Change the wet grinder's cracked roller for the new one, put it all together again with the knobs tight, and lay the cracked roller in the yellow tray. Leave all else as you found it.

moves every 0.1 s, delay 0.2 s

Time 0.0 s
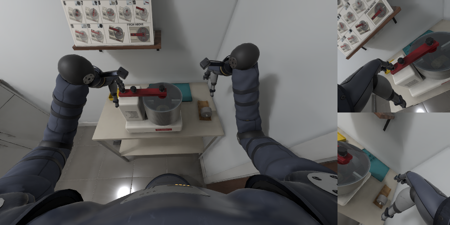C554 R549590354500600500492500600096t515488623i521606624m504606625r487607622l472604602e584604294 L446589338500600500508500400096t515512623i521394624m504394625r487393622l472396602e401597281

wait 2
Li501500500r500511501l500502501
Li502500500m501500500r500542494l502524507
Li502500500m502500500r502563467l506554496
Lr503548448l507560467
Ll504536455
Ll501509467
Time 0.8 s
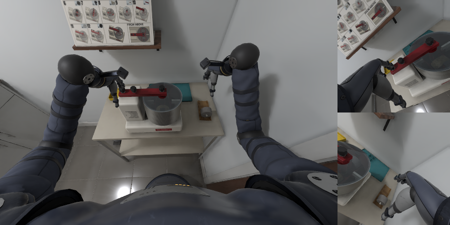C554 R549590354500600500493500600096t515488623i521606624m504606625r487607622l472604602e584604294 L446589338500600500508500400096t515512623i523395624m505394625r489452600l476440604e401597281

Ll500499488
Lr500500495l501499495
Ll501499496
Ri501500500r500489501l500498501 Lr500500498
Ri502500500m501500500r500458494l502476507 Lr500500499l500500499
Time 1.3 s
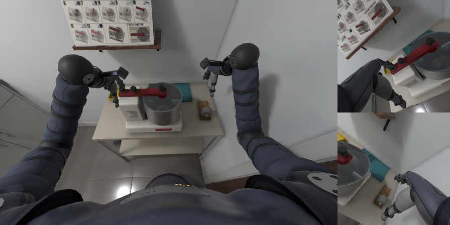C554 R549590354500600500493500600096t515488623i521606624m504606625r487607622l472604602e584604294 L446589338500600500508500400096t515512623i523394624m506394625r490460568l479461561e401597281

Rm502500500r502437467l506446496
Rm502500500r503452448l507440467
Ri501500500l505464455
Rl501491467
Rl500501486
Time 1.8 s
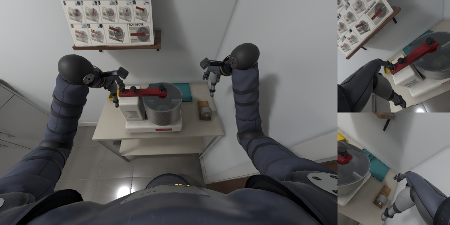C554 R549590354500600500493500600096t515488623i523606624m506606625r490540579l478540584e584604294 L446589338500600500508500400096t515512623i523394624m506394625r490460566l479461559e401597281

Rr500500498l500501496
Rr500501496l500501497 B496500502
B486500507
Rr500500498 B472500514
B459499521
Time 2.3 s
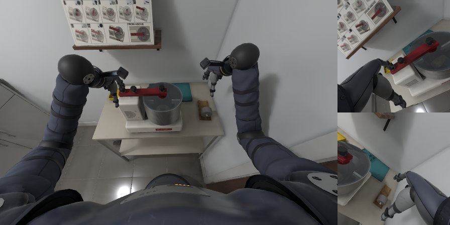C554 R549590354500600500493500600096t515488623i524605624m506606625r490540568l478539560e584604294 L446589337500600500508500400096t515512623i523394624m506394625r490460566l479461559e401597281

R499496493 B449499527
L499497494 B442498530
B438498532
B438498532
B442498529
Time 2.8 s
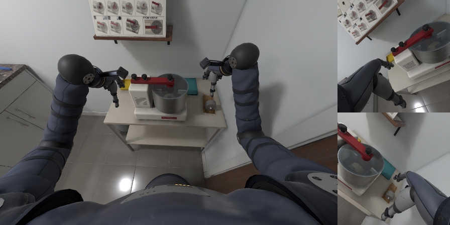C554 R549589355500600500493500600096t515488623i524605624m506606625r490540567l478539560e585604297 L446589338500600500508500400096t515512623i523394624m506394625r490460566l479461559e402597286

B449499526
B458499520
B470499514
R501502504 L501502504 B484500508
B498500504
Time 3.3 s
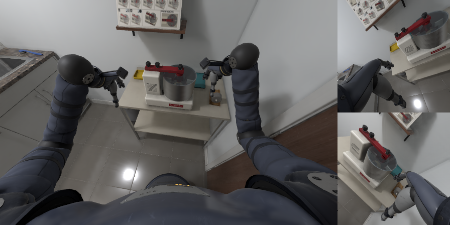C554 R549589355500600500493500600096t515488623i524605624m506606625r490540567l478539560e584604297 L446588338500600500508500400096t515512623i523394624m506394625r490460566l479461559e401597284

B508500511
B515500524
R498501502 L498501502 B521500537
B527501547
L497500500 B533502557
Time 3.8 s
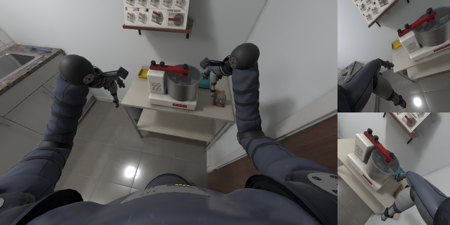C554 R549590355500600500493500600096t515488623i524605624m506606625r490540567l478539560e584604292 L445589338500600500508500400096t515512623i523394624m506394625r490460566l479461559e401597281

L498501501 B539502564
R498501502 B543503569
B545503575
B547503579
B549504579
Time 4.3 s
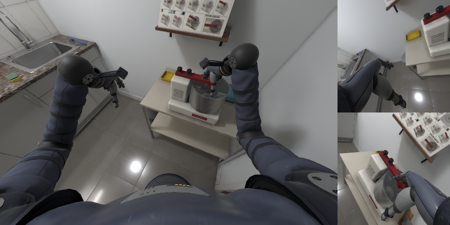C554 R548590354500600500493500600096t515488623i524605624m506606625r490540567l478539560e585604289 L445589337500600500508500400096t515512623i523394624m506394625r490460566l479461559e402597281

B549504580
L499500500 B547503577
B544503572
B541503569
B537503562
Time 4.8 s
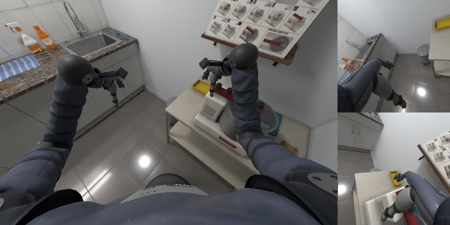C554 R549590354500600500493500600096t515488623i524605624m506606625r490540567l478539560e585604289 L445589337500600500508500400096t515512623i523394624m506394625r490460566l479461559e403597280

B532502552
R501499499 B526501541
L502499499 B520501530
B513501521
R502499497
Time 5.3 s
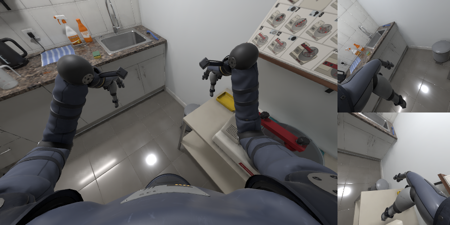C554 R549590354500600500493500600096t515488623i524605624m506606625r490540567l478539560e584604294 L445589337500600500508500400096t515512623i523394624m506394625r490460566l479461559e401597280

L501499498 B503501492
B506500473
R503500499 L503499500 B510500455
B512500445
L503501504 B512500446
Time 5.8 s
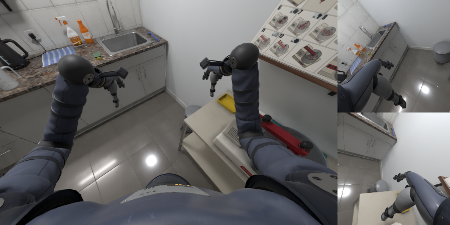C554 R549589355500600500493500600096t515488623i524605624m506606625r490540567l478539560e583604297 L446589338500600500508500400096t515512623i523394624m506394625r490460566l479461559e401597280

B509500456
L499499497 B505500475
hold
R497498498 L496499497 B501500500
B501500499
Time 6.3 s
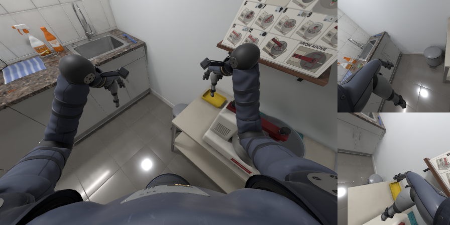C554 R549590354500600500493500600096t515488623i524605624m506606625r490540567l478539560e583604294 L446589338500600500508500400096t515512623i523394624m506394625r490460566l479461559e401597280

R499501502 B501500496
B502500494
B502500491
B502500489
B502500488
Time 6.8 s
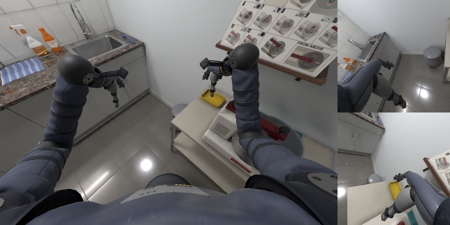C554 R549590354500600500493500600096t515488623i524605624m506606625r490540567l478539560e583604294 L446589338500600500508500400096t515512623i523394624m506394625r490460566l479461559e401597280

B503500488
B503500486
B504500485
B504500484
B504500483
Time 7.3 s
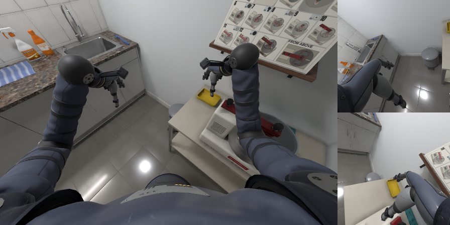C554 R549590354500600500493500600096t515488623i524605624m506606625r490540567l478539560e583604295 L446589338500600500508500400096t515512623i523394624m506394625r490460566l479461559e401597280

B504500482
B504500482
B504500482
B504500482
B504500482
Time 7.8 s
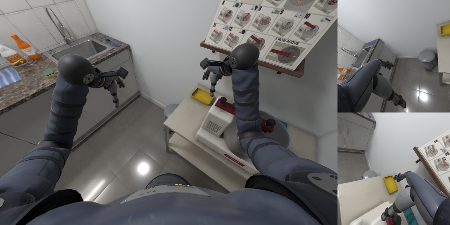C554 R549590354500600500493500600096t515488623i524605624m506606625r490540567l478539560e583604295 L446589338500600500508500400096t515512623i523394624m506394625r490460566l479461559e401597280

B504500483
B504500483
B504500483
B503500484
B503500485
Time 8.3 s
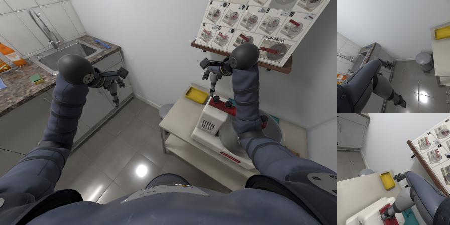C554 R549590354500600500493500600096t515488623i524605624m506606625r490540567l478539560e583604295 L446589338500600500508500400096t515512623i523394624m506394625r490460566l479461559e401597280

B503500487
B503500488
B503500489
B502500490
B502500492
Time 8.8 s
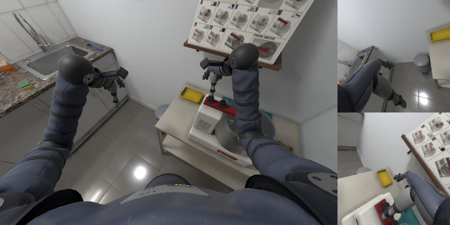C554 R549590354500600500493500600096t515488623i524605624m506606625r490540567l478539560e584604294 L446589338500600500508500400096t515512623i523394624m506394625r490460566l479461559e401597281

B501500493
B501500495
B501500497
hold
hold
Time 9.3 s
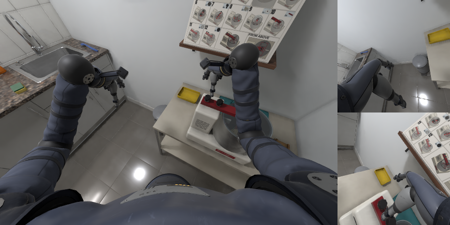C554 R549590354500600500493500600096t515488623i524605624m506606625r490540567l478539560e583604294 L446589338500600500508500400096t515512623i523394624m506394625r490460566l479461559e401597281

B500500499
hold
B500500498
B501500498
B501500497
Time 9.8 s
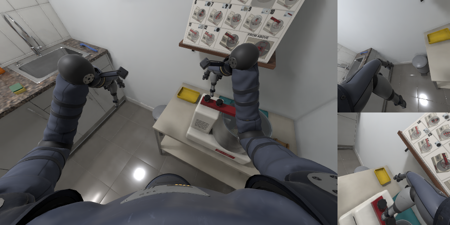C554 R549590354500600500493500600096t515488623i524605624m506606625r490540567l478539560e584604294 L446589338500600500508500400096t515512623i523394624m506394625r490460566l479461559e401597281

B501500496
B501500495
B501500495
B501500494
B501500494
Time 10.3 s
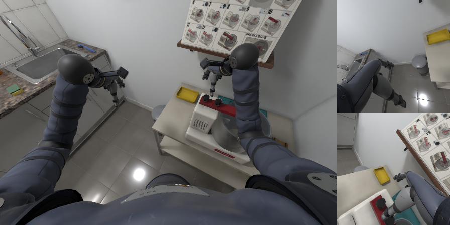C554 R549590354500600500493500600096t515488623i524605624m506606625r490540567l478539560e583604294 L446589338500600500508500400096t515512623i523394624m506394625r490460566l479461559e401597280

B501500494
B502500493
B502500492
B502500492
B502500493
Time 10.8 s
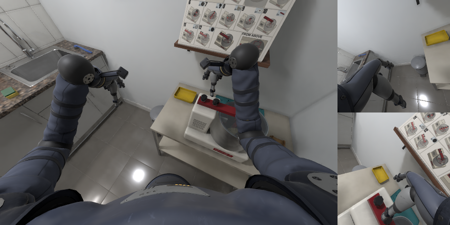C554 R549590355500600500493500600096t515488623i524605624m506606625r490540567l478539560e583604295 L446589338500600500508500400096t515512623i523394624m506394625r490460566l479461559e401597280

B502500492
B502500491
B502500491
B502500491
B502500491
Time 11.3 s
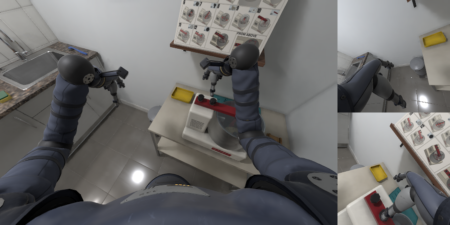C554 R549590354500600500493500600096t515488623i524605624m506606625r490540567l478539560e583604294 L446589338500600500508500400096t515512623i523394624m506394625r490460566l479461559e401597280

B502500491
B502500491
B502500491
B502500491
B502500491
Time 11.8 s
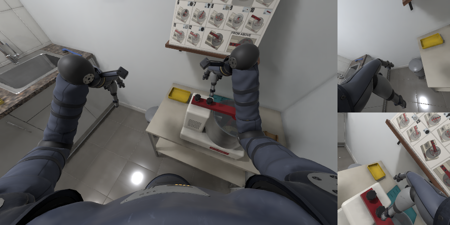C554 R549590354500600500493500600096t515488623i524605624m506606625r490540567l478539560e583604294 L446589338500600500508500400096t515512623i523394624m506394625r490460566l479461559e401597280

B502500491
B502500491
B502500491
B502500492
B502500492
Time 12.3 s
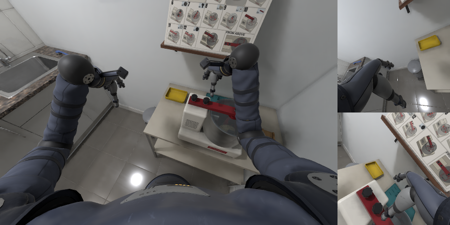C554 R549590354500600500493500600096t515488623i524605624m506606625r490540567l478539560e583604294 L446589338500600500508500400096t515512623i523394624m506394625r490460566l479461559e401597280

B501500492
B501500492
B502500493
B502500494
B501500494
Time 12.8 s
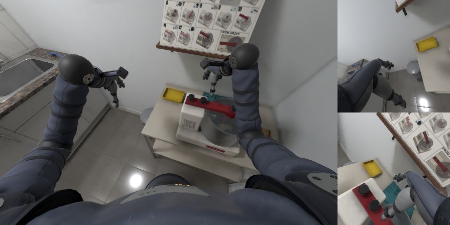C554 R549590354500600500493500600096t515488623i524605624m506606625r490540567l478539560e583604294 L446589338500600500508500400096t515512623i523394624m506394625r490460566l479461559e401597280

B501500494
B501500495
B501500496
B501500496
B501500496
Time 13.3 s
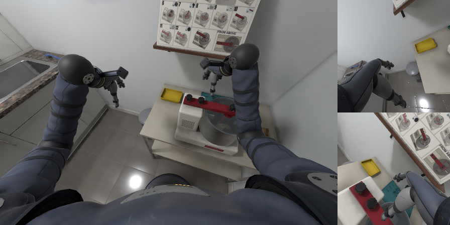C554 R549590354500600500493500600096t515488623i524605624m506606625r490540567l478539560e583604294 L446589338500600500508500400096t515512623i523394624m506394625r490460566l479461559e401597281

B501500497
B501500498
B500500498
hold
hold
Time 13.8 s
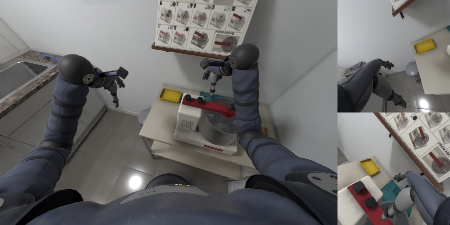C554 R549590354500600500493500600096t515488623i524605624m506606625r490540567l478539560e584604294 L446589338500600500508500400096t515512623i523394624m506394625r490460566l479461559e401597281

B502500494
B505500480
R501500501 L501501501 B509500462
R503501501 L503501502 B512500448
B514500437
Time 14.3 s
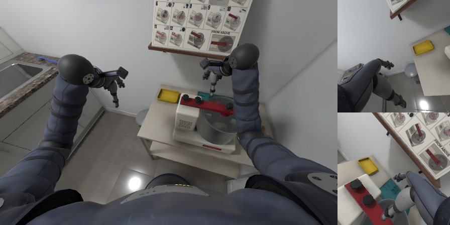C554 R549589355500600500493500600096t515488623i524605624m506606625r490540567l478539560e583604296 L446589338500600500508500400096t515512623i523394624m506394625r490460566l479461559e401597279

B515499431
R501500499 L501499500 B515499429
B515499433
B513500442
B510500454
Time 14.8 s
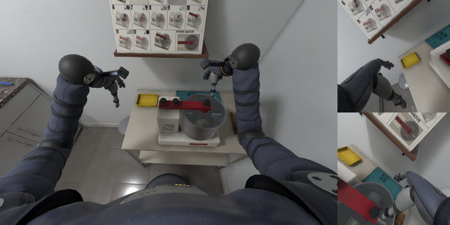C554 R549590354500600500493500600096t515488623i524605624m506606625r490540567l478539560e582604295 L446589338500600500508500400096t515512623i523394624m506394625r490460566l479461559e400597277

R499499500 L499500499 B507500469
B504500485
R497499499 L497499497
hold
hold
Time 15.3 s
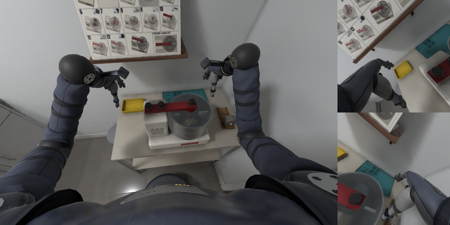C554 R549590354500600500493500600096t515488623i524605624m506606625r490540567l478539560e583604294 L446589338500600500508500400096t515512623i523394624m506394625r490460566l479461559e401597281

hold
hold
hold
L500500500
hold
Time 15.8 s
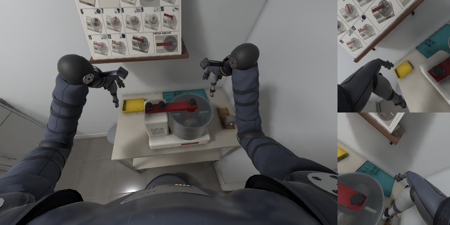C554 R549590354500600500493500600096t515488623i524605624m506606625r490540567l478539560e583604294 L445589337500600500508500400096t515512623i523394624m506394625r490460566l479461559e401597281

hold
hold
R499500499500503500500t500507501i500489501m500493500e508495502 L504500500499512500500t500493501i500511501m500508500e484489495
R496500498499507500500t500512501i500485501m500488500e516489503 L507501499499526500500t500488501i500515501m500512500e467476490
R494500496498511500500t500513501i500487500m500488500e524481506 L509501498498539501500t500487501i500513500m500512500e463471488
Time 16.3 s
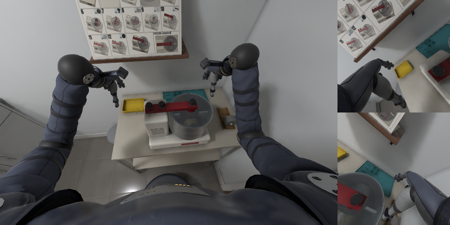C554 R549590354500600500493500600096t515488623i524605624m506606625r490540567l478539560e584604294 L446589338500600500508500400096t515512623i523394624m506394625r490460566l479461559e401597281

R493500495498513500500t500512500i500489500m500488500e529473508 L511502497497549500500t500488500i501511500m500512500e477480492
R493501495498516500500t500513500i500488500m500488500e532463511 L513501498497554500500t500487500i500512500m500512500e493490500
R492501495497518501500t500512500i500490500m500488500e530454514 L515501499498556501500t500488500i500511500m500512500e505495510
R491502494497521502500t500505500i500495500m500490500e525446517 L517501499499556501500t500495500i500505500m500505500
R491502494497523502500t500503500i500498500m500495500e518443518 L516502498499556502500t500497500i500502500m500505500
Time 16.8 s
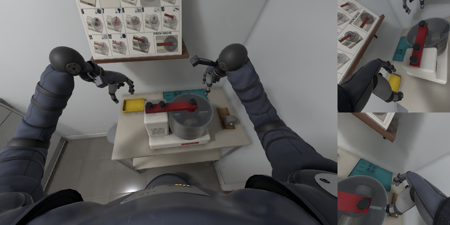C554 R546590352500600497517503599059t515509624i524581625m506585625r490540567l478539560e596592298 L452590337496600496432495427059t515491624i524419625m506415625r490460566l479461559e389587278

R490501493496523502500t500503500i500499500m500497500e509445518 L515501497499556502500t500497500i500501500m500504500e516483527
R490501492496523502500t500499500m500499500e501449516 L514501497500556502500t500501500m500501500e511470528
R490501492497523502500t500507499i500495499m500495499r500500499l501500499e495455515 L514501497500556502500t500492499i500505499m500504499r500499499l500500499e508459528
R490501493497523503500t500502500i500499500m500499500l501500500e491462513 L514502497501556503500t500498500i500501500m500501500r500499500l500500501e510453528
R490501493497523503500t500507500i500497500m500497500l500500499e488467512 L514501497502555502500t500492499i500503500m500504499r500500499l500500499e514452526
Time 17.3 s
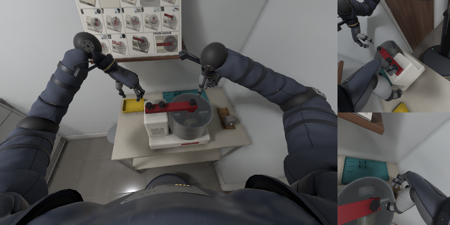C554 R540591348495600492555509583049t515514624i524577625m506577625r490540567l478539560e604564307 L460591336490600502403490522049t515486624i524423625m506422625r490460566l479461559e396579290

R491501492498524503500t500499500i500502500m500502500l500500501e486472510 L514501497502555501500t500502500i500498500m500499500r500500501l500500501e519453524
R490501492498523503500i500502500e486478509 L514502497502555501500i500498500e524455522
R490501492498522503500e486483508 L513502497503556501500e525453519
R491501493498520502500e487488507 L513502497503556500500e526452514
R492501493498518502500e489490505 L513501497503555500500e527450510
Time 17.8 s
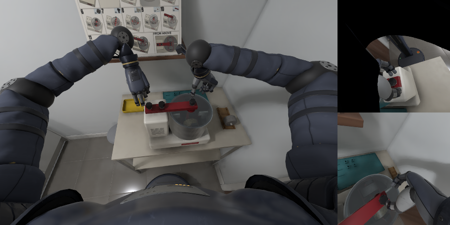C554 R535592344486599492584516553045t515517624i524577625m506577625r490540566l479539560e598548313 L467592335495599514468485594045t515483624i524423625m506423625r490460566l478461560e405555304

R493501494499516502500e492489503 L513501497503554500500e525457506
R494501495499513502500e494489502 L512502498502551499500e522470504
R496500497500510502500e496490501 L509502499501542499500e516480502
R497500498500507501500e497492501 L506501499501530499500e510489501
R498500499 L503500499500516499500
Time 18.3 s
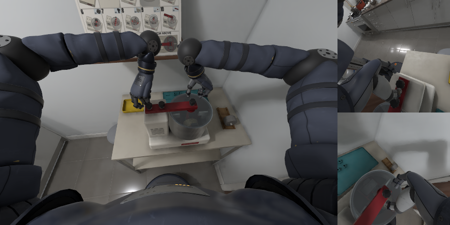C554 R531593341481598495595520525046t515517624i524577625m506577625r490540566l479539560e592541316 L474593334512598516559480578046t515484624i524423625m506423625r490460566l478461560e417532309

L501500500
L500500500500500500500
R500500500 L500500500
hold
hold
hold
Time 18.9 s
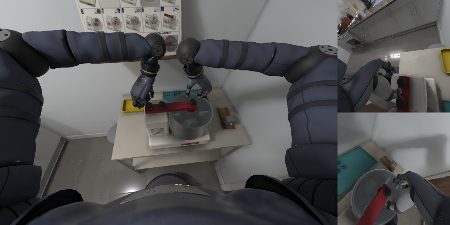C554 R530593341480598496596520521046t515517624i524577625m506577625r490540566l479539560e591539316 L476593333516598513574479564046t515484624i524423625m506423625r490460566l478461560e420529309

R501510500e502498499 L500506501
R501519501e499496500 L501513501
R502522502e498494500 L502517501
R502520502e498494500 L502517502
R501513500e499497500 L501516501
L501513500
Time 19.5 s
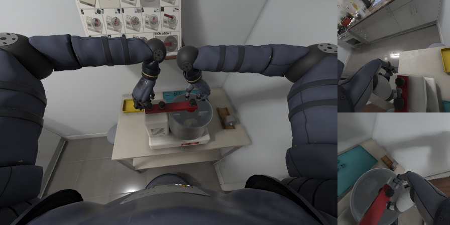C554 R531599341480598496596520521046t515517624i524577625m506577625r490540566l479539560e591538316 L476597334516598514574479565046t515484624i524423625m506423625r490460566l478461560e420532309

L501508500
hold
hold
hold
Rt500505500i500495500m500496500 Lt500495500i500505500m500504500
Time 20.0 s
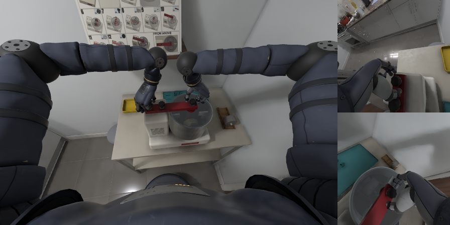C554 R531602341480598496596520521046t515517624i524577625m506577625r490540566l479539560e591537316 L477603334516598514574479565046t515484624i524423625m506423625r490460566l478461560e421535310

hold
Rt500505500i500495500m500496500 Lt500495500i500504500m500504500
Rt500504500i500496500m500496500 Lt500496500i500504500m500504500
Ri500496500m500496500 Lt500497500i500504500m500504500
Rt500503500i500496500m500496500 Lt500497500i500504500m500504500
Rt500503500i500495500m500496500 Lt500496500i500504500m500504500
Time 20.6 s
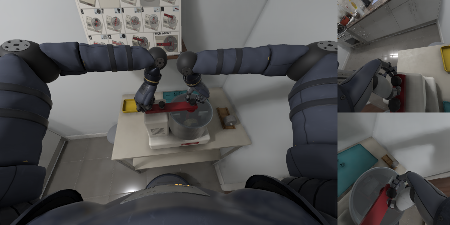C554 R531602341480598496596520521033t515523624i524570625m506571625r490540566l479539560e591537316 L477603334516598514574479565033t515478624i524430625m506429625r490460566l478461560e421535310

R500500500t500504500i500501500m500496500 Lt500501500i500504500m500504500
Ri500498499m500499499 Li500499500m500504500
Rt501514497i499492498m500494498r500500498l500500498 Lt500494499i500502499m500501499r500500499l500500499
Rt502519494i499489497m500491496r500500497 Lt501482496i499508498m500506497r500500497l501500497
Rm500491497r500500497l501500497 Lt501479495i499510498m500508497
R500500500500498500500t502519495i498489498m500490497r500500497 L500500500500498500500r500500497l501499497
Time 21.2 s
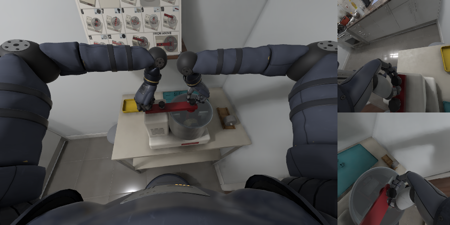C554 R531602341480598496596520521027t515526624i524568625m506568625r490540565l479539559e591537316 L477603334516598514574479565029t515477624i524433625m506433625r490460566l478461560e421535310

R500499500500495500500t502519495i498490498r500500497l501501497 L500500499500494500500t501480494i498510497m500509497r500500497l501500497
R500499500500489501500r500500497 L500500499500488500500i498510497r500500497l500500498
R500500501500482501500r500500497l500500498 L500500499500482500500t502479494i498510497m500509497r500500497l500500498
R499500501500477500500r500501497l500500498 L501500499500477500500t503477493i499511497m500510496r500500497l500500498e497500499
R499499500500473500500t499522493i498488497l500500498 L501500499500474500500t504477493l500499498
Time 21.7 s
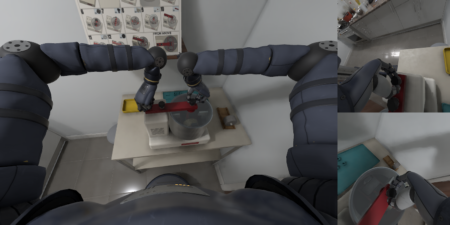C554 R531602341480598494593521529025t516527624i524567625m506567625r490540560l479540555e592537315 L477603334514598515567480571025t514474624i524435625m506434625r491460561l479461555e421535310

R499499501500470500500t498524492i498487496m500490496l500501498 L501500499501470499500t505475492i498512496m499511496r499499498l500499498
R499500501500466500500t498527490i498485495m500488495r499501499e515496491 L501500499501466499500
R498500501500458501500r499501499l500501499 L501499499500459499500r500499498l500499499e486500495
R498499500500449501500l500501499 L502499500500450500500r500499499l500499499
R498499500500443500500t499523492i499488497m500489496r500501499 L502500500500443500500t505473491i498512496m500511496r500499499e478498491
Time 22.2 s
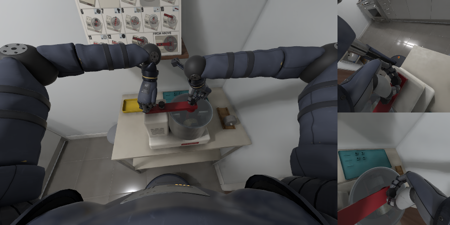C554 R531602341486598485567521571024t517527624i523566625m506566625r490541557l479541552e598536312 L477603334505598520524479595024t514474624i524435625m505435624r490459558l479460552e418537309

R497499499500442500500t499518495i499490498m500492497 L502500501501441500500
R497499499500443500500t499521493i499489497m500490496r500501499e524503482 L501499501501443499500
R498499499500446501500t499519494i498490497m500491496 L500499501500446499500
R498499499500448501500 L500500501500448500500e478488485
R499499498500449500500r500501500 L500500501500450500500
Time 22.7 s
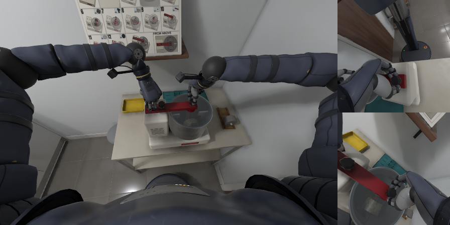C554 R530602341506598480476521595025t516527624i524566626m506567625r490542556l478542551e610537303 L477603334485598515433479571024t515474624i524435625m505435624r490458556l478459551e407536304

R499499498500450500500t499520494i499490497 L500500501501451500500e486479486
R499499499500452500500t500523493i499488497m500489496 L499500502501452500500e494471488
R499499499500454500500 L500501503500453501500
R500499499500455500500t500520494i498491498m500491497e492516509 L500500502499454502500t507474491i497514496m500514494r500499499e510462492
R500499498500456500500t500521493i498490497m500490496 L499500501500456501500t505476492i498512496m500510496
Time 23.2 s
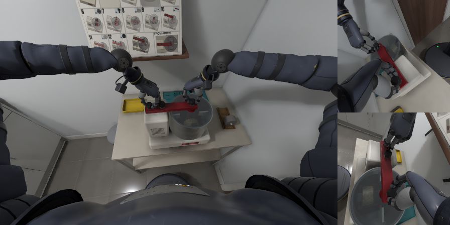C554 R531602341520598492410521539025t515527624i524566625m506567625r490543556l478542551e614540301 L478602335481598498402481491024t513473624i524435625m506434625r490458556l478459551e399527297

R500499498500458500500 L499500500500458501500t505473491i498514496m500511496
R500499498500458500500t501524492i498488496m500488495 L499500500500458501500e509488500
R500499498500457500500t501527491i498486496m499487495 L498500500500457501500e498512505
R500499499500455499500t500521493i498489497m499490496 L498500500500455500500e493527509
R500499499500451499500t501522493m500489496 L498500500500450500500e504521512
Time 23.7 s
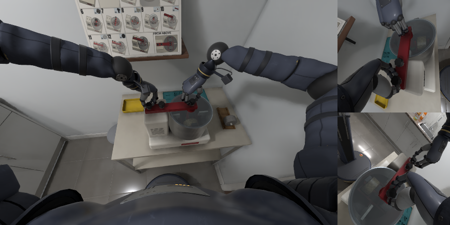C554 R530602341520598506407521470025t515527624i524566625m506567625r490543556l478542551e607546306 L477602335486598485433479429024t515474624i525435625m506434625r490457556l478459551e404512294

R501499499500445500500t501525491i498488496m500488495e474495516 L498500499499444501500
R502499499500442500500t501527490i498486496 L498500499499441501500
R502499499501441499500m500488495e475493513 L498500499500441501500
R502499499501441499500 L498500498499441501500
R502499500501441499500e482488508 L498500498499440500500e531501513
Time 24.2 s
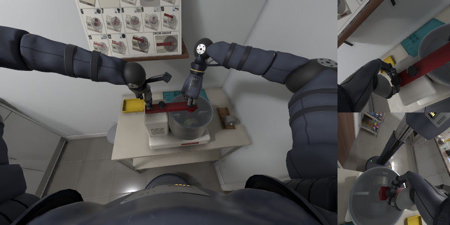C554 R531602341504598520476520405024t516527624i524566625m506566625r490543556l478542551e596546314 L477602335506598480525479405024t515474624i525435625m506435625r490457556l478459551e408518300

R501499501500441499500e485477505 L499500498499440500500
R501499501501441499500e491478502 L499500497499441501500
R501499501501457500500 L499500498499458500500t507473490i497514495
L500500499499481500500
R500499500501496499500
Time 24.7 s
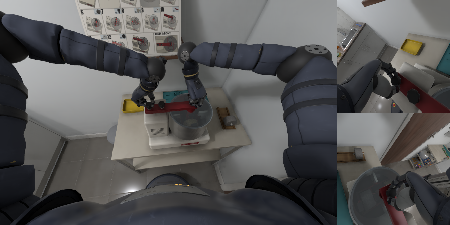C554 R531602341484598514572521434024t516527624i524566626m506566625r490543556l478542551e587539317 L477602335520598496595479477024t515474624i525435625m506435625r490457556l478459551e422519306

hold
hold
hold
Rt499526491
hold
hold
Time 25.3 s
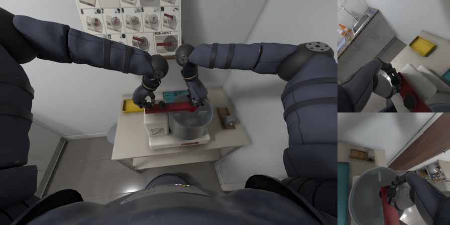C554 R531602341483598511582520447024t516527624i524566626m506566625r490543556l478542551e587538317 L477602335520598500598480493024t516474624i524435625m506435625r490457556l478459551e424519307

R500499499500501501500t500518495i499491498m500492497 L500500500499501500500t503482495i498509497m500507497
R500499499500505501500t500504499i500498499m500498499 L500500500499506500500t501496499i500502499m500502499
R499499499500524500500t500499500i500501500m500501500e502499499 L500500501499525499500t500501500i500499500m500499500
R498499499500545500500t500498500i499503500m500502500 L500500502499545499500t500502500i500498500m500498500
R497499499500555500500t501498500i499504500m500503500 L501500502500555500500t500503500i500497500m500497500e479495491
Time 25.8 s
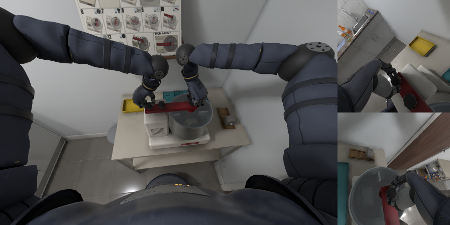C554 R531602341483598512580521444026t515526624i524566626m506567625r490543556l478542551e587539317 L476602335520598498597480490026t516475624i524434625m506434625r490457556l478459551e424519307

R498500499500557500500t501495500i500505500m500505500r500499501l500500501 L502500501500557500500t499504500i500495500m500495500r500500501l500500501
R499500500500557500500t500494500i500505500m500505500r500498503l501498503e518502492 L502500500500557500500t499505500i500494500m500494500r500500503l500500503e472499488
R499500500500557500500t500496500r500497504l501498505 L502500500500557500500t499503500r500501503l500501503
R499499500500557500500r500499506l500499503e524499487 L501499500500557500500t499501500r500502506l501502505e470505486
R498500500500557501500r500499505 L501500499500556499500r500501504l500501503
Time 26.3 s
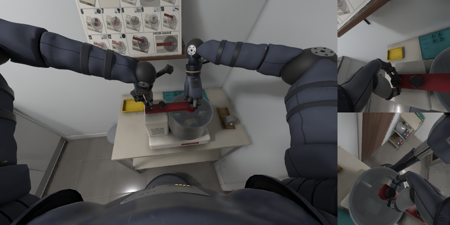C554 R530602341500598521502521402038t515520624i524573626m506573625r490542557l478541552e592541315 L477603335510598482549479415037t516480624i524428625m506428625r490457557l478459552e412518302

R499499501501554501500r500499503l500500502e526497484 L501500499500554499500r500500504l500500503e477508488
R500499501501551500500r500500502 L502500499500551500500r500500502l500500502
R500500502500549500500t500501500r500500502e520493485 L502499499500548500500t500499500r500500502
R500501501500547501500l500500502 L501500499500547499500r500500502
R500499502501546501500 L501500499500546499500l501500501
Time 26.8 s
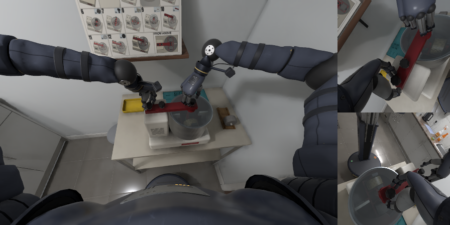C554 R530601341518598512418521446041t515519624i524575626m506574625r490540564l478540557e604539309 L477603335490598481454479414040t515481624i524426625m506426625r490459564l478460558e400522296

R500499501500546500500r500500501e513488487 L501500499500546500500r500501501e492532504
R500500501500546500500 L500500498500546500500e495547507
R500500501500546500500 L499501498500547500500l500501501e501543508
R500500501500547500500l501499501 L499501498500548500500m501499501
R501499501500547500500 L502501495499549500500m501496501
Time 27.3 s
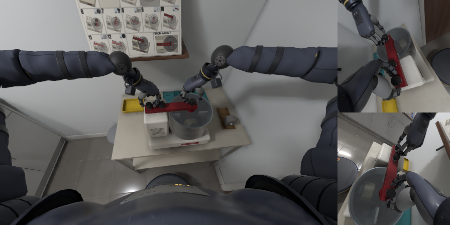C554 R530602341520598494406521527040t515519624i524575626m506574625r490540566l478540559e612534302 L477602335479598495405479477039t515481624i524427625m505427625r490460566l479460559e395536297

R503499500501548500500 L503501494499549501500m502493502
R503500499500549500500 L502502495500549502500e523506515
R502500500500552500500 L500500498501552501500m501499500e525501515
R501500501500555500500e480497515 L498500500500555501500
R501500501500557500500 L497501500500557501500m500501499e527495513
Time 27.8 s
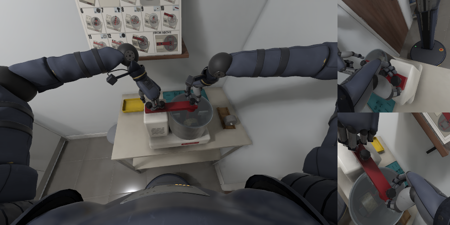C554 R531601341509598481460521589040t515519624i524575626m506574625r490540566l479539560e610528302 L477602334484598513421479558041t515481624i524426625m506424626r490460566l479461560e402546303

R501500500500557500500 L497500500500557500500e525491511
R502499499500558499500 L498499500500557501500
R502500497499558499500e470499517 L498500500500558501500e520494507
R501500497499558500500 L498500501500558501500e518482505
R500501498499555500500 L498499501500555501500e511481502
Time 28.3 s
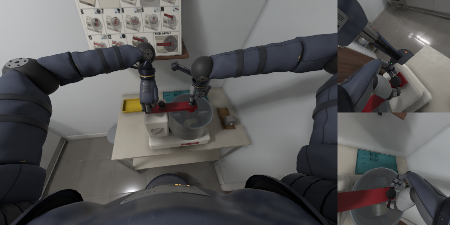C554 R531602342488598483556521580040t515519624i524575626m506574625r490540566l479539560e598527310 L477603334503598521510479597040t515481624i524426625m507425625r490460566l479461560e415544309

R500501498499536499500 L499499500500536500500
R500500499499514499500 L500500500500514500500
hold
R500500499500500500500
hold
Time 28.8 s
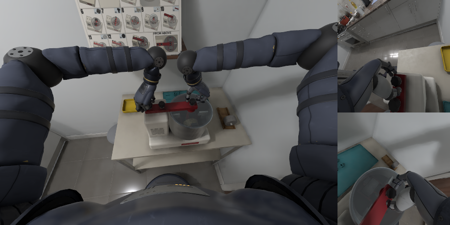C554 R531602342480598496596520521040t515519624i524575626m506574625r490540566l479539560e589528315 L477602334516598514574479564040t515481624i524426625m507425625r490460566l479461560e420539310

hold
Rt500503500i500496500m500496500 Lt500497500i499503500m500503500
Rt500505500i500494500m500495500 Lt500495500i499504500m500504500
Ri500494500m500495500 Li500504500m500504500
Rt499504500i500494500m500495500 Lt500496500i500504500m500504500
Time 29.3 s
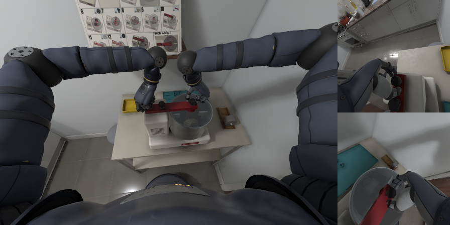C554 R531602341480598496596520521036t515521624i524572626m506572625r490540566l479539560e589528315 L477602334516598514574479564037t515479624i524428625m507427625r490460566l479461560e420539310

Rt499504500i500494500m500495500 Lt500501500i500504500m500504500
Rt500499500i500499500m500495500 Li500504500m500504500
Rt501510497i499495498m500496498r500500499l500500499 Li500504500m500504500
Rt502521494i498490497m500492496r500500497l500500498 Lt500495499i500501500m500501500
Rt503530490i498485495m499488494l501500497 Lt501484497i499505499m499505498r500500498l500499498
Rr500500497 Lt502474493i498510497m499510496r500500497l501500497
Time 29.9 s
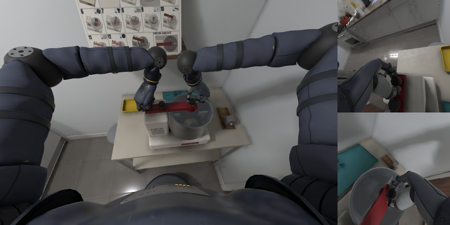C554 R531602341480598496596520521028t515524624i524567626m506566626r490540566l479539559e589528315 L477602334516598514574479564030t515478624i524434625m507433625r490460566l479461560e420539310

R500499500500498500500m500487495r500500497l501501497 L500500499500497500500t502475492i498511496m499511495r500500497l501499497
R499499500500479501500r500500497 L500500499500479500500t501483495i499509497m500509497r500500497l501499497e497500499
R499499501500457501500r500500497l500500498 L501500498500457500500t501483495m500508497r500500497
R499499502500445501500r500500497l500500498e523497488 L502500498500445500500t502481495m500509497r500500497l500500498e490505496
R498499502500443500500 L503500499500443499500t503479494r500500497l500500498
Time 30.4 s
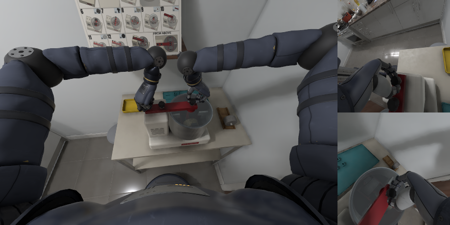C554 R531602341481598493592521532025t515526624i524566625m506567625r490540561l479540555e590527314 L477602334514598516565479573025t515474624i523435625m506434625r490460562l479460556e420539310

R498499501500443500500r500501498l500501498 L502500500500443499500t503477493i499510497m500510496l500500498e479502492
R497499501500443500500e530503482 L502500500500442500500m500511496r500499498l500499498
R498500500500442501500 L502499501500442500500t503476492i498511497l500499498
R498500500500442501500r499501499l500501499e524506483 L502500501501443500500t504474491i497512496m499512495r499499498
R498500499500445500500 L501500501501446500500r499499499l500499499
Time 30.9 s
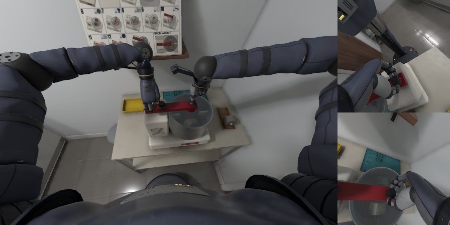C554 R531602342494598480530521593025t516526624i524566625m506566625r491540558l479540552e603528307 L477602334496598520481479596025t514474624i524435625m506433625r491460559l479460553e412540307

R498499499500448500500 L501499502500449499500e478489486
R498500499500450501500t501528491r500501499 L501499502500450499500r500498499
R499500499500452501500 L500500502501451500500
R499499499500452500500 L500499502501452500500e488482488
R499500499500453500500 L500500504500452500500e495472490
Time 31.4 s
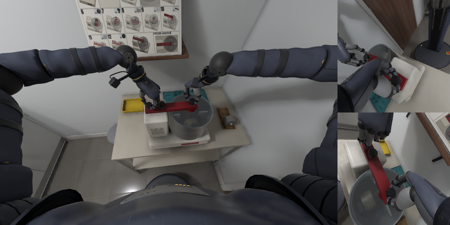C554 R530602342515598485431521569025t516526624i524566625m506566625r490541557l478541551e612531301 L477602334480598505406479527024t515473624i523434625m506434624r490458556l478458551e400537300

R500500499500453500500 L500501504499452501500t508476492m499512495e502469493
R500500499500454500500 L500500503500454501500m500513495e505471495
R500500499499455500500 L499500502500455501500
R500500499500454499500 L499500501499454501500e504496502
R501500499500451499500 L498500501499451500500e501516506
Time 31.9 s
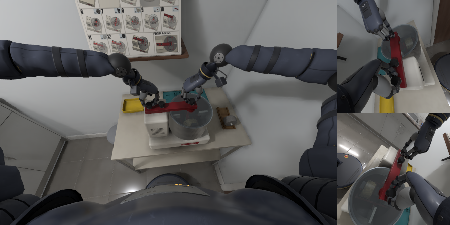C554 R530601342521598502402521493025t516526624i524566625m506566625r490542556l478541551e610537304 L477602335483598489418480447024t515474624i523435625m506434624r490457556l478458551e397524295

R501500499500449499500 L498500501500448500500
R501500499500446499500 L498500500500446501500
R502500499500443500500 L498500500500443501500
R503500500500442499500e474499514 L498500499500442500500
R502500500501442499500 L498500499500442500500t503475491m500511496
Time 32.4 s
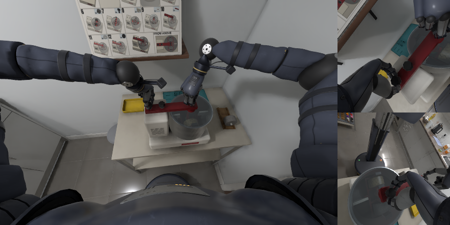C554 R530601341511598517445521419025t516526625i524566625m506566625r490542556l478541551e600542312 L477602335498598479491479403024t516474624i523434625m506434624r490457556l478458551e401525298

R502500501501442499500e480495509 L498500499499442500500e530498514
R502500501501442499500 L498500498499442500500e530497512
R502500502501442499500 L499500498499442500500e528497510
R502500502501445499500e492488502 L499500498499445500500
R501500502501464499500t500527490r500501499 L499499498499464500500
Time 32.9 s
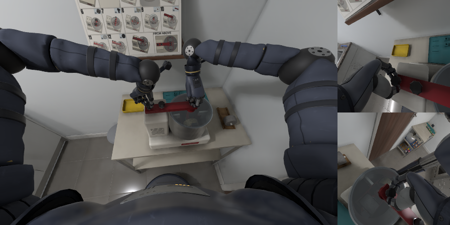C554 R530601341489598518544521412025t517526625i524566625m506566625r490542556l478541551e589541317 L477602335517598489581479444025t515474624i523434625m506434624r490457556l478458551e415524306

R500500501502485499500 L500499499499486500500
hold
hold
R500500501501501500500t500522493i498488497m500489496 Lt502480494i499510497m500509497
R500500500500506500500t500509498i499496499m500496498 L500500500500505499500t501492498i500504499m500504499
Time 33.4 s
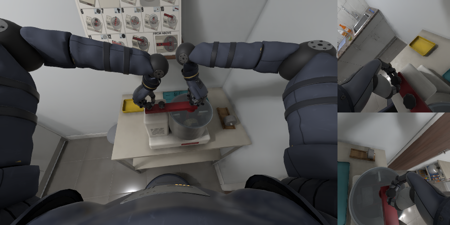C554 R531601341482598511583521447025t516527624i524566625m506567625r490543556l478541551e587538317 L477602335520598498598480494025t515474624i523434625m506434624r490457556l478458551e422525308

R499500500500525500500t500499500i500501500m500501500 L500500501500525499500t500501500i500499500m500499500
R498500499501545500500t501498500i500502500m500502500e504504499 L500500502500546500500t500502500i499498500m500498500e485493493
R498500499501555500500t501497500i500502500m500502500 L501500502500555500500t499502500i499497500m500497500
R498500499500557500500t501496500i500503500m500503500e514503494 L501500501500557500500t499503500i500496500m500496500
R498500499500557501500t500494500i499507500m500506500r500498503l500498502 L501500500500557499500t499505500i500494500m500495500r500500503l500500502e470498486
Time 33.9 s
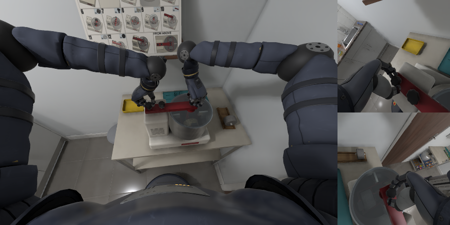C554 R531601341488598517560521422029t515525624i525568626m506569626r490543556l478541551e587539317 L477602335519598491590479461029t516476624i524432625m506432625r490457556l478458551e418524307

R498500500500557500500t500496500i499505500m500504500r500498506l500498505 L501499500500557499500i500496500r500501504l500502505
R498500500500557500500r500499505l501498505e525501487 L502499500501557500500t500502500r500504505l500501503
R499500500500557501500r500500503l500500502 L502500499500557500500r500502505l501502505
R500500501500554501500r500500502l500500502e526497484 L502500499500554500500m500499500r500500504e476507487
R500500501500551500500r500500502 L501500500500551499500r500499503
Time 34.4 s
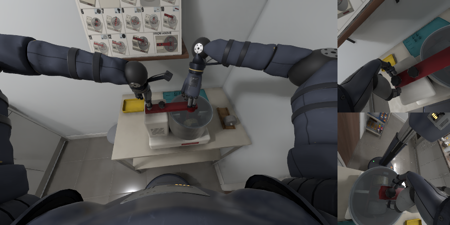C554 R530602341509598519462521410041t516519624i524575626m506575626r490541561l479539555e596540313 L477602335502598479510479403040t515481624i523426625m506427625r490459560l478460555e404524300

R499500501501549500500t499500500r500500502l501499502 L501500500500549499500r500500502l500500502
R499500501501547500500r500500502l501500502e519492485 L501500499500547499500e491511496
R500499502500546501500r500500502 L501500499500546499500r500500501
R501499501500546501500r500500502e513487487 L501500499500547500500r500500501e496525503
R501500501500547500500l500500501 L500500498500547500500e498538506
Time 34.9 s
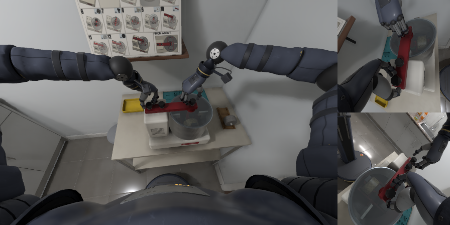C554 R530602342521598505405522478041t515519624i524575626m506575626r490541564l479538558e608538306 L477602335484598486428479434040t515481624i523426625m506426625r490460565l479461559e396528295

R500500501500548500500 L499501498500548500500
R500500501500548500500 L499501498499548500500i501499501m501499501
R501500501500548500500 L501501496499549500500
R503499500500548500500 L503502495500549501500m502494501
R503499500501549500500 L502501496500549501500m501495501e522506514
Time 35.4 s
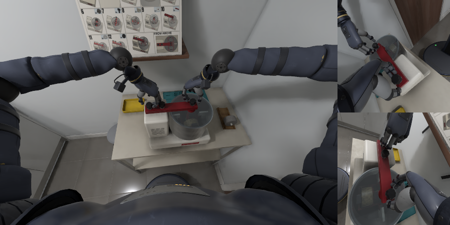C554 R531602342517598487421521558041t515519624i524575626m506575626r490541566l479539560e613531300 L477602335480598503403479511038t515481624i523426625m505430624r490460566l478461560e397542298

R502500500500552500500 L499500498500552501500m500499500e526501515
R500500501500555500500 L497500500500556500500m499501500
R500500501500557500500 L497500500500557500500e527494513
R501500500500558499500 L498500500500557501500
R502500498500558499500 L498500500501557501500e523491509
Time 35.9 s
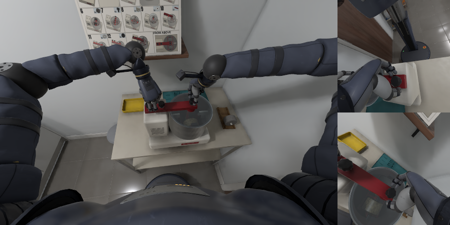C554 R531601342500598479499521598041t515519624i524575626m506575626r490541566l479539560e606526304 L477601334490598518452479586041t515481624i524425626m507425626r490460566l478461560e408545306

R502500497499558500500 L498500500500557500500
R501500497499558500500e474501514 L498499501500557500500e516483505
R500500498499554500500 L499500501500554501500e513482503
R500500498499534499500 L499500501500534501500
L500500500500513500500
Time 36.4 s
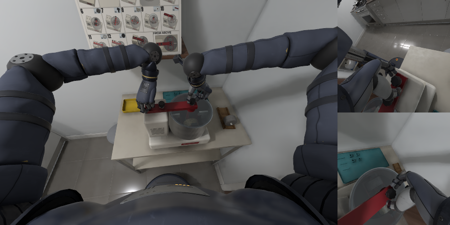C554 R531601342481598490585521549041t515519624i524575626m506575626r490541566l479539560e592526313 L477602334512598518550479584041t515481624i524425626m506425626r490460566l478461560e419541310

hold
R500500500500500500500
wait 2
Rt500505500i500494500m500494500 Lt500496501i500506500m500505500
hold
Rt500505500i500494500m500494500 Lt500495500i500507500m500505500
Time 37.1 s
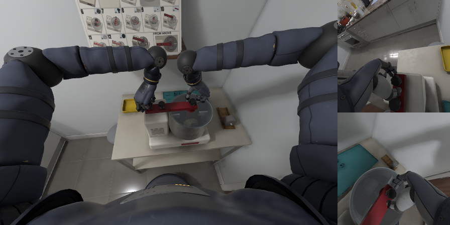C554 R531601342480598496596521521041t515519624i524575626m506575626r490541566l479539560e588527315 L477602335516598514574479564041t515481624i524425626m506425626r490460566l478461560e420538310

Rt500504500i500494500m500494500 Lt500494500i500507500m500505500
Rt500504500i500494500m500494500 Lt500494500i500507500m500505500
Rt500499500m500500499 Lt500500499i499502500m500503500
Rt501511497i499495498m500494497r500500499l500500499 Lt500489497i498507498m500505498r500500499l500500499
Rt502522493i498490496m499489495r500500497l500500497 Lt501478493i498512496m500509496r500500497l501500497
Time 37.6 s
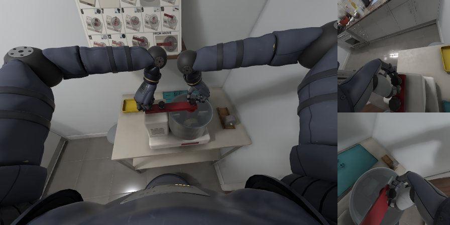C554 R531601342480598496596520521028t515523625i524566626m506567626r490541566l479539560e588527315 L477602335516598514574479564028t515476625i525434627m506433626r490460566l478461560e420539311

Rt502522493l501500497 L500500500t503470490i498516494m500513494
Rt501520494r500500497l501501497 Lr500500497l501499497
R500500500500487500500t501519495r500500497l501501497 L501500499500487500500i498516495r500500497
R499500501500465501500 L501500499500465500500t502471490r500500497l500500498e496503499
R499499501500449501500r500500497l500500498 L502500498500449500500t503471490i497515495r500500497l500500498
R499499501500443500500e525498486 L502500498500443500500t505474492i497513496m499511496r500500497l500500498e486503496
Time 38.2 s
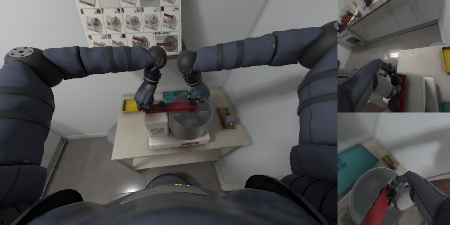C554 R531602342481598494594520528025t515526624i524565625m505566625r490541562l479540555e589527314 L477602334515598515569479569025t515474624i525436625m507434625r490460562l479460556e420539310

R498499501500443500500t501522493i499489497m500489496r499501497l500500498 L503500499500442500500t506479494i497510497m499509497l500499498
R498499500500443500500t501521494i499490497l500501498e529503483 L502500500501443500500r500499498l500499498e478501491
R498499499500442500500t501523493i498489497m500488496 L502500500501443499500l500499498
R499500499500442501500t501526491i498488496m500487495r500501499l500501499e526506482 L502500500501442499500t505478493i497512496r499499498e472497487
R499500499500444501500t501527491i498487496m500486495r500501499l500501499 L502500501500444500500t505475492i497514496m500511496r499499499l500499499
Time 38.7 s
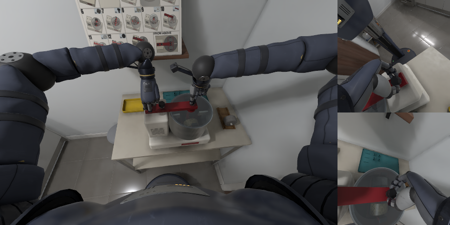C554 R531601342495598480528521594025t516526624i524565625m505566625r490541558l479540552e602527307 L477602334495598520479479595025t514474624i525435626m506434625r490459558l479459552e413540308

R499500499500448501500t500527491r500501499 L501500501500447500500t504478493i498512496m500509497e477492486
R499500499499450500500r500501499 L500500502500450500500t504476492i498513495m500510496r500498499
R500500500499451500500 L500500502501451500500t504477493i498513496e481488486
R500500500499452501500 L500500502501452500500t505474492i497514496m500512496e485483487
R500500499499453501500 L500500502500453500500t507471490i497515495m499513495e491473488
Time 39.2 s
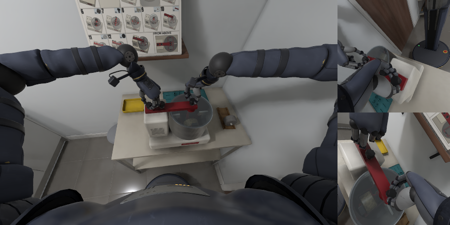C554 R530601341514598485436521574024t516526624i524564625m505566625r490542556l478542551e611530301 L477602335480598507408479534025t514474624i525435625m506434625r490458556l478458551e400538301

R500500500499454500500 L500501502500453500500
R500500500499454500500 L499500502500453501500i497516494
R500500499499455500500 L499500501500454501500e506474496
R500500500499455500500 L499500501499455501500e507485500
R500500500499453500500t498527490 L498500500499454501500e501509504
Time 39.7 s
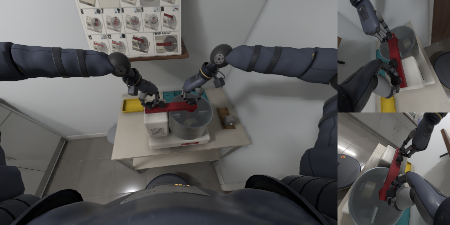C554 R530601341521598501402521499024t516526624i524564625m505566625r490543556l478542551e610537304 L477602335482598490415480452024t514473624i525435626m506433625r490457556l478458551e396526295

R500500500500450500500 L498500500500450500500e504515508
R500500500500447499500 L497500500500446500500t508472490i496516495
R501500500500445499500 L497500500499444501500
R501500500499443499500e473501515 L498500499499443501500e529494516
R501500500499442499500 L498500499499442501500
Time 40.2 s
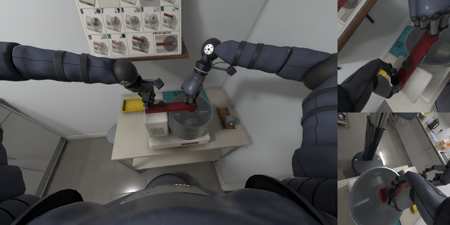C554 R531601341512598517439521424024t516526624i524565625m505566626r490543556l478542551e601541311 L477602335498598480483480404024t515473624i525435626m506433625r490457556l478458551e399526298

R501500500500442499500e477496511 L498500498499442501500e533498516
R500500501501442499500 L498500498499442501500e532498514
R500500501501442499500 L499500497499442501500e532497512
R500500501500443499500e488491504 L499500497498442501500
R499500501500455499500 L500500498498455501500
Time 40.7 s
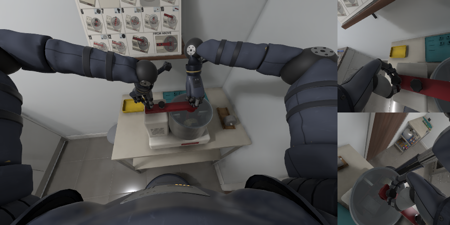C554 R531601341491598519536521409024t516526624i524565625m505566626r490543556l478542551e590540316 L477602335517598488575479438024t517474624i524435626m506434625r490457556l478458551e414524305

R499500500500477499500 L500500499499477500500t503472489
hold
Rt498526491m501485494 Lt503475492i497516495m499511496
L500500499t503477493i498514496m500509497
Lt502480494i498513496m500508497
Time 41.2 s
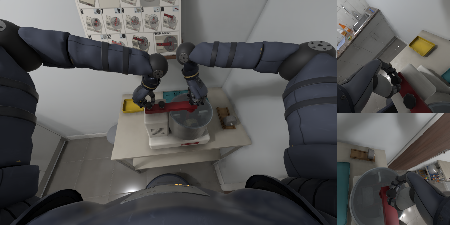C554 R531601341482598511583521447024t515526624i524565625m505567626r490543556l478542551e587538317 L477602335521598500598479494024t517474624i524435626m506434625r490457556l478458551e421525308

hold
Rt500514496i499494498m500492497 L500500499499501500500t501489498i498507499m500504499
R498500499501502500500t501500500i500501500m499500500 Lt500499500i499500500m499500500
R498500498501515500500t501499500i500502500m499501500e499497500 L500500500500514500500t500501500i500499500m500499500
R498500498500536501500t501497500i500502500m500502500 L500500501500536499500t500502500i500497500m500498500e490495495
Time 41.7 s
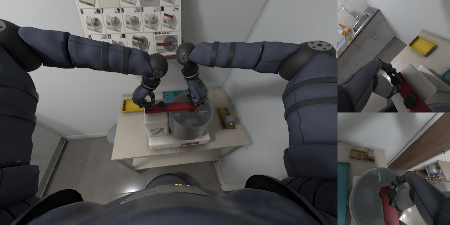C554 R531601341483598511582520447025t513526624i524564625m507567626r490543556l478542551e587538317 L477602334521598499598479493025t517475624i525435626m506434625r490457556l478458551e421525308

R498500498500551501500t500497500i500503500m500503500 L500500501500552499500t500503500i500497500m500497500
R498500499500557500500t501494500i500507500m500506500r500499502l500499501 L501500501500557500500t499507500i500492499m500492500r500501502l500501501e476494489
R498500499500557500500i499507500m500505499r500497503l501497503 L502500501500557500500t499505500i499494499m500495500r500504504l501502505
R499499500500557500500t501497500m500502499r500498506l501498505e519501491 L502499502500557500500t499502500m501497500r500501505l500501503e470499486
R499499500500557500500t501500500i499501500r500499504l500499503 L502499501501557500500r500501503l501501505
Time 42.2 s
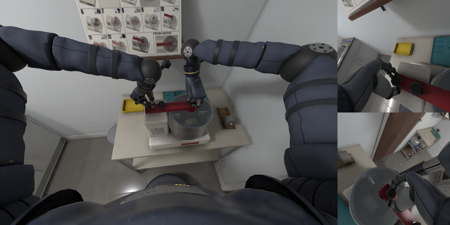C554 R531601341493598520532521408035t513521624i525570625m506572626r490542556l478541551e589539317 L477602335516598486573479435035t517479625i525429626m505429625r490457556l478458551e414523305

R499499500500557500500l500500502e524498487 L501499500501557500500t499499500i500501500r500499504l501501504
R499500500500555501500r500500502l500500502 L501500499500555499500
R499500501500553501500e525496484 L501500499500552499500r500500503l500500502e479507488
R499501501500550501500r500500502l501500502 L501500499500550500500r500500502
R500500502501548500500r500500502 L501500500500549500500l500500501
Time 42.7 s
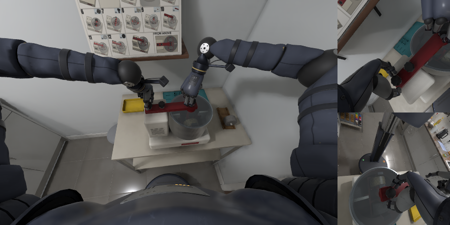C554 R531601341513598517444521420041t515519624i524575625m506575625r490540562l478539556e600539311 L477602335497598479490479403040t515481625i524425625m506426625r490459563l479461558e400525298

R501500501501548500500r500500502l500500502e517490485 L501500499500548499500r500501501
R500499501500548500500r500500502 L501500499500548499500r500501501
R500499501500548501500l500500501 L500500498500548500500e497535505
R500500501500547501500 L500500498500548500500e502538508
R501500502500547500500 L499501499500548500500
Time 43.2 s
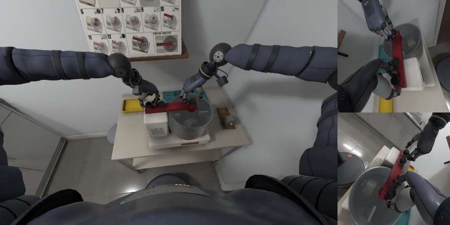C554 R531601342521598499402521504040t515519624i524574625m506575625r490540565l478539559e610535303 L477602335481598491413479456040t515481625i524426625m506426625r490460566l479461559e395531296

R501499501500548500500 L501501497500548500500
R501499500500548500500 L502501496500548501500m501495501
R502500500500548500500 L501501496500549501500m501495501e521506514
R502500501500551500500 L500500498500551501500m500498500e525502515
R501500501500554500500 L498501499500554501500m500501500
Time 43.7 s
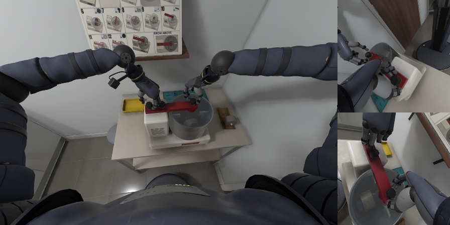C554 R531601342514598485434521572040t515519624i524574625m506575625r490540566l479539559e612529300 L477601334481598507407480530039t515481625i524426625m506428625r490460566l479461559e400545301

R501500500500557500500 L497500500500556501500m500501500e528496514
R501499500500558500500 L498499500500557500500
R502500499500558499500e470495519 L498499500500558500500e524493510
R502500498499557499500 L498501500500558501500
R501500498499557500500e472499515 L498500501501557501500e519482506
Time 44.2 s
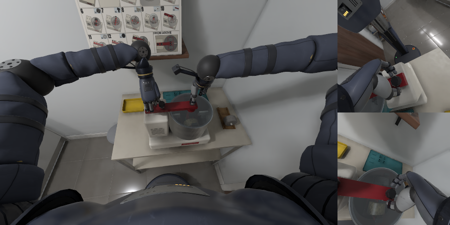C554 R531601342492598481532521592040t515519624i524574625m506575625r490540566l479539559e602525307 L477601334497598521483479596040t515481625i524426625m507426625r490460566l479461559e412544308

R500501498499558500500 L498500501501557501500e514478503
R500500498499543499500 L498499501500543501500
R500500498499520499500 L499500500499520501500
hold
L501500500
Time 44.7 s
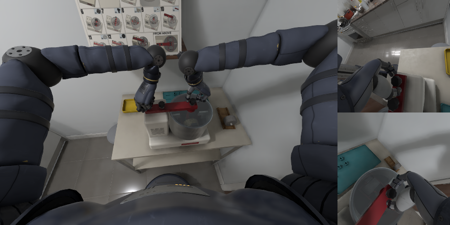C554 R531601342480598495594521525040t515519624i524574625m506575625r490540566l479539559e589525314 L476602334515598514571479567040t515481625i524426625m507426625r490460566l479461559e420538310

R500500500500500500500
hold
Ri500499500 Lt500498500i500501500m500501500
Rt500504500i500495500m500495500 Lt500494500i500505500m500505500
Lm500505500
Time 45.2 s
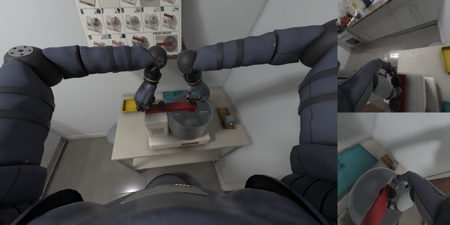C554 R531601342480598496596521521040t515519624i524574625m506575625r490540566l479539559e588526314 L477602334515598513573480565040t515481625i524426625m507426625r490460566l479461559e421538310

Rt500504500i500495500m500495500 Lt500495500i500505500m500505500
Rt500503500i500495500m500495500 Lt500500499i500505500m500505500
Rt500503500i500495500m500496500 Li500505500m500505500
Rt500499500i500495500m500495500 Li500501500m500503500
Rt501505499i500497499m500498499 Lt501487498i499505499m499504498r500500499l500500499
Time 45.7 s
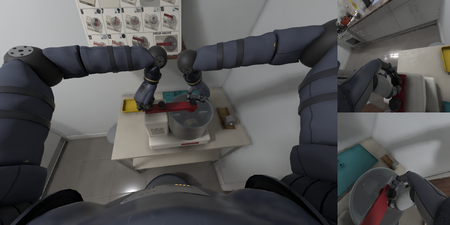C554 R531601342480598495596521521029t515523624i524567626m506568625r490540566l479539559e588526314 L477602334515598513573480565029t515477624i524433626m507433626r490460566l479461559e421538310

Rt502516496i499493497m500494497r500500498l500501498 Lt502476494i499509497m499508496r500500497l500500497
Rt503527492i498489496m499489495r500500497l501500497 Lt503470490i498513495m499512494l501500497
Rt503528491i498487496m499488495r500500497l501501497 Li498514496r500500497
R499499499500485500500m499487495r500500497l501501497 L500499499501486499500i498514496m500513495r500500497l501499498
R499499500500463501500i498487496m500486495r500500497 L500499498501463500500l500500498e495504499
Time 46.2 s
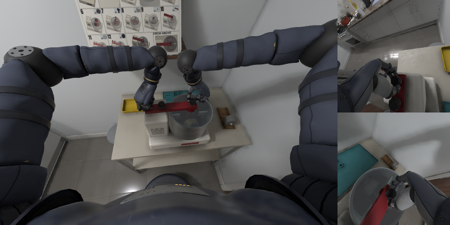C554 R531601342480598495596521521025t515526624i524565625m506566625r490540564l479539557e588526314 L477602334515598513573480565024t515474624i524434625m506435625r490460563l479461557e421538310

R499499501500448501500t502526491r500500497l500500498e522497488 L501500498500447500500r500500497l500500498
R499500501500443500500t501526491r500500497l500500498 L502500499500442500500l500500498e485504495
R498500500500442500500 L502500499500442499500r500499497l500499498
R497500500500442500500r500501497l500501498e530504483 L501500500500443499500e477501491
R497500500500443501500 L501500500501443499500
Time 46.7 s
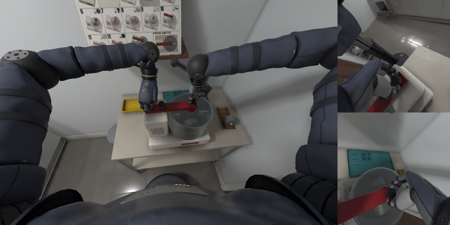C554 R531601342489598482554521582025t516526624i524565625m506566625r490540559l479540553e596525310 L477602334501598521507479598024t515474624i525434625m506434625r490460559l479460553e417540309

R498500499500443501500 L502500501501442500500r499499499l500499498e473498487
R498500498500445501500t500526491r499501499l500501499 L501500501500445500500
R498500499500449501500e515506489 L500500501500449499500e476492485
R499500499499451500500 L500500501501451500500r500498499
R499500498499452500500t500526491r500502499 L500500501501452500500
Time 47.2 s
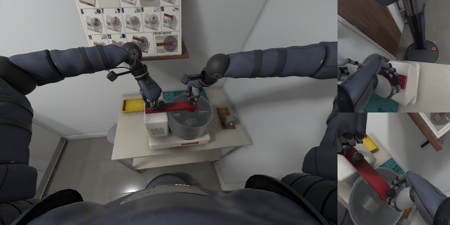C554 R530601342509598482457521588025t516526624i524565625m506566625r490541557l478542551e609528302 L477602335483598511420479557024t515474624i525434625m506434625r490459557l478458551e405540304

R499500498499452501500 L500500501501452500500e485483487
R500500499500453500500 L500500501501453500500e491473488
R500500499500453500500 L499500501500454500500
R501500498500454500500 L499500501500454500500e502472493
R501500498500455500500 L499500501500455501500
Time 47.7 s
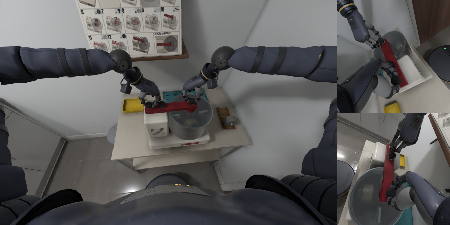C554 R530601341521598495405521524025t515526624i524565625m506566625r490543556l478542551e612533301 L477602335480598495405479475024t515474624i525434625m506434625r490457556l478458551e397531297

R500500498500455500500 L499500501500456501500e506486500
R500500499500453499500 L499500500500454501500i497515495
R501500499500451499500 L498500500500451500500
R501500499500449499500 L498500500500448500500
R502500499500446499500e474501516 L498500500499445501500
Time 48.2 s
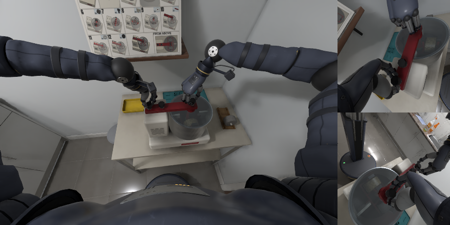C554 R530601341517598512419521445025t515526624i524565625m506566625r490543556l478542551e605539308 L477602335491598482455479413024t515473624i524434625m506434625r490457556l478458551e398522295

R502500499500443499500 L498500500499443501500
R502500500500442499500 L498500499500442501500e532495515
R502500501501442499500 L498500498500442500500
R502500501501442499500e482494508 L498500498499442500500e529498512
R501500501501443499500 L499500498499442500500
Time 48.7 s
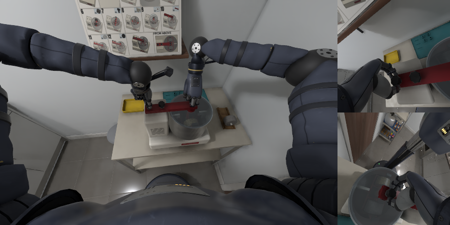C554 R531601341498598520504520402025t515526624i524565625m506566625r490543556l478542551e593541315 L477602335511598483551480416024t515474624i524434625m506434625r490457556l478458551e410519301

R501500502501443499500t499526491m500486494e491493503 L499500498499443500500
R501500501501453499500e494488501 L499500498499453500500
R500500501501474499500 L500500499499475500500
Lt504472490
hold
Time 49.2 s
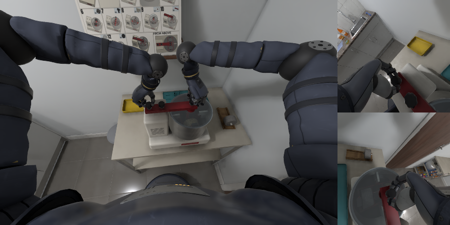C554 R531601341483598511581520445025t514526624i524565625m506566625r490543556l478542551e587538317 L477602335521598499598479492024t515474624i524434625m506435625r490457556l478458551e422520307

hold
R499500500501501500500t500515496i499493498m500492497 L500500500500501500500t502484496i498508498m500507498
R499500499501506501500t500501500i500499500m500499500 L500500500500506500500t500499500i500501500m500501500
R499500499501525501500t500499500i500501500m500501500 L500500501500525499500t500501500i500499500m500499500
R498500499500545500500t500498500i500502500m500503500e504503499 L500500502500545499500t500502500i500498500m500497500e484494493
R497500499500555500500t501497500i500503500m500504500 L500500502500555499500t499503500i500497500m500496500
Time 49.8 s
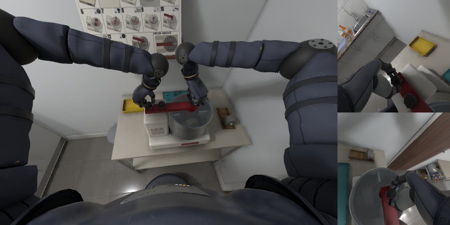C554 R531601341483598512581521445026t514525624i524566625m506567625r490543556l478542551e587537317 L477602335520598498598480491026t516475624i524434626m506434625r490457556l478458551e423520307

R497500499500557500500t501494500i499506500m500506500r500499502l500499501e512502495 L501500501500557500500t499506500i500494500m500493500r500501502l500501501
R498500499500557500500t501496500i499507500r500498504l501498503 L501500500500557500500t499506500r500503503l500501504e472500487
R499499500500557500500i500505500r500497505l501498506 L501500500501557500500t500503500r500503504l501502506
R499499500500557501500i500502500r500499506l500500504 L502499500501557499500r500501506e470506486
R499500500500557501500l500499502 L502500499500557500500t500499500l500500502
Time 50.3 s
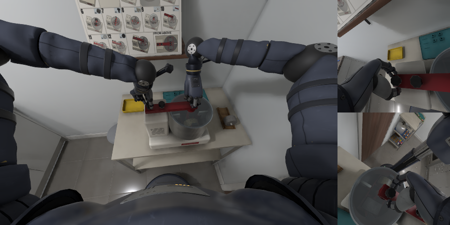C554 R530601341500598521502521402039t514519624i523573625m506574626r490542558l478541552e591538315 L477602335510598481549479416039t515481624i524427626m506426625r490458558l478459552e412519302

R499500501500554500500r500500504l500500502e525496484 L501500500500554500500t500499500r500500502l500500502e476508488
R500501501500551500500r500500502 L501500500500551499500r500500502
R500500502501549500500r500500502l500500502 L501500499500549499500r500500502l501501502
R500500501501547500500e520492484 L501500499500547500500r500500502
R500499501501546501500 L501500499500546500500l500500501
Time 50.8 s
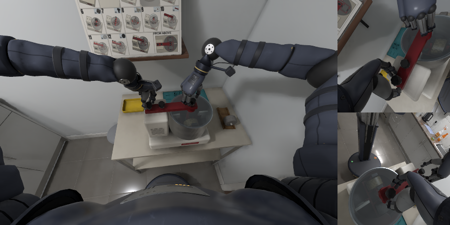C554 R530601341518598511418521446041t515519624i523575625m506575626r490540565l478540558e604538309 L477601335490598481455479414040t515481624i524426626m506425625r490460564l478461558e399523296

R500499501500545501500l501500501e512486487 L501500499500545500500r500500501e493531504
R500500502500545500500 L500500498500546500500e495546506
R500500502500546500500 L499501498500547500500e502541508
R500500501500547500500 L498501499499547499500
R501499500500548500500 L501501497499548500500
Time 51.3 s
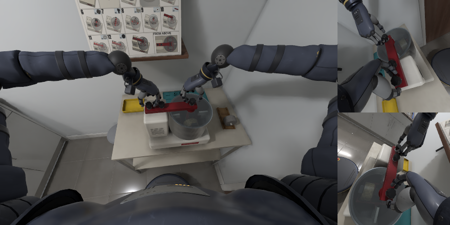C554 R530601342520598494406521526041t515519624i523575625m506575626r490541566l479539559e611532302 L477601335479598495405479477040t515481624i524426626m506426625r490460566l478461559e394537297

R503499500500548500500 L502501496500549501500m502496501
R503499501500549500500 L501500497500549501500e523505515
R502500501500552500500e486496511 L499500498500552501500m500499500
R500500501500555500500 L498500499500555500500m499500500
R500501500500557500500e476495516 L498501499500557500500e527495513
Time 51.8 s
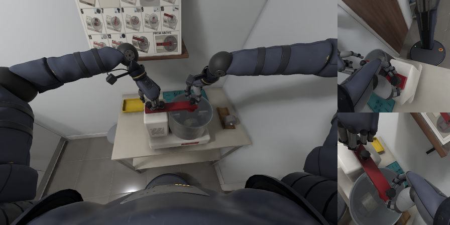C554 R531601342509598480459521589041t515519624i523575625m506575626r490541566l479540560e609526302 L477602334483598512421479558041t515481624i524426626m507425626r490460566l478461559e402546303

R501500500500558499500 L498500500500557500500m500501500
R502500498500558499500e470493517 L498499500501557501500e522492510
R502500497500557500500 L498500500500557501500e520488507
R501500498499557499500 L498500501500557501500e518479505
R500500498499555499500 L499500501500555500500
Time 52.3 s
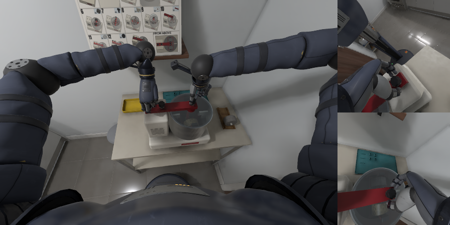C554 R531601342488598483556521580041t515519624i523575625m506575626r490541566l479540560e597524309 L476602334503598521510479597040t515481624i524426626m506426625r490460566l478461559e415544309

R500500498499537500500 L499499501500536500500
R500500498499515500500 L500500500500514500500
R500500499
hold
hold
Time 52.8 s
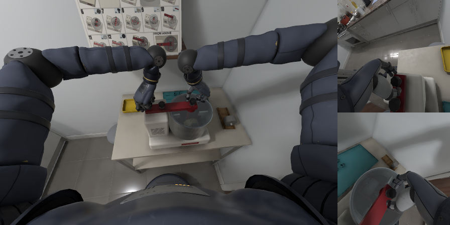C554 R531601341480598496596521521041t515519624i523575625m506575626r490541566l479540560e588525314 L476602334516598514573479565040t515481624i524426626m506426625r490460566l478461559e420539310

hold
Rt500504500i500495500m500494500 L499500500t500495500i499506500m500505500
hold
Rt500504500i500495500m500494500 Lt500495500i500506500m500505500
Rt500503500i500495500m500494500 Lt500496500i500506500m500505500
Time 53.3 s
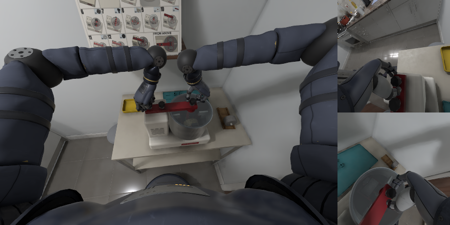C554 R531601341480598495596521521036t515521624i523572625m506571626r490541566l479540560e588525314 L476602334516598514573479565035t515478624i524429626m506429625r490460566l478461559e420539310

Rt500503500i500495500m500494500 Lt500501500i500506500m500505500
Rt500499500i500495500m500499499 Li500501500m500505500
Rt500504499i500498499m500497498 Lt501490498i499505498m500504498r500500499
Rt501516497i499493498m500492497r500500498l500500498 Lt502477494i499509497m500507496r500500497l501500497
Rt502525493i498489496m499487495r500500497 Lt502473492i498512496m499510495
Rt502519495i499491497m499490496r500500497l501500497 Lr500500497
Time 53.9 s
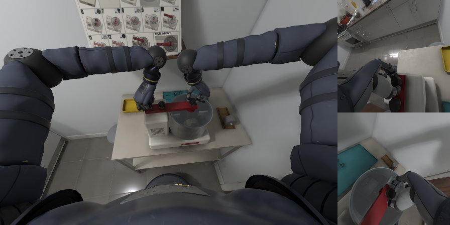C554 R531601341480598495596521521028t515524624i524567625m506566625r490541566l479540559e588525314 L476602334516598514573479565026t515476624i524435625m506434625r490460565l478461559e420539310

R499500500500489500500t502519495i499490498m499488496r500500497 L500499499500490500500t502475492i498513496m500511496r500500497l501499498
R499500501500467500500m500488496r500500497l501500498e511496494 L501499498500468500500t503474492m500512496r500500497l501499498e497501499
R499500501500450501500r500500497l500500498 L502500498500450500500r500500497l500500498
R498500501500444501500t501522493i498489496m500487495r500500497l500500498 L502500498500443500500t504473491i498513496r500500497l500500498e487505496
R498500501500443500500t501523493i498488496l500500498e528501485 L503500499500442500500i498514496m500513495l500500498
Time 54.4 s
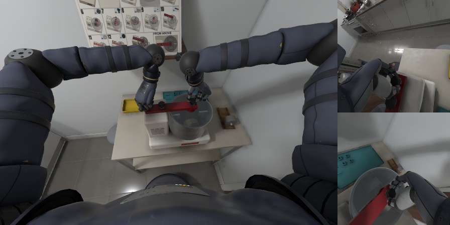C554 R531601341482598489584521550025t516525624i524566626m506565626r490540561l479540555e590524313 L477602334510598518550479584024t514474624i524436625m506434625r490460561l479460555e420539310

R497500500501442500500t501526491i498487496m500486494r500501497l500501498 L502499500501442499500t503472490i497514495r500499498l500499498
R497500500500442501500t501528491m500485494l500501498e529506482 L502499500501443499500e475500489
R497500499500443501500 L502500501500443500500
R498500499500445500500t501527491r499501499l500501499 L502500501500444500500t504472490r499499499l500499499e474495486
R498500498500448500500 L501500501501448499500
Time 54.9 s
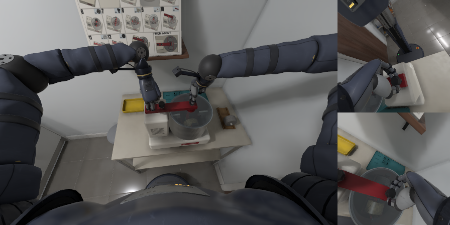C554 R531601342501598479499521598025t516526624i524565625m506565626r490541557l479541552e604525305 L477602334489598518452479585024t514474624i524436625m506435625r490459557l479459552e410541307

R499501498500450500500 L500500502501451500500e479489486
R499501498500452501500i498486495r500501499 L500499502500452500500r500499499
R499500498500452501500 L500500502500452500500
R499500498500452500500e500519505 L499500502501453500500e490477488
R500500498500453500500e497528508 L499499501501454500500
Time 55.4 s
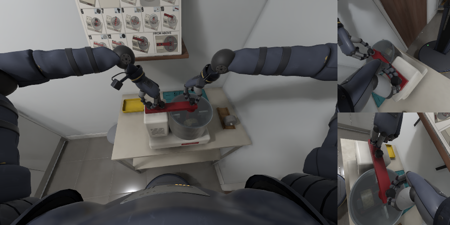C554 R530600342517598488421521557024t515526624i524565625m506566626r490542556l478542551e612530300 L477601334479598502403479511024t515474624i524436625m506434625r490458556l478458551e399537300

R501500498499454500500 L499500501500454500500
R501500498500454500500 L499500501499454500500e505475496
R500500498500453499500 L498500501499454501500e508482500
R501500498500452499500 L498500500500452501500e507494503
R501500499500451500500 L498500500500450501500
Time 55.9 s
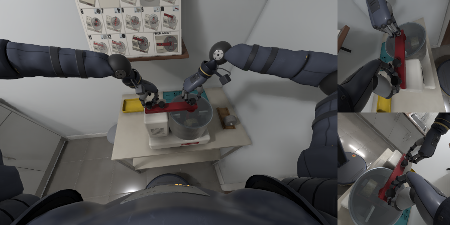C554 R530601341520598505405521478024t515526624i524565625m506565626r490542556l478542551e610540304 L477602335485598486427480435024t515474624i524435625m506434625r490458556l478458551e396525295

R501500499500449500500 L497500500500449501500
R502500499500446500500 L497500499499446501500e523491512
R502500499500444499500e473493515 L498499499499443501500
R502500500501443499500 L497499498499442500500
R502499500501443499500e479494510 L498499498500442500500e531496514
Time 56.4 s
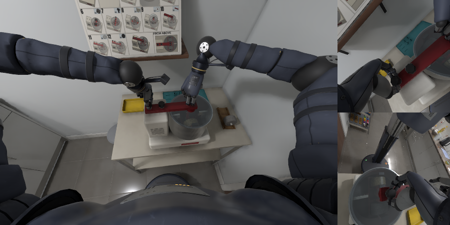C554 R530601341507598519462520410024t515526624i524565625m506566626r490542556l478542551e599544312 L477601335503598479510479403024t515473624i524435625m506434625r490458556l478458551e403521298

R502498501500443500500 L499498497499442501500
R502497502500442500500e485490506 L500497497499442501500e529499511
R502497502501442500500e490481502 L500497497499443500500
R501496501501451499500 L499497497499452500500
R500497500500473499500 L500498498500473500500
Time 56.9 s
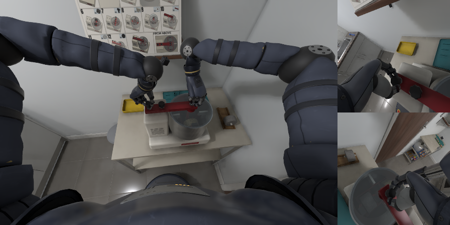C554 R531600341487598516560521423024t514526624i524565625m506566626r490542556l478542551e588540317 L477600335519598492590479461024t516473624i524435625m506434625r490458556l478458551e418519305

Re499497500
hold
L500500500499500500500
hold
hold
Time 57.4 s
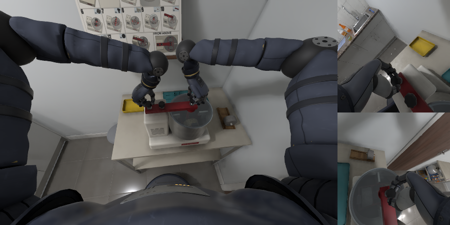C554 R531599341483598510583520447024t514526624i524565625m506565626r490542556l478542551e587535317 L477600334521598499598479494024t516473624i524435625m506434625r490458556l478458551e422520307

R499488500t504527490 L500488499
R502476501e503480495 L499477498500501500500t502474491i498516495m499514494r500499500
R517475502501504500500t503523492i497488496m500486494r500501499l500500499e511474490 L490474490501506500500
R535482503500508500500t502518495i497490497m500489495e525484485 L480479479500512500500
R546494505499510500500e533498483 L471488471500517501500
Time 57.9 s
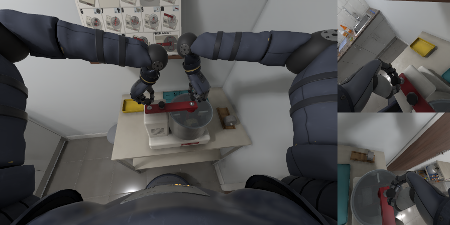C554 R532593341483598511582521447024t515526624i524565625m506565626r490542556l478542551e587532316 L476594334521598498597479493024t516473624i524435625m506434625r490457556l478458551e421518305

R551505506499511500500e533505483 L467499468500520501500
R550518507500512499500 L469516471500522501500
R546527507500512499500 L474531476500522501500
R543532507500511499500 L482543483499522501500
R541534506500511499500 L489548489499521501500e488523502
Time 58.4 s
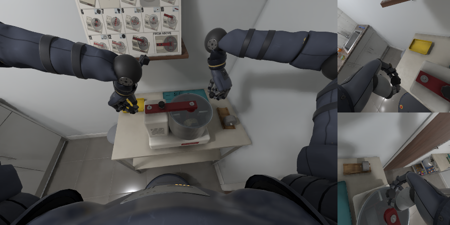C554 R557595345485598514570520432025t515525624i523566625m506565626r490543555l478542550e603530308 L461594319518598493589480460024t516473624i524435625m506434625r490457556l478458551e403515296

R535540505500512499500t501521494i499490497 L494550493500521500500e493524504
R527545504499513500500e506518497 L496550495501521500500e492534505
R517550502499512500500e501519501 L495551496501521500500e487544502
R509552501500511499500t501523493i498488497m500487495e498525503 L494552496501520500500e486550498
R506554500500511499500t502526491i498487496m499486494 L494552496501520500500e486550494
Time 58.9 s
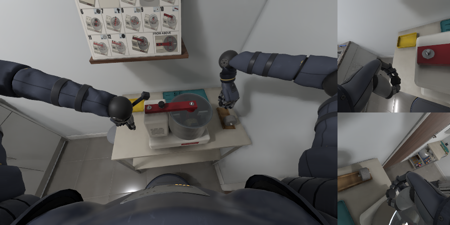C554 R575616348489598515553519418025t515526624i524565625m506565626r490543555l478542550e611541303 L456620314513598486567481428024t516473624i524435625m506434625r490457556l478458551e396529296

R507553501500512499500t502527491 L495551496501521500500
R507553501500512500500i498487496 L496551496501521500500e482552481
R508554500500511500500i498486496m500485494 L496551496501520500500e483553477
R507553500500511500500 L494552496501520500500e488545478
R506552501500511500500 L495550497502520500500e495533485
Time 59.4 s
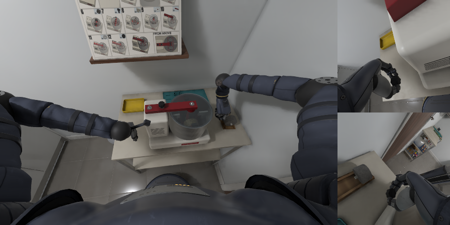C554 R579645348494598516535517408024t515526624i524565625m506565626r490543555l478542550e608554306 L453648311507598482535481408024t516473624i524435625m506434625r490457556l478458551e389554292

R505548501500508500500 L496545497501515500500e498530486
R504541500501505500500 L498538499501509500500e501525490
R502530500501503500500 L499528500
R500519500 L499519500
R500509500 L499509500
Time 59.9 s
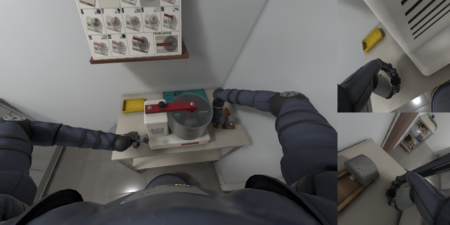C554 R582671349497599517521517404024t515526624i524565625m506565626r490543555l478542550e600570308 L452671309501598482509482402024t516473624i524435625m506434625r490457556l478458551e386573284

Rt501519494i498490497m500489495
Rt501520494 Lt501474491
R500501500t502523493i498488496m500487494
Rt502526492i498487496m499486494
Rt502528491
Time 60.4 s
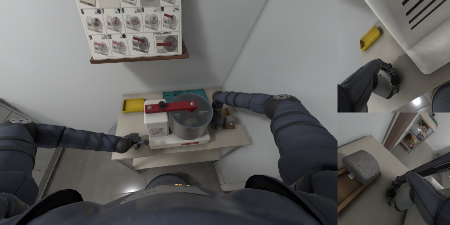C554 R582674349496598517520517404025t515525624i524565625m506565626r490543555l478542550e598574308 L451675309501598483509483402023t515473624i524435625m506434625r490457556l478458551e388576284

R500500500
hold
hold
hold
R500500500
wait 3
Rt502526492 Lt503475492
Rt501513497i499494498m500493497 Lt501488497i498507498m500507497
R500501500t500499500i500501500m500501500 Lt500501500i500499500m500499500
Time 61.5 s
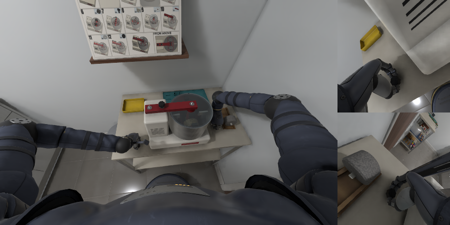C554 R582674349497598517520517404024t515526624i524565625m506565626r490543555l478542550e597574308 L451675309501598483509483402023t514473624i524436625m506434625r490457556l478458551e387576283

Rt500499500i500502500m500502500 Lt500501500i500498500m500498500
Rt500498500i500503500m500503500 Lt500502500i500497500m500497500
Rt500497500i500503500m500504500 Lt500503500i500497500m500497500
Rt500492500i500509500m500510500r500498502l500499502 Lt500508500i500491500m500492500r500501502l500501501
Ri500509500m500509500r500499503l501498505 Lt501514500i500484500m500485500r500503504l501503503
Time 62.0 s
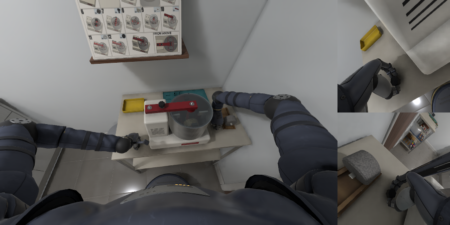C554 R582674349496598517520517404029t515523624i524568625m506567626r490543555l478542550e597574308 L451675309501598483509483402029t514476624i524433626m506431625r490457556l478458551e387576283

Rt500496500i500506500r500498507l501499504 Lr500502506l501502505
Rr500500505l501499506 Lr500501503l500501503
Rr500499503 Lm501498500r500500502l500500502
Rr500500502l500499503 Lr500500502l500500502
Rr500500502l500500502
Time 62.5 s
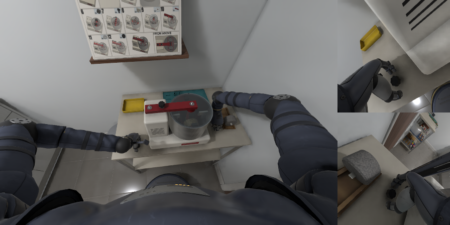C554 R582674349496598517520517404046t515516624i524577626m506577626r490541562l479540556e597574308 L451675309501598483509483402059t515490624i524416626m506416625r490460562l479461556e387576283

Rr500500502 Lr500500502l501500502
Rr500500502 Lr500500502
Li499500500r500500502l500500502
Rr500499501
Lr500500501l500500501
L500499500
R499492499 L500497500
R499479499 L500493500
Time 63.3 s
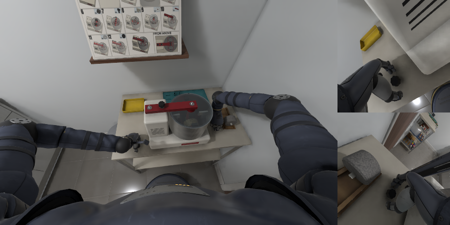C554 R582674349496598517520517404046t515516624i524577626m506577626r490540566l478539560e597574308 L451675309501598483509483402060t515491624i523416625m507416626r490460566l478461560e387576283

R499465500 L500489500
R497454500 L500485500
R494447499e518468495 L500482500
R493444499e515468496 L498479501
R492444499e512471496 L496477501501501500500
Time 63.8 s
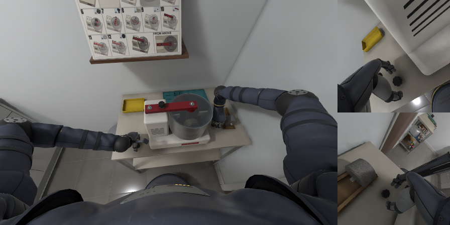C554 R581661349496598517520518404046t515516624i524577626m506577626r490540566l479539560e604566307 L451670309502598483509483402060t515491624i523416625m507416626r490460566l479461560e386574283

R492445499e511474494 L494476502
R492445499e508475496 L493476502502500500500
R492445499e507476496 L493475502
R488447498499507500500e503479497 L492475502502500500500
R482450498500517500500e501481499 L492475503
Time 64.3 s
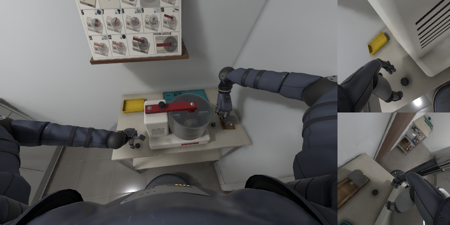C554 R577631348496598518520518404046t515516624i524577626m506577626r490540566l479539560e611551304 L449658310501599485509485402060t515491624i523416625m507416626r490460566l479461560e381567280

R475463497500532500500e501486498 L493476502501500500500
R468479496500547500500 L493476502502500500500
R464490496500556500500 L493476502
R463492497500559500500e508498492 L493475503502500500500e493484490
R464493496501559501500e510494490 L493476502
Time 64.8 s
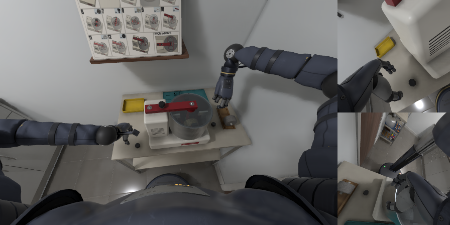C554 R568609347503598518487518403046t515516624i524577626m506577626r490540566l479539560e612542303 L446646311502599487509487401060t515491624i523416625m507416626r490460566l479461560e376559275

R464493496501559501500e511492488 L493476502502501501500
R465493497501556501500 L493477502
R468493498501552501500e505487493 L493478502501500500500
R471494498501548501500e501482496 L493480502501500500500
R473495498500544501500e497481499 L495482502501500500500
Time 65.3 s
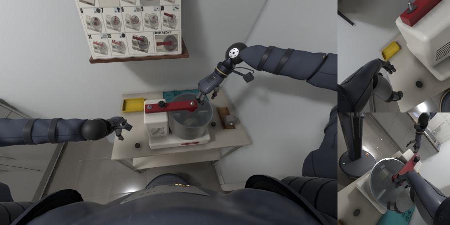C554 R550604344518598506409519464046t515516624i524577626m506577626r490540566l479539560e616538298 L442633313501600491508491401060t515491624i523416625m507416626r490460566l479461560e371551268

R475496498500541500500 L495484501501500500500
R475495498501539500500 L495484502501500500500
R474495497501539500500i501508500 L494484502502500500500
R475495498500539500500i500502500 L493484501
R476495498500540500500e480493516 L494483501501500500500
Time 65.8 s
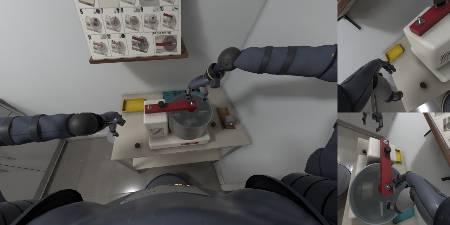C554 R534601342517598490415520549046t515516624i524576625m506577626r490540566l479539560e613529298 L438622314501600493508493401060t515491624i523416625m507416626r490460566l479461560e368547262

R476495497500542500500i500499500 L496482502501500500500
R475495497500544500500 L496482502
R472493497500548500500e454485523 L494481502501500500500
R468492496500554500500e444484524 L492478502502500500500
R465492496500558500500e436486522 L492477502502500500500
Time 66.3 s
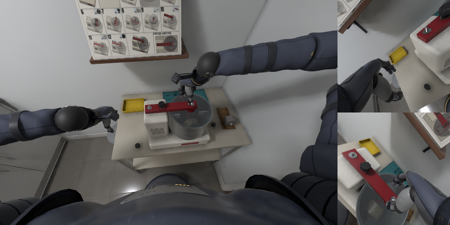C554 R521599341506598481472520594046t515516624i524577625m506577626r490540566l479539560e600524307 L435613315501600495508495400060t515491624i523416625m507416626r490460566l479461560e366545256

R465492495500559500500e434491518 L493477502502500500500
R466492494500559500500e436495513 L494480502
R467493494499558500500e440501509 L495483502501501500500
R471494495499550500500e451504505 L496486502
R478495496500538500500e465502501 L498490501501500500500
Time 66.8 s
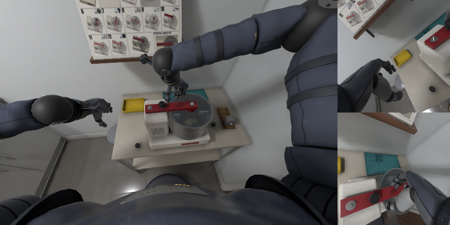C554 R503595338486598485567520572046t515516624i524577625m506577626r490540566l479539560e569518317 L432602316501600499508499400060t515491624i523416625m507416626r490460566l479461560e365543249

R486496497500524501500e480502500 L499494500
R495499499500511501500
L501499500
R501500500
hold
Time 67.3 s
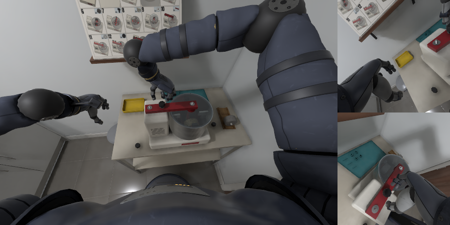C554 R492592337480598495596521521046t515516624i524577625m506577626r490540566l479539560e553519318 L431597316501600500508500400060t515491624i523416625m507416626r490460566l479461560e365542247

hold
hold
hold
hold
R501500500
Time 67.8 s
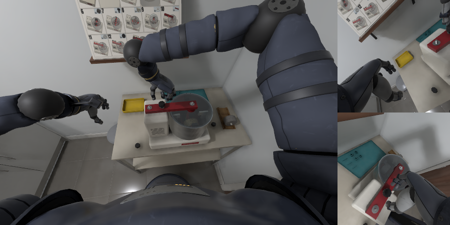C554 R492592337480598495595521521046t515516624i524577625m506577626r490540566l479539560e552519318 L431597316501600500508500400060t515491624i523416625m507416626r490460566l479461560e365542247

hold
R500505500
R500514500
R500521500
R500522500
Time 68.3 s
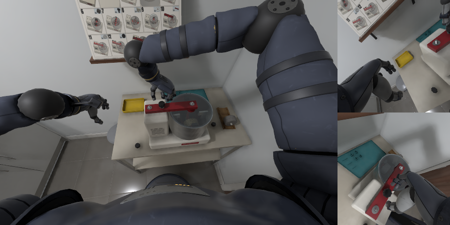C554 R492593337479598495595521521046t515516624i524577625m506577626r490540566l479539560e552519318 L431597316501600500508500400060t515491624i523416625m507416626r490460566l479461560e364542247

R500517500
hold
hold
R500500500
R501500500
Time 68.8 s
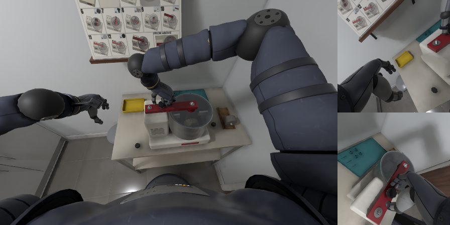C554 R492602337480598495595521521046t515516624i524577625m506577626r490540566l479539560e551524320 L431597316501600500508500400060t515491624i523416625m507416626r490460566l479461560e364542247

hold
hold
hold
Rt500504500i500496500m501495499
Rt500505500m501494499
Rt500505500i500495500m500495500
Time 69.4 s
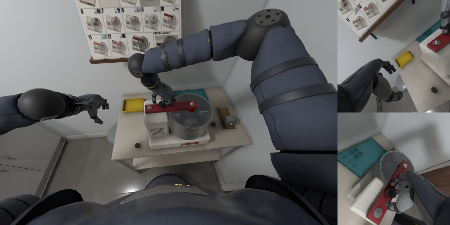C554 R492602337479598495595521521046t515516624i524577625m506577626r490540566l479539560e551524320 L430597316501600500508500400060t515491624i523416625m507416626r490460566l479461560e364542247

R500500500t500504500i500496500m500495500
Rt500504500i500496500m500495500
Rt500504500i500496500m500495500
Rt500504500i500496500m499500500
Rt500504500i500496500m500501500
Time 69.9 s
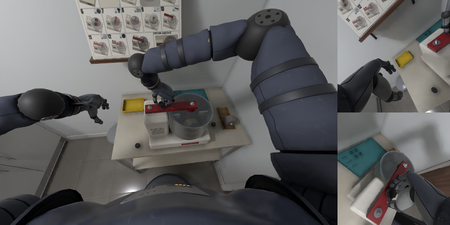C554 R492602337479598495595521521031t515523624i524570625m506569625r490540566l479539560e551524320 L430597316501600500508500400060t515491624i523416625m507416626r490460566l479461560e364542247

Rt500499500i500501500m500499499
Rt501510498i499496499m500493498r500500499l500500499
Rt502520494i498490497m500488496r500500497l501500497
Rt502523493i498488497m500487496
R500500500500499500500t501518495i499491498m500490497r500500497l501501497
R500500500500496500500r500500497
R499500500500492500500i499492498r500500497l500500498
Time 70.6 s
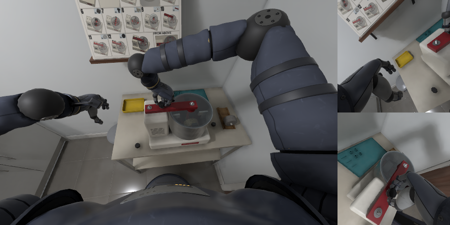C554 R492602337480598495595521521025t515527624i523567625m506568625r490540563l479539557e551524320 L430597316500600500508500400060t515491624i523416625m507416626r490460566l479461560e364542247

R499500501500485500500t501519494i499491497m499490496r500500497l500500498
R499500501500479500500t501522493i499490497m499488496l500500498
R499500501500475501500t500525491i498488496m500487495r500501497l500501498e509494499
R499500501500472501500t499526491l500501498
R499500502500468501500t499525491l500501498
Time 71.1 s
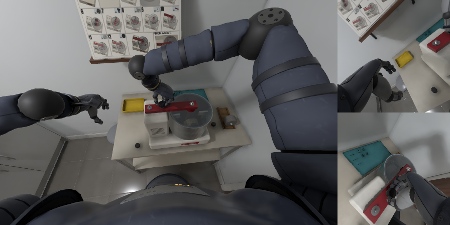C554 R492602337482598491589520540025t517527624i524567625m505567625r490540559l479540554e553524320 L430597317500600500508500400060t515491624i523416625m507416626r490460566l479461560e364542247

R499500502500463500500m500487495r499501499
R498500501500454500500e523495498
R498500501500446501500t499523492i499490497m500488495r500502499l500501499
R498500501500442501500t499517495i500493499m500491497e533501497
R498500500500441500500
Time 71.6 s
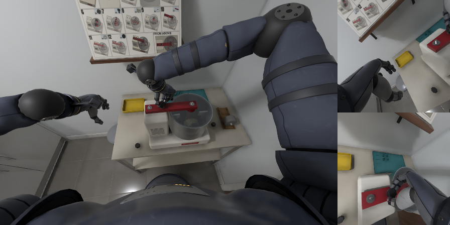C554 R492602337491598481546521586025t516527624i523566625m505567625r490541557l478541551e561522319 L430597317501600500508500400060t515491624i523416625m507416626r490460566l479461560e364542247

R498500500500443500500t500518494e530508497
R498500500500446500500t500523492i499491497m500489496
R499500500500449501500t501525491i498490496m500488495e521509497
R499500500499451501500t501527491i498489497m500487495
R499500500499452500500i498490497
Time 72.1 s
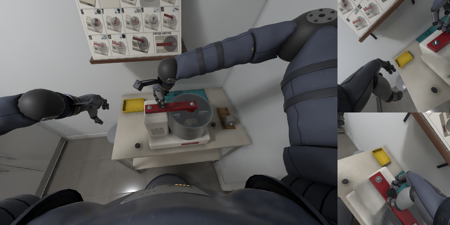C554 R492602337512598483449521583025t515527624i524566625m505567625r490543556l478542551e576525318 L430597317501600500508500400060t515491624i523416625m507416626r490460566l479461560e364542247

R499500500500453500500
R499500500500453500500
R500500500499452500500
R500500499499450499500
R500500499499447499500
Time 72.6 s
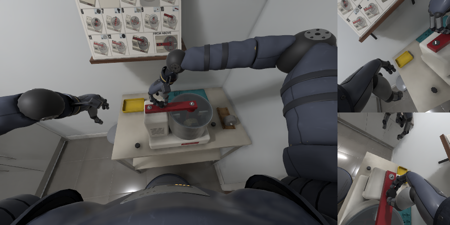C554 R492602337521598498403521513025t515526624i523565625m505567625r490543556l478542551e581534319 L430597317500600500508500400060t515491624i523416625m507416626r490460566l479461560e364542247

R500500499499444499500
R500500499499442499500t498527490i499489497e469512507
R500500499499441499500
R501500499499440499500e467503504
R501500500500440499500
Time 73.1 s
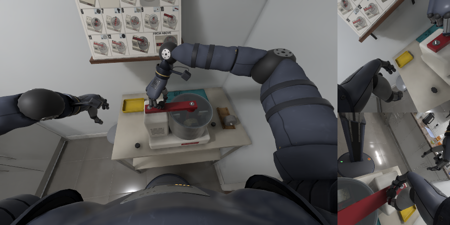C554 R492602337513598516435521427025t516527624i523566625m505567625r490543556l478542551e572544322 L430597317500600500508500400060t515491624i523416625m507416626r490460566l479461560e364542247

R500500500500440499500e468497502
R500500500500441499500
R500500500500441499500e476493500
R500500500501441499500
R500500500501453498500
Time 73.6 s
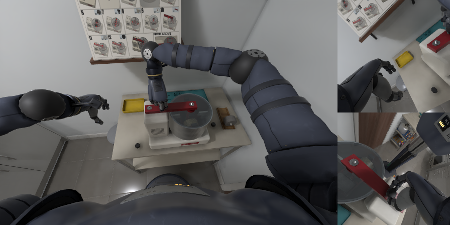C554 R492603337491598519534521409025t515528624i524566625m506568625r490543556l478542551e557546323 L430598317500600500508500400060t515491624i523416625m507416626r490460566l479461560e364542247

R500499499500476498500
R500500499500493499500
hold
Rt501521493i498490497m501488495r499501500
Rt500518494i499492498m501489496
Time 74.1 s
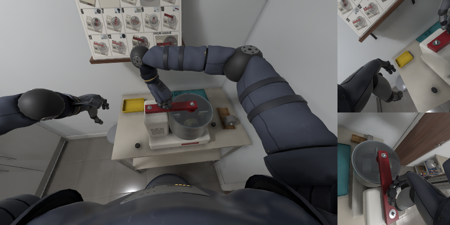C554 R493602337482598511582521447024t514528624i524566625m505568625r490543556l478542551e553543323 L431597316501600500508500400060t515491624i523416625m507416626r490460566l479461560e364542247

Rt501521493i498490497m500488495
Rt500519494i498492498m500489496
Rt501519494
Rt501522493i499491498m500488496
R499499499t501520494i499492498m499489496
Rt500510497i499496499m500494498e499496500
R499500499500501500500t500499500i499500500m500499500e501493499
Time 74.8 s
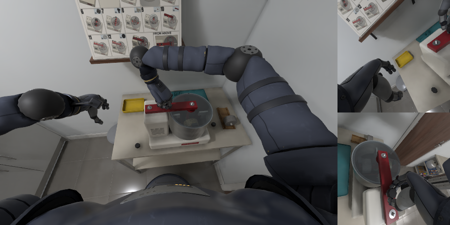C554 R493602337483598511583520447025t514527624i524566625m507568625r490543556l478542551e552543323 L430597316501600500508500400060t515491624i523416625m507416626r490460566l479461560e364542247

R499500498500514500500t500498500i500501500m500501500e500489499
R498499498501536501500t500498500i500503500m500503500
R497499499501552501500t500497500i500504500m500504500e510501501
R498500499500557500500t500495500i499505500m500505500r500499502l500499501
R499499500499557500500t501495500i499505500r500498506l501497503
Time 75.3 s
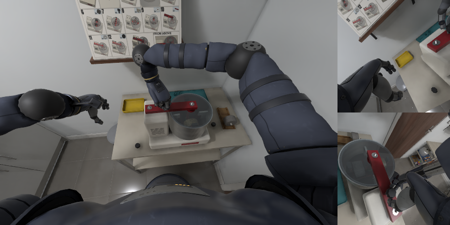C554 R492602336487598517560521423031t514524624i524570625m507570625r490543556l478542551e553540323 L431597317501600500508500400060t515491624i523416625m507416626r490460566l479461560e364542247

R499499500500557501500i500503500r500499504l500498504
R499499500500557501500r500497504l500500505e531502498
R499499501500557500500r500498504l501499504
R499499501500558500500r500499505l501499504e532493495
R499499501500558501500 L500499500
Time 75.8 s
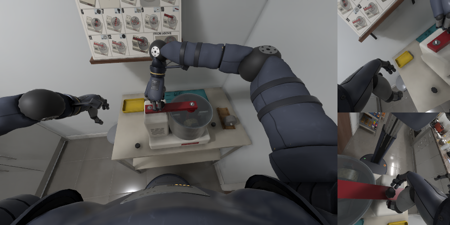C554 R492601336508598519462521410040t514519624i524575625m507574625r490540562l478540556e564543323 L430597316501600500508500400060t515491624i523416625m507416626r490460566l479461560e364542247

R500499502500556501500l500500502e527484493
R500499502500553500500
R500499502501551500500
R500500501501549500500e509471492
R500500501500547501500
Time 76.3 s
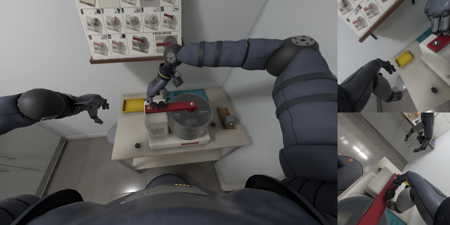C554 R492601337521598503403522485041t514519624i524575625m507574625r490540566l478539560e578536320 L430597317500600500508500400060t515491624i523416625m507416626r490460566l479461560e364542247

R500500501500546501500
R501500501500546500500
R501500501500547500500e489483498
R501500501500551500500e488499503
R501499501500554500500
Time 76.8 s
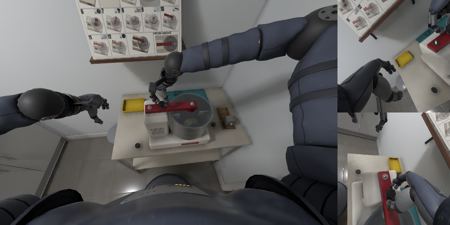C554 R492601337516598486426521564041t514519624i524575625m507574625r490540566l478539560e578522317 L431597317500600500508500400060t515491624i523416625m507416626r490460566l479461560e364542247

R502500501500556500500
R502500500500557500500e469493503
R501500499500558499500
R501499499500558499500e466498502
R502500499499558500500
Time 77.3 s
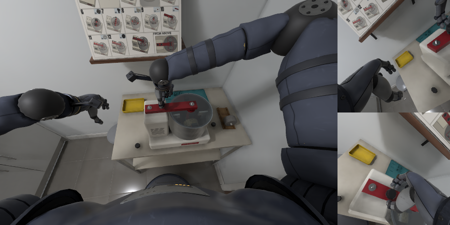C554 R492601337496598479513521597041t514519624i524575625m507574625r490540566l478539560e568521318 L430597316500600500508500400060t515491624i523416625m507416626r490460566l479461560e364542247

R502500498499558500500e472505502
R502500497499557499500
R501500497499550499500
R500500498500529500500
R500500500500510500500
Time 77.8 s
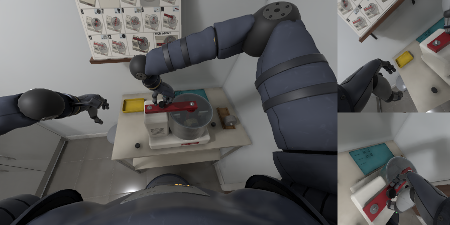C554 R492601337481598492591521537041t514519624i524575625m507574625r490540566l478539560e553522319 L431597316500600500508500400060t515491624i523416625m507416626r490460566l479461560e364542247

Re498497499
hold
hold
Rt501501501i500498500m500498500
Rt501504500i500495500m500495500
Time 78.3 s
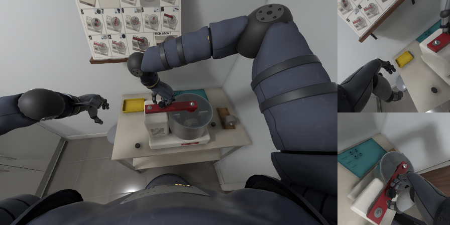C554 R492601337480598496596521521041t514519624i524575625m507574625r490540566l478539560e551523319 L431597317500600500508500400060t515491624i523416625m507416626r490460566l479461560e364542247

Rt500505500m500495500
Rt500505500i500495500m500495500
Rt500504500i500495500m500499500
R500500499t500504500i500495500
Rt500504500i500499500
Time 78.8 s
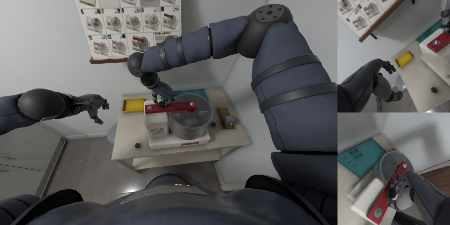C554 R492601337480598496595521521030t515524624i524569625m507570626r490540566l478539560e551523319 L431597316500600500508500400060t515491624i523416625m507416626r490460566l479461560e364542247

Rt500505499i499497499m500496499
Rt501513496i498492497m499491497r500500497l501501498
Rt502522493i498487496m499487495
R500500500500499500500t501519494m499489496r500500497l501500497
R500500500500483500500t501520494r500500497l501500498
R499500501500461500500t501517495i499491498m500491497l501500498
R499500501500447500500t501519494i498490497m500490496r500500497l500500498e519493498
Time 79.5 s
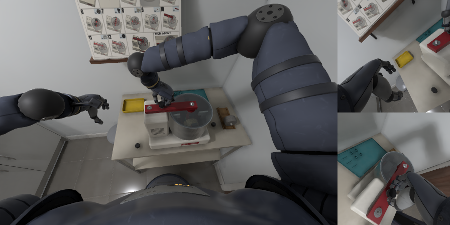C554 R492601337480598496595521521025t515528624i524566625m506568625r490540564l479540558e551523319 L431597316501600500508500400060t515491624i523416625m507416626r490460566l479461560e364542247

R499500502500443500500t501522493i498488497m500489496l500500498
R499500502500442500500t501525491i498487496m500487495r500501497l500500498e528496498
R499500502500443500500r500501497l500501498
R499501501501443500500l500501498e532503498
R499501501501443501500r500501498l500501498
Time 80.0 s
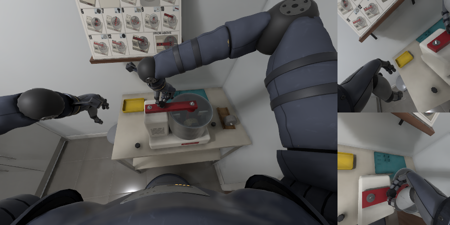C554 R492601337491598481542521588024t516528624i524565625m505567625r490540559l479540554e561520319 L431597317501600500508500400060t515491624i523416625m507416626r490460566l479461560e364542247

R499501501500444501500e530508497
R499501502500446500500
R499501502500449500500r500502499l500501499
R499501502500451501500
R500501502500452501500
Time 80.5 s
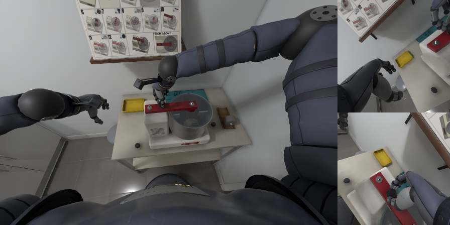C554 R492601337512598482446521581024t516527624i524565625m505567625r490541556l478541551e576524318 L430597317501600500508500400060t515491624i523416625m507416626r490460566l479461560e364542247

R500501502500452501500
R499501501500452501500t498526491m500489496e501539506
R500501501500450501500e495544507
R500501502499448500500
R500501502499445500500
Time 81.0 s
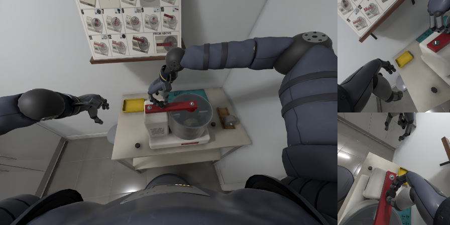C554 R492601337521598499403521509024t517527624i524565625m505566625r490543556l478542550e581536320 L430597317500600500508500400060t515491624i523416625m507416626r490460566l479461560e364542247

R500501501499444500500
R500501501499443500500e470508506
R500501502499442500500
R500501502499442500500t496525491e467496504
R500501501499442500500
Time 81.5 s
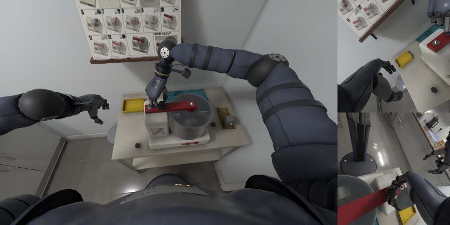C554 R492601337513598517440522423024t517528624i524566625m505567625r490543556l478542550e571548323 L430597317500600500508500400060t515491624i523416625m507416626r490460566l479461560e364542247

R500501501500442499500e471493501
R499501502500443499500
R499501502499443499500t498523491m501486494e478484499
R499501501499442499500e484479498
R499501501500457499500
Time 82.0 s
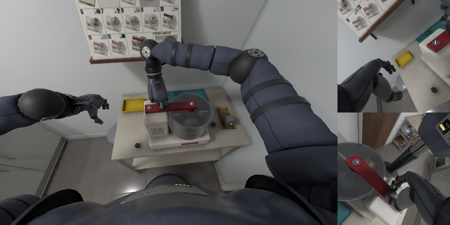C554 R493600337491598520538522410023t514529624i524566625m505569625r490543556l478542550e556545323 L430597317500600500508500400060t515491624i523416625m507416626r490460566l479461560e364542247

R499501500500480499500
Rt502523492
hold
R498501499499500499500
hold
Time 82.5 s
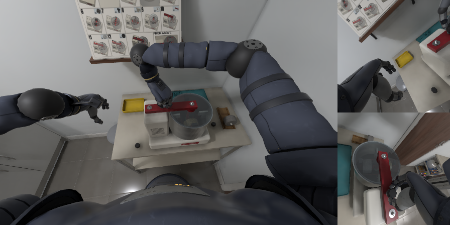C554 R493600337482598512582522448023t512529623i524566625m507569625r490543556l478542550e553539323 L431597317500600500508500400060t515491624i523416625m507416626r490460566l479461560e364542247

R499500500500500500500
hold
Rt504523492i498487496m499485494
hold
hold
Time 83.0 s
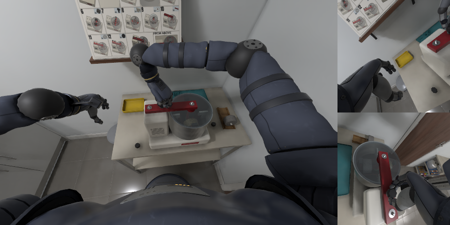C554 R493600337482598511583522448023t512529623i524566625m507569625r490543556l478542550e553539323 L430597317500600500508500400060t515491624i523416625m507416626r490460566l479461560e364542247

R500500500500500500500
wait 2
Rt505523492
R499500500t503515496i498492498m499490497
R499501499500502499500t501504499i500498499m500498499
R498502499499510499500t500499500i500501500m500501500
R498502498499530499500t500498500i500502500m500502500
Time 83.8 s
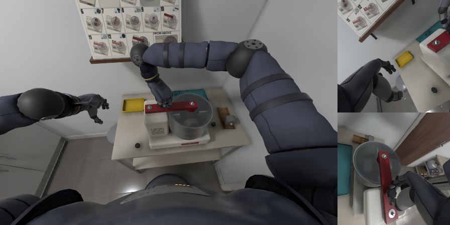C554 R493600337482598512583522448024t513529623i524566625m507569625r490543556l478542550e553539323 L430597317500600500508500400060t515491624i523416625m507416626r490460566l479461560e364542247

R497501498500548500500t500497500i500503500m500503500e507507501
R498501498500556500500t500494500i500505500m500505500r500499501l500500501
R498500499500558500500t501493501i499506500r500498504l500498504e520503500
R499500499500558500500t502495501m500501500r500497505l501497504
R499499500500557501500i499502500m499499500r500499506l501499503e528499499
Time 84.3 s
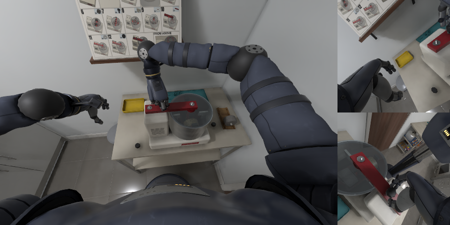C554 R492601337494598520529521407035t512523623i525572625m507575626r490542556l478542551e556543323 L431597316501600500508500400060t515491624i523416625m507416626r490460566l479461560e364542247

R499500500500557501500i499500500
R499499501500557500500t501500500r500500502l500500502e533494495
R499500501500557500500r500500502
R499500501500556501500l500500502e529486493
R500499501501555501500r500500502l500500502
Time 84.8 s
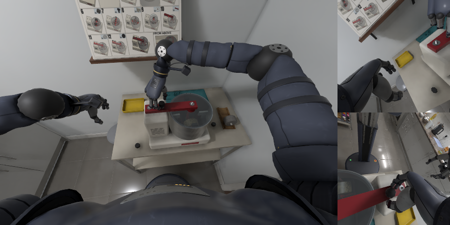C554 R492601337515598515433521429040t515519624i523575625m506575626r490540563l478540556e570542322 L431597316501600500508500400060t515491624i523416625m507416626r490460566l479461560e364542247

R500499501501553500500r500500502e516473492
R500500501500549500500l500500502e507467492
R500499502500547501500
R500499502500546501500l501499501
R501500501500546500500e489469493
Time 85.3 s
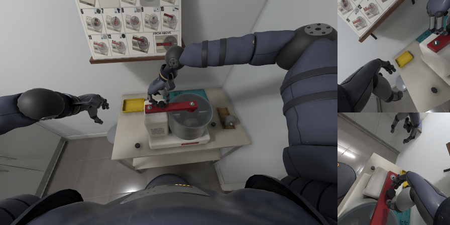C554 R492601337521598497403522514040t515519624i523575625m506575626r490540566l478540559e579530318 L430597317500600500508500400060t515491624i523416625m507416626r490460566l479461560e364542247

R501500501500546500500
R501500500500548500500e489494501
R501500500500551500500
R502500501500555500500
R502499502500557500500
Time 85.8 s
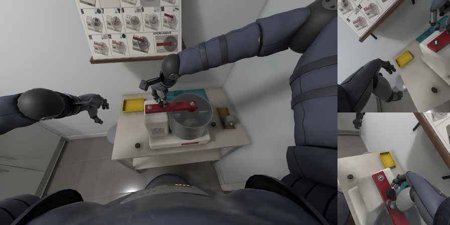C554 R492601337511598482448521583040t515519624i523575625m506575626r490540566l479539559e575518316 L431597317501600500508500400060t515491624i523416625m507416626r490460566l479461560e365542247

R501500500500557499500
R501500499500557499500e466496501
R502500499500558499500
R502500499500558500500
R502501497499558500500e474504501
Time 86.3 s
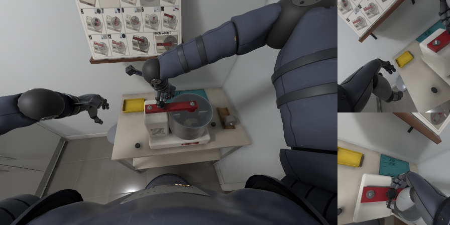C554 R492601337490598482544521587040t515519624i523575625m506575626r490540566l479539559e562516317 L431597317500600500508500400060t515491624i523416625m507416626r490460566l479461560e364542247

R501500497499556500500
R500499498500538499500
R500500499500516499500
hold
hold
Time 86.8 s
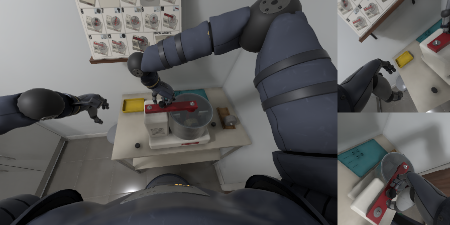C554 R492601337480598496595520522040t515519624i523575625m506575626r490540566l479539559e550518318 L431597316501600500508500400060t515491624i523416625m507416626r490460566l479461560e365542247

Rt500502500i500498500m500497500
Rt500505500i500495500m500494500
hold
Rt500504500i500495500m500494500
Rt500504500i500495500m500494500
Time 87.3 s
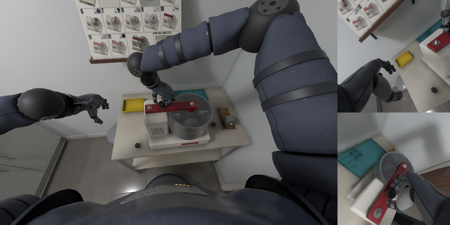C554 R492601337480598496596520521033t515523624i523571625m506570626r490540566l479539559e549519318 L431597316501600500508500400060t515491624i523416625m507416626r490460566l479461560e364542247

Rt500504500i500495500m500500499
Rt500499500i500495500
Rt501508498i500497499m500494498
Rt501518495i499493497m500489497r500500497l500500498
Rt501518495i499493497l501500497
R500500500500498500500t502520494i499491497m500489496r500500497
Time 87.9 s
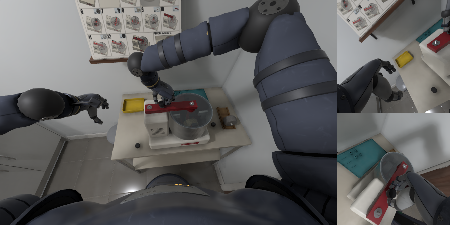C554 R493601337480598496596520521027t515525624i524566626m506568625r490540566l479539559e549519318 L431597316501600500508500400060t515491624i523416625m507416626r490460566l479461560e364542247

R500500501500481501500r500500497l501501497
R499500502500459501500i499492498
R499500502500446500500m499488496r499500497l500500498e520492498
R498500502500443500500r499500497l500500498
R498500502500443500500l500500498
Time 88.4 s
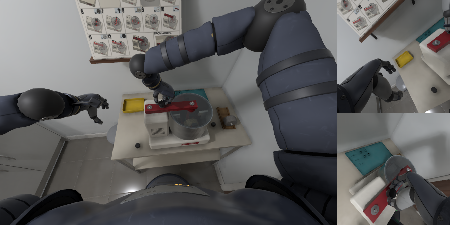C554 R493601337482598490585521548025t516526624i524565625m506567625r491540561l480540555e552518318 L431597317501600500508500400060t515491624i523416625m507416626r490460566l479461560e364542247

R498500501500443500500t500520494r500501497l500501498e532500499
R498500501500443500500
R498500500500443500500t500523493i498491498m501488496l500501499e532506498
R499500500500444500500t500526492i498490497m501487495r500501499l500501499
R499500500500446501500t500528490i498488496m500486494e527512498
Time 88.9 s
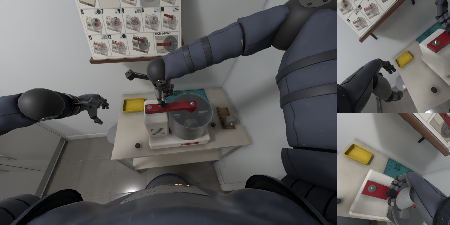C554 R492601337500598479501521598025t517526624i524565625m505566625r490541557l479540552e567517317 L431597317501600500508500400060t515491624i523416625m507416626r490460566l479461560e364542247

R499500500499449501500r500502499l500501499
R499500500499452500500
R500500500500454500500m500485494
R500500500500455501500e509530505
R499500500499454500500e504547508
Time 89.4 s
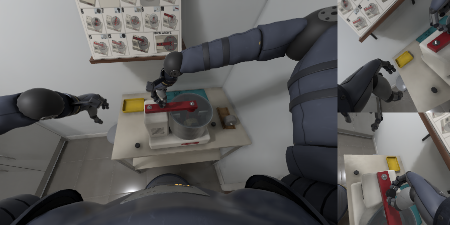C554 R492600337518598488420521556024t517526624i523565625m506566625r490543556l478542551e579524317 L431596317501600500508500400060t515491624i523416625m507416626r490460566l479461560e364542247

R500500500499452500500e498554508
R501501500499449500500
R501501500499445500500t498527490
R501501500499443499500
R501501500499443499500e467508507
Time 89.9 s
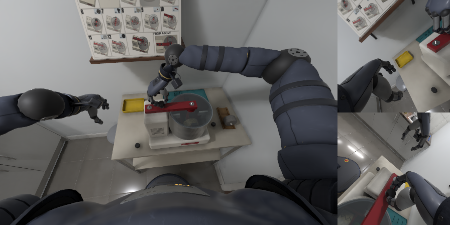C554 R492601337520598506406521474024t518527624i524565625m506567626r490543556l478542551e579544320 L430597317500600500508500400060t515491624i523416625m507416626r490460566l479461560e364542247

R501501501499442499500
R501501501499442499500e466496505
R501501501499442499500t496526491m499484493e467492503
R501501502500442499500
R501501502500442499500e475488500
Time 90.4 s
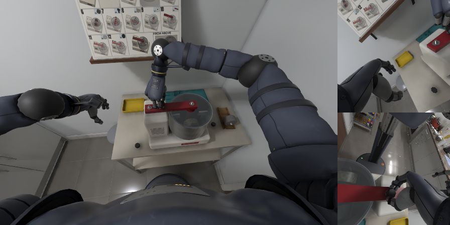C554 R492600337504598521475521405024t518527624i524566625m506567626r490543556l478542551e564548323 L430597317500600500508500400060t515491624i523416625m507416626r490460566l479461560e364542247

R500501502500442499500e479482499
R500501502500443499500e483484499
R499501501500455499500
R499501500500477499500
hold
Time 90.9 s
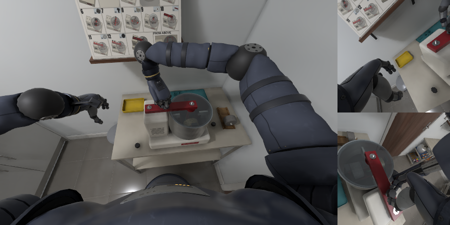C554 R493600337484598515570522432024t515528624i523565625m505568626r490543556l478542551e554541323 L430596317500600500508500400060t515491624i523416625m507416626r490460566l479461560e364542247

hold
hold
R499500500500500500500
hold
hold
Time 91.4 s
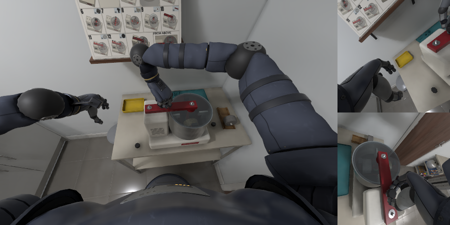C554 R493600337482598511583521448024t514527624i523565625m505567625r490543556l478542551e553541323 L430597317500600500508500400060t515491624i523416625m507416626r490460566l479461560e364542247

hold
R498500499500502499500t500516495i499493498m500489496
R498501499500506499500t500503500i500499500m500498500
R497501498500525500500t500499500i500501500m500501500
R497501498500546500500t500498500i500502500m500502500e505506501
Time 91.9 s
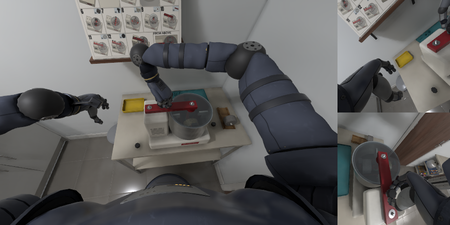C554 R493600337482598512582521447025t514527624i523565625m505568626r490543556l478542551e553541323 L430597317500600500508500400060t515491624i523416625m507416626r490460566l479461560e364542247

R497501498499556500500t500497500i499503500m500503500
R497500498499558500500t500493500i499505500m500505500r500499501l500499501e516506501
R497500499500558500500t501494500i499506500m500505499r500499502
R498500499500557500500i500506500m501502499r500498506l501498505e526500499
R499500499500557501500t501499500i501502500r500499504l501499504
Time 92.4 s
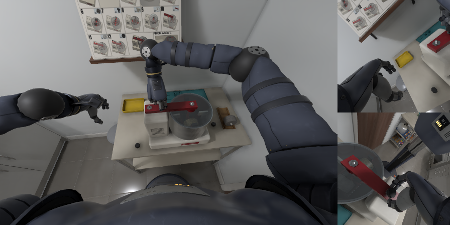C554 R492601337498598521513521403037t513521624i523572625m506574626r490542556l478541551e557544323 L431597316501600500508500400060t515491624i523416625m507416626r490460566l479461560e364542247

R499499500500557501500r500498504l501499506
R499499501500557501500i500499500r500498503e530491495
R499500502500557500500i500499500r500499503l500499503
R499500502500556500500
R500500501500555501500r500501502l500500501e520477492
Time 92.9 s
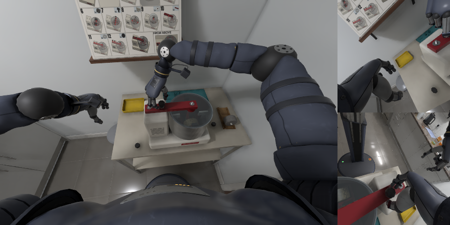C554 R492600337517598513422521441041t514519624i524575625m507575625r490539563l479539558e572542322 L430596317500600500508500400060t515491624i523416625m507416626r490460566l479461560e364542247

R500499501500551501500e511467492
R501499501500548501500
R500500501500546500500
R500500501500546500500
R501500501500546500500
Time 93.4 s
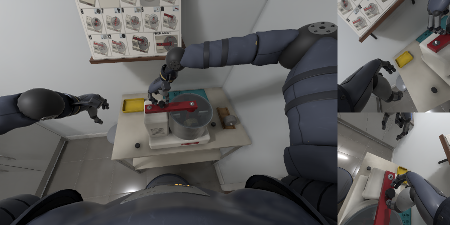C554 R492601337520598494407521529040t514519624i524575625m507575625r490540566l479539560e580529318 L430597317501600500508500400060t515491624i523416625m507416626r490460566l479461560e364542247

R502500501500549500500e490495501
R501500500500553500500
R501500500500556500500
R502499501500557500500
R502500500500558500500
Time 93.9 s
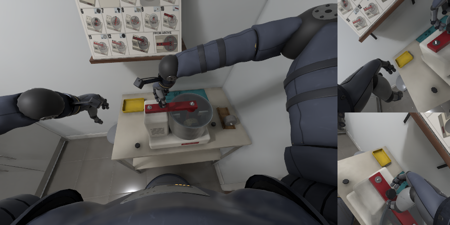C554 R492601337507598480465521591040t514519624i524575625m507575625r490540566l479539560e575522317 L430596317500600500508500400060t515491624i523416625m507416626r490460566l479461560e364542247

R502500499500558499500e466497503
R502500499499558499500
R501500499499558499500e470503502
R501501497499557499500
R501500497500556499500e478506501
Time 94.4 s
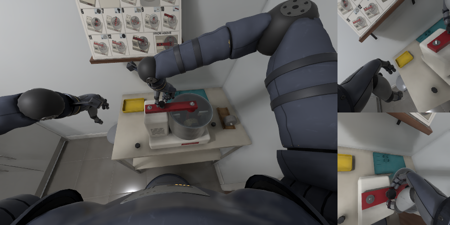C554 R492601337486598484562521575040t514519624i524575625m507575625r490540566l479539560e560521319 L431597317500600500508500400060t515491624i523416625m507416626r490460566l479461560e364542247

R501500498500538500500
R500500499500516500500
hold
hold
R501500500
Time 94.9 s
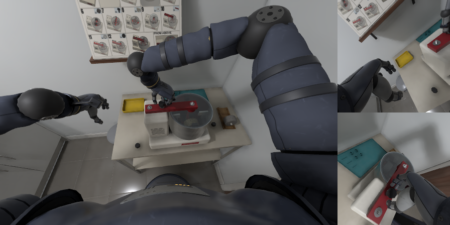C554 R492601337480598496596521521040t514519624i524575625m507575625r490540566l479539560e551523319 L431597316501600500508500400060t515491624i523416625m507416626r490460566l479461560e364542247

hold
Rt501502500i500497500m500498500
Rt501505500i500495500m500495500
Ri500495500
Rt500504500i500495500m500495500
Rt500503500i500495500m500495500
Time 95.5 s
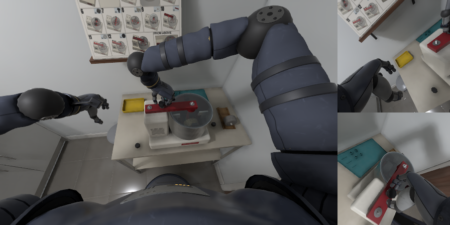C554 R492601337480598496595521521034t515522624i524571625m507571625r490540566l479539560e551523319 L431597317501600500508500400060t515491624i523416625m507416626r490460566l479461560e364542247

Rt500503500i500495500m499500500
Rt500499500i500499500m500499500
Rt500509498i499496499m500495498l500500499
Rt501518495i498492497m500491497r500500497l501500497
Rt502520495i498490497m500490497
R500500500500498500500t502519495i499490497r500500497l501501497
R500500500500481500500m500490497r500500497l501500498
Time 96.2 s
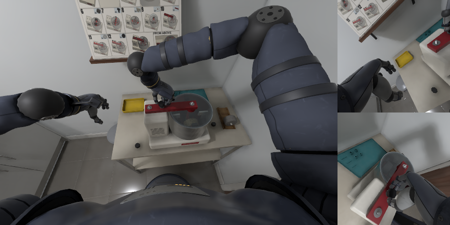C554 R492601337480598496595521522026t515526624i524566625m506568625r490540565l479539558e551523319 L431597316501600500508500400060t515491624i523416625m507416626r490460566l479461560e364542247

R499500501500459500500l500500498
R499500502500446500500r500500497l500500498e520492498
R499500502500443500500l500500498
R498499502500443500500r499501497l500501498 L500500500
R498500502500443500500l500501498e531500498
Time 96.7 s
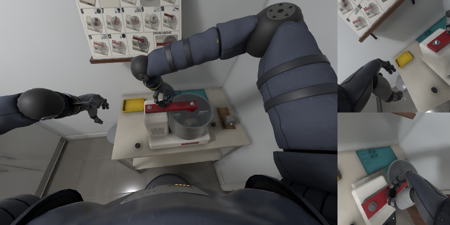C554 R492601337484598486573521565025t516527624i524565625m506568625r491540560l479540554e556522319 L431597317501600500508500400060t515491624i523416625m507416626r490460566l479461560e364542247

R498500501500443500500
R498499501500443500500t501522493i498490497m499490496r500501499l500501499e532506497
R498500500500444500500t501525492i498488497m499489496
R498500500500446501500t501528490i498487496m499488495r500501499l500501499e525510497
R499500500499449501500r500501499
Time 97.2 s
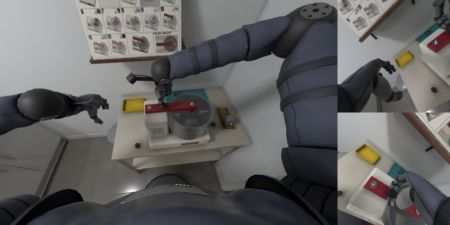C554 R492601337505598480480521596025t517526624i524565625m506567625r490541557l478541552e572522318 L430597316501600500508500400060t515491624i523416625m507416626r490460566l479461560e364542247

R499500500499451500500t500528490r500502499
R499500500500452500500
R499500500500452501500
R499500500499452501500e502541506
R500500501499450500500e494543507
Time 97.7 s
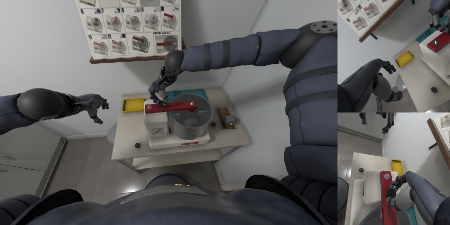C554 R492600337520598492411521540024t517527624i524565625m505566625r490543556l478542551e581530318 L430596317501600500508500400060t515491624i523416625m507416626r490460566l479461560e364542247

R500500501499447500500
R500500500499445500500t498527490
R500500500499443500500
R500500500499442500500e469507506
R500500500500442499500
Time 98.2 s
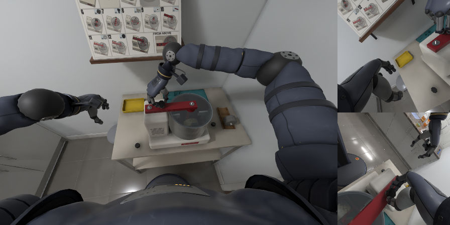C554 R492601337518598511415521452024t518527624i524566625m505567625r490543556l478542551e577546321 L430597317500600500508500400060t515491624i523416625m507416626r490460566l479461560e364542247

R500500501500442499500e467494504
R500500501499442499500t497525491m501487495
R500500501499443499500e471493501
R500500501500443499500e475486500
R500500501500442499500e478480499
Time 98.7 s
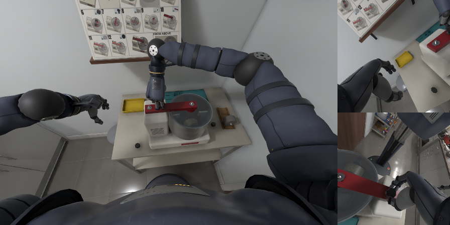C554 R492601337499598521500521402024t517528624i524566625m506568625r490543556l478542551e561547323 L430597317500600500508500400060t515491624i523416625m507416626r490460566l479461560e364542247

R500500501500442499500
R500500501500459499500e491491499
R499500500500482499500
hold
hold
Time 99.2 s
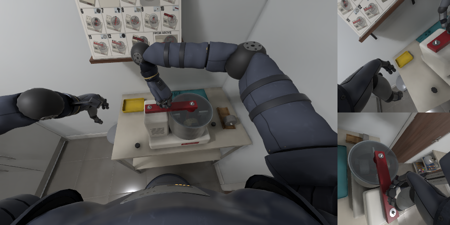C554 R493600337482598512580521445024t514528624i524566625m507569625r490543556l478542551e553540323 L431596317500600500508500400060t515491624i523416625m507416626r490460566l479461560e364542247

R499500499500500499500
hold
Rt501522493i498487496m499486495
R499500499500501500500t500510497i499494498m500494498
R499500499500502500500t500499500i500501500m500501500
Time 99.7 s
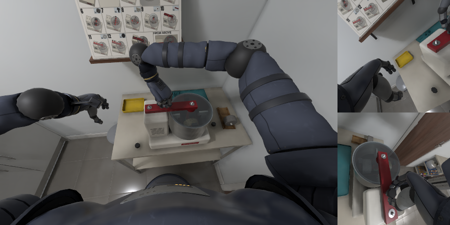C554 R493600337483598511583521448024t514528624i524566625m507569625r490543556l478542551e552539323 L430596316500600500508500400060t515491624i523416625m507416626r490460566l479461560e364542247

R498500498500518500500t500499500i500502500m500502500
R498500498500540500500t500498500i500503500m500503500
R498501498500554500500t500497500i500503500m500503500e511506501
R499500499500557500500t501492500i499506500m500506500r500499502l500499501
R499500500500557500500t501494501m500502500r500498506l501498505e522502500
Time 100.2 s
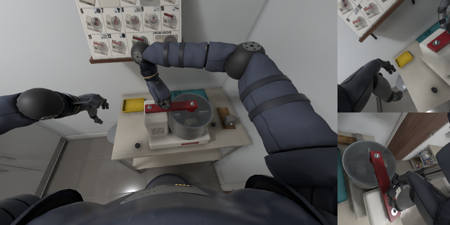C554 R492600337487598516565521427029t513526624i525569626m506571626r490543556l478542551e553541323 L431596316501600500508500400060t515491624i523416625m507416626r490460566l479461560e364542247

R499500500500557501500r500499504l500499504
R499500500500557501500t501499500i499500500r500497504l501498504e531500498
R499500501500557500500i500499500r500498504l501498503
R499499501500557500500l501499503e531492495
R499499501501557500500
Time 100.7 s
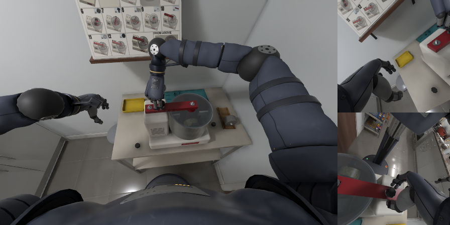C554 R492600337507598520468521407041t514519625i524575626m506574626r490541561l478540555e565543323 L431597316501600500508500400060t515491624i523416625m507416626r490460566l479461560e364542247

R500500502501557501500r500500502l500500501e529483492
R500500502500556501500l500500501
R500499501500552501500r500501501e514469491
R500500501500548500500
R500499501500546500500e498466492
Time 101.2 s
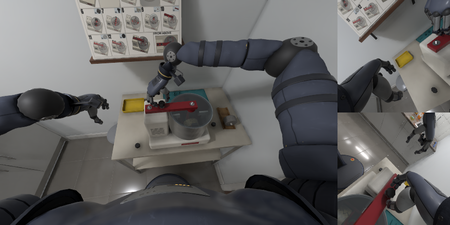C554 R492601337521598504404521481040t515519624i524574626m506574626r490539565l479538559e579536320 L430597316501600500508500400060t515491624i523416625m507416626r490460566l479461560e364542247

R500500501500546500500
R501499501501546500500
R501500501500548500500e489491500
R501500501500550500500e488502504
R502500501500553500500
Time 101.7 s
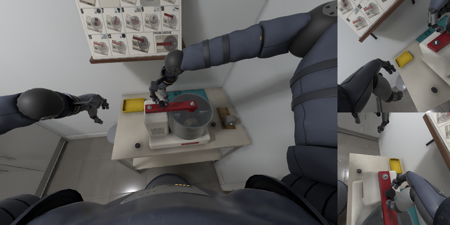C554 R492600337517598487423521560040t515519624i524574626m506574626r490540566l479539559e577519316 L431597316501600500508500400060t515491624i523416625m507416626r490460566l479461560e364542247

R502500501500556500500e473492502
R501500500500557500500
R501500499500558499500e466494502
R501500499500558499500
R502500499500558499500e469500501
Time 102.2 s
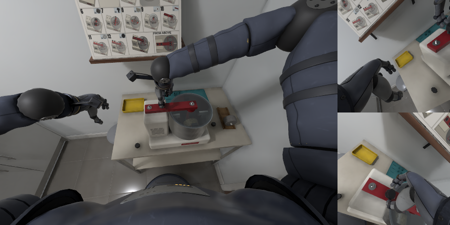C554 R492600337498598479507521597040t515519624i524574626m506574626r490540566l479539559e567518317 L430597316500600500508500400060t515491624i523416625m507416626r490460566l479461560e364542247

R502500498499557500500
R502499498499557500500
R501500498499547499500e482506501
R500501498500525499500
R500500499
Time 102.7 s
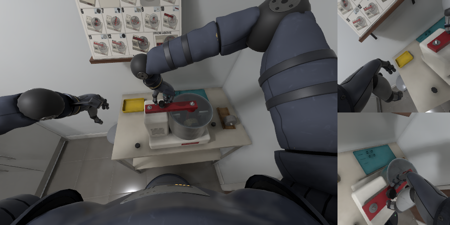C554 R493600337480598491588521542040t515519624i524574626m506574626r490540566l479539559e552519318 L431597316500600500508500400060t515491624i523416625m507416626r490460566l479461560e364542247

hold
hold
hold
hold
Rt500505500i500494500m500494500
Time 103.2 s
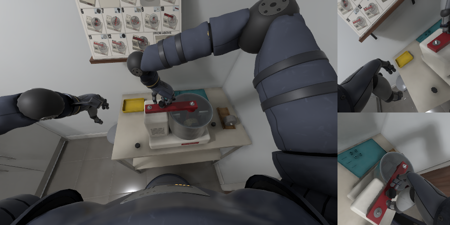C554 R492600337480598496596521521040t515519624i524574626m506574626r490540566l479539559e550519318 L430597316500600500508500400060t515491624i523416625m507416626r490460566l479461560e364542247

hold
Ri500494500m500494500
Rt500504500i500494500m500494500
Ri500494499m500500499
Rt500499500i500498499m500498499
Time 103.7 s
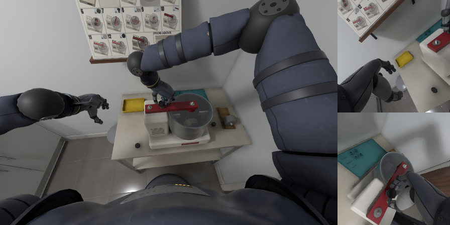C554 R493600337480598496595521522030t515523624i524568626m506569626r490540566l479539559e550519318 L431597316501600500508500400060t515491624i523416625m507416626r490460566l479461560e364542247

Rt501509498i499495499m500494498r500500499
Rt502518495i498491497m499489496r500500497l500501498
R499499500500489500500t502521494i498489497m499488496l501500497
R499499501500467500500t501518495m499489496r500500497l501501497
R499499502500450501500t500519495m500489496r500500497l501501498e519494499
R499499501500444501500t500517495l500500498
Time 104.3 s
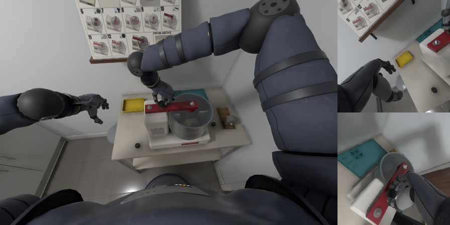C554 R493600337480598494594520527025t516526624i524565625m506567625r490540563l479539557e550519318 L430597316501600500508500400060t515491624i523416625m507416626r490460566l479461560e364542247

R499500501500443500500t500519494r500500497l500500498e527496498
R498500501500443500500l500500498
R499499501500443500500t500522493i499489497m500489496r499501497l500501498e532501498
R499499500500443500500t500525491i498488496m500487495l500501498
R499500500500443500500t500523493i498490497m500489496e531508498
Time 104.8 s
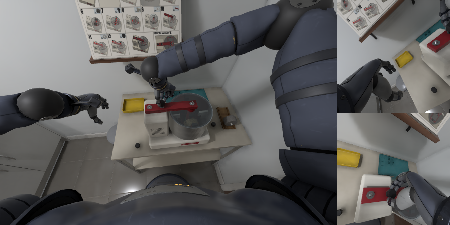C554 R492600337494598480529521593025t516526624i524564625m506566625r491540559l479540554e563517318 L431596316501600500508500400060t515491624i523416625m507416626r490460566l479461560e364542247

R499500500500445501500t500525492i498488496m500487495r500501499l500501499
R500500500500448501500t500526491l500501499
R500500501500451501500r500501499e518516500
R500500501500452500500r500501499
R500500501500452500500t499526491r500501499
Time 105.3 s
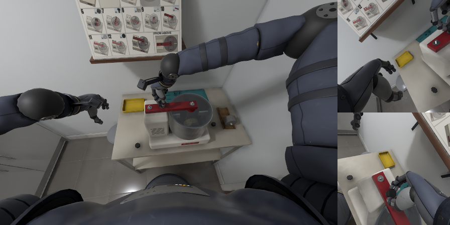C554 R492600337514598484436521573024t516526624i524564625m506566625r490542557l478542551e577523317 L431597316501600500508500400060t515491624i523416625m507416626r490460566l479461560e364542247

R500500501499452501500e508546507
R500500501499451501500e502558508
R501500502499447500500
R501500501500444500500
R500500501500443500500
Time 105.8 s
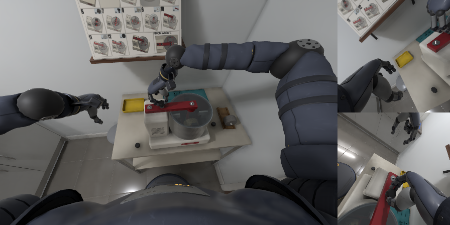C554 R492600337521598501402521496024t517526624i524564625m506566625r490543556l478542551e581541320 L430596317500600500508500400060t515491624i523416625m507416626r490460566l479461560e364542247

R501500502499442500500
R501500502499442499500e465504506
R500500502499442499500t497524491i497486495m499486494e465493505
R500500502500442499500
R500499502500442499500e471492501
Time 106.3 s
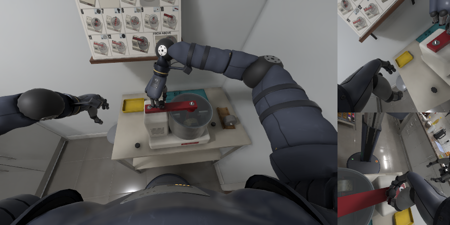C554 R492600337509598519454521414024t517527624i524565625m506567626r490543556l478542551e568549323 L430597317500600500508500400060t515491624i523416625m507416626r490460566l479461560e364542247

R500498502500443499500e475487500
R500497502500443499500e478479499
R500497502500442499500
R499497502500453499500t505520493i498485496m500484494e489483498
R499498501500475499500
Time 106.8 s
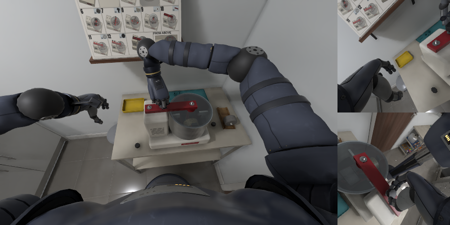C554 R492599337488598518553522418017t513533622i524564625m506567625r490543556l478542551e555542323 L430596316500600500508500400060t515491624i523416625m507416626r490460566l479461560e364542247

R500499501500493499500
hold
R499500501
hold
hold
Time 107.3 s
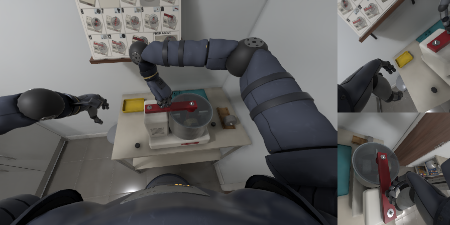C554 R492599337482598511583521448017t513531623i524561625m506565625r490543556l478542551e552538323 L430597317500600500508500400060t515491624i523416625m507416626r490460566l479461560e364542247

R499487501 L512501504
R502476500e503484498 L526501508
R519476499500503500500e518476497 L540501512500499501500
R539484498500507500500e536478496 L549501514
R552492497499509500500e548488495 L556502515500499500500
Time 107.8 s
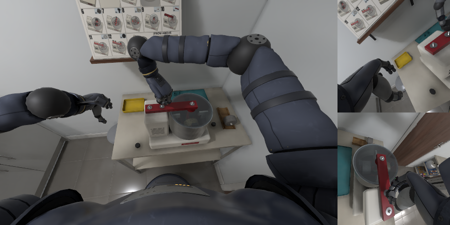C554 R493595337482598511583521448017t513531623i524561625m506564625r490543556l478542551e553535323 L434597318501600500508500400060t515491624i523416625m507416626r490460566l479461560e366540255

R557497496499509500500e552497493 L557501515
R556500496499509499500e551499490 L555501515500499500500
R554500496499509499500e551500486 L553502514
R554499496499509499500e550501483 L553502514
R555500496500509499500e549503480 L553502515500499500500
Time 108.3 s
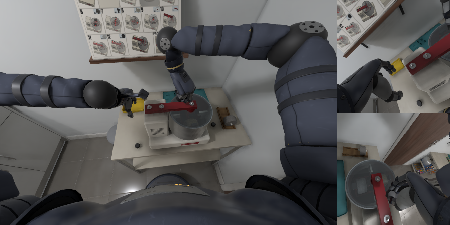C554 R518589336484598513574521437017t513530623i524561625m506564625r490543556l478542551e577529319 L463598326500600500510500400060t515491624i523416625m507416626r490460566l479461560e386534288

R556503496500509499500e546502477 L554501515
R555507495499509499500 L554502515
R551515496499509500500 L551505514
R547524497499509500500 L544510512501499499500e546506515
R544530497499509499500 L527517507501499499500e529508509
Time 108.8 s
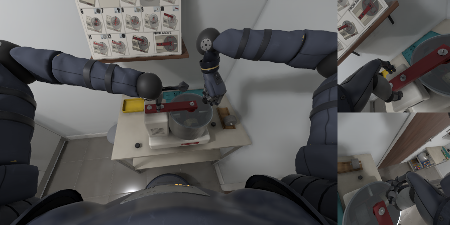C554 R547591334487598515563520425017t513530623i524561625m506564625r490543556l478542551e602531308 L491599334500600499511499401060t515491624i523416625m507416626r490460566l479461560e415533308

R542533497500509499500 L509522503
R536539497500509499500 L499522500
R528544497500509499500e513517488 L498518500
R520549498500509499500e506517495 L499510500
R514552499500509500500
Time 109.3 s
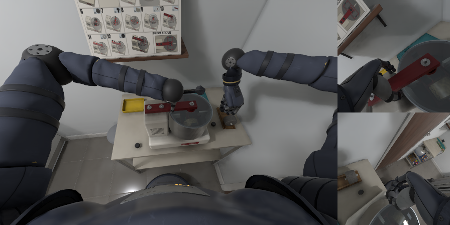C554 R571607333490598516550519415017t513530623i524561625m506564625r490543556l478542551e618540296 L504608338500600500512500401060t515491624i523416625m507416626r490460566l479461560e428539313

R511554499500509500500
R510554499500509500500
R510554499500509500500
R510553499500509500500
R510553499500508500500
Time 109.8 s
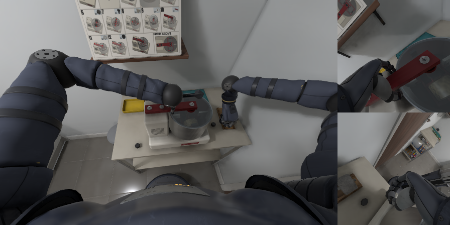C554 R579636332493598517535518408017t513530623i524561625m506564625r490543556l478542551e619552296 L504611338500600500512500401060t515491624i523416625m507416626r490460566l479461560e429541313

R509553499500508500500
R506549499500506500500e488522507
R503541500
R501530500
R500520499
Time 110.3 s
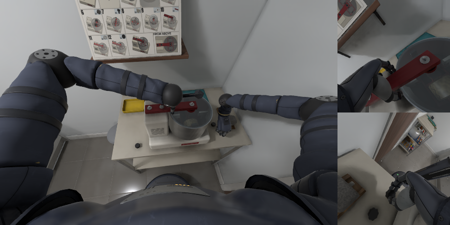C554 R584664332496599517521517404017t513530623i524561625m506564625r490543556l478542551e614565298 L504611338500600500512500401060t515491624i523416625m507416626r490460566l479461560e428541313

R500510499 L500500499
hold
R500504500
hold
hold
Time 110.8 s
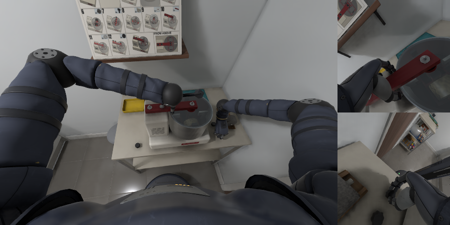C554 R585673332496598517521518404017t514530623i524560625m506563625r490543556l478542551e611570300 L504610338500600500512500401060t515491624i523416625m507416626r490460566l479461560e429541313

hold
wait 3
L501500502
hold
hold
hold
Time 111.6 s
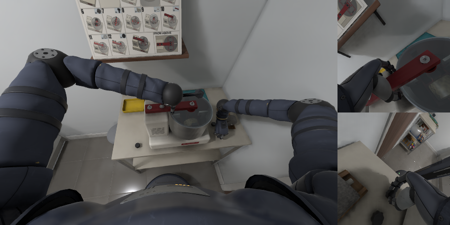C554 R585672332496598517521518404017t514530623i524560625m506563625r490543556l478542551e611570300 L504610338500600500512500401060t515491624i523416625m507416626r490460566l479461560e429541313

R500501501
hold
hold
R500501500
R500500500
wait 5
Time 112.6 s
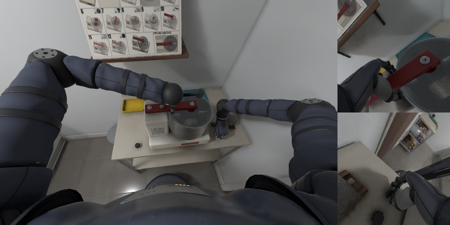C554 R585672332496598517521517404017t514530623i524560625m506563625r490543556l478542551e611569299 L504610338500600500512500401060t515491624i523416625m507416626r490460566l479461560e429541313

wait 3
Rt504521493i498491497m500490496 Lt500494500i500505500m500505500
R500502500t502503501i500507502m500506500r500500503l501499502
R500503500t502479504i502529503m500528502r500498508l501498505 Lt500495500i500505500m500505500
R500504499t501463501i500537500m500536501r500498506 Lt500496500i500505500m500506500
Rt501463497i499531497m500529499l500499503 Lt500496500i500505500m500505500
Rt500478496r500500502l500500502 Lt500496500i500505500m500506500
Rt500492498l500500502 L500500500t500496500i500505500m500506500
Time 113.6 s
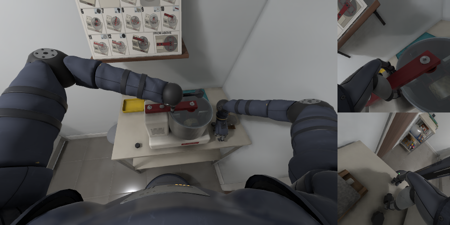C554 R585673332496598517521517404075t515503626i525593627m506594627r490541562l479540556e611570300 L504610338500600500512500401045t515484624i523423626m507424626r490460566l479461560e429541313

Rt500499500i500501500r500500502 Lt500498500i500502500m500502499
Rt500501501r500500502l500500502 Lt501487498i500506499m499506498r500500498l500499498
Lt502476494i499510497m499510496r500500497l501500497
Lt502471492i499513496m499513495r500500497l501499497
Li499513497r500500497l501499497
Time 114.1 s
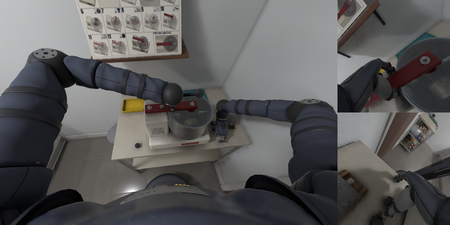C554 R585673332496598517521517404096t515490624i524602625m506602625r490541565l478540559e611570300 L504610338500600500512500401040t515482624i524427626m506427625r490460565l478461558e429541313

Lt502472493i499515497m500515496r500500497
Lr500500497l500500498
Lt502472492r500500497l500500498
R500499500
R500496500 Lt502471492r500499497l500499498
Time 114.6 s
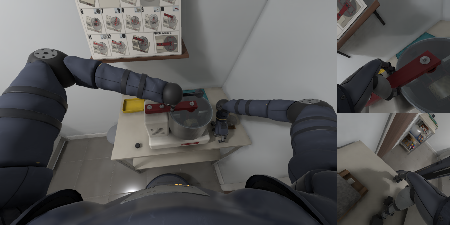C554 R585673332496598517521517404096t515491624i524602625m506602625r490541566l478540559e611570300 L504610338500600500512500401038t515481624i524428625m507427625r490460560l479460554e429541313

R500487500
R499476502
R497467508 Lm499514495r499499499l500499499
R494463516 L500498500
R493462523 L500493500
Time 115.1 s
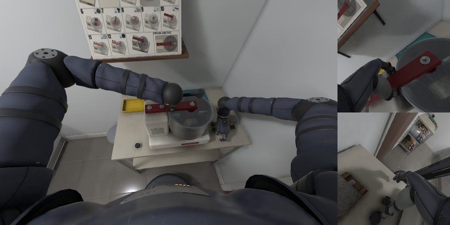C554 R584666332496598517521518404096t515491624i524602625m506602625r490541566l478540559e613567299 L504610338500600500512500401038t515481624i524428625m507428626r490459557l478459552e429541313

R491462527e491483513 L499487500
R491462528 L499485500
R491462528500504499500 L500483500
R491463528499514500500 L500481500
R491466526499526500500 L499481498500504500500
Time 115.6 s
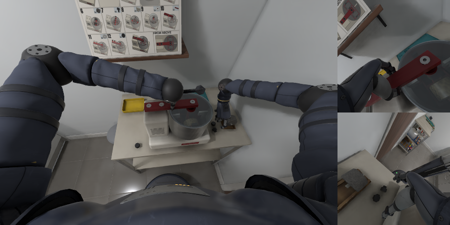C554 R580645345496598517520517404096t515491624i524602625m506602625r490541566l478540559e611558303 L504605338500600500512500401038t515481624i524428625m506428625r490458556l478458551e428538312

R493471522498538500500 L494483497500514500500
R493476519498546500500e496495502 L489487495500523500500e468489489
R493479517498550501500e502495499 L486493494500530500500e461494486
R493479516498550501500e507495495 L485498493500534500500e459500484
R495479516498550502500e512495491 L485500493500536500500e457502481
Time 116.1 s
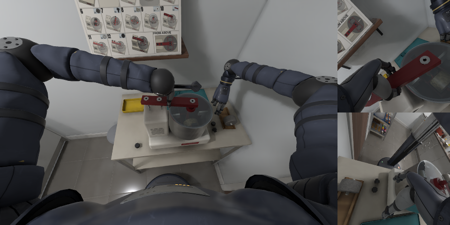C554 R576630357506599513460514410096t515491624i524602625m506602625r490541566l478540559e606555307 L501598337500600500488500401038t515481624i524428625m506428625r490458556l478458551e420534309

R496479516499550502500e516493487 L485500493500536500500e462502480
R496479516499550503500e519492484 L485500492499536500500e466502480
R496479516500550503500e521490481 L485499492499536500500e473501482
R496479516501550503500e522489479 L485499493500535499500e478502484
R496479515501549503500e521488479 L485500494500535499500
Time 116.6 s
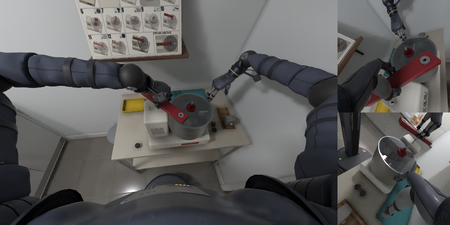C554 R574620365509600502405510469096t515491624i524602625m506602625r490541566l478540559e612552302 L494598333499600500434499424038t515481624i524428625m506428625r490458556l478458551e400534300

R496479514501548502500e518486480 L485500494500535499500e491504493
R496480514502547502500e513481484 L488503494500531499500e491516495
R496483513503543502500e508478489 L491511496500521500500e496521499
R496484512502539502500e504479492 L495517498500512500500
R496483511502537502500e499478498 L498517500500506500500
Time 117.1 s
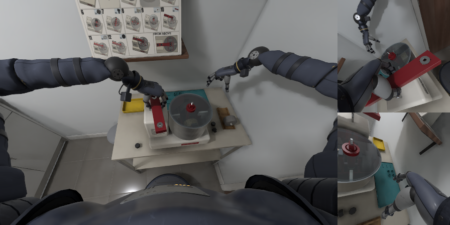C554 R571608374504600497421505562096t515491624i524602625m506602625r490541566l478540559e621544293 L486599330500600500402500481038t515481624i524428625m506427625r490458556l478458551e391537294

R496485511502536501500e496480501 L499516499
R496485510502535501500e495490504 L500514499
R496487509502530500500e495500506 L500513499
R497490507501524500500 L500512499
R499494504501514500500 L500507500
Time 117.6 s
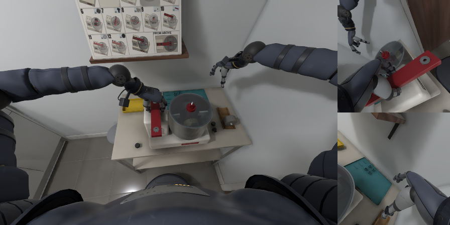C554 R569600380500600499475501597096t515491624i524602625m506602625r490541566l478540559e621534292 L485608329500600500401500488038t515481624i524428625m506428625r490458556l478458551e391544295

R500498501
hold
Lt504471492i498515496m500514495r500499499
hold
hold
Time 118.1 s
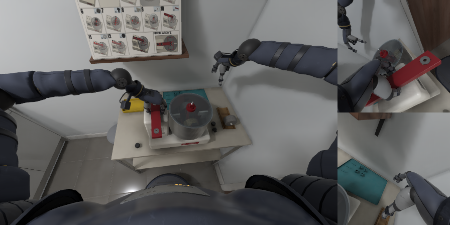C554 R569598382500600500492500600096t515491624i524602625m506602625r490541566l478540559e619534294 L485610329500600500401500488038t515481624i524428625m506428625r490458556l478458551e392545295

Lt501485497i499507499m500507498
Lt499500500i501500500m499500500
Lt499501500i500499500m500498500
R500500500 Lt500502500i500497500m500497500
Lt500503500i500496500m500497500
Lt500507500i500493500m500493500r500502502l500501501
Lt500512500i500488500m500487500r500503504l501502505
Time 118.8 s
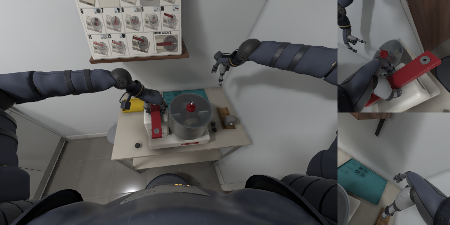C554 R569598382500600500492500600096t515491624i524602625m506602625r490541566l478540559e619534294 L485610329500600500401500488044t515484624i524425625m507425626r490457556l478458551e392545295

Lt500509500r500501506l500501503
Lr500500504l501502503
Lt500501500r500500502l501502503
Lr500500502
Lr500500502
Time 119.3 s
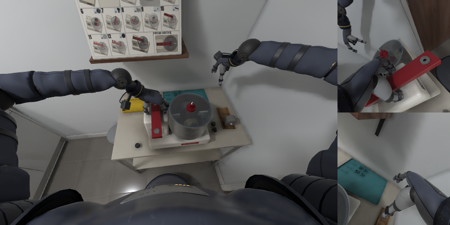C554 R569598382500600500492500600096t515491624i524602625m506602625r490541566l478540559e619534294 L485610329500600500401500488068t515495624i524413626m507412626r490460561l478460555e392545295

Lr500500502l500500502
Lr500500502
Lr500500502
Ll500499501
L500493500
L500482500
L505472501500496500500
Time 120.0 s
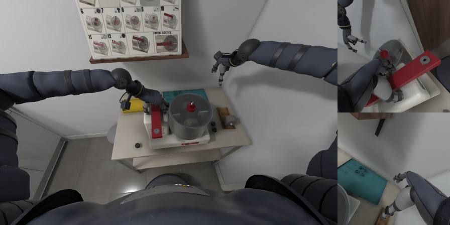C554 R569598382500600500492500600096t515491624i524602625m506602625r490541566l478540559e619534294 L485610329500600500401500488068t515495624i524412625m507411626r490460566l478461559e392545295

L515467503500490500500
L528472507500483501500
L540486510500475501500e534470520
L548497512500470500500e544477524
L552500512500468500500e548494526
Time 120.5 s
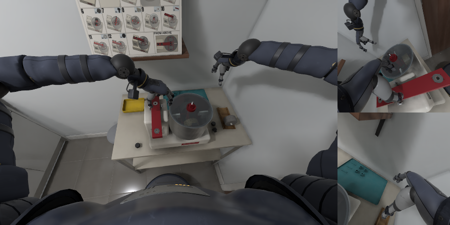C554 R569598382500600500492500600096t515491624i524602625m506602625r490541566l478540559e620534294 L494597332499600500405499470068t515495624i524412625m507411626r490460566l478461560e395537297

L553500513501467500500
L554500514501465499500
L551505513501467499500
L541520510501474500500
L528533506501482500500e544519508
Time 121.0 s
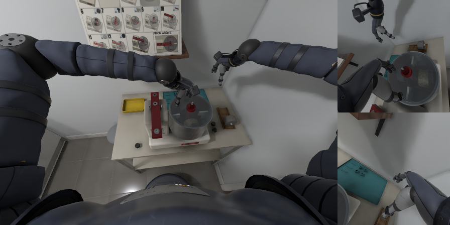C554 R569598382500600500492500600096t515491624i524602625m506602625r490541566l478540559e619534294 L521597339500600499438499421068t515495624i524412625m507411626r490460566l478461560e423532310

L513537503501491500500e524518504
L502533501
L498525500
L499517500
L500509500
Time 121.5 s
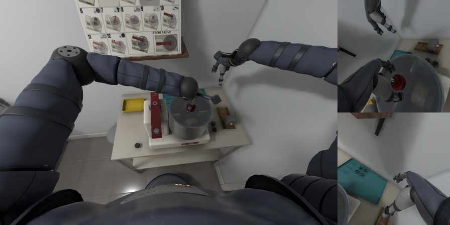C554 R569597382500600500492500600096t515491624i524602625m506602625r490541566l478540559e619534294 L531612341500600500457500410068t515495624i524412625m507411626r490460566l478461560e442540314

hold
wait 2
Lt500499500i500501500m500502500
Lt500495500i500505500m500505500
hold
Lt500495500i500505500m500505500
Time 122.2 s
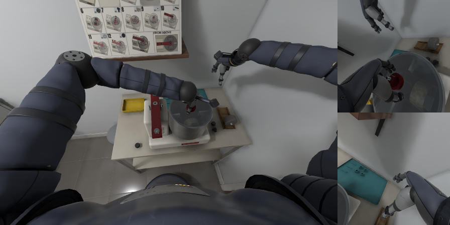C554 R569597382500600500492500600096t515491624i524602625m506602625r490541566l478540559e619534294 L531615341500600501456501410068t515495624i524412625m506412625r490460566l478461560e442543315

Lt500495500i500505500m500505500
Lt500495500i500505500m500505500
Lt500495500i500505500m500505500
Lt500495500i500505500m500505500
Lt500495500i500505500m500505500
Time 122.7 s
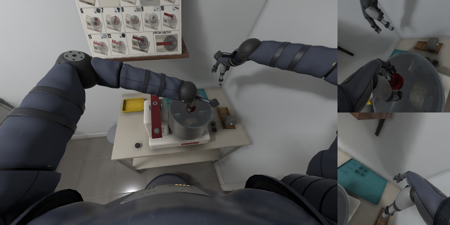C554 R569597382500600500492500600096t515491624i524602625m506602625r490541566l478540559e619534294 L531615341500600500456500410056t515490624i524420625m506419625r490460566l478461560e442543315

Lt500495500i500505500m500505500
Lt500495500i500506500m500499500
Lt500495500i500506500m500499500
Lt500498500i499502500m500502500
Lt501487498i499507498m500508498r500500498l501500498
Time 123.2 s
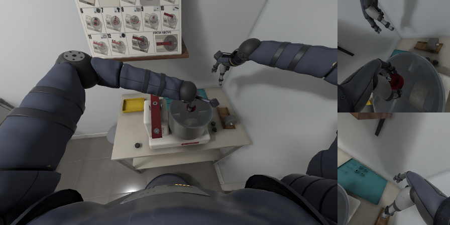C554 R569597382500600500492500600096t515491624i524602625m506602625r490541566l478540559e619534294 L531615341500600500456501410046t515485624i524425626m506424625r490460566l478461560e442543315

Lt502476495i498513497m500512497r500500497
Lt502471493i498515496m499514496r500500497l501500497
Lr500500497
L499495499t503471493i498517497m500515496r500500497l501500497
L499486500r500500497
L499478500r500500497l500500498
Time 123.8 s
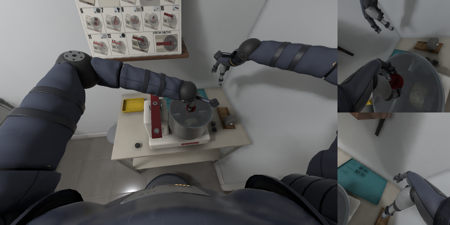C554 R569597382500600500492500600096t515491624i524602625m506602625r490541566l478540559e619534294 L531615341500600500456500410042t515483624i524427625m506426625r490460562l479461557e442543315

L499475500i498515496m499513496r500499497l500500498
L500472499t502472493i498514496l500499498e498481498
L499467499t502470492i498515496m499514496r500499498l500499498e497477497
L485471500
L465479501r500499499l500499499
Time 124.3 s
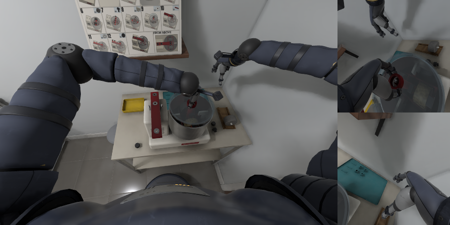C554 R569597382500600500492500600096t515491624i524602625m506602625r490541566l478540559e619534294 L531605341500600500456500410041t515483624i524428626m506426625r490459558l479460553e441537314

L449489501
L442495501e447496487
L441499501r499499499l500499499e447497483
L443499500e448499479
L444500500e449500475
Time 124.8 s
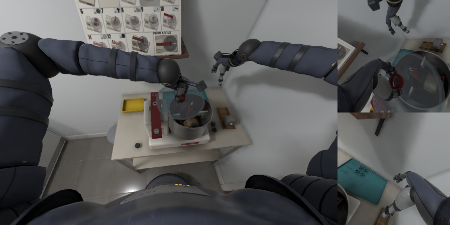C554 R569598382500600500492500600096t515491624i524602625m506602625r490541566l478540559e619534294 L512596341500600500456500410041t515483624i524428626m505426625r490458557l478459551e422531310

L444499501e450501471
L443499501e453502468
L442499501e456503465
L442500500e459505462
L443500500e461506459
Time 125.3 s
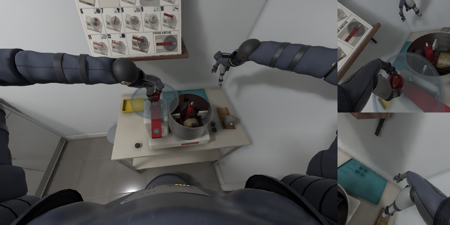C554 R569598382500600500492500600096t515491624i524602625m506602625r490541566l478540559e619534294 L482595342500600500456501410041t515483624i524428626m505426625r490458556l478458551e394531295

L444499501e466508459
L444499501e471506459
L446508501
L451519501t501471492m501514495r500499500
L463534501
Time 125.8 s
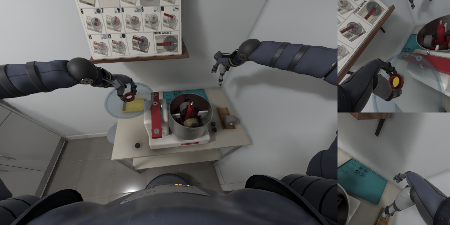C554 R569598382500600500492500600096t515491624i524602625m506602625r490541566l478540559e619534294 L451595342500600500456500410041t515483624i524428626m505426625r490458556l478458551e375535274

L477546500
L490554500
L497556500e504517511
L501556500e507517514
L501556500500499500500e508521515
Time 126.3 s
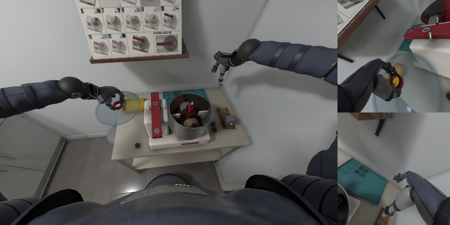C554 R569598382500600500492500600096t515491624i524602625m506602625r490541566l478540559e620534294 L434615342500600500456500410041t514483624i524428626m507426625r490457556l478458551e370544265

L500556499e509527514
L500555500e510529513
L501556500e511533511
L501556500e512534509
L501552499
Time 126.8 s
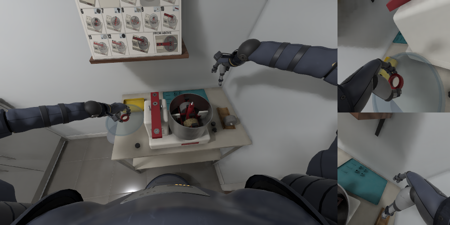C554 R569598382500600500492500600096t515491624i524602625m506602625r490541566l478540559e619534294 L434646342500600499457499410041t514483624i524428626m507426625r490457556l478458551e374556272

L501546500
L500535500
L500524500
L500512501
L500504500
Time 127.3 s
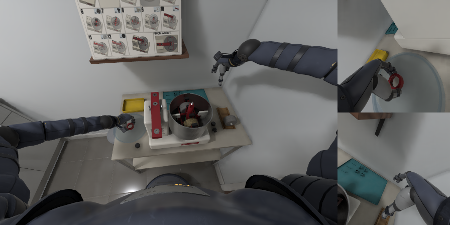C554 R569598382500600500492500600096t515491624i524602625m506602625r490541566l478540559e619534294 L434672342500600499457499410041t514483624i524428626m507426625r490457556l478458551e380573276

hold
hold
hold
Re497491501
Re494480501
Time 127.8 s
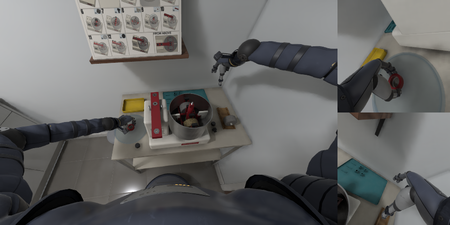C554 R569598382500600500492500600096t515491624i524602625m506602625r490541566l478540559e619535294 L434675342500600500457500410041t514484624i524428625m507427625r490457556l478458551e381575276

R499499500e492478502 Lt503470493
Re491478502
Re490478502
Re489477502
Re487478503
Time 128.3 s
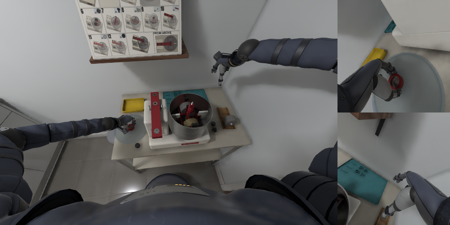C554 R568598382500600500492500600096t515491624i524602625m506602625r490541566l478540559e616526295 L434675342500600500457500410041t514484624i524428625m507427625r490457556l478458551e381575276

Re488481502
hold
hold
R501500500
hold
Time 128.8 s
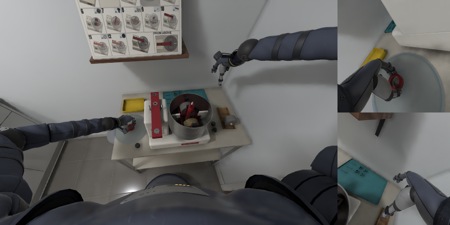C554 R568598382500600500492500600096t515491624i524602625m506602625r490541566l478540559e611516296 L434675342500600500457500410041t514484624i524428625m507427625r490457556l478458551e381575276

hold
R500505496500488500500t500507500i500493500m500493500e513516495
R501511493500476500500t500512500i500487500m500488500e525534490
R504515491500469500500i500489500m500488500e527543489 Lt504470492
R505516491500467500500t500506499i500489500m500488500e522544490
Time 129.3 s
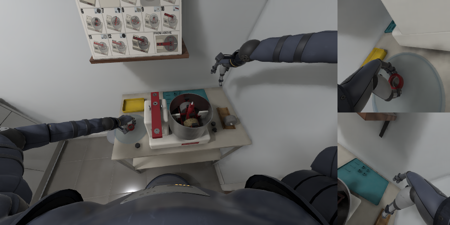C554 R569599381501600500480500598088t515494624i524597626m506598625r490541566l478540559e613518295 L434675342500600500457500410041t514484624i524428625m507427625r490457556l478458551e382575276

R504516490500466501500t500506499i500488500m500488500e516543492
R503516489500464500500t500511500i500490500m500490500e509543497 L500501500
R503517489500462500500t500511500i500495500m500495500e503540501
R503519489500459500500t500502500i500498500e496539506 Le500500500
R504521487500453500500t500509499i499493499m500493499r500500498l501500499e488536513
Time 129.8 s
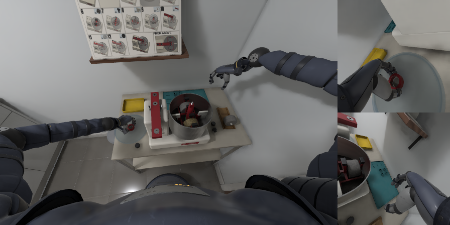C554 R570608375501600500427501568053t515511625i524579626m506579625r490541566l478540559e623541291 L434675342500600500457500410041t515484624i524428625m507427625r490457556l478458551e381575276

R505525485500448500500t500499500i500499500m500499500r500500501l500499501
R505530481500449501500t500511498i500496499m500495499r500500499l500500499
R505534479500455500500t500499500i501503500m500503500r500500501l500500501
R506539476500470500500t500499500
R507543473500486500500m500503501e504513492
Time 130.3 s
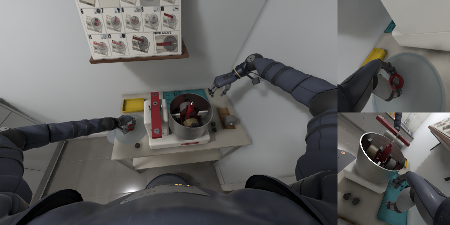C554 R573621367499600500401499489039t515520624i523574625m506574625r490541565l478539559e616558298 L434675342500600500457500410041t515484624i524428625m507427625r490457556l478458551e381575275

R509544471
R509544472
R508544472
R508544472
R508543473
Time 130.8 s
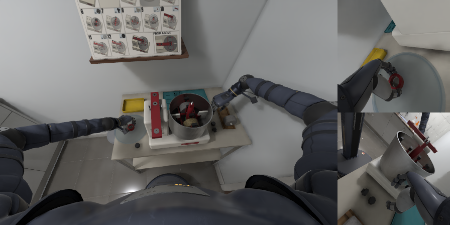C554 R577644352499600500405499469046t515517624i524577625m506577625r490541566l479539560e617566295 L434675342500600500457500410041t515484624i524428625m507427625r490457556l478458551e381575276

R507540474e504512490
R505532479e503508492
R504523485
R502512493
R501504498
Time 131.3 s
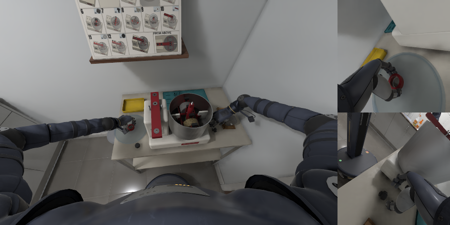C554 R581664339500600500405500469046t515517624i524577625m506577625r490541566l479539560e620573288 L434675342500600500457500410041t515484624i524428625m507427625r490457556l478458551e381575276

hold
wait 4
R500506500500501500500
R499513500500502500500
R499517501500502500500
R498516501500502500500
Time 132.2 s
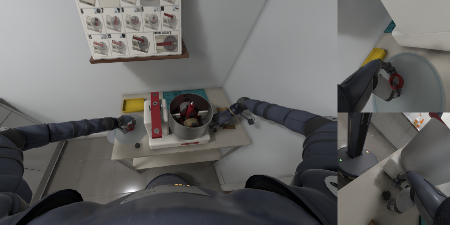C554 R581667338500600500405500470046t515517624i524577625m506577625r490541566l479539560e620575287 L434675342500600500457500410041t515484624i524428625m507427625r490457556l478458551e381575276

R499515501500503499500
R499514500
R499509501500501500500
hold
hold
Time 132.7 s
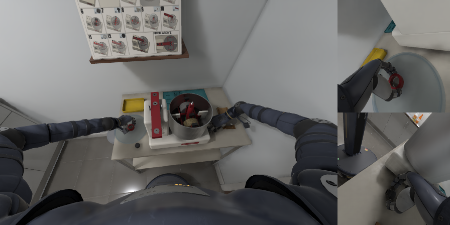C554 R581675338500600500403500474046t515517624i524577625m506577625r490541566l479539560e617580288 L434675342500600500457500410041t515484624i524428625m507427625r490457556l478458551e381575276

hold
Rt500506500i500496500m500495500
R500500500
Ri500495500m500495500
Rt500504500i500496500m500495500
Ri500496500m500495500
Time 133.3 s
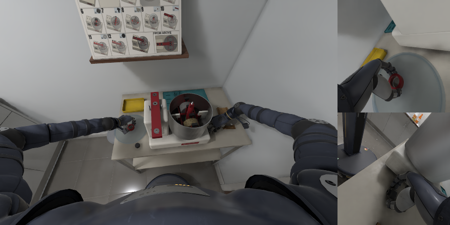C554 R581676338500600500403500474038t515521624i524574625m506573626r490541566l479539560e616581288 L434675342500600500457500410041t515484624i524428625m507427625r490457556l478458551e381575276

Rt500503500i500496500m500494500
Rt500504500i500496500m500494500
Rt500499500i500496500m500499499
Ri500496500
Rt500506499i499499500m500496499
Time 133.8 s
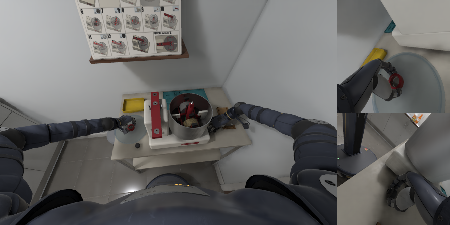C554 R581676338500600500403500474028t515524624i524568625m506567626r490541566l479539560e616581288 L434675342500600500457500410041t515484624i524428625m507427625r490457556l478458551e381575276

Rt501518496i499495498m500491497r500500498l500500498
Rt502527492i498490497m499486496r500500497
R500495500t502528490i498487496m499485494l501500497
R500485500t502527491i498487496r500500497
R500478500i498486496r500500497l501501498
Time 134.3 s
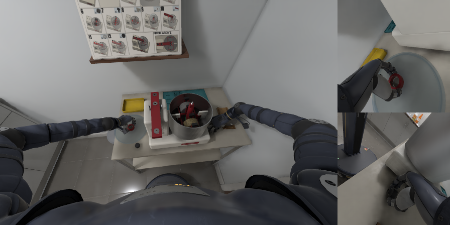C554 R581676338500600500403500474024t516526624i524566625m506565625r490541564l478539558e616581288 L434675342500600500457500410041t515484624i524428625m507427625r490457556l478458551e381575276

R500477500t501523492i499488496m500486494r500500497l501500498e510484496
R500482500t500519495i499491498m500489496r500500497l500500498e507487498
Rl500500498
R500499500500500500500r500501497l500500498
Rl500501498
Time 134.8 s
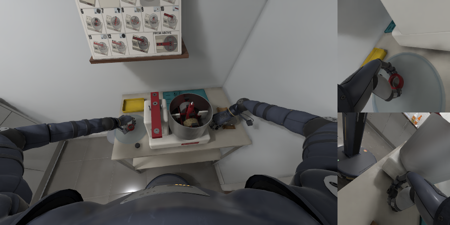C554 R581667339500600500403500474024t516526624i524565625m506565625r491540560l479540555e621575286 L434675342500600500457500410041t515484624i524428625m507427625r490457556l478458551e381575276

hold
R500500500t501520494r499501499l500501499
hold
R504498496500495500500
R511495487500486500500r500501499l500501499
R521496476500475500500
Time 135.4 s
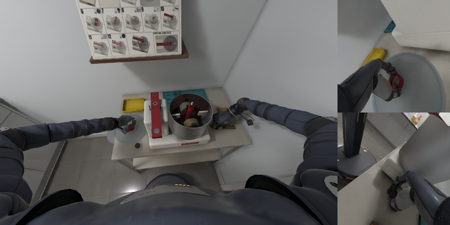C554 R581666338500600500403500474024t515526624i524565625m506565625r490542557l479541552e621574286 L434675342500600500457500410041t515484624i524428625m507427625r490457556l478458551e381575276

R530503466500463500500
R529511467499464500500t501522493i499490497m499487495
R518516479499476500500t502525492i498489496m499486494e496504504
R508515491499489500500t502527490i498488495m499485493
Ri498488496
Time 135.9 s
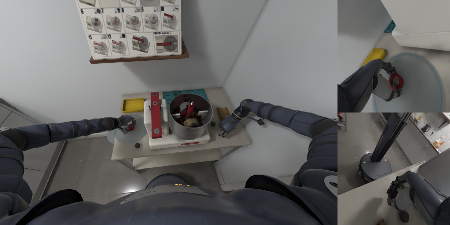C554 R592667326500600501426500433024t515526624i524565625m506565625r490543556l478542551e623573284 L434675342500600500457500410041t515484624i524428625m507427625r490457556l478458551e381575276

R500502499t501520494i499492498m500489495
Rt500518495m500489496
hold
R500500500
hold
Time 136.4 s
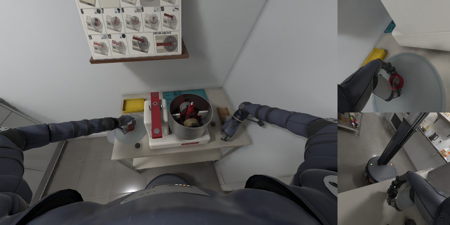C554 R594671323500600500433500426023t516526624i524565625m506564625r490543556l478542551e621575285 L434675342500600500457500410041t515484624i524428625m507427625r490457556l478458551e381575276

hold
R500506500
R500512501
R499513501
R500510500
hold
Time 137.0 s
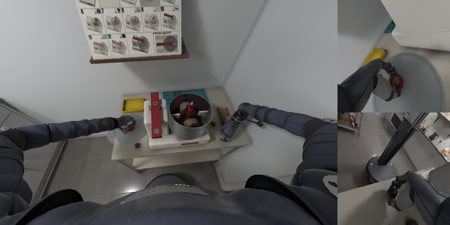C554 R594673323500600500433500426024t516526624i524565625m506564625r490543556l478542551e620576286 L434675342500600500457500410041t515484624i524428625m507427625r490457556l478458551e381575276

R500501500
R500500501
hold
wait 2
Rt499510498i500496499m500494498
Rt500499500i500499500m500499500
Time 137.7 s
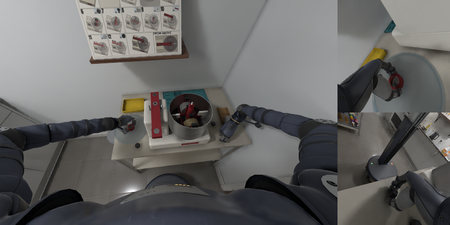C554 R594676324500600500433500426024t516526624i524565625m506564625r490543556l478542551e619578287 L434675342500600500457500410041t515484624i524428625m507427625r490457556l478458551e381575276

Rt500499500i500502500m500501500
Rt500498500i500503500m500503500
Rt500498500i500504500m500504500
Rt500493499i500508500m500510499r500499502l500499501
Rt500493500i500508500m500510500r500497503l501497503
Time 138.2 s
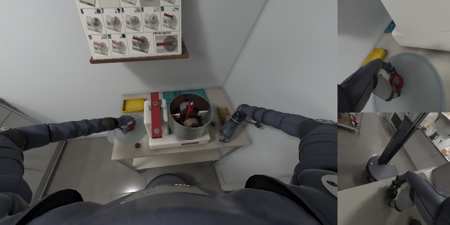C554 R594676324500600500433500426029t515523625i524568625m506567626r490543556l478542551e619578287 L434675342500600500457500410041t515484624i524428625m507427625r490457556l478458551e381575276

Ri500506500r500498506l500499504
Rr500499504l500499503
Rr500500503l500501504
Ri500501500r500500502
Rt500501500r500500502l500500502
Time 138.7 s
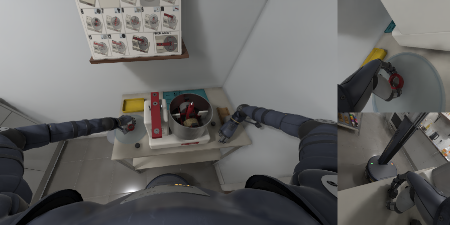C554 R594676324500600500433500426046t515516624i524577625m506577626r490540562l478540555e619578287 L434675342500600500457500410041t515484624i524428625m507427625r490457556l478458551e381575276

Rr500500502l500500501
Rr500500502
Rr500500502l501500501
R500499500l501499502
R500493500l500499501
R500481500l500499501
R498476502494499493500
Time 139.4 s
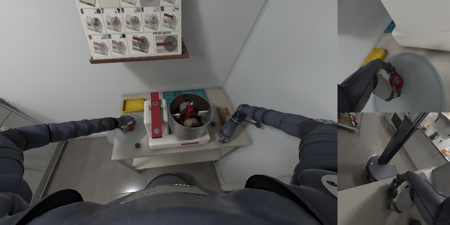C554 R594676323500600500433500426046t515516624i524577625m506578626r490540566l479540559e619578286 L434675342500600500457500410041t515484624i524428625m507427625r490457556l478458551e381575276

R495480504482499481500
R492488507476500475500e462505542
R493496507477500475500
R496500505483500481500
R498500501 Li498514497m498513496
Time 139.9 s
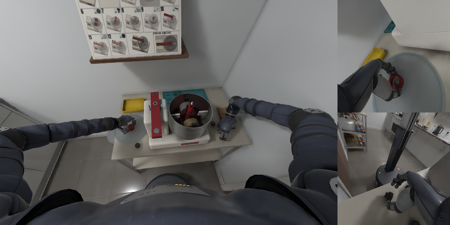C554 R593666324525594476433499426046t515516624i524577625m506578626r490540566l478539560e613576295 L434675342500600500457500410041t515484624i524428625m507427625r490457556l478458551e381575276

hold
hold
hold
hold
hold
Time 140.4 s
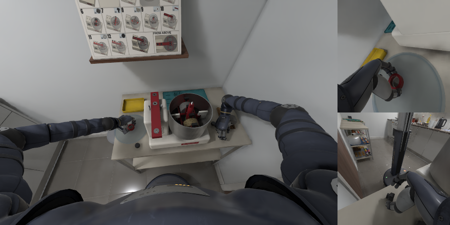C554 R593666324536587466433499426046t515516624i524577625m506578626r490540566l478539560e603579302 L434675342500600500457500410041t515483624i524428626m505427625r490457556l478458551e381575276

hold
R500507500
R499514500
R499517500
R499517500
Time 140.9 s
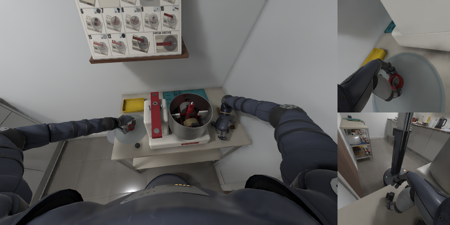C554 R593668324536587466433500426046t515516624i524577625m506578626r490540566l478539560e603579302 L434675342500600500457500410041t515483624i524428626m505427625r490457556l478458551e381575276

R499516500
R499515500
R499509500
hold
Lt502470492m501513496
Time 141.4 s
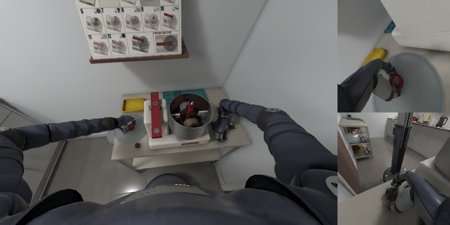C554 R592676324536587466433499426046t515516624i524577625m506577625r490540566l478539560e596586303 L434675342500600500457500410041t515483624i524428626m505427625r490457556l478458551e381575276

Rm500501501
R501502500500500499500
hold
Rt500504500i500496500m500497501
R501502500t500505500m500496500
Rt500505500i500495500m500495500
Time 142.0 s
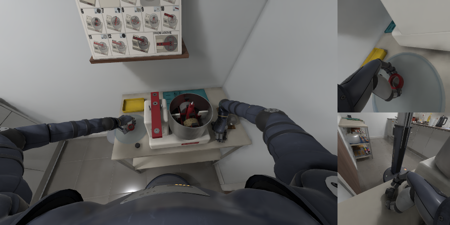C554 R593676324536587466433499426045t515517625i524577625m507576625r490540566l478539560e595587303 L434675342500600500457500410041t515483624i524428626m506427625r490457556l478458551e381575276

Rt500504500i500496500m499495500
Rt500504500i500496500
Rt500504500i500496500m499496500
Rt500504500i500496500m499496500
Rt500505499i500496500m499496500
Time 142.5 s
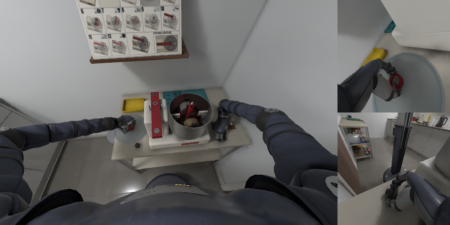C554 R592676324536587466433499426033t515524625i524570625m507573625r490540566l478539560e595587303 L434675342500600500457500410041t515483624i524428626m506427625r490457556l478458551e381575276

Rt500499500i500501500m500496501
Rt500499500m500496501
Rm500496500
Rm499495500 Lt501470492
Rm499495500
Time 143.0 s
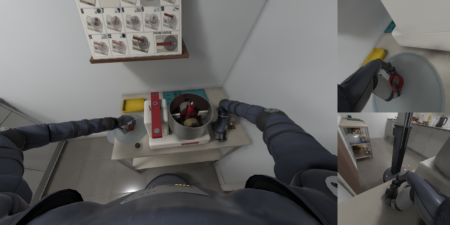C554 R592676324536587466433499426030t515524625i524570625m507569625r490540566l478539560e595587303 L434675342500600500457500410041t515483624i524428626m506427625r490457556l478458551e381575276

Rm499495500
Rt501511497i499495499m499496498r500500499l500500499
Rt502522494i498490498m499492497r500500497l501500497
R501501501t502529490i498487496m499488495
R500495501r500500497l501501497
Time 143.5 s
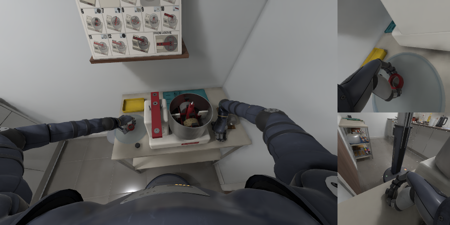C554 R593676324537587466433499426027t515526624i524568625m507567625r490540565l478539559e595587303 L434675342500600500457500410041t515483624i524428626m506427625r490457556l478458551e381575276

R500489501i499486496m499487495r500500497
R500484500t502518495i499490498m500491497r500500497l500500498
R500483499i499491498r500500497l500500498
R500483500l500500498
R499485500r500501497l500501498e509488500
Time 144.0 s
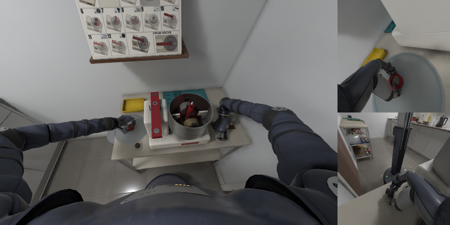C554 R592672324537587466433500426025t514528624i524568625m506567624r490540561l479540555e599584302 L434675342500600500457500410041t515483624i524428626m506427625r490457556l478458551e381575275

R500491500
Rl500501498
R500500500r499501499
hold
hold
Rr500502499l500501499
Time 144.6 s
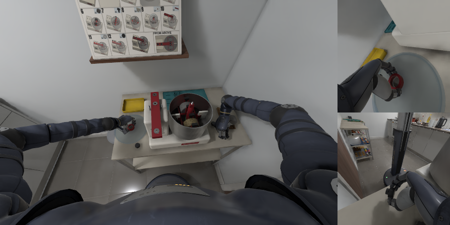C554 R592666324537587466433500426025t514527624i524568625m507567625r490541557l478541552e603579302 L434675342500600500457500410041t515483624i524428626m506427625r490457556l478458551e381575276

hold
Re501506496
Re502511492
Re501514491
Re500514491
Re500515491
Re499515491 Lt500470492
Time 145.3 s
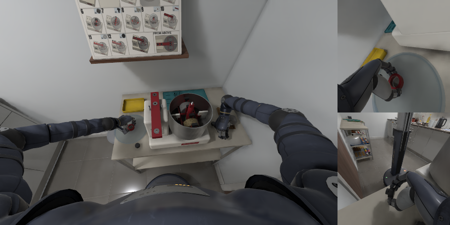C554 R592666324537587466433500426025t514527624i524568625m507567625r490543556l478542551e604583299 L434675342500600500457500410041t515483624i524428626m506427625r490457556l478458551e381575276

Re498515491
Re496514492
Re495515492
Re494515492
Re494515492
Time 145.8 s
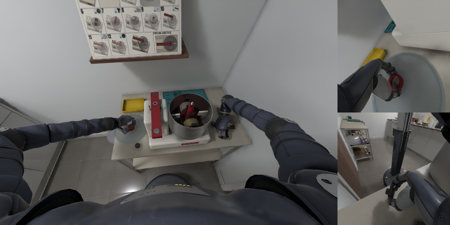C554 R592666324537587466433500426025t514527624i524568625m507567625r490543556l478542551e603591294 L434675342500600500457500410041t515483624i524428626m506426625r490457556l478458551e381575275

Re493514493
Re493512494
Rt504518495
hold
hold
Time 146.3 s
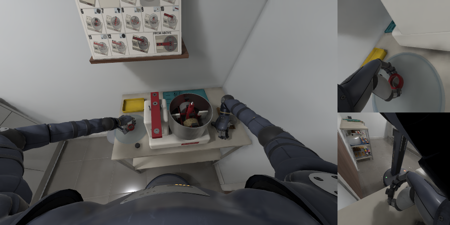C554 R592666324537587466433500426025t514527624i524568625m507567625r490543556l478542551e600598290 L434675342500600500457500410041t514483624i524428626m506427625r490457556l478458551e381575275

R501500500508507507500
R502500499516515515500
R505500497525522519500t501520494i499489497
R505500496531527521500t501524492i498487496m499490497
R505498496533527519500t502527491i498486496m499488496e544489428
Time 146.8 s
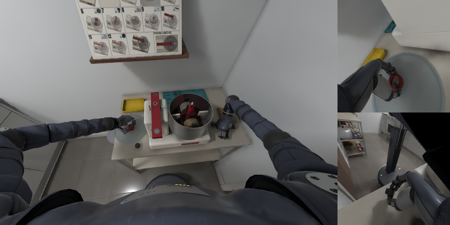C554 R592667324525593473426500433025t516527624i524568625m507566624r490543556l478542551e606598284 L434675342500600500457500410041t514483624i524428626m506426625r490457556l478458551e381575275

R503498497533524515500
R501499497532523512500
R500501497531522508500
R499502497531522505500
R498502497532522503500
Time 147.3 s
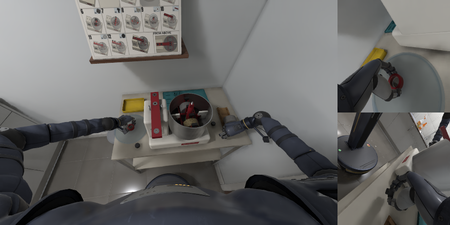C554 R592667325494596526404501473024t515527624i523568625m506566625r490543556l478542551e625594249 L434675342500600500457500410041t514483624i524428626m506426625r490457556l478458551e381575276

R498502497534523500500
R498503498535524497500
R499507498530521495500
R500513498519514495500
R500514499510508497500t502524492i499487496m499490496
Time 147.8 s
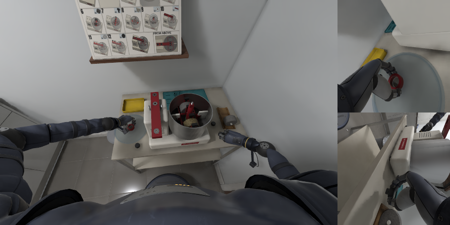C554 R592667325511565575401500514024t515527624i523568625m506566625r490543556l478542551e613603216 L434675342500600500457500410041t514483624i524428626m506426625r490457556l478458551e381575276

Rt502521493i499489497m500491497
R500503500t502518494i499490497m500492497
hold
hold
hold
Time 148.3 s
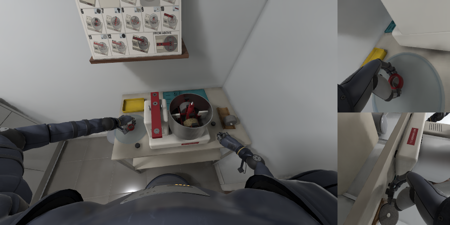C554 R593671325525550583404501528025t515527624i524567625m507566625r490543556l478542551e595613208 L434675342500600500457500410041t514483624i524428626m506426625r490457556l478458551e381575275

Lt502471492i498515496
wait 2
R502500504499500505500
R504499507498500509500
R504499507499500507500
hold
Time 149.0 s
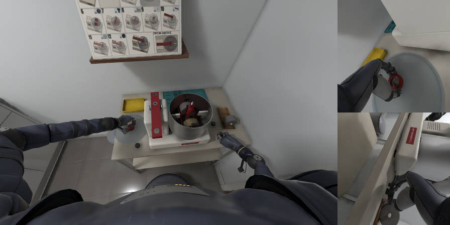C554 R593671326522552583404496528025t515527624i524567625m507566625r490543556l478542551e595614209 L434675342500600500457500410041t514483624i524428625m506426625r490457556l478458551e381575276

hold
hold
hold
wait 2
R498506499500500499500
R496511499501500498500
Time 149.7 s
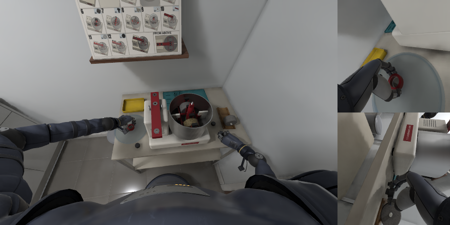C554 R594671327520553582404493528025t515527624i524567625m507566625r490543556l478542551e596614211 L434675342500600500457500410041t514484624i524428625m506427625r490457556l478458551e381575276

R496511499501500498500
R498508500
R499505500
Lt503470493
hold
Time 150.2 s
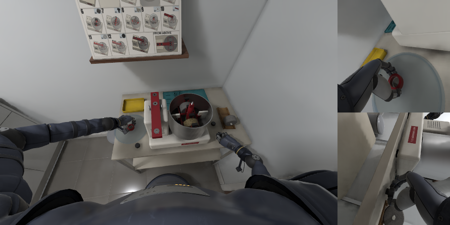C554 R593675327522552583404495528025t515527624i524567625m507566625r490543556l478542551e592616212 L434675342500600500457500410041t514484624i524428625m506427625r490457556l478458551e381575276

R500501500t504522494m499491497
Rt504524492i498489497m499490496
Rt505527491i498487496m499488495
L500500500
hold
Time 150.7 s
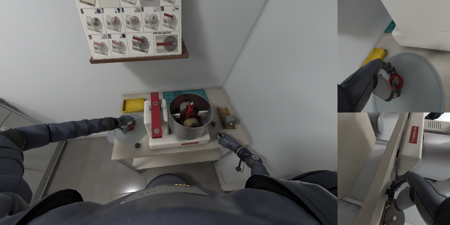C554 R593675327522552583404495528025t514527624i524567625m506566625r490543556l478542551e592617212 L434675342500600500457500410041t514484624i524428625m506427625r490457556l478458551e381575276

hold
hold
L500499500
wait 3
Rt505526491m500489496 Lt503471493i498514497
Rt502513497i499494498m500495498 L500500501t501486498i499507499m500506499
Rt500499500i500501500m499500500 L500501501t500501500i500499500m500500501
Rt500498500i500502500m500501500 Lt500501500i500499500m500498500
Rt500498500i500503500m500502500 Lt500502500i500497500m500497500
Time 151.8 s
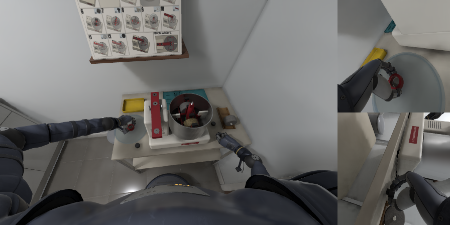C554 R593675327522552583404495528025t513527624i523567625m506566625r490543556l478542551e592617212 L434675342500600500457500410042t515484624i524428625m506426625r490457556l478458551e381575276

Rt501497500i500503500m500504500 Lt500503500i500496500m500496500
Rt501491500i500508501m500509500r500499502l500499502 Lt500507500i500490500m500491500r500502502l500501502
Rt501484500i500517501m501516500r500499504l500499503 Lt500508500i500484500m500485500r500501504l500501503
Rt501478500i500523500m501522500r500497505l501498506 Lt500505500i499485499m501485499r500503504l501502506
Rt501476500i500522500m501524500r500499506l501499503 Li499490499m501489499r500501505l501501503
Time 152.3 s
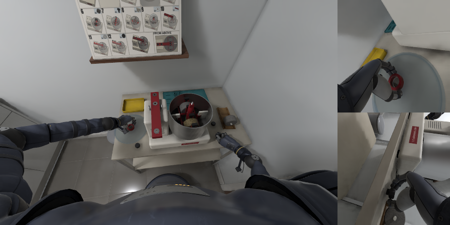C554 R593676327522552583404495528037t514521624i523573625m505572625r490543556l478542551e592617212 L434675342500600500457500410053t515489624i524422626m506422625r490458556l478458551e381575276

Ri500512500 Li499500500r500500504
Ri500506500m500508500r500501503l500500502 Li500504501m500501501r500500505l500501504
Rr500500502 Lt501492500i500506501m500505501r500500503l500501503
Rr500500502 Lt501481499i500509500m500510500r500500499l501500500
Rl500500501 L500501499t502473497i500512500m499514499r500500497l501499497
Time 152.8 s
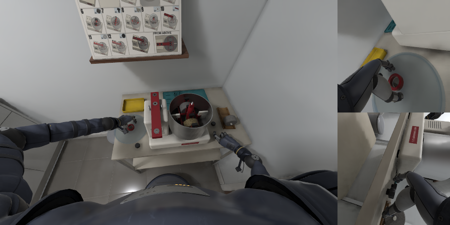C554 R593675327522552583404495528094t515492624i523601626m506602625r490541564l478540556e592617212 L434675342500600500457500410072t514495624i523410625m507406625r490460564l478460557e381575276

Lt501480497i500511500m499512499r500500497
Rl501500501 Lt501488498i500509499m500509499r500500497l501500498
Rr500499500 Lt500494499i500508499m500507500r500500497l500499498
Lt500496499i500505499m500504500l500500498
Rl500499501 Lt500498500i500503500m500502500r500499497l500500498
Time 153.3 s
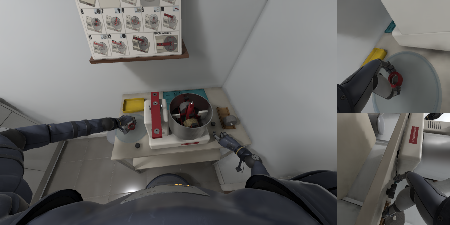C554 R593675327522552583404495528095t515492624i523602626m506602625r490541566l478540558e592617212 L434675342500600500457500410043t516477624i523419626m506419625r490460562l479460555e381575276

R500499500 Lt500499500i500502500m500501500l500499498
R501493501494500502500 L500493499t500501500i500501500r500499499l500499500
R501484502484500505500 L500482500m500501500r500500502l500500502
R501480502478501507500e572455518 L500475501t500501500r500500503l501501503
R500485501479506508500e566452526 L501478500t500505500r500502505l501503504
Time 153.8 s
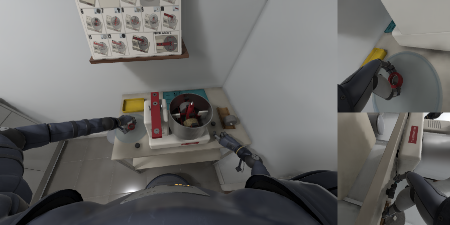C554 R593674327521555581404495528095t515492624i523602626m506602625r490540566l479539560e595615212 L434674342500600500457500410045t515480624i524420625m506419625r490459558l478459552e381575276

R500489501482511508500e543464524 L501485500t500514500i500492500m500493500r500502504
R498490502484512509500e517486514 L500488500t500512500r500501503l500501503
R498489503484513509500e497506506 L499488500m500494500r500500502
R501486505481517509500e480524502 L499490500i500498500
R508476511478527510500e470534509 L500494500r500499501l500499501
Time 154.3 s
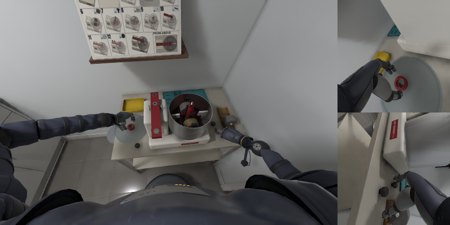C554 R592668327520581555409494541095t515492624i523602626m506602625r490540566l479539560e621597222 L434664342500600500457500410062t515491624i524415625m506415625r490461564l479462558e377568274

R515468516476535509500e477529524 Lr500499501
R522461521477541505500e489518539
R526460526480545502500e494512550
R525466528486551502500e488512553
R520478527491557503500
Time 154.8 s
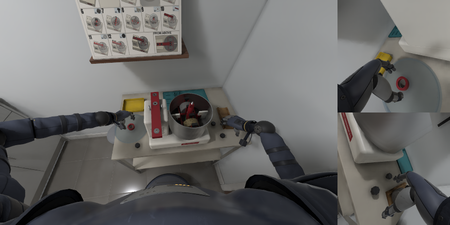C554 R598655332522597509442506581095t515492624i523602626m506602625r490540566l479539560e611609231 L434661342500600500457500410066t515494624i524413625m506413625r490460566l479461559e377566274

R513493524497560503500
R508504522502560500500
R506510521504560498500
R505510521503560497500
R505510520502559496500
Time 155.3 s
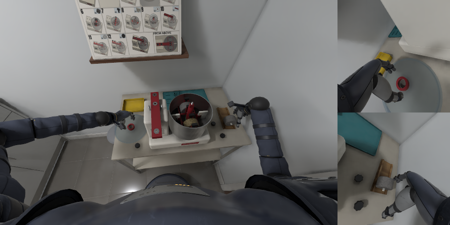C554 R607646344506598479539517591095t515492624i523602626m506602625r490540566l479539560e598618255 L434661342500600500457500410066t515494624i524413625m506413625r490460566l479461559e377567274

R504510519502554495500
R503508515501543496500
R502505510500529497500
R501503505500514498500
R500501501500504499500
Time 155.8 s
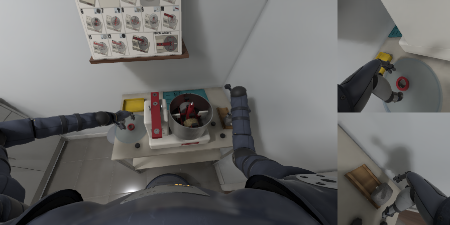C554 R609651353492599485598510516095t515492624i523602626m506602625r490540566l479539560e579618278 L434662342500600500457500410066t515494624i524413625m506413625r490460566l479461559e377566274

hold
hold
hold
hold
hold
hold
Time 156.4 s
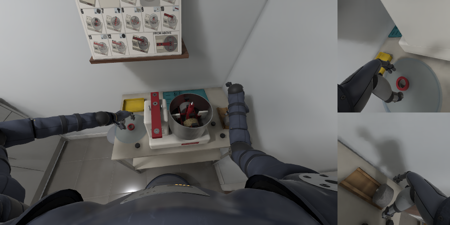C554 R610652355492599486600509504095t515492624i523602626m506602625r490540566l479539560e577616282 L434661342500600500457500410066t515494624i524413625m506413625r490460566l479461559e377566274

hold
hold
L499500499
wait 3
Li500499500
Lt500503501i498496501m500508498
Lt500509501i496490501m499529486
Lt500514499i494487499m499538468
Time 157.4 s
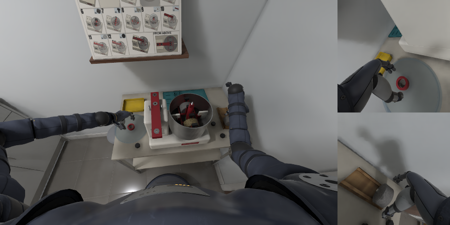C554 R610652355492599486600509504095t515492624i523602626m506602625r490540566l479539560e577616282 L434661342500600500457500410066t515494624i524412625m506413625r490460566l479461559e377566274

Lt500514498i494487497m500529460
Li495492498m501514467
hold
hold
Lm500500498
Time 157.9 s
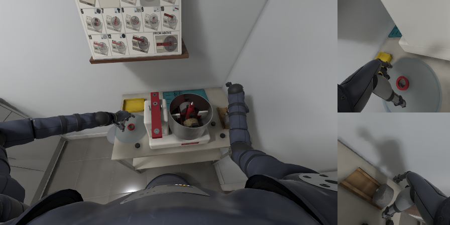C554 R610652355492599486600509504095t515492624i523602626m506602625r490540566l479539560e577616282 L434661342500600500457500410072t515512623i515394624m506456578r490460566l479461559e377566274

hold
Ri500501500 Lm500500499
Rt500499500i499502500m500501500r500500504l501499502
Rt500497499i498503499m499502500r499500526l501498516
Rt500497499i498503499m498503500r496532552l499512539
Rt500497499i499502499m498503500r497557549l493546544
Rr498563523l492565522
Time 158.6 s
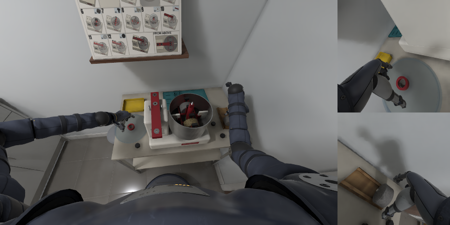C554 R610652355492599486600509504096t515490624i522604625m506604625r490538585l480536572e577616282 L434661342500600500457500410071t515512623i515396624m506456574r490460566l479461559e377566274

Rr501535503l495546502
Rr501515498l499522493
Rl500507497
Rr500502499l500504498 L501497500500501500500t500491501i500505501
L505486499500503500500t500484501i500512501
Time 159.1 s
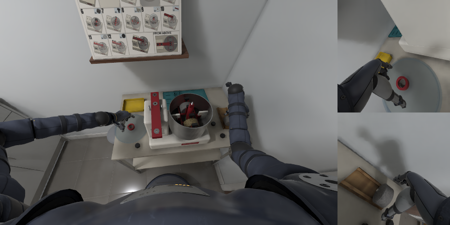C554 R610652355492599486600509504096t515488623i521601626m504606625r488606622l472602603e577616282 L434661342500600500457500410071t515512623i515396624m506456574r490460566l479461559e377566274

L510474498500506500500t500486500i500511500
L514461496500508500500t500488500i500507499
L517452495500510500500t500486500i500509499e496465503
L519448495500511500500t500488500i500512500
L520448495499511500500t500495500i500511500
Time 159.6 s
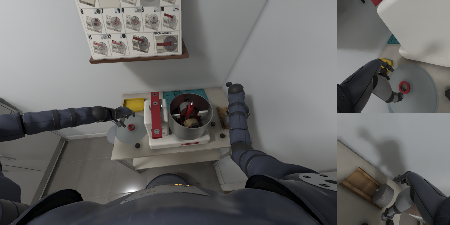C554 R610652355492599486600509504096t515488623i521601626m504606625r488606622l472602603e577616282 L439649341500600500449500414045t515493624i515411625m506456574r490460566l479461559e376560274

L520448495499511500500t500498500i500505500
L519447495499512500500i500503500
L519447495499512500500t501489499i501511499m500500498r500500498l500500499e502470500
L522449495500512500500t500497500i500504500m501500500r499500500l501500500e503474501
L529455493500512500500t500501500i500498500m500500501r500500501l500500501e508478507
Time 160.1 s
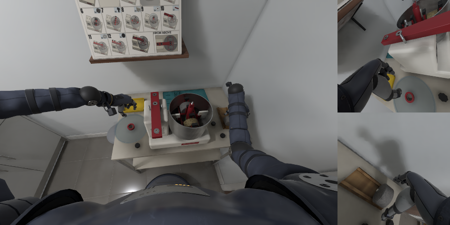C554 R610651355492599486600509504096t515488623i521601626m504606625r488606622l472602603e577616282 L449620338500600500432500427029t515484624i515424625m506457574r490460566l479461559e375542275

L537464491499511500500m500500501r500500501l500500501e513482514
L546475489499511500500e520485523
L552487488500512500500e525488529
L554495487500512499500e531490532
L554498487500511499500
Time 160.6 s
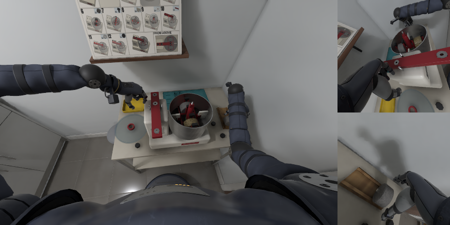C554 R610651355492599486600509504096t515488623i521601626m504606625r488607622l472602603e577616282 L465602334500600500419500441027t515482624i515424625m506457574r490460566l479461560e380531280

L554499487500511500500
L554501487500511500500
L554503487500511499500e543501529
L554506487500511499500e543501526
L552512487500511500500e547507525
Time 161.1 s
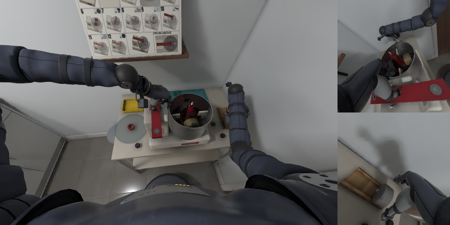C554 R610652355492599486600509504096t515488623i521601626m504606625r488607622l472602603e577616282 L497601327499600500408499461027t515482624i515424625m506457574r490460566l479461560e399527298

L551517487500511500500e546511522
L550519488500511499500e547516519
L546519489500510499500e543518515
R500500500 L536515491501508499500e536515510
L525510493501506499500e523508505
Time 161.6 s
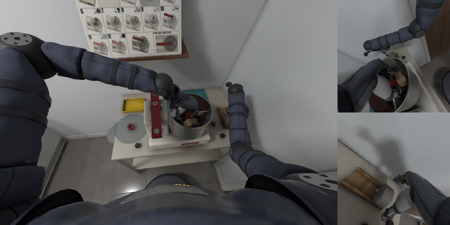C554 R610652355492599486600509504096t515488623i521601626m504606625r488607622l472602603e577616282 L524609321499600499402499481027t515482624i515424625m506457574r490460566l479461560e424532310

L512505496e511504502
hold
hold
hold
hold
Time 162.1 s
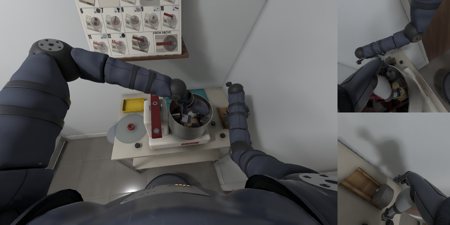C554 R610651355492599486600509504096t515488623i521601626m504606625r488607622l472602603e577616282 L533612318500600500401500488027t515482624i515424625m506457574r490460566l479461560e435536313

hold
hold
L500500500
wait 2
L500510500
L501520501500499500500
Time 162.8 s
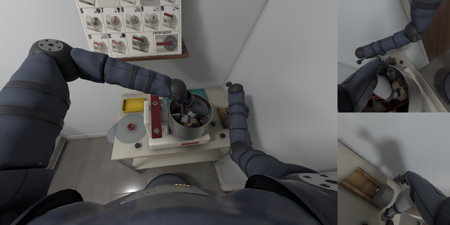C554 R610651355492599486600509504096t515488623i521601626m504606625r488607622l472602603e577616282 L533612318500600500401500488027t515482624i515424625m506457574r490460566l479461560e435536313

L501524501
L501521501500498500500
L501512500
L500504500
hold
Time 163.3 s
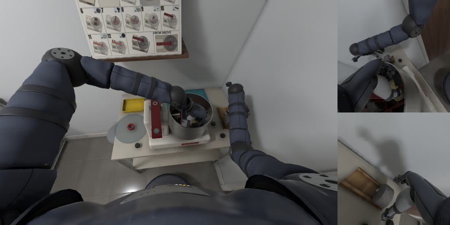C554 R610651355492599486600509504096t515488623i521601626m504606625r488607622l472602603e577616282 L534621319500600500401500486027t515482624i515424625m506457574r490460566l479461560e436541314

hold
L500500500
Lt500496500i500504500
Lt500495500
Lt500495500i500504500
Lt500496500i500504500
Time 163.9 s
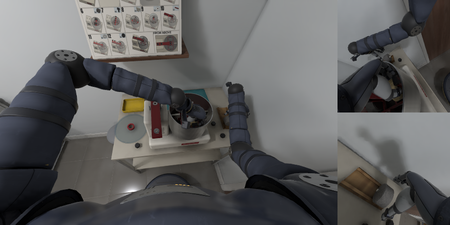C554 R610651355492599486600509504096t515488623i521601626m504606625r488607622l472602603e577616282 L534622319500600500401500486027t515482624i515424625m506457574r490460566l479461560e437542314

Lt500497500i500504500
Lt500497500i500504500
Lt500497500i500504500
Lt500496500i500504500
Li500505500
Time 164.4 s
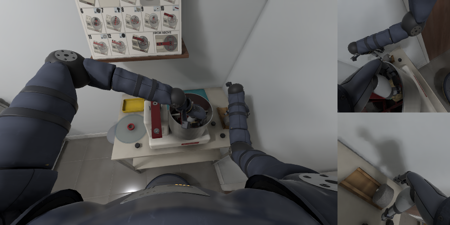C554 R610651355492599486600509504096t515488623i521601626m504606625r488607622l472602603e577616282 L534622319500600500401500486016t515475624i516431625m506457574r490460566l479461560e437542314

Lt500497499i500504499
Lt500491497i501510497m500500497r500500498l500500498
Lt501484495i502515495r500500497l501500497
Lt501484495i502515495m500500497r500500497
L500495500t501483496i502515495m500500497r500500497l501499497
L500489500m500500497r500500497
L500480499t502484496m500500497r500500497l500500498e499486499
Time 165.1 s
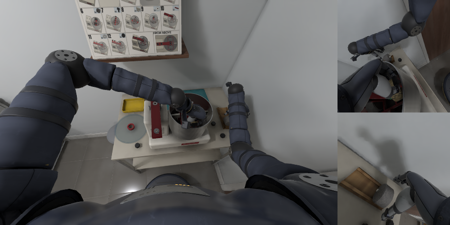C554 R610651355492599486600509504096t515488623i521601626m504606625r488607622l472602603e577616282 L534622319500600500401500486012t515472624i515435625m506457571r490460563l479461557e437542314

L500470499m500500497r500500497l500500498e497480498
L500461499e494476496
L498455500m500500497r500499497l500499498e492477495
L491452505e484477493
L482457511
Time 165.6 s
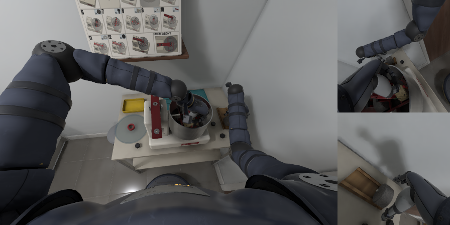C554 R610652355492599486600509504096t515488623i521601626m504606625r488607622l472602603e577617282 L534613319500600500401500486012t515472624i515435625m507456567r490460559l479460554e435535313

L468474520m500499498r499499499l500499499
L457491527
L452501530
L451503530r500498499e464513489
L452503530e467513488
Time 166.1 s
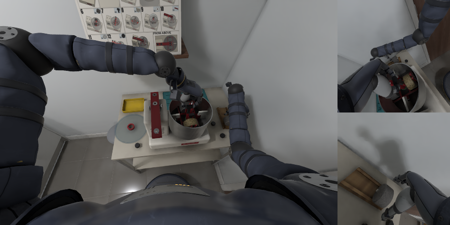C554 R610652355492599486600509504096t515488623i521601626m504606625r488607622l472602603e576616282 L521593327500600500401500486012t515472624i515435625m507456563r490458557l478459552e420530309

L454503528e471513488
L462508523
L473513517
L486515509
L496513503
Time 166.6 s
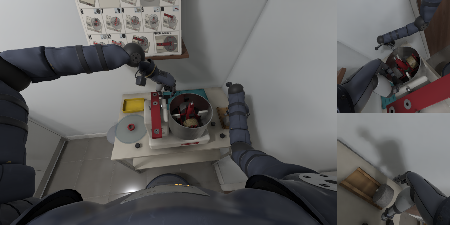C554 R610652355492599486600509504096t515488623i521601626m504606625r488607622l472602603e577616282 L497595341500600500401500486012t515472624i515435625m507455563r490457556l478458551e404537303

L501508500
hold
hold
hold
hold
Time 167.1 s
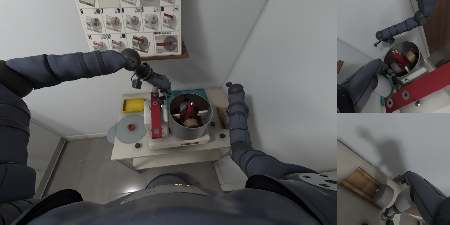C554 R610652355492599486600509504096t515488623i521601626m504606625r488607622l472602603e577616282 L494600344500600500401500486012t515472624i515435625m507455563r490457556l478458551e402541302

hold
hold
Lt500492498i501508498
Lt500499500i500501500
Lt500502500i500499500
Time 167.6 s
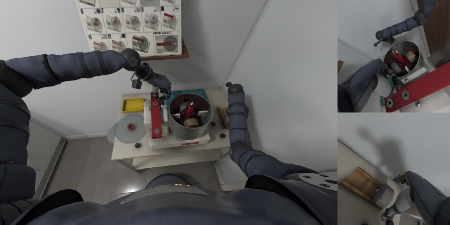C554 R610652355492599486600509504096t515488623i521601626m504606625r488607622l472602603e577616282 L494600344500600500401500486012t515472624i515435625m507455563r490457556l478458551e402541302

Lt500503500i500498500
Lt500504500i500497500
Lt500508500i500492500m500501503r500501502l500501502
Lm500501506r500502505l500501504
Li500495500m500500506r500501504l500501503
Lm500500506r500503504l501502503
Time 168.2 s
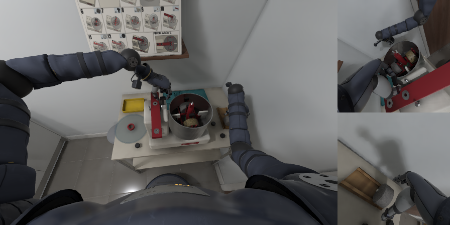C554 R610652355492599486600509504096t515488623i521601626m504606625r488607622l472602603e577616282 L494601343500600500401500486021t515478624i515429625m507456563r490457556l478459552e402541302

Li500499500m500500505r500502504l501501503
Lm500500504l501501504
Lr500500502l500500503
Lr500500502
L500499500
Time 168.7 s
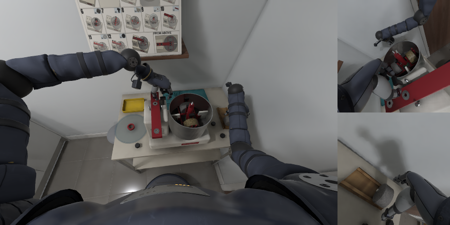C554 R610652355492599486600509504096t515488623i521601626m504606625r488607622l472602603e577616282 L494601344500600500401500486027t515483624i515424625m507456572r490460563l479461557e402541302

Lr500499501
hold
L500493500
L500482500
L509477497503500500500
L525480491509500501500e513476504
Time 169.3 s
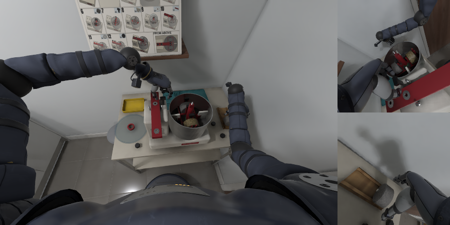C554 R610652355492599486600509504096t515488623i521601626m504606625r488607622l472602603e577616282 L494598344500600500401500486028t515483624i515424625m507456574r490460566l478461559e402541302

L539490486515500503500e525469508
L547503484519500503500e533469510
L547517484520500503500e540480513
L541527485519500502500
L537534486518501502500
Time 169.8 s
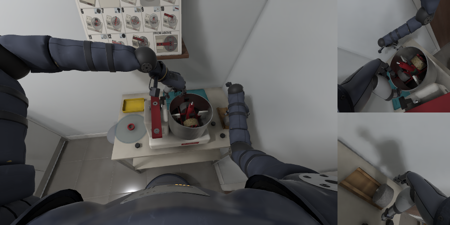C554 R610652355492599486600509504096t515488623i521601626m504606625r488607622l472602603e577616282 L510594339496597523401499486028t515483624i515424625m507456574r490460566l478461559e411529305

L535536487518501502500
L532533489517500501500
L526525491514499501500
L517516494509500501500
L507507498505500500500
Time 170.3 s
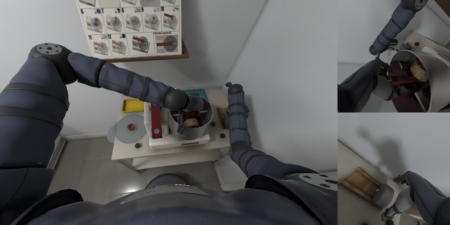C554 R610652355492599486600509504096t515488623i521601626m504606625r488607622l472602603e577616282 L529610334493585552401500486028t515483624i515424625m507456574r490460566l478461559e432538313

L500502500
hold
hold
hold
hold
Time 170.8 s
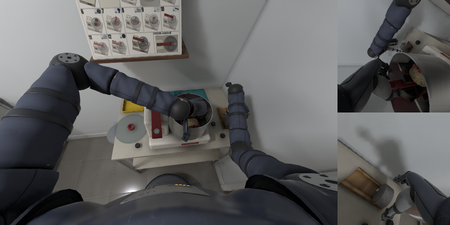C554 R610652355492599486600509504096t515488623i521601626m504606625r488607622l472602603e577616282 L532613333492582557401500486028t515483624i515424625m507456574r490460566l478461559e438544314

hold
hold
L500510500
L500520500
L501524500
L500522501e502514500
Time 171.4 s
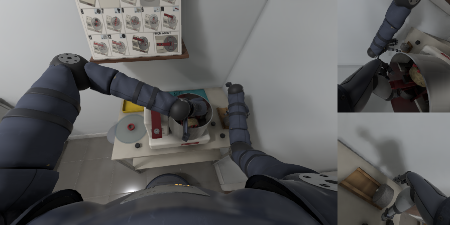C554 R610652355492599486600509504096t515488623i521601626m504606625r488607622l472602603e577616282 L532614333492582557401500486028t515483624i515424625m507456574r490460566l478461559e438545315

L500514500
hold
hold
hold
Lt500495500i500505500
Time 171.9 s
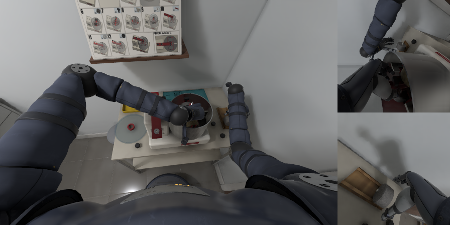C554 R610652355492599486600509504096t515488623i521601626m504606625r488607622l472602603e577616282 L532623333492582557401500486028t515483624i515424625m507456574r490460566l478461559e439551314

hold
Lt500495500i500504500
Lt500496500i500504500
Lt500496500i500504500
Lt500496500i500504500
Lt500496500i500504500
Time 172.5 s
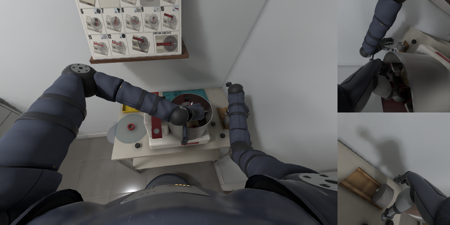C554 R610652355492599486600509504096t515488623i521601626m504606625r488607622l472602603e577616282 L532623333492582557401500486019t515477624i515429625m507456574r490460566l478461559e439551314

Lt500496500i500504500
Lt500501500i500502500
Lt500494499i501506499
Lt501487497i502512497m500500497r500500497l501500497
Lt502482495i503516495
L500497500m500500497r500500497
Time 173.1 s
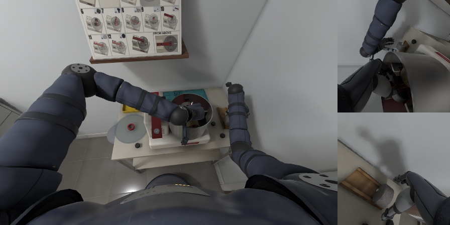C554 R610652355492599486600509504096t515488623i521601626m504606625r488607622l472602603e577616282 L532623333492582557401500486014t515474625i515434626m507456574r490460566l478461559e439551315

L500493500t501482495i502517495m500500497r500500497l501499498
L500484499m500500497l501499498
L500473499m500500497r500500497l500500498
L500463499m500500497l500500498
L500456499t502482495m500500497r500499497l500500498e498462497
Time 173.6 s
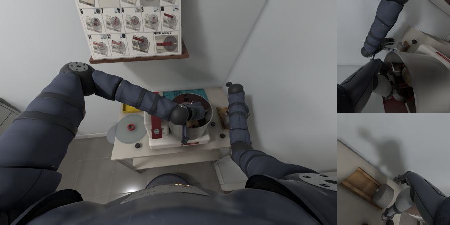C554 R610652355492599485600509504096t515488623i521601626m504606625r488607622l472602603e577616281 L532620333492582557401500486012t515472624i515435625m507456569r490460561l479460555e438549314

L494452499e490460495
L483454498m500500497l500499498e479463492
L467467497m500499498r499499498e465473489
L452486495e454486486
L444499494
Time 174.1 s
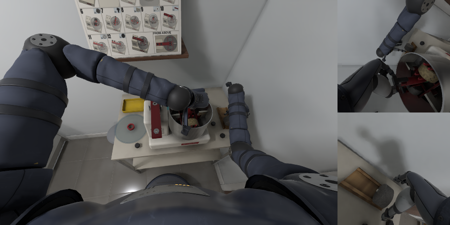C554 R609652355492599486600509504096t515488623i521601626m504606625r488607622l472602603e576616282 L530600333492582557401500486012t515472624i515435625m507456565r490459558l479460553e433531312

L442502494r500498499l500499499
L449506494
L460512495
L475515497
L489515499
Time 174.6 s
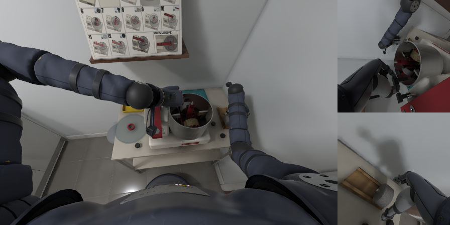C554 R610651355492599486600509504096t515488623i521601626m504606625r488607622l472602603e577616282 L505594330492582557401501486012t515472624i515435625m507455563r490457556l478458551e406529302

L498512500
hold
hold
hold
hold
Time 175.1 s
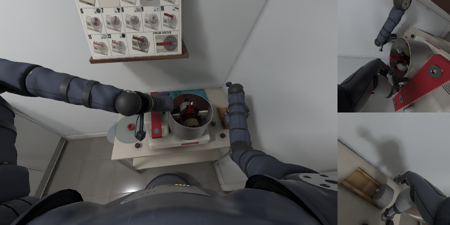C554 R610652355492599486600509504096t515488623i521601626m504606625r488607622l472602603e577616282 L495601329492582557401500486012t515472624i515435625m507455563r490457555l478458550e399534299

hold
hold
hold
Lt502487496i502513496
Lt501495499i501504499
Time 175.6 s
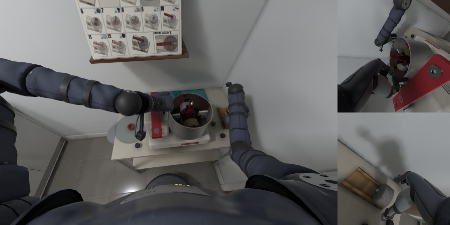C554 R610652355492599486600509504096t515488623i521601626m504606625r488607622l472602603e577616282 L495601329492582557401500486012t515472624i515435625m507455563r490457555l478458550e399534299

Lt500501500i500499500
Lt500502500i500498500
Lt500503500i500497500
Lt500504500i500496500
Lt500511500i500489500m500501505r500502504l500502504
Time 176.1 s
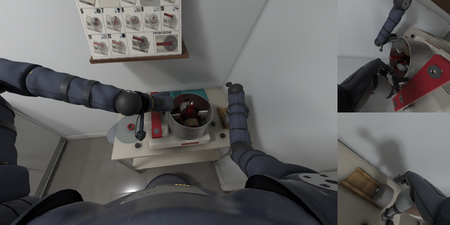C554 R610651355492599486600509504096t515488623i521601626m504606625r488607622l472602603e577616282 L495601329492582557401500486015t515474624i515433626m507455563r490457555l478458550e399534299

Lt500518500i500482500m500502507l500501503
Lt500523500i500477500m499501507r500502507l501502505
Lt500521500i500479500m499500506r500501504l501501503
hold
Lr500500502l500500502
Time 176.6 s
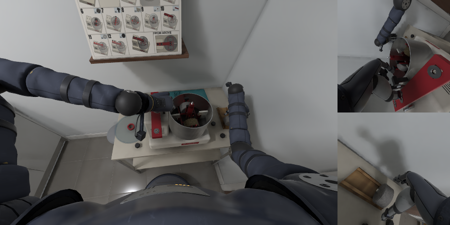C554 R610651355492599486600509504096t515488623i521601626m504606625r488607622l472602603e577616282 L495601329492582557401500486044t515493625i515412626m507457570r490459560l478460554e399534300

Lm500500501
Lr500500502l500500502
Lr500500502
Ll501500502
L500499500
hold
L500497500e503494500
L500487500
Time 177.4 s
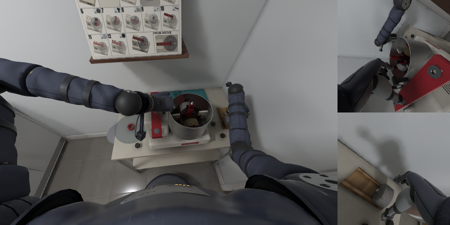C554 R610651355492599486600509504096t515488623i521601626m504606625r488607622l472602603e577616282 L495601329492582557401500486064t515507625i515400625m506457574r490459566l479461560e399534299

L504476500498500500500
L521475498493500499500
L540482497486500498500
L553492498482500498500
L557501498480500498500e552490519
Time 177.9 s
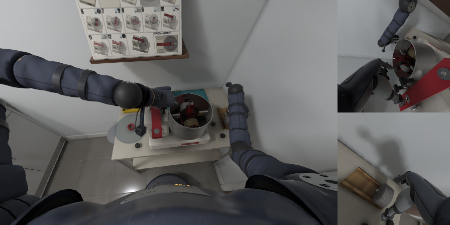C554 R610652355492599486600509504096t515488623i521601626m504606625r488607622l472602603e577616282 L499593329493584553401500486064t515507625i515400625m506457574r490459566l479461560e403526300

L556509497480500497500
L551517497482500497500
L537532497486500497500
L522544498491500498500e525533512
L509542499e512526507
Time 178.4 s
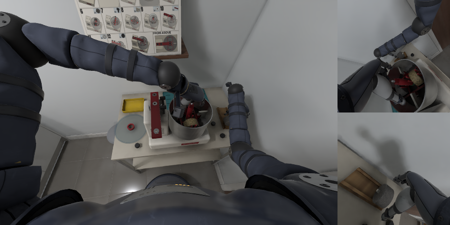C554 R609652355492599486600509504096t515488623i521601626m504606625r488607622l472602603e576616282 L527595326496598522401499486064t515507625i515400625m506457574r490459566l479461560e428524310

L502531500e506519504
L499517499
L499506499
hold
hold
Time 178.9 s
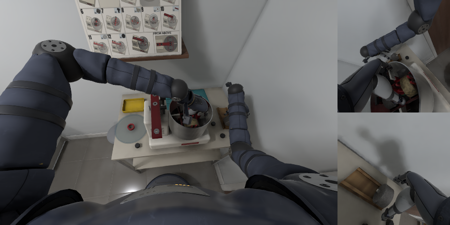C554 R610652355492599486600509504096t515488623i521601626m504606625r488607622l472602603e577616282 L534613325498599514401500486064t515507625i515400625m506457574r490459566l479461560e436537313

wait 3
Lm500500501
Lt500502500i502498500m500499512r500500503l500501501
Lt500503499i504496499m499486535r499499526l501503513
Lt500504499i505496499m498463546r496473551l499491537
Lt500503499i504496499m499443535r496445549l493458546
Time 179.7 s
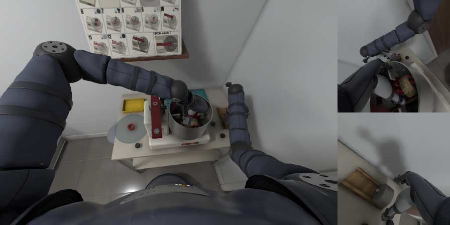C554 R610652355492599486600509504096t515488623i521601626m504606625r488607622l472602603e577616282 L534613325498599514401500486066t515508624i516398625m506457583r490460569l479462561e436537314

Lm499459514r499443525l491438527
Lm500475501r501467505l495451504
Lm500489499r501484498l499475493
Lr500491498l501490495
Ll500495497
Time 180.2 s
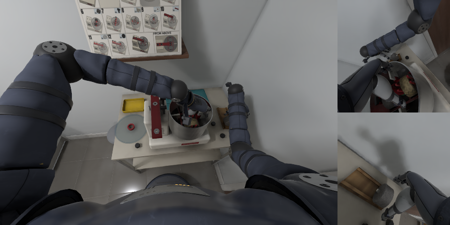C554 R610652355492599486600509504096t515488623i521601626m504606625r488607622l472602603e577616282 L534613325498599514401500486096t515512623i521394624m504398626r488401623l472402606e436537314

Rt500504502i500501500m500499500r500498500l499500500 Lt500495502i500502501m500501500r500500499l500501501
R500503500t500507502i500502500r500496500 L500503500i500505501m500505500r500505500
R500508499t500502501r500499500 L499508500
R500513499t500504501i500501500r500499500l500501499 L499513500500499500500m500499500
R500516499500501500500t500510502i500497501m500497500 L499516500t500494501i500503501m500500501
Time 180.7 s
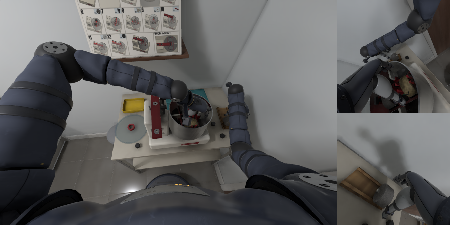C554 R610653355492599486600509504096t515492624i521602626m504605625r488603622l472600604e577616282 L534614325498599514401500486095t515507624i521399625m504397625r487397621l472399604e436537314

R500518499t500499500i500502499m500501500 L500524500t501500500i500501500m500501500
R500518499i500501500m500498500 L500533500t500495501i500504501m500503500
R500518498 L500535499t500490502i500506501m500504500
R500517498 L499531500t500503499i500498499m500501499e503521500
R500515499 L499524500i500496499e505514500
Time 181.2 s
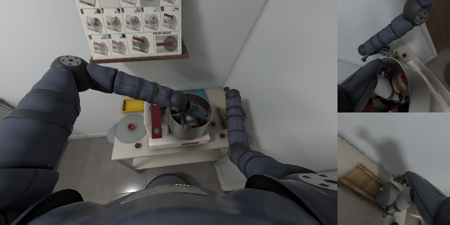C554 R610662354492599485600509503094t515493625i521601626m504604625r488603622l473598605e576617281 L533627325498599514401500485087t515502626i521403626m504399626r487399622l472399604e437545314

R500511499 L500518500m500499500e504512500
R500506500e502500499 L500512499e501510499
R500502500
hold
hold
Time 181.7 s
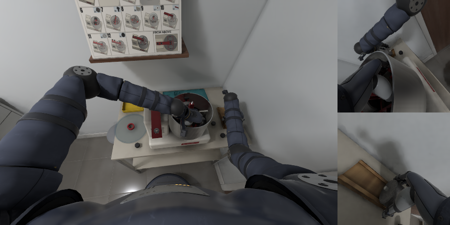C554 R610667354492599486600509503095t515492624i521602625m504602625r488603622l473598605e575618280 L533637325498599514401500485092t515507624i521400625m504399625r487399622l472399604e438553314

hold
R500500500t500501500i500499500m500499500r500498500l500498501 Lt500498500i500502500m500501500r500502500l500499500
Rt500505500i500496500m500495500r500495500l500494503 Lt500494500i500505500m500505500r500505500l500501501
Ri500496500r500495500 Li500505500r500505500l500503502
Rt500505500i500496500m500495500r500495500l500496502 Lt500495500i500505500m500505500r500505500l500504502
Rt500505500i500496500m500495500r500495500l500496501 L500500500t500495500i500505500m500505500r500505500l500504502
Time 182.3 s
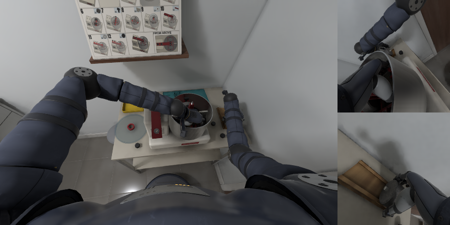C554 R610668354492599486600509503089t515495624i521599626m504599625r488600622l473594607e576618280 L533637325498599514401500485084t515502624i521404625m504403625r488402622l472400605e438554314

Rt500505500i500496500m500495500r500495500l500495501 Lt500495500i500505500m500505500r500505500l500504502
Rt500505500i500496500m500495500r500495500l500496500 Lt500499500i501500500m500505500r500505500l500504502
Rt501500500i500496500m500495500r500495500l499500499 Lt500496501i500502501m500501500r500505500l501506502
Rt500511501m500498500l499507498 Lt501478500i500511501m500504500
Rt501529499i500488501m500494500 Lt502461496i499520500m500509499r500504500
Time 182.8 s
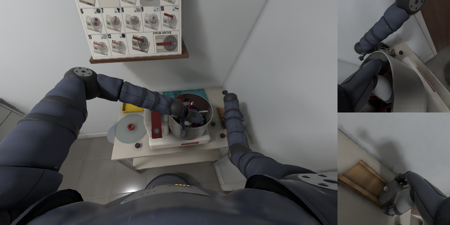C554 R610668354492599486600509503077t515501624i521593626m504593625r488592621l474583611e576618280 L533637325498599514401500485077t515500624i521408625m504408625r488409621l472407608e438554314

Rt502545493i499480500m500490499r500495500 Lt503453492i499524499m500512499r500506500
R500495500t503545492i499477500m500488499r500494500 L500492500i499524498
R501489500i499475499m500486498r500493500l500501500 L501481500m500513499
R501482500t502543492 L501470500t501456491i499525498r501506500
R500478500t501542492r501493500 L500464498
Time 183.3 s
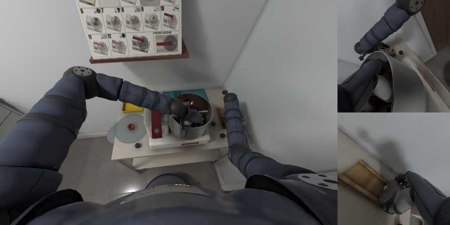C554 R610667354492599485600509503073t516505625i521593626m504593625r487591621l473590609e575618279 L533635325497599514401500485073t516496625i521409626m504408625r487411622l473411609e438553314

R498472499501499500500t500543491 L499463498
R497469498500497500500 L499462499e497472498
R492468497500488499500e506502492 L499456500e496468497
R485468495500477499500e509504482 L500447499e495465495
R481465492500471499500 L499441499e493463493
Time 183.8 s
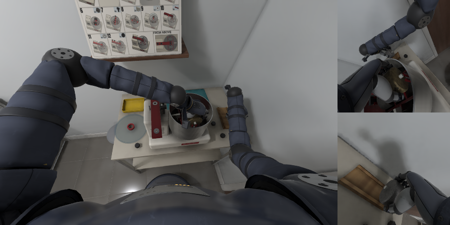C554 R609654353492599485599509507073t516505625i521593626m504593625r487590621l473590609e577617279 L533617325498599514401500485073t517496625i521408626m504408626r487411622l473411609e436540314

R478466490500469500500t499542492i500474499m500485499 L497440497t499456492r502506500e492468492
R478466491501468500500 L486445502500497500500e483472490
R479466492501468500500 L470455509500493500500e470476487
R479466493500468499500 L456470514500491500500e460484485
R478466493500468499500 L448482516500490500500e455492483
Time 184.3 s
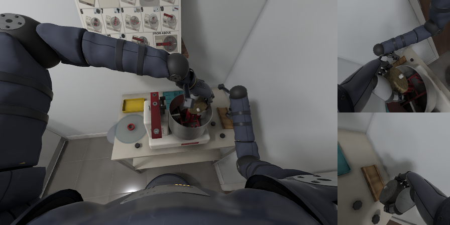C554 R599638350502599485581507558073t516505625i521593626m504593625r487590621l473590609e582620270 L529589326497599514402500482073t516496625i521408626m504408626r487410622l473411609e430524310

R478466492501469500500 L443492517500489500500e454498481
R480466491501469500500t499543491r502493500 L443496517500488500500e455501479
R481465491501469500500 L444497517500489500500e458502478
R480466491501469500500 L445498517500489500500e461504477
R480466491501468501500 L445498517500489500500e464506476
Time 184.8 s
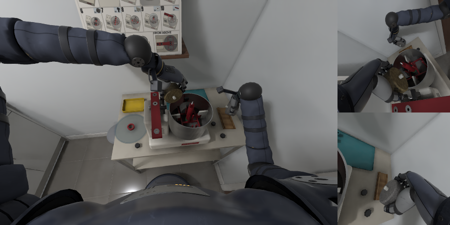C554 R589621346512599490535505593073t515505625i521593626m504593625r487591621l473590609e592618265 L502583335495599513407500463073t515496625i521409626m504408626r487410622l473411609e408520300

R480466491501468501500 L444499517500489501500e467507475
R478467491501468501500e522483509 L444500517500489501500e470508475
R475471490501468500500e534474506 L445502516500489500500e472509475
R473475489501468501500e539468503 L447510515500488500500e476511478
R470479487500469502500e528474505 L450519515500488500500e480514481
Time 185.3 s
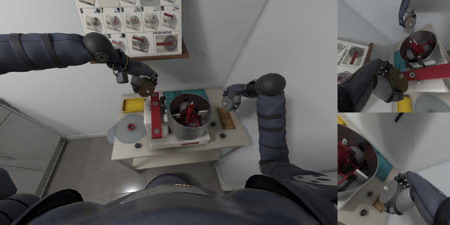C554 R577605341515599500477504597073t514505625i521593626m504593625r488591621l473590609e600613267 L472584345493599511416500445073t515496625i521409626m504408626r487410622l473411609e388524287

R469481487500469502500e520477508 L454528514500489501500e484516485
R467482488500468502500e514482511 L457533514500489501500e489517487
R468482488501469502500 L464541511500489500500e492516493
R468482487501469502500 L473547508501489500500
R468483487500469502500t502543492e498487521 L481551506501489501500
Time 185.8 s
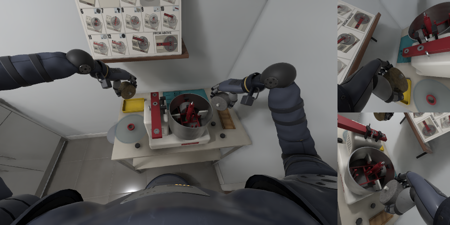C554 R561596335512599508426503568073t514505625i522593626m504593625r488591621l473590609e614599271 L447598353490599509430500429073t515496625i521409626m504408626r487410622l473411609e378532277

R468485487500468502500e498485522 L484551506501489501500
R467489488500468502500 L486549511501491500500
R465494487500469502500e484497524 L488546518500493500500
R467501488500471501500e490495518 L491540526500495500500
R473510490500475501500e491499512 L493535531501497500500
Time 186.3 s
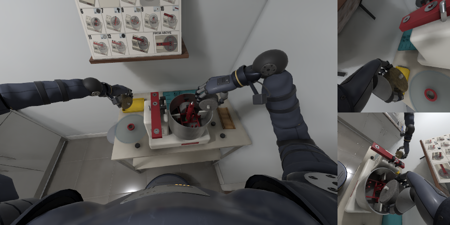C554 R543590329504599514401501515073t514505625i522593626m504593625r488591621l473590609e611594282 L436626358489599507444500417073t515496625i521409626m504408626r487410622l473411609e378543280

R483520493499484501500e494508501 L496529534
R493528496499493501500 L497525535
R500530498 L498523537
R501528498 L497523537
R500522498 L497520534
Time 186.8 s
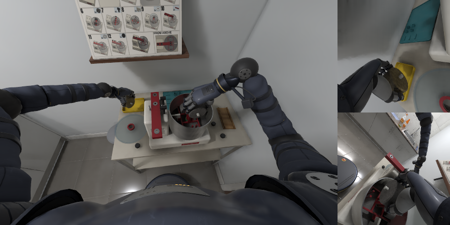C554 R533601325499599513401501484073t514505625i522593626m504593625r488591621l473590609e607596285 L432645375488599506448499415073t515496625i521409626m504408626r487410622l473411609e389553292

R500516499 L497516528
R500508499 L499509517
Rt503543492i498475499
hold
hold
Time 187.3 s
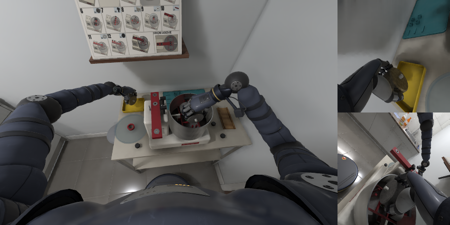C554 R533611325498599513401501484073t514505625i521593626m504593625r488591621l473590609e608600279 L430655389488599506448499415073t515496625i521409626m504408626r487410622l473411609e403568299

hold
hold
hold
hold
L500497499
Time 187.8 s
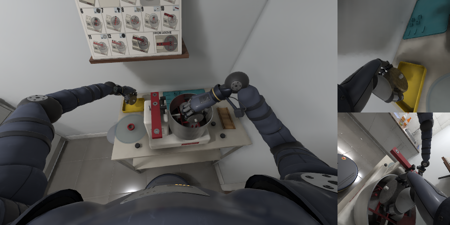C554 R533611325498599513401501484073t516505625i521593626m504593626r487590622l473590609e608600279 L431655389488599507448500415073t515496625i521409626m504408626r487410622l473411609e403568299

hold
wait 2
R500497498t500543491
L501496498
R500497497
hold
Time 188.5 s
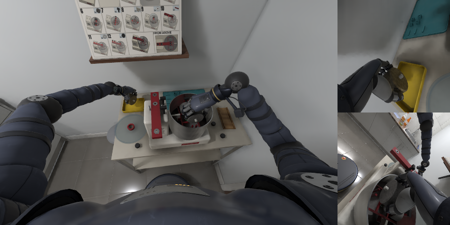C554 R533611325498599513401501484073t515505625i521593626m504593626r487591622l473590609e608600279 L431655389488599507448500415073t515496625i521409626m504408626r487410622l473411609e403568299

hold
hold
R502504500 L500508500501499501500
R503510501501499501500 L500519501501498502500
R502516501 L501526500
R501517500 L501524500
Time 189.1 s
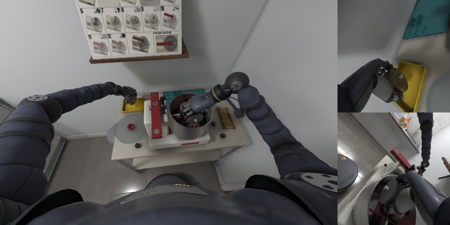C554 R533611325498599514401501484073t515505625i521593626m504593626r487591622l473590609e609600279 L431656389488599508448500415073t515496625i521409626m504408626r487410622l473411609e403568299

R500517498 L500519499
R500516498 L499512499
R500513498 L499504499
R501511498
R500513498500500500500
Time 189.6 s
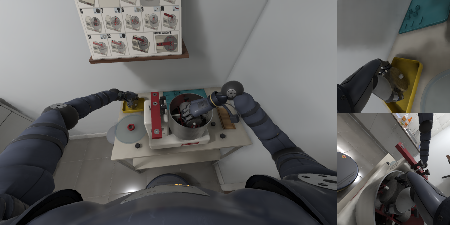C554 R534621325497599514401500483073t515505625i521593626m504593626r487591622l473590609e609602274 L431668389487599507449500414073t515496625i521409626m504408626r487410622l473411609e410579299

R500516499t499543492r502493500
R500518499
R500519499
R500517499
R500513499
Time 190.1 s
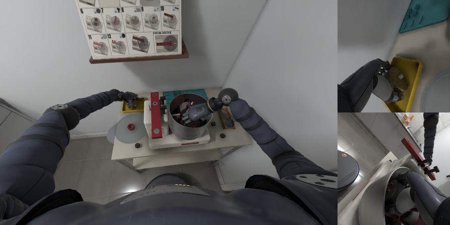C554 R534630325498599514401500483073t514505625i521593626m504593626r487591622l473590609e609605270 L431668390487599508449500414073t514496625i521409626m504408626r487410622l473411609e410579299

R500505499
hold
hold
L500498499
hold
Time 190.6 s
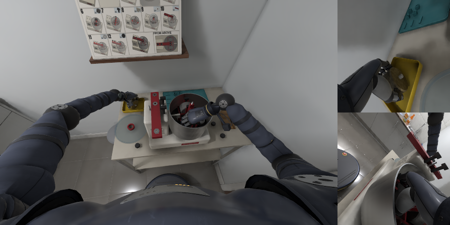C554 R534636325498599514401500483073t513505625i521593626m504593626r487591622l473590609e609606268 L431668390487599508449500414073t514496625i521409626m504408626r487410622l473411609e410579300

L500498500
hold
Rt502543492 L500497499
hold
hold
hold
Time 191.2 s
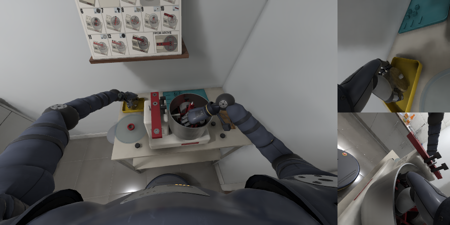C554 R534636325498599514401500483073t514505625i521593626m504593626r487591622l473590609e609606268 L431668389486599507449500414073t514496625i521409626m504408626r487410622l473411609e410579299

Rt502541493i499476499m500486498r502493500 Lt502459493i499524499m500513499
R500501499t501520499i500489501m500493500r501497500 L501500500t501479499i499511500m500506500r501503500
Rt500499500i500501500m500500501r500501500 L501501501t499500500i500499500m500499500r500499500
Rt500499500i500502500m500502500r500502500l500502499 L500501500t500501500i500498500m500498500r500498500l500498500
R500501500t500498500i500503500m500503500r500503500l500503499 L500501500t500502500i500497500m500497500r500497500l500497499
Rt500498500i500503500m500504500r500504500l500504498 Lt500502500i500496500m500496500r500496500l500496499
Rt501489499i500505500m500508499r500508500l500508496 Lt500509500i500492500m500492500r500491500l500492497
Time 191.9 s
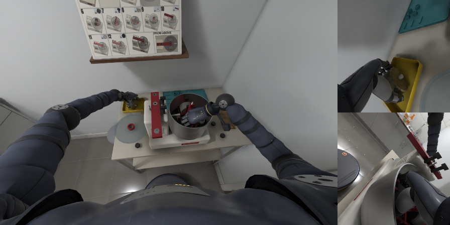C554 R534637326498599514401500483077t513502624i521594626m504594626r487592622l473590609e609606269 L431668390487599508449500414077t514499624i521407625m504407626r487409622l473410609e411579300

Rt501491500i500505500m500505500 Lt500509500r500491500l500492496
Rt501495500i500502500m500501500l499507497 Lt501505500m500497500l499493497
Lr501498500
Ll499496498
hold
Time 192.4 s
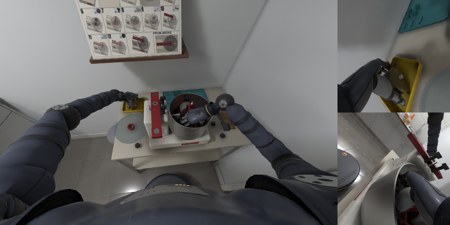C554 R534637325498599514401500483094t514492624i521601626m504601626r487601622l473597606e608606269 L431669390486599508449500414096t515509624i521398625m504398626r487398622l473403606e411579300

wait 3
R500499500
hold
R500493500 L500492500
R500484500 L500480500
R500475500 L500468500
R500471499 L500461499
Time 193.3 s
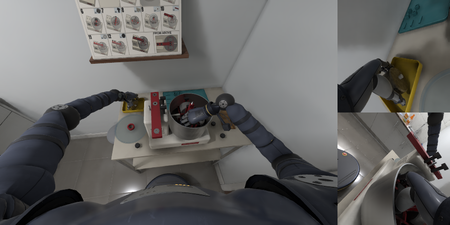C554 R534636325498599514401500483093t514493624i521600626m504600626r487601622l472600605e608606269 L431668389486599508449500414095t515508624i521398626m504399626r488398622l472400605e410579300

R500468499 L501458489500504499500e473465495
R500465500 L503458473499510498500e464465485
R500460500 L504460460498514498500e459470475
R499454499 L505463454497516498500e461477470
R502452500 L506465453497517497500e466482470
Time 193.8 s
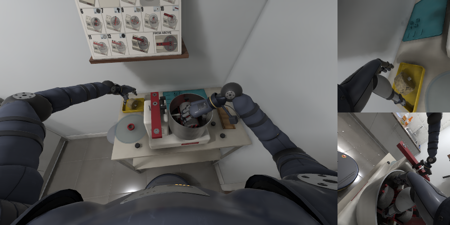C554 R534620325497599514401500483093t514493624i521600626m504600626r487601622l472600605e609602274 L431648385488599509444500417095t515508624i521398625m504399626r488398622l472400605e396562297

R506452502499500500500 L506465454497517497500e470484469
R519465504498500499500 L506464454497517498500e473486468
R536484507497501499500 L507464454497518498500e476488468
R547497508496501500500 L507465453497518498500e481490472
R551500509495501500500 L507464453496518498500e483491472
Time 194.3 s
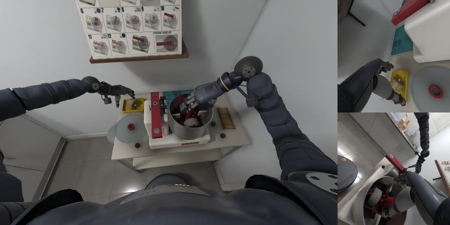C554 R537597326498599513401500483093t514493624i521600626m504600626r487601622l472600605e610593285 L435629361494599508422500438095t515508624i521398626m504399626r488398622l472400605e379551280

R551501510495501499500 L506464453496517499500e484491473
R549501510496502499500e523478484 L505465454496517499500e487491474
R548500510496501499500e521477487 L505465455496517498500e490492476
R547500509496501499500e516480490 L506466455496517498500e491493478
R540500507497501499500e514480492 L506470461497515499500
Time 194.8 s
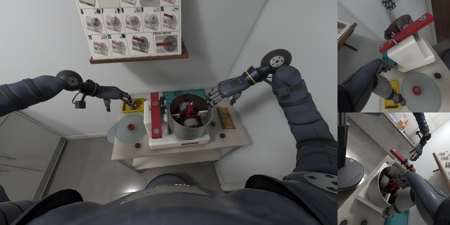C554 R563596331498600505401499486093t514493624i521600626m504600626r487601622l472600605e622585276 L438610336498600504406499465095t515508624i521398626m504399626r488398622l472400605e370546265

R530500505498501499500e511483494 L504477470498512500500
R518500504e505491498 L502486482498508500500
R507500502499500499500
hold
L500500501
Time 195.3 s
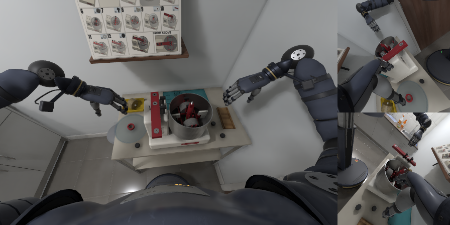C554 R581596335499600501401499487093t514493624i521600626m504600626r487601622l472600605e628576273 L440596318499600501401500487095t515508624i521398626m504399626r488398622l472400605e366543257

hold
hold
hold
Lm500502500
Lt500501500i499499500m500518497r500511500l500501501
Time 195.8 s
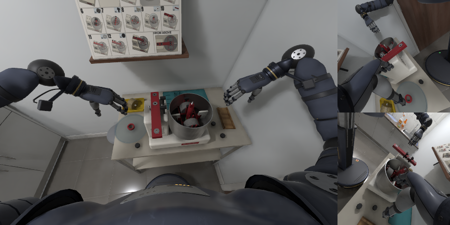C554 R582596335500600500401500487093t514493624i521600626m504600626r487601622l472600605e628576273 L440596317500600500401500488095t515508624i521398626m504399626r488398622l472400605e367543257

Lt500502499i496497499m501545481r500540492l502523505
Lt500503499i495497499m502548462r501557468l506551493
Lt500503499i496497499m502534459r502545452l507556465
Lm501513474r501519458l503531454
Lr501502479
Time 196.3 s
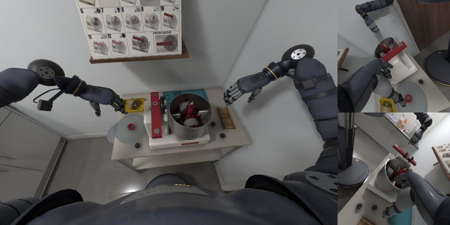C554 R582596335500600500401500487093t514493624i521600626m504600626r487601622l472600605e628576273 L440596317500600500401500488075t515510624i517396624m505444605r488441610l475429609e367543257

Lm500501494r501500493l500499487
Lm500500495r500499497l501500495
L504500502t500488502i500512502r500500498
L515499507t500483502i500518502
L528498513t500486501i500515501
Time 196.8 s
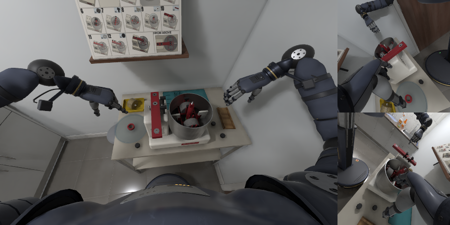C554 R582596335500600500401500487093t514493624i521600626m504600626r487601622l472600605e628576273 L440596317500600500401500488072t515512623i515394624m506457575r490460568l479461561e367543257

L540497519500499500500t500490500i500511500
L547496523t500490500i500511500e524490545
L550496524t500489500i500510500e528489546
L551495524t500491500i500504500e532491545
L551496523t500499499i500504499e534494542
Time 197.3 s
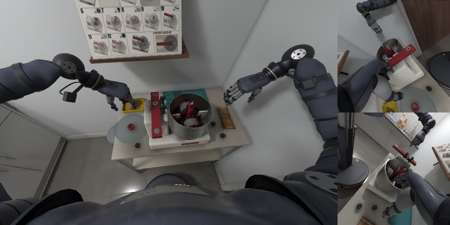C554 R582596335500600500401500487093t514493624i521600626m504600626r487601622l472600605e628576273 L456595325500600499401500487039t515491625i515418626m506457574r490460566l479461560e374541273

L550497524501499499500t500488498i501516497m500500498r500500498l500500498e536494538
L549497524t500499500i500501500m501500500r500500499l500500499e540494536
L545497521500499500500m500500501
L535498516r500500501l500500501
L523499511
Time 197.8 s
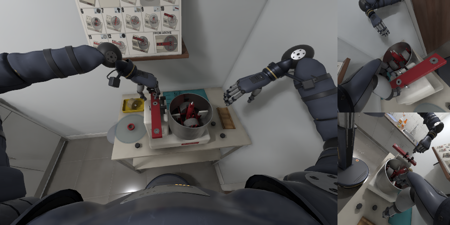C554 R582596335500600500401500487093t514493624i521600626m504600626r487601622l472600605e628576273 L483593338500600500401500487020t515479624i516431624m506457573r490460565l479461559e393537295

hold
L501500501
hold
hold
hold
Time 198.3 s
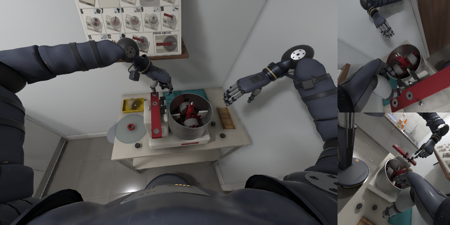C554 R582596335500600500401500487093t514493624i521600626m504600626r487601622l472600605e628576272 L494593343500600499401500486027t515483625i515424625m506457574r490460566l478461560e402537302

hold
hold
hold
hold
hold
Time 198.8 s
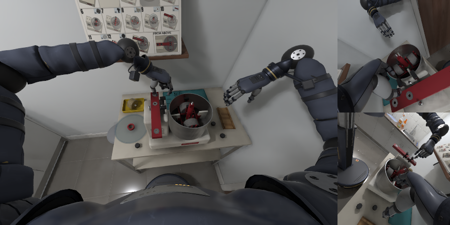C554 R582596335500600500401500487093t514493624i521600626m504600626r487601622l472600605e628576272 L494593343500600499401500486027t515483625i515424625m506457574r490460566l478461560e402537302

hold
L499500501
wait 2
L500500499
L500501499
L500507500
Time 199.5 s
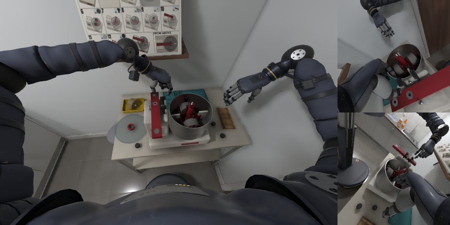C554 R582596335500600500401500487093t514493624i521600626m504600626r487601622l472600605e628576272 L493593344500600499401500486027t515483625i515424625m506457574r490460566l478461560e402537302

L500514501
L500518501
L500517500e501505501
L500511500
L500504500
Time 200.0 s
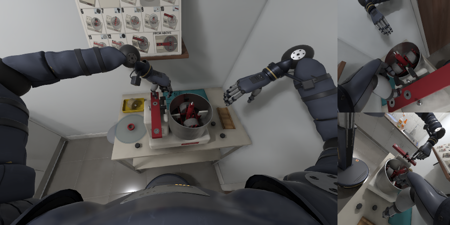C554 R582596335500600500401500487093t514493624i521600626m504600626r487601622l472600605e628576272 L493599344500600499401500486027t515483625i515424625m506457574r490460566l478461560e402540302

hold
hold
Lt500494500i500505500
hold
Lt500494500i500505500
Lt500495500i500505500
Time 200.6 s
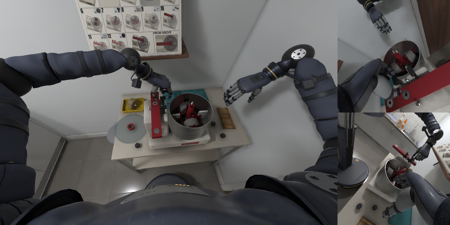C554 R582596335500600500401500487093t514493624i521600626m504600626r487601622l472600605e628576273 L493600344500600499401500486023t515480625i516427625m506457574r490460566l478461560e403540303

Lt499495500i499505500
Lt499495500i499505500
Lt500495500i500505500
Lt501497499i501504499
Lt501491497i501510497m500500498r500500498l501500498
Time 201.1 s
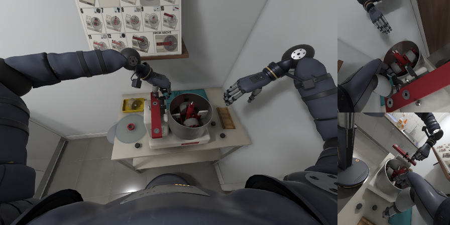C554 R582596335500600500401500487093t514493624i521600626m504600626r487601622l472600605e628576273 L493600344500600499401500486013t515473625i515432626m506457574r490460566l478461560e403540303

Lt501484495i502516495m500500497r500500497l501500497
L500496500t501482495i502517495m500500497r500500497
L500484499m500500497r500500497l501500497
L507477495m500500497r500500497
L524483485m500500497r500500497l500500498
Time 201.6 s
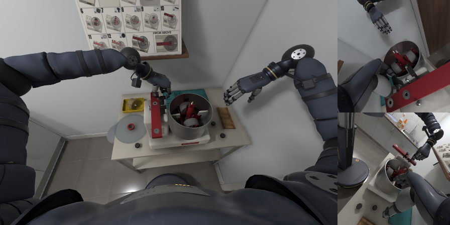C554 R582596335500600500401500487093t514493624i521600626m504600626r487601622l472600605e628576273 L493599344500600499401500486011t515472624i515434625m506457571r490460563l479461557e403540302

L540494475m500500497r500500497l500500498e523484510
L548499471
L549501470m500500497r500499498l500499498
R500500500 L549501470
L546503471m500500497r500499498l500499498e540485510
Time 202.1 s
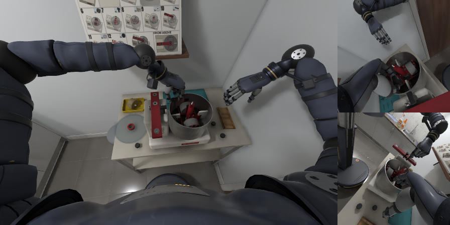C554 R582596335500600500401500487093t514493624i521600626m504600626r487601622l472600605e628576273 L510593334500600499401500486011t515472624i515434625m506457567r490460559l479461553e411533306

L543507472501499499500
L536514476
L523525485m500498499r499498499l500499499
L509531495
L501530499
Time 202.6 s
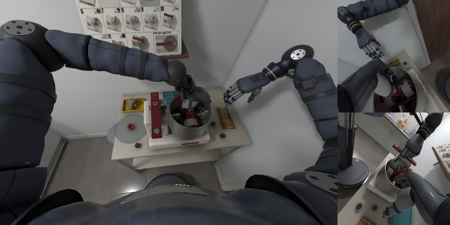C554 R582596335500600500401500487093t514493624i521600626m504600626r487601622l472600605e628576273 L533598320500600500401500485011t515472624i515434625m506457563r490459557l478459551e431527311

L499522500e505508502
L499511500500500500500e503503501
hold
hold
hold
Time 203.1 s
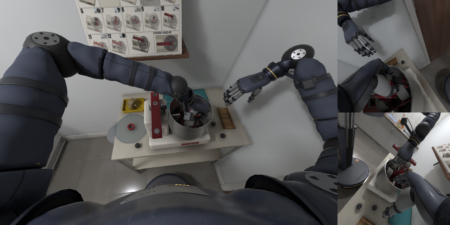C554 R582596335500600500401500487093t514493624i521600626m504600626r487601622l472600605e628576272 L534610319500600500401500485012t515472624i515434625m506455563r490458556l478459551e436532313

L499500500
hold
hold
hold
L500503499500499500500
L500507500500498500500
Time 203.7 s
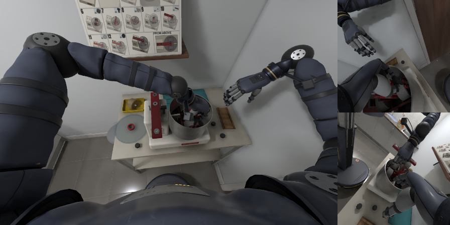C554 R582596335500600500401500487093t514493624i521600626m504600626r487601622l472600605e628576273 L534610319500600500401500485012t515472624i515434625m506455563r490458556l478459551e436532313

L500510500
L500511500
L500515500
L500518500
L499520500
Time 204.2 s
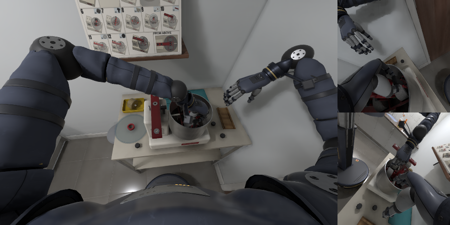C554 R582596335500600500401500487093t514493624i521600626m504600626r487601622l472600605e628576272 L534614319500600500401500483012t515472624i515434625m506455563r490458556l478459551e436534313

L499518500e503508501
L500514500
L500509500
L500505499
L499503500
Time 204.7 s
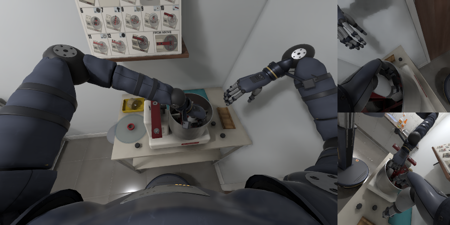C554 R582596335500600500401500487093t514493624i521600626m504600626r487601622l472600605e628576273 L534623319500600500401500484012t515472624i515434625m506455563r490458556l478459551e438539314

hold
hold
L500500501
hold
hold
hold
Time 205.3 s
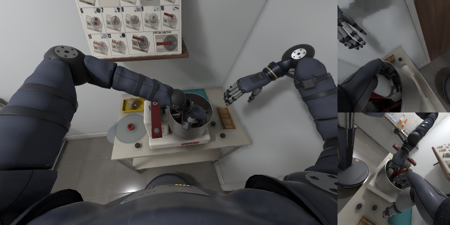C554 R582596335500600500401500487093t514493624i521600626m504600626r487601622l472600605e628576273 L534623319500600500401500483012t515472624i515434625m506455563r490458556l478459551e438540314

L500500500
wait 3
Lr500499500
L500501501t500492498i501508498
L499502501t500501500i500499500r500501500
Lt500502500i500498500r500501500
L499502501t500503500i500497500
Lt500503500i500497500
Lt500508500i500492500m500501503r500501502l500501502
Lm500502507r500501504l501502505
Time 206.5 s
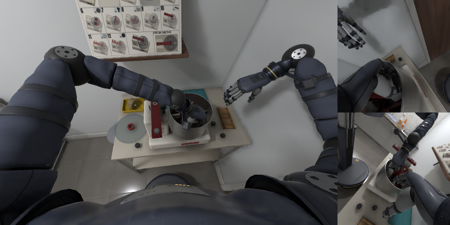C554 R582596335500600500401500487093t514493624i521600626m504600626r487601622l472600605e628576273 L534623319500600500401500483016t515474624i515432625m506455563r490458556l478459551e438540314

Lm500502507l500501504
Lm500500506r500501506l501501506
Lm500500505
Lr500500504
Lm500500502r500500502
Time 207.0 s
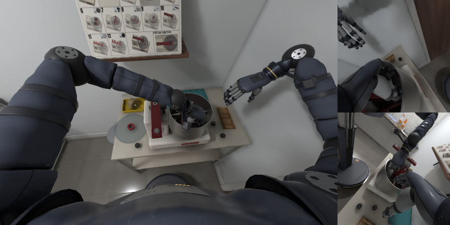C554 R582596335500600500401500487093t514493624i521600626m504600626r487601622l472600605e628576273 L534623319500600500401500483027t515482624i515424625m506457571r490459561l478460556e438540314

Lr500500502l500500501
hold
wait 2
L500492500
L500481499
L494470501503500500500
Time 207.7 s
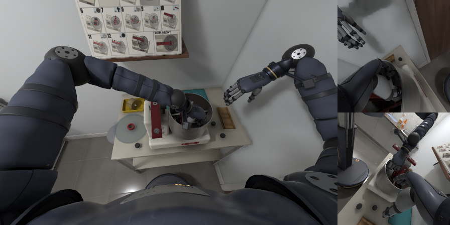C554 R582596335500600500401500487093t514493624i521600626m504600626r487601622l472600605e628576273 L534623319500600500401500483027t515482624i515424625m506457574r490460566l479461560e438540314

L485462502507500501500e485468493
L475459504512500502500
L466462506517501503500
L460467507519501503500
L457470508520501503500
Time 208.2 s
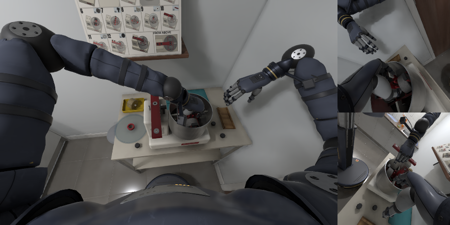C554 R582596335500600500401500487093t514493624i521600626m504600626r487601622l472600605e628576273 L526606321498599514401500484027t515482624i515424625m506457574r490460566l479461560e431527311

L455477509520501504500
L453487510520501504500e459495480
L458495509517500503500e462504483
L467499507513500502500e470507486
L480500504508500502500
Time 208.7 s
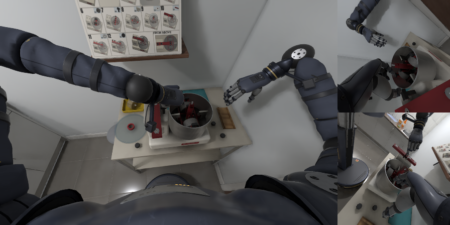C554 R582596335500600500401500487093t514493624i521600626m504600626r487601622l472600605e628576273 L503593327493587548401500485027t515482624i515424625m506457574r490460566l479461560e410518301

hold
L500500500
hold
hold
L499500500
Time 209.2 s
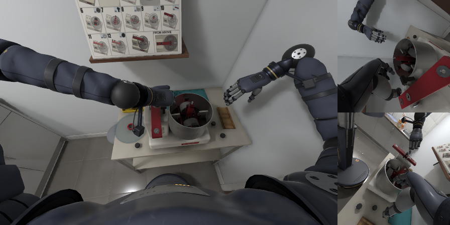C554 R582596335500600500401500487093t514493624i521600626m504600626r487601622l472600605e628576273 L495592329492582557401500486027t515482624i515424625m506457574r490460566l479461560e402520297

hold
hold
hold
L500508500
L499515501
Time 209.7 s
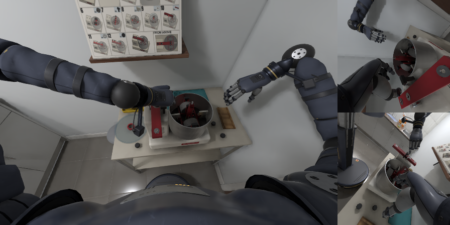C554 R582596335500600500401500487093t514493624i521600626m504600626r487601622l472600605e628576273 L495593329491582557401500485027t515482624i515424625m506457574r490460566l479461560e402520297

L498518501
L498516501
L498510500
L499504499
hold
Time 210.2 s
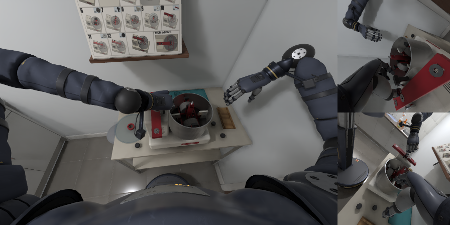C554 R582596335500600500401500487093t514493624i521600626m504600626r487601622l472600605e628576273 L495600329491582556401500485027t515482624i515424625m506457574r490460566l479461560e402526299

hold
L500499500
hold
Lt500496500i500504500
Lt500495500i500505500
Lt500495500i500505500
Lt500496500i500505500
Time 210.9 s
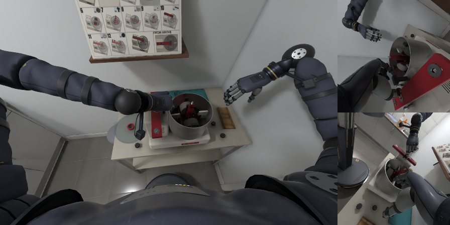C554 R582596335500600500401500487093t514493624i521600626m504600626r487601622l472600605e628576273 L495600329491582557401500485027t515482624i515424625m506457574r490460566l479461560e401527299

Lt500496500i500505500
Lt500496500i500505500
L500500500t500496500i500505500
Lt500495500i500505500
Lt500496499i500504499
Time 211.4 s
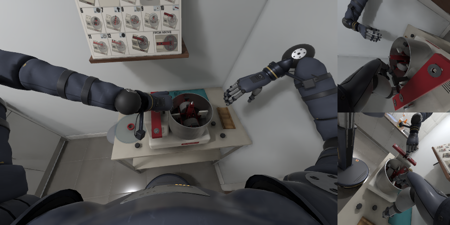C554 R582596335500600500401500487093t514493624i521600626m504600626r487601622l472600605e628576273 L495600329491582557401500485015t515475624i515432625m506457574r490460566l479461560e401527299

L500500500500499500500t501490497i502510497m500500498r500500498l500500498
Lt502484495i503516495m500500497r500500497l501500497
Lt502483495i503516495m500500497r500500497
L500498500i502517494m500500497r500500497l501499497
L500487500m500500497r500500497
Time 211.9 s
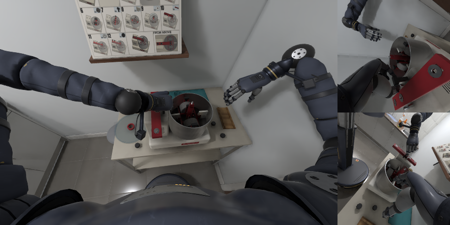C554 R582596335500600500401500487093t514493624i521600626m504600626r487601622l472600605e628576273 L495600329491582556401500485012t515472624i516434625m506457572r490460564l479461558e402527299

L505477500i502517495m500500497r500500497l500500498
L524481502m500500497r500500497l500500498e523483508
L545492504e545490521
L556499506m500500497r500499497l500499498e556497525
L559502507e557503522
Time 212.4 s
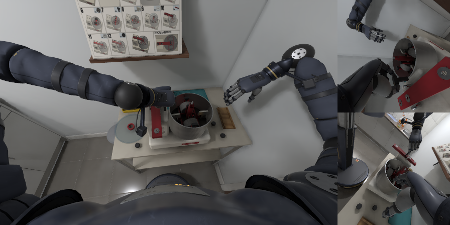C554 R582595335500600500401500487093t514493624i521600626m504600626r487601622l472600605e629576273 L499593330491582557401500485012t515472624i516435625m506456567r490460560l479460554e406522300

L556506506e555509518
L549511504t502483495m500499498r500499499l500499499e551511513
L532520503
L515530502
L504532501m500499499r499499499
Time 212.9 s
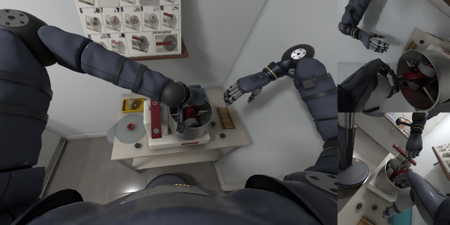C554 R582596335500600500401500487093t514493624i521600626m504600626r487601622l472600605e628576273 L528596333490582556401499484012t515472624i516435625m506456564r490459557l478459552e435523310

L500527500
L498516500
hold
hold
hold
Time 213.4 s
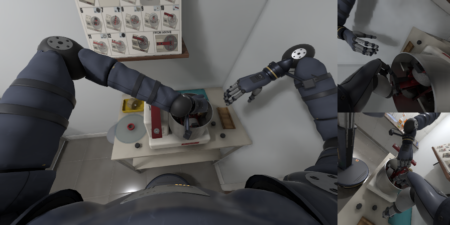C554 R582596334500600500401500487093t514493624i521600626m504600626r487601622l472600605e628576272 L532609333491582556401500485013t515472624i516435625m506455562r490458556l478458551e440535314

L500500500
hold
hold
hold
L499503501500499500500
L499507502
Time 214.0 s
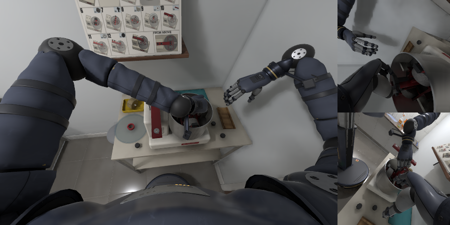C554 R582596335500600500401500487093t514493624i521600626m504600626r487601622l472600605e628576273 L532609333491582557401500485013t515472624i516435625m506455562r490458556l478458551e440535314

L499510502
L500512500e502507501
L500515500e504510501
L500518500e504514501
L500519500e503516501
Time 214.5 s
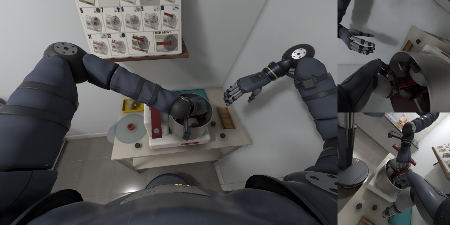C554 R582596335500600500401500487093t514493624i521600626m504600626r487601622l472600605e628576273 L532613334490582556401500484013t515472624i516435625m506455562r490458556l478458551e440538314

L500518499e502516501
L500513499e500511501
L499509500e502509500
L499506500e501505500
Lt504483496r500499500e500503500
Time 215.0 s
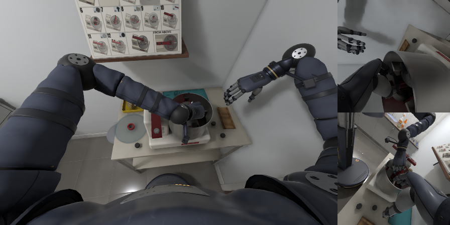C554 R582596335500600500401500487093t514493624i521600626m504600626r487601622l472600605e628576273 L532622334490582556401500484013t515472624i516435625m506455562r490458556l478458551e441545315

hold
hold
hold
hold
L500500501500500500500
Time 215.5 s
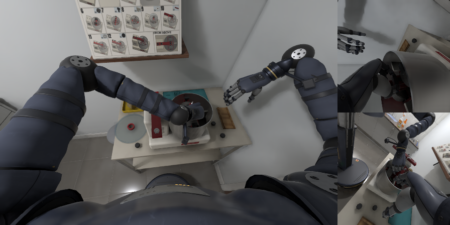C554 R582596335500600500401500487093t514493624i521600626m504600626r487601622l472600605e628576273 L532623334491582557401500484012t515472624i516435625m506455562r490457556l478458551e442546315

hold
hold
hold
hold
L500500500
hold
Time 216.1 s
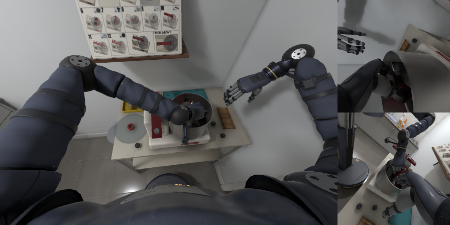C554 R582596335500600500401500487093t514493624i521600626m504600626r487601622l472600605e628576273 L532622334491582557401500484013t516472624i516435625m506455562r490457556l478458551e442546315

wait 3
L500500500
hold
hold
Lt502485495i501515495
L500502500t501493498i500507498
L499504500t500501500i501500500
L499504501t501502500i501498500
L499504501t501503500i501497500
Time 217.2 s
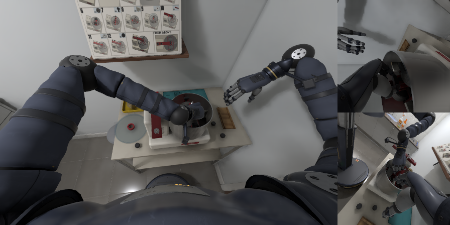C554 R582596335500600500401500487093t514493624i521600626m504600626r487601622l472600605e628576273 L532623334491582557401500484013t515473624i515435625m506455562r490457556l478458551e441546315

Lt500503500i500496500
Lt500508500i500491500m500501504r500501502l500501502
Lt500516500i500484500m500502507r500500504l500501503
Lt499517500i499484500m500502507r500501504
Lm500500506r500503504l501502504
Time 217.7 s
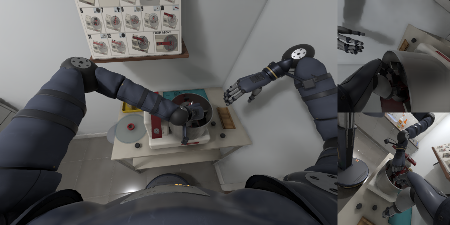C554 R582596335500600500401500487093t514493624i521600626m504600626r487601622l472600605e628576273 L532624334491582557401500484021t516478624i516428626m506455563r490457557l478459552e441547315

Lm500500505r500502504
Lr500501505l501501503
hold
Ll500500502
hold
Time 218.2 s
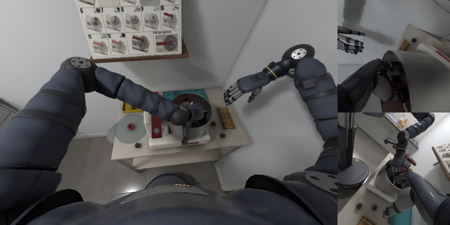C554 R582596335500600500401500487093t514493624i521600626m504600626r487601622l472600605e628576273 L532624334491582557401500484045t515495624i515412626m506457573r490460564l479461557e441547315

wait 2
L500499500
hold
L500491499
L500480499
L499465500
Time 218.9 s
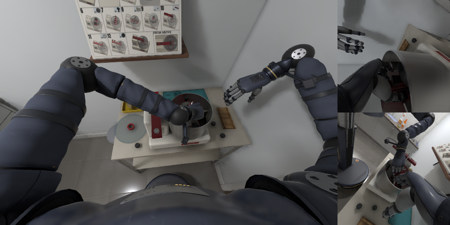C554 R582596335500600500401500487093t514493624i521600626m504600626r487601622l472600605e628576273 L532623334491582557401500484046t515495624i515412626m506457574r490460566l478461559e441546315

L499454500e495461496
L489454501498497500500e488459493
L476460502496495500500e474466491
L461474504495492499500e464476489
L450488506494490498500
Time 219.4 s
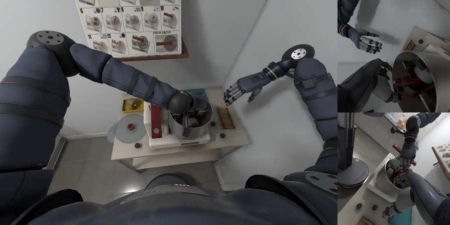C554 R582596335500600500401500487093t514493624i521600626m504600626r487601622l472600605e628576273 L528603334489583555402500481046t515495624i515412626m506457574r490460566l478461559e438531313

L445498506493490498500
L445500506494490498500
L445500506494489498500e454496479
L446499506493489498500
L446499506493489498500
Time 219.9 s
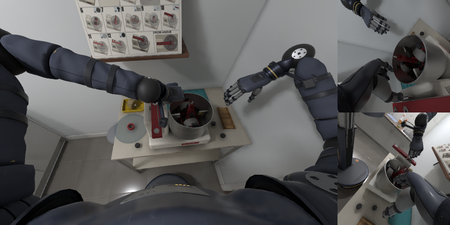C554 R582596335500600500401500487093t514493624i521600626m504600626r487601622l472600605e628576273 L502599336484589544407501464046t515495624i515412626m506457574r490460566l478461559e414526306

L445500506494489498500
L444501505494489497500e460500467
L444501505494489497500
L449509506494489497500
L454523506494489496500
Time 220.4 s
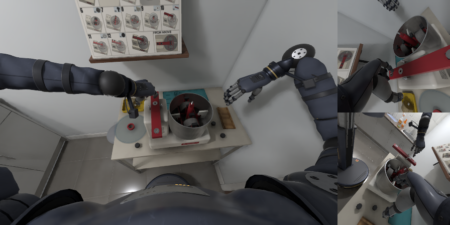C554 R582596335500600500401500487093t514493624i521600626m504600626r487601622l472600605e628576273 L472599339482594530416501446046t515495624i515412626m506457574r490460566l478461559e391525290

L463537505494489496500
L471546504494489496500e490525494
L477550503495489496500e495527499
L480551503496490496500e495529499
L482551502496490495500e496530499
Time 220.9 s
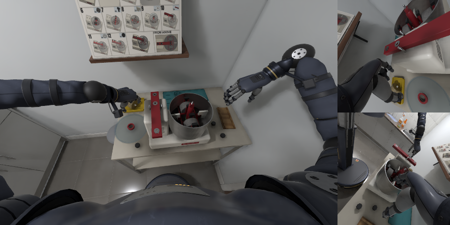C554 R582596335500600500401500487093t514493624i521600626m504600626r487601622l472600605e628576273 L452616340485598516428500430046t515495624i515412626m506457574r490460566l478461559e379534279

L482551502496489495500
L481552502496489495500
L480552502496489495500
L481551502497490494500
L482550502497490494500
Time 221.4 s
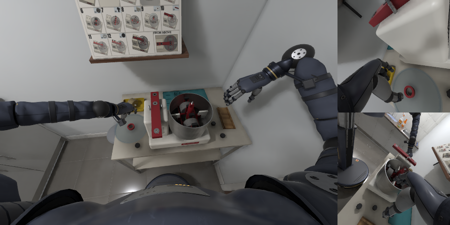C554 R582596335500600500401500487093t514493624i521600626m504600626r487601622l472600605e628576273 L442644341492600505443499418046t515495624i515412626m506457574r490460566l478461559e377551279

L484542501498491495500
L488531501499494497500
L493517501500496498500
L498506501
hold
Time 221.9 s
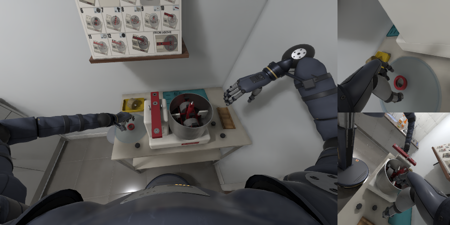C554 R582596335500600500401500487093t514493624i521600626m504600626r487601622l472600605e628576273 L434666342500600500456500410046t515495624i515412626m506457574r490460566l478461559e379566277

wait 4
Li500499500m500500501
Lt500502500i501496500m499500507
Lt500508500i504490500m499494525
Lt500514500i506489500m499470544
Lt501514499i506490500m500448540
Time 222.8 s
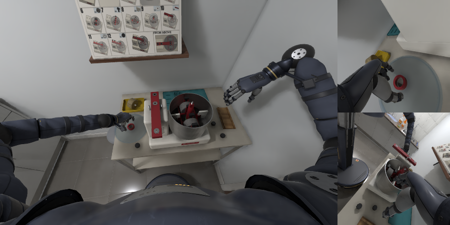C554 R582596335500600500401500487093t514493624i521600626m504600626r487601622l472600605e628576273 L434666342500600500457500410047t515495624i515411626m506457576r490460566l478461559e378568276

Li505492499m500447522
Lm502469504
Lm501486500
Lt500501500
hold
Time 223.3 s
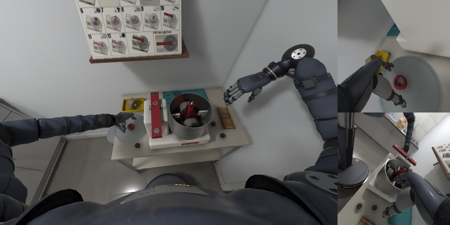C554 R582596335500600500401500487093t514493624i521600626m504600626r487601622l472600605e628576273 L434666342500600500457500410096t515512623i524395625m505399626r490460566l478461559e379568276

L500502500t500491502i500505501m500505500
L500509501t500487502i500512501m500511500
L499517502t500486501m500511500
L499520502i500506499m500511500
L499517502i500500499m500505500
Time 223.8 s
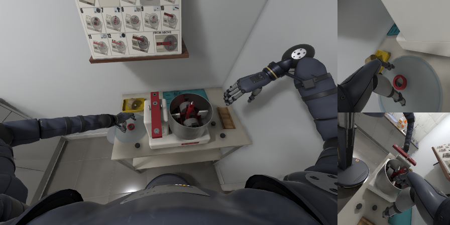C554 R582596335500600500401500487093t514493624i521600626m504600626r487601622l472600605e628576273 L434667342500600500457500410094t515508624i524401626m506398626r490460566l478461559e379569276

L499510501i500502499m500504500
Lt499500498i500503500
hold
L500501499t500495500i500503500m500505500r500500499
Lt501488500i500506500m500508499r500500497l501499498
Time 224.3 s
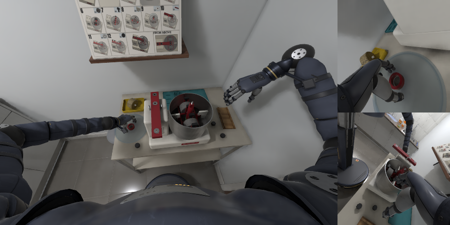C554 R582596335500600500401500487093t514493624i521600626m504600626r487601622l472600605e628576273 L433674343500600500457500410071t515496625i524410625m506410625r490460566l478461559e381573277

Lt501484500i500508500m500509499l501499497
Lt500503500i500498500m500497500r500500501l500500501
Ri501501500r500497500 Lt500509500l500500502
Rt501498500i501503500m501502500r500477498l501490504 Lt500513500
Rt501496499i502504499m502504500r502449481l504461502 Lt500509499l500500501
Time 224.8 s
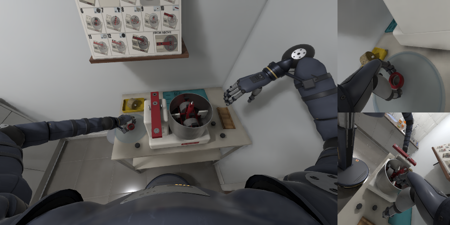C554 R582596335500600500401500487093t514493624i521600626m504600626r487601622l472600605e628576273 L433674343500600500457500410053t515485625i524417626m506417625r490460564l479461557e381573277

Rt500496499i502503499m502505500r503447456l507442480
Rt500497499m501504500r502468453l505455455 Lt500499500i500499500
Ri501503499r501492470l502482458 Lt500497501m501498501
Rr501499488l500498479
Rr500500495l500502494 Lt500498500
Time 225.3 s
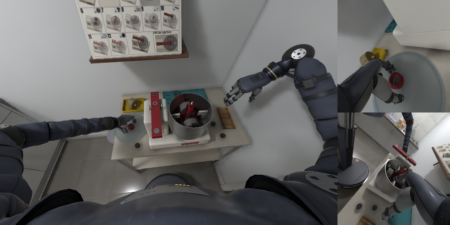C554 R582596335500600500401500487096t515489623i523603625m506605626r490541580l479539584e628576273 L433674343500600500457500410071t515498624i524412626m506412625r490460566l478461560e381574277

Rt500509502i500494501m500495500r500500497l500501496 Lt500497500i500504500m500505501
R500503500500498500500t500516502i500488501m500488500 Lm500505500
R501506499500496500500t500515501i500489500 Lt500496500i500504500m500505500
R501508499500495499500t500510500i500494499m500489500 Li500504500m500505500
R501510499500494499500t500508499i500492499m500489499 Li500504500m500505500
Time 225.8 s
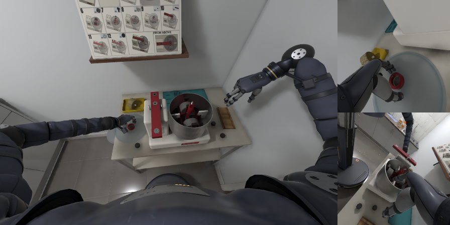C554 R582596335500600500401500486087t515497625i524597627m506600626r490540566l478539560e628576273 L433674343500600501457501410064t515494625i524415626m507415626r490460566l478461560e381574277

R501512499500492499500t500511500i500489500m500489500e500498501 Lt500497500i500505500m500505500
R502514498500490499500i500489500m500488500e502494501 Lt500496500i500505500m500505500
R503515498501489498500t500504500i500495500m500495500 Li500505500m500505500
R503517498501489498500t500502500i500496500m500496500 Lt500496500i500506500m500505500
R502517498501488499500i500498500e499500502 Lt500496500i500506500m500505500
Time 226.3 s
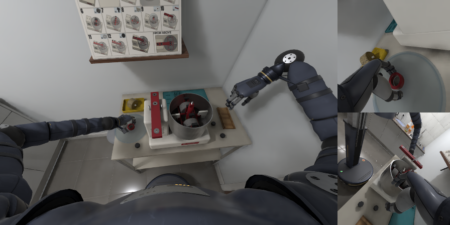C554 R583602334501600500404501473053t515514625i524581626m506582626r490540566l478539560e628576273 L433674343500600500457500410054t515490625i524421626m507421625r490460566l478461560e381574277

R502518498500488499500t500511498i500493499m500493498r500500498l501500498e501496502 Lt500496500i500500499m500499500
R503518497500488498500t500505499i500497499m500497499r500500499l501500500 Lt500495500i500498500m500498500e501497503
R502518497501488498500t500498500i500501500m500501500 L500498499t500495500i500498500
R502518498501487499500r500500501l500500501 L500488501t500495500
R503518498501487499500e498501503 L500475501t500494499i500503499m500503499
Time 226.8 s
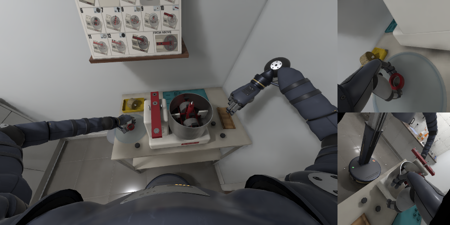C554 R584611333504600502412505453037t515522624i523574625m506574624r490540565l479539559e627576275 L433674343500600500457500410047t515486625i524424625m507424625r490460566l478461560e381573278

R503518497501488499500e500497503 L500459501t501484497i499509499m499509498r500499498l501500498
R503518497501488498500e499500502 L500450499t502474493i499514497m499514496r500500497l501500497
R503518496501488498500e497504502 L500445500t502475492i499514497m499514496r500500497
R502514498501490499500e498504501 L500457500t499505503i501501501m501501502r500500502l500500502
R501507499 L500479500t498511506i501497503m501498504
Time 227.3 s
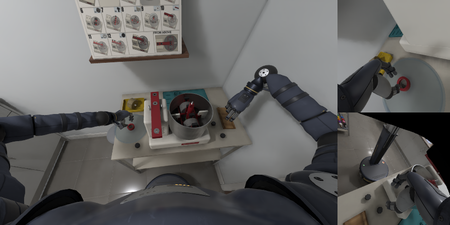C554 R586621331506600505425508434046t515517624i524577625m506577625r490540566l479539560e626577276 L433659343500600501457501410020t516467622i523432624m506432623r490460564l479461558e377562276

Lt498510505i501499502m501499503
Lt500499501i500504500m500504500
L500500500t500495500i500505500m500505500
Lt500495500i500504500m500505500
Lt500495500i500505500m500505500
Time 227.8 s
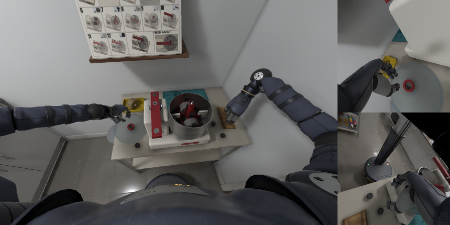C554 R587625331506600506431509428046t515517624i524577625m506577625r490540566l479539560e626577276 L433647343500600500457500410016t515468624i524437625m507437625r490460566l479461560e375553275

Lt500496500i500505500m500505500
Lt500496500i500505500m500505500
R500501500 Lt500502500i500499500m500497500
R501506499500496500500 L500502500t500513500i500488500m500487500
R502514498501490499500 L500506500t500522500i500480500m500479500
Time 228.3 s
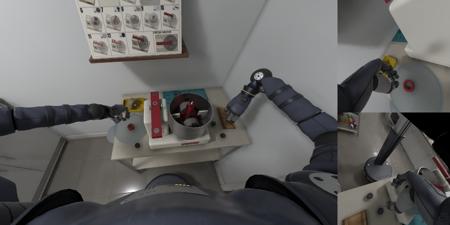C554 R587625331506600506431509428046t515517624i524577625m506577625r490540566l479539560e626577276 L433647343500600500457500410001t515461624i524444625m507445625r490460566l479461560e375553275

R503523497502485499500 L500509500t500526500i500475500m500476500
R504528496502481499500 L500512500t500522500i500479500m500479500
R505531495502479498500 L500514500
R505531496503479498500 L500516499
R505532496503479499500 L500516500
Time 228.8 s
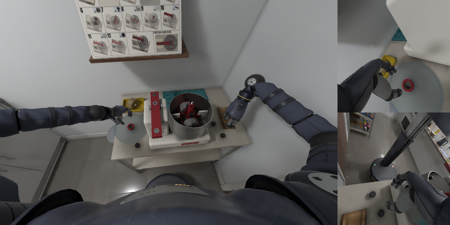C554 R588634330506599510447511416046t515517624i524577625m506577625r490540566l479539560e624580277 L433651343500600500457500410057t515489625i524417626m507417626r490460566l479461560e376556276

R505532495502478499500 L500516500
R505532495503478499500 L500516500
R505532495503478500500 L500516500
R506531495503479500500 L500514499
R506530496503480500500 L500511499
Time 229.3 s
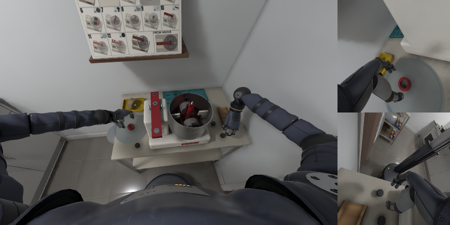C554 R591651328503599516485516403046t515517624i524577625m506577625r490540566l479539560e622585277 L433659343500600500457500410068t515495625i524412626m507411625r490460566l479461560e377562277

R504525496502483500500 L500509500
R503519497502487500500 L500507500500501500500
R502510499501493500500 L500504500
hold
hold
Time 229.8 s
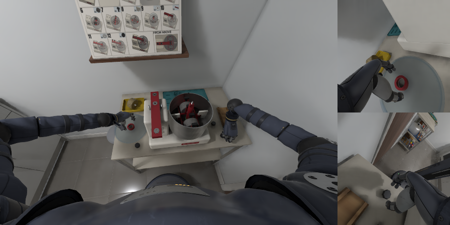C554 R593665326496598520518521404046t515517624i524577625m506577625r490540566l479539560e621588275 L434665343500600500457500410068t515495625i524412626m507411625r490460566l479461560e379566277

hold
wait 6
R500501500
hold
R500500500
hold
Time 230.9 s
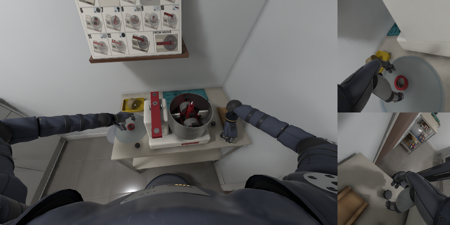C554 R593666326496598520519521404046t515517624i524577625m506577625r490540566l479539560e621588275 L433666343500600500456500410068t515495625i524412626m507411625r490460566l479461560e379566277

hold
L500507500
L500515499
L500520499
L500519500
L500513500
R500500500
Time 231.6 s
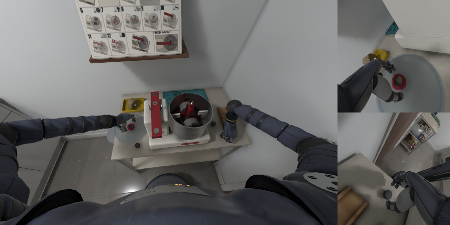C554 R593666326496598520519521404046t515517624i524577625m506577625r490540566l479539560e621588275 L433671342500600500456500410068t515495625i524412626m507411625r490460566l479461560e380570277

hold
hold
hold
Lt500496500i500504500m500505500
hold
Lt500496500i500505500m500505500
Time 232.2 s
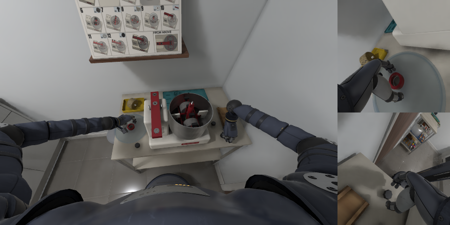C554 R593666326496598520519521404046t515517624i524577625m506577625r490540566l479539560e621588275 L433674343500600500456500410068t515495625i524412626m507411625r490460566l479461560e381573277

Lt500497500i500505500m500505500
Lt500497500i500505500m500505500
Lt500496500i500505500m500505500
Li500505500m500505500
Lt500496500i500505500m500505500
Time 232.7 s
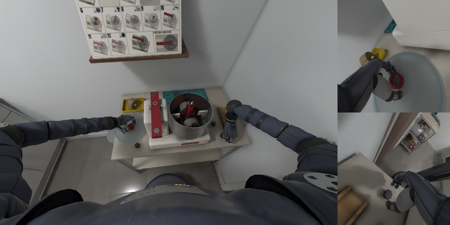C554 R593666326496598520519521404046t515517624i524577625m506577625r490540566l479539560e620588275 L433674343500600500456500410055t515490625i524420626m507419625r490460566l479461560e381573277

Lt500496500i500502500m500505500
Lt500496500i499500500m500505500
Lt500495500i500499500m499500500
Lt500499500m500499500
Lt500491499i500506499m500505499r500500499l500500499
Lt501481496i499511498m500511497r500500497l500500497
Lt502472493i498516497m499516495l501500497
Lr500500497
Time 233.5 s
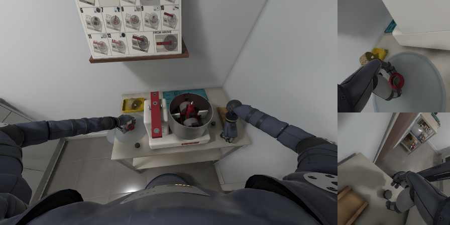C554 R593666326496598520519521404046t515517624i524577625m506577625r490540566l479539560e621588275 L433674343500600500456500410044t515483625i524425625m506425625r490460565l478461559e381573278

L500498500t502471493i498516497m500516496r500500497l501499498
L500491500l501500498
L500483500t502471492m500515495r500500497l500500498
L500479500l500500498e495483501
L500474500r500499497l500500498
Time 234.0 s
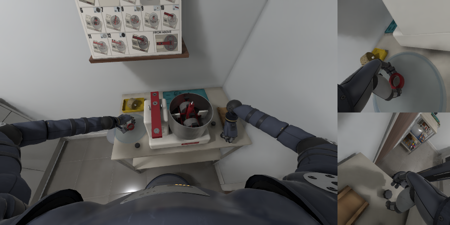C554 R593666326496598520519521404046t515517624i524577625m506577625r490540566l479539560e621588275 L434672342500600500456500410041t515483625i523426625m506427626r490460561l479460555e381572277

L500464500
L500455500r500499498l500499498
L500447500
L501444500
L501442500r499499499l500499499e489469486
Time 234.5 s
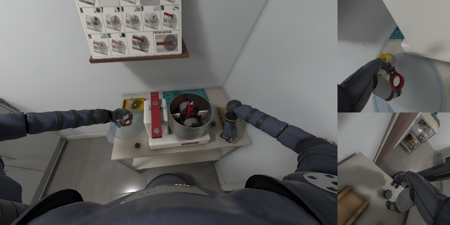C554 R593666326496598520519521404046t515517624i524577625m506577625r490540566l479539560e621588275 L433654342500600500456500410041t515483624i523426625m506427625r490459557l479460552e377560276

Re500500501 L501442500e491472485
L500442500e492473484
L500442500e494475485
L501442500e496477487
L507443500
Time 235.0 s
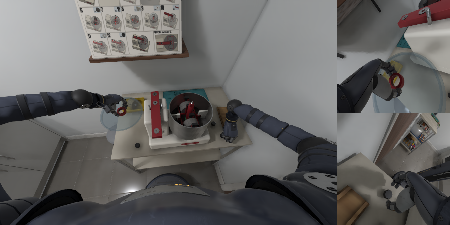C554 R593666326496598520519521404046t515517624i524577625m506577625r490540566l479539560e621587275 L433623342500600500456501410041t515483624i523426625m506427625r490458556l478458551e372543269

L518448500
L532458500
L546474500e518482528
L554488500e525484537
L557496500e530486540
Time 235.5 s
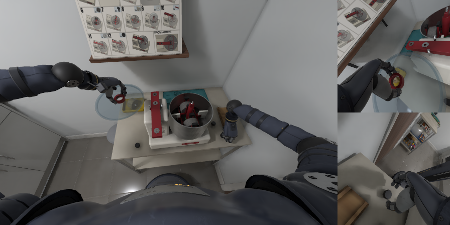C554 R593666326496598520519521404046t515517624i524577625m506577625r490540566l479539560e621588276 L443598342500600500456500410041t515483624i523426625m506427625r490458556l478458551e372533267

L557499499e535490541
L557499499e538492540
L557499499e541494538
L557499499e543495535
L557499498e547496532
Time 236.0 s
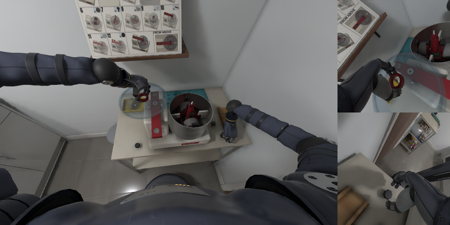C554 R593666326496598520519521404046t515517624i524577625m506577625r490540566l479539560e621588275 L473596342500600500456500410041t515483624i523426625m506427625r490458556l478458551e388526288

L557499499e549497529
L557499499e551499526
L557499499e552500522
L556500498e554502518
L555499499e552501513
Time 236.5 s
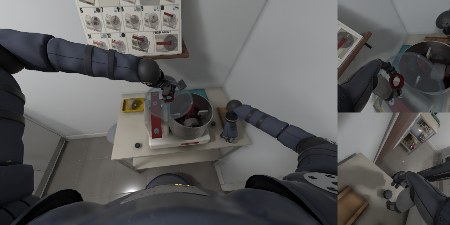C554 R593666326496598520519521404046t515517624i524577625m506577625r490540566l479539560e621588275 L504596342500600500456500410041t515483624i523426625m506427625r490458556l478458551e413525305

L550499499
L538500499
L524501499
L510501499
hold
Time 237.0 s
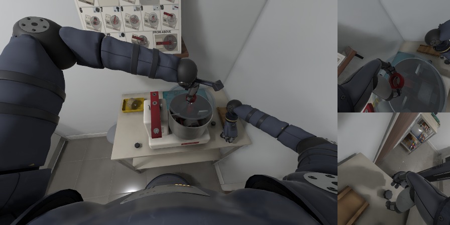C554 R593666326496598520519521404046t515517624i524577625m506577625r490540566l479539560e620588275 L529596342500600500456500410041t515483624i523426625m506427625r490458556l478458551e438526312

hold
L499499500
hold
hold
hold
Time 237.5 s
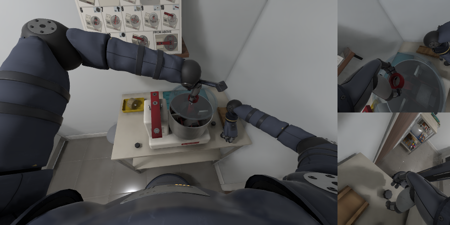C554 R593666326496598520519521404046t515517624i524577625m506577625r490540566l479539560e621588275 L530597342500600500456500410041t515483624i523426625m506427625r490458556l478458551e441526312

L500506499
L500514499
L500519499
L500519500
L500518500e504508502
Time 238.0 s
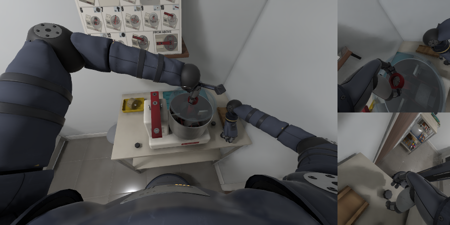C554 R593666326496598520519521404046t515517624i524577625m506577625r490540566l479539560e621588275 L531601342500600500456500410041t515483624i523426625m506427625r490458556l478458551e442528313

L499516500
L499512500
L500510499
L500509499
L500510500
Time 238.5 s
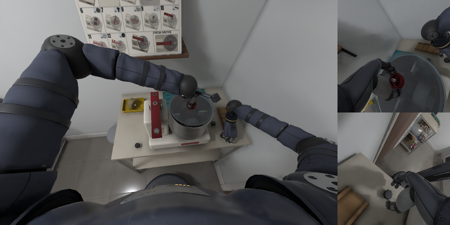C554 R593666326496598520519521404046t515517624i524577625m506577625r490540566l479539560e620588275 L530610342500600500456500410041t515483624i523426625m506427625r490458556l478458551e443534314

L500510500
L500508500
L499504500
L499502499
hold
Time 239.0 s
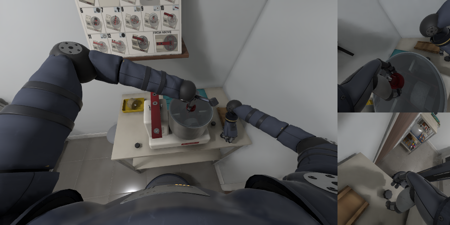C554 R593666326496598520519521404046t515517624i524577625m506577625r490540566l479539560e620588275 L531614342500600500456500410041t515483624i523426625m506427625r490458556l478458551e444537314

hold
L500499500500500500500
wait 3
L500501500t501482496i499509498m500509497r500499500
L499501500t500497500i500502500m500502500r500499500
L499502499500500501500t500501500i500499500m500499500r500501500
Lt500502500i500497500m500497500r500501500
Lt500503500i500496500m500496500
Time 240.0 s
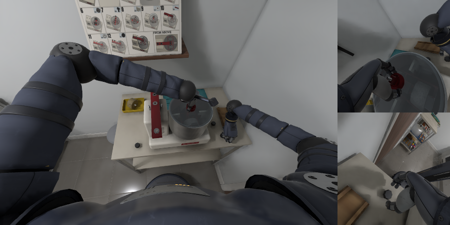C554 R593666326496598520519521404046t515517624i524577625m506577625r490540566l479539560e620588276 L531614342501600500456501410043t515485624i524426626m506427625r490457556l478458551e443538314

Lt500505500i500494500m500494500r500500501l500501501
Lt500512500i500486500m500486500r500502503
Lt500512500i500486500m501485500r500501506l501502505
Li500489499m501488499l501501504
Lt501500500i500497500m501493500r500500503
Lt501493500i500502500m500501500r500500504l500500504
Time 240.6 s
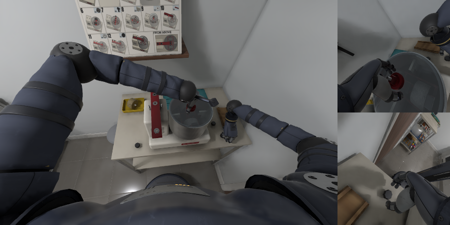C554 R593666326496598520519521404046t515517624i524577625m506577625r490540566l479539560e621588276 L531615342500600501456500410068t515495624i524412626m506413625r490460560l478460553e444538314

Lt501482500i499509501m500510500r500500501l501500502
Lt501472498i499514500m500516499r500499498l501499499
Lt501473497i499513500m500514499r500500497
Lt501484497i500511499m500511499r500500497l500500498
Lt501490498r500500497l500500498
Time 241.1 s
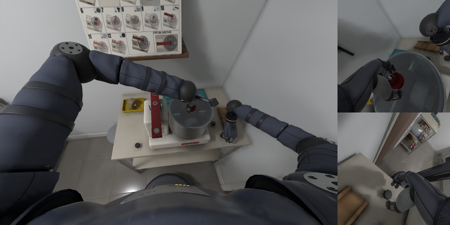C554 R593666326496598520519521404046t515517624i524577625m506577625r490540566l479539560e621588276 L531614342500600500456500410051t515483624i523416626m506418624r490459563l479460557e444537315

L501498502t500494499i500503499m500505500l500500498
L500488501t500496500i500501500m500503500r500499497l500499498
L500476501t500497500i500499500m500502500l500499498
L500466500t500498500m500502500r500499499e496477496
L493465497500504500500t500499500i500499500m500501500r500500501l501500501
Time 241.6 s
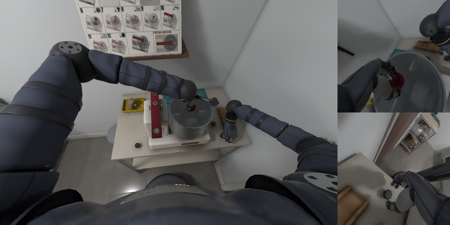C554 R593666326496598520519521404046t515517624i524577625m506577625r490540566l479539560e620588275 L530613342500600500456500410044t515482624i523422625m507423625r490459559l478459553e443536314

L477473493500515500500t500498500i500502500m500503500r500500502l501501502
L461486490500525500500t500503500i500501500m500496500r500501508l501502507
L451494488499530499500t500512500i500492500m500489500r500501507
L448499486499531500500t500513500i500490500m500489500e438498481
L450501486499531500500l500500501e445499478
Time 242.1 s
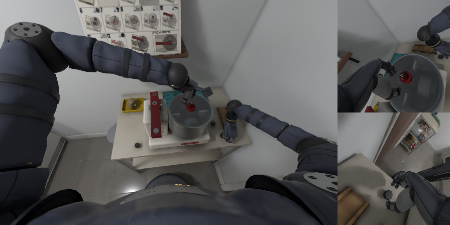C554 R593666326495598520519521404046t515517624i524577625m506577625r490540566l479539560e620588276 L522599339499600501440500420043t515481625i523422625m507424625r490459561l479460556e429528311

L454501486500531500500
L456500487500530500500
L457501488499529500500
L465504491499523500500
L476506494499515500500
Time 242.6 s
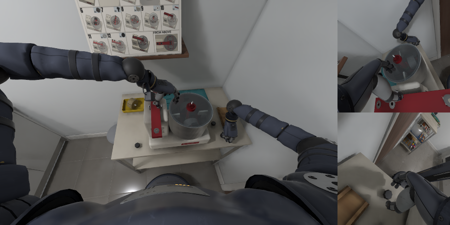C554 R593666326496598520519521404046t515517624i524577625m506577625r490540566l479539560e620588276 L497598332500600501407500464066t515494625i523413625m507413625r490460566l479461559e400530299

L489505497499508500500
L497502499
hold
hold
hold
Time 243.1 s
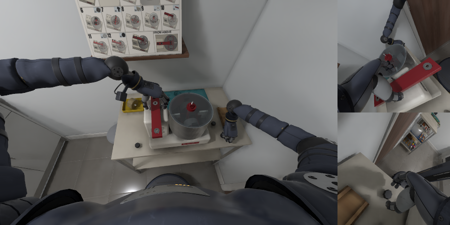C554 R593666326496598520519521404046t515517624i524577625m506577625r490540566l479539560e621588275 L486599329501600500401501489066t515494625i523413625m507413625r490460566l479461559e391538294

hold
hold
hold
L500510500t500497500i500502500m500501500
L498520500t500487499i500506500m500506499r500500498l500500499
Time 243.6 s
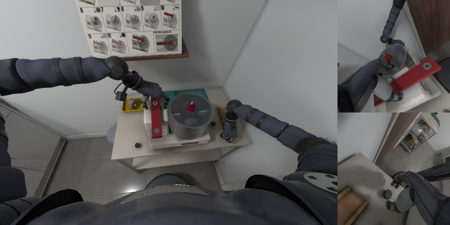C554 R593666326496598520519521404046t515517624i524577625m506577625r490540566l479539560e621588275 L486600329501600500401501489066t515494625i523413625m507413625r490460566l479461559e392538294

L497524500t500496500i500502500m500502500r499500500l499500500e501509502
L497521500t500486499i500508500m500508500r500500498l500500498e502507502
L498513500t500505500i500499500m500499501r500500501l500500501
L500505499
hold
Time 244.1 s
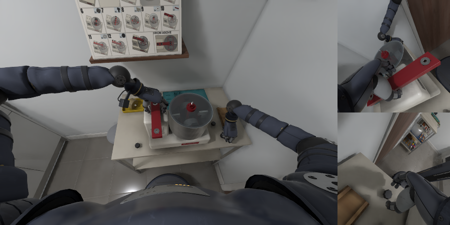C554 R593666326496598520519521404046t515517624i524577625m506577625r490540566l479539560e621588275 L485609329500600500401500488052t515485624i523418625m507418625r490460565l478461559e392542295

Lm500498500
hold
hold
R500501500 Lt500494500i500505500m500505500
hold
R500502500 Li500505500m500505500
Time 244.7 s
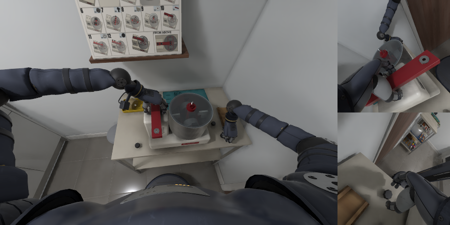C554 R593666326496598520519521404046t515517624i524577625m506577625r490540566l479539560e621588275 L485610329501600500401501488060t515490624i523416625m507416625r490460566l478461560e392542295

R500502500 Lt500496500i500505500m500505500
R499502500 Lt500496500i500505500m500505500
R499502500 Li500505500m500506500
R500502500 Lt500496500i500505500m500506500
R500503500 Lt499500500i501500500m500501500
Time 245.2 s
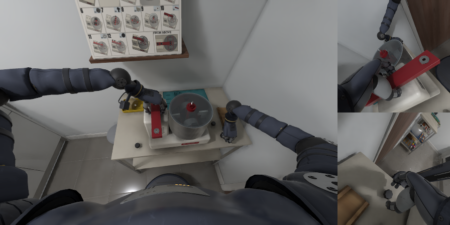C554 R593667326496598520519521404046t515517624i524577625m506577625r490540566l479539560e620588276 L485610329501600500401501488044t515483624i523424625m507424626r490460566l478461560e392542295

R500503500 L499500500t500489498i500504499m500504498r500500499l501500499
R499503500 Lt502478495i499509498m499509496r500500497l501500497
R499502500 Lt503471492i498513497m499514495
R499502500 L500498500t502473493i499513497r500500497l501500497
R500503500 L500491500t502472493i499515497m500515496r500500497
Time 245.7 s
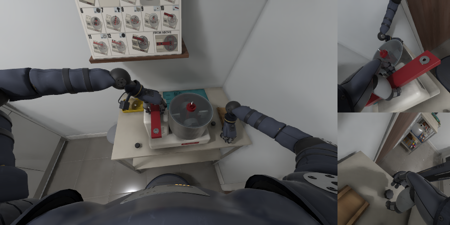C554 R593669326496598520519521404046t515517624i524577625m506577625r490540566l479539560e620589276 L485610329501600500401501489039t515480624i524426625m506426625r490460564l479461558e392542295

R500503500 L500483500l501499498
R500503500 L501476500t502472492r500500497l500500498
R499502500 L501473500500498501500
R499502500 L504477505500489500500r500499497l500500498e503480499
R500503500 L508484510500479500500
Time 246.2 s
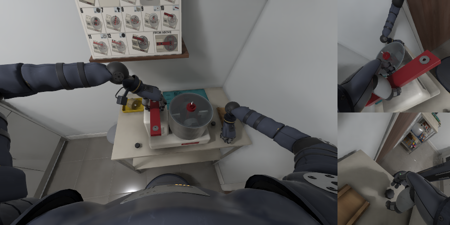C554 R593670326496598520519521404046t515517624i524577625m506577625r490540566l479539560e619590276 L485603329500600500401500488038t515480624i524427625m507427626r490460560l479461554e391540294

R501503500 L512491513500472500500
R500503500 L514496514500468500500t503472492r500499498l500499499
R500503500 L514499514500467500500
R500502500 L514500515500467500500
R500502500 L514500515500466500500r499499499l500499499
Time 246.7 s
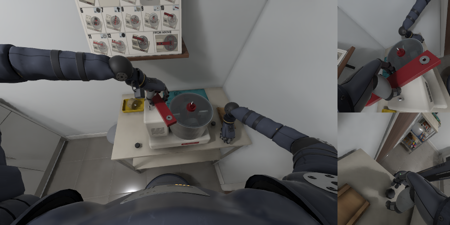C554 R593672327496598520519521404046t515517624i524577625m506577625r490540566l479539560e618590276 L489597335500600500412500452038t515480624i524427625m507427626r490459557l479460552e396528295

R499502500 L513499515501466500500
R499502500 L513499515501466500500e532497516
R500502500 L514500516500466500500e535496516
R500502500 L514500516500466500500e540498516
R500502500 L514500514500467500500e540499514
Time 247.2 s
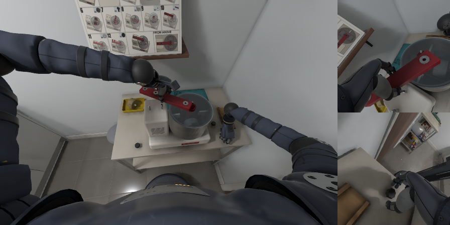C554 R592673327496598520519521404046t515517624i524577625m506577625r490540566l479539560e618591276 L497597343500600500462500408038t516480624i524427625m507427626r490458556l478459551e410524303

L511502512500472500500
R500501500 L508505509500479501500
L504504505501488501500
hold
hold
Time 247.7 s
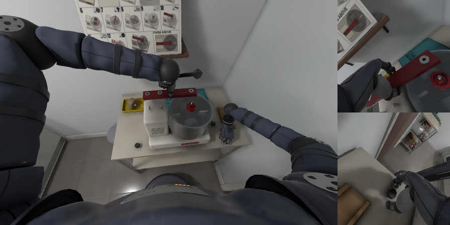C554 R592674327496598520519521404046t515517624i524577625m506577625r490540566l479539560e617591277 L503599350500600500510500401038t516480624i524427625m507427626r490458556l478459551e428525310

hold
hold
hold
hold
L501499491
L502499481
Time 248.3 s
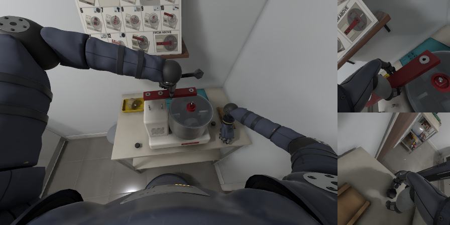C554 R592674327496598520519521404046t515517624i524577625m506577625r490540566l479539560e617591277 L503599350500600500512500401038t516480624i524427625m507427626r490458556l478459551e430525310

L502499476499500500500
L503500476e503495499
L502502481
L502504486
L501506493
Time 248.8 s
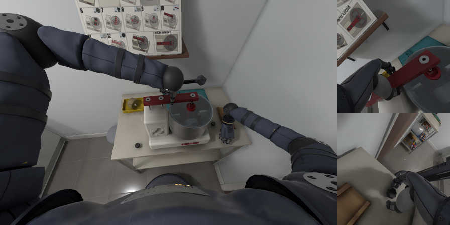C554 R592674327496598520519521404046t515517624i524577625m506577625r490540566l479539560e617591277 L504599341500600500512500401038t516480624i524427625m507427626r490458556l478459551e430524310

L500506498
L499504500
hold
hold
hold
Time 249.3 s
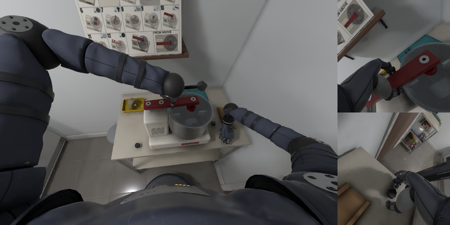C554 R592674327496598520519521404046t515517624i524577625m506577625r490540566l479539560e617591277 L504602338500600499512500401038t516480624i524427625m507427626r490458556l478459551e431525310

hold
hold
hold
L500503499
L500507499
L500506500
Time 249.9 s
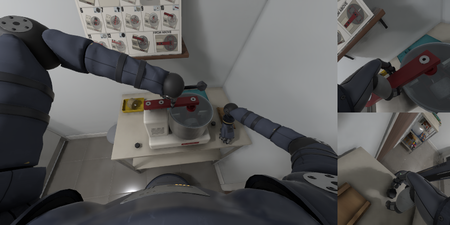C554 R592674327496598520519521404046t515517624i524577625m506577625r490540566l479539560e617591277 L504602338500600499512499401038t516480624i524427625m507427626r490458556l478459551e431525310

L500502502
L501500501
L501500499
L501500498
L500500497
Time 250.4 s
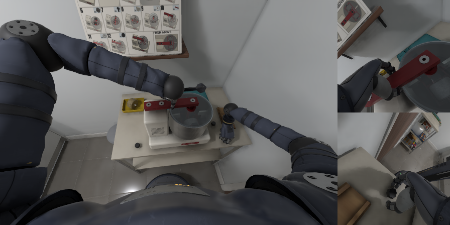C554 R592674327496598520519521404046t515517624i524577625m506577625r490540566l479539560e617591277 L504604338500600499512499401038t516480624i524427625m507427626r490458556l478459551e432527311

L499500498
hold
L499500500
L499500501
L499501501
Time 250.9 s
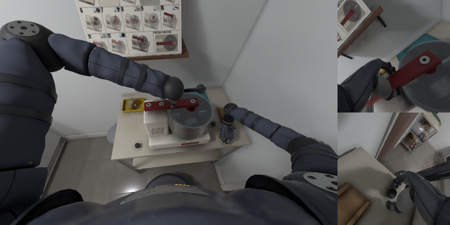C554 R592674327496598520519521404046t515517624i524577625m506577625r490540566l479539560e617591277 L504605338500600499511500401038t515480624i524427625m507427626r490458556l478459551e432527311

L500500501
L501500500
L501500499
hold
L500500498
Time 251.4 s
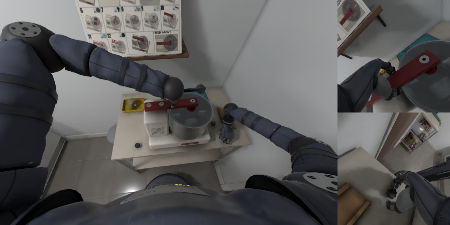C554 R592674327496598520519521404046t515517624i524577625m506577625r490540566l479539560e617591277 L504605338500600499512499401038t516480624i524427625m507427626r490458556l478459551e432527311

L499501499
hold
hold
hold
L500500500
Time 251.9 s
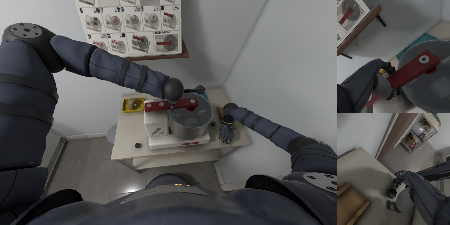C554 R592674327496598520519521404046t515517624i524577625m506577625r490540566l479539560e617591277 L504606338500600499512499401038t516480624i524427625m507427626r490458556l478459551e432528311

hold
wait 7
L500503499t504471492r500499500
L500507499
L500509500e503503501
L500508500e503502501
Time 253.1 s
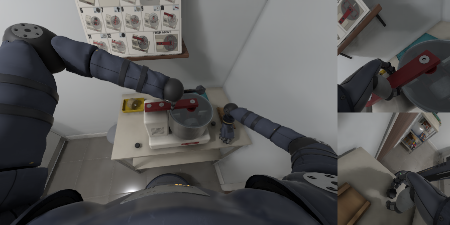C554 R592674327496598520519521404046t515517624i524577625m506577625r490540566l479539560e617591277 L504607338500600499512500401038t516480624i524427625m507427626r490457556l478459551e432528311

hold
hold
hold
Rt500505500i500496500m500496500 L500501499t502478495i498511498m499511497
Rt500506500i500495500 Lt501492499i499504499m500504499
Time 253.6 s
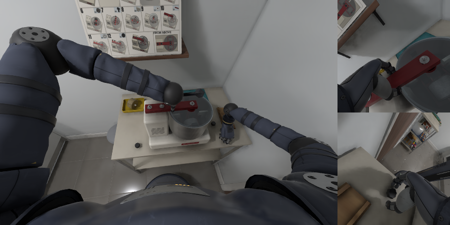C554 R592674327496598520519521404046t515517624i524577625m506577625r490540566l479539560e617591277 L504610338500600500511500401038t516480624i524427625m507427626r490457556l478459551e433530312

Ri500495500m500496500 Lt500501500i500499500m500499500
Rt500504500i500495500m500496500 Lt500502500i501498500m500498500
Rt500504500i500495500m500496500 Lt500503500i500497500m500497500
Rt500504500i500495500m500496500 L499501500t500504500i500496500m500496500
Rt500504500i500495500m500496500 Lt500508500i500491500m500491500r500502504l500500503
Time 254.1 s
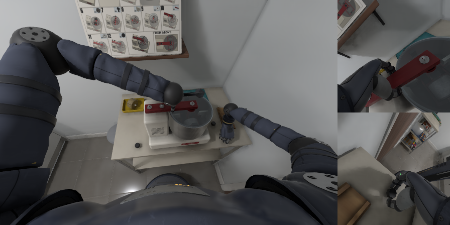C554 R592674327496598520519521404033t515523624i524570625m506571625r490540566l479539560e617591277 L504610338500600500512500401043t516483624i524425625m507425626r490457556l478459551e433530312

Rt500499500i500501500m500496500 Li500494500m500493500r500501503l500501503
Ri500501500m500496501 Lt499503500r500502506l501502506
Rm500496500 Lm499500500r500500504
Rt500512498i499493499m500497499r500500499l500500499 Lr500500504l500500503
Rt501520495i499490497m500495497r500500497l501500497 Lr500500502l500500502
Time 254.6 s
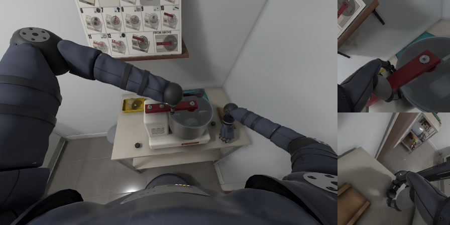C554 R592674327496598520519521404029t515523625i524569626m506566626r490540566l479539560e617591277 L504610338500600499512499401059t515490624i524417625m507416626r490459561l478460556e433530312

Rt501515496i499493498m500497497 Lr500500502
Rt501516496i499492498m500494497r500500497l501501497
Rt502517495i499490497m500492497r500500497 Lr500501501l501500501
Rt502518495i499489497m500491497r500500497l500500498 Lr500501501
Rr500500497l500500498 L500499500
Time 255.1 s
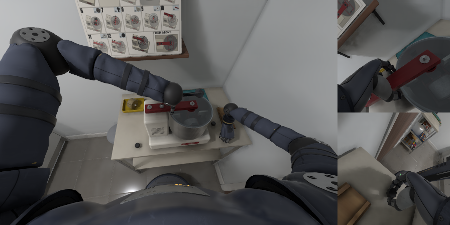C554 R592674327496598520519521404025t515527624i524567625m506566625r490540562l479540556e617591277 L504610338500600499512499401058t515490624i524417625m506417626r490459565l478461559e433530312

Ri498489497r500500497l500500498 Lr500500501
Rr500501497l500501498 L500498500
L500492500
L500483499
Rt502519495r500501499l500501499 L500474499
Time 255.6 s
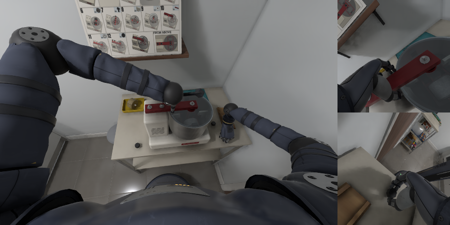C554 R592674327496598520519521404024t515527624i524567625m506566625r490540558l479540553e617591277 L504610338500600499512499401058t515490624i524417625m506417626r490460566l479461560e433530312

R500498500 L498468499e493479493
R500488500 L488471494499500500500
R499475500500499500500r499501499l500500499 L477478487
R493461500500497500500 L468488483498500500500
R487452501500494500500 L463496481
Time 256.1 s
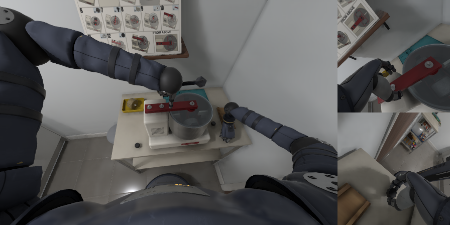C554 R592671327496598520520521404024t515527624i524567625m506566625r490541557l478542551e618591276 L501596336500600499512499401058t515490624i524417625m506417626r490460566l479461560e428522309

R485448502500492500500t502520494i498488497m500491497r500501500e508480507 L461500480497501500500e462497484
R484448502500491500500t502523493i498487497m500489496e508473512 L461500480e461497481
R484448502500491500500t503525491i498485496m500488495e507468515 L463500480498500500500e461499480
R484448502500491500500t503527491m500487495e505467516 L463501480497500500500e462501477
R484448502500492500500i497485495e502467517 L463503481497500500500e462503475
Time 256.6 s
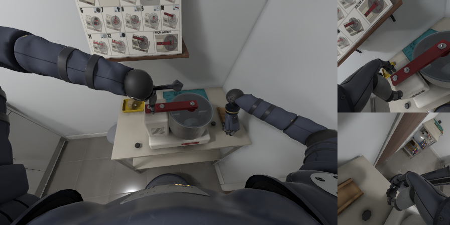C554 R585645327493598520532521408024t515527624i524567626m506565625r490543556l478542551e623580279 L482594326500600496511496401058t515490624i524417625m506417626r490460566l479461560e409519301

R483448502499492500500e500467517 L463506481497500500500e463508474
R481448502499491500500e497467518 L467515483e468513478
R477451502499491500500e493468520 L473526486498501500500e475519484
R467462504500491500500e485471526 L480534490497501500500e483523491
R457474506500490500500e477472533 L484538493497500500500e489524496
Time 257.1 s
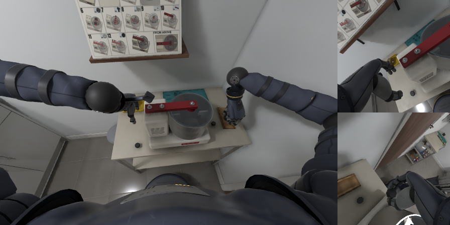C554 R576617328490598519546521414024t516527624i524567626m507565625r490543556l478542551e624563288 L463599316501600492510492401058t515490624i524417625m506417626r490460566l479461560e390522288

R450483506499490500500t502523492i498487496m499489496e469472536 L489541495498500500500e494524501
R447487506499491500500t502518495i499489497m499492497r500501499e464471536 L492542497498500500500e497525504
R446489506500492501500e459469533 L494542497498500500500e501526506
R447489506500492501500t502520494m500491497e456473530 L495541497498500500500e497532502
R447489505500491500500t502523493i498487496m500490496e454484527 L495541497e495536499
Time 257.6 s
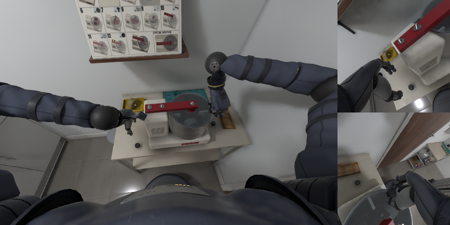C554 R551605331488598516561520423024t516527624i524567626m506565625r490543556l478542551e610547304 L457620312501599487510487401058t515490624i524417625m506417626r490460566l479461560e384535286

R446489505500491500500t501521493i498488496m500491496e453492524 L495542497498500499500e497533498
R446489505500491501500t501519495i498489497e452492520 L495542498e497534495
R447489506500491501500m500492497e450484516 L495542498498500500500e497533495
R447489505500491501500e448484512 L495542497498500500500e501528497
R447489505501491500500t502519494e448490509 L495541497
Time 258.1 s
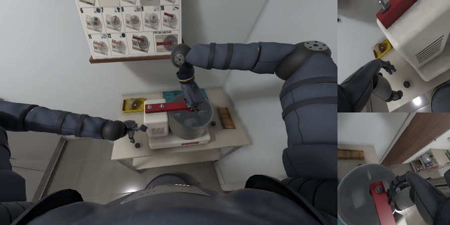C554 R523599333485598514572520434024t515527624i525566625m506565625r490544556l478542551e585538318 L454642311502599483509483402058t515490624i524417625m506417626r490460566l479461560e383553286

R448490505501491500500t502520493m500491496e448496506 L495539498499501499500e501525494
R451491505500492501500t502519494m500492497e452498503 L496535498498501499500e501526492
R465498504500494501500t502520494m500491496e465502501 L497527498
R481506502t502518495e481503500 L498519499
R494507501e492502500 L500509500
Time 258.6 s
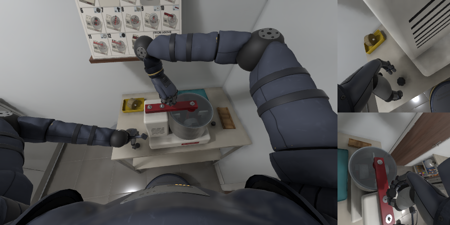C554 R496594336483598511581520446024t516527624i525567626m506565625r490544556l478542551e558533322 L452663309502598479508479403058t515490624i524417625m506417626r490460566l479461560e384567284

Rm499492497e499501500
L501500500
hold
hold
hold
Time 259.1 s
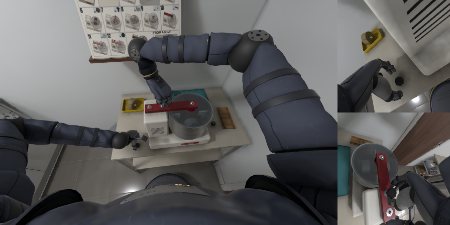C554 R492596336482598511582521447024t516527624i525567626m506565625r490544556l478542551e552534322 L451666309502598480508480402058t515490624i524417625m506417626r490460566l479461560e385570284

hold
hold
hold
R500504499
R500509499
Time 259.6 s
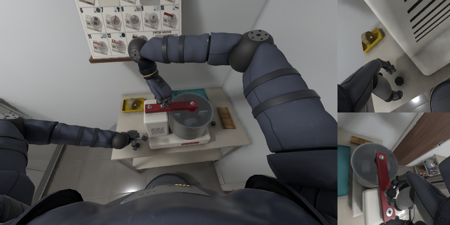C554 R492596336482598511582521447024t516527624i525567626m506565625r490544556l478542551e552534322 L451666309502598480508480402058t515490624i524417625m506417626r490460566l479461560e385570283

R501511499
R501509500
R500505500
R500502500t500519495
hold
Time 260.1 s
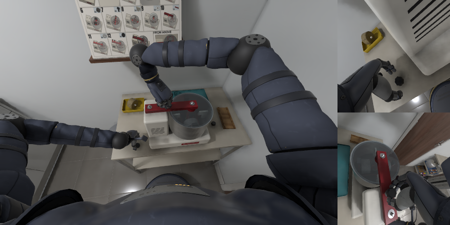C554 R493600336482598511582521447024t516527624i524567626m506565625r490544556l478542551e552536322 L451666309502598480508480402058t515490624i524417625m506417626r490460566l479461560e385570283

Rt501522493
Rt501520494i498490497
hold
Rt501515496i498492498m500495498
Rt500505499i500497500m500498500
Rt500499500i500501500m500501500
Rt500498500i500502500m500502500
Rt500498500i500504500m500504500
Rt500497500i500504500m500505500
Rt500496500i500505500m500505501r500498504l500499504
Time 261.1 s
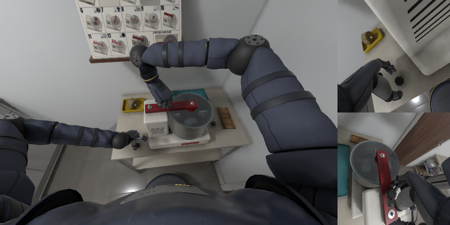C554 R493601336483598511582521447029t515523625i524568625m506566624r490544556l478542551e552537322 L451666309502598480508480402058t515490624i524417625m506417626r490460566l479461560e385570284

Rt500498500m500504501l500499503
Rr500498506l501498505
Rl501500503
Rm501501500r500500504l500500503
Rr500500502l500500503
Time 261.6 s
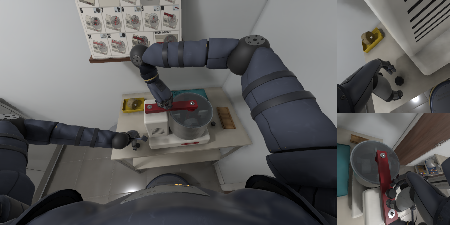C554 R493601336482598511582521447038t515520625i524573626m506572626r490541561l478540555e552537322 L451666309502598480508480402058t515490624i524417625m506417626r490460566l479461560e385570284

Rr500500502l500500502
Rr500500502
R500499500l501500501
Rr500499501
hold
Rl500499500
R500500500
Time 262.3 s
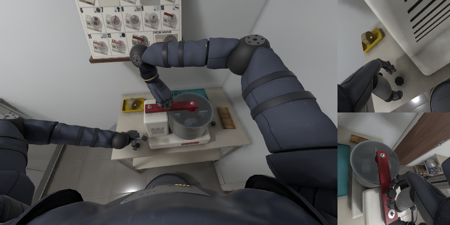C554 R493600336482598511582521447039t515520625i524573626m507573626r490540566l479539559e552537322 L451666309502598480508480402058t515490624i524417625m506417626r490460566l479461560e385570284

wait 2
Rt500506500i500494500m500494500
hold
Rt500506500i500494500m500494500
Rt500501500i500494500m500494500
Rt500502500i499498500m500499500
Rt500513497i499495498m499495498r500500499l500500499
Rt502524493i498490497m499491496r500500497l501500498
Rt503531489i498486495m499487494l501501497
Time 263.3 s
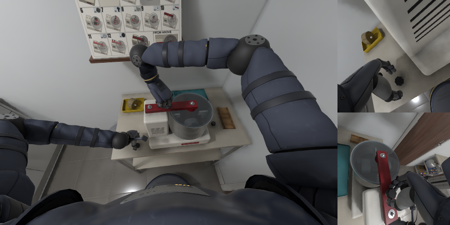C554 R493600336482598511582521447028t515524625i524567626m507566626r490540566l479539559e552537322 L451666309502598480508480402058t515490624i524417625m506417626r490460566l479461560e385570284

R500500499500512500500r500500497
R500500498500534500500i498485495m500486494r500500497l501500498 L500499499
R499499498500551500500m500487495r500500497l500500498e509503501
R499499498500557500500r500500497l500500498
R499499499500558500500
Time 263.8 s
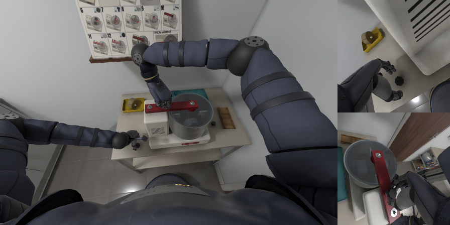C554 R493601336486598515568521430024t515527624i524566625m506565625r490540562l479540556e553538323 L451666309502598480508479402058t515490624i524417625m506417626r490460566l479461560e385570283

R499499499500558501500r500501497l500501498e528500499
R499499499501558501500
R499499500501557500500e531492496
R499499500500557501500r499501499l500501499
R499499501501558501500e530486493
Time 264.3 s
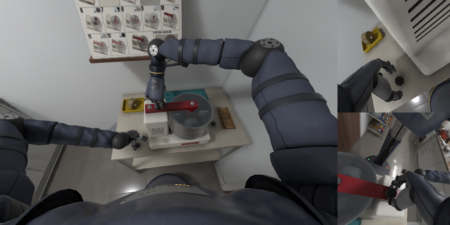C554 R492601336506598520473521406024t514527624i524565625m506565625r490541558l479540553e564539322 L451666309502598480508479402058t515490624i524417625m506417626r490460566l479461560e385570283

R500499501501557500500
R500499501501556500500t505529489r500502499l500501499e520473490
R500499501501553501500e510463489
R501499501501549501500e500457488
R501499501500545500500
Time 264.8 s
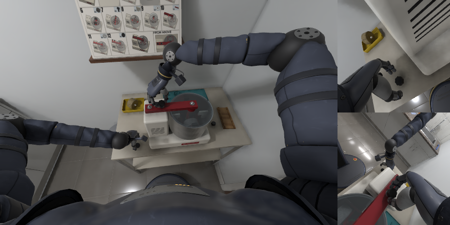C554 R492601336521598505405522476024t514527624i524565625m506566625r490542556l478542551e577530319 L451666309502598480508479402058t515490624i524417625m506417626r490460566l479461560e385570283

R501499500500544500500e483458487
R501499500501543500500 L500500500
R501499500501543499500
R501499500500544499500e484489497
R502499500500545499500e493506504
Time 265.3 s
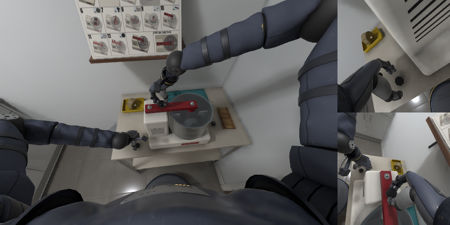C554 R492601336516598488419520555024t514527624i525566625m506566625r490543556l478542551e572509312 L451667309502598480508479402058t515490624i524417625m506417626r490460566l479461560e385570283

R502500500500549500500e492515509
R502500500500553499500e490523513
R502499499500556499500e485526514
R502499499500558499500
R502500499500558499500
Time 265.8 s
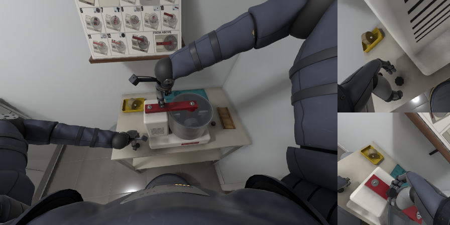C554 R492601337501598479491521597024t515527624i525566625m506566625r490543556l478542551e566512315 L451666309502598480508480402058t515490624i524417625m506417626r490460566l479461560e385570283

R502499498500558499500e470502501
R502499498499557500500
R502500498499557500500e478506501
R501499498499543500500
R501499499500520499500
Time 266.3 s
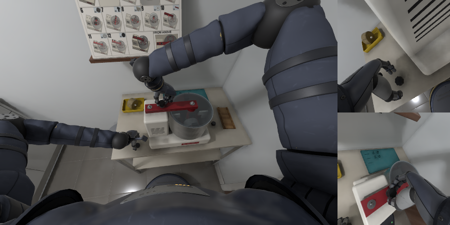C554 R493601337482598489580521556024t515527624i525566625m506566625r490543556l478542551e554517317 L451666309502598480508480402058t515490624i524417625m506417626r490460566l479461560e385570283

hold
hold
R501499500500499501500t503521494i498489497m500490496
R501499500500494501500t501506499i499497499m500497499
R501499501500475501500t500499500i500501500m500501500
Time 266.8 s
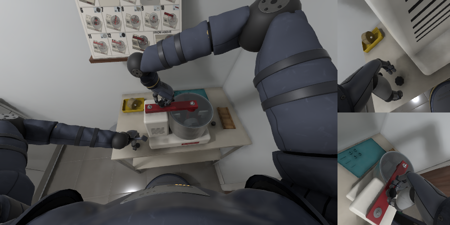C554 R493601336480598496596520521024t515527624i525566625m506566625r490543556l478542551e549518317 L451666309502598480508480402058t515490624i524417625m506417626r490460566l479461560e385570283

R500499501500455500500t499498500i500502500m500503500e516493499
R499499501500445500500t499498499i500503500m500504500
R498500501500443500500t499496499i500504500m500504500e525495498
R498500501500443500500t500494500i500508500m500506500r500499502l500500503
R499500501500443500500t500496500i499505500r500498506l500499504e532501498
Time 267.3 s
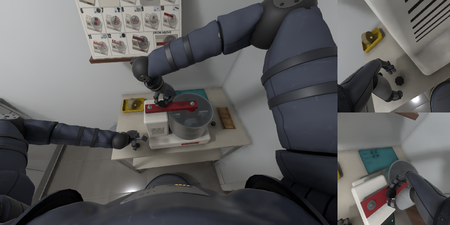C554 R493601337485598486570521568030t515524625i525569625m506569625r490543556l478542551e555517317 L451667309502598480508480402058t515490624i524417625m506417626r490460566l479461560e385570284

R499500500500443500500i499502500r500499504l501497506
R498500499500443500500r500497504l501498503e532506498
R498500499500445500500i500499500r500498504l500500502
R499500499499447501500l500500502
R499500499499450501500e521515500
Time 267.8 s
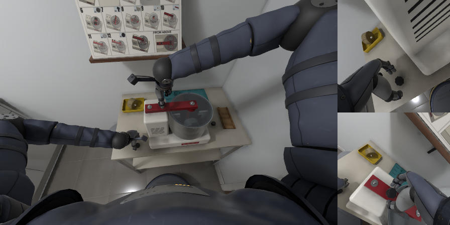C554 R492601337506598480475521595041t515519624i524575625m506575625r490541561l478540557e571517317 L451666309502598480508480402058t515490624i524417625m506417626r490460566l479461560e385570283

R499500499500453501500r500501501
R499500498500454500500r500501501l501500501
R499500498500454500500r500501501e509535506
R499500499500454500500l500499501e505551508
R501501499500452500500e499552507
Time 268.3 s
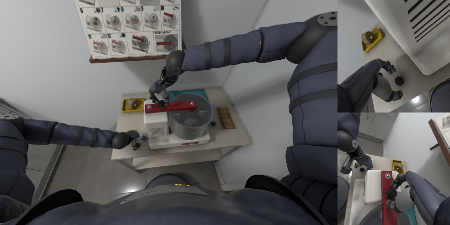C554 R492601336520598492410521538041t515519624i524574625m506575625r490540565l478540559e580526317 L451666309502598480508480402058t515490624i524417625m506417626r490460566l479461560e385570283

R502501499500448500500
R501500498500445500500
R500499497500443500500
R500500498500442500500l501500500e470505506
R501501499500442500500
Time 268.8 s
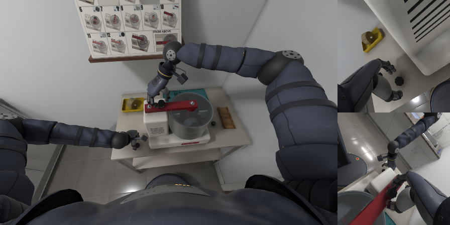C554 R492600336518598510415521452041t515519624i524574625m506575625r490540566l478539560e577546321 L451666309502598480508480402058t515490624i524417625m506417626r490460566l479461560e384570283

R502500500500443500500e468493504 Le501500500
R502500499500443499500
R502499500501443499500e473491501
R502501500501442500500e478489500
R502500501501442500500e482481499
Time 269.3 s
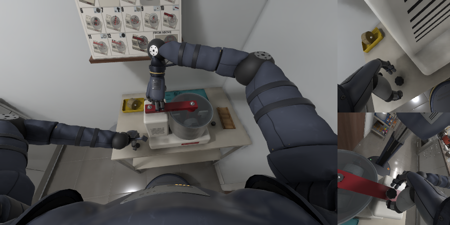C554 R493601336502598520489520403041t515519624i524574625m506575625r490540566l479539560e561547323 L451667309502598480508479402058t515490624i524417625m506417626r490460566l479461560e385570283

R502499502500444499500
R501499501500460499500
R500501500500482499500
hold
hold
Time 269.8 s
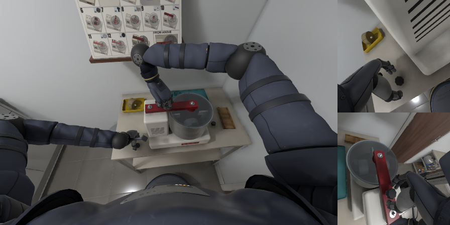C554 R493600336483598512580521444041t515519624i524574625m506575625r490540566l479539560e553541323 L451666309502598480508480402058t515490624i524417625m506417626r490460566l479461560e385570283

hold
hold
Rt500504500i500495500m500495500
hold
Rt500504500i500495500m500495500
Rt500503500i500495500m500495500
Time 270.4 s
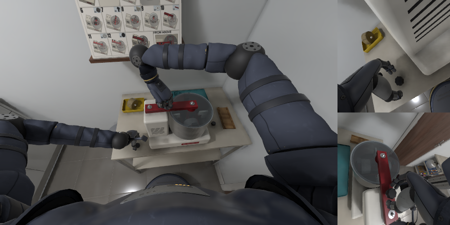C554 R493601336483598511582520447039t515520624i524573625m506573625r490540566l479539560e553541323 L451666309502598480508480402058t515490624i524417625m506417626r490460566l479461560e385570283

Rt500503500i500495500m500495500
Rt500504500i500495500m501495500
Rt500501500i500499500m500499500
Rt501511497i499494498m500495497r500500499l500500499
Rt502522494i498489497m499490496r500500497l500500497
Rt502528491i498486496m500487495l501500497
R500499500500507501500i498486495m500488495r500500497e501497500
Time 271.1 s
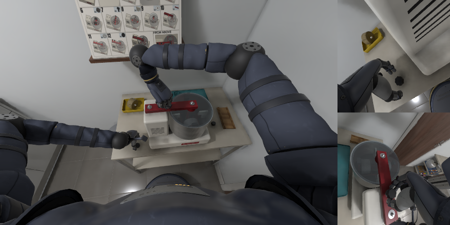C554 R493601336483598511582520447027t515524624i524566626m506565625r490540565l479539559e553541323 L451666309502598480508480402058t515490624i524417625m506417626r490460566l479461560e385570283

R500499499500528501500t502528491i498485495m500487495r500500497l501501497
R499500499500547500500e510504500
R498500499500556500500t504527491i497486496r500500497l500500498
R498499499501557500500t505526491i497487496m499488495r500501497l500500498e521504500
R498500499500558501500t505527491m499487495l500500498
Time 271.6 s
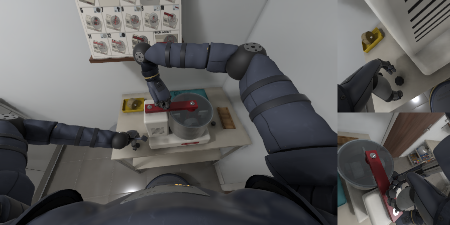C554 R493601336488598517557521421024t513526624i525564625m506565625r490540561l479540555e554541323 L451666309502598480508480402058t515490624i524417625m506417626r490460566l479461560e385570283

R498500500500558501500t505526491r500501498l500501498e530499498
R499500500500557500500t505528490i498485495
R499500501501557500500r499501499l500501499
R499500501501557500500r499501499l500501499e531490494
R500500501501557501500
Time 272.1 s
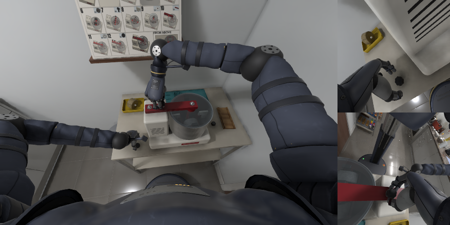C554 R492601336509598519459521411024t514526624i524565625m506565625r490541557l479541552e567543323 L451667309502598480508479402058t515490624i524417625m506417626r490460566l479461560e385570283

R501500501501555501500
R501500501500553500500e517474492
R501500501500550500500e507465492
R501500500501547500500
R502500500501546499500
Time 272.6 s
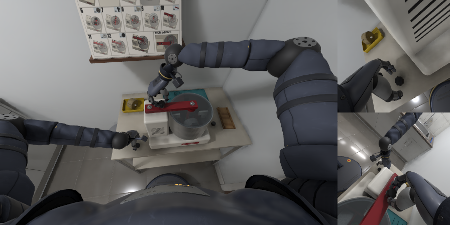C554 R492601336521598502403521488024t514526624i525565625m506565625r490542556l478542551e580535319 L451666309502598480508479402058t515490624i524417625m506417626r490460566l479461560e385570283

R502500500500546499500e489470494
R502500500500546499500
R502500499501548499500e489495501
R502500499501551499500t506527490r500501499
R503500499500554499500
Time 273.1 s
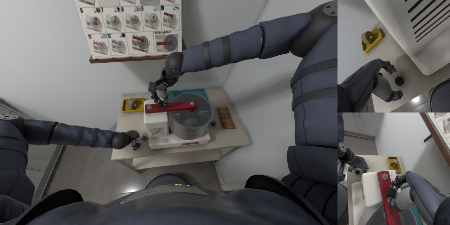C554 R492601337515598485428521566024t514526624i525565625m506565625r490542556l478542551e577519316 L451667309502598480508479402058t515490624i524417625m506417626r490460566l479461560e385570283

R502500499500556499500
R502500498500557499500e467494503
R502500498500557499500
R501500498499557498500e466499502
R501500498499557499500
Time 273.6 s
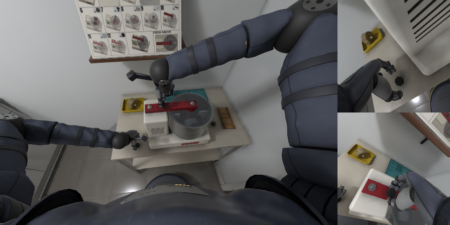C554 R493601337495598480516521596024t516526624i525565625m506565625r490543556l478542551e566518318 L451666309502598480508480402058t515490624i524417625m506417626r490460566l479461560e385570283

R501500498499558499500
R501500497499556499500e477508502
R500500498499538499500
R500500499500516499500
hold
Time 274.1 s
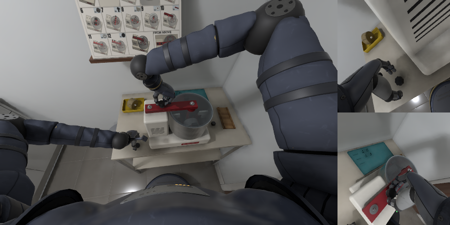C554 R493601336480598493592521534024t516526624i525565625m506564625r490543556l478542551e552520319 L451666309502598480508480402058t515490624i524417625m506417626r490460566l479461560e385570283

hold
Rt503524493i497486496m500489496
R500500500499494501500t501510498i499494499m500495499
R500500501499475501500t500499500i500501500m500501500
R499500502500455501500t500498500i500502500m500502500e515492498
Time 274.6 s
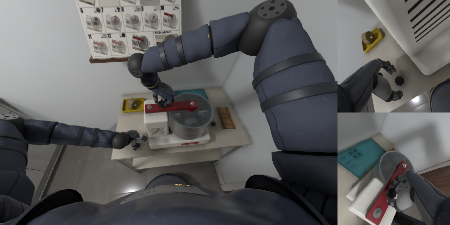C554 R493601336480598496595520522024t516526624i525565626m506564625r490543556l478542551e550521319 L451666309502598480508480402058t515490624i524417625m506417626r490460566l479461560e385570283

R498500502500445500500t499498500i500503500m500503500
R498500501500443500500t499497500i500503500m500504500
R498500501500443500500t499494500i500507500m500508500r500499504l500499503e529498498
R498500500500443500500t499496500i499506500r500499503
R499499500500443500500i499503500r500498506l501498506e532504498
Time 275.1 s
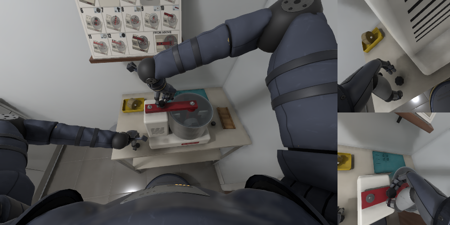C554 R493601337490598481546521586033t516522624i525570626m506569625r490543556l478541551e559519318 L451666309502598480508480402058t515490624i524417625m506417626r490460566l479461560e385570283

R499500499500443501500t499500500m501501500r500499504
R499500499500445501500l500500503e529508497
R499500499500447501500r500500502l500500502
R499500499500449500500r500500502
R499500499500451500500r500500502
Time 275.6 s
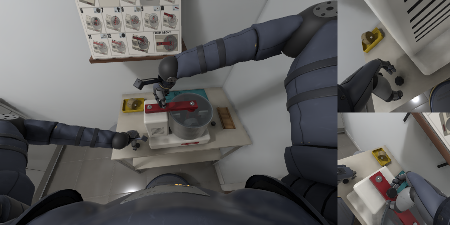C554 R492601336511598482449521583041t515519624i524575626m507575625r490541563l478540557e575521317 L451666309502598480508480402058t515490624i524417625m506417626r490460566l479461560e385570283

R499500499500452500500r500500502l501500501
R499500499500453501500e508535505
R499500498500452501500e503551507
R501501498500448500500e494549507
R502501499500444500500
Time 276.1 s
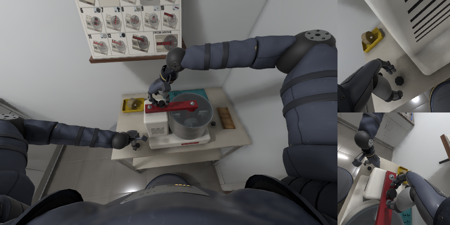C554 R492601336521598497403521512041t515519624i524574626m507575625r490541566l479539559e582533318 L451666309502598480508480402058t515490624i524417625m506417626r490460566l479461560e385570283

R501500498500443500500
R500500498500443500500
R500500498500442500500e468504506
R502500499500442500500e468496505
R502500499501442499500e469491504
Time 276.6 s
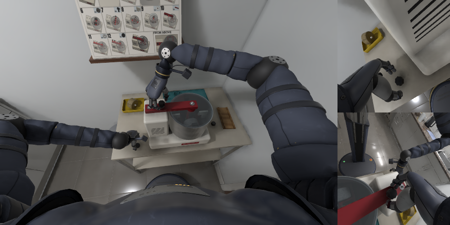C554 R492601336513598516438520424041t515519624i524574626m507575625r490541566l479539559e573549322 L451666309502598480508480402058t515490624i524417625m506417626r490460566l479461560e385570283

R502500500501443499500
R502499501501443499500e474493501
R502500501500443500500e478484500
R502500501500443500500e483479499
R502500501501446499500
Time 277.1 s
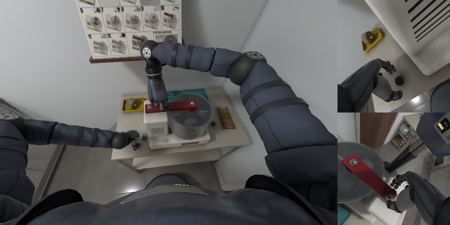C554 R493601336494598520526521406041t515519624i524574626m507575625r490541566l479539559e558547323 L451666309502598480508480402058t515490624i524417625m506417626r490460566l479461560e385570283

R501499501501466499500
R500500500500487500500
R501500501500498500500
hold
hold
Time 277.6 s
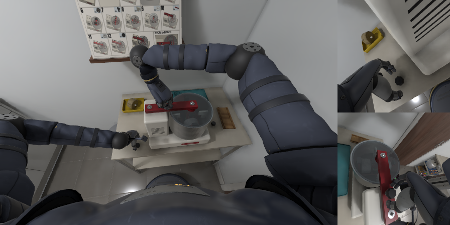C554 R493601336482598511583521448041t515519624i524574626m507575625r490541566l479539559e553541323 L451666309502598480508480402058t515490624i524417625m506417626r490460566l479461560e385570283

hold
Rt500504500i500494500m500495500
Rt500505500i500493500
Rt500505500i500493500m500495500
Rt500504500i500493499m500495500
Rt500499500i500493500m500495500
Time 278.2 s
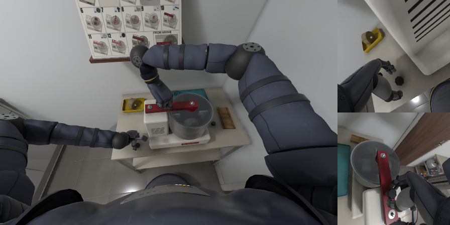C554 R493601336482598511582521447032t515523624i524569626m507570625r490541566l479539559e553541323 L451666309502598480508480402058t515490624i524417625m506417626r490460566l479461560e385570283

Rt500499500i500498500m500494500
Rt500502499i499497499m500499499
R499500500t501514497i498493498m499496498r500500499l500500499
Rt502523494i498489496m499492496r500500497l500500497
hold
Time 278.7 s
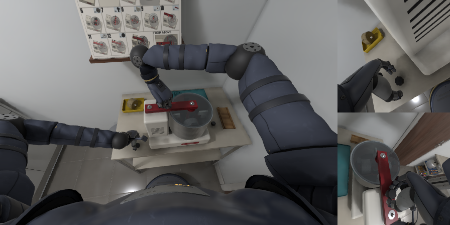C554 R493601336482598511582521447028t515523624i524565626m507566625r490541566l479539559e553541323 L451666309502598480508480402058t515490624i524417625m506417626r490460566l479461560e385570283

R500499499500504500500i498488496m500491497r500500497l501500497
R499500498500524500500r500500497e503502500
R498500498500545500500l501501498
R498500498500555501500r500500497l500500498e513505501
R498500499500557501500l500500498
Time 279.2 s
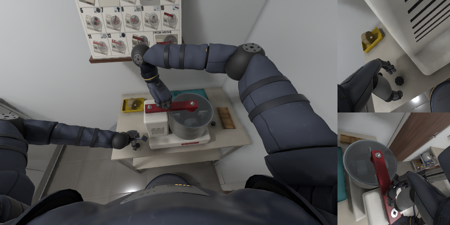C554 R493601336486598515568521430025t515525624i524565626m506565625r490540561l479539555e553542323 L451666309502598480508480402058t515490624i524417625m506417626r490460566l479461560e385570283

R498500499500557500500r500501497l500500498
R498500500500557500500t502521494i498487496l500501498e526502499
R498500500500558500500t502520495i498488497
R498500501501558500500t503521494i498488496r500501499l500501499e531494496
R499500501501557500500t504524493i498487496m500490496l500501499
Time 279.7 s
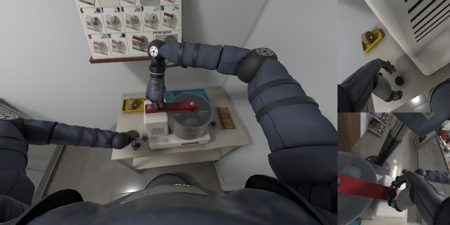C554 R492601336504598520483521404025t514525624i524565625m506565625r490541557l479540552e563544323 L451667309502598480508480402058t515490624i524417625m506417626r490460566l479461560e385570283

R499500502501557501500t504527491i498485495m500488495r499501499e530486493
R500500502500556501500t505528491r499501499
R500499502500553500500m499488495e520477492
R501500501500550500500e511469492
R501500501501548500500
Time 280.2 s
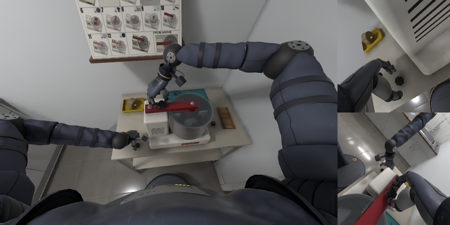C554 R492601336520598505405521476024t513525624i525564625m507565625r490542556l478541551e578539320 L451666309502598480508479402058t515490624i524417625m506417626r490460566l479461560e385570283

R501500501501546499500
R502500501500546499500
R502500500500546499500
R503500500500549499500e490496502
R503500500500553499500
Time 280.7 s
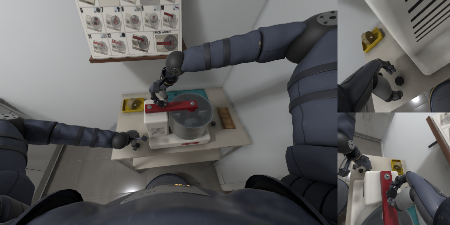C554 R492601336516598487420521557024t513526624i525564626m506565625r490543556l478541551e580525317 L451666309502598480508479402058t515490624i524417625m506417626r490460566l479461560e385570283

R503500499500555499500
R503500499501557498500t507527491i497484495
R503500498500558498500e466494503
R502500498500558498500
R502500497500557498500e466498502
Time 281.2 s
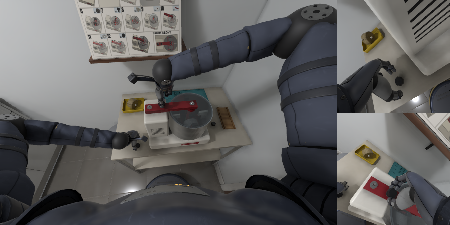C554 R492601337498598479503521598024t515526624i525565626m506565625r490543556l478541551e571522318 L451667309502598480508479402058t515490624i524417625m506417626r490460566l479461560e385570283

R502500497499557499500
R501500497499558499500
R501500497499557499500e476508502
R500500497499541499500
R500500498499518499500
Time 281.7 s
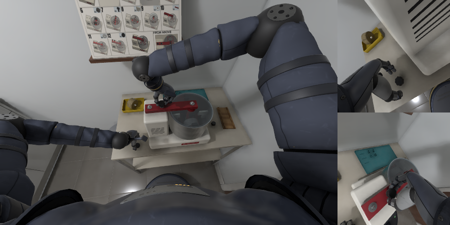C554 R493601337480598491587522545024t516526624i525565626m506565625r490543556l478541551e556523319 L451666309502598480508480402058t515490624i524417625m506417626r490460566l479461560e385570283

Rt504527490i496483493
hold
R500500499500500500500
hold
Rt502525492i497485495m500489496
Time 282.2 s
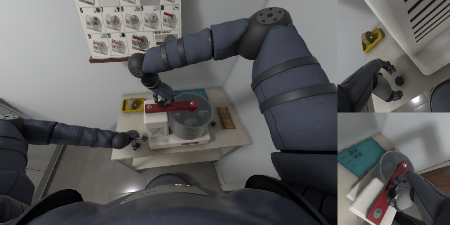C554 R493601336480598496596521521024t516526624i524565625m506565625r490543556l478541551e552524319 L451666309502598480508479402058t515490624i524417625m506417626r490460566l479461560e385570283

R500499499500499500500t501511497i499493498m500495498
R500500499500498500500t500499500i501500500m500501500
R499500500500482500500t500498500i500501500m500502500
R499500501499460500500t500498500i500503500m500503500
R499499502500446500500t500497500i499503500m500504500e520492498
R498500502500443501500t499494500i499507500m500507500r500498502l500499502
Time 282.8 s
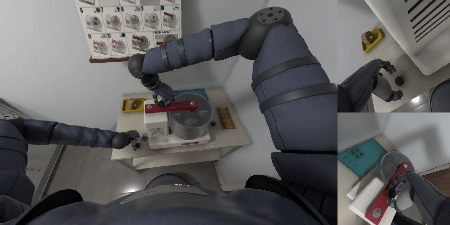C554 R493601336481598494593520531028t517524624i525567626m506566625r490543556l478541551e552524320 L451666309502598480508480402058t515490624i524417625m506417626r490460566l479461560e385570283

R498500501500443500500t499496500r500498506l501498505e528496498
R499500501500443500500t499498500i500503500r500500505l500499504
R499499501500443500500r500500503e532501497
R499500500500443500500r500500502l500500502
R499500500500445501500r500500502e529507496
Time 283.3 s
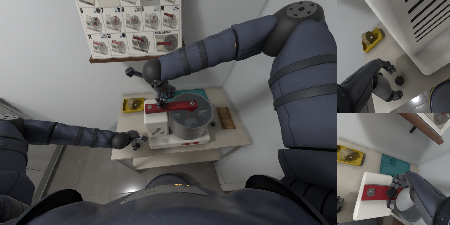C554 R492601337496598479522521595041t516519624i524575626m506574625r490541561l478540555e566522319 L451666309502598480508480402058t515490624i524417625m506417626r490460566l479461560e385570283

R499500499500447501500r500500502
R499500499500449501500r500500502l501500502
R499500499500451500500r500500502
R499500499500452500500r500500502
R499500499500452500500l500500501
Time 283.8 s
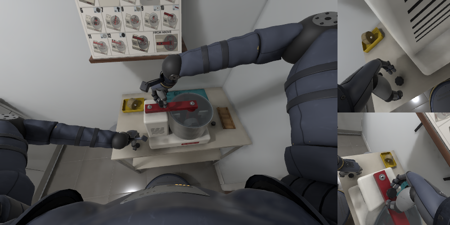C554 R492601336515598485432521570041t515519624i524574626m506574625r490541564l478540557e579526318 L451666309502598480508480402058t515490624i524417625m506417626r490460566l479461560e385570283

R499500499500452501500r500499501e501539506
R500500499500450500500e497542506
R502501498500447500500
R501501498500445500500
R500500498500444500500
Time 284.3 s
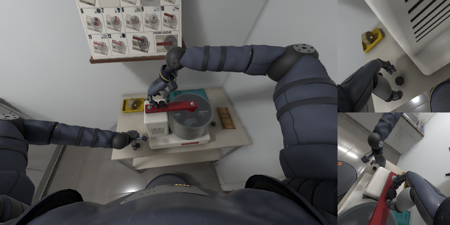C554 R492601336521598500402521500041t515519624i524574626m506574625r490540566l478540559e581542320 L451667309502598480508480402058t515490624i524417625m506417626r490460566l479461560e385570283

R501500498500443500500e469505507
R501500498500442500500
R502500499500442499500e467496505
R502500500500443499500e470492502
R502499501501443500500
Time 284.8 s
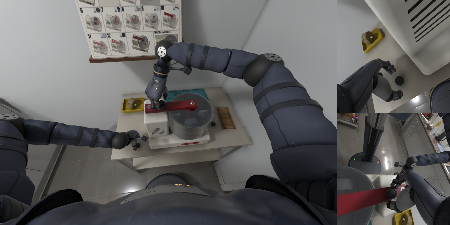C554 R492601336508598519458521412041t515519624i524574626m506574625r490540566l478540559e568548323 L451666309502598480508480402058t515490624i524417625m506417626r490460566l479461560e385570283

R502500501501442500500e478492500
R502500501501442499500e481483499
R502500502501443499500e483480499
R501500501500458499500
R501500500500480499500
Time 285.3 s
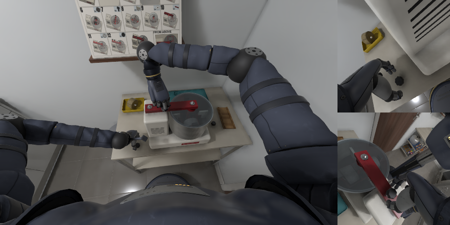C554 R493601336487598517556521420041t515519624i524574626m506574625r490540566l478540559e555543323 L451666309502598480508479402058t515490624i524417625m506417626r490460566l479461560e385570283

hold
hold
hold
hold
Rt500505500i500494499m500496500
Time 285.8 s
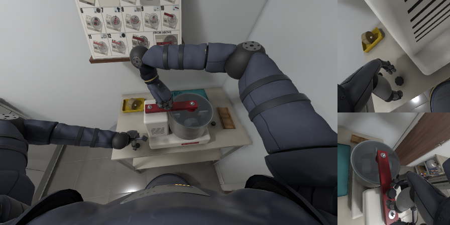C554 R493602336483598511582521447041t515519624i524574626m506574625r490540566l478540559e553540323 L451667309502598480508479402058t515490624i524417625m506417626r490460566l479461560e385570283

hold
Ri500495500m500496500
Rt499504500i500496500m500496500
Ri500496500m500496500
Rt500499500i500495500m500496500
Ri500501500m500498500
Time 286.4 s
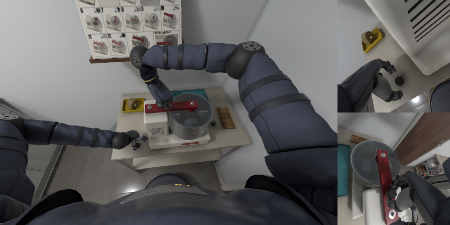C554 R493601336483598511582521447030t515523624i524568625m506569625r490540566l478540559e553540323 L451666309502598480508480402058t515490624i524417625m506417626r490460566l479461560e385570283

Rt501512498i499496499m500496499r500500499l501500499
Rt502524494i498491497m500492497r500500497l501500498
Rt502530490i498487496m500488495l501500497
R500500499500505500500i498487496r500500497
R500500499500526501500i498485496m500487495r500500497l500500498e505501500
R499500498500546501500r500500497l500500498
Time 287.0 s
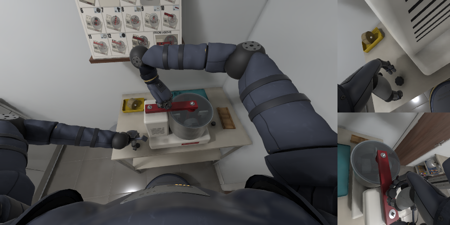C554 R493602336483598512582520446025t516526624i524566625m506566625r490540563l479540557e553540323 L451667309502598480508480402058t515490624i524417625m506417626r490460566l479461560e385570283

R499500498500555500500m499487495r500500497l500500498
R498500498500557500500e520505500
R498500499500558501500t505528490r500501497l500501498
R497500499501558501500e528501499
R497500500500557500500
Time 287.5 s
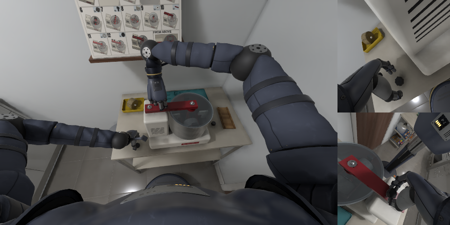C554 R492601336498598521512521403024t513526624i524565625m506566625r490540559l479540554e558542323 L451666309502598480508479402058t515490624i524417625m506417626r490460566l479461560e385570283

R498500500500557500500r500501499l500501498e530493496
R498500501501557500500
R498500501501557500500e529486493
R499499502501555501500t506528490r500501499
R499499502500553501500e518476492
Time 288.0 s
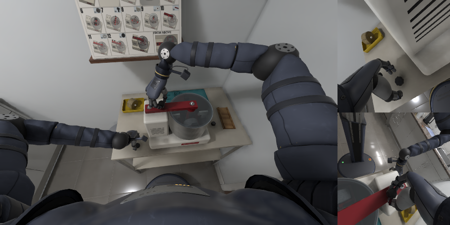C554 R492602336518598512421522442024t513526624i524565625m506566625r490541557l478542551e573541322 L451667309502598480508479402058t515490624i524417625m506417626r490460566l479461560e385570283

R500500502500551500500e507466492
R500500501500548500500
R500500501501546500500
R501500501500546500500e490468493
R501500501500547499500e488477496
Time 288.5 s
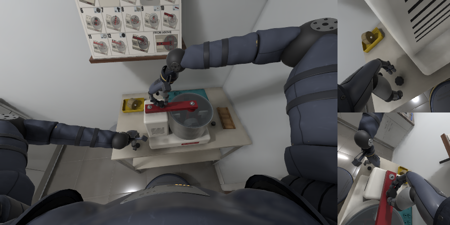C554 R492602337520598494406521529024t514526624i524565625m506566625r490542556l478542551e580527318 L451666309502598480508480402058t515490624i524417625m506417626r490460566l479461560e385570283

R501500500500550499500e488497502
R502500500500553499500
R502500500500556499500
R502500500500557499500e468492503
R502500499500558499500
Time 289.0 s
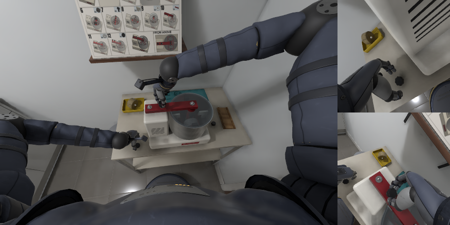C554 R492601336507598480465521591024t514527624i524565626m506566625r490542556l478542551e575520316 L451666309502598480508479402058t515490624i524417625m506417626r490460566l479461560e385570283

R502500499499558499500e467497502
R502500499499558500500
R502500498499558500500e470502501
R501500498499558500500
R501500497499556499500
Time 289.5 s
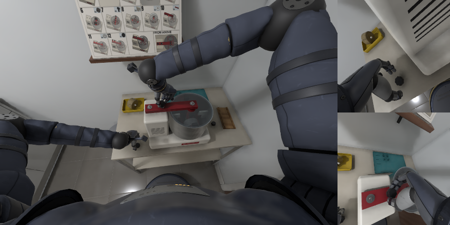C554 R493602337486598484562521575024t515527624i524565626m506566625r490542556l478542551e559518318 L451666309502598480508480402058t515490624i524417625m506417626r490460566l479461560e385570283

R501500498499538499500
R500500499500516500500t505528490i497485494r499501499
hold
hold
hold
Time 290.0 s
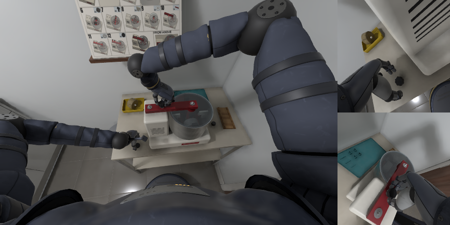C554 R493602336480598496596520520024t515527624i524565625m506566625r490543556l478542551e550521318 L451666309502598480508479402058t515490624i524417625m506417626r490460566l479461560e385570283

R500499499499499500500t504524492i498487496m500490496
R500499499499494500500t502510498i499495499m500495499
R500500500500475501500t500499500i500501500m500501500e508494499
R500500501500455501500t499498500i500501500m500502500
R499500502500445500500t499497500i500502500m500503500
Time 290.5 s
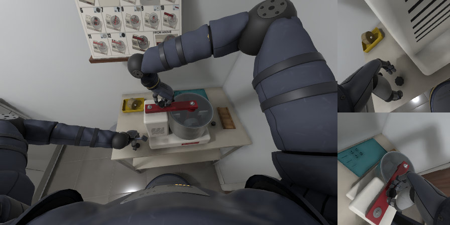C554 R493602336481598494594520528026t516526624i524567625m505566625r489543556l478542551e550521318 L451666309502598480508479402058t515490624i524417625m506417626r490460566l479461560e385570283

R498500502500443500500t499497500i500503500m500504500e526495498
R498500501500443501500t499494500i500506500m500505500r500499504l500499503
R499500500500443500500t499496500m501504500r500499503e532498497
R499499500500443500500i500503500r500498506l501498506
R499499500500443500500r500499504l501500504e532507498
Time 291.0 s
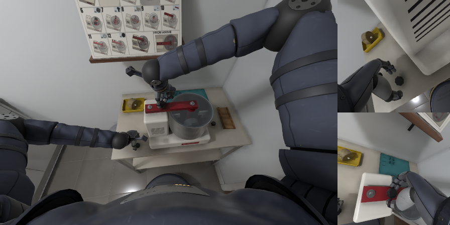C554 R492602337494598479526521594038t515520624i524573625m506572625r490542558l478541552e562518318 L451666309502598480508479402058t515490624i524417625m506417626r490460566l479461560e385570283

R499500499500445501500m500501500r500500504l500500503
R499500500500447501500r500500502l500500502e525511498
R499500500500450501500r500500502
R499500499500453500500r500500502
R499500498500454500500l501500501
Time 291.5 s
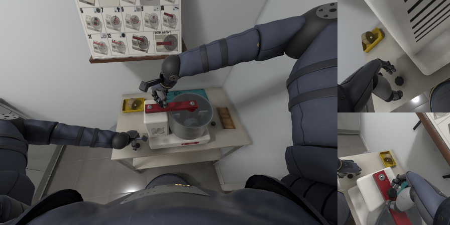C554 R492601337515598485434521572041t515519624i524575625m506574625r490541564l478540558e577522317 L451666309502598480508480402058t515490624i524417625m506417626r490460566l479461560e385570283

R499500499500454501500e508532505
R500501499500454501500t500501500r500499501e505550507
R501501499500451500500l500499501e498553507
R502501498500448499500
R501500498500445500500
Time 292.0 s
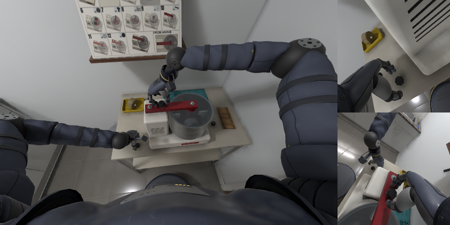C554 R492601336521598501402521498041t515519624i524575625m506574625r490540566l479540559e582537319 L451666309502598480508480402058t515490624i524417625m506417626r490460566l479461560e385570283

R500500498500443500500
R500500498500443500500e470505506
R501500498500443500500
R502500499500442500500e468492505
R502500500500442499500
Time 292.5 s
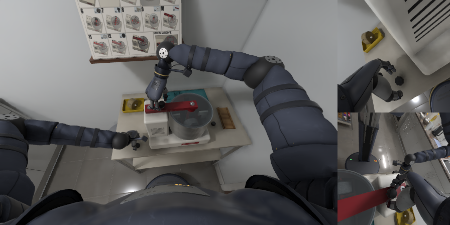C554 R493602336510598518450521416040t515519624i524575625m506574625r490540566l478539560e571549322 L451667309502598480508480402058t515490624i524417625m506417626r490460566l479461560e385570283

R502499501501443499500
R502500500501443500500e476490501
R502500501501443500500e482478499
R502500502501443499500
R502499501500459499500
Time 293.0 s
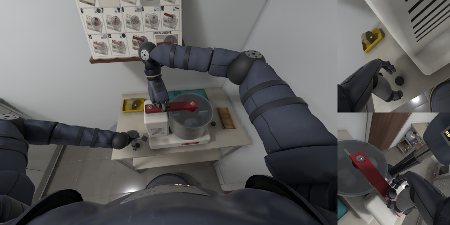C554 R493602336489598518549521415040t515519624i524575625m506574625r490540566l478539560e557546323 L451667309502598480508480402058t515490624i524417625m506417626r490460566l479461560e385570283

R500499500500482500500
hold
hold
hold
hold
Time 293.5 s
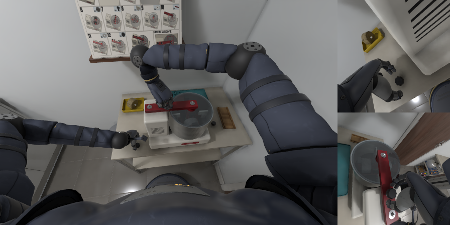C554 R493601336482598511582521447040t515519624i524575625m506574625r490540566l478539560e553541323 L451666309502598480508480402058t515490624i524417625m506417626r490460566l479461560e385570283

hold
Rt500505500i499495500m500495500
hold
Rt500505500i500495500m500495500
Rt500499500i500495500m500495500
Rt500499500i500495500m500495500
Ri500495500m500495500
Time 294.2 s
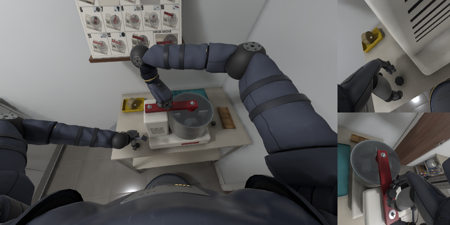C554 R493601336482598512582521447031t515523625i524570625m506569625r490540566l478539560e553541323 L451666309502598480508480402058t515490624i524417625m506417626r490460566l479461560e385570283

Rt500508499i500497499m500497499
Rt501519496i499493498m500493497r500500497l501501498
Rt503529491i498488496m499489495
Rt503528490i498487495m499487494r500500497l501500497
R500500499500507500500t502529490i498485495m499485494r500500497l501500497e499496500
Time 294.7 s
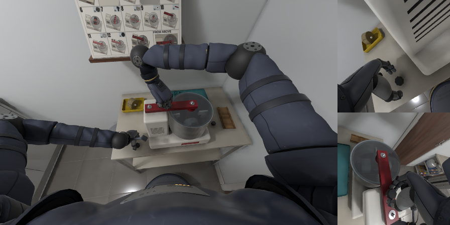C554 R493601336482598512582521447027t515524625i524565625m506566625r490540565l479539559e553541323 L451666309502598480508480402058t515490624i524417625m506417626r490460566l479461560e385570283

R500500499500528500500r500500497
R499499498500547500500m500486495r500500497l500500498
R499499498500556500500r500501497l500500498e514507501
R498500499500557500500
R498500499500558501500t505528490r500501497l500501498e524502500
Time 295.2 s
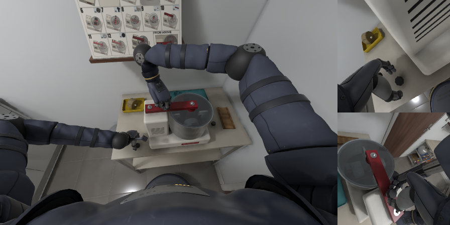C554 R493602336488598517557521421024t513526624i524564625m505565625r490540561l479540555e554542323 L451666309502598480508480402058t515490624i524417625m506417626r490460566l479461560e385570283

R498500500501558501500
R498500501501557500500e530497497
R499500501500557500500r500501499l500501499
R499500502500557501500e532491494
R500500502501557500500
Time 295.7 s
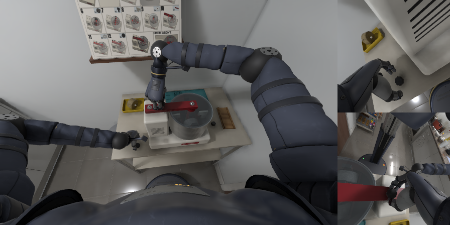C554 R492602336509598519459521411024t513526624i524564625m505565625r490541557l478540552e567543323 L451667309502598480508480402058t515490624i524417625m506417626r490460566l479461560e385570283

R500500502501555500500t505528490m500486494r500502499l500501499
R500500502501553500500e518475492
R501500502501550500500e509466492
R501500501501547500500
R502500501500546500500e496468493
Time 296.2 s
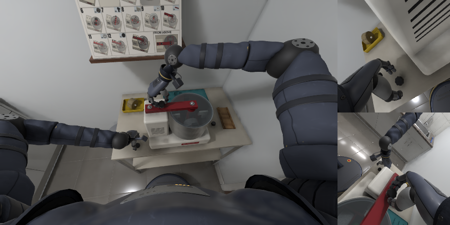C554 R492602336521598502403521489024t514526624i524565625m505565625r490543556l478542551e580536319 L451666309502598480508480402058t515490624i524417625m506417626r490460566l479461560e385570283

R502500501500546499500
R502500501500546499500e489484498
R503500501500549499500e490501503
R503500500500553499500
R503500500500556499500
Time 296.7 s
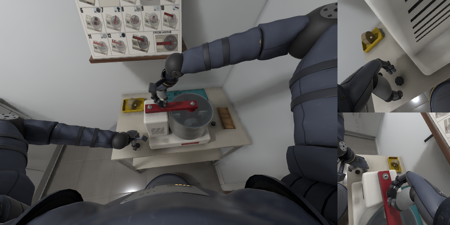C554 R492602337515598485427521566024t514526624i524565625m505565625r490543556l478542551e578521316 L451666309502598480508479402058t515490624i524417625m506417626r490460566l479461560e385570283

R503500500500557498500
R503500499500558498500e466494503
R503500499500558499500t506528490i497485495
R503500498500558499500e468500502
R502500498499558499500
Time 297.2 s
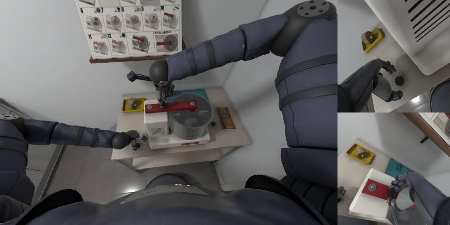C554 R493602337495598479518521596024t514526624i525565625m505565625r490543556l478542551e566520318 L451667309502598480508480402058t515490624i524417625m506417626r490460566l479461560e385570283

R502500498499557500500e475506502
R502500497500555500500
R501500497500536500500
R501500498499514500500
R501500498499503500500
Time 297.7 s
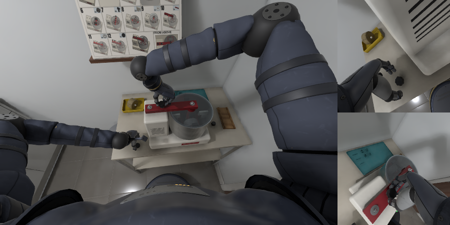C554 R493602337480598493592521533024t512526624i525564625m506565625r490543556l478542551e553522319 L451667309502598480508479402058t515490624i524417625m506417626r490460566l479461560e385570283

Rt512528490
hold
hold
hold
R501499499500500500500
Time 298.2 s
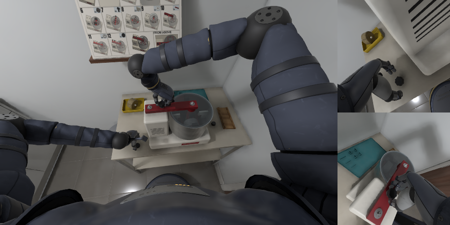C554 R493602336480598496596520521023t511526624i525564625m506565625r490543556l478542551e551523319 L451667309502598480508479402058t515490624i524417625m506417626r490460566l479461560e385570283

Rt513528490i496485495
hold
hold
Rt508519495i498490497m500491497
R501500499500500501500t502505499i500497499m500498499
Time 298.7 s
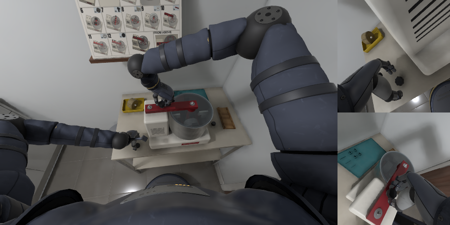C554 R493602336481598496596520521024t512526624i524564625m506565625r490543556l478542551e551523319 L451667309502598480508479402058t515490624i524417625m506417626r490460566l479461560e385570283

Rt500499500i500501500m500501500
Rt500498500i500502500m500502500
Rt500497500i499503500m500503500
Rt501496500i500505500m500505500r500499501l500499501
Rt502491500i499512500m500509500r500498504l501498503
Rt503494500i499509500l501498505
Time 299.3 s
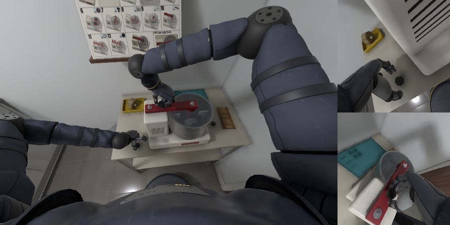C554 R493602336480598496596520521030t512523624i525567625m506568625r490543556l478542551e551523319 L451666309502598480508480402058t515490624i524417625m506417626r490460566l479461560e385570283

Rm500505500r500499506l500499503
Rt501500500l501498503
Rr500500504l501498503
hold
R500499500r500500502
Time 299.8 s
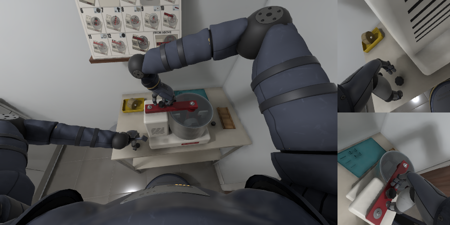C554 R493602336480598496596520521047t514516624i524578625m506577625r490541562l478539556e551523319 L451666309502598480508480402058t515490624i524417625m506417626r490460566l479461560e385570283

Rl500501501
Rr500499501
Rl500501501
R500496500
R500485500l500500501
R504477500500494500500
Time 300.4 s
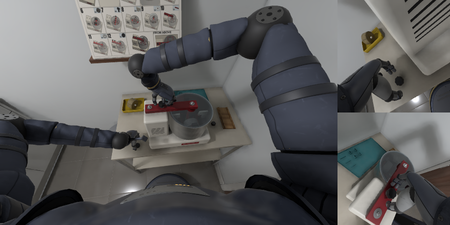C554 R493602337480598496596520521046t514516624i524578625m506577625r490540566l479539559e551523319 L451666309502598480508480402058t515490624i524417625m506417626r490460566l479461560e385570283

R517481503500474500500
R528490505500455500500e545488495
R535497506499446500500e557492492
R537499506499443500500e563497488
R536500506500442500500e567503484
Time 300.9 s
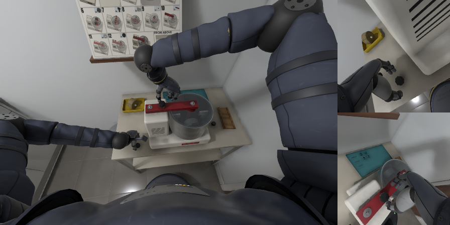C554 R499594338483598489583521553046t514516624i524578625m506577625r490540566l479539560e563518318 L451667309502598480508480402058t515490624i524417625m506417626r490460566l479461560e385570283

R534500505500442500500e567507479
R532500504500445500500e561512476
R530499504500448500500e554515475
R529500504500452500500e545516476
R527500504500455500500e537516478
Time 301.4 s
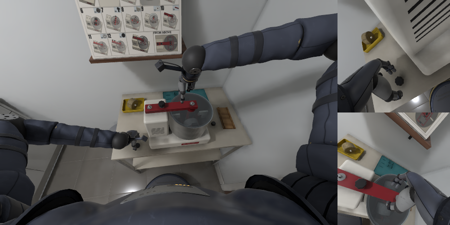C554 R518594340501598479496521598046t514516624i524578625m506577625r490540566l479539560e595520309 L451666309502598480508480402058t515490624i524417625m506417626r490460566l479461560e385570283

R526500503500457500500e530516480
R525500503501457500500e523516484
R525500503501458500500
R526500503500457500500e515527492
R529500503500454500500e511537496
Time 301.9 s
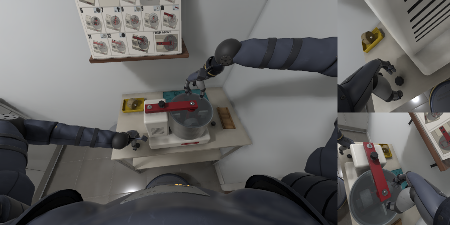C554 R533594343516598486425521563046t514516624i524578625m506577625r490540566l479539560e614528298 L451666309502598480508480402058t515490624i524417625m506417626r490460566l479461560e385570283

R531502503500451500500
R532505503500448500500
R532508503500445499500
R532515503500443499500e491508510
R532521504500442499500e488507513
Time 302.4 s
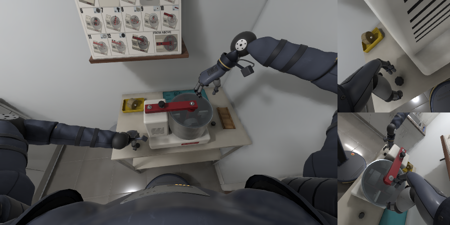C554 R549595345520598504403520485046t514516624i524578625m506577625r490540566l479539560e618542296 L451666309502598480508480402058t515490624i524417625m506417626r490460566l479461560e385570283

R533525504500441499500e488508513
R533526504500441499500e490507510
R533529504500443499500e493506508
R531533504500448498500
R524542503500464498500
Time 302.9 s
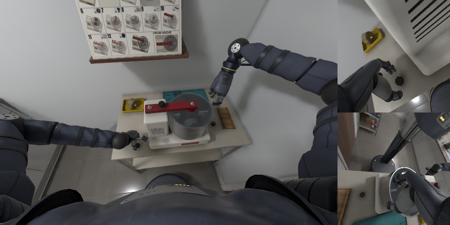C554 R566606347506598520466521408046t514516624i524578625m506577625r490540566l479539560e614547301 L451667309502598480508480402058t515490624i524417625m506417626r490460566l479461560e385570283

R516551502500481499500
R511555502501493499500
R509555502501498499500
R508555501
R507555501
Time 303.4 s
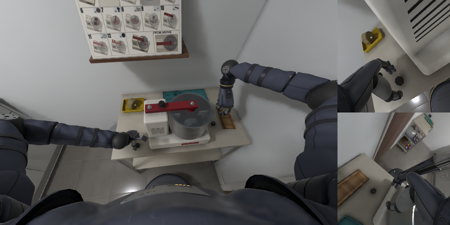C554 R576629349495598520519521404046t514516624i524578625m506577625r490540566l479539560e612555302 L451666309502598480508480402058t515490624i524417625m506417626r490460566l479461560e385570283

R507554501
R507551501
R506542500
R505530500e490513503
R502515500
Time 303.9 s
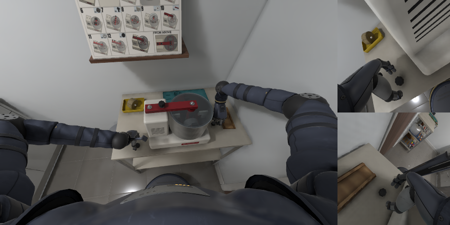C554 R581658350496598520519520404046t514516624i524578625m506577625r490540566l479539560e606569304 L451666309502598480508480402058t515490624i524417625m506417626r490460566l479461560e385570283

R501505500
hold
hold
hold
hold
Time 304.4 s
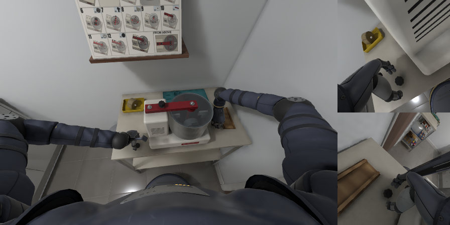C554 R582667350496598521519521404046t514516624i524578625m506577625r490540566l479539560e603573304 L451666309502598480508480402058t515490624i524417625m506417626r490460566l479461560e385570283

hold
R499507500 L499507500t500495500i500505500m500505500
R499514500 L499515500
R499518500 L499518500t500495500i500505500m500505500
R500516500 L499516500t500496500i500502500m500502499
R500510500 L499509500t501488498i499506499m500506498r500500498l500500498
Lt500499500i500501500m501500500r500501500l500501500
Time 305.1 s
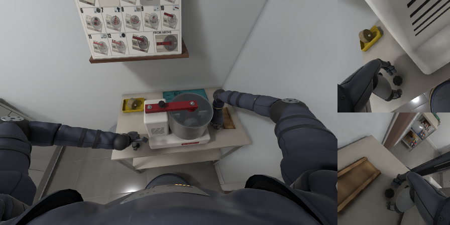C554 R582671350496598520519521404046t514516624i524578625m506577625r490540566l479539560e601576305 L451671309502598479508479403048t515485624i524422625m506422626r490460566l479461560e386573283

L500500500t500503500i500499500r500500501
Lr500500501l500500501
Lm500499500
hold
Rt501504500i500496500m500496500 Lt500496500i500504500m500505500
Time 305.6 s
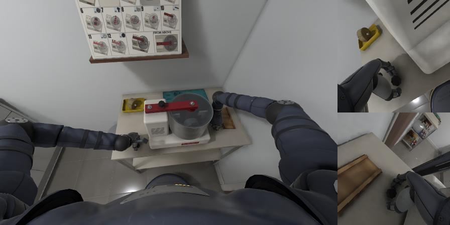C554 R582674350496598521519521404046t514516624i524578625m506577625r490540566l479539560e600577305 L451674309502598480508480402045t515483624i524423625m507423625r490460566l479461560e386575283

Rt501505500i500495500m500495500 Lt500495500
Rt500505500i500495500m500495500 Lt500495500i500505500m500505500
Rt500504500i500495500m500495500 Lt500496500i500504500m500505500
Rt500504500i500495500m500495500 Lt500497500i500504500m500505500
Rt500504500i500495500m500495500 Lt500497500i500504500m500505500
Rt500504500i500495500m500495500 Lt500497500i500504500m500505500
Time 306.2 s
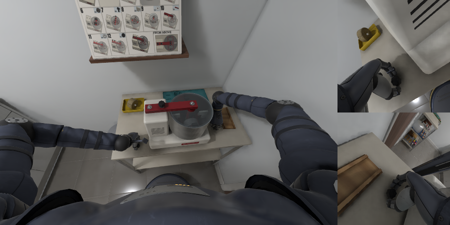C554 R582674350496598521519521404035t515522624i524571625m506571625r490540566l479539560e600577305 L451674309502598480508480402034t515478624i524429625m507429625r490460566l479461560e386575283

Rt500499500i500499500m500495500 Lt500496500i500505500m500505500
Rt500501500i500499500m500499500 Lt500496499i500502499m499502499
Rt501513497i499495498m500496498r500500499l500500499 Lt501485496i499506498m499506497r500500498l500500498
Rt502524493i499489497m500492496r500500497l501500497 Lt502475492i498510497m499511495r500500497l501500497
Rt502521494i499490497 Lt502473491i498513496m500513494r500500497
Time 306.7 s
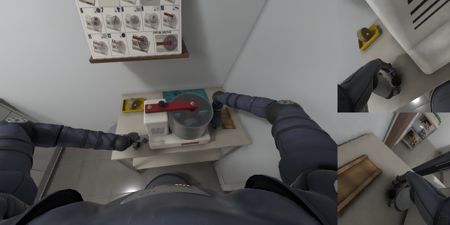C554 R582674350496598521519521404029t515522625i524567626m506565626r490540566l479539560e600577305 L451674309502598480508480402028t515476625i524433625m507435626r490460566l479461560e386575283

R500498500i498489497m500491496r500500497l501501497 L500498499i498514496m500514494r500500497l501499497
R500487500t501519494m500490496r500500497 L500489499r500500497
R499473500500499500500t501520494i498488497l500500498 L500477500500499500500r500500497l500500498e495484502
R497458499500495500500t501521494r500500497l500500498 L502464502500492500500r500500497l500500498
R494448499500491500500l500500498e518470497 L504455504500485500500
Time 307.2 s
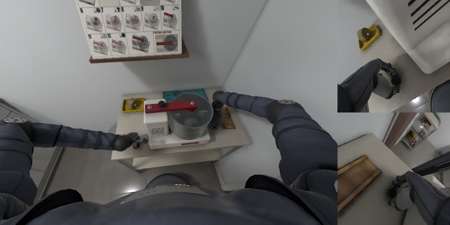C554 R582672350496598520520521404024t516527624i524567625m506565625r491540562l479540556e601576305 L451672309502598480508480402024t516473624i523433625m506435625r490460562l479460555e386574283

R493443499500488500500t502523493i498487496m499489496r499501497l500501498e516468498 L505450505499480500500m499513495r500499497l500499498
R492442498499487500500t502526491i498486495m499488495l500501498e513470498 L506449506499477500500
R492442499499487500500t502527491i498485495m500487495e510473498 L506449506499476501500
R493443499500488500500r500501499l500501499e508475498 L507449506500476501500r500499499l500499499
R493443499500487500500i498486496l500501499e507475497 L507448506500476500500
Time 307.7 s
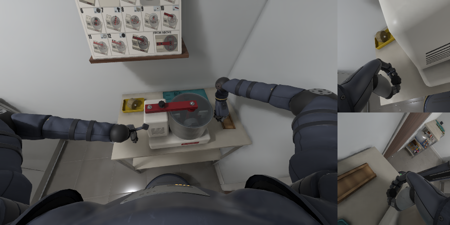C554 R578645350492598520535521409024t515527624i524566625m505565625r490541558l479541552e610561303 L453649312508598481535479409024t516473624i523433625m506435625r490459557l479460552e384564285

R491443499499487500500e503475500 L507448506499476500500
R482447497499487500500r500502499 L507448506499476500500t501475492r499499499
R472453495500486500500 L507449507499476500500e515477516
R459463494500486500500 L511451510499476500500
R450474493499487500500e487494510 L516455515500475500500e528452522
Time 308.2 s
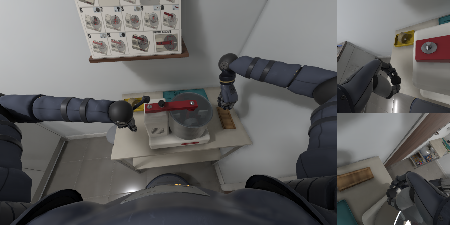C554 R573614349488598517556521420024t515527624i524566625m507565625r490542556l478542551e612547302 L456620315515598486571479432024t516473624i523433625m505435625r490458556l478459551e388555292

R447480492499487499500e468474521 L524464522500475500500e538443524
R447480492499487499500e463465521 L531470529500475501500e545446522
R447479492500488500500e463475518 L533477531499476500500e549455518
R450483490500488501500e466489516 L531481529499479500500e547462512
R463492493500491500500 L522491521500485500500e534479508
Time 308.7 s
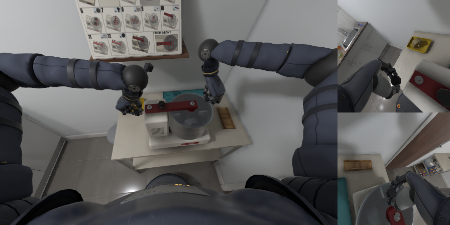C554 R548600344485598514574521436024t515527624i524566625m507565625r490543556l478542551e599536311 L466600325520598494593479470024t515473624i523433625m505435625r490458556l478458551e405533303

R478502496500495500500 L512502511501492500500
R491504499t504527490 L504505504
R497502500500499501500 L501503501500499499500
hold
hold
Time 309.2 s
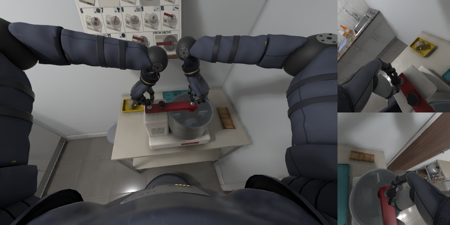C554 R531596341483598512582520447024t515527624i524566625m507565625r490543556l478542551e587534317 L476596334520598499598480493024t515473624i523433625m505435625r490458556l478458551e420523307

Rt502526491i497485495
hold
hold
R500504499 L500504500t500475492r500499500
R501508498 L500508500
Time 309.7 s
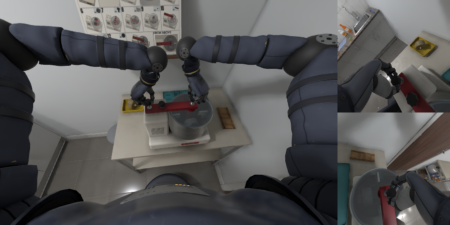C554 R531597341482598511582521447024t516527624i524566626m507565625r490543556l478542551e587534317 L476597334521598499598479494024t515473624i523433625m505435625r490458556l478458551e420524307

R501510498 L501511500
R501509499 L501510500
R500506500
L500502499
Lt503473491
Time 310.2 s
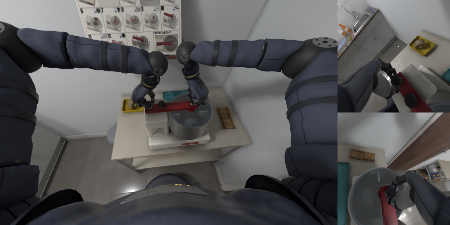C554 R531600340482598511582521447024t516527624i524566626m507565625r490543556l478542551e587536317 L476601334521598499598479494024t514473624i523434625m505435625r490457556l478458551e420526308

L500500498500500500500
hold
L500500499
hold
hold
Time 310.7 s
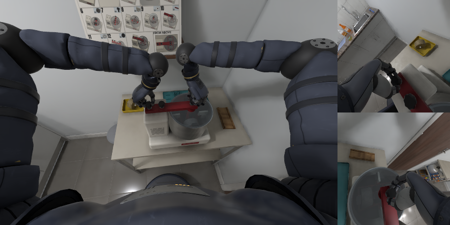C554 R531601340483598511582520447024t516526624i524566625m506565625r490543556l478542551e587536317 L476601334520598499598480494024t514474624i523434625m505436625r490457556l478458551e420526308

hold
R499499499
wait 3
Rt500514496i499493498m500494498 Lt501486497i499507499m500506498
Rt499500500i500499500m500499500 Lt499500500i500501500m500501500
Rt500499500i500501500m500501500 Lt500501500i500499500m500499500
Rt500498500i500503500m500503500 Lt500502500i500497500m500497500
Rt500497500i500504500m500504500 Lt500503500i500496500m500496500
Rt500495500i500506500m500507500r500499502l500499501 Lt500505500i500494500m500493500r500501502l500501501
Rt499496500i500504500m500505500r500497503l500499503 Lt500503500i500495500r500502504l500501504
Rt499498500r500498506l500499503 Lt501501500i500498500m501497500r500501503l500501503
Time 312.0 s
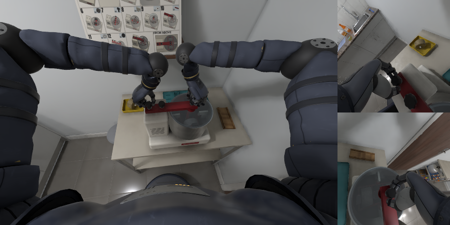C554 R531601340482598511582521447031t516523624i524570625m507568625r490543556l478542551e587536317 L477601334521598499598479494031t514477624i524431625m505432625r490457556l478458551e420526308

Rt499500500r500499504l501499505 Lr500501506l501501505
Ll501501504
Rt500501500r500500502l500500503 Lr500501505l501501504
Rr500500502l500500502 Lr500500502
Rr500500502 Lr500500501
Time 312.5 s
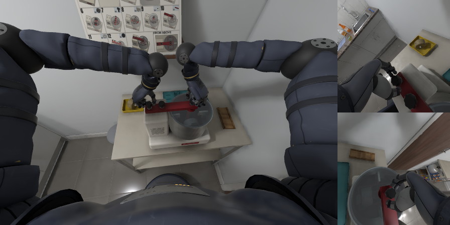C554 R531601340482598511582521447039t515520625i524574626m507573625r490540562l479540557e587536317 L477601334521598499598479494038t515480624i524427625m506427625r490459563l478461557e420526308

Rr500500502 L500499500
R500499500r500500502l500499501
hold
Lm500499500
Rl501500500
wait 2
Rt500505500i499494500m500495500 Lt500494500i500505500m500505500
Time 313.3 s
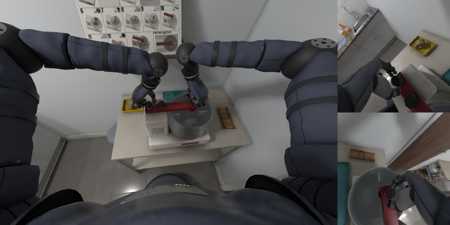C554 R531601341482598511582521447038t515520625i524574626m507573625r490540566l479539559e587536317 L477601334521598499598479494039t515480624i524427625m506426625r490460565l479461559e420526308

hold
Rt500505500i500494500m500495500 Lt500495500i500505500m500505500
Rt500502500i500494500m500495500 Lt500500499i500505500m500505500
Rt500500499i500499500m500495500 L500499500i500501500m500505500
Rm500495500 Li500499500m500505500
R500500500t500507499i499495499m500498499 Lt500494499i500504499m500502499
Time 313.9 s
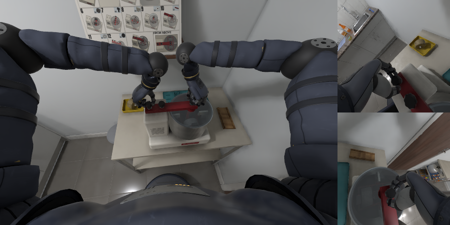C554 R531601341482598511582521447028t515524625i524567626m507566625r490540566l479539559e587536317 L477601334521598499598479494029t515476624i524432626m506433625r490460566l479461559e420526308

Rt501518496i499489497m499494497r500500498l500500498 L501500500t501483497i499509498m499506497r500500498l500499498
Rt502523494i499487496m499492496r500500497 Li499509498m499507497r500500497l501500497
R500500500l501500497 Lt502483496i498510498m500508497r500500497l501500497
R500500499500513500500m500492497r500500497 L500500500500513500500t502482495i498510497m500509496r500500497l501499498
R499500499500535500500r500500497l501501498e502503500 L500500501500535500500t502480494i498512497m500510496r500500497l501500498e490495495
R498500499500551500500m500491497r500500497l500500498 L501500502500551500500m500510496l500500498
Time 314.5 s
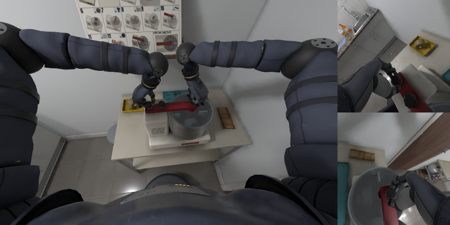C554 R531601341482598511582521447025t515525624i525566625m506564625r490540563l479539557e587536317 L477601334521598499598479494025t515474624i524433625m506434625r490460563l479461557e420526308

R498500499500557500500t504523493i497488496m500490496r500500497l500500498e510504496 L501500502500557500500t501479494r500499497l500500498e477495489
R499500499500558501500t504526492i497486496m500489496l500500498 L502500501500558500500i499513496m500511496l500500498
R499500500500558501500r500501497l500501498e520502491 L502500501500557500500r500499497l500499498
R499500500500557500500t505529490i498485495m499488495l500501498 L503500500500557499500t501476492i498514496m499512496l500499498
R499500500500557500500e524498487 L503500499500558499500t502473491i497515496m499513495r500499498e471505484
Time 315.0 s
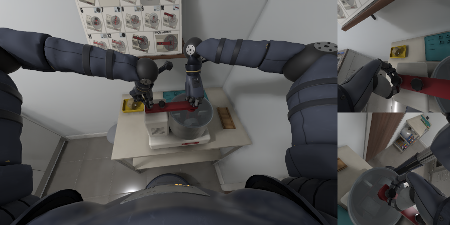C554 R531600340497598521513521403025t514525624i524565625m507564625r491540559l479539554e591538316 L477600335512598483559479422025t516474624i524433626m506435625r490459559l479460553e411524304

R499500500501556500500i497485495r499501499l500501499 L503500498500557500500l500499499
R500499500501554500500 L502500498500554500500i498515495r499499499
R500499500501552501500e524495483 L502500497500552500500r499499499
R500500500501550501500t506529490r500502499 L502500497500550500500
R500500500501549500500e518488484 L501500497499548500500
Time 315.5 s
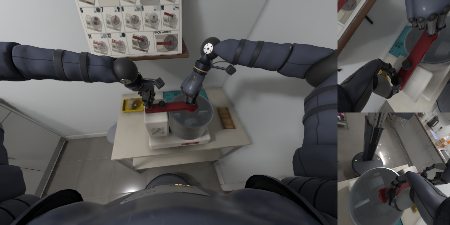C554 R530600341517598513424521439024t514526624i524565625m506564625r490542556l478541551e603538309 L477600335492598481463479410024t515473624i524434626m505435625r490458556l478459551e397527296

R501500500500548500500 L501500497499548500500
R501499499500547500500e509479487 L501500496500548500500e498531505
R501500499501547500500 L500500496500548500500e503538508
R501500499501547499500 L499500496499547500500
R502499498500546499500 L499500496499547500500
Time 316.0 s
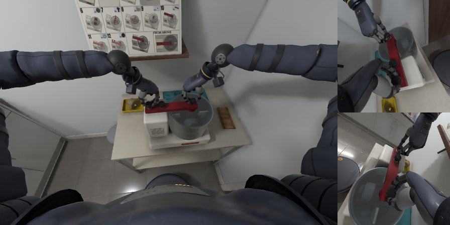C554 R530601341520598494405521522024t514526624i524565625m506564625r490543556l478541551e611531301 L477601335480598495406479472024t515474624i524434625m505436625r489457556l478458551e394537296

R501500498500546499500e499504502 L499500496500547501500
R501500498500547499500e499516506 L498500496500548501500
R502500498501550499500 L498500497500551501500
R501500498500554499500 L497500497500554500500e525501514
R501500497500557499500 L496500497500556500500e526493513
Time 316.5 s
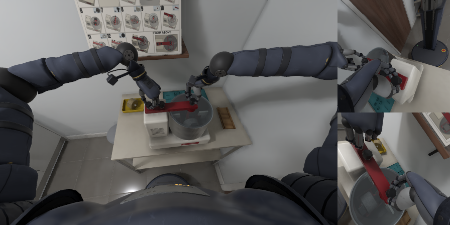C554 R531601341509598481455521587024t514526624i524566625m506564625r490543556l478541551e611529300 L477601334483598511418479554024t515474624i524434625m505436625r489457556l478458551e402546302

R501500497500558498500 L496500498500558501500e525491511
R500500497500557498500 L496500499501558501500e524492510
R500500497499557499500 L497500499501558500500t502472490m501512495e519490507
R500500497499557499500e470494516 L497500500500557500500e518483504
R500500497499557499500 L497499501500557501500e514480503
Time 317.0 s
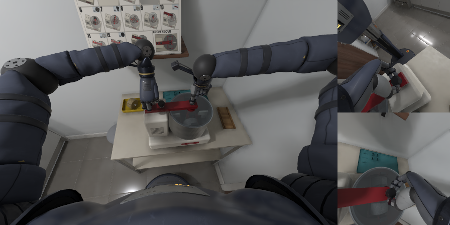C554 R531600341488598482551521583024t515526624i524566625m506564625r490543556l478541551e599527309 L477600334501598521504479598024t515474624i524435625m505436625r489457556l478458551e414544309

R499499497500543499500 L497499501501543501500
R499499498499520499500 L498500500500520500500e503492500
hold
L499499500
R499499500500500500500
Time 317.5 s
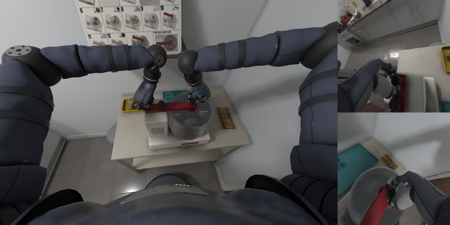C554 R531601341479598496596521521024t515526624i524566625m506564625r490543556l478541551e589527314 L477601334516598513573479565024t515474624i524435625m507436625r489457556l478458551e420537310

hold
L499500500501500500500
Rt504519495i498489497m500492497 L499500500501499500500t501481495i498509498m500508497
R499500499500499500500t501504499i500497499m500498499 Lt500495499i500502499m500502499
R499500500500491500500t500499500i500501500m500501500 L499500500500491500500t500501500i500499500m500499500
R499500501500471500500t500498500i500502500m500502500e511495494 L500500499500470500500t500502500i500498500m500498500
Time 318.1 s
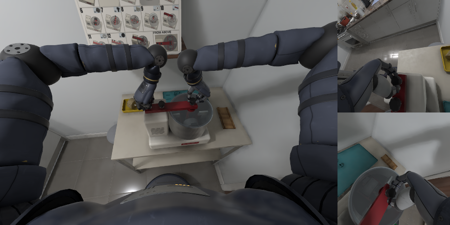C554 R531601341480598496596521521025t515526624i524566626m506564625r490543556l478541551e589527314 L477601334515598514574480564025t514475624i524434625m507435625r489457556l478458551e420537310

R498500501500452500500t499497500i500503500m500503500 L501500499500451500500t501503500i500497500m500497500
R498500501500444500500t499495500i500504500m500506500r500499501l500500501 L502500499500444499500t501504500i500495500m500494500r500500501l500500501e486506496
R498500502500443500500t500495500i499506500m500508500r500498504l500500503 L502500499501442499500t501505500i500494500m500493500r500501504l500501504
R498500501500443500500t500497500l500499503e529503483 L502500500500442500500t501503500r501503505l500501503e479501492
R498500500500443500500i500502500r500499506l501498505 L502500500500442499500t501500500r500502506l501502505
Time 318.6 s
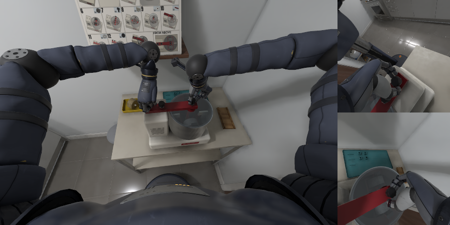C554 R531601341487598483560521578036t515521624i524572626m506570625r490542556l478541552e596526311 L477601334503598521515479597036t514480625i524429625m507429625r490458556l478459552e417539310

R498499499500443501500i500499500m501500500e527506482 L502499500500443499500t500499500r500500504l501500503e474497486
R498500499500444501500r500500504l500500503 L502499500500444499500r500499503l500500503
R499500499500446501500l500500502 L502499501500446499500r500500502l500500502
R499500499500449500500r500500502l500500502e512507491 L501500502500449499500r500500502e478489486
R499500499500451500500 L500500502500451500500
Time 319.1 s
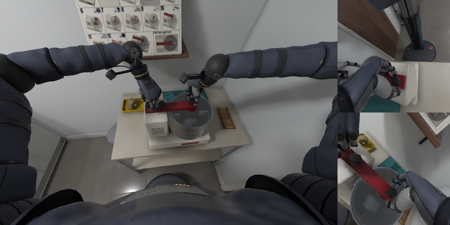C554 R530601341508598480463521590041t515519624i524574626m507574625r490541564l478540558e609529302 L477601334483598513424479561040t515481625i524426625m507426625r490459564l478460558e405539304

R499500499500452501500r500499501 L500499502501452500500r500500501l501500501
R499500499500453501500 L501499504501452499500e490478488
R500501501500454500500 L501501506501452499500m497498500l501501501e497471490
R501502501499454500500 L501502506500453500500e502470492
R501501499499454500500 L501500502500455500500
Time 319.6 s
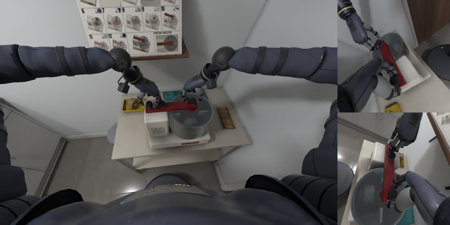C554 R530600341520598494406521528041t515519624i524574626m507574625r490540566l478539559e613534302 L477601335480598496404480479040t515481625i524426625m507427625r490460566l479460559e397531298

R501499498500455500500 L499499500500456500500
R500499497500454500500 L498499499500454500500m501500500e502503503
R500500498500451500500 L498499500500451500500e502517508
R500501499500448500500 L498500502500448500500
R501501500500446500500 L498501502500445500500
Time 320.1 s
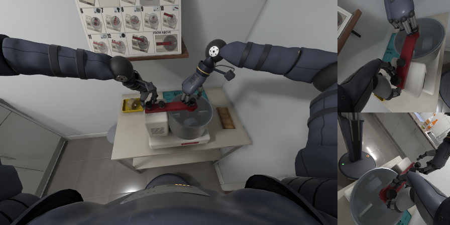C554 R530601341518598511417521449041t515519624i524574626m507574625r490540566l478539559e606539308 L477601335490598482452479415040t515481625i524426625m506426625r490460566l479461560e398521295

R503500500500444500500e476501514 L499500500500443500500
R504500499500443500500 L500499498500442500500e530493515
R503500499500443500500 L499499498500442501500
R502500500501443499500e481497508 L498500498499442501500e531498514
R501500502501443499500 L498501498499443500500e529498511
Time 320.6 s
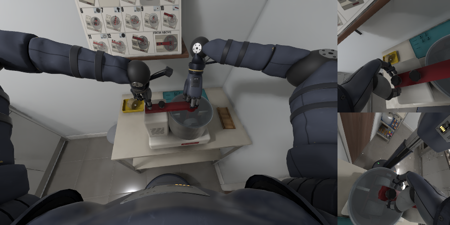C554 R531601340499598521500521402041t515519624i524574626m507574625r490540566l478539559e594541314 L477601335511598482547479414040t515481625i524426625m507426625r490460566l479461560e407522301

R501500502500443499500e489490504 L499500498499443500500e527497509
R501500501500450500500e494487501 L500500497499449501500
R501499500500471500500 L501500497499470501500
R500500500500490499500
R500500500
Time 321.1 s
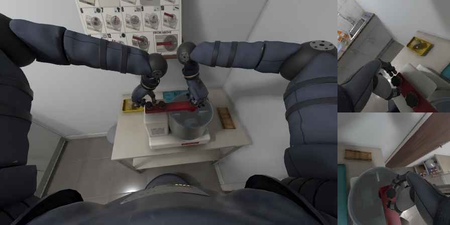C554 R531601340482598512580521444041t515519624i524574626m507574625r490540566l478539559e588537317 L477601334520598498597479491040t515481625i524426625m507426625r490460566l479461560e421521307

hold
hold
L500500500
hold
Rt500502500i500497500m500499500 Lt500498500i500502500m500501500
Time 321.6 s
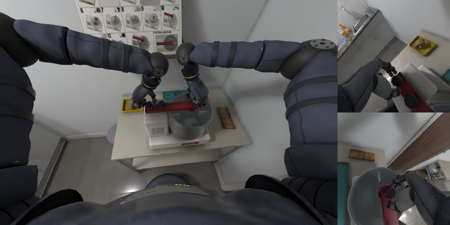C554 R531601340483598511582520447041t515519624i524574626m507574625r490540566l478539559e587537317 L477601334520598498598480493040t515481625i524426625m507426625r490460566l479461560e422522307

Rt500505500i500494500m500495500 Lt500494500i500505500m500504500
Rt500505500i500494500 Lm500504500
Rt500505500i500493500m500495500 Lt500495500i500505500m500504500
Rt500504500i500493500m500495500 Lt500500499i500505500m500504500
Rt500499500i500498499m500495500 Lt500501500i500505500m500504500
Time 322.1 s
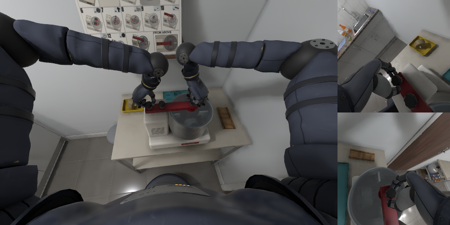C554 R531601340483598511582520447031t515523624i524568626m507570625r490540566l478539559e587537317 L477601334520598498598479493031t515476625i524431625m507429625r490460566l479461560e422522307

Rm500495500 Li499500500m500504500
Rt500503499i500497499m500499500 Lm500505500
Rt501515497i499491498m499496498r500500499l501500499 Lt500497500i499503500m500501500
Rt502522494i498488497m499492496r500500497l501500497 Lt501487497i499509498m499505498r500500498l500499498
Rt502522494i498488497m499491496 Lt502478494i499513497m499509496r500500497l500500497
Rm500492497r500500497l500500497 Lt502480494r500500497
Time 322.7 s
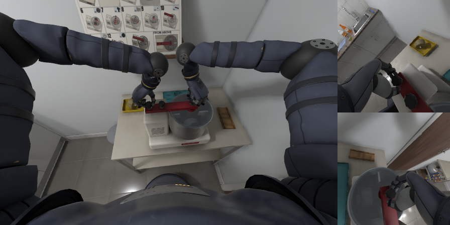C554 R531601340483598511582520447026t515524624i524565625m506565625r490540565l479539559e587537317 L477601334520598498598480493028t515477625i524433626m507434626r490460566l479461560e422522307

Ri498487497r500500497 Lr500500497l501500497
R499500499500517501500i498487496r500500497l500501498 L500500501500516499500i498512496r500500497
R498500499501540501500r500500497l501501498 L500500502500539499500r500500497l501499498e487495494
R498500499500553500500r500501497l500501498 L501500502500554500500r500500497l500500498
R498500499500557500500l500501498e511505496 L502499502500558500500l500500498
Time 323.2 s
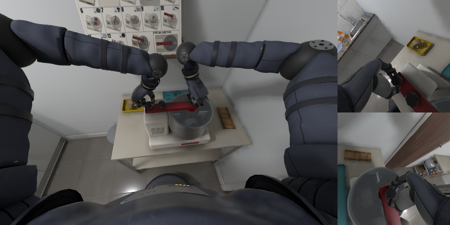C554 R531601340485598514572521433025t514525624i524565626m506565625r490540560l479540554e587537317 L476601334520598495595479477025t515474624i524434626m506435625r490460561l479461555e421522307

R498500500500558501500t504520495r500501498l500501498 L502499501500558499500t502479494i498513496m500508497r500499497l500500498
R498500500501557501500t505521494e520500491 L503500500500557499500i498514496m500509497l500499498e470501486
R499499500500557500500t505522494i498487496m500491496r499501499l500501499 L503500500500557500500t502481494i498512496m500507497
R499499500500557500500t505521494i498488496m500492497e525499486 L503499499500557500500t503478494i498514496m500509497r499499499l500499499
R500499501501555501500t505523493i498487496m499491496r499501499 L503500498500555499500t503476492i498516495m500510496l500499499
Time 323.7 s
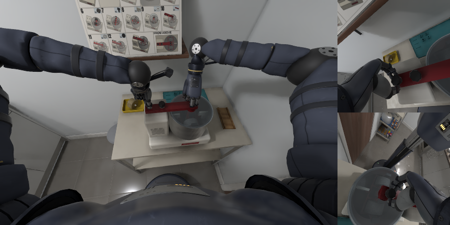C554 R531601340505598520479521405025t514525624i524565626m506564625r491541557l479542552e594540314 L477601335506598480528479406025t514474624i524434625m506435625r490459557l479460552e409521301

R500499501501552501500t505526492i497486496m499490496r500502499e525495483 L503500497500553499500t503474491m500511496r500498499e480509489
R500499500501550500500t506529491i497484495m499488495 L503500497499550500500
R501499500501548500500 L502500496499548500500i497517495
R501499500501546500500e517490485 L502500496499546500500
R501500500501546500500 L501500495499546500500
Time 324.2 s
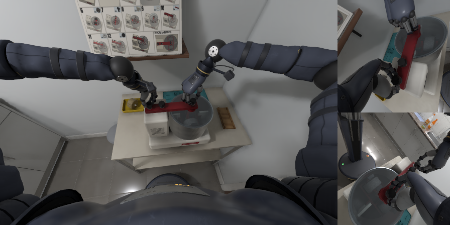C554 R530601341520598507409521464025t513525624i524565626m506564625r490543556l478542551e606538307 L477601335486598484438479424024t514473624i525434625m506435625r490457556l478459551e397525295

R501500500501547500500 L501500495499547500500e497536506
R501499500500548500500 L500500495499548500500e502540509
R501499499500548499500 L499500495498548500500
R502500499500548499500 L499500495499549501500
R502500499501548499500 L499500495499549501500
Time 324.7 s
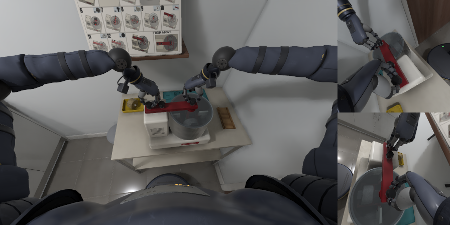C554 R530601341518598489414521546024t513525624i525565626m506564625r490543556l478542551e612532300 L477601335480598501402480498024t514473624i524434626m506435625r490457556l478459551e395538296

R501500498501548498500 L498500495499548501500e521507514
R501500498500550498500t507528490i496482494 L497500495499551501500e525502515
R501500498500554499500 L496500496500555501500e527500515
R501500498500557499500 L496500496500557502500e528497514
R501500498500558498500 L496500497500557502500e527492512
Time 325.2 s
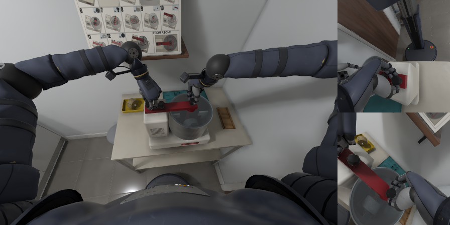C554 R531601341502598479483521596024t514525624i524565626m505564625r490543556l478542551e609527302 L477601334488598517438480576024t514474624i524434626m506435625r490457556l478459551e404544303

R500499498499558498500 L495500498500558501500t505477493i498515495m500509497e524494510
R500499497499557498500 L495500499500558501500t505473491i497516494m500509496e519496507
R500500497499557499500 L496500500500557501500e517487505
R499499497499557499500 L496499501500556501500e514481503
R499499498499541499500 L497499501500541500500t504473491i498515495e507487501
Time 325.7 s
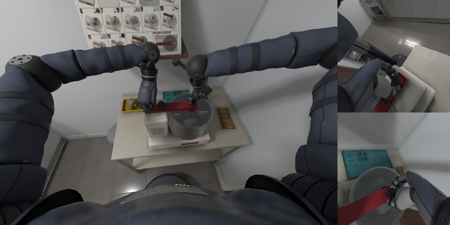C554 R531601341483598487576521562024t515525624i523566626m505564625r490543556l478542551e595524310 L477601334508598519536479591024t514475624i523435625m506436624r490457556l478459551e416543309

R499499499499518499500 L498500501500518500500t503476492i499514495m500507497
Rt505527491i498482494m500489495 Lt503477493i499514496
Rt504520494i498485495m501493497 Lt503474492i498515495m500508497
Rt504523493i498484495m501491496 Lt504472491i498516495m500509497
Rt503520494i498486495m500493497
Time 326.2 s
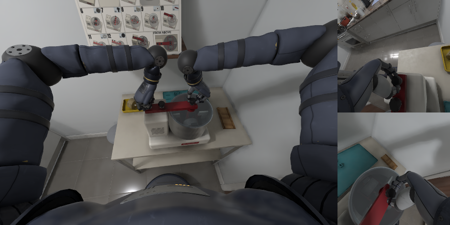C554 R531601341479598496596521520024t515525624i524566626m505564625r490543556l478542551e588526314 L477601334515598513574480564025t515475624i524435625m506436624r490457556l478459551e420538310

hold
Lt503473491
Ri498486496 L499500500500500500500
hold
hold
R499499500500500500500
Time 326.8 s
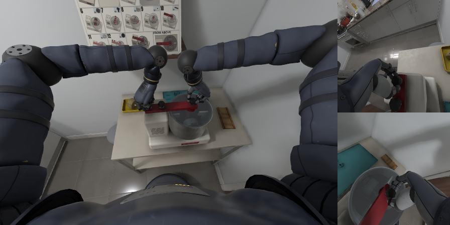C554 R531601341479598496596521520025t516525624i524566626m506564625r490543556l478542551e588526314 L477601334515598513574480564024t514475624i524435625m506436625r490457556l478459551e420537310

Rt501515496i498489497m500494497 Lt503479494i498512496m500507497
R499500500500499500500t500505499i499496499m500498499 L499500500501498499500t501493499i499504499m500502499
R499500500500494500500t500499500i500501500m500501500 L498500500501493499500t500501500i500499500m500499500
R498500501500475500500t500498500i500502500m500502500 L499500500501474499500t500502500i500498500m500498500
R498500502500455500500t500497500i500503500m500503500 L501500499500454500500t501502500i500497500m500497500e493504498
R498500502500445500500t500496500i500503500m500504500e524497487 L502500500500444500500t501503500i500496500m500496500
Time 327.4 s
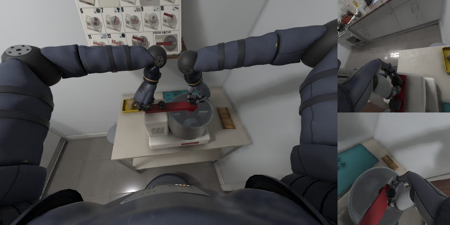C554 R531601341480598494594521528028t516524624i524568626m506566625r490543556l478542551e588526314 L476601334514598515569479569028t513477624i524434625m506435625r490457556l478459551e420538310

R498499501500443500500t500496500i500506499m500508500r500498504l501498503 L502499500500442499500t501505500i500493500m500493500r500502504l500500503
R498499500500443500500m501508500r500499503l500499503e529502483 L503499499500441499500t501503500i500495500m500494500r500501504l500501503e478504493
R498500500500443500500i500503500m501504500r500498506l500499504 L502499500500442499500t501501500r500502507l501502506
R498500500500443500500r500499504l500499502e528507482 L502500500500442499500t500499500l500501503e473498489
R499500500500444501500i500499500m500499500r500500504l500499502 L502500500500443499500t500499500m501499500r500500503l500500503
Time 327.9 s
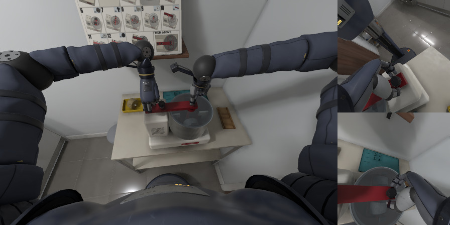C554 R531601341495598480526521594041t516519624i524575625m506575625r490542559l478541554e601525308 L477601334494598521478479595040t515482624i524426625m506427625r490458560l478459554e414540308

R499500499500446501500r500500502l500500502e519507486 L502499501500445499500r500500502l500500502e474493485
R499500499500449501500r500500502l500500502 L502499502500448499500r500500502
R499500499500451500500r500500502 L501500502500450499500l500500501e481487486
R499500499500452500500r500500502l501500501 L500500501500451499500r500500501l500500501
R499500499500452501500r500499501l501500501 L500499503501452499500e488479487
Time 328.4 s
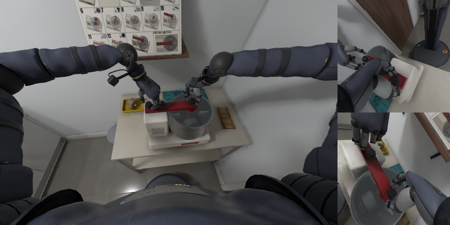C554 R530601341514598484436521574041t516519624i524574625m506575625r490541564l478540557e611529301 L477601334480598507408478533040t515481624i524426625m507426625r490460565l478460558e401537301

R500501500499453501500 L501500507501452499500m498498501l501501501e496473490
R501502501499454500500l500499501 L502502507500453500500m498498501e501470492
R501502501500455500500t499501500 L501502505500454500500m498499501
R501500499500455500500 L499500501500455500500m499500500
R500499497500454500500 L498498498500455500500e503499502
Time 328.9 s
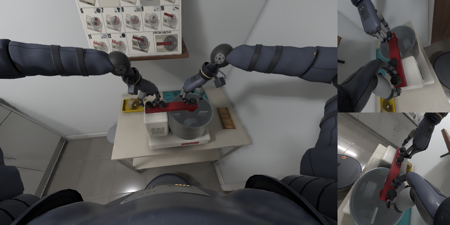C554 R530601341521598500402521499041t516519624i524574625m506575625r490540566l479539559e611535302 L477601335482598489415479451040t515481624i524426625m507425626r490460566l479461559e396525295

R500499497500452500500 L498499499500452500500e501517507
R500500499500449500500 L498500501500448500500
R501501500500446500500 L498501502500446500500
R503501500500444500500e475502515 L499500501500444500500
R503500499500443500500 L500500499500442501500
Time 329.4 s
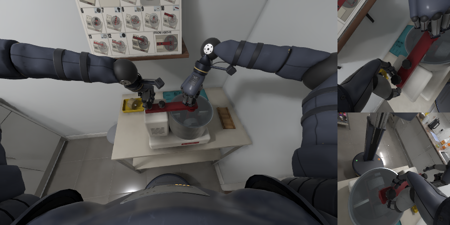C554 R531601340513598516439521423040t515520624i524574625m506575625r490540566l478539559e602540310 L477601335497598479484479404040t515481624i524426625m506425625r490460566l479461559e399525297

R502499499501443500500e478497511 L499499498500442501500e532496516
R502500500501443499500 L498500498499443500500
R502500501500443499500e484494506 L498500498499443500500e529499512
R501501501500443499500 L499501497499442500500e530496510
R501500502500446500500e492489502 L500500498499446501500
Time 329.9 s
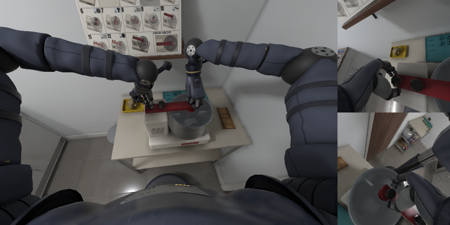C554 R531601341492598520536521409040t515520624i524574625m506575625r490540566l478539559e591540316 L476601335517598487575479438040t515481624i524426625m506425625r490460566l479461559e412523304

R501499501500466500500 L501499498499466501500
L501499498500487500500
L500500499500498500500
R499500500500500499500 L499500500
hold
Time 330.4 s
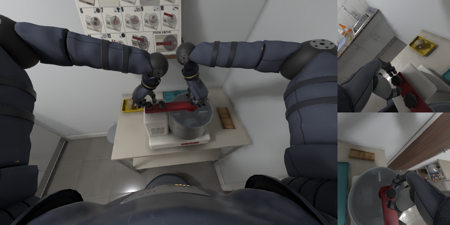C554 R531601341482598511582521447040t515520624i524574625m506575625r490540566l478539559e587537317 L477601334521598499598479494040t515481624i524426625m506425625r490460566l479461559e421523308

hold
hold
hold
Rt500505500i500495500m500495500 Lt500495500i500505500m500505500
hold
Rt500504500i500495500m500495500 Lt500495500i500505500m500505500
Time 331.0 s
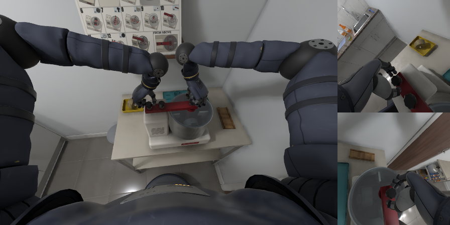C554 R531601341483598511582520447040t515520624i524574625m506575625r490540566l478539559e587537317 L477601334520598499598480494040t515481624i524426625m506425625r490460566l479461559e422523308

Rt500504500i500495500m500495500 Lt500496500i500505500m500505500
Rt500504500i500495500m500495500 Lt500501500i500505500m500505500
Rt500499500i499500500m500495500 Li500501500m500505500
Rt501506499i499497499m500498499 Lt500494499i499503499m500502499
Rt502517496i499492498m500494498r500501498l501500498 Lt501482496i499508498m500506497r500500498l500499498
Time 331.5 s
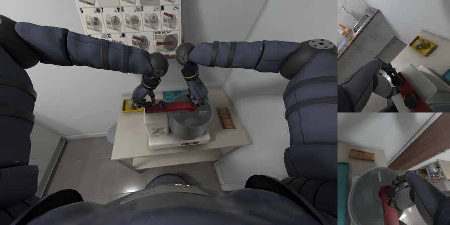C554 R531601341483598511582520447028t515524625i524567626m506567625r490540566l478539559e587537317 L477601334520598499598480494029t515477625i524433626m506433626r490460566l479461559e422523308

Rt502522493i499489497m499492496r500500497 Lt502477494i499511497m500509496r500500497l501500497
Rt502520494r500500497l501501497 Lt502479494l501500497
R500500499500512501500t502520494i498488497m500490496r500500497 L500500500500513500500i498512496m500510496r500500497l501500497
R499500498501535501500r500500497l500500498e503502499 L500500501500535499500t502478493i498513496m500511496r500500497e489495495
R498500498501552500500t502521494r500500497l500500498 L500500502500551499500t502476492l500500498
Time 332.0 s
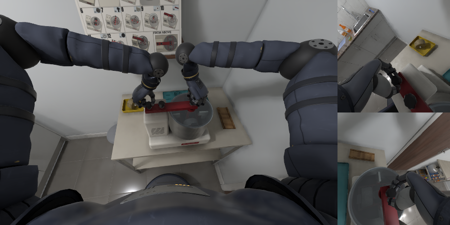C554 R531601341483598511582520447025t515527624i524567625m506566625r490540563l479539557e587537317 L477601334520598499598480494025t515474624i524434625m506435625r491460563l479461557e422523307

R498500498500557500500r500500497l500500498e510503496 L501500502500557500500i498513496r499500497l500500498
R498500499500557501500t503522493m499489496r500501497l500501498 L502500501500558500500l500500498e474498488
R498500499500557501500t503526491i498487496l500501498 L502500501500557500500r500499497l500499498
R498500500500557501500t504527491i498486496m499488496r500501498l500501498 L503500500500557500500
R498500500500557500500t504528490m500488495e524500487 L503500499500558499500e471506485
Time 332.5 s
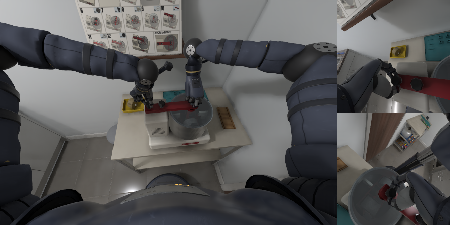C554 R531601341498598521513521403025t514526624i524566625m506566625r490540559l479540553e591538316 L477601335512598483559479422024t516474624i524434625m506435625r490460559l479461553e412521303

R499500500500556500500r499501499l500501499 L503500499500556499500t502475492i498514496m500512495r499499499l500499499
R499500500500553500500e523495485 L502500498500553500500t502472490i497515495m500513494
R500500500501550501500t504529490m499488495r499501499 L502500497500550500500r500499499l500499499
R500500500501548500500r500502499 L502500497499548500500m499513495r500498499
R500500500500547500500e517490485 L501500497499547500500
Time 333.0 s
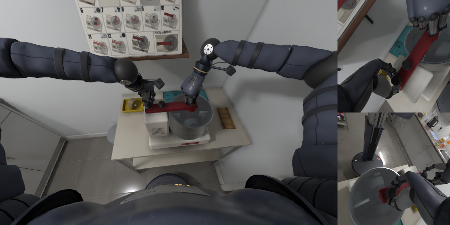C554 R531601341517598512424521439024t514526624i524566625m507565625r490542556l478542551e603538309 L477601335492598481464479409024t515474624i524434625m506435625r490458557l478459551e399524296

R500500501500547500500 L501500497499547500500
R500500501501547500500e509481488 L501500497499547500500t503478493i499513496m500511496e496533505
R501500501501547499500 L500500497499547500500t503479494i499512497m500510496e501538508
R501500500500547499500 L499500496500547500500t503478493
R501500500500546500500 L499500496500547500500t503475492i498514496m500512496
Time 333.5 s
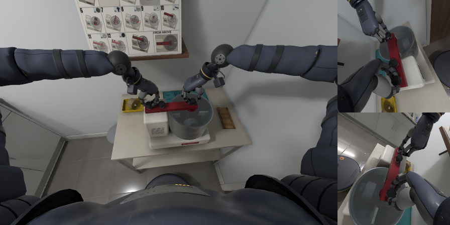C554 R530601341520598496404521519024t513526624i524566625m506565625r490543556l478542551e611532302 L477601335480598494407479469024t514474624i524434625m505435625r490457556l478458551e395534296

R501500500500547500500e498495501 L499500496500548501500t503473491i497516495m500513495
R502500500500549499500 L499500496500550501500
R502500500500552499500 L498500497500552501500
R501500499500555499500t506528490 L497500497500555501500t504472490i498515495e528502516
R501500499500558500500 L497500498500557501500e528493514
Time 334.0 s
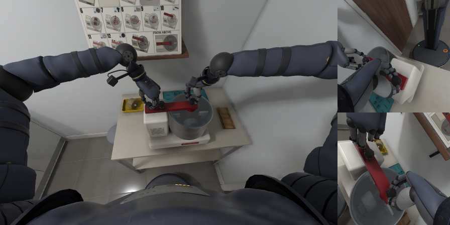C554 R531601341510598482452521585024t513527624i524566625m506565625r490543556l478542551e610527301 L477601334483598512417480552024t514474624i524435625m505435625r490457556l478458551e401544302

R501500499500558499500 L497500498500557501500
R501500498499558499500e469494518 L497500499501557501500e523494511
R501500498499558499500 L497500500501558501500
R501500497499558499500e471498515 L497500500501558501500e517484506
R500500497499558500500 L497500501500557501500e514480503
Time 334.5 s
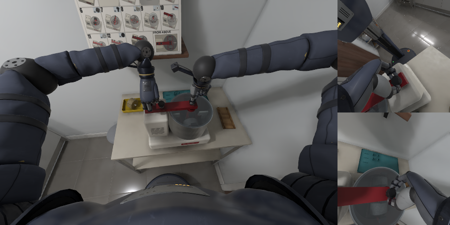C554 R531601341489598483549521585024t515527624i524566625m506565625r490543556l478542551e598524308 L477601334501598521501479598024t515475624i524435625m505436625r490457556l478458551e414543309

R500500498499545500500 L498500501500545501500
R499500498499523500500 L498500500500522500500
R499500499 L499500500
Lt502471490m501511496
Ri497485495
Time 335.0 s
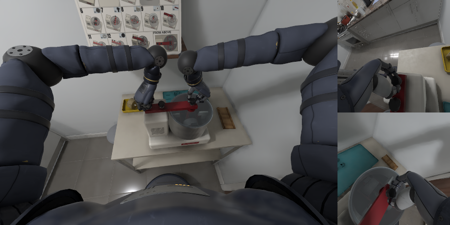C554 R531601341479598496596521521024t515527624i524566625m506565625r490543556l478542551e588524314 L477601334515598513573480565024t516475624i524435625m505436625r490457556l478458551e420538310

L499500500500500500500
hold
hold
R499500500500499500500t502515496i499492498m500494498 L499500500501499500500t501485496i499507498m500506498
R499500500500494500500t499500500i500499500m500499500 L499500500501494500500t501500500i500500501m500501500
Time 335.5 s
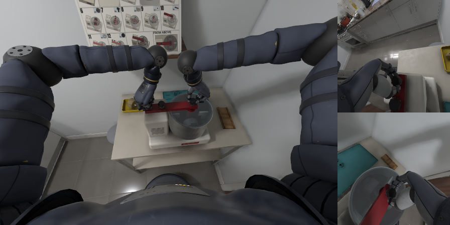C554 R531601341479598496596521520024t515527624i523566625m506565625r490543556l478542551e588524314 L477601334515598513574480564024t515475624i524435625m506436625r490457556l478458551e420538310

R499500500500475500500t500499500i500501500m500501500 L500500499501475499500t500501500i500498500m500499500e496501499
R499500501500455500500t500498500i500503500m500503500 L501500499500455499500t500502500i500497500m500497500
R498500502500445500500t499497500i500503500m500504500e523498488 L502500500500444499500t501502500i500496500m500496500e488504496
R498500502500443500500t499493500i500506500m500508500r500499502l500499501 L502500500500442500500t501506500i500493500m500492500r500501502l500501501
R498499501500443500500t500495500i500506500r500496504l500500503e528502484 L502500499500443500500t501504500m500493500r500500504l500502505e480502492
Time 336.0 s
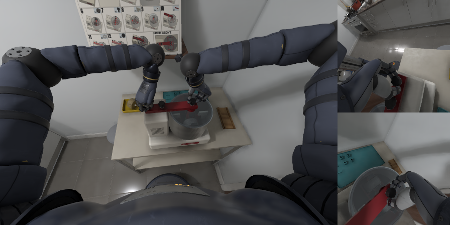C554 R531602341482598489583521552029t515524625i524569626m506567625r490543556l478542551e592524312 L477602334510598518548479585030t514478625i524433626m506434625r490457556l478458551e419539310

R498499500500443500500i500503500m501503500r500499505l500499503 L502500499500443499500t500502500r500501504l500501504
R498500500500443500500r500499503l501498506e527506482 L501500500500443499500t500499500m500499500r500503504e472498489
R498500499500444501500i500499500r500501504 L501500501500443499500r500503504l501501504
R499499500500447501500l500500503 L501499501500447499500r500501505l501501504e474494485
R499500500500450501500r500500503l500500502 L501499501500450499500l501501504
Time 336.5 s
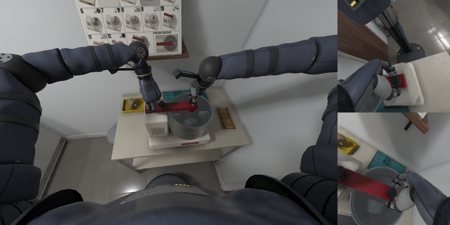C554 R531602341502598479496521598041t515519625i524575626m506574625r490541561l478540555e606526304 L477602334489598518449479584041t515482625i524426626m506425626r490459561l478460555e408540306

R499500499500452501500t500501500 L501500502501452500500e481487486
R499500499500453500500r500500502 L501500502501453500500r500500501
R500500499500453500500r500499501 L501499503501453500500e488481488
R500501500500453501500r500499501e500527506 L501500507501452499500m498498500e494473489
R501502502500454501500 L501502508500452500500m498497500e500470492
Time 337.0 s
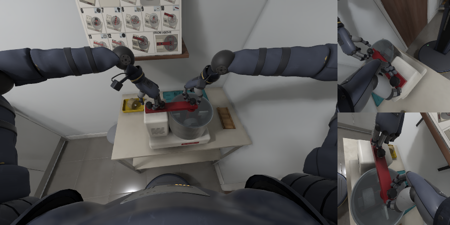C554 R531601341518598488420522556040t515519625i524575626m507574625r490541565l478539559e612531301 L477601334479598502403478510040t515481625i524426626m509427625r490460566l479461560e398535299

R503503502499455500500e491522511 L500502507500453500500e506474495
R501500500500455500500 L500501502500455500500m499500500e508477497
R499499497500454500500 L498499499500455500500e504496501
R499498496501452500500 L497498498500452500500e501514506
R500500498500449500500 L497500500500449500500
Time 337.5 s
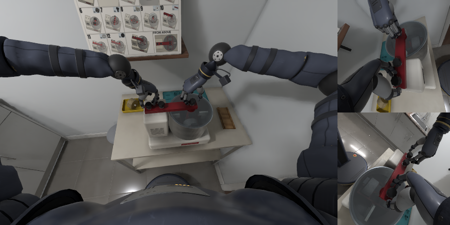C554 R530602340520598504405521477040t515519625i524575626m507574625r490540566l478539559e609541304 L477602334485598486428479434041t515481625i524426626m506425625r490460566l479461560e397521294

R501501500500446500500 L498501502500446500500
R502501501500444500500e473497516 L500501502500444500500
R503501500500443499500e474492514 L500500500500442501500
R503499499500443499500 L499499498499442501500
R502499499500443499500e482494508 L498500497499442500500
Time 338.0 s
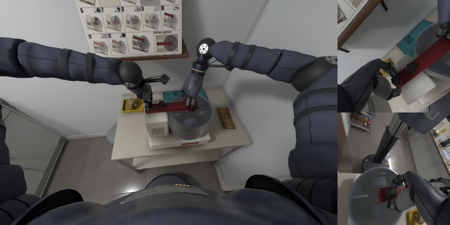C554 R531601340507598519464521409040t515519625i524575626m507574625r490540566l478539559e598543313 L477601335503598479512479403041t515481625i524426626m506425625r490460566l479461560e403524299

R502500501500443500500 L498501497499443500500e529500512
R501500502500443500500 L499500498499443501500e529496510
R501501501500446500500e492489502 L500500498499445501500
R502500500501464499500 L501500498500463501500
hold
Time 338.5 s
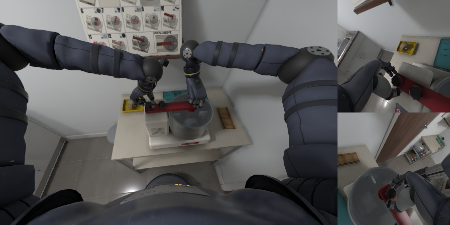C554 R531601341488598517552521417040t515519625i524575626m507574625r490540566l478539559e589540317 L477602334519598490586479453041t515481625i524426626m506425625r490460566l479461560e418523306

R499500500500498500500
L499500499
R499500500500500500500
hold
hold
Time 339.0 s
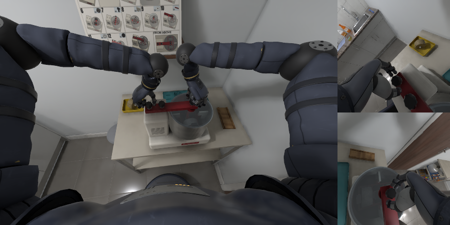C554 R531601341482598511582521447040t515519625i524575626m507574625r490540566l478539559e588538317 L477601334520598499598480493041t515481625i524426626m506425625r490460566l479461560e422523308

hold
Rt500505500i500494500m500495500 Lt500494500i500506500m500505500
R500500500
Rt500505500i500493500m500495500 Lt500495500i500506500m500505500
Rt500505500i500493500m500495500 Lt499500500i500506500m500505500
Rt499500500i500496500m500495500 Li500506500m500505500
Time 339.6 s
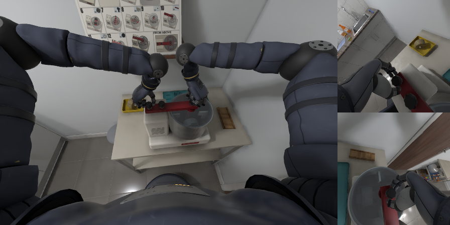C554 R531601341483598512582521447032t515523625i524570626m507570625r490540566l478539559e587538317 L476601334520598499598480493032t515477625i524430626m506429625r490460566l479461560e421523308

Ri500499499m500495500 Li499501500m500505500
Rt501511498i499493498m500497499 Lm500505500
Rt502522494i498488497m499493497r500500497l501500498 Lt500497499i499504499m500501499
Rt502523493i498487497m499492496 Lt501487497i499509498m500504498r500500499l500499499
Rm500491496r500500497l501500497 Lt502479494i499513496m500508496r500500497l500500497
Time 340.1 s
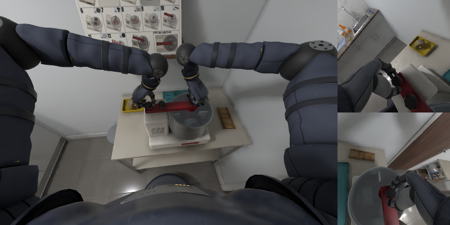C554 R531601341483598512582521447027t515524625i524566626m507566625r490540566l478539559e587538317 L476601334520598499598480493029t515478625i524433626m506435626r490460566l479461560e421523308

R500500499500510500500i498487496r500500497 L501500500500510499500t502478494m500509496l501500497
R499500499500533500500i498486496r500500497l500500498e502502500 L501500501500532499500i498513496r500500497l501500497e490495495
R498500499500550501500t502521494i498487496r500500497l500500498 L501499502500550500500t501479494m500509496r500500497l501499497
R498500498500556501500e511505496 L502499502500557500500t502476493i497515496m499511496r500500497
R498500499500557500500t504521494m499491497r500501497l500501498 L503500501500558500500t502473491i497516495m499512495r500500497l500500498
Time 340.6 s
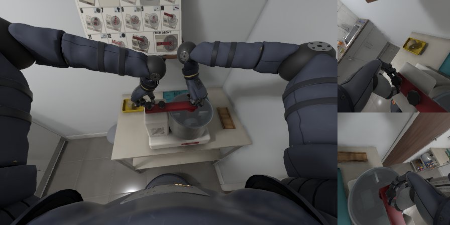C554 R531601341488598516562520424025t514526624i524566626m507566625r490540561l479540555e587538317 L476602334519598493591479464025t515475624i524435626m506436625r490460562l479461556e420523307

R498500499500558500500e518502492 L503500500500558499500t502472491i497517494r500499497l500500498e471500486
R498500500501558501500l500501498 L503500499500558499500l500500498
R499499500501557500500 L503500498500558500500r500499498l500499498e470505485
R499500500500556500500r499501499l500501498 L503500498500557500500
R499500501500553500500t504523493i498487496e525497484 L502500497499554500500
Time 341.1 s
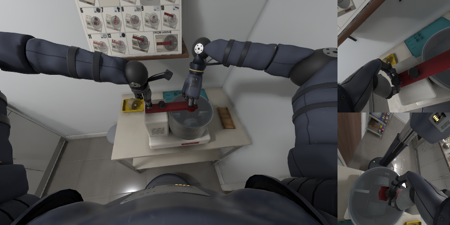C554 R531601341508598519464521409025t514526624i524565626m506565625r490541557l478541552e595540314 L477601335503598480514479403024t515474624i524434626m505436625r490459558l479460552e406522300

R500499500501550501500t505526492i498485496m500490496r500501499 L502500496499552499500r499499499l500499499
R500500500501548500500t505528490i497484495m500488495r500502499e522491483 L501500496500549499500
R500500500501547500500t506529490 L501500496500547499500
R500500500501547500500m499488495 L501500496499547500500m500513495r500498499
R501500500500547500500e511487488 L500500496499548500500e498531505
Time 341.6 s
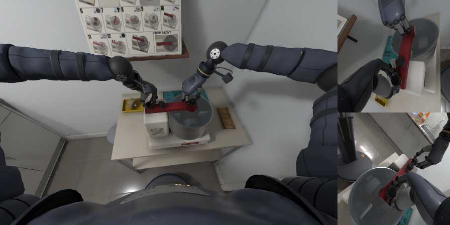C554 R530602341520598505405521476024t513526624i524565626m507565625r490543556l478542551e607538306 L477602335485598486430479432024t514474624i524434626m505436625r490458556l478459551e396527295

R501500500500547499500 L500500496499548500500e500538507
R501500500500548499500 L499500496499548500500
R501500500500548499500 L498500496500548500500
R502500500500548500500 L498500496500548500500
R501500500500548499500 L498500496499549501500e521506514
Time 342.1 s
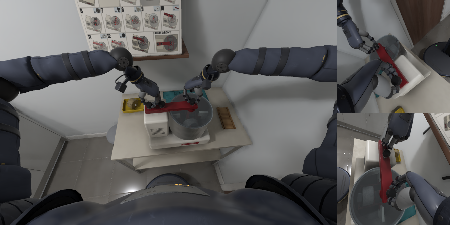C554 R531602341517598487420521557024t514526624i524565626m506565625r490543556l478542551e612531300 L477602335480598503403479510024t515474624i524434626m505437625r490457556l478459551e396541298

R501500499500550499500 L497500496499551502500e523502514
R501500499500554499500t507530489i497483494 L497500497500554501500e526503515
R501500499500557499500e478496517 L497500497500556501500e526498515
R501500498499558499500 L496500498500557501500e526494512
R501500498499558499500 L496500499500558501500e526493511
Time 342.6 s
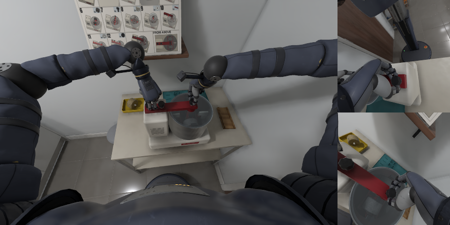C554 R531602341499598479497521598024t515526624i524565626m506565625r490543556l478542551e608527303 L477602334490598518450480584024t514474624i523435625m505436625r490457556l478459551e406546305

R501500498499558499500 L496500499500558501500e521494508
R500500497499558499500 L497500500501557500500e518489506
R500500497499558499500 L497500501501557500500e513483503
R499500497499547499500 L498500501500547500500
R499500498498525499500 L499500500500525501500
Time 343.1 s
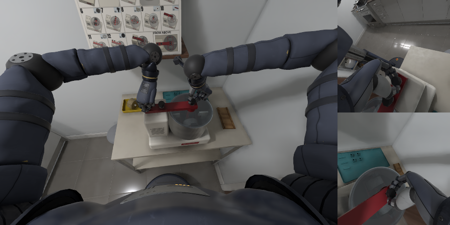C554 R531602341481598491584521550024t515526624i524565626m506565625r490543556l478542551e594526312 L477602334511598518549479584024t514475624i523435625m505437625r490457556l478459551e418542310

hold
hold
hold
R499499499500499501500t503517496i499490498m500493498 L499500500500499500500t501484496i499509498m501506498
R499499500500495501500t500502500i500499500m500499500 L499500500500494499500t500498500i500501500m500501500e498497499
R499500501500475500500t500499500i500501500m500501500 L500500499500475499500t500501500i500499500m500499500
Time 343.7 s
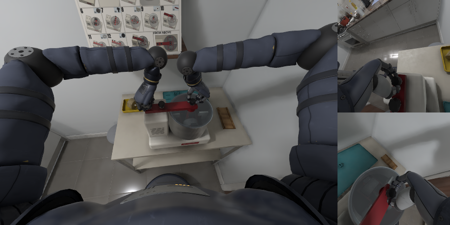C554 R531602341480598496596520520024t516526624i524566626m506565625r490543556l478542551e589528315 L477602334515598514574480564024t514475624i523435625m505437625r490457556l478459551e420539310

R499500502500455500500t500498499i499502499m500502499e517496491 L501500499501455500500t500502500i500497500m499498500
R498500502500445500500t499497499i499503499m500503499 L502500499500445500500t501503500i499496500m500497500
R498500501500443500500t499494500i500507500m500507500r500499502l500499501e526499485 L502500500500443499500t501505500i500493500m500492500r500501502l500501501e484503495
R498500500500443500500i500507500m500508501r500498504l500499504 L502500500500443499500t501504500i500494500m501491500r500502504l500501503
R498499500500443500500i500504500m500505501r500497505l501498506e529504482 L502499500500443500500t501502500m501494500r500504505l501502506e476499490
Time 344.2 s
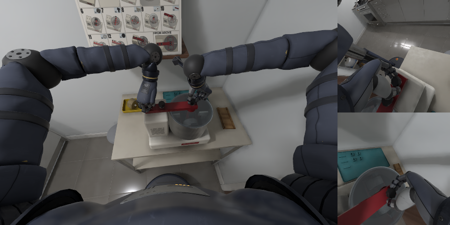C554 R531602341485598486571521568031t516523624i523569626m506568624r490543556l478542551e595527311 L477602334506598520529479593031t514479625i524432626m505433625r490457556l478459551e418540310

R498499500500443500500t500499500i500500499m500501500r500499506 L502500500500443500500t501499500r500501505
R499500500500443501500t500501500i500499500l500500503e524506483 L501500501500443500500r500500504l500500503e473496485
R499501499500446501500r500501503l500500502 L501500501500446499500r500499503l500500503
R499500499500449501500r500500502l500500502 L501499501501449499500r500500502l500500502e477489485
R499499499500451500500 L500500501501451500500r500500502
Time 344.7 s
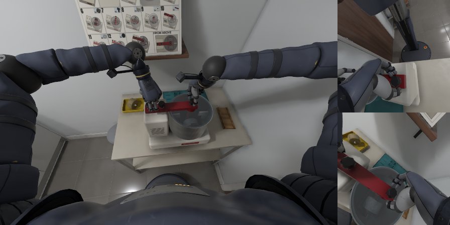C554 R531602341506598479476522595041t515518624i523575625m506575625r490541563l478540557e609529303 L477602334485598515433479571041t515481625i524426626m506425625r490459563l479461557e406540304

R499499499500452500500r500499501 L500500501500452500500l501500501
R499500499500452501500l501500501 L500500504501452499500e487481487
R500502501500453501500r500500501 L501501509501452499500e496471490
R501503503499454500500 L501502509500452500500r500501501
R502502503499454500500 L500503508500453501500
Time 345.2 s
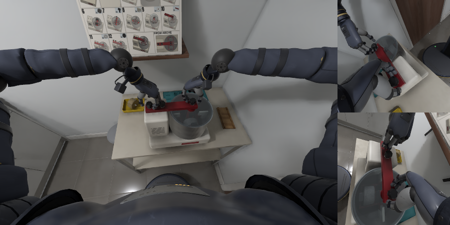C554 R531601341520598492411521539040t515519624i523575626m506574625r490540565l478539559e613534303 L477601334479598498403479492039t515481625i524426626m508428625r490459565l479461559e397533299

R501501500500455500500 L500501502500455501500
R500499496500455500500 L499499499500455501500e505498503
R500499496500452500500 L498498498500452500500e501514506
R500500498500449500500 L497499500500448500500
R501501500500446500500e477503515 L498501502500445500500
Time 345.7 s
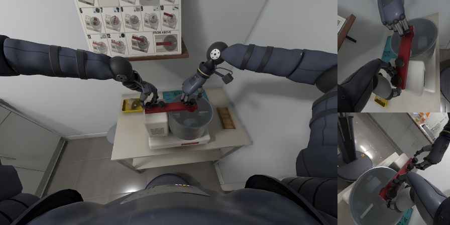C554 R531602340519598508411521460040t515519624i523575626m506574625r490540566l479539560e606540307 L477602334487598483441479422040t515481625i524426626m506425625r490460566l479461559e398522295

R502501500500444500500 L499501502500443500500
R503500500500443500500e476498513 L499500500500443501500
R502499499500443500500 L499499498500443501500
R502499500501443499500e480495509 L499500497500442500500
R502500501501443499500 L498500497499442500500e529499512
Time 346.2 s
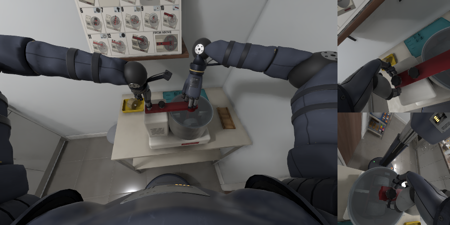C554 R531602340503598520485521403040t515519624i523575626m506574625r490540566l479539560e595542314 L476602335508598481534479408040t515481625i524426626m506425625r490460566l479461559e407523301

R502500502500442499500 L499500497499442500500e528496510
R501500501500446499500e493491502 L500500498499446501500
R501500501500466500500 L500501498499466501500
L500500499
hold
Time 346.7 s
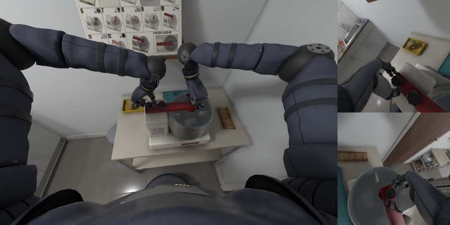C554 R531602340484598513576521438040t515519624i523575626m506574625r490540566l479539560e588539317 L477602334521598497596479483040t515481625i524426626m506425625r490460566l479461559e420523307

R499500499 L500500499500500500500
hold
L500500500
hold
hold
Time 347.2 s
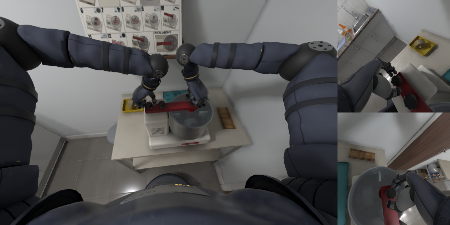C554 R531602341482598511582521447040t515519624i523575626m506574625r490540566l479539560e588538317 L477602334521598499598479494040t515481625i524426626m506425625r490460566l479461559e422524308

hold
Rt500505500i500494500m501496500
hold
Rt500505500i500494500m500496500
Rt500504500i500494500m500496500
Rt500499500i500494500m500496501
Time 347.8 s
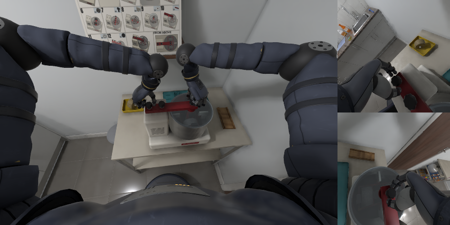C554 R531602341482598511582521446032t515523624i523569626m507571625r490540566l479539560e588538317 L476602334520598499598479493040t515481625i524426626m506425625r490460566l479461559e421524308

Ri500499499m500496500
Rm500495500
Rm500494500
Rt500507499i500496499m500498499
Rt501516496i499492498m499494497r500500497l500500498
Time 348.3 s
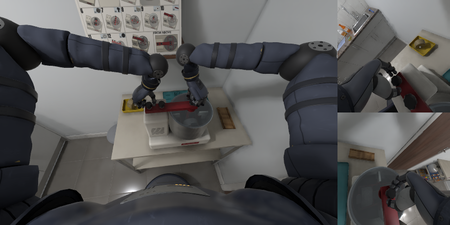C554 R531602341482598511582521446029t515522625i524567625m507565626r490540566l479539560e587538317 L476602334520598499598480493040t515481625i524426626m506425625r490460566l479461559e421524308

Rt502525493i498488497m499490495
Rt501520495i499490498m500491496r500500497l500500497
R500500499500512500500i499489498r500500497e499497500
R499500499500535500500r500500497l501501498
R498499499500551500500i498490497r500500497l501501498
R498499499500557500500t504520495r500500497l500501498e511505496
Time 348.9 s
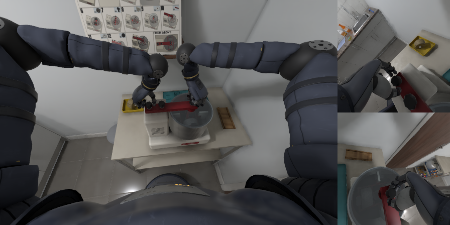C554 R531602340485598514574521436025t514525624i524565625m507565625r490540562l479540556e587537317 L476602334520598499598479493040t515481625i524426626m506425625r490460566l479461559e421524308

R498500499500557500500
R498499500501557500500r500501497l500500498e521501490
R498499500501557501500t505522494i498489497m499489496l500501498
R499499501501558501500t506525492i498488496m499488495l500501498e526500486
R499499501500558501500t506528490i497486495m499487494r499501499l500501498
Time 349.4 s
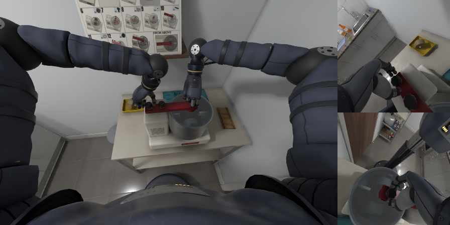C554 R531602340505598521483521404025t513525624i524565625m507565625r490541558l479541553e593540315 L476602334521598499598479493040t515481625i524426626m506425625r490460566l479461559e421524308

R499499501500557500500e527494482
R499499501501557500500t506527491m499487495r500502499
R500499501501557500500e523489481
R500499501501555500500
R500500501501552500500e512481486
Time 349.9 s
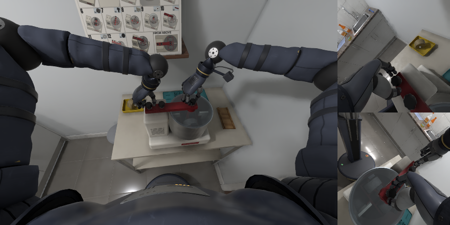C554 R530602341520598506408521468024t514526624i523565625m506565625r490543556l478542551e606539307 L476602334521598499598479493040t515481625i524426626m506425625r490460566l479461559e421524308

R501500501501549500500
R501499500501547500500e503480492
R501500500500546499500
R501500500500547499500e500498500
R502500499500548499500e500515504
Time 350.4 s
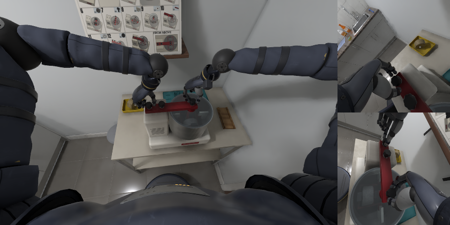C554 R531602341517598488419520555024t514526624i523565625m505565625r490543556l478542551e612530300 L476602334520598499598479493040t515481625i524426626m506425625r490460566l479461559e421524308

R502500499500551499500
R502500499500554499500
R502500499500557498500
R502500498500558498500
R502500498500549498500t510527491
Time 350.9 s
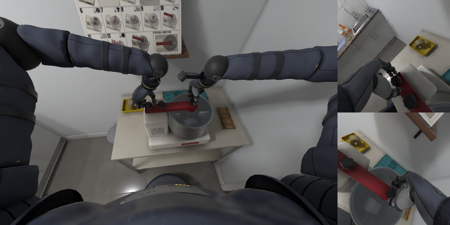C554 R531602341499598479495521598024t512526624i524565625m506565625r490543556l478542551e609532303 L476602334520598499598480493040t515481625i524426626m506425625r490460566l479461559e421524307

R502500498500528498500
Rt515527491m500485494
hold
Rt517527491
hold
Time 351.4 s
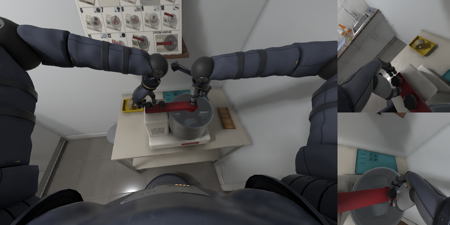C554 R531602341489598483548520586023t508527624i524564625m507566625r490543556l478542551e601531309 L476602334520598499598479493040t515481625i524426626m506425625r490460566l479461559e421524307

hold
Rt517528490i497485495m498485494
hold
Rt518528490
hold
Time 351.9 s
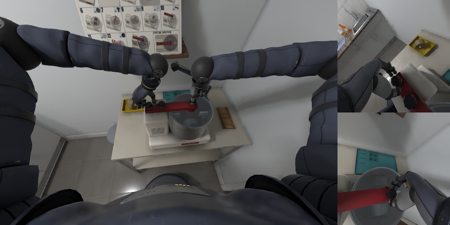C554 R531602341489598483547520586024t510526624i524564625m506566625r490543556l478542551e601531309 L476602334520598499598479493040t515481625i524426626m506425625r490460566l479461559e421524308

Rt511517496i498491498m500491497
Rt501503500i500498500m500499500
Rt499499500i500501500m500501500
R500500499t500498500i499502500m500502500
Rt500497499i499503499m500503499
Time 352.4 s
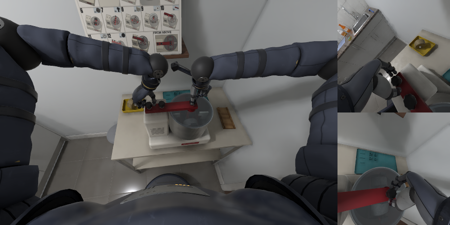C554 R531602341490598483547520586026t510525624i525565626m506567626r490543556l478542551e601531309 L476602334520598499598479493040t515481625i524426626m506425625r490460566l479461559e421524308

Rt501494500i499506500m500505500r500499501l500499501
Rt503488500i500515500m500514500r500499502
Rt504482501i500522500m500519500r500498506l501498505
Ri500516500r500499504l500499504
Rt502492500i499507500r500499507l501499506
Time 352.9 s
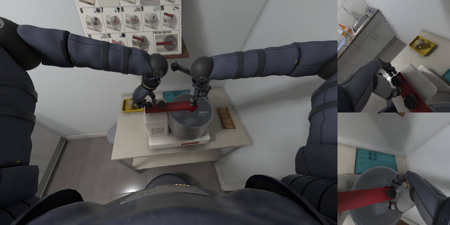C554 R531602341490598482548521585048t512515624i524578626m506579626r490542557l478541552e601531309 L476602334520598499598479493040t515481625i524426626m506425625r490460566l479461559e421524308

hold
Rr500499503l501499503
Rr500500501
Rl500500501
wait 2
R500499500
hold
R500495499
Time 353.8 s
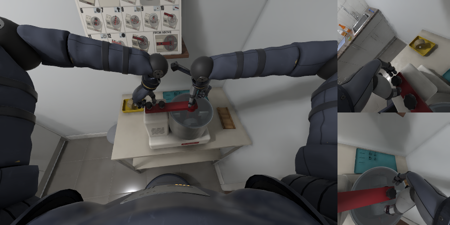C554 R531602341490598482548521585071t515504624i523590626m506589625r490540566l479539560e601531309 L476602334520598499598479493040t515481625i524426626m506425625r490460566l479461559e421524308

R500485499e501489497
R504475499
R516468498
R528468496
R538471495
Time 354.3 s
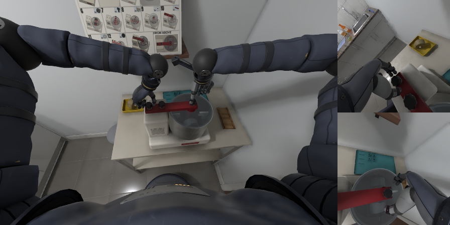C554 R533594341490598482548520585071t515504624i523590626m506589625r490540566l479539560e602528308 L476602334521598499598479493040t515481625i524426626m506425625r490460566l479461559e422524308

R540477495
R532484496
R520490497
R508495499e506497492 L499500500
hold
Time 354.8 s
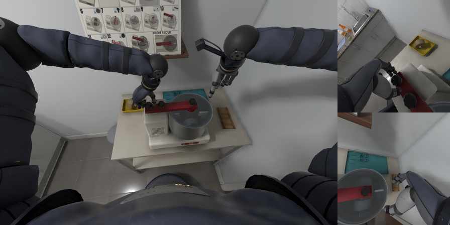C554 R550582339489598482548521585071t515504624i523590626m506589625r490540566l479539560e616526295 L476602334520598499598480493040t515481625i524426626m506425625r490460566l479461559e421524308

hold
hold
hold
hold
Lt500496500i500504500m500503500
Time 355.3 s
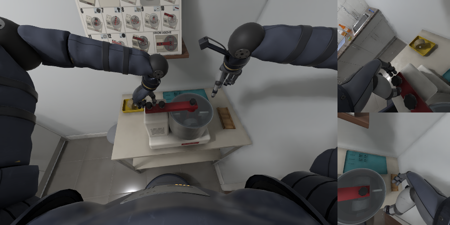C554 R551581339490598482548521585071t515504624i523590626m506589625r490540566l479539560e618525293 L477602334521598499598479493040t515481625i524426626m506425625r490460566l479461559e421524308

Lt500494500i500506500m500505500
Lt500494500i500506500m500505500
Lt500495500i500507500m500505500
Lt500500499i500507500m500505500
Li500501499m500505500
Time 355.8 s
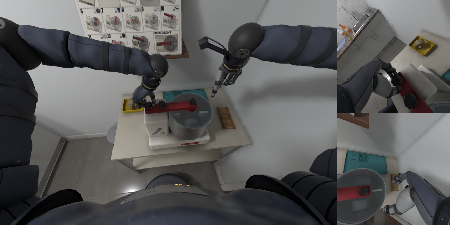C554 R551581339490598482548521585071t515504624i523590626m506589625r490540566l479539560e618525293 L477602334521598499598479493030t515476625i524432626m506431625r490460566l479461559e421524308

Lm500505500
Lt501490498i499508498m500503498r500500499
Lt502480496i498513498m500506497r500500497l500500497
Lt502477494i498514497m500508496
L500499500500502500500r500500497
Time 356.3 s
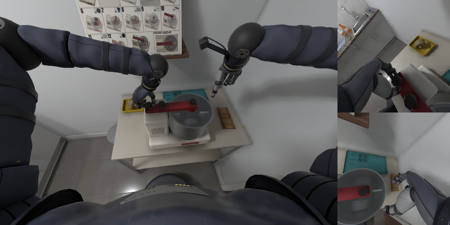C554 R551581339490598482548520585071t515504624i523590626m506589625r490540566l479539560e618525293 L476602334520598499598480493028t515477624i524434625m506435626r490460566l479461559e422524308

L500500501500519499500r500500497l501500498
L500500502500541499500t502478494i498515495r500500497l501499498e487496494
L501500502500554500500t502479494r500500497l501499498
L502500501500557500500t502480494i498514496r500500497l500500498e477496489
L503500501499557500500t503477493i498515495m500509497l500500498
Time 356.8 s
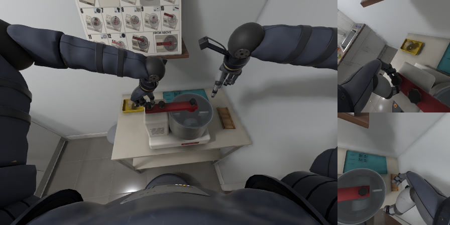C554 R551581339490598482548521585071t515504624i523590626m506589625r490540566l479539560e618525293 L476602335518598491588479456025t515475624i524435626m506435625r490460561l479460555e419523307

L503500500499558500500t503474492i497517495m500510496r500499498l500500498e470501486
L503500499500558499500t504472490i497518494m499511495l500499498
L504500498500558499500r500499499e471506485
L503500498499555499500r499499499l500499499e476507487
L503500497499552499500t504473491
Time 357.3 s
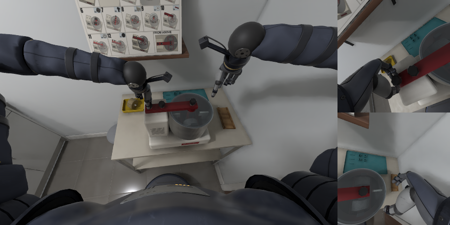C554 R551581339490598482548521585071t515504624i523590626m506589625r490540566l479539560e618525292 L477602335501598479505479402024t514474624i525434626m506436624r491459558l479459552e405523300

L503500497499549499500
L502500496499548499500i496519494r500499499
L502500496499547500500e494512499
L501500496500547500500e496520502
L501500495499547500500e498537506
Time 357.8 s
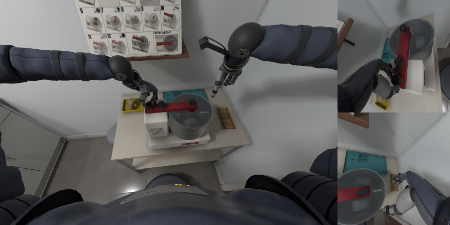C554 R551581339490598482548521585071t515504624i523590626m506589625r490540566l479539560e618525292 L477602335484598487425479438024t514474624i524434626m505436624r490458556l478459551e395528295

L500500495499549500500e504536509
L499500495499552500500
L499500495499555501500
L499501494499557501500i497521493m501510496r500499499
L498501495499558502500e529506518
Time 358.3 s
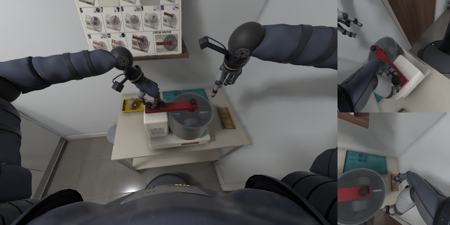C554 R551581339490598482548521585071t515504624i523590626m506589625r490540566l479539560e618525292 L477602335480598504403480511024t515473624i524433627m504436625r490458556l478459551e396542298

L497501495499559502500e530501517
L496500496499558502500e528495514
L496500497500558501500e528493513
L495500498500558501500e524494510
L495500499500558501500e521494508
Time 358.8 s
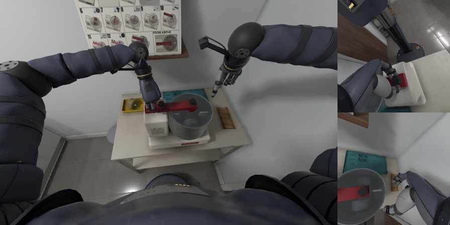C554 R551581339490598482548521585071t515504624i523590626m506589625r490540566l479539560e618525292 L477602334495598520471479593024t514474624i523434626m505436625r490457556l478459551e409545306

L496500500500557501500e518489506
L496500501501557501500e513482503
L496500501501545501500e508484501
L497500502500523501500t499471490i498519494m501507497
L498500502
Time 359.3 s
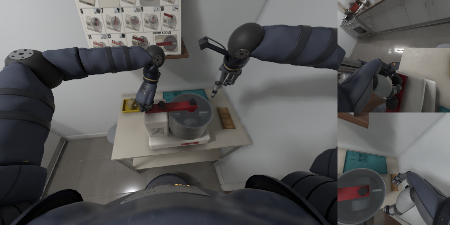C554 R551581339490598482548520585071t515504624i523590626m506589625r490540566l479539560e618525293 L477602334513598516559479578024t518475625i523434626m505438624r490457556l478459551e419540310

Lt495471489
hold
hold
Lt494472490
hold
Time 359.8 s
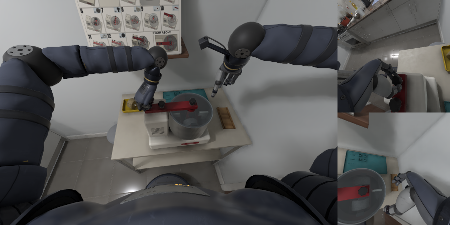C554 R551581339490598482548520585071t515504624i523590626m506589625r490540566l479539560e618525293 L477602334515598513574480564024t520475624i523434626m506438624r490457556l478459551e420538311

hold
L499500500500500500500
Lt493472490
hold
hold
L499500500500500500500
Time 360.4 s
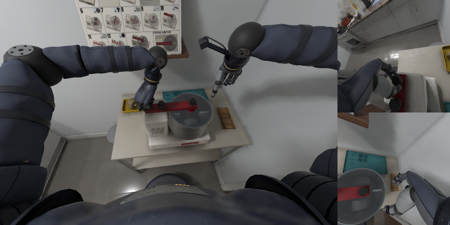C554 R551581339490598482548521585071t515504624i523590626m506589625r490540566l479539560e618525293 L477602334515598512574480565024t519475624i523434626m506438624r490457556l478459551e421538311

hold
Lt492472490i499519494
hold
Lt495480494i499513496m500505498
L499500500501500499500t499494499i499504499m500502499
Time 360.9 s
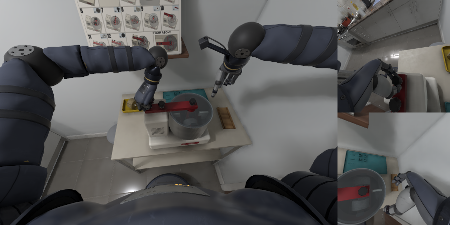C554 R551581339490598482548521585071t515504624i523590626m506589625r490540566l479539560e618525293 L477602334515598512574481565024t517475624i523434626m506437625r490457556l478459551e421538311

L499500501502501499500t501501500i499499500m500499500
Lt501502500i499497500m500498500
L499500501t500502500i499497500m500497500
Lt500503500i499495500m500495500r500500501
Lt499511499i500488499m500486500r500503503l501502503
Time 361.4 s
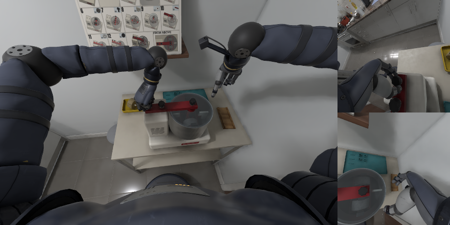C554 R551581339490598482548520585071t515504624i523590626m506589625r490540566l479539560e618525293 L477602334516598514574479564029t518478625i523432626m506436625r490457556l478459551e420538311

Lt498517499i501482499m500480500r500502506l500502505
Li501484499m500482500r500501504l500501504
Lt498508500r500500503l500500502
Li501497500r500500502l500500502
Lr500500502
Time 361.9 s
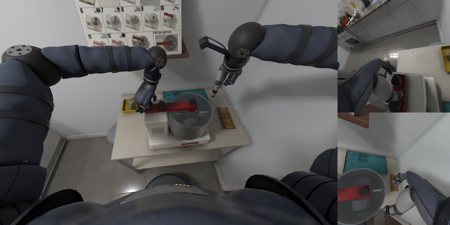C554 R551581339490598482548521585071t515504624i523590626m506589625r490540566l479539560e618525293 L477602334516598514574479564064t516493624i523413626m506415625r490460561l478461555e420538310

Lr500500502l500500502
Lr500500502
Lr500500502l501500502
Lr500500502
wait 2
L500496500
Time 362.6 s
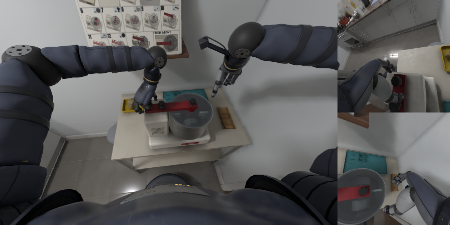C554 R551581339490598482548521585071t515504624i523590626m506589625r490540566l479539560e618525293 L477602334516598514574479564071t515496624i524410625m506411625r490460566l479461559e420538310

L500485500
L497473497e496477495
L485469485e485469489
L473471472e469474482
L464477464e460484478
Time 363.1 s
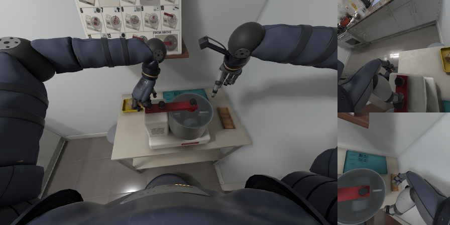C554 R551581339490598482548521585071t515504624i523590626m506589625r490540566l479539560e618525292 L476594333516598514574479564071t515496624i524410626m506411625r490460566l479461559e420533309

L462482463e459490476
L469488469e467494479
L479492479
L490496489
hold
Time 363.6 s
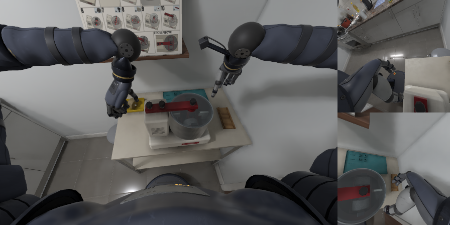C554 R551581339490598482548520585071t515504624i523590626m506589625r490540566l479539560e619525293 L459584316516598514574478564071t515496624i524410626m506411625r490460566l479461559e402524299

hold
hold
hold
L505502505500489500500t500494500i500505500m500505500
L512506511500477500500t500487500i500512500m500512500
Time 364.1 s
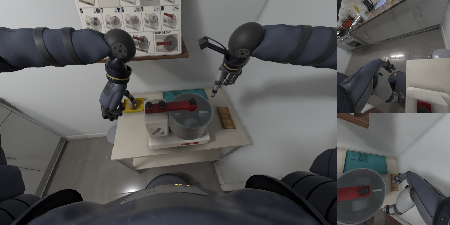C554 R551581339490598482548521585071t515504624i523590626m506589625r490540566l479539560e618525293 L457584314516598514574479564071t515496624i524410626m506411625r490460566l479461559e398524296

L519510517500465500500t500488500i500511500m500512500e513503510
L523512521500456500500t500496500i500501500m500501500e516504511
L525512523500451500500t501488498i499505499m500505499r500500498l500500498e514506510
L525513523500449500500t500501500i500502500m500501500r499500500l500501500e512508509
L525513523500448499500t501491499i499508499m500507499r500500499l500500499e509507507
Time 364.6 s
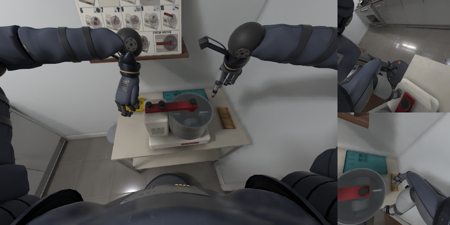C554 R551581339490598482548520585071t515504624i523590626m506589625r490540566l479539560e618525293 L464587321507598519536479591048t515485624i524421626m506422625r490460566l479461559e404526300

L524514523501451499500t500503501i500501500m500500501r500500501l500500501e507508506
L518518518501464500500i500499500e504508504
L511521510501478499500e501510503
L505520504501490499500e500509502
L501516501
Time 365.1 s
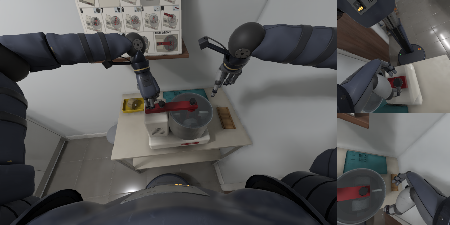C554 R551581339490598482548520585071t515504624i523590626m506589625r490540566l479539560e618525293 L476596333489598517452479585042t515481624i523424625m506424625r490460566l479461559e410530305

hold
L499502499
hold
L500500500
hold
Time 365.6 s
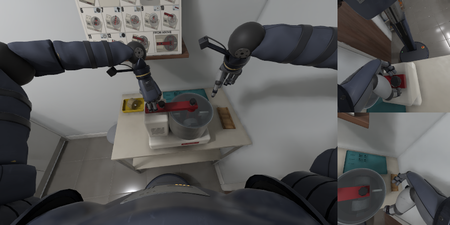C554 R551581339490598482548520585071t515504624i523590626m506589625r490540566l479539560e618525293 L477602334489598518447479582044t515482624i523424625m506424625r490460566l479461559e410533305

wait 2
Lt500495500i500504500m500505500
hold
Lt500495500i500504500m500505500
Lt500496500i500504500m500505500
Lt500496500i500504500m500505500
Lt500496500i500504500m500505500
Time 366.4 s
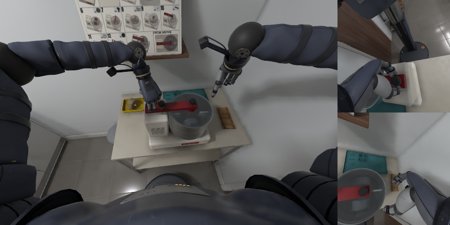C554 R551581339490598482548521585071t515504624i523590626m506589625r490540566l479539560e618525293 L477602334489598518447479582033t515477624i523428625m506429625r490460566l479461559e409533305

Lt500501500i500504501m500501500
Li500504500
Li500505500
Lt500494499i500503499m500503499
Lt501483496i499508498m500508497r500500498l500500498
Lt502473492i498513496m500513495r500500497l501500497
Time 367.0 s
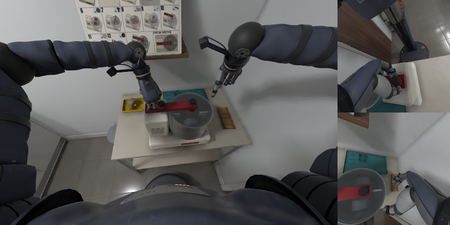C554 R551581339490598482548520585071t515504624i523590626m506589625r490540566l479539560e618525293 L477602334489598518447479582028t515477625i524435626m506433626r490460566l479461559e409533305

L500500500500504500500i498513496r500500497
L499500500500512500500t501480495i499510497m500510497r500500497l501499497
L499500500500518500500t501479493i499511496m500510496r500500497
L499500500500520500500t500476493i498513496m500511496r500500497l500500498
L499500500500521501500t499474491i498514495m500512495r500500497l500500498e510499504
L498500499500521501500t497473490i498515495l500499498
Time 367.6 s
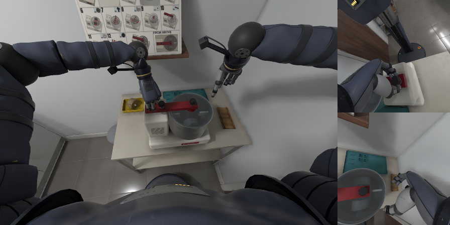C554 R551581339490598482548520585071t515504624i523590626m506589625r490540566l479539560e618525293 L477602334492598519460479589025t518474625i524435625m506434625r490460561l479460555e411534306

L498500500500520500500t495473490r500499498l500499498
L499500500500520500500t493473490r500499498l500499498e509497503
L499500500501516501500
L499500500501509501500t490474491r499499499l500499499
hold
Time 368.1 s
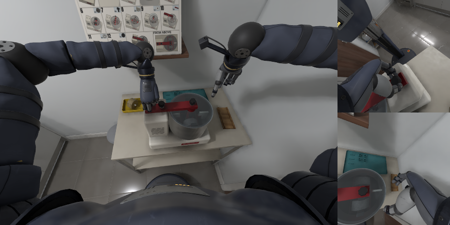C554 R551581339490598482548521585071t515504624i523590626m506589625r490540566l479539560e618525293 L477602334499598520494480598022t523473624i524436625m506436625r490459558l478459552e416534308

Lt488474491r500499499
hold
L500500500500501500500
Lt487474490r500499500
hold
Lt486474490
hold
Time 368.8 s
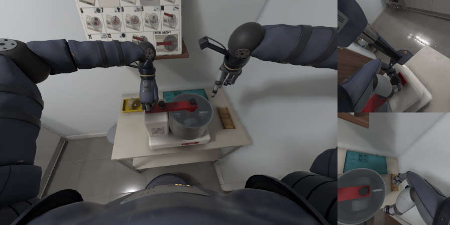C554 R551581339490598482548520585071t515504624i523590626m506589625r490540566l479539560e618525293 L477602334501598520501479598022t522473624i524436625m506436625r490457556l478458551e416534308

Lt485474490i499513496
hold
Lt493480494i499510497m500508497
Lt496493498i499503499m500503499
Lt500501500i499499500m500499500
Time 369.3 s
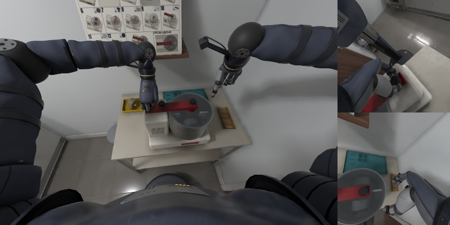C554 R551581339490598482548520585071t515504624i523590626m506589625r490540566l479539560e618525293 L477602334501598520501480598022t521473624i525436625m505435625r490457556l478458551e417534308

Lt500502500i499498500m500498500
Lt499503500i500497500m500497500
Lt499504500i500496500m500496500
Lt495512500i500488500m501488500r500501502l500502504
Lt494518500i500481500m501481500r500502506l500501503
Lt495516500i500483500m501483500r500501505l501502505
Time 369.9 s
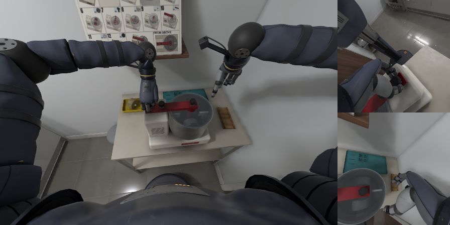C554 R551581339490598482548520585071t515504624i523590626m506589625r490540566l479539560e618525293 L477602334501598521502479598030t522477624i524432625m505432625r490457556l478458551e417534308

Lt497509500l500500503
Lr500500502l500500503
Lt499501500r500500502l500500502
hold
Lr500500502l501500501
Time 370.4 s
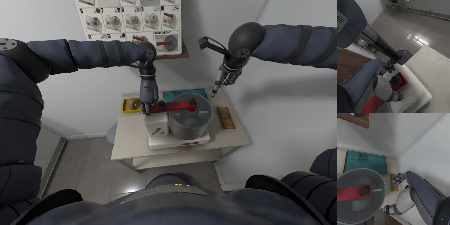C554 R551581339490598482548520585071t515504624i523590626m506589625r490540566l479539560e618525293 L477602334501598521502479598070t516496625i524411625m506411625r490459563l478460558e417534308

Ll501500501
hold
L499499500r500501501l500501501
hold
L500497500r500501501
L500486499
L498474497
L487470487
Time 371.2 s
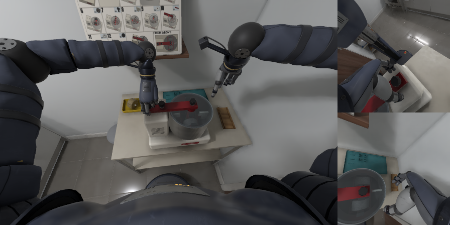C554 R551581339490598482548521585071t515504624i523590626m506589625r490540566l479539560e618525293 L477601334501598521502479598070t516496625i524411625m506411625r490460566l479461560e417533308

L475472474e470482482
L465476465e460484475
L462481463e458489472
L468487468e466494475
L478492477
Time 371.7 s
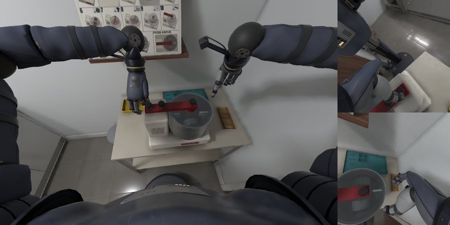C554 R551581339490598482548521585071t515504624i523590626m506589625r490540566l479539560e618525292 L468587325501598521502479598070t516496625i524411625m506411625r490460566l479461560e405526301

L489496489
hold
L501500500
hold
hold
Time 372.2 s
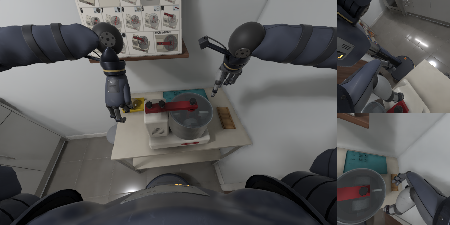C554 R551581339490598482548521585071t515504624i523590626m506589625r490540566l479539560e618525293 L458583315501598521502479598070t516496625i524411625m506411625r490460566l479461560e394524293

hold
hold
hold
hold
hold
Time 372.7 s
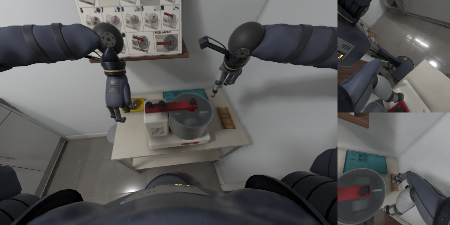C554 R551581339490598482548520585071t515504624i523590626m506589625r490540566l479539560e618525293 L458583315501598521502479598070t516496625i524411625m506411625r490460566l479461560e394524293

hold
hold
hold
hold
hold
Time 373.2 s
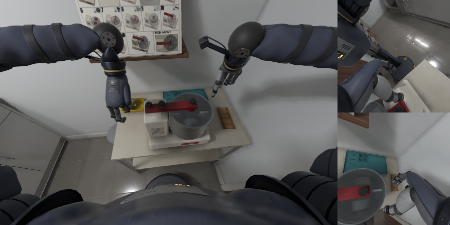C554 R551581339490598482548520585071t515504624i523590626m506589625r490540566l479539560e618525293 L458583315501598521502479598070t516496625i524411625m506411625r490460566l479461560e394524293

done
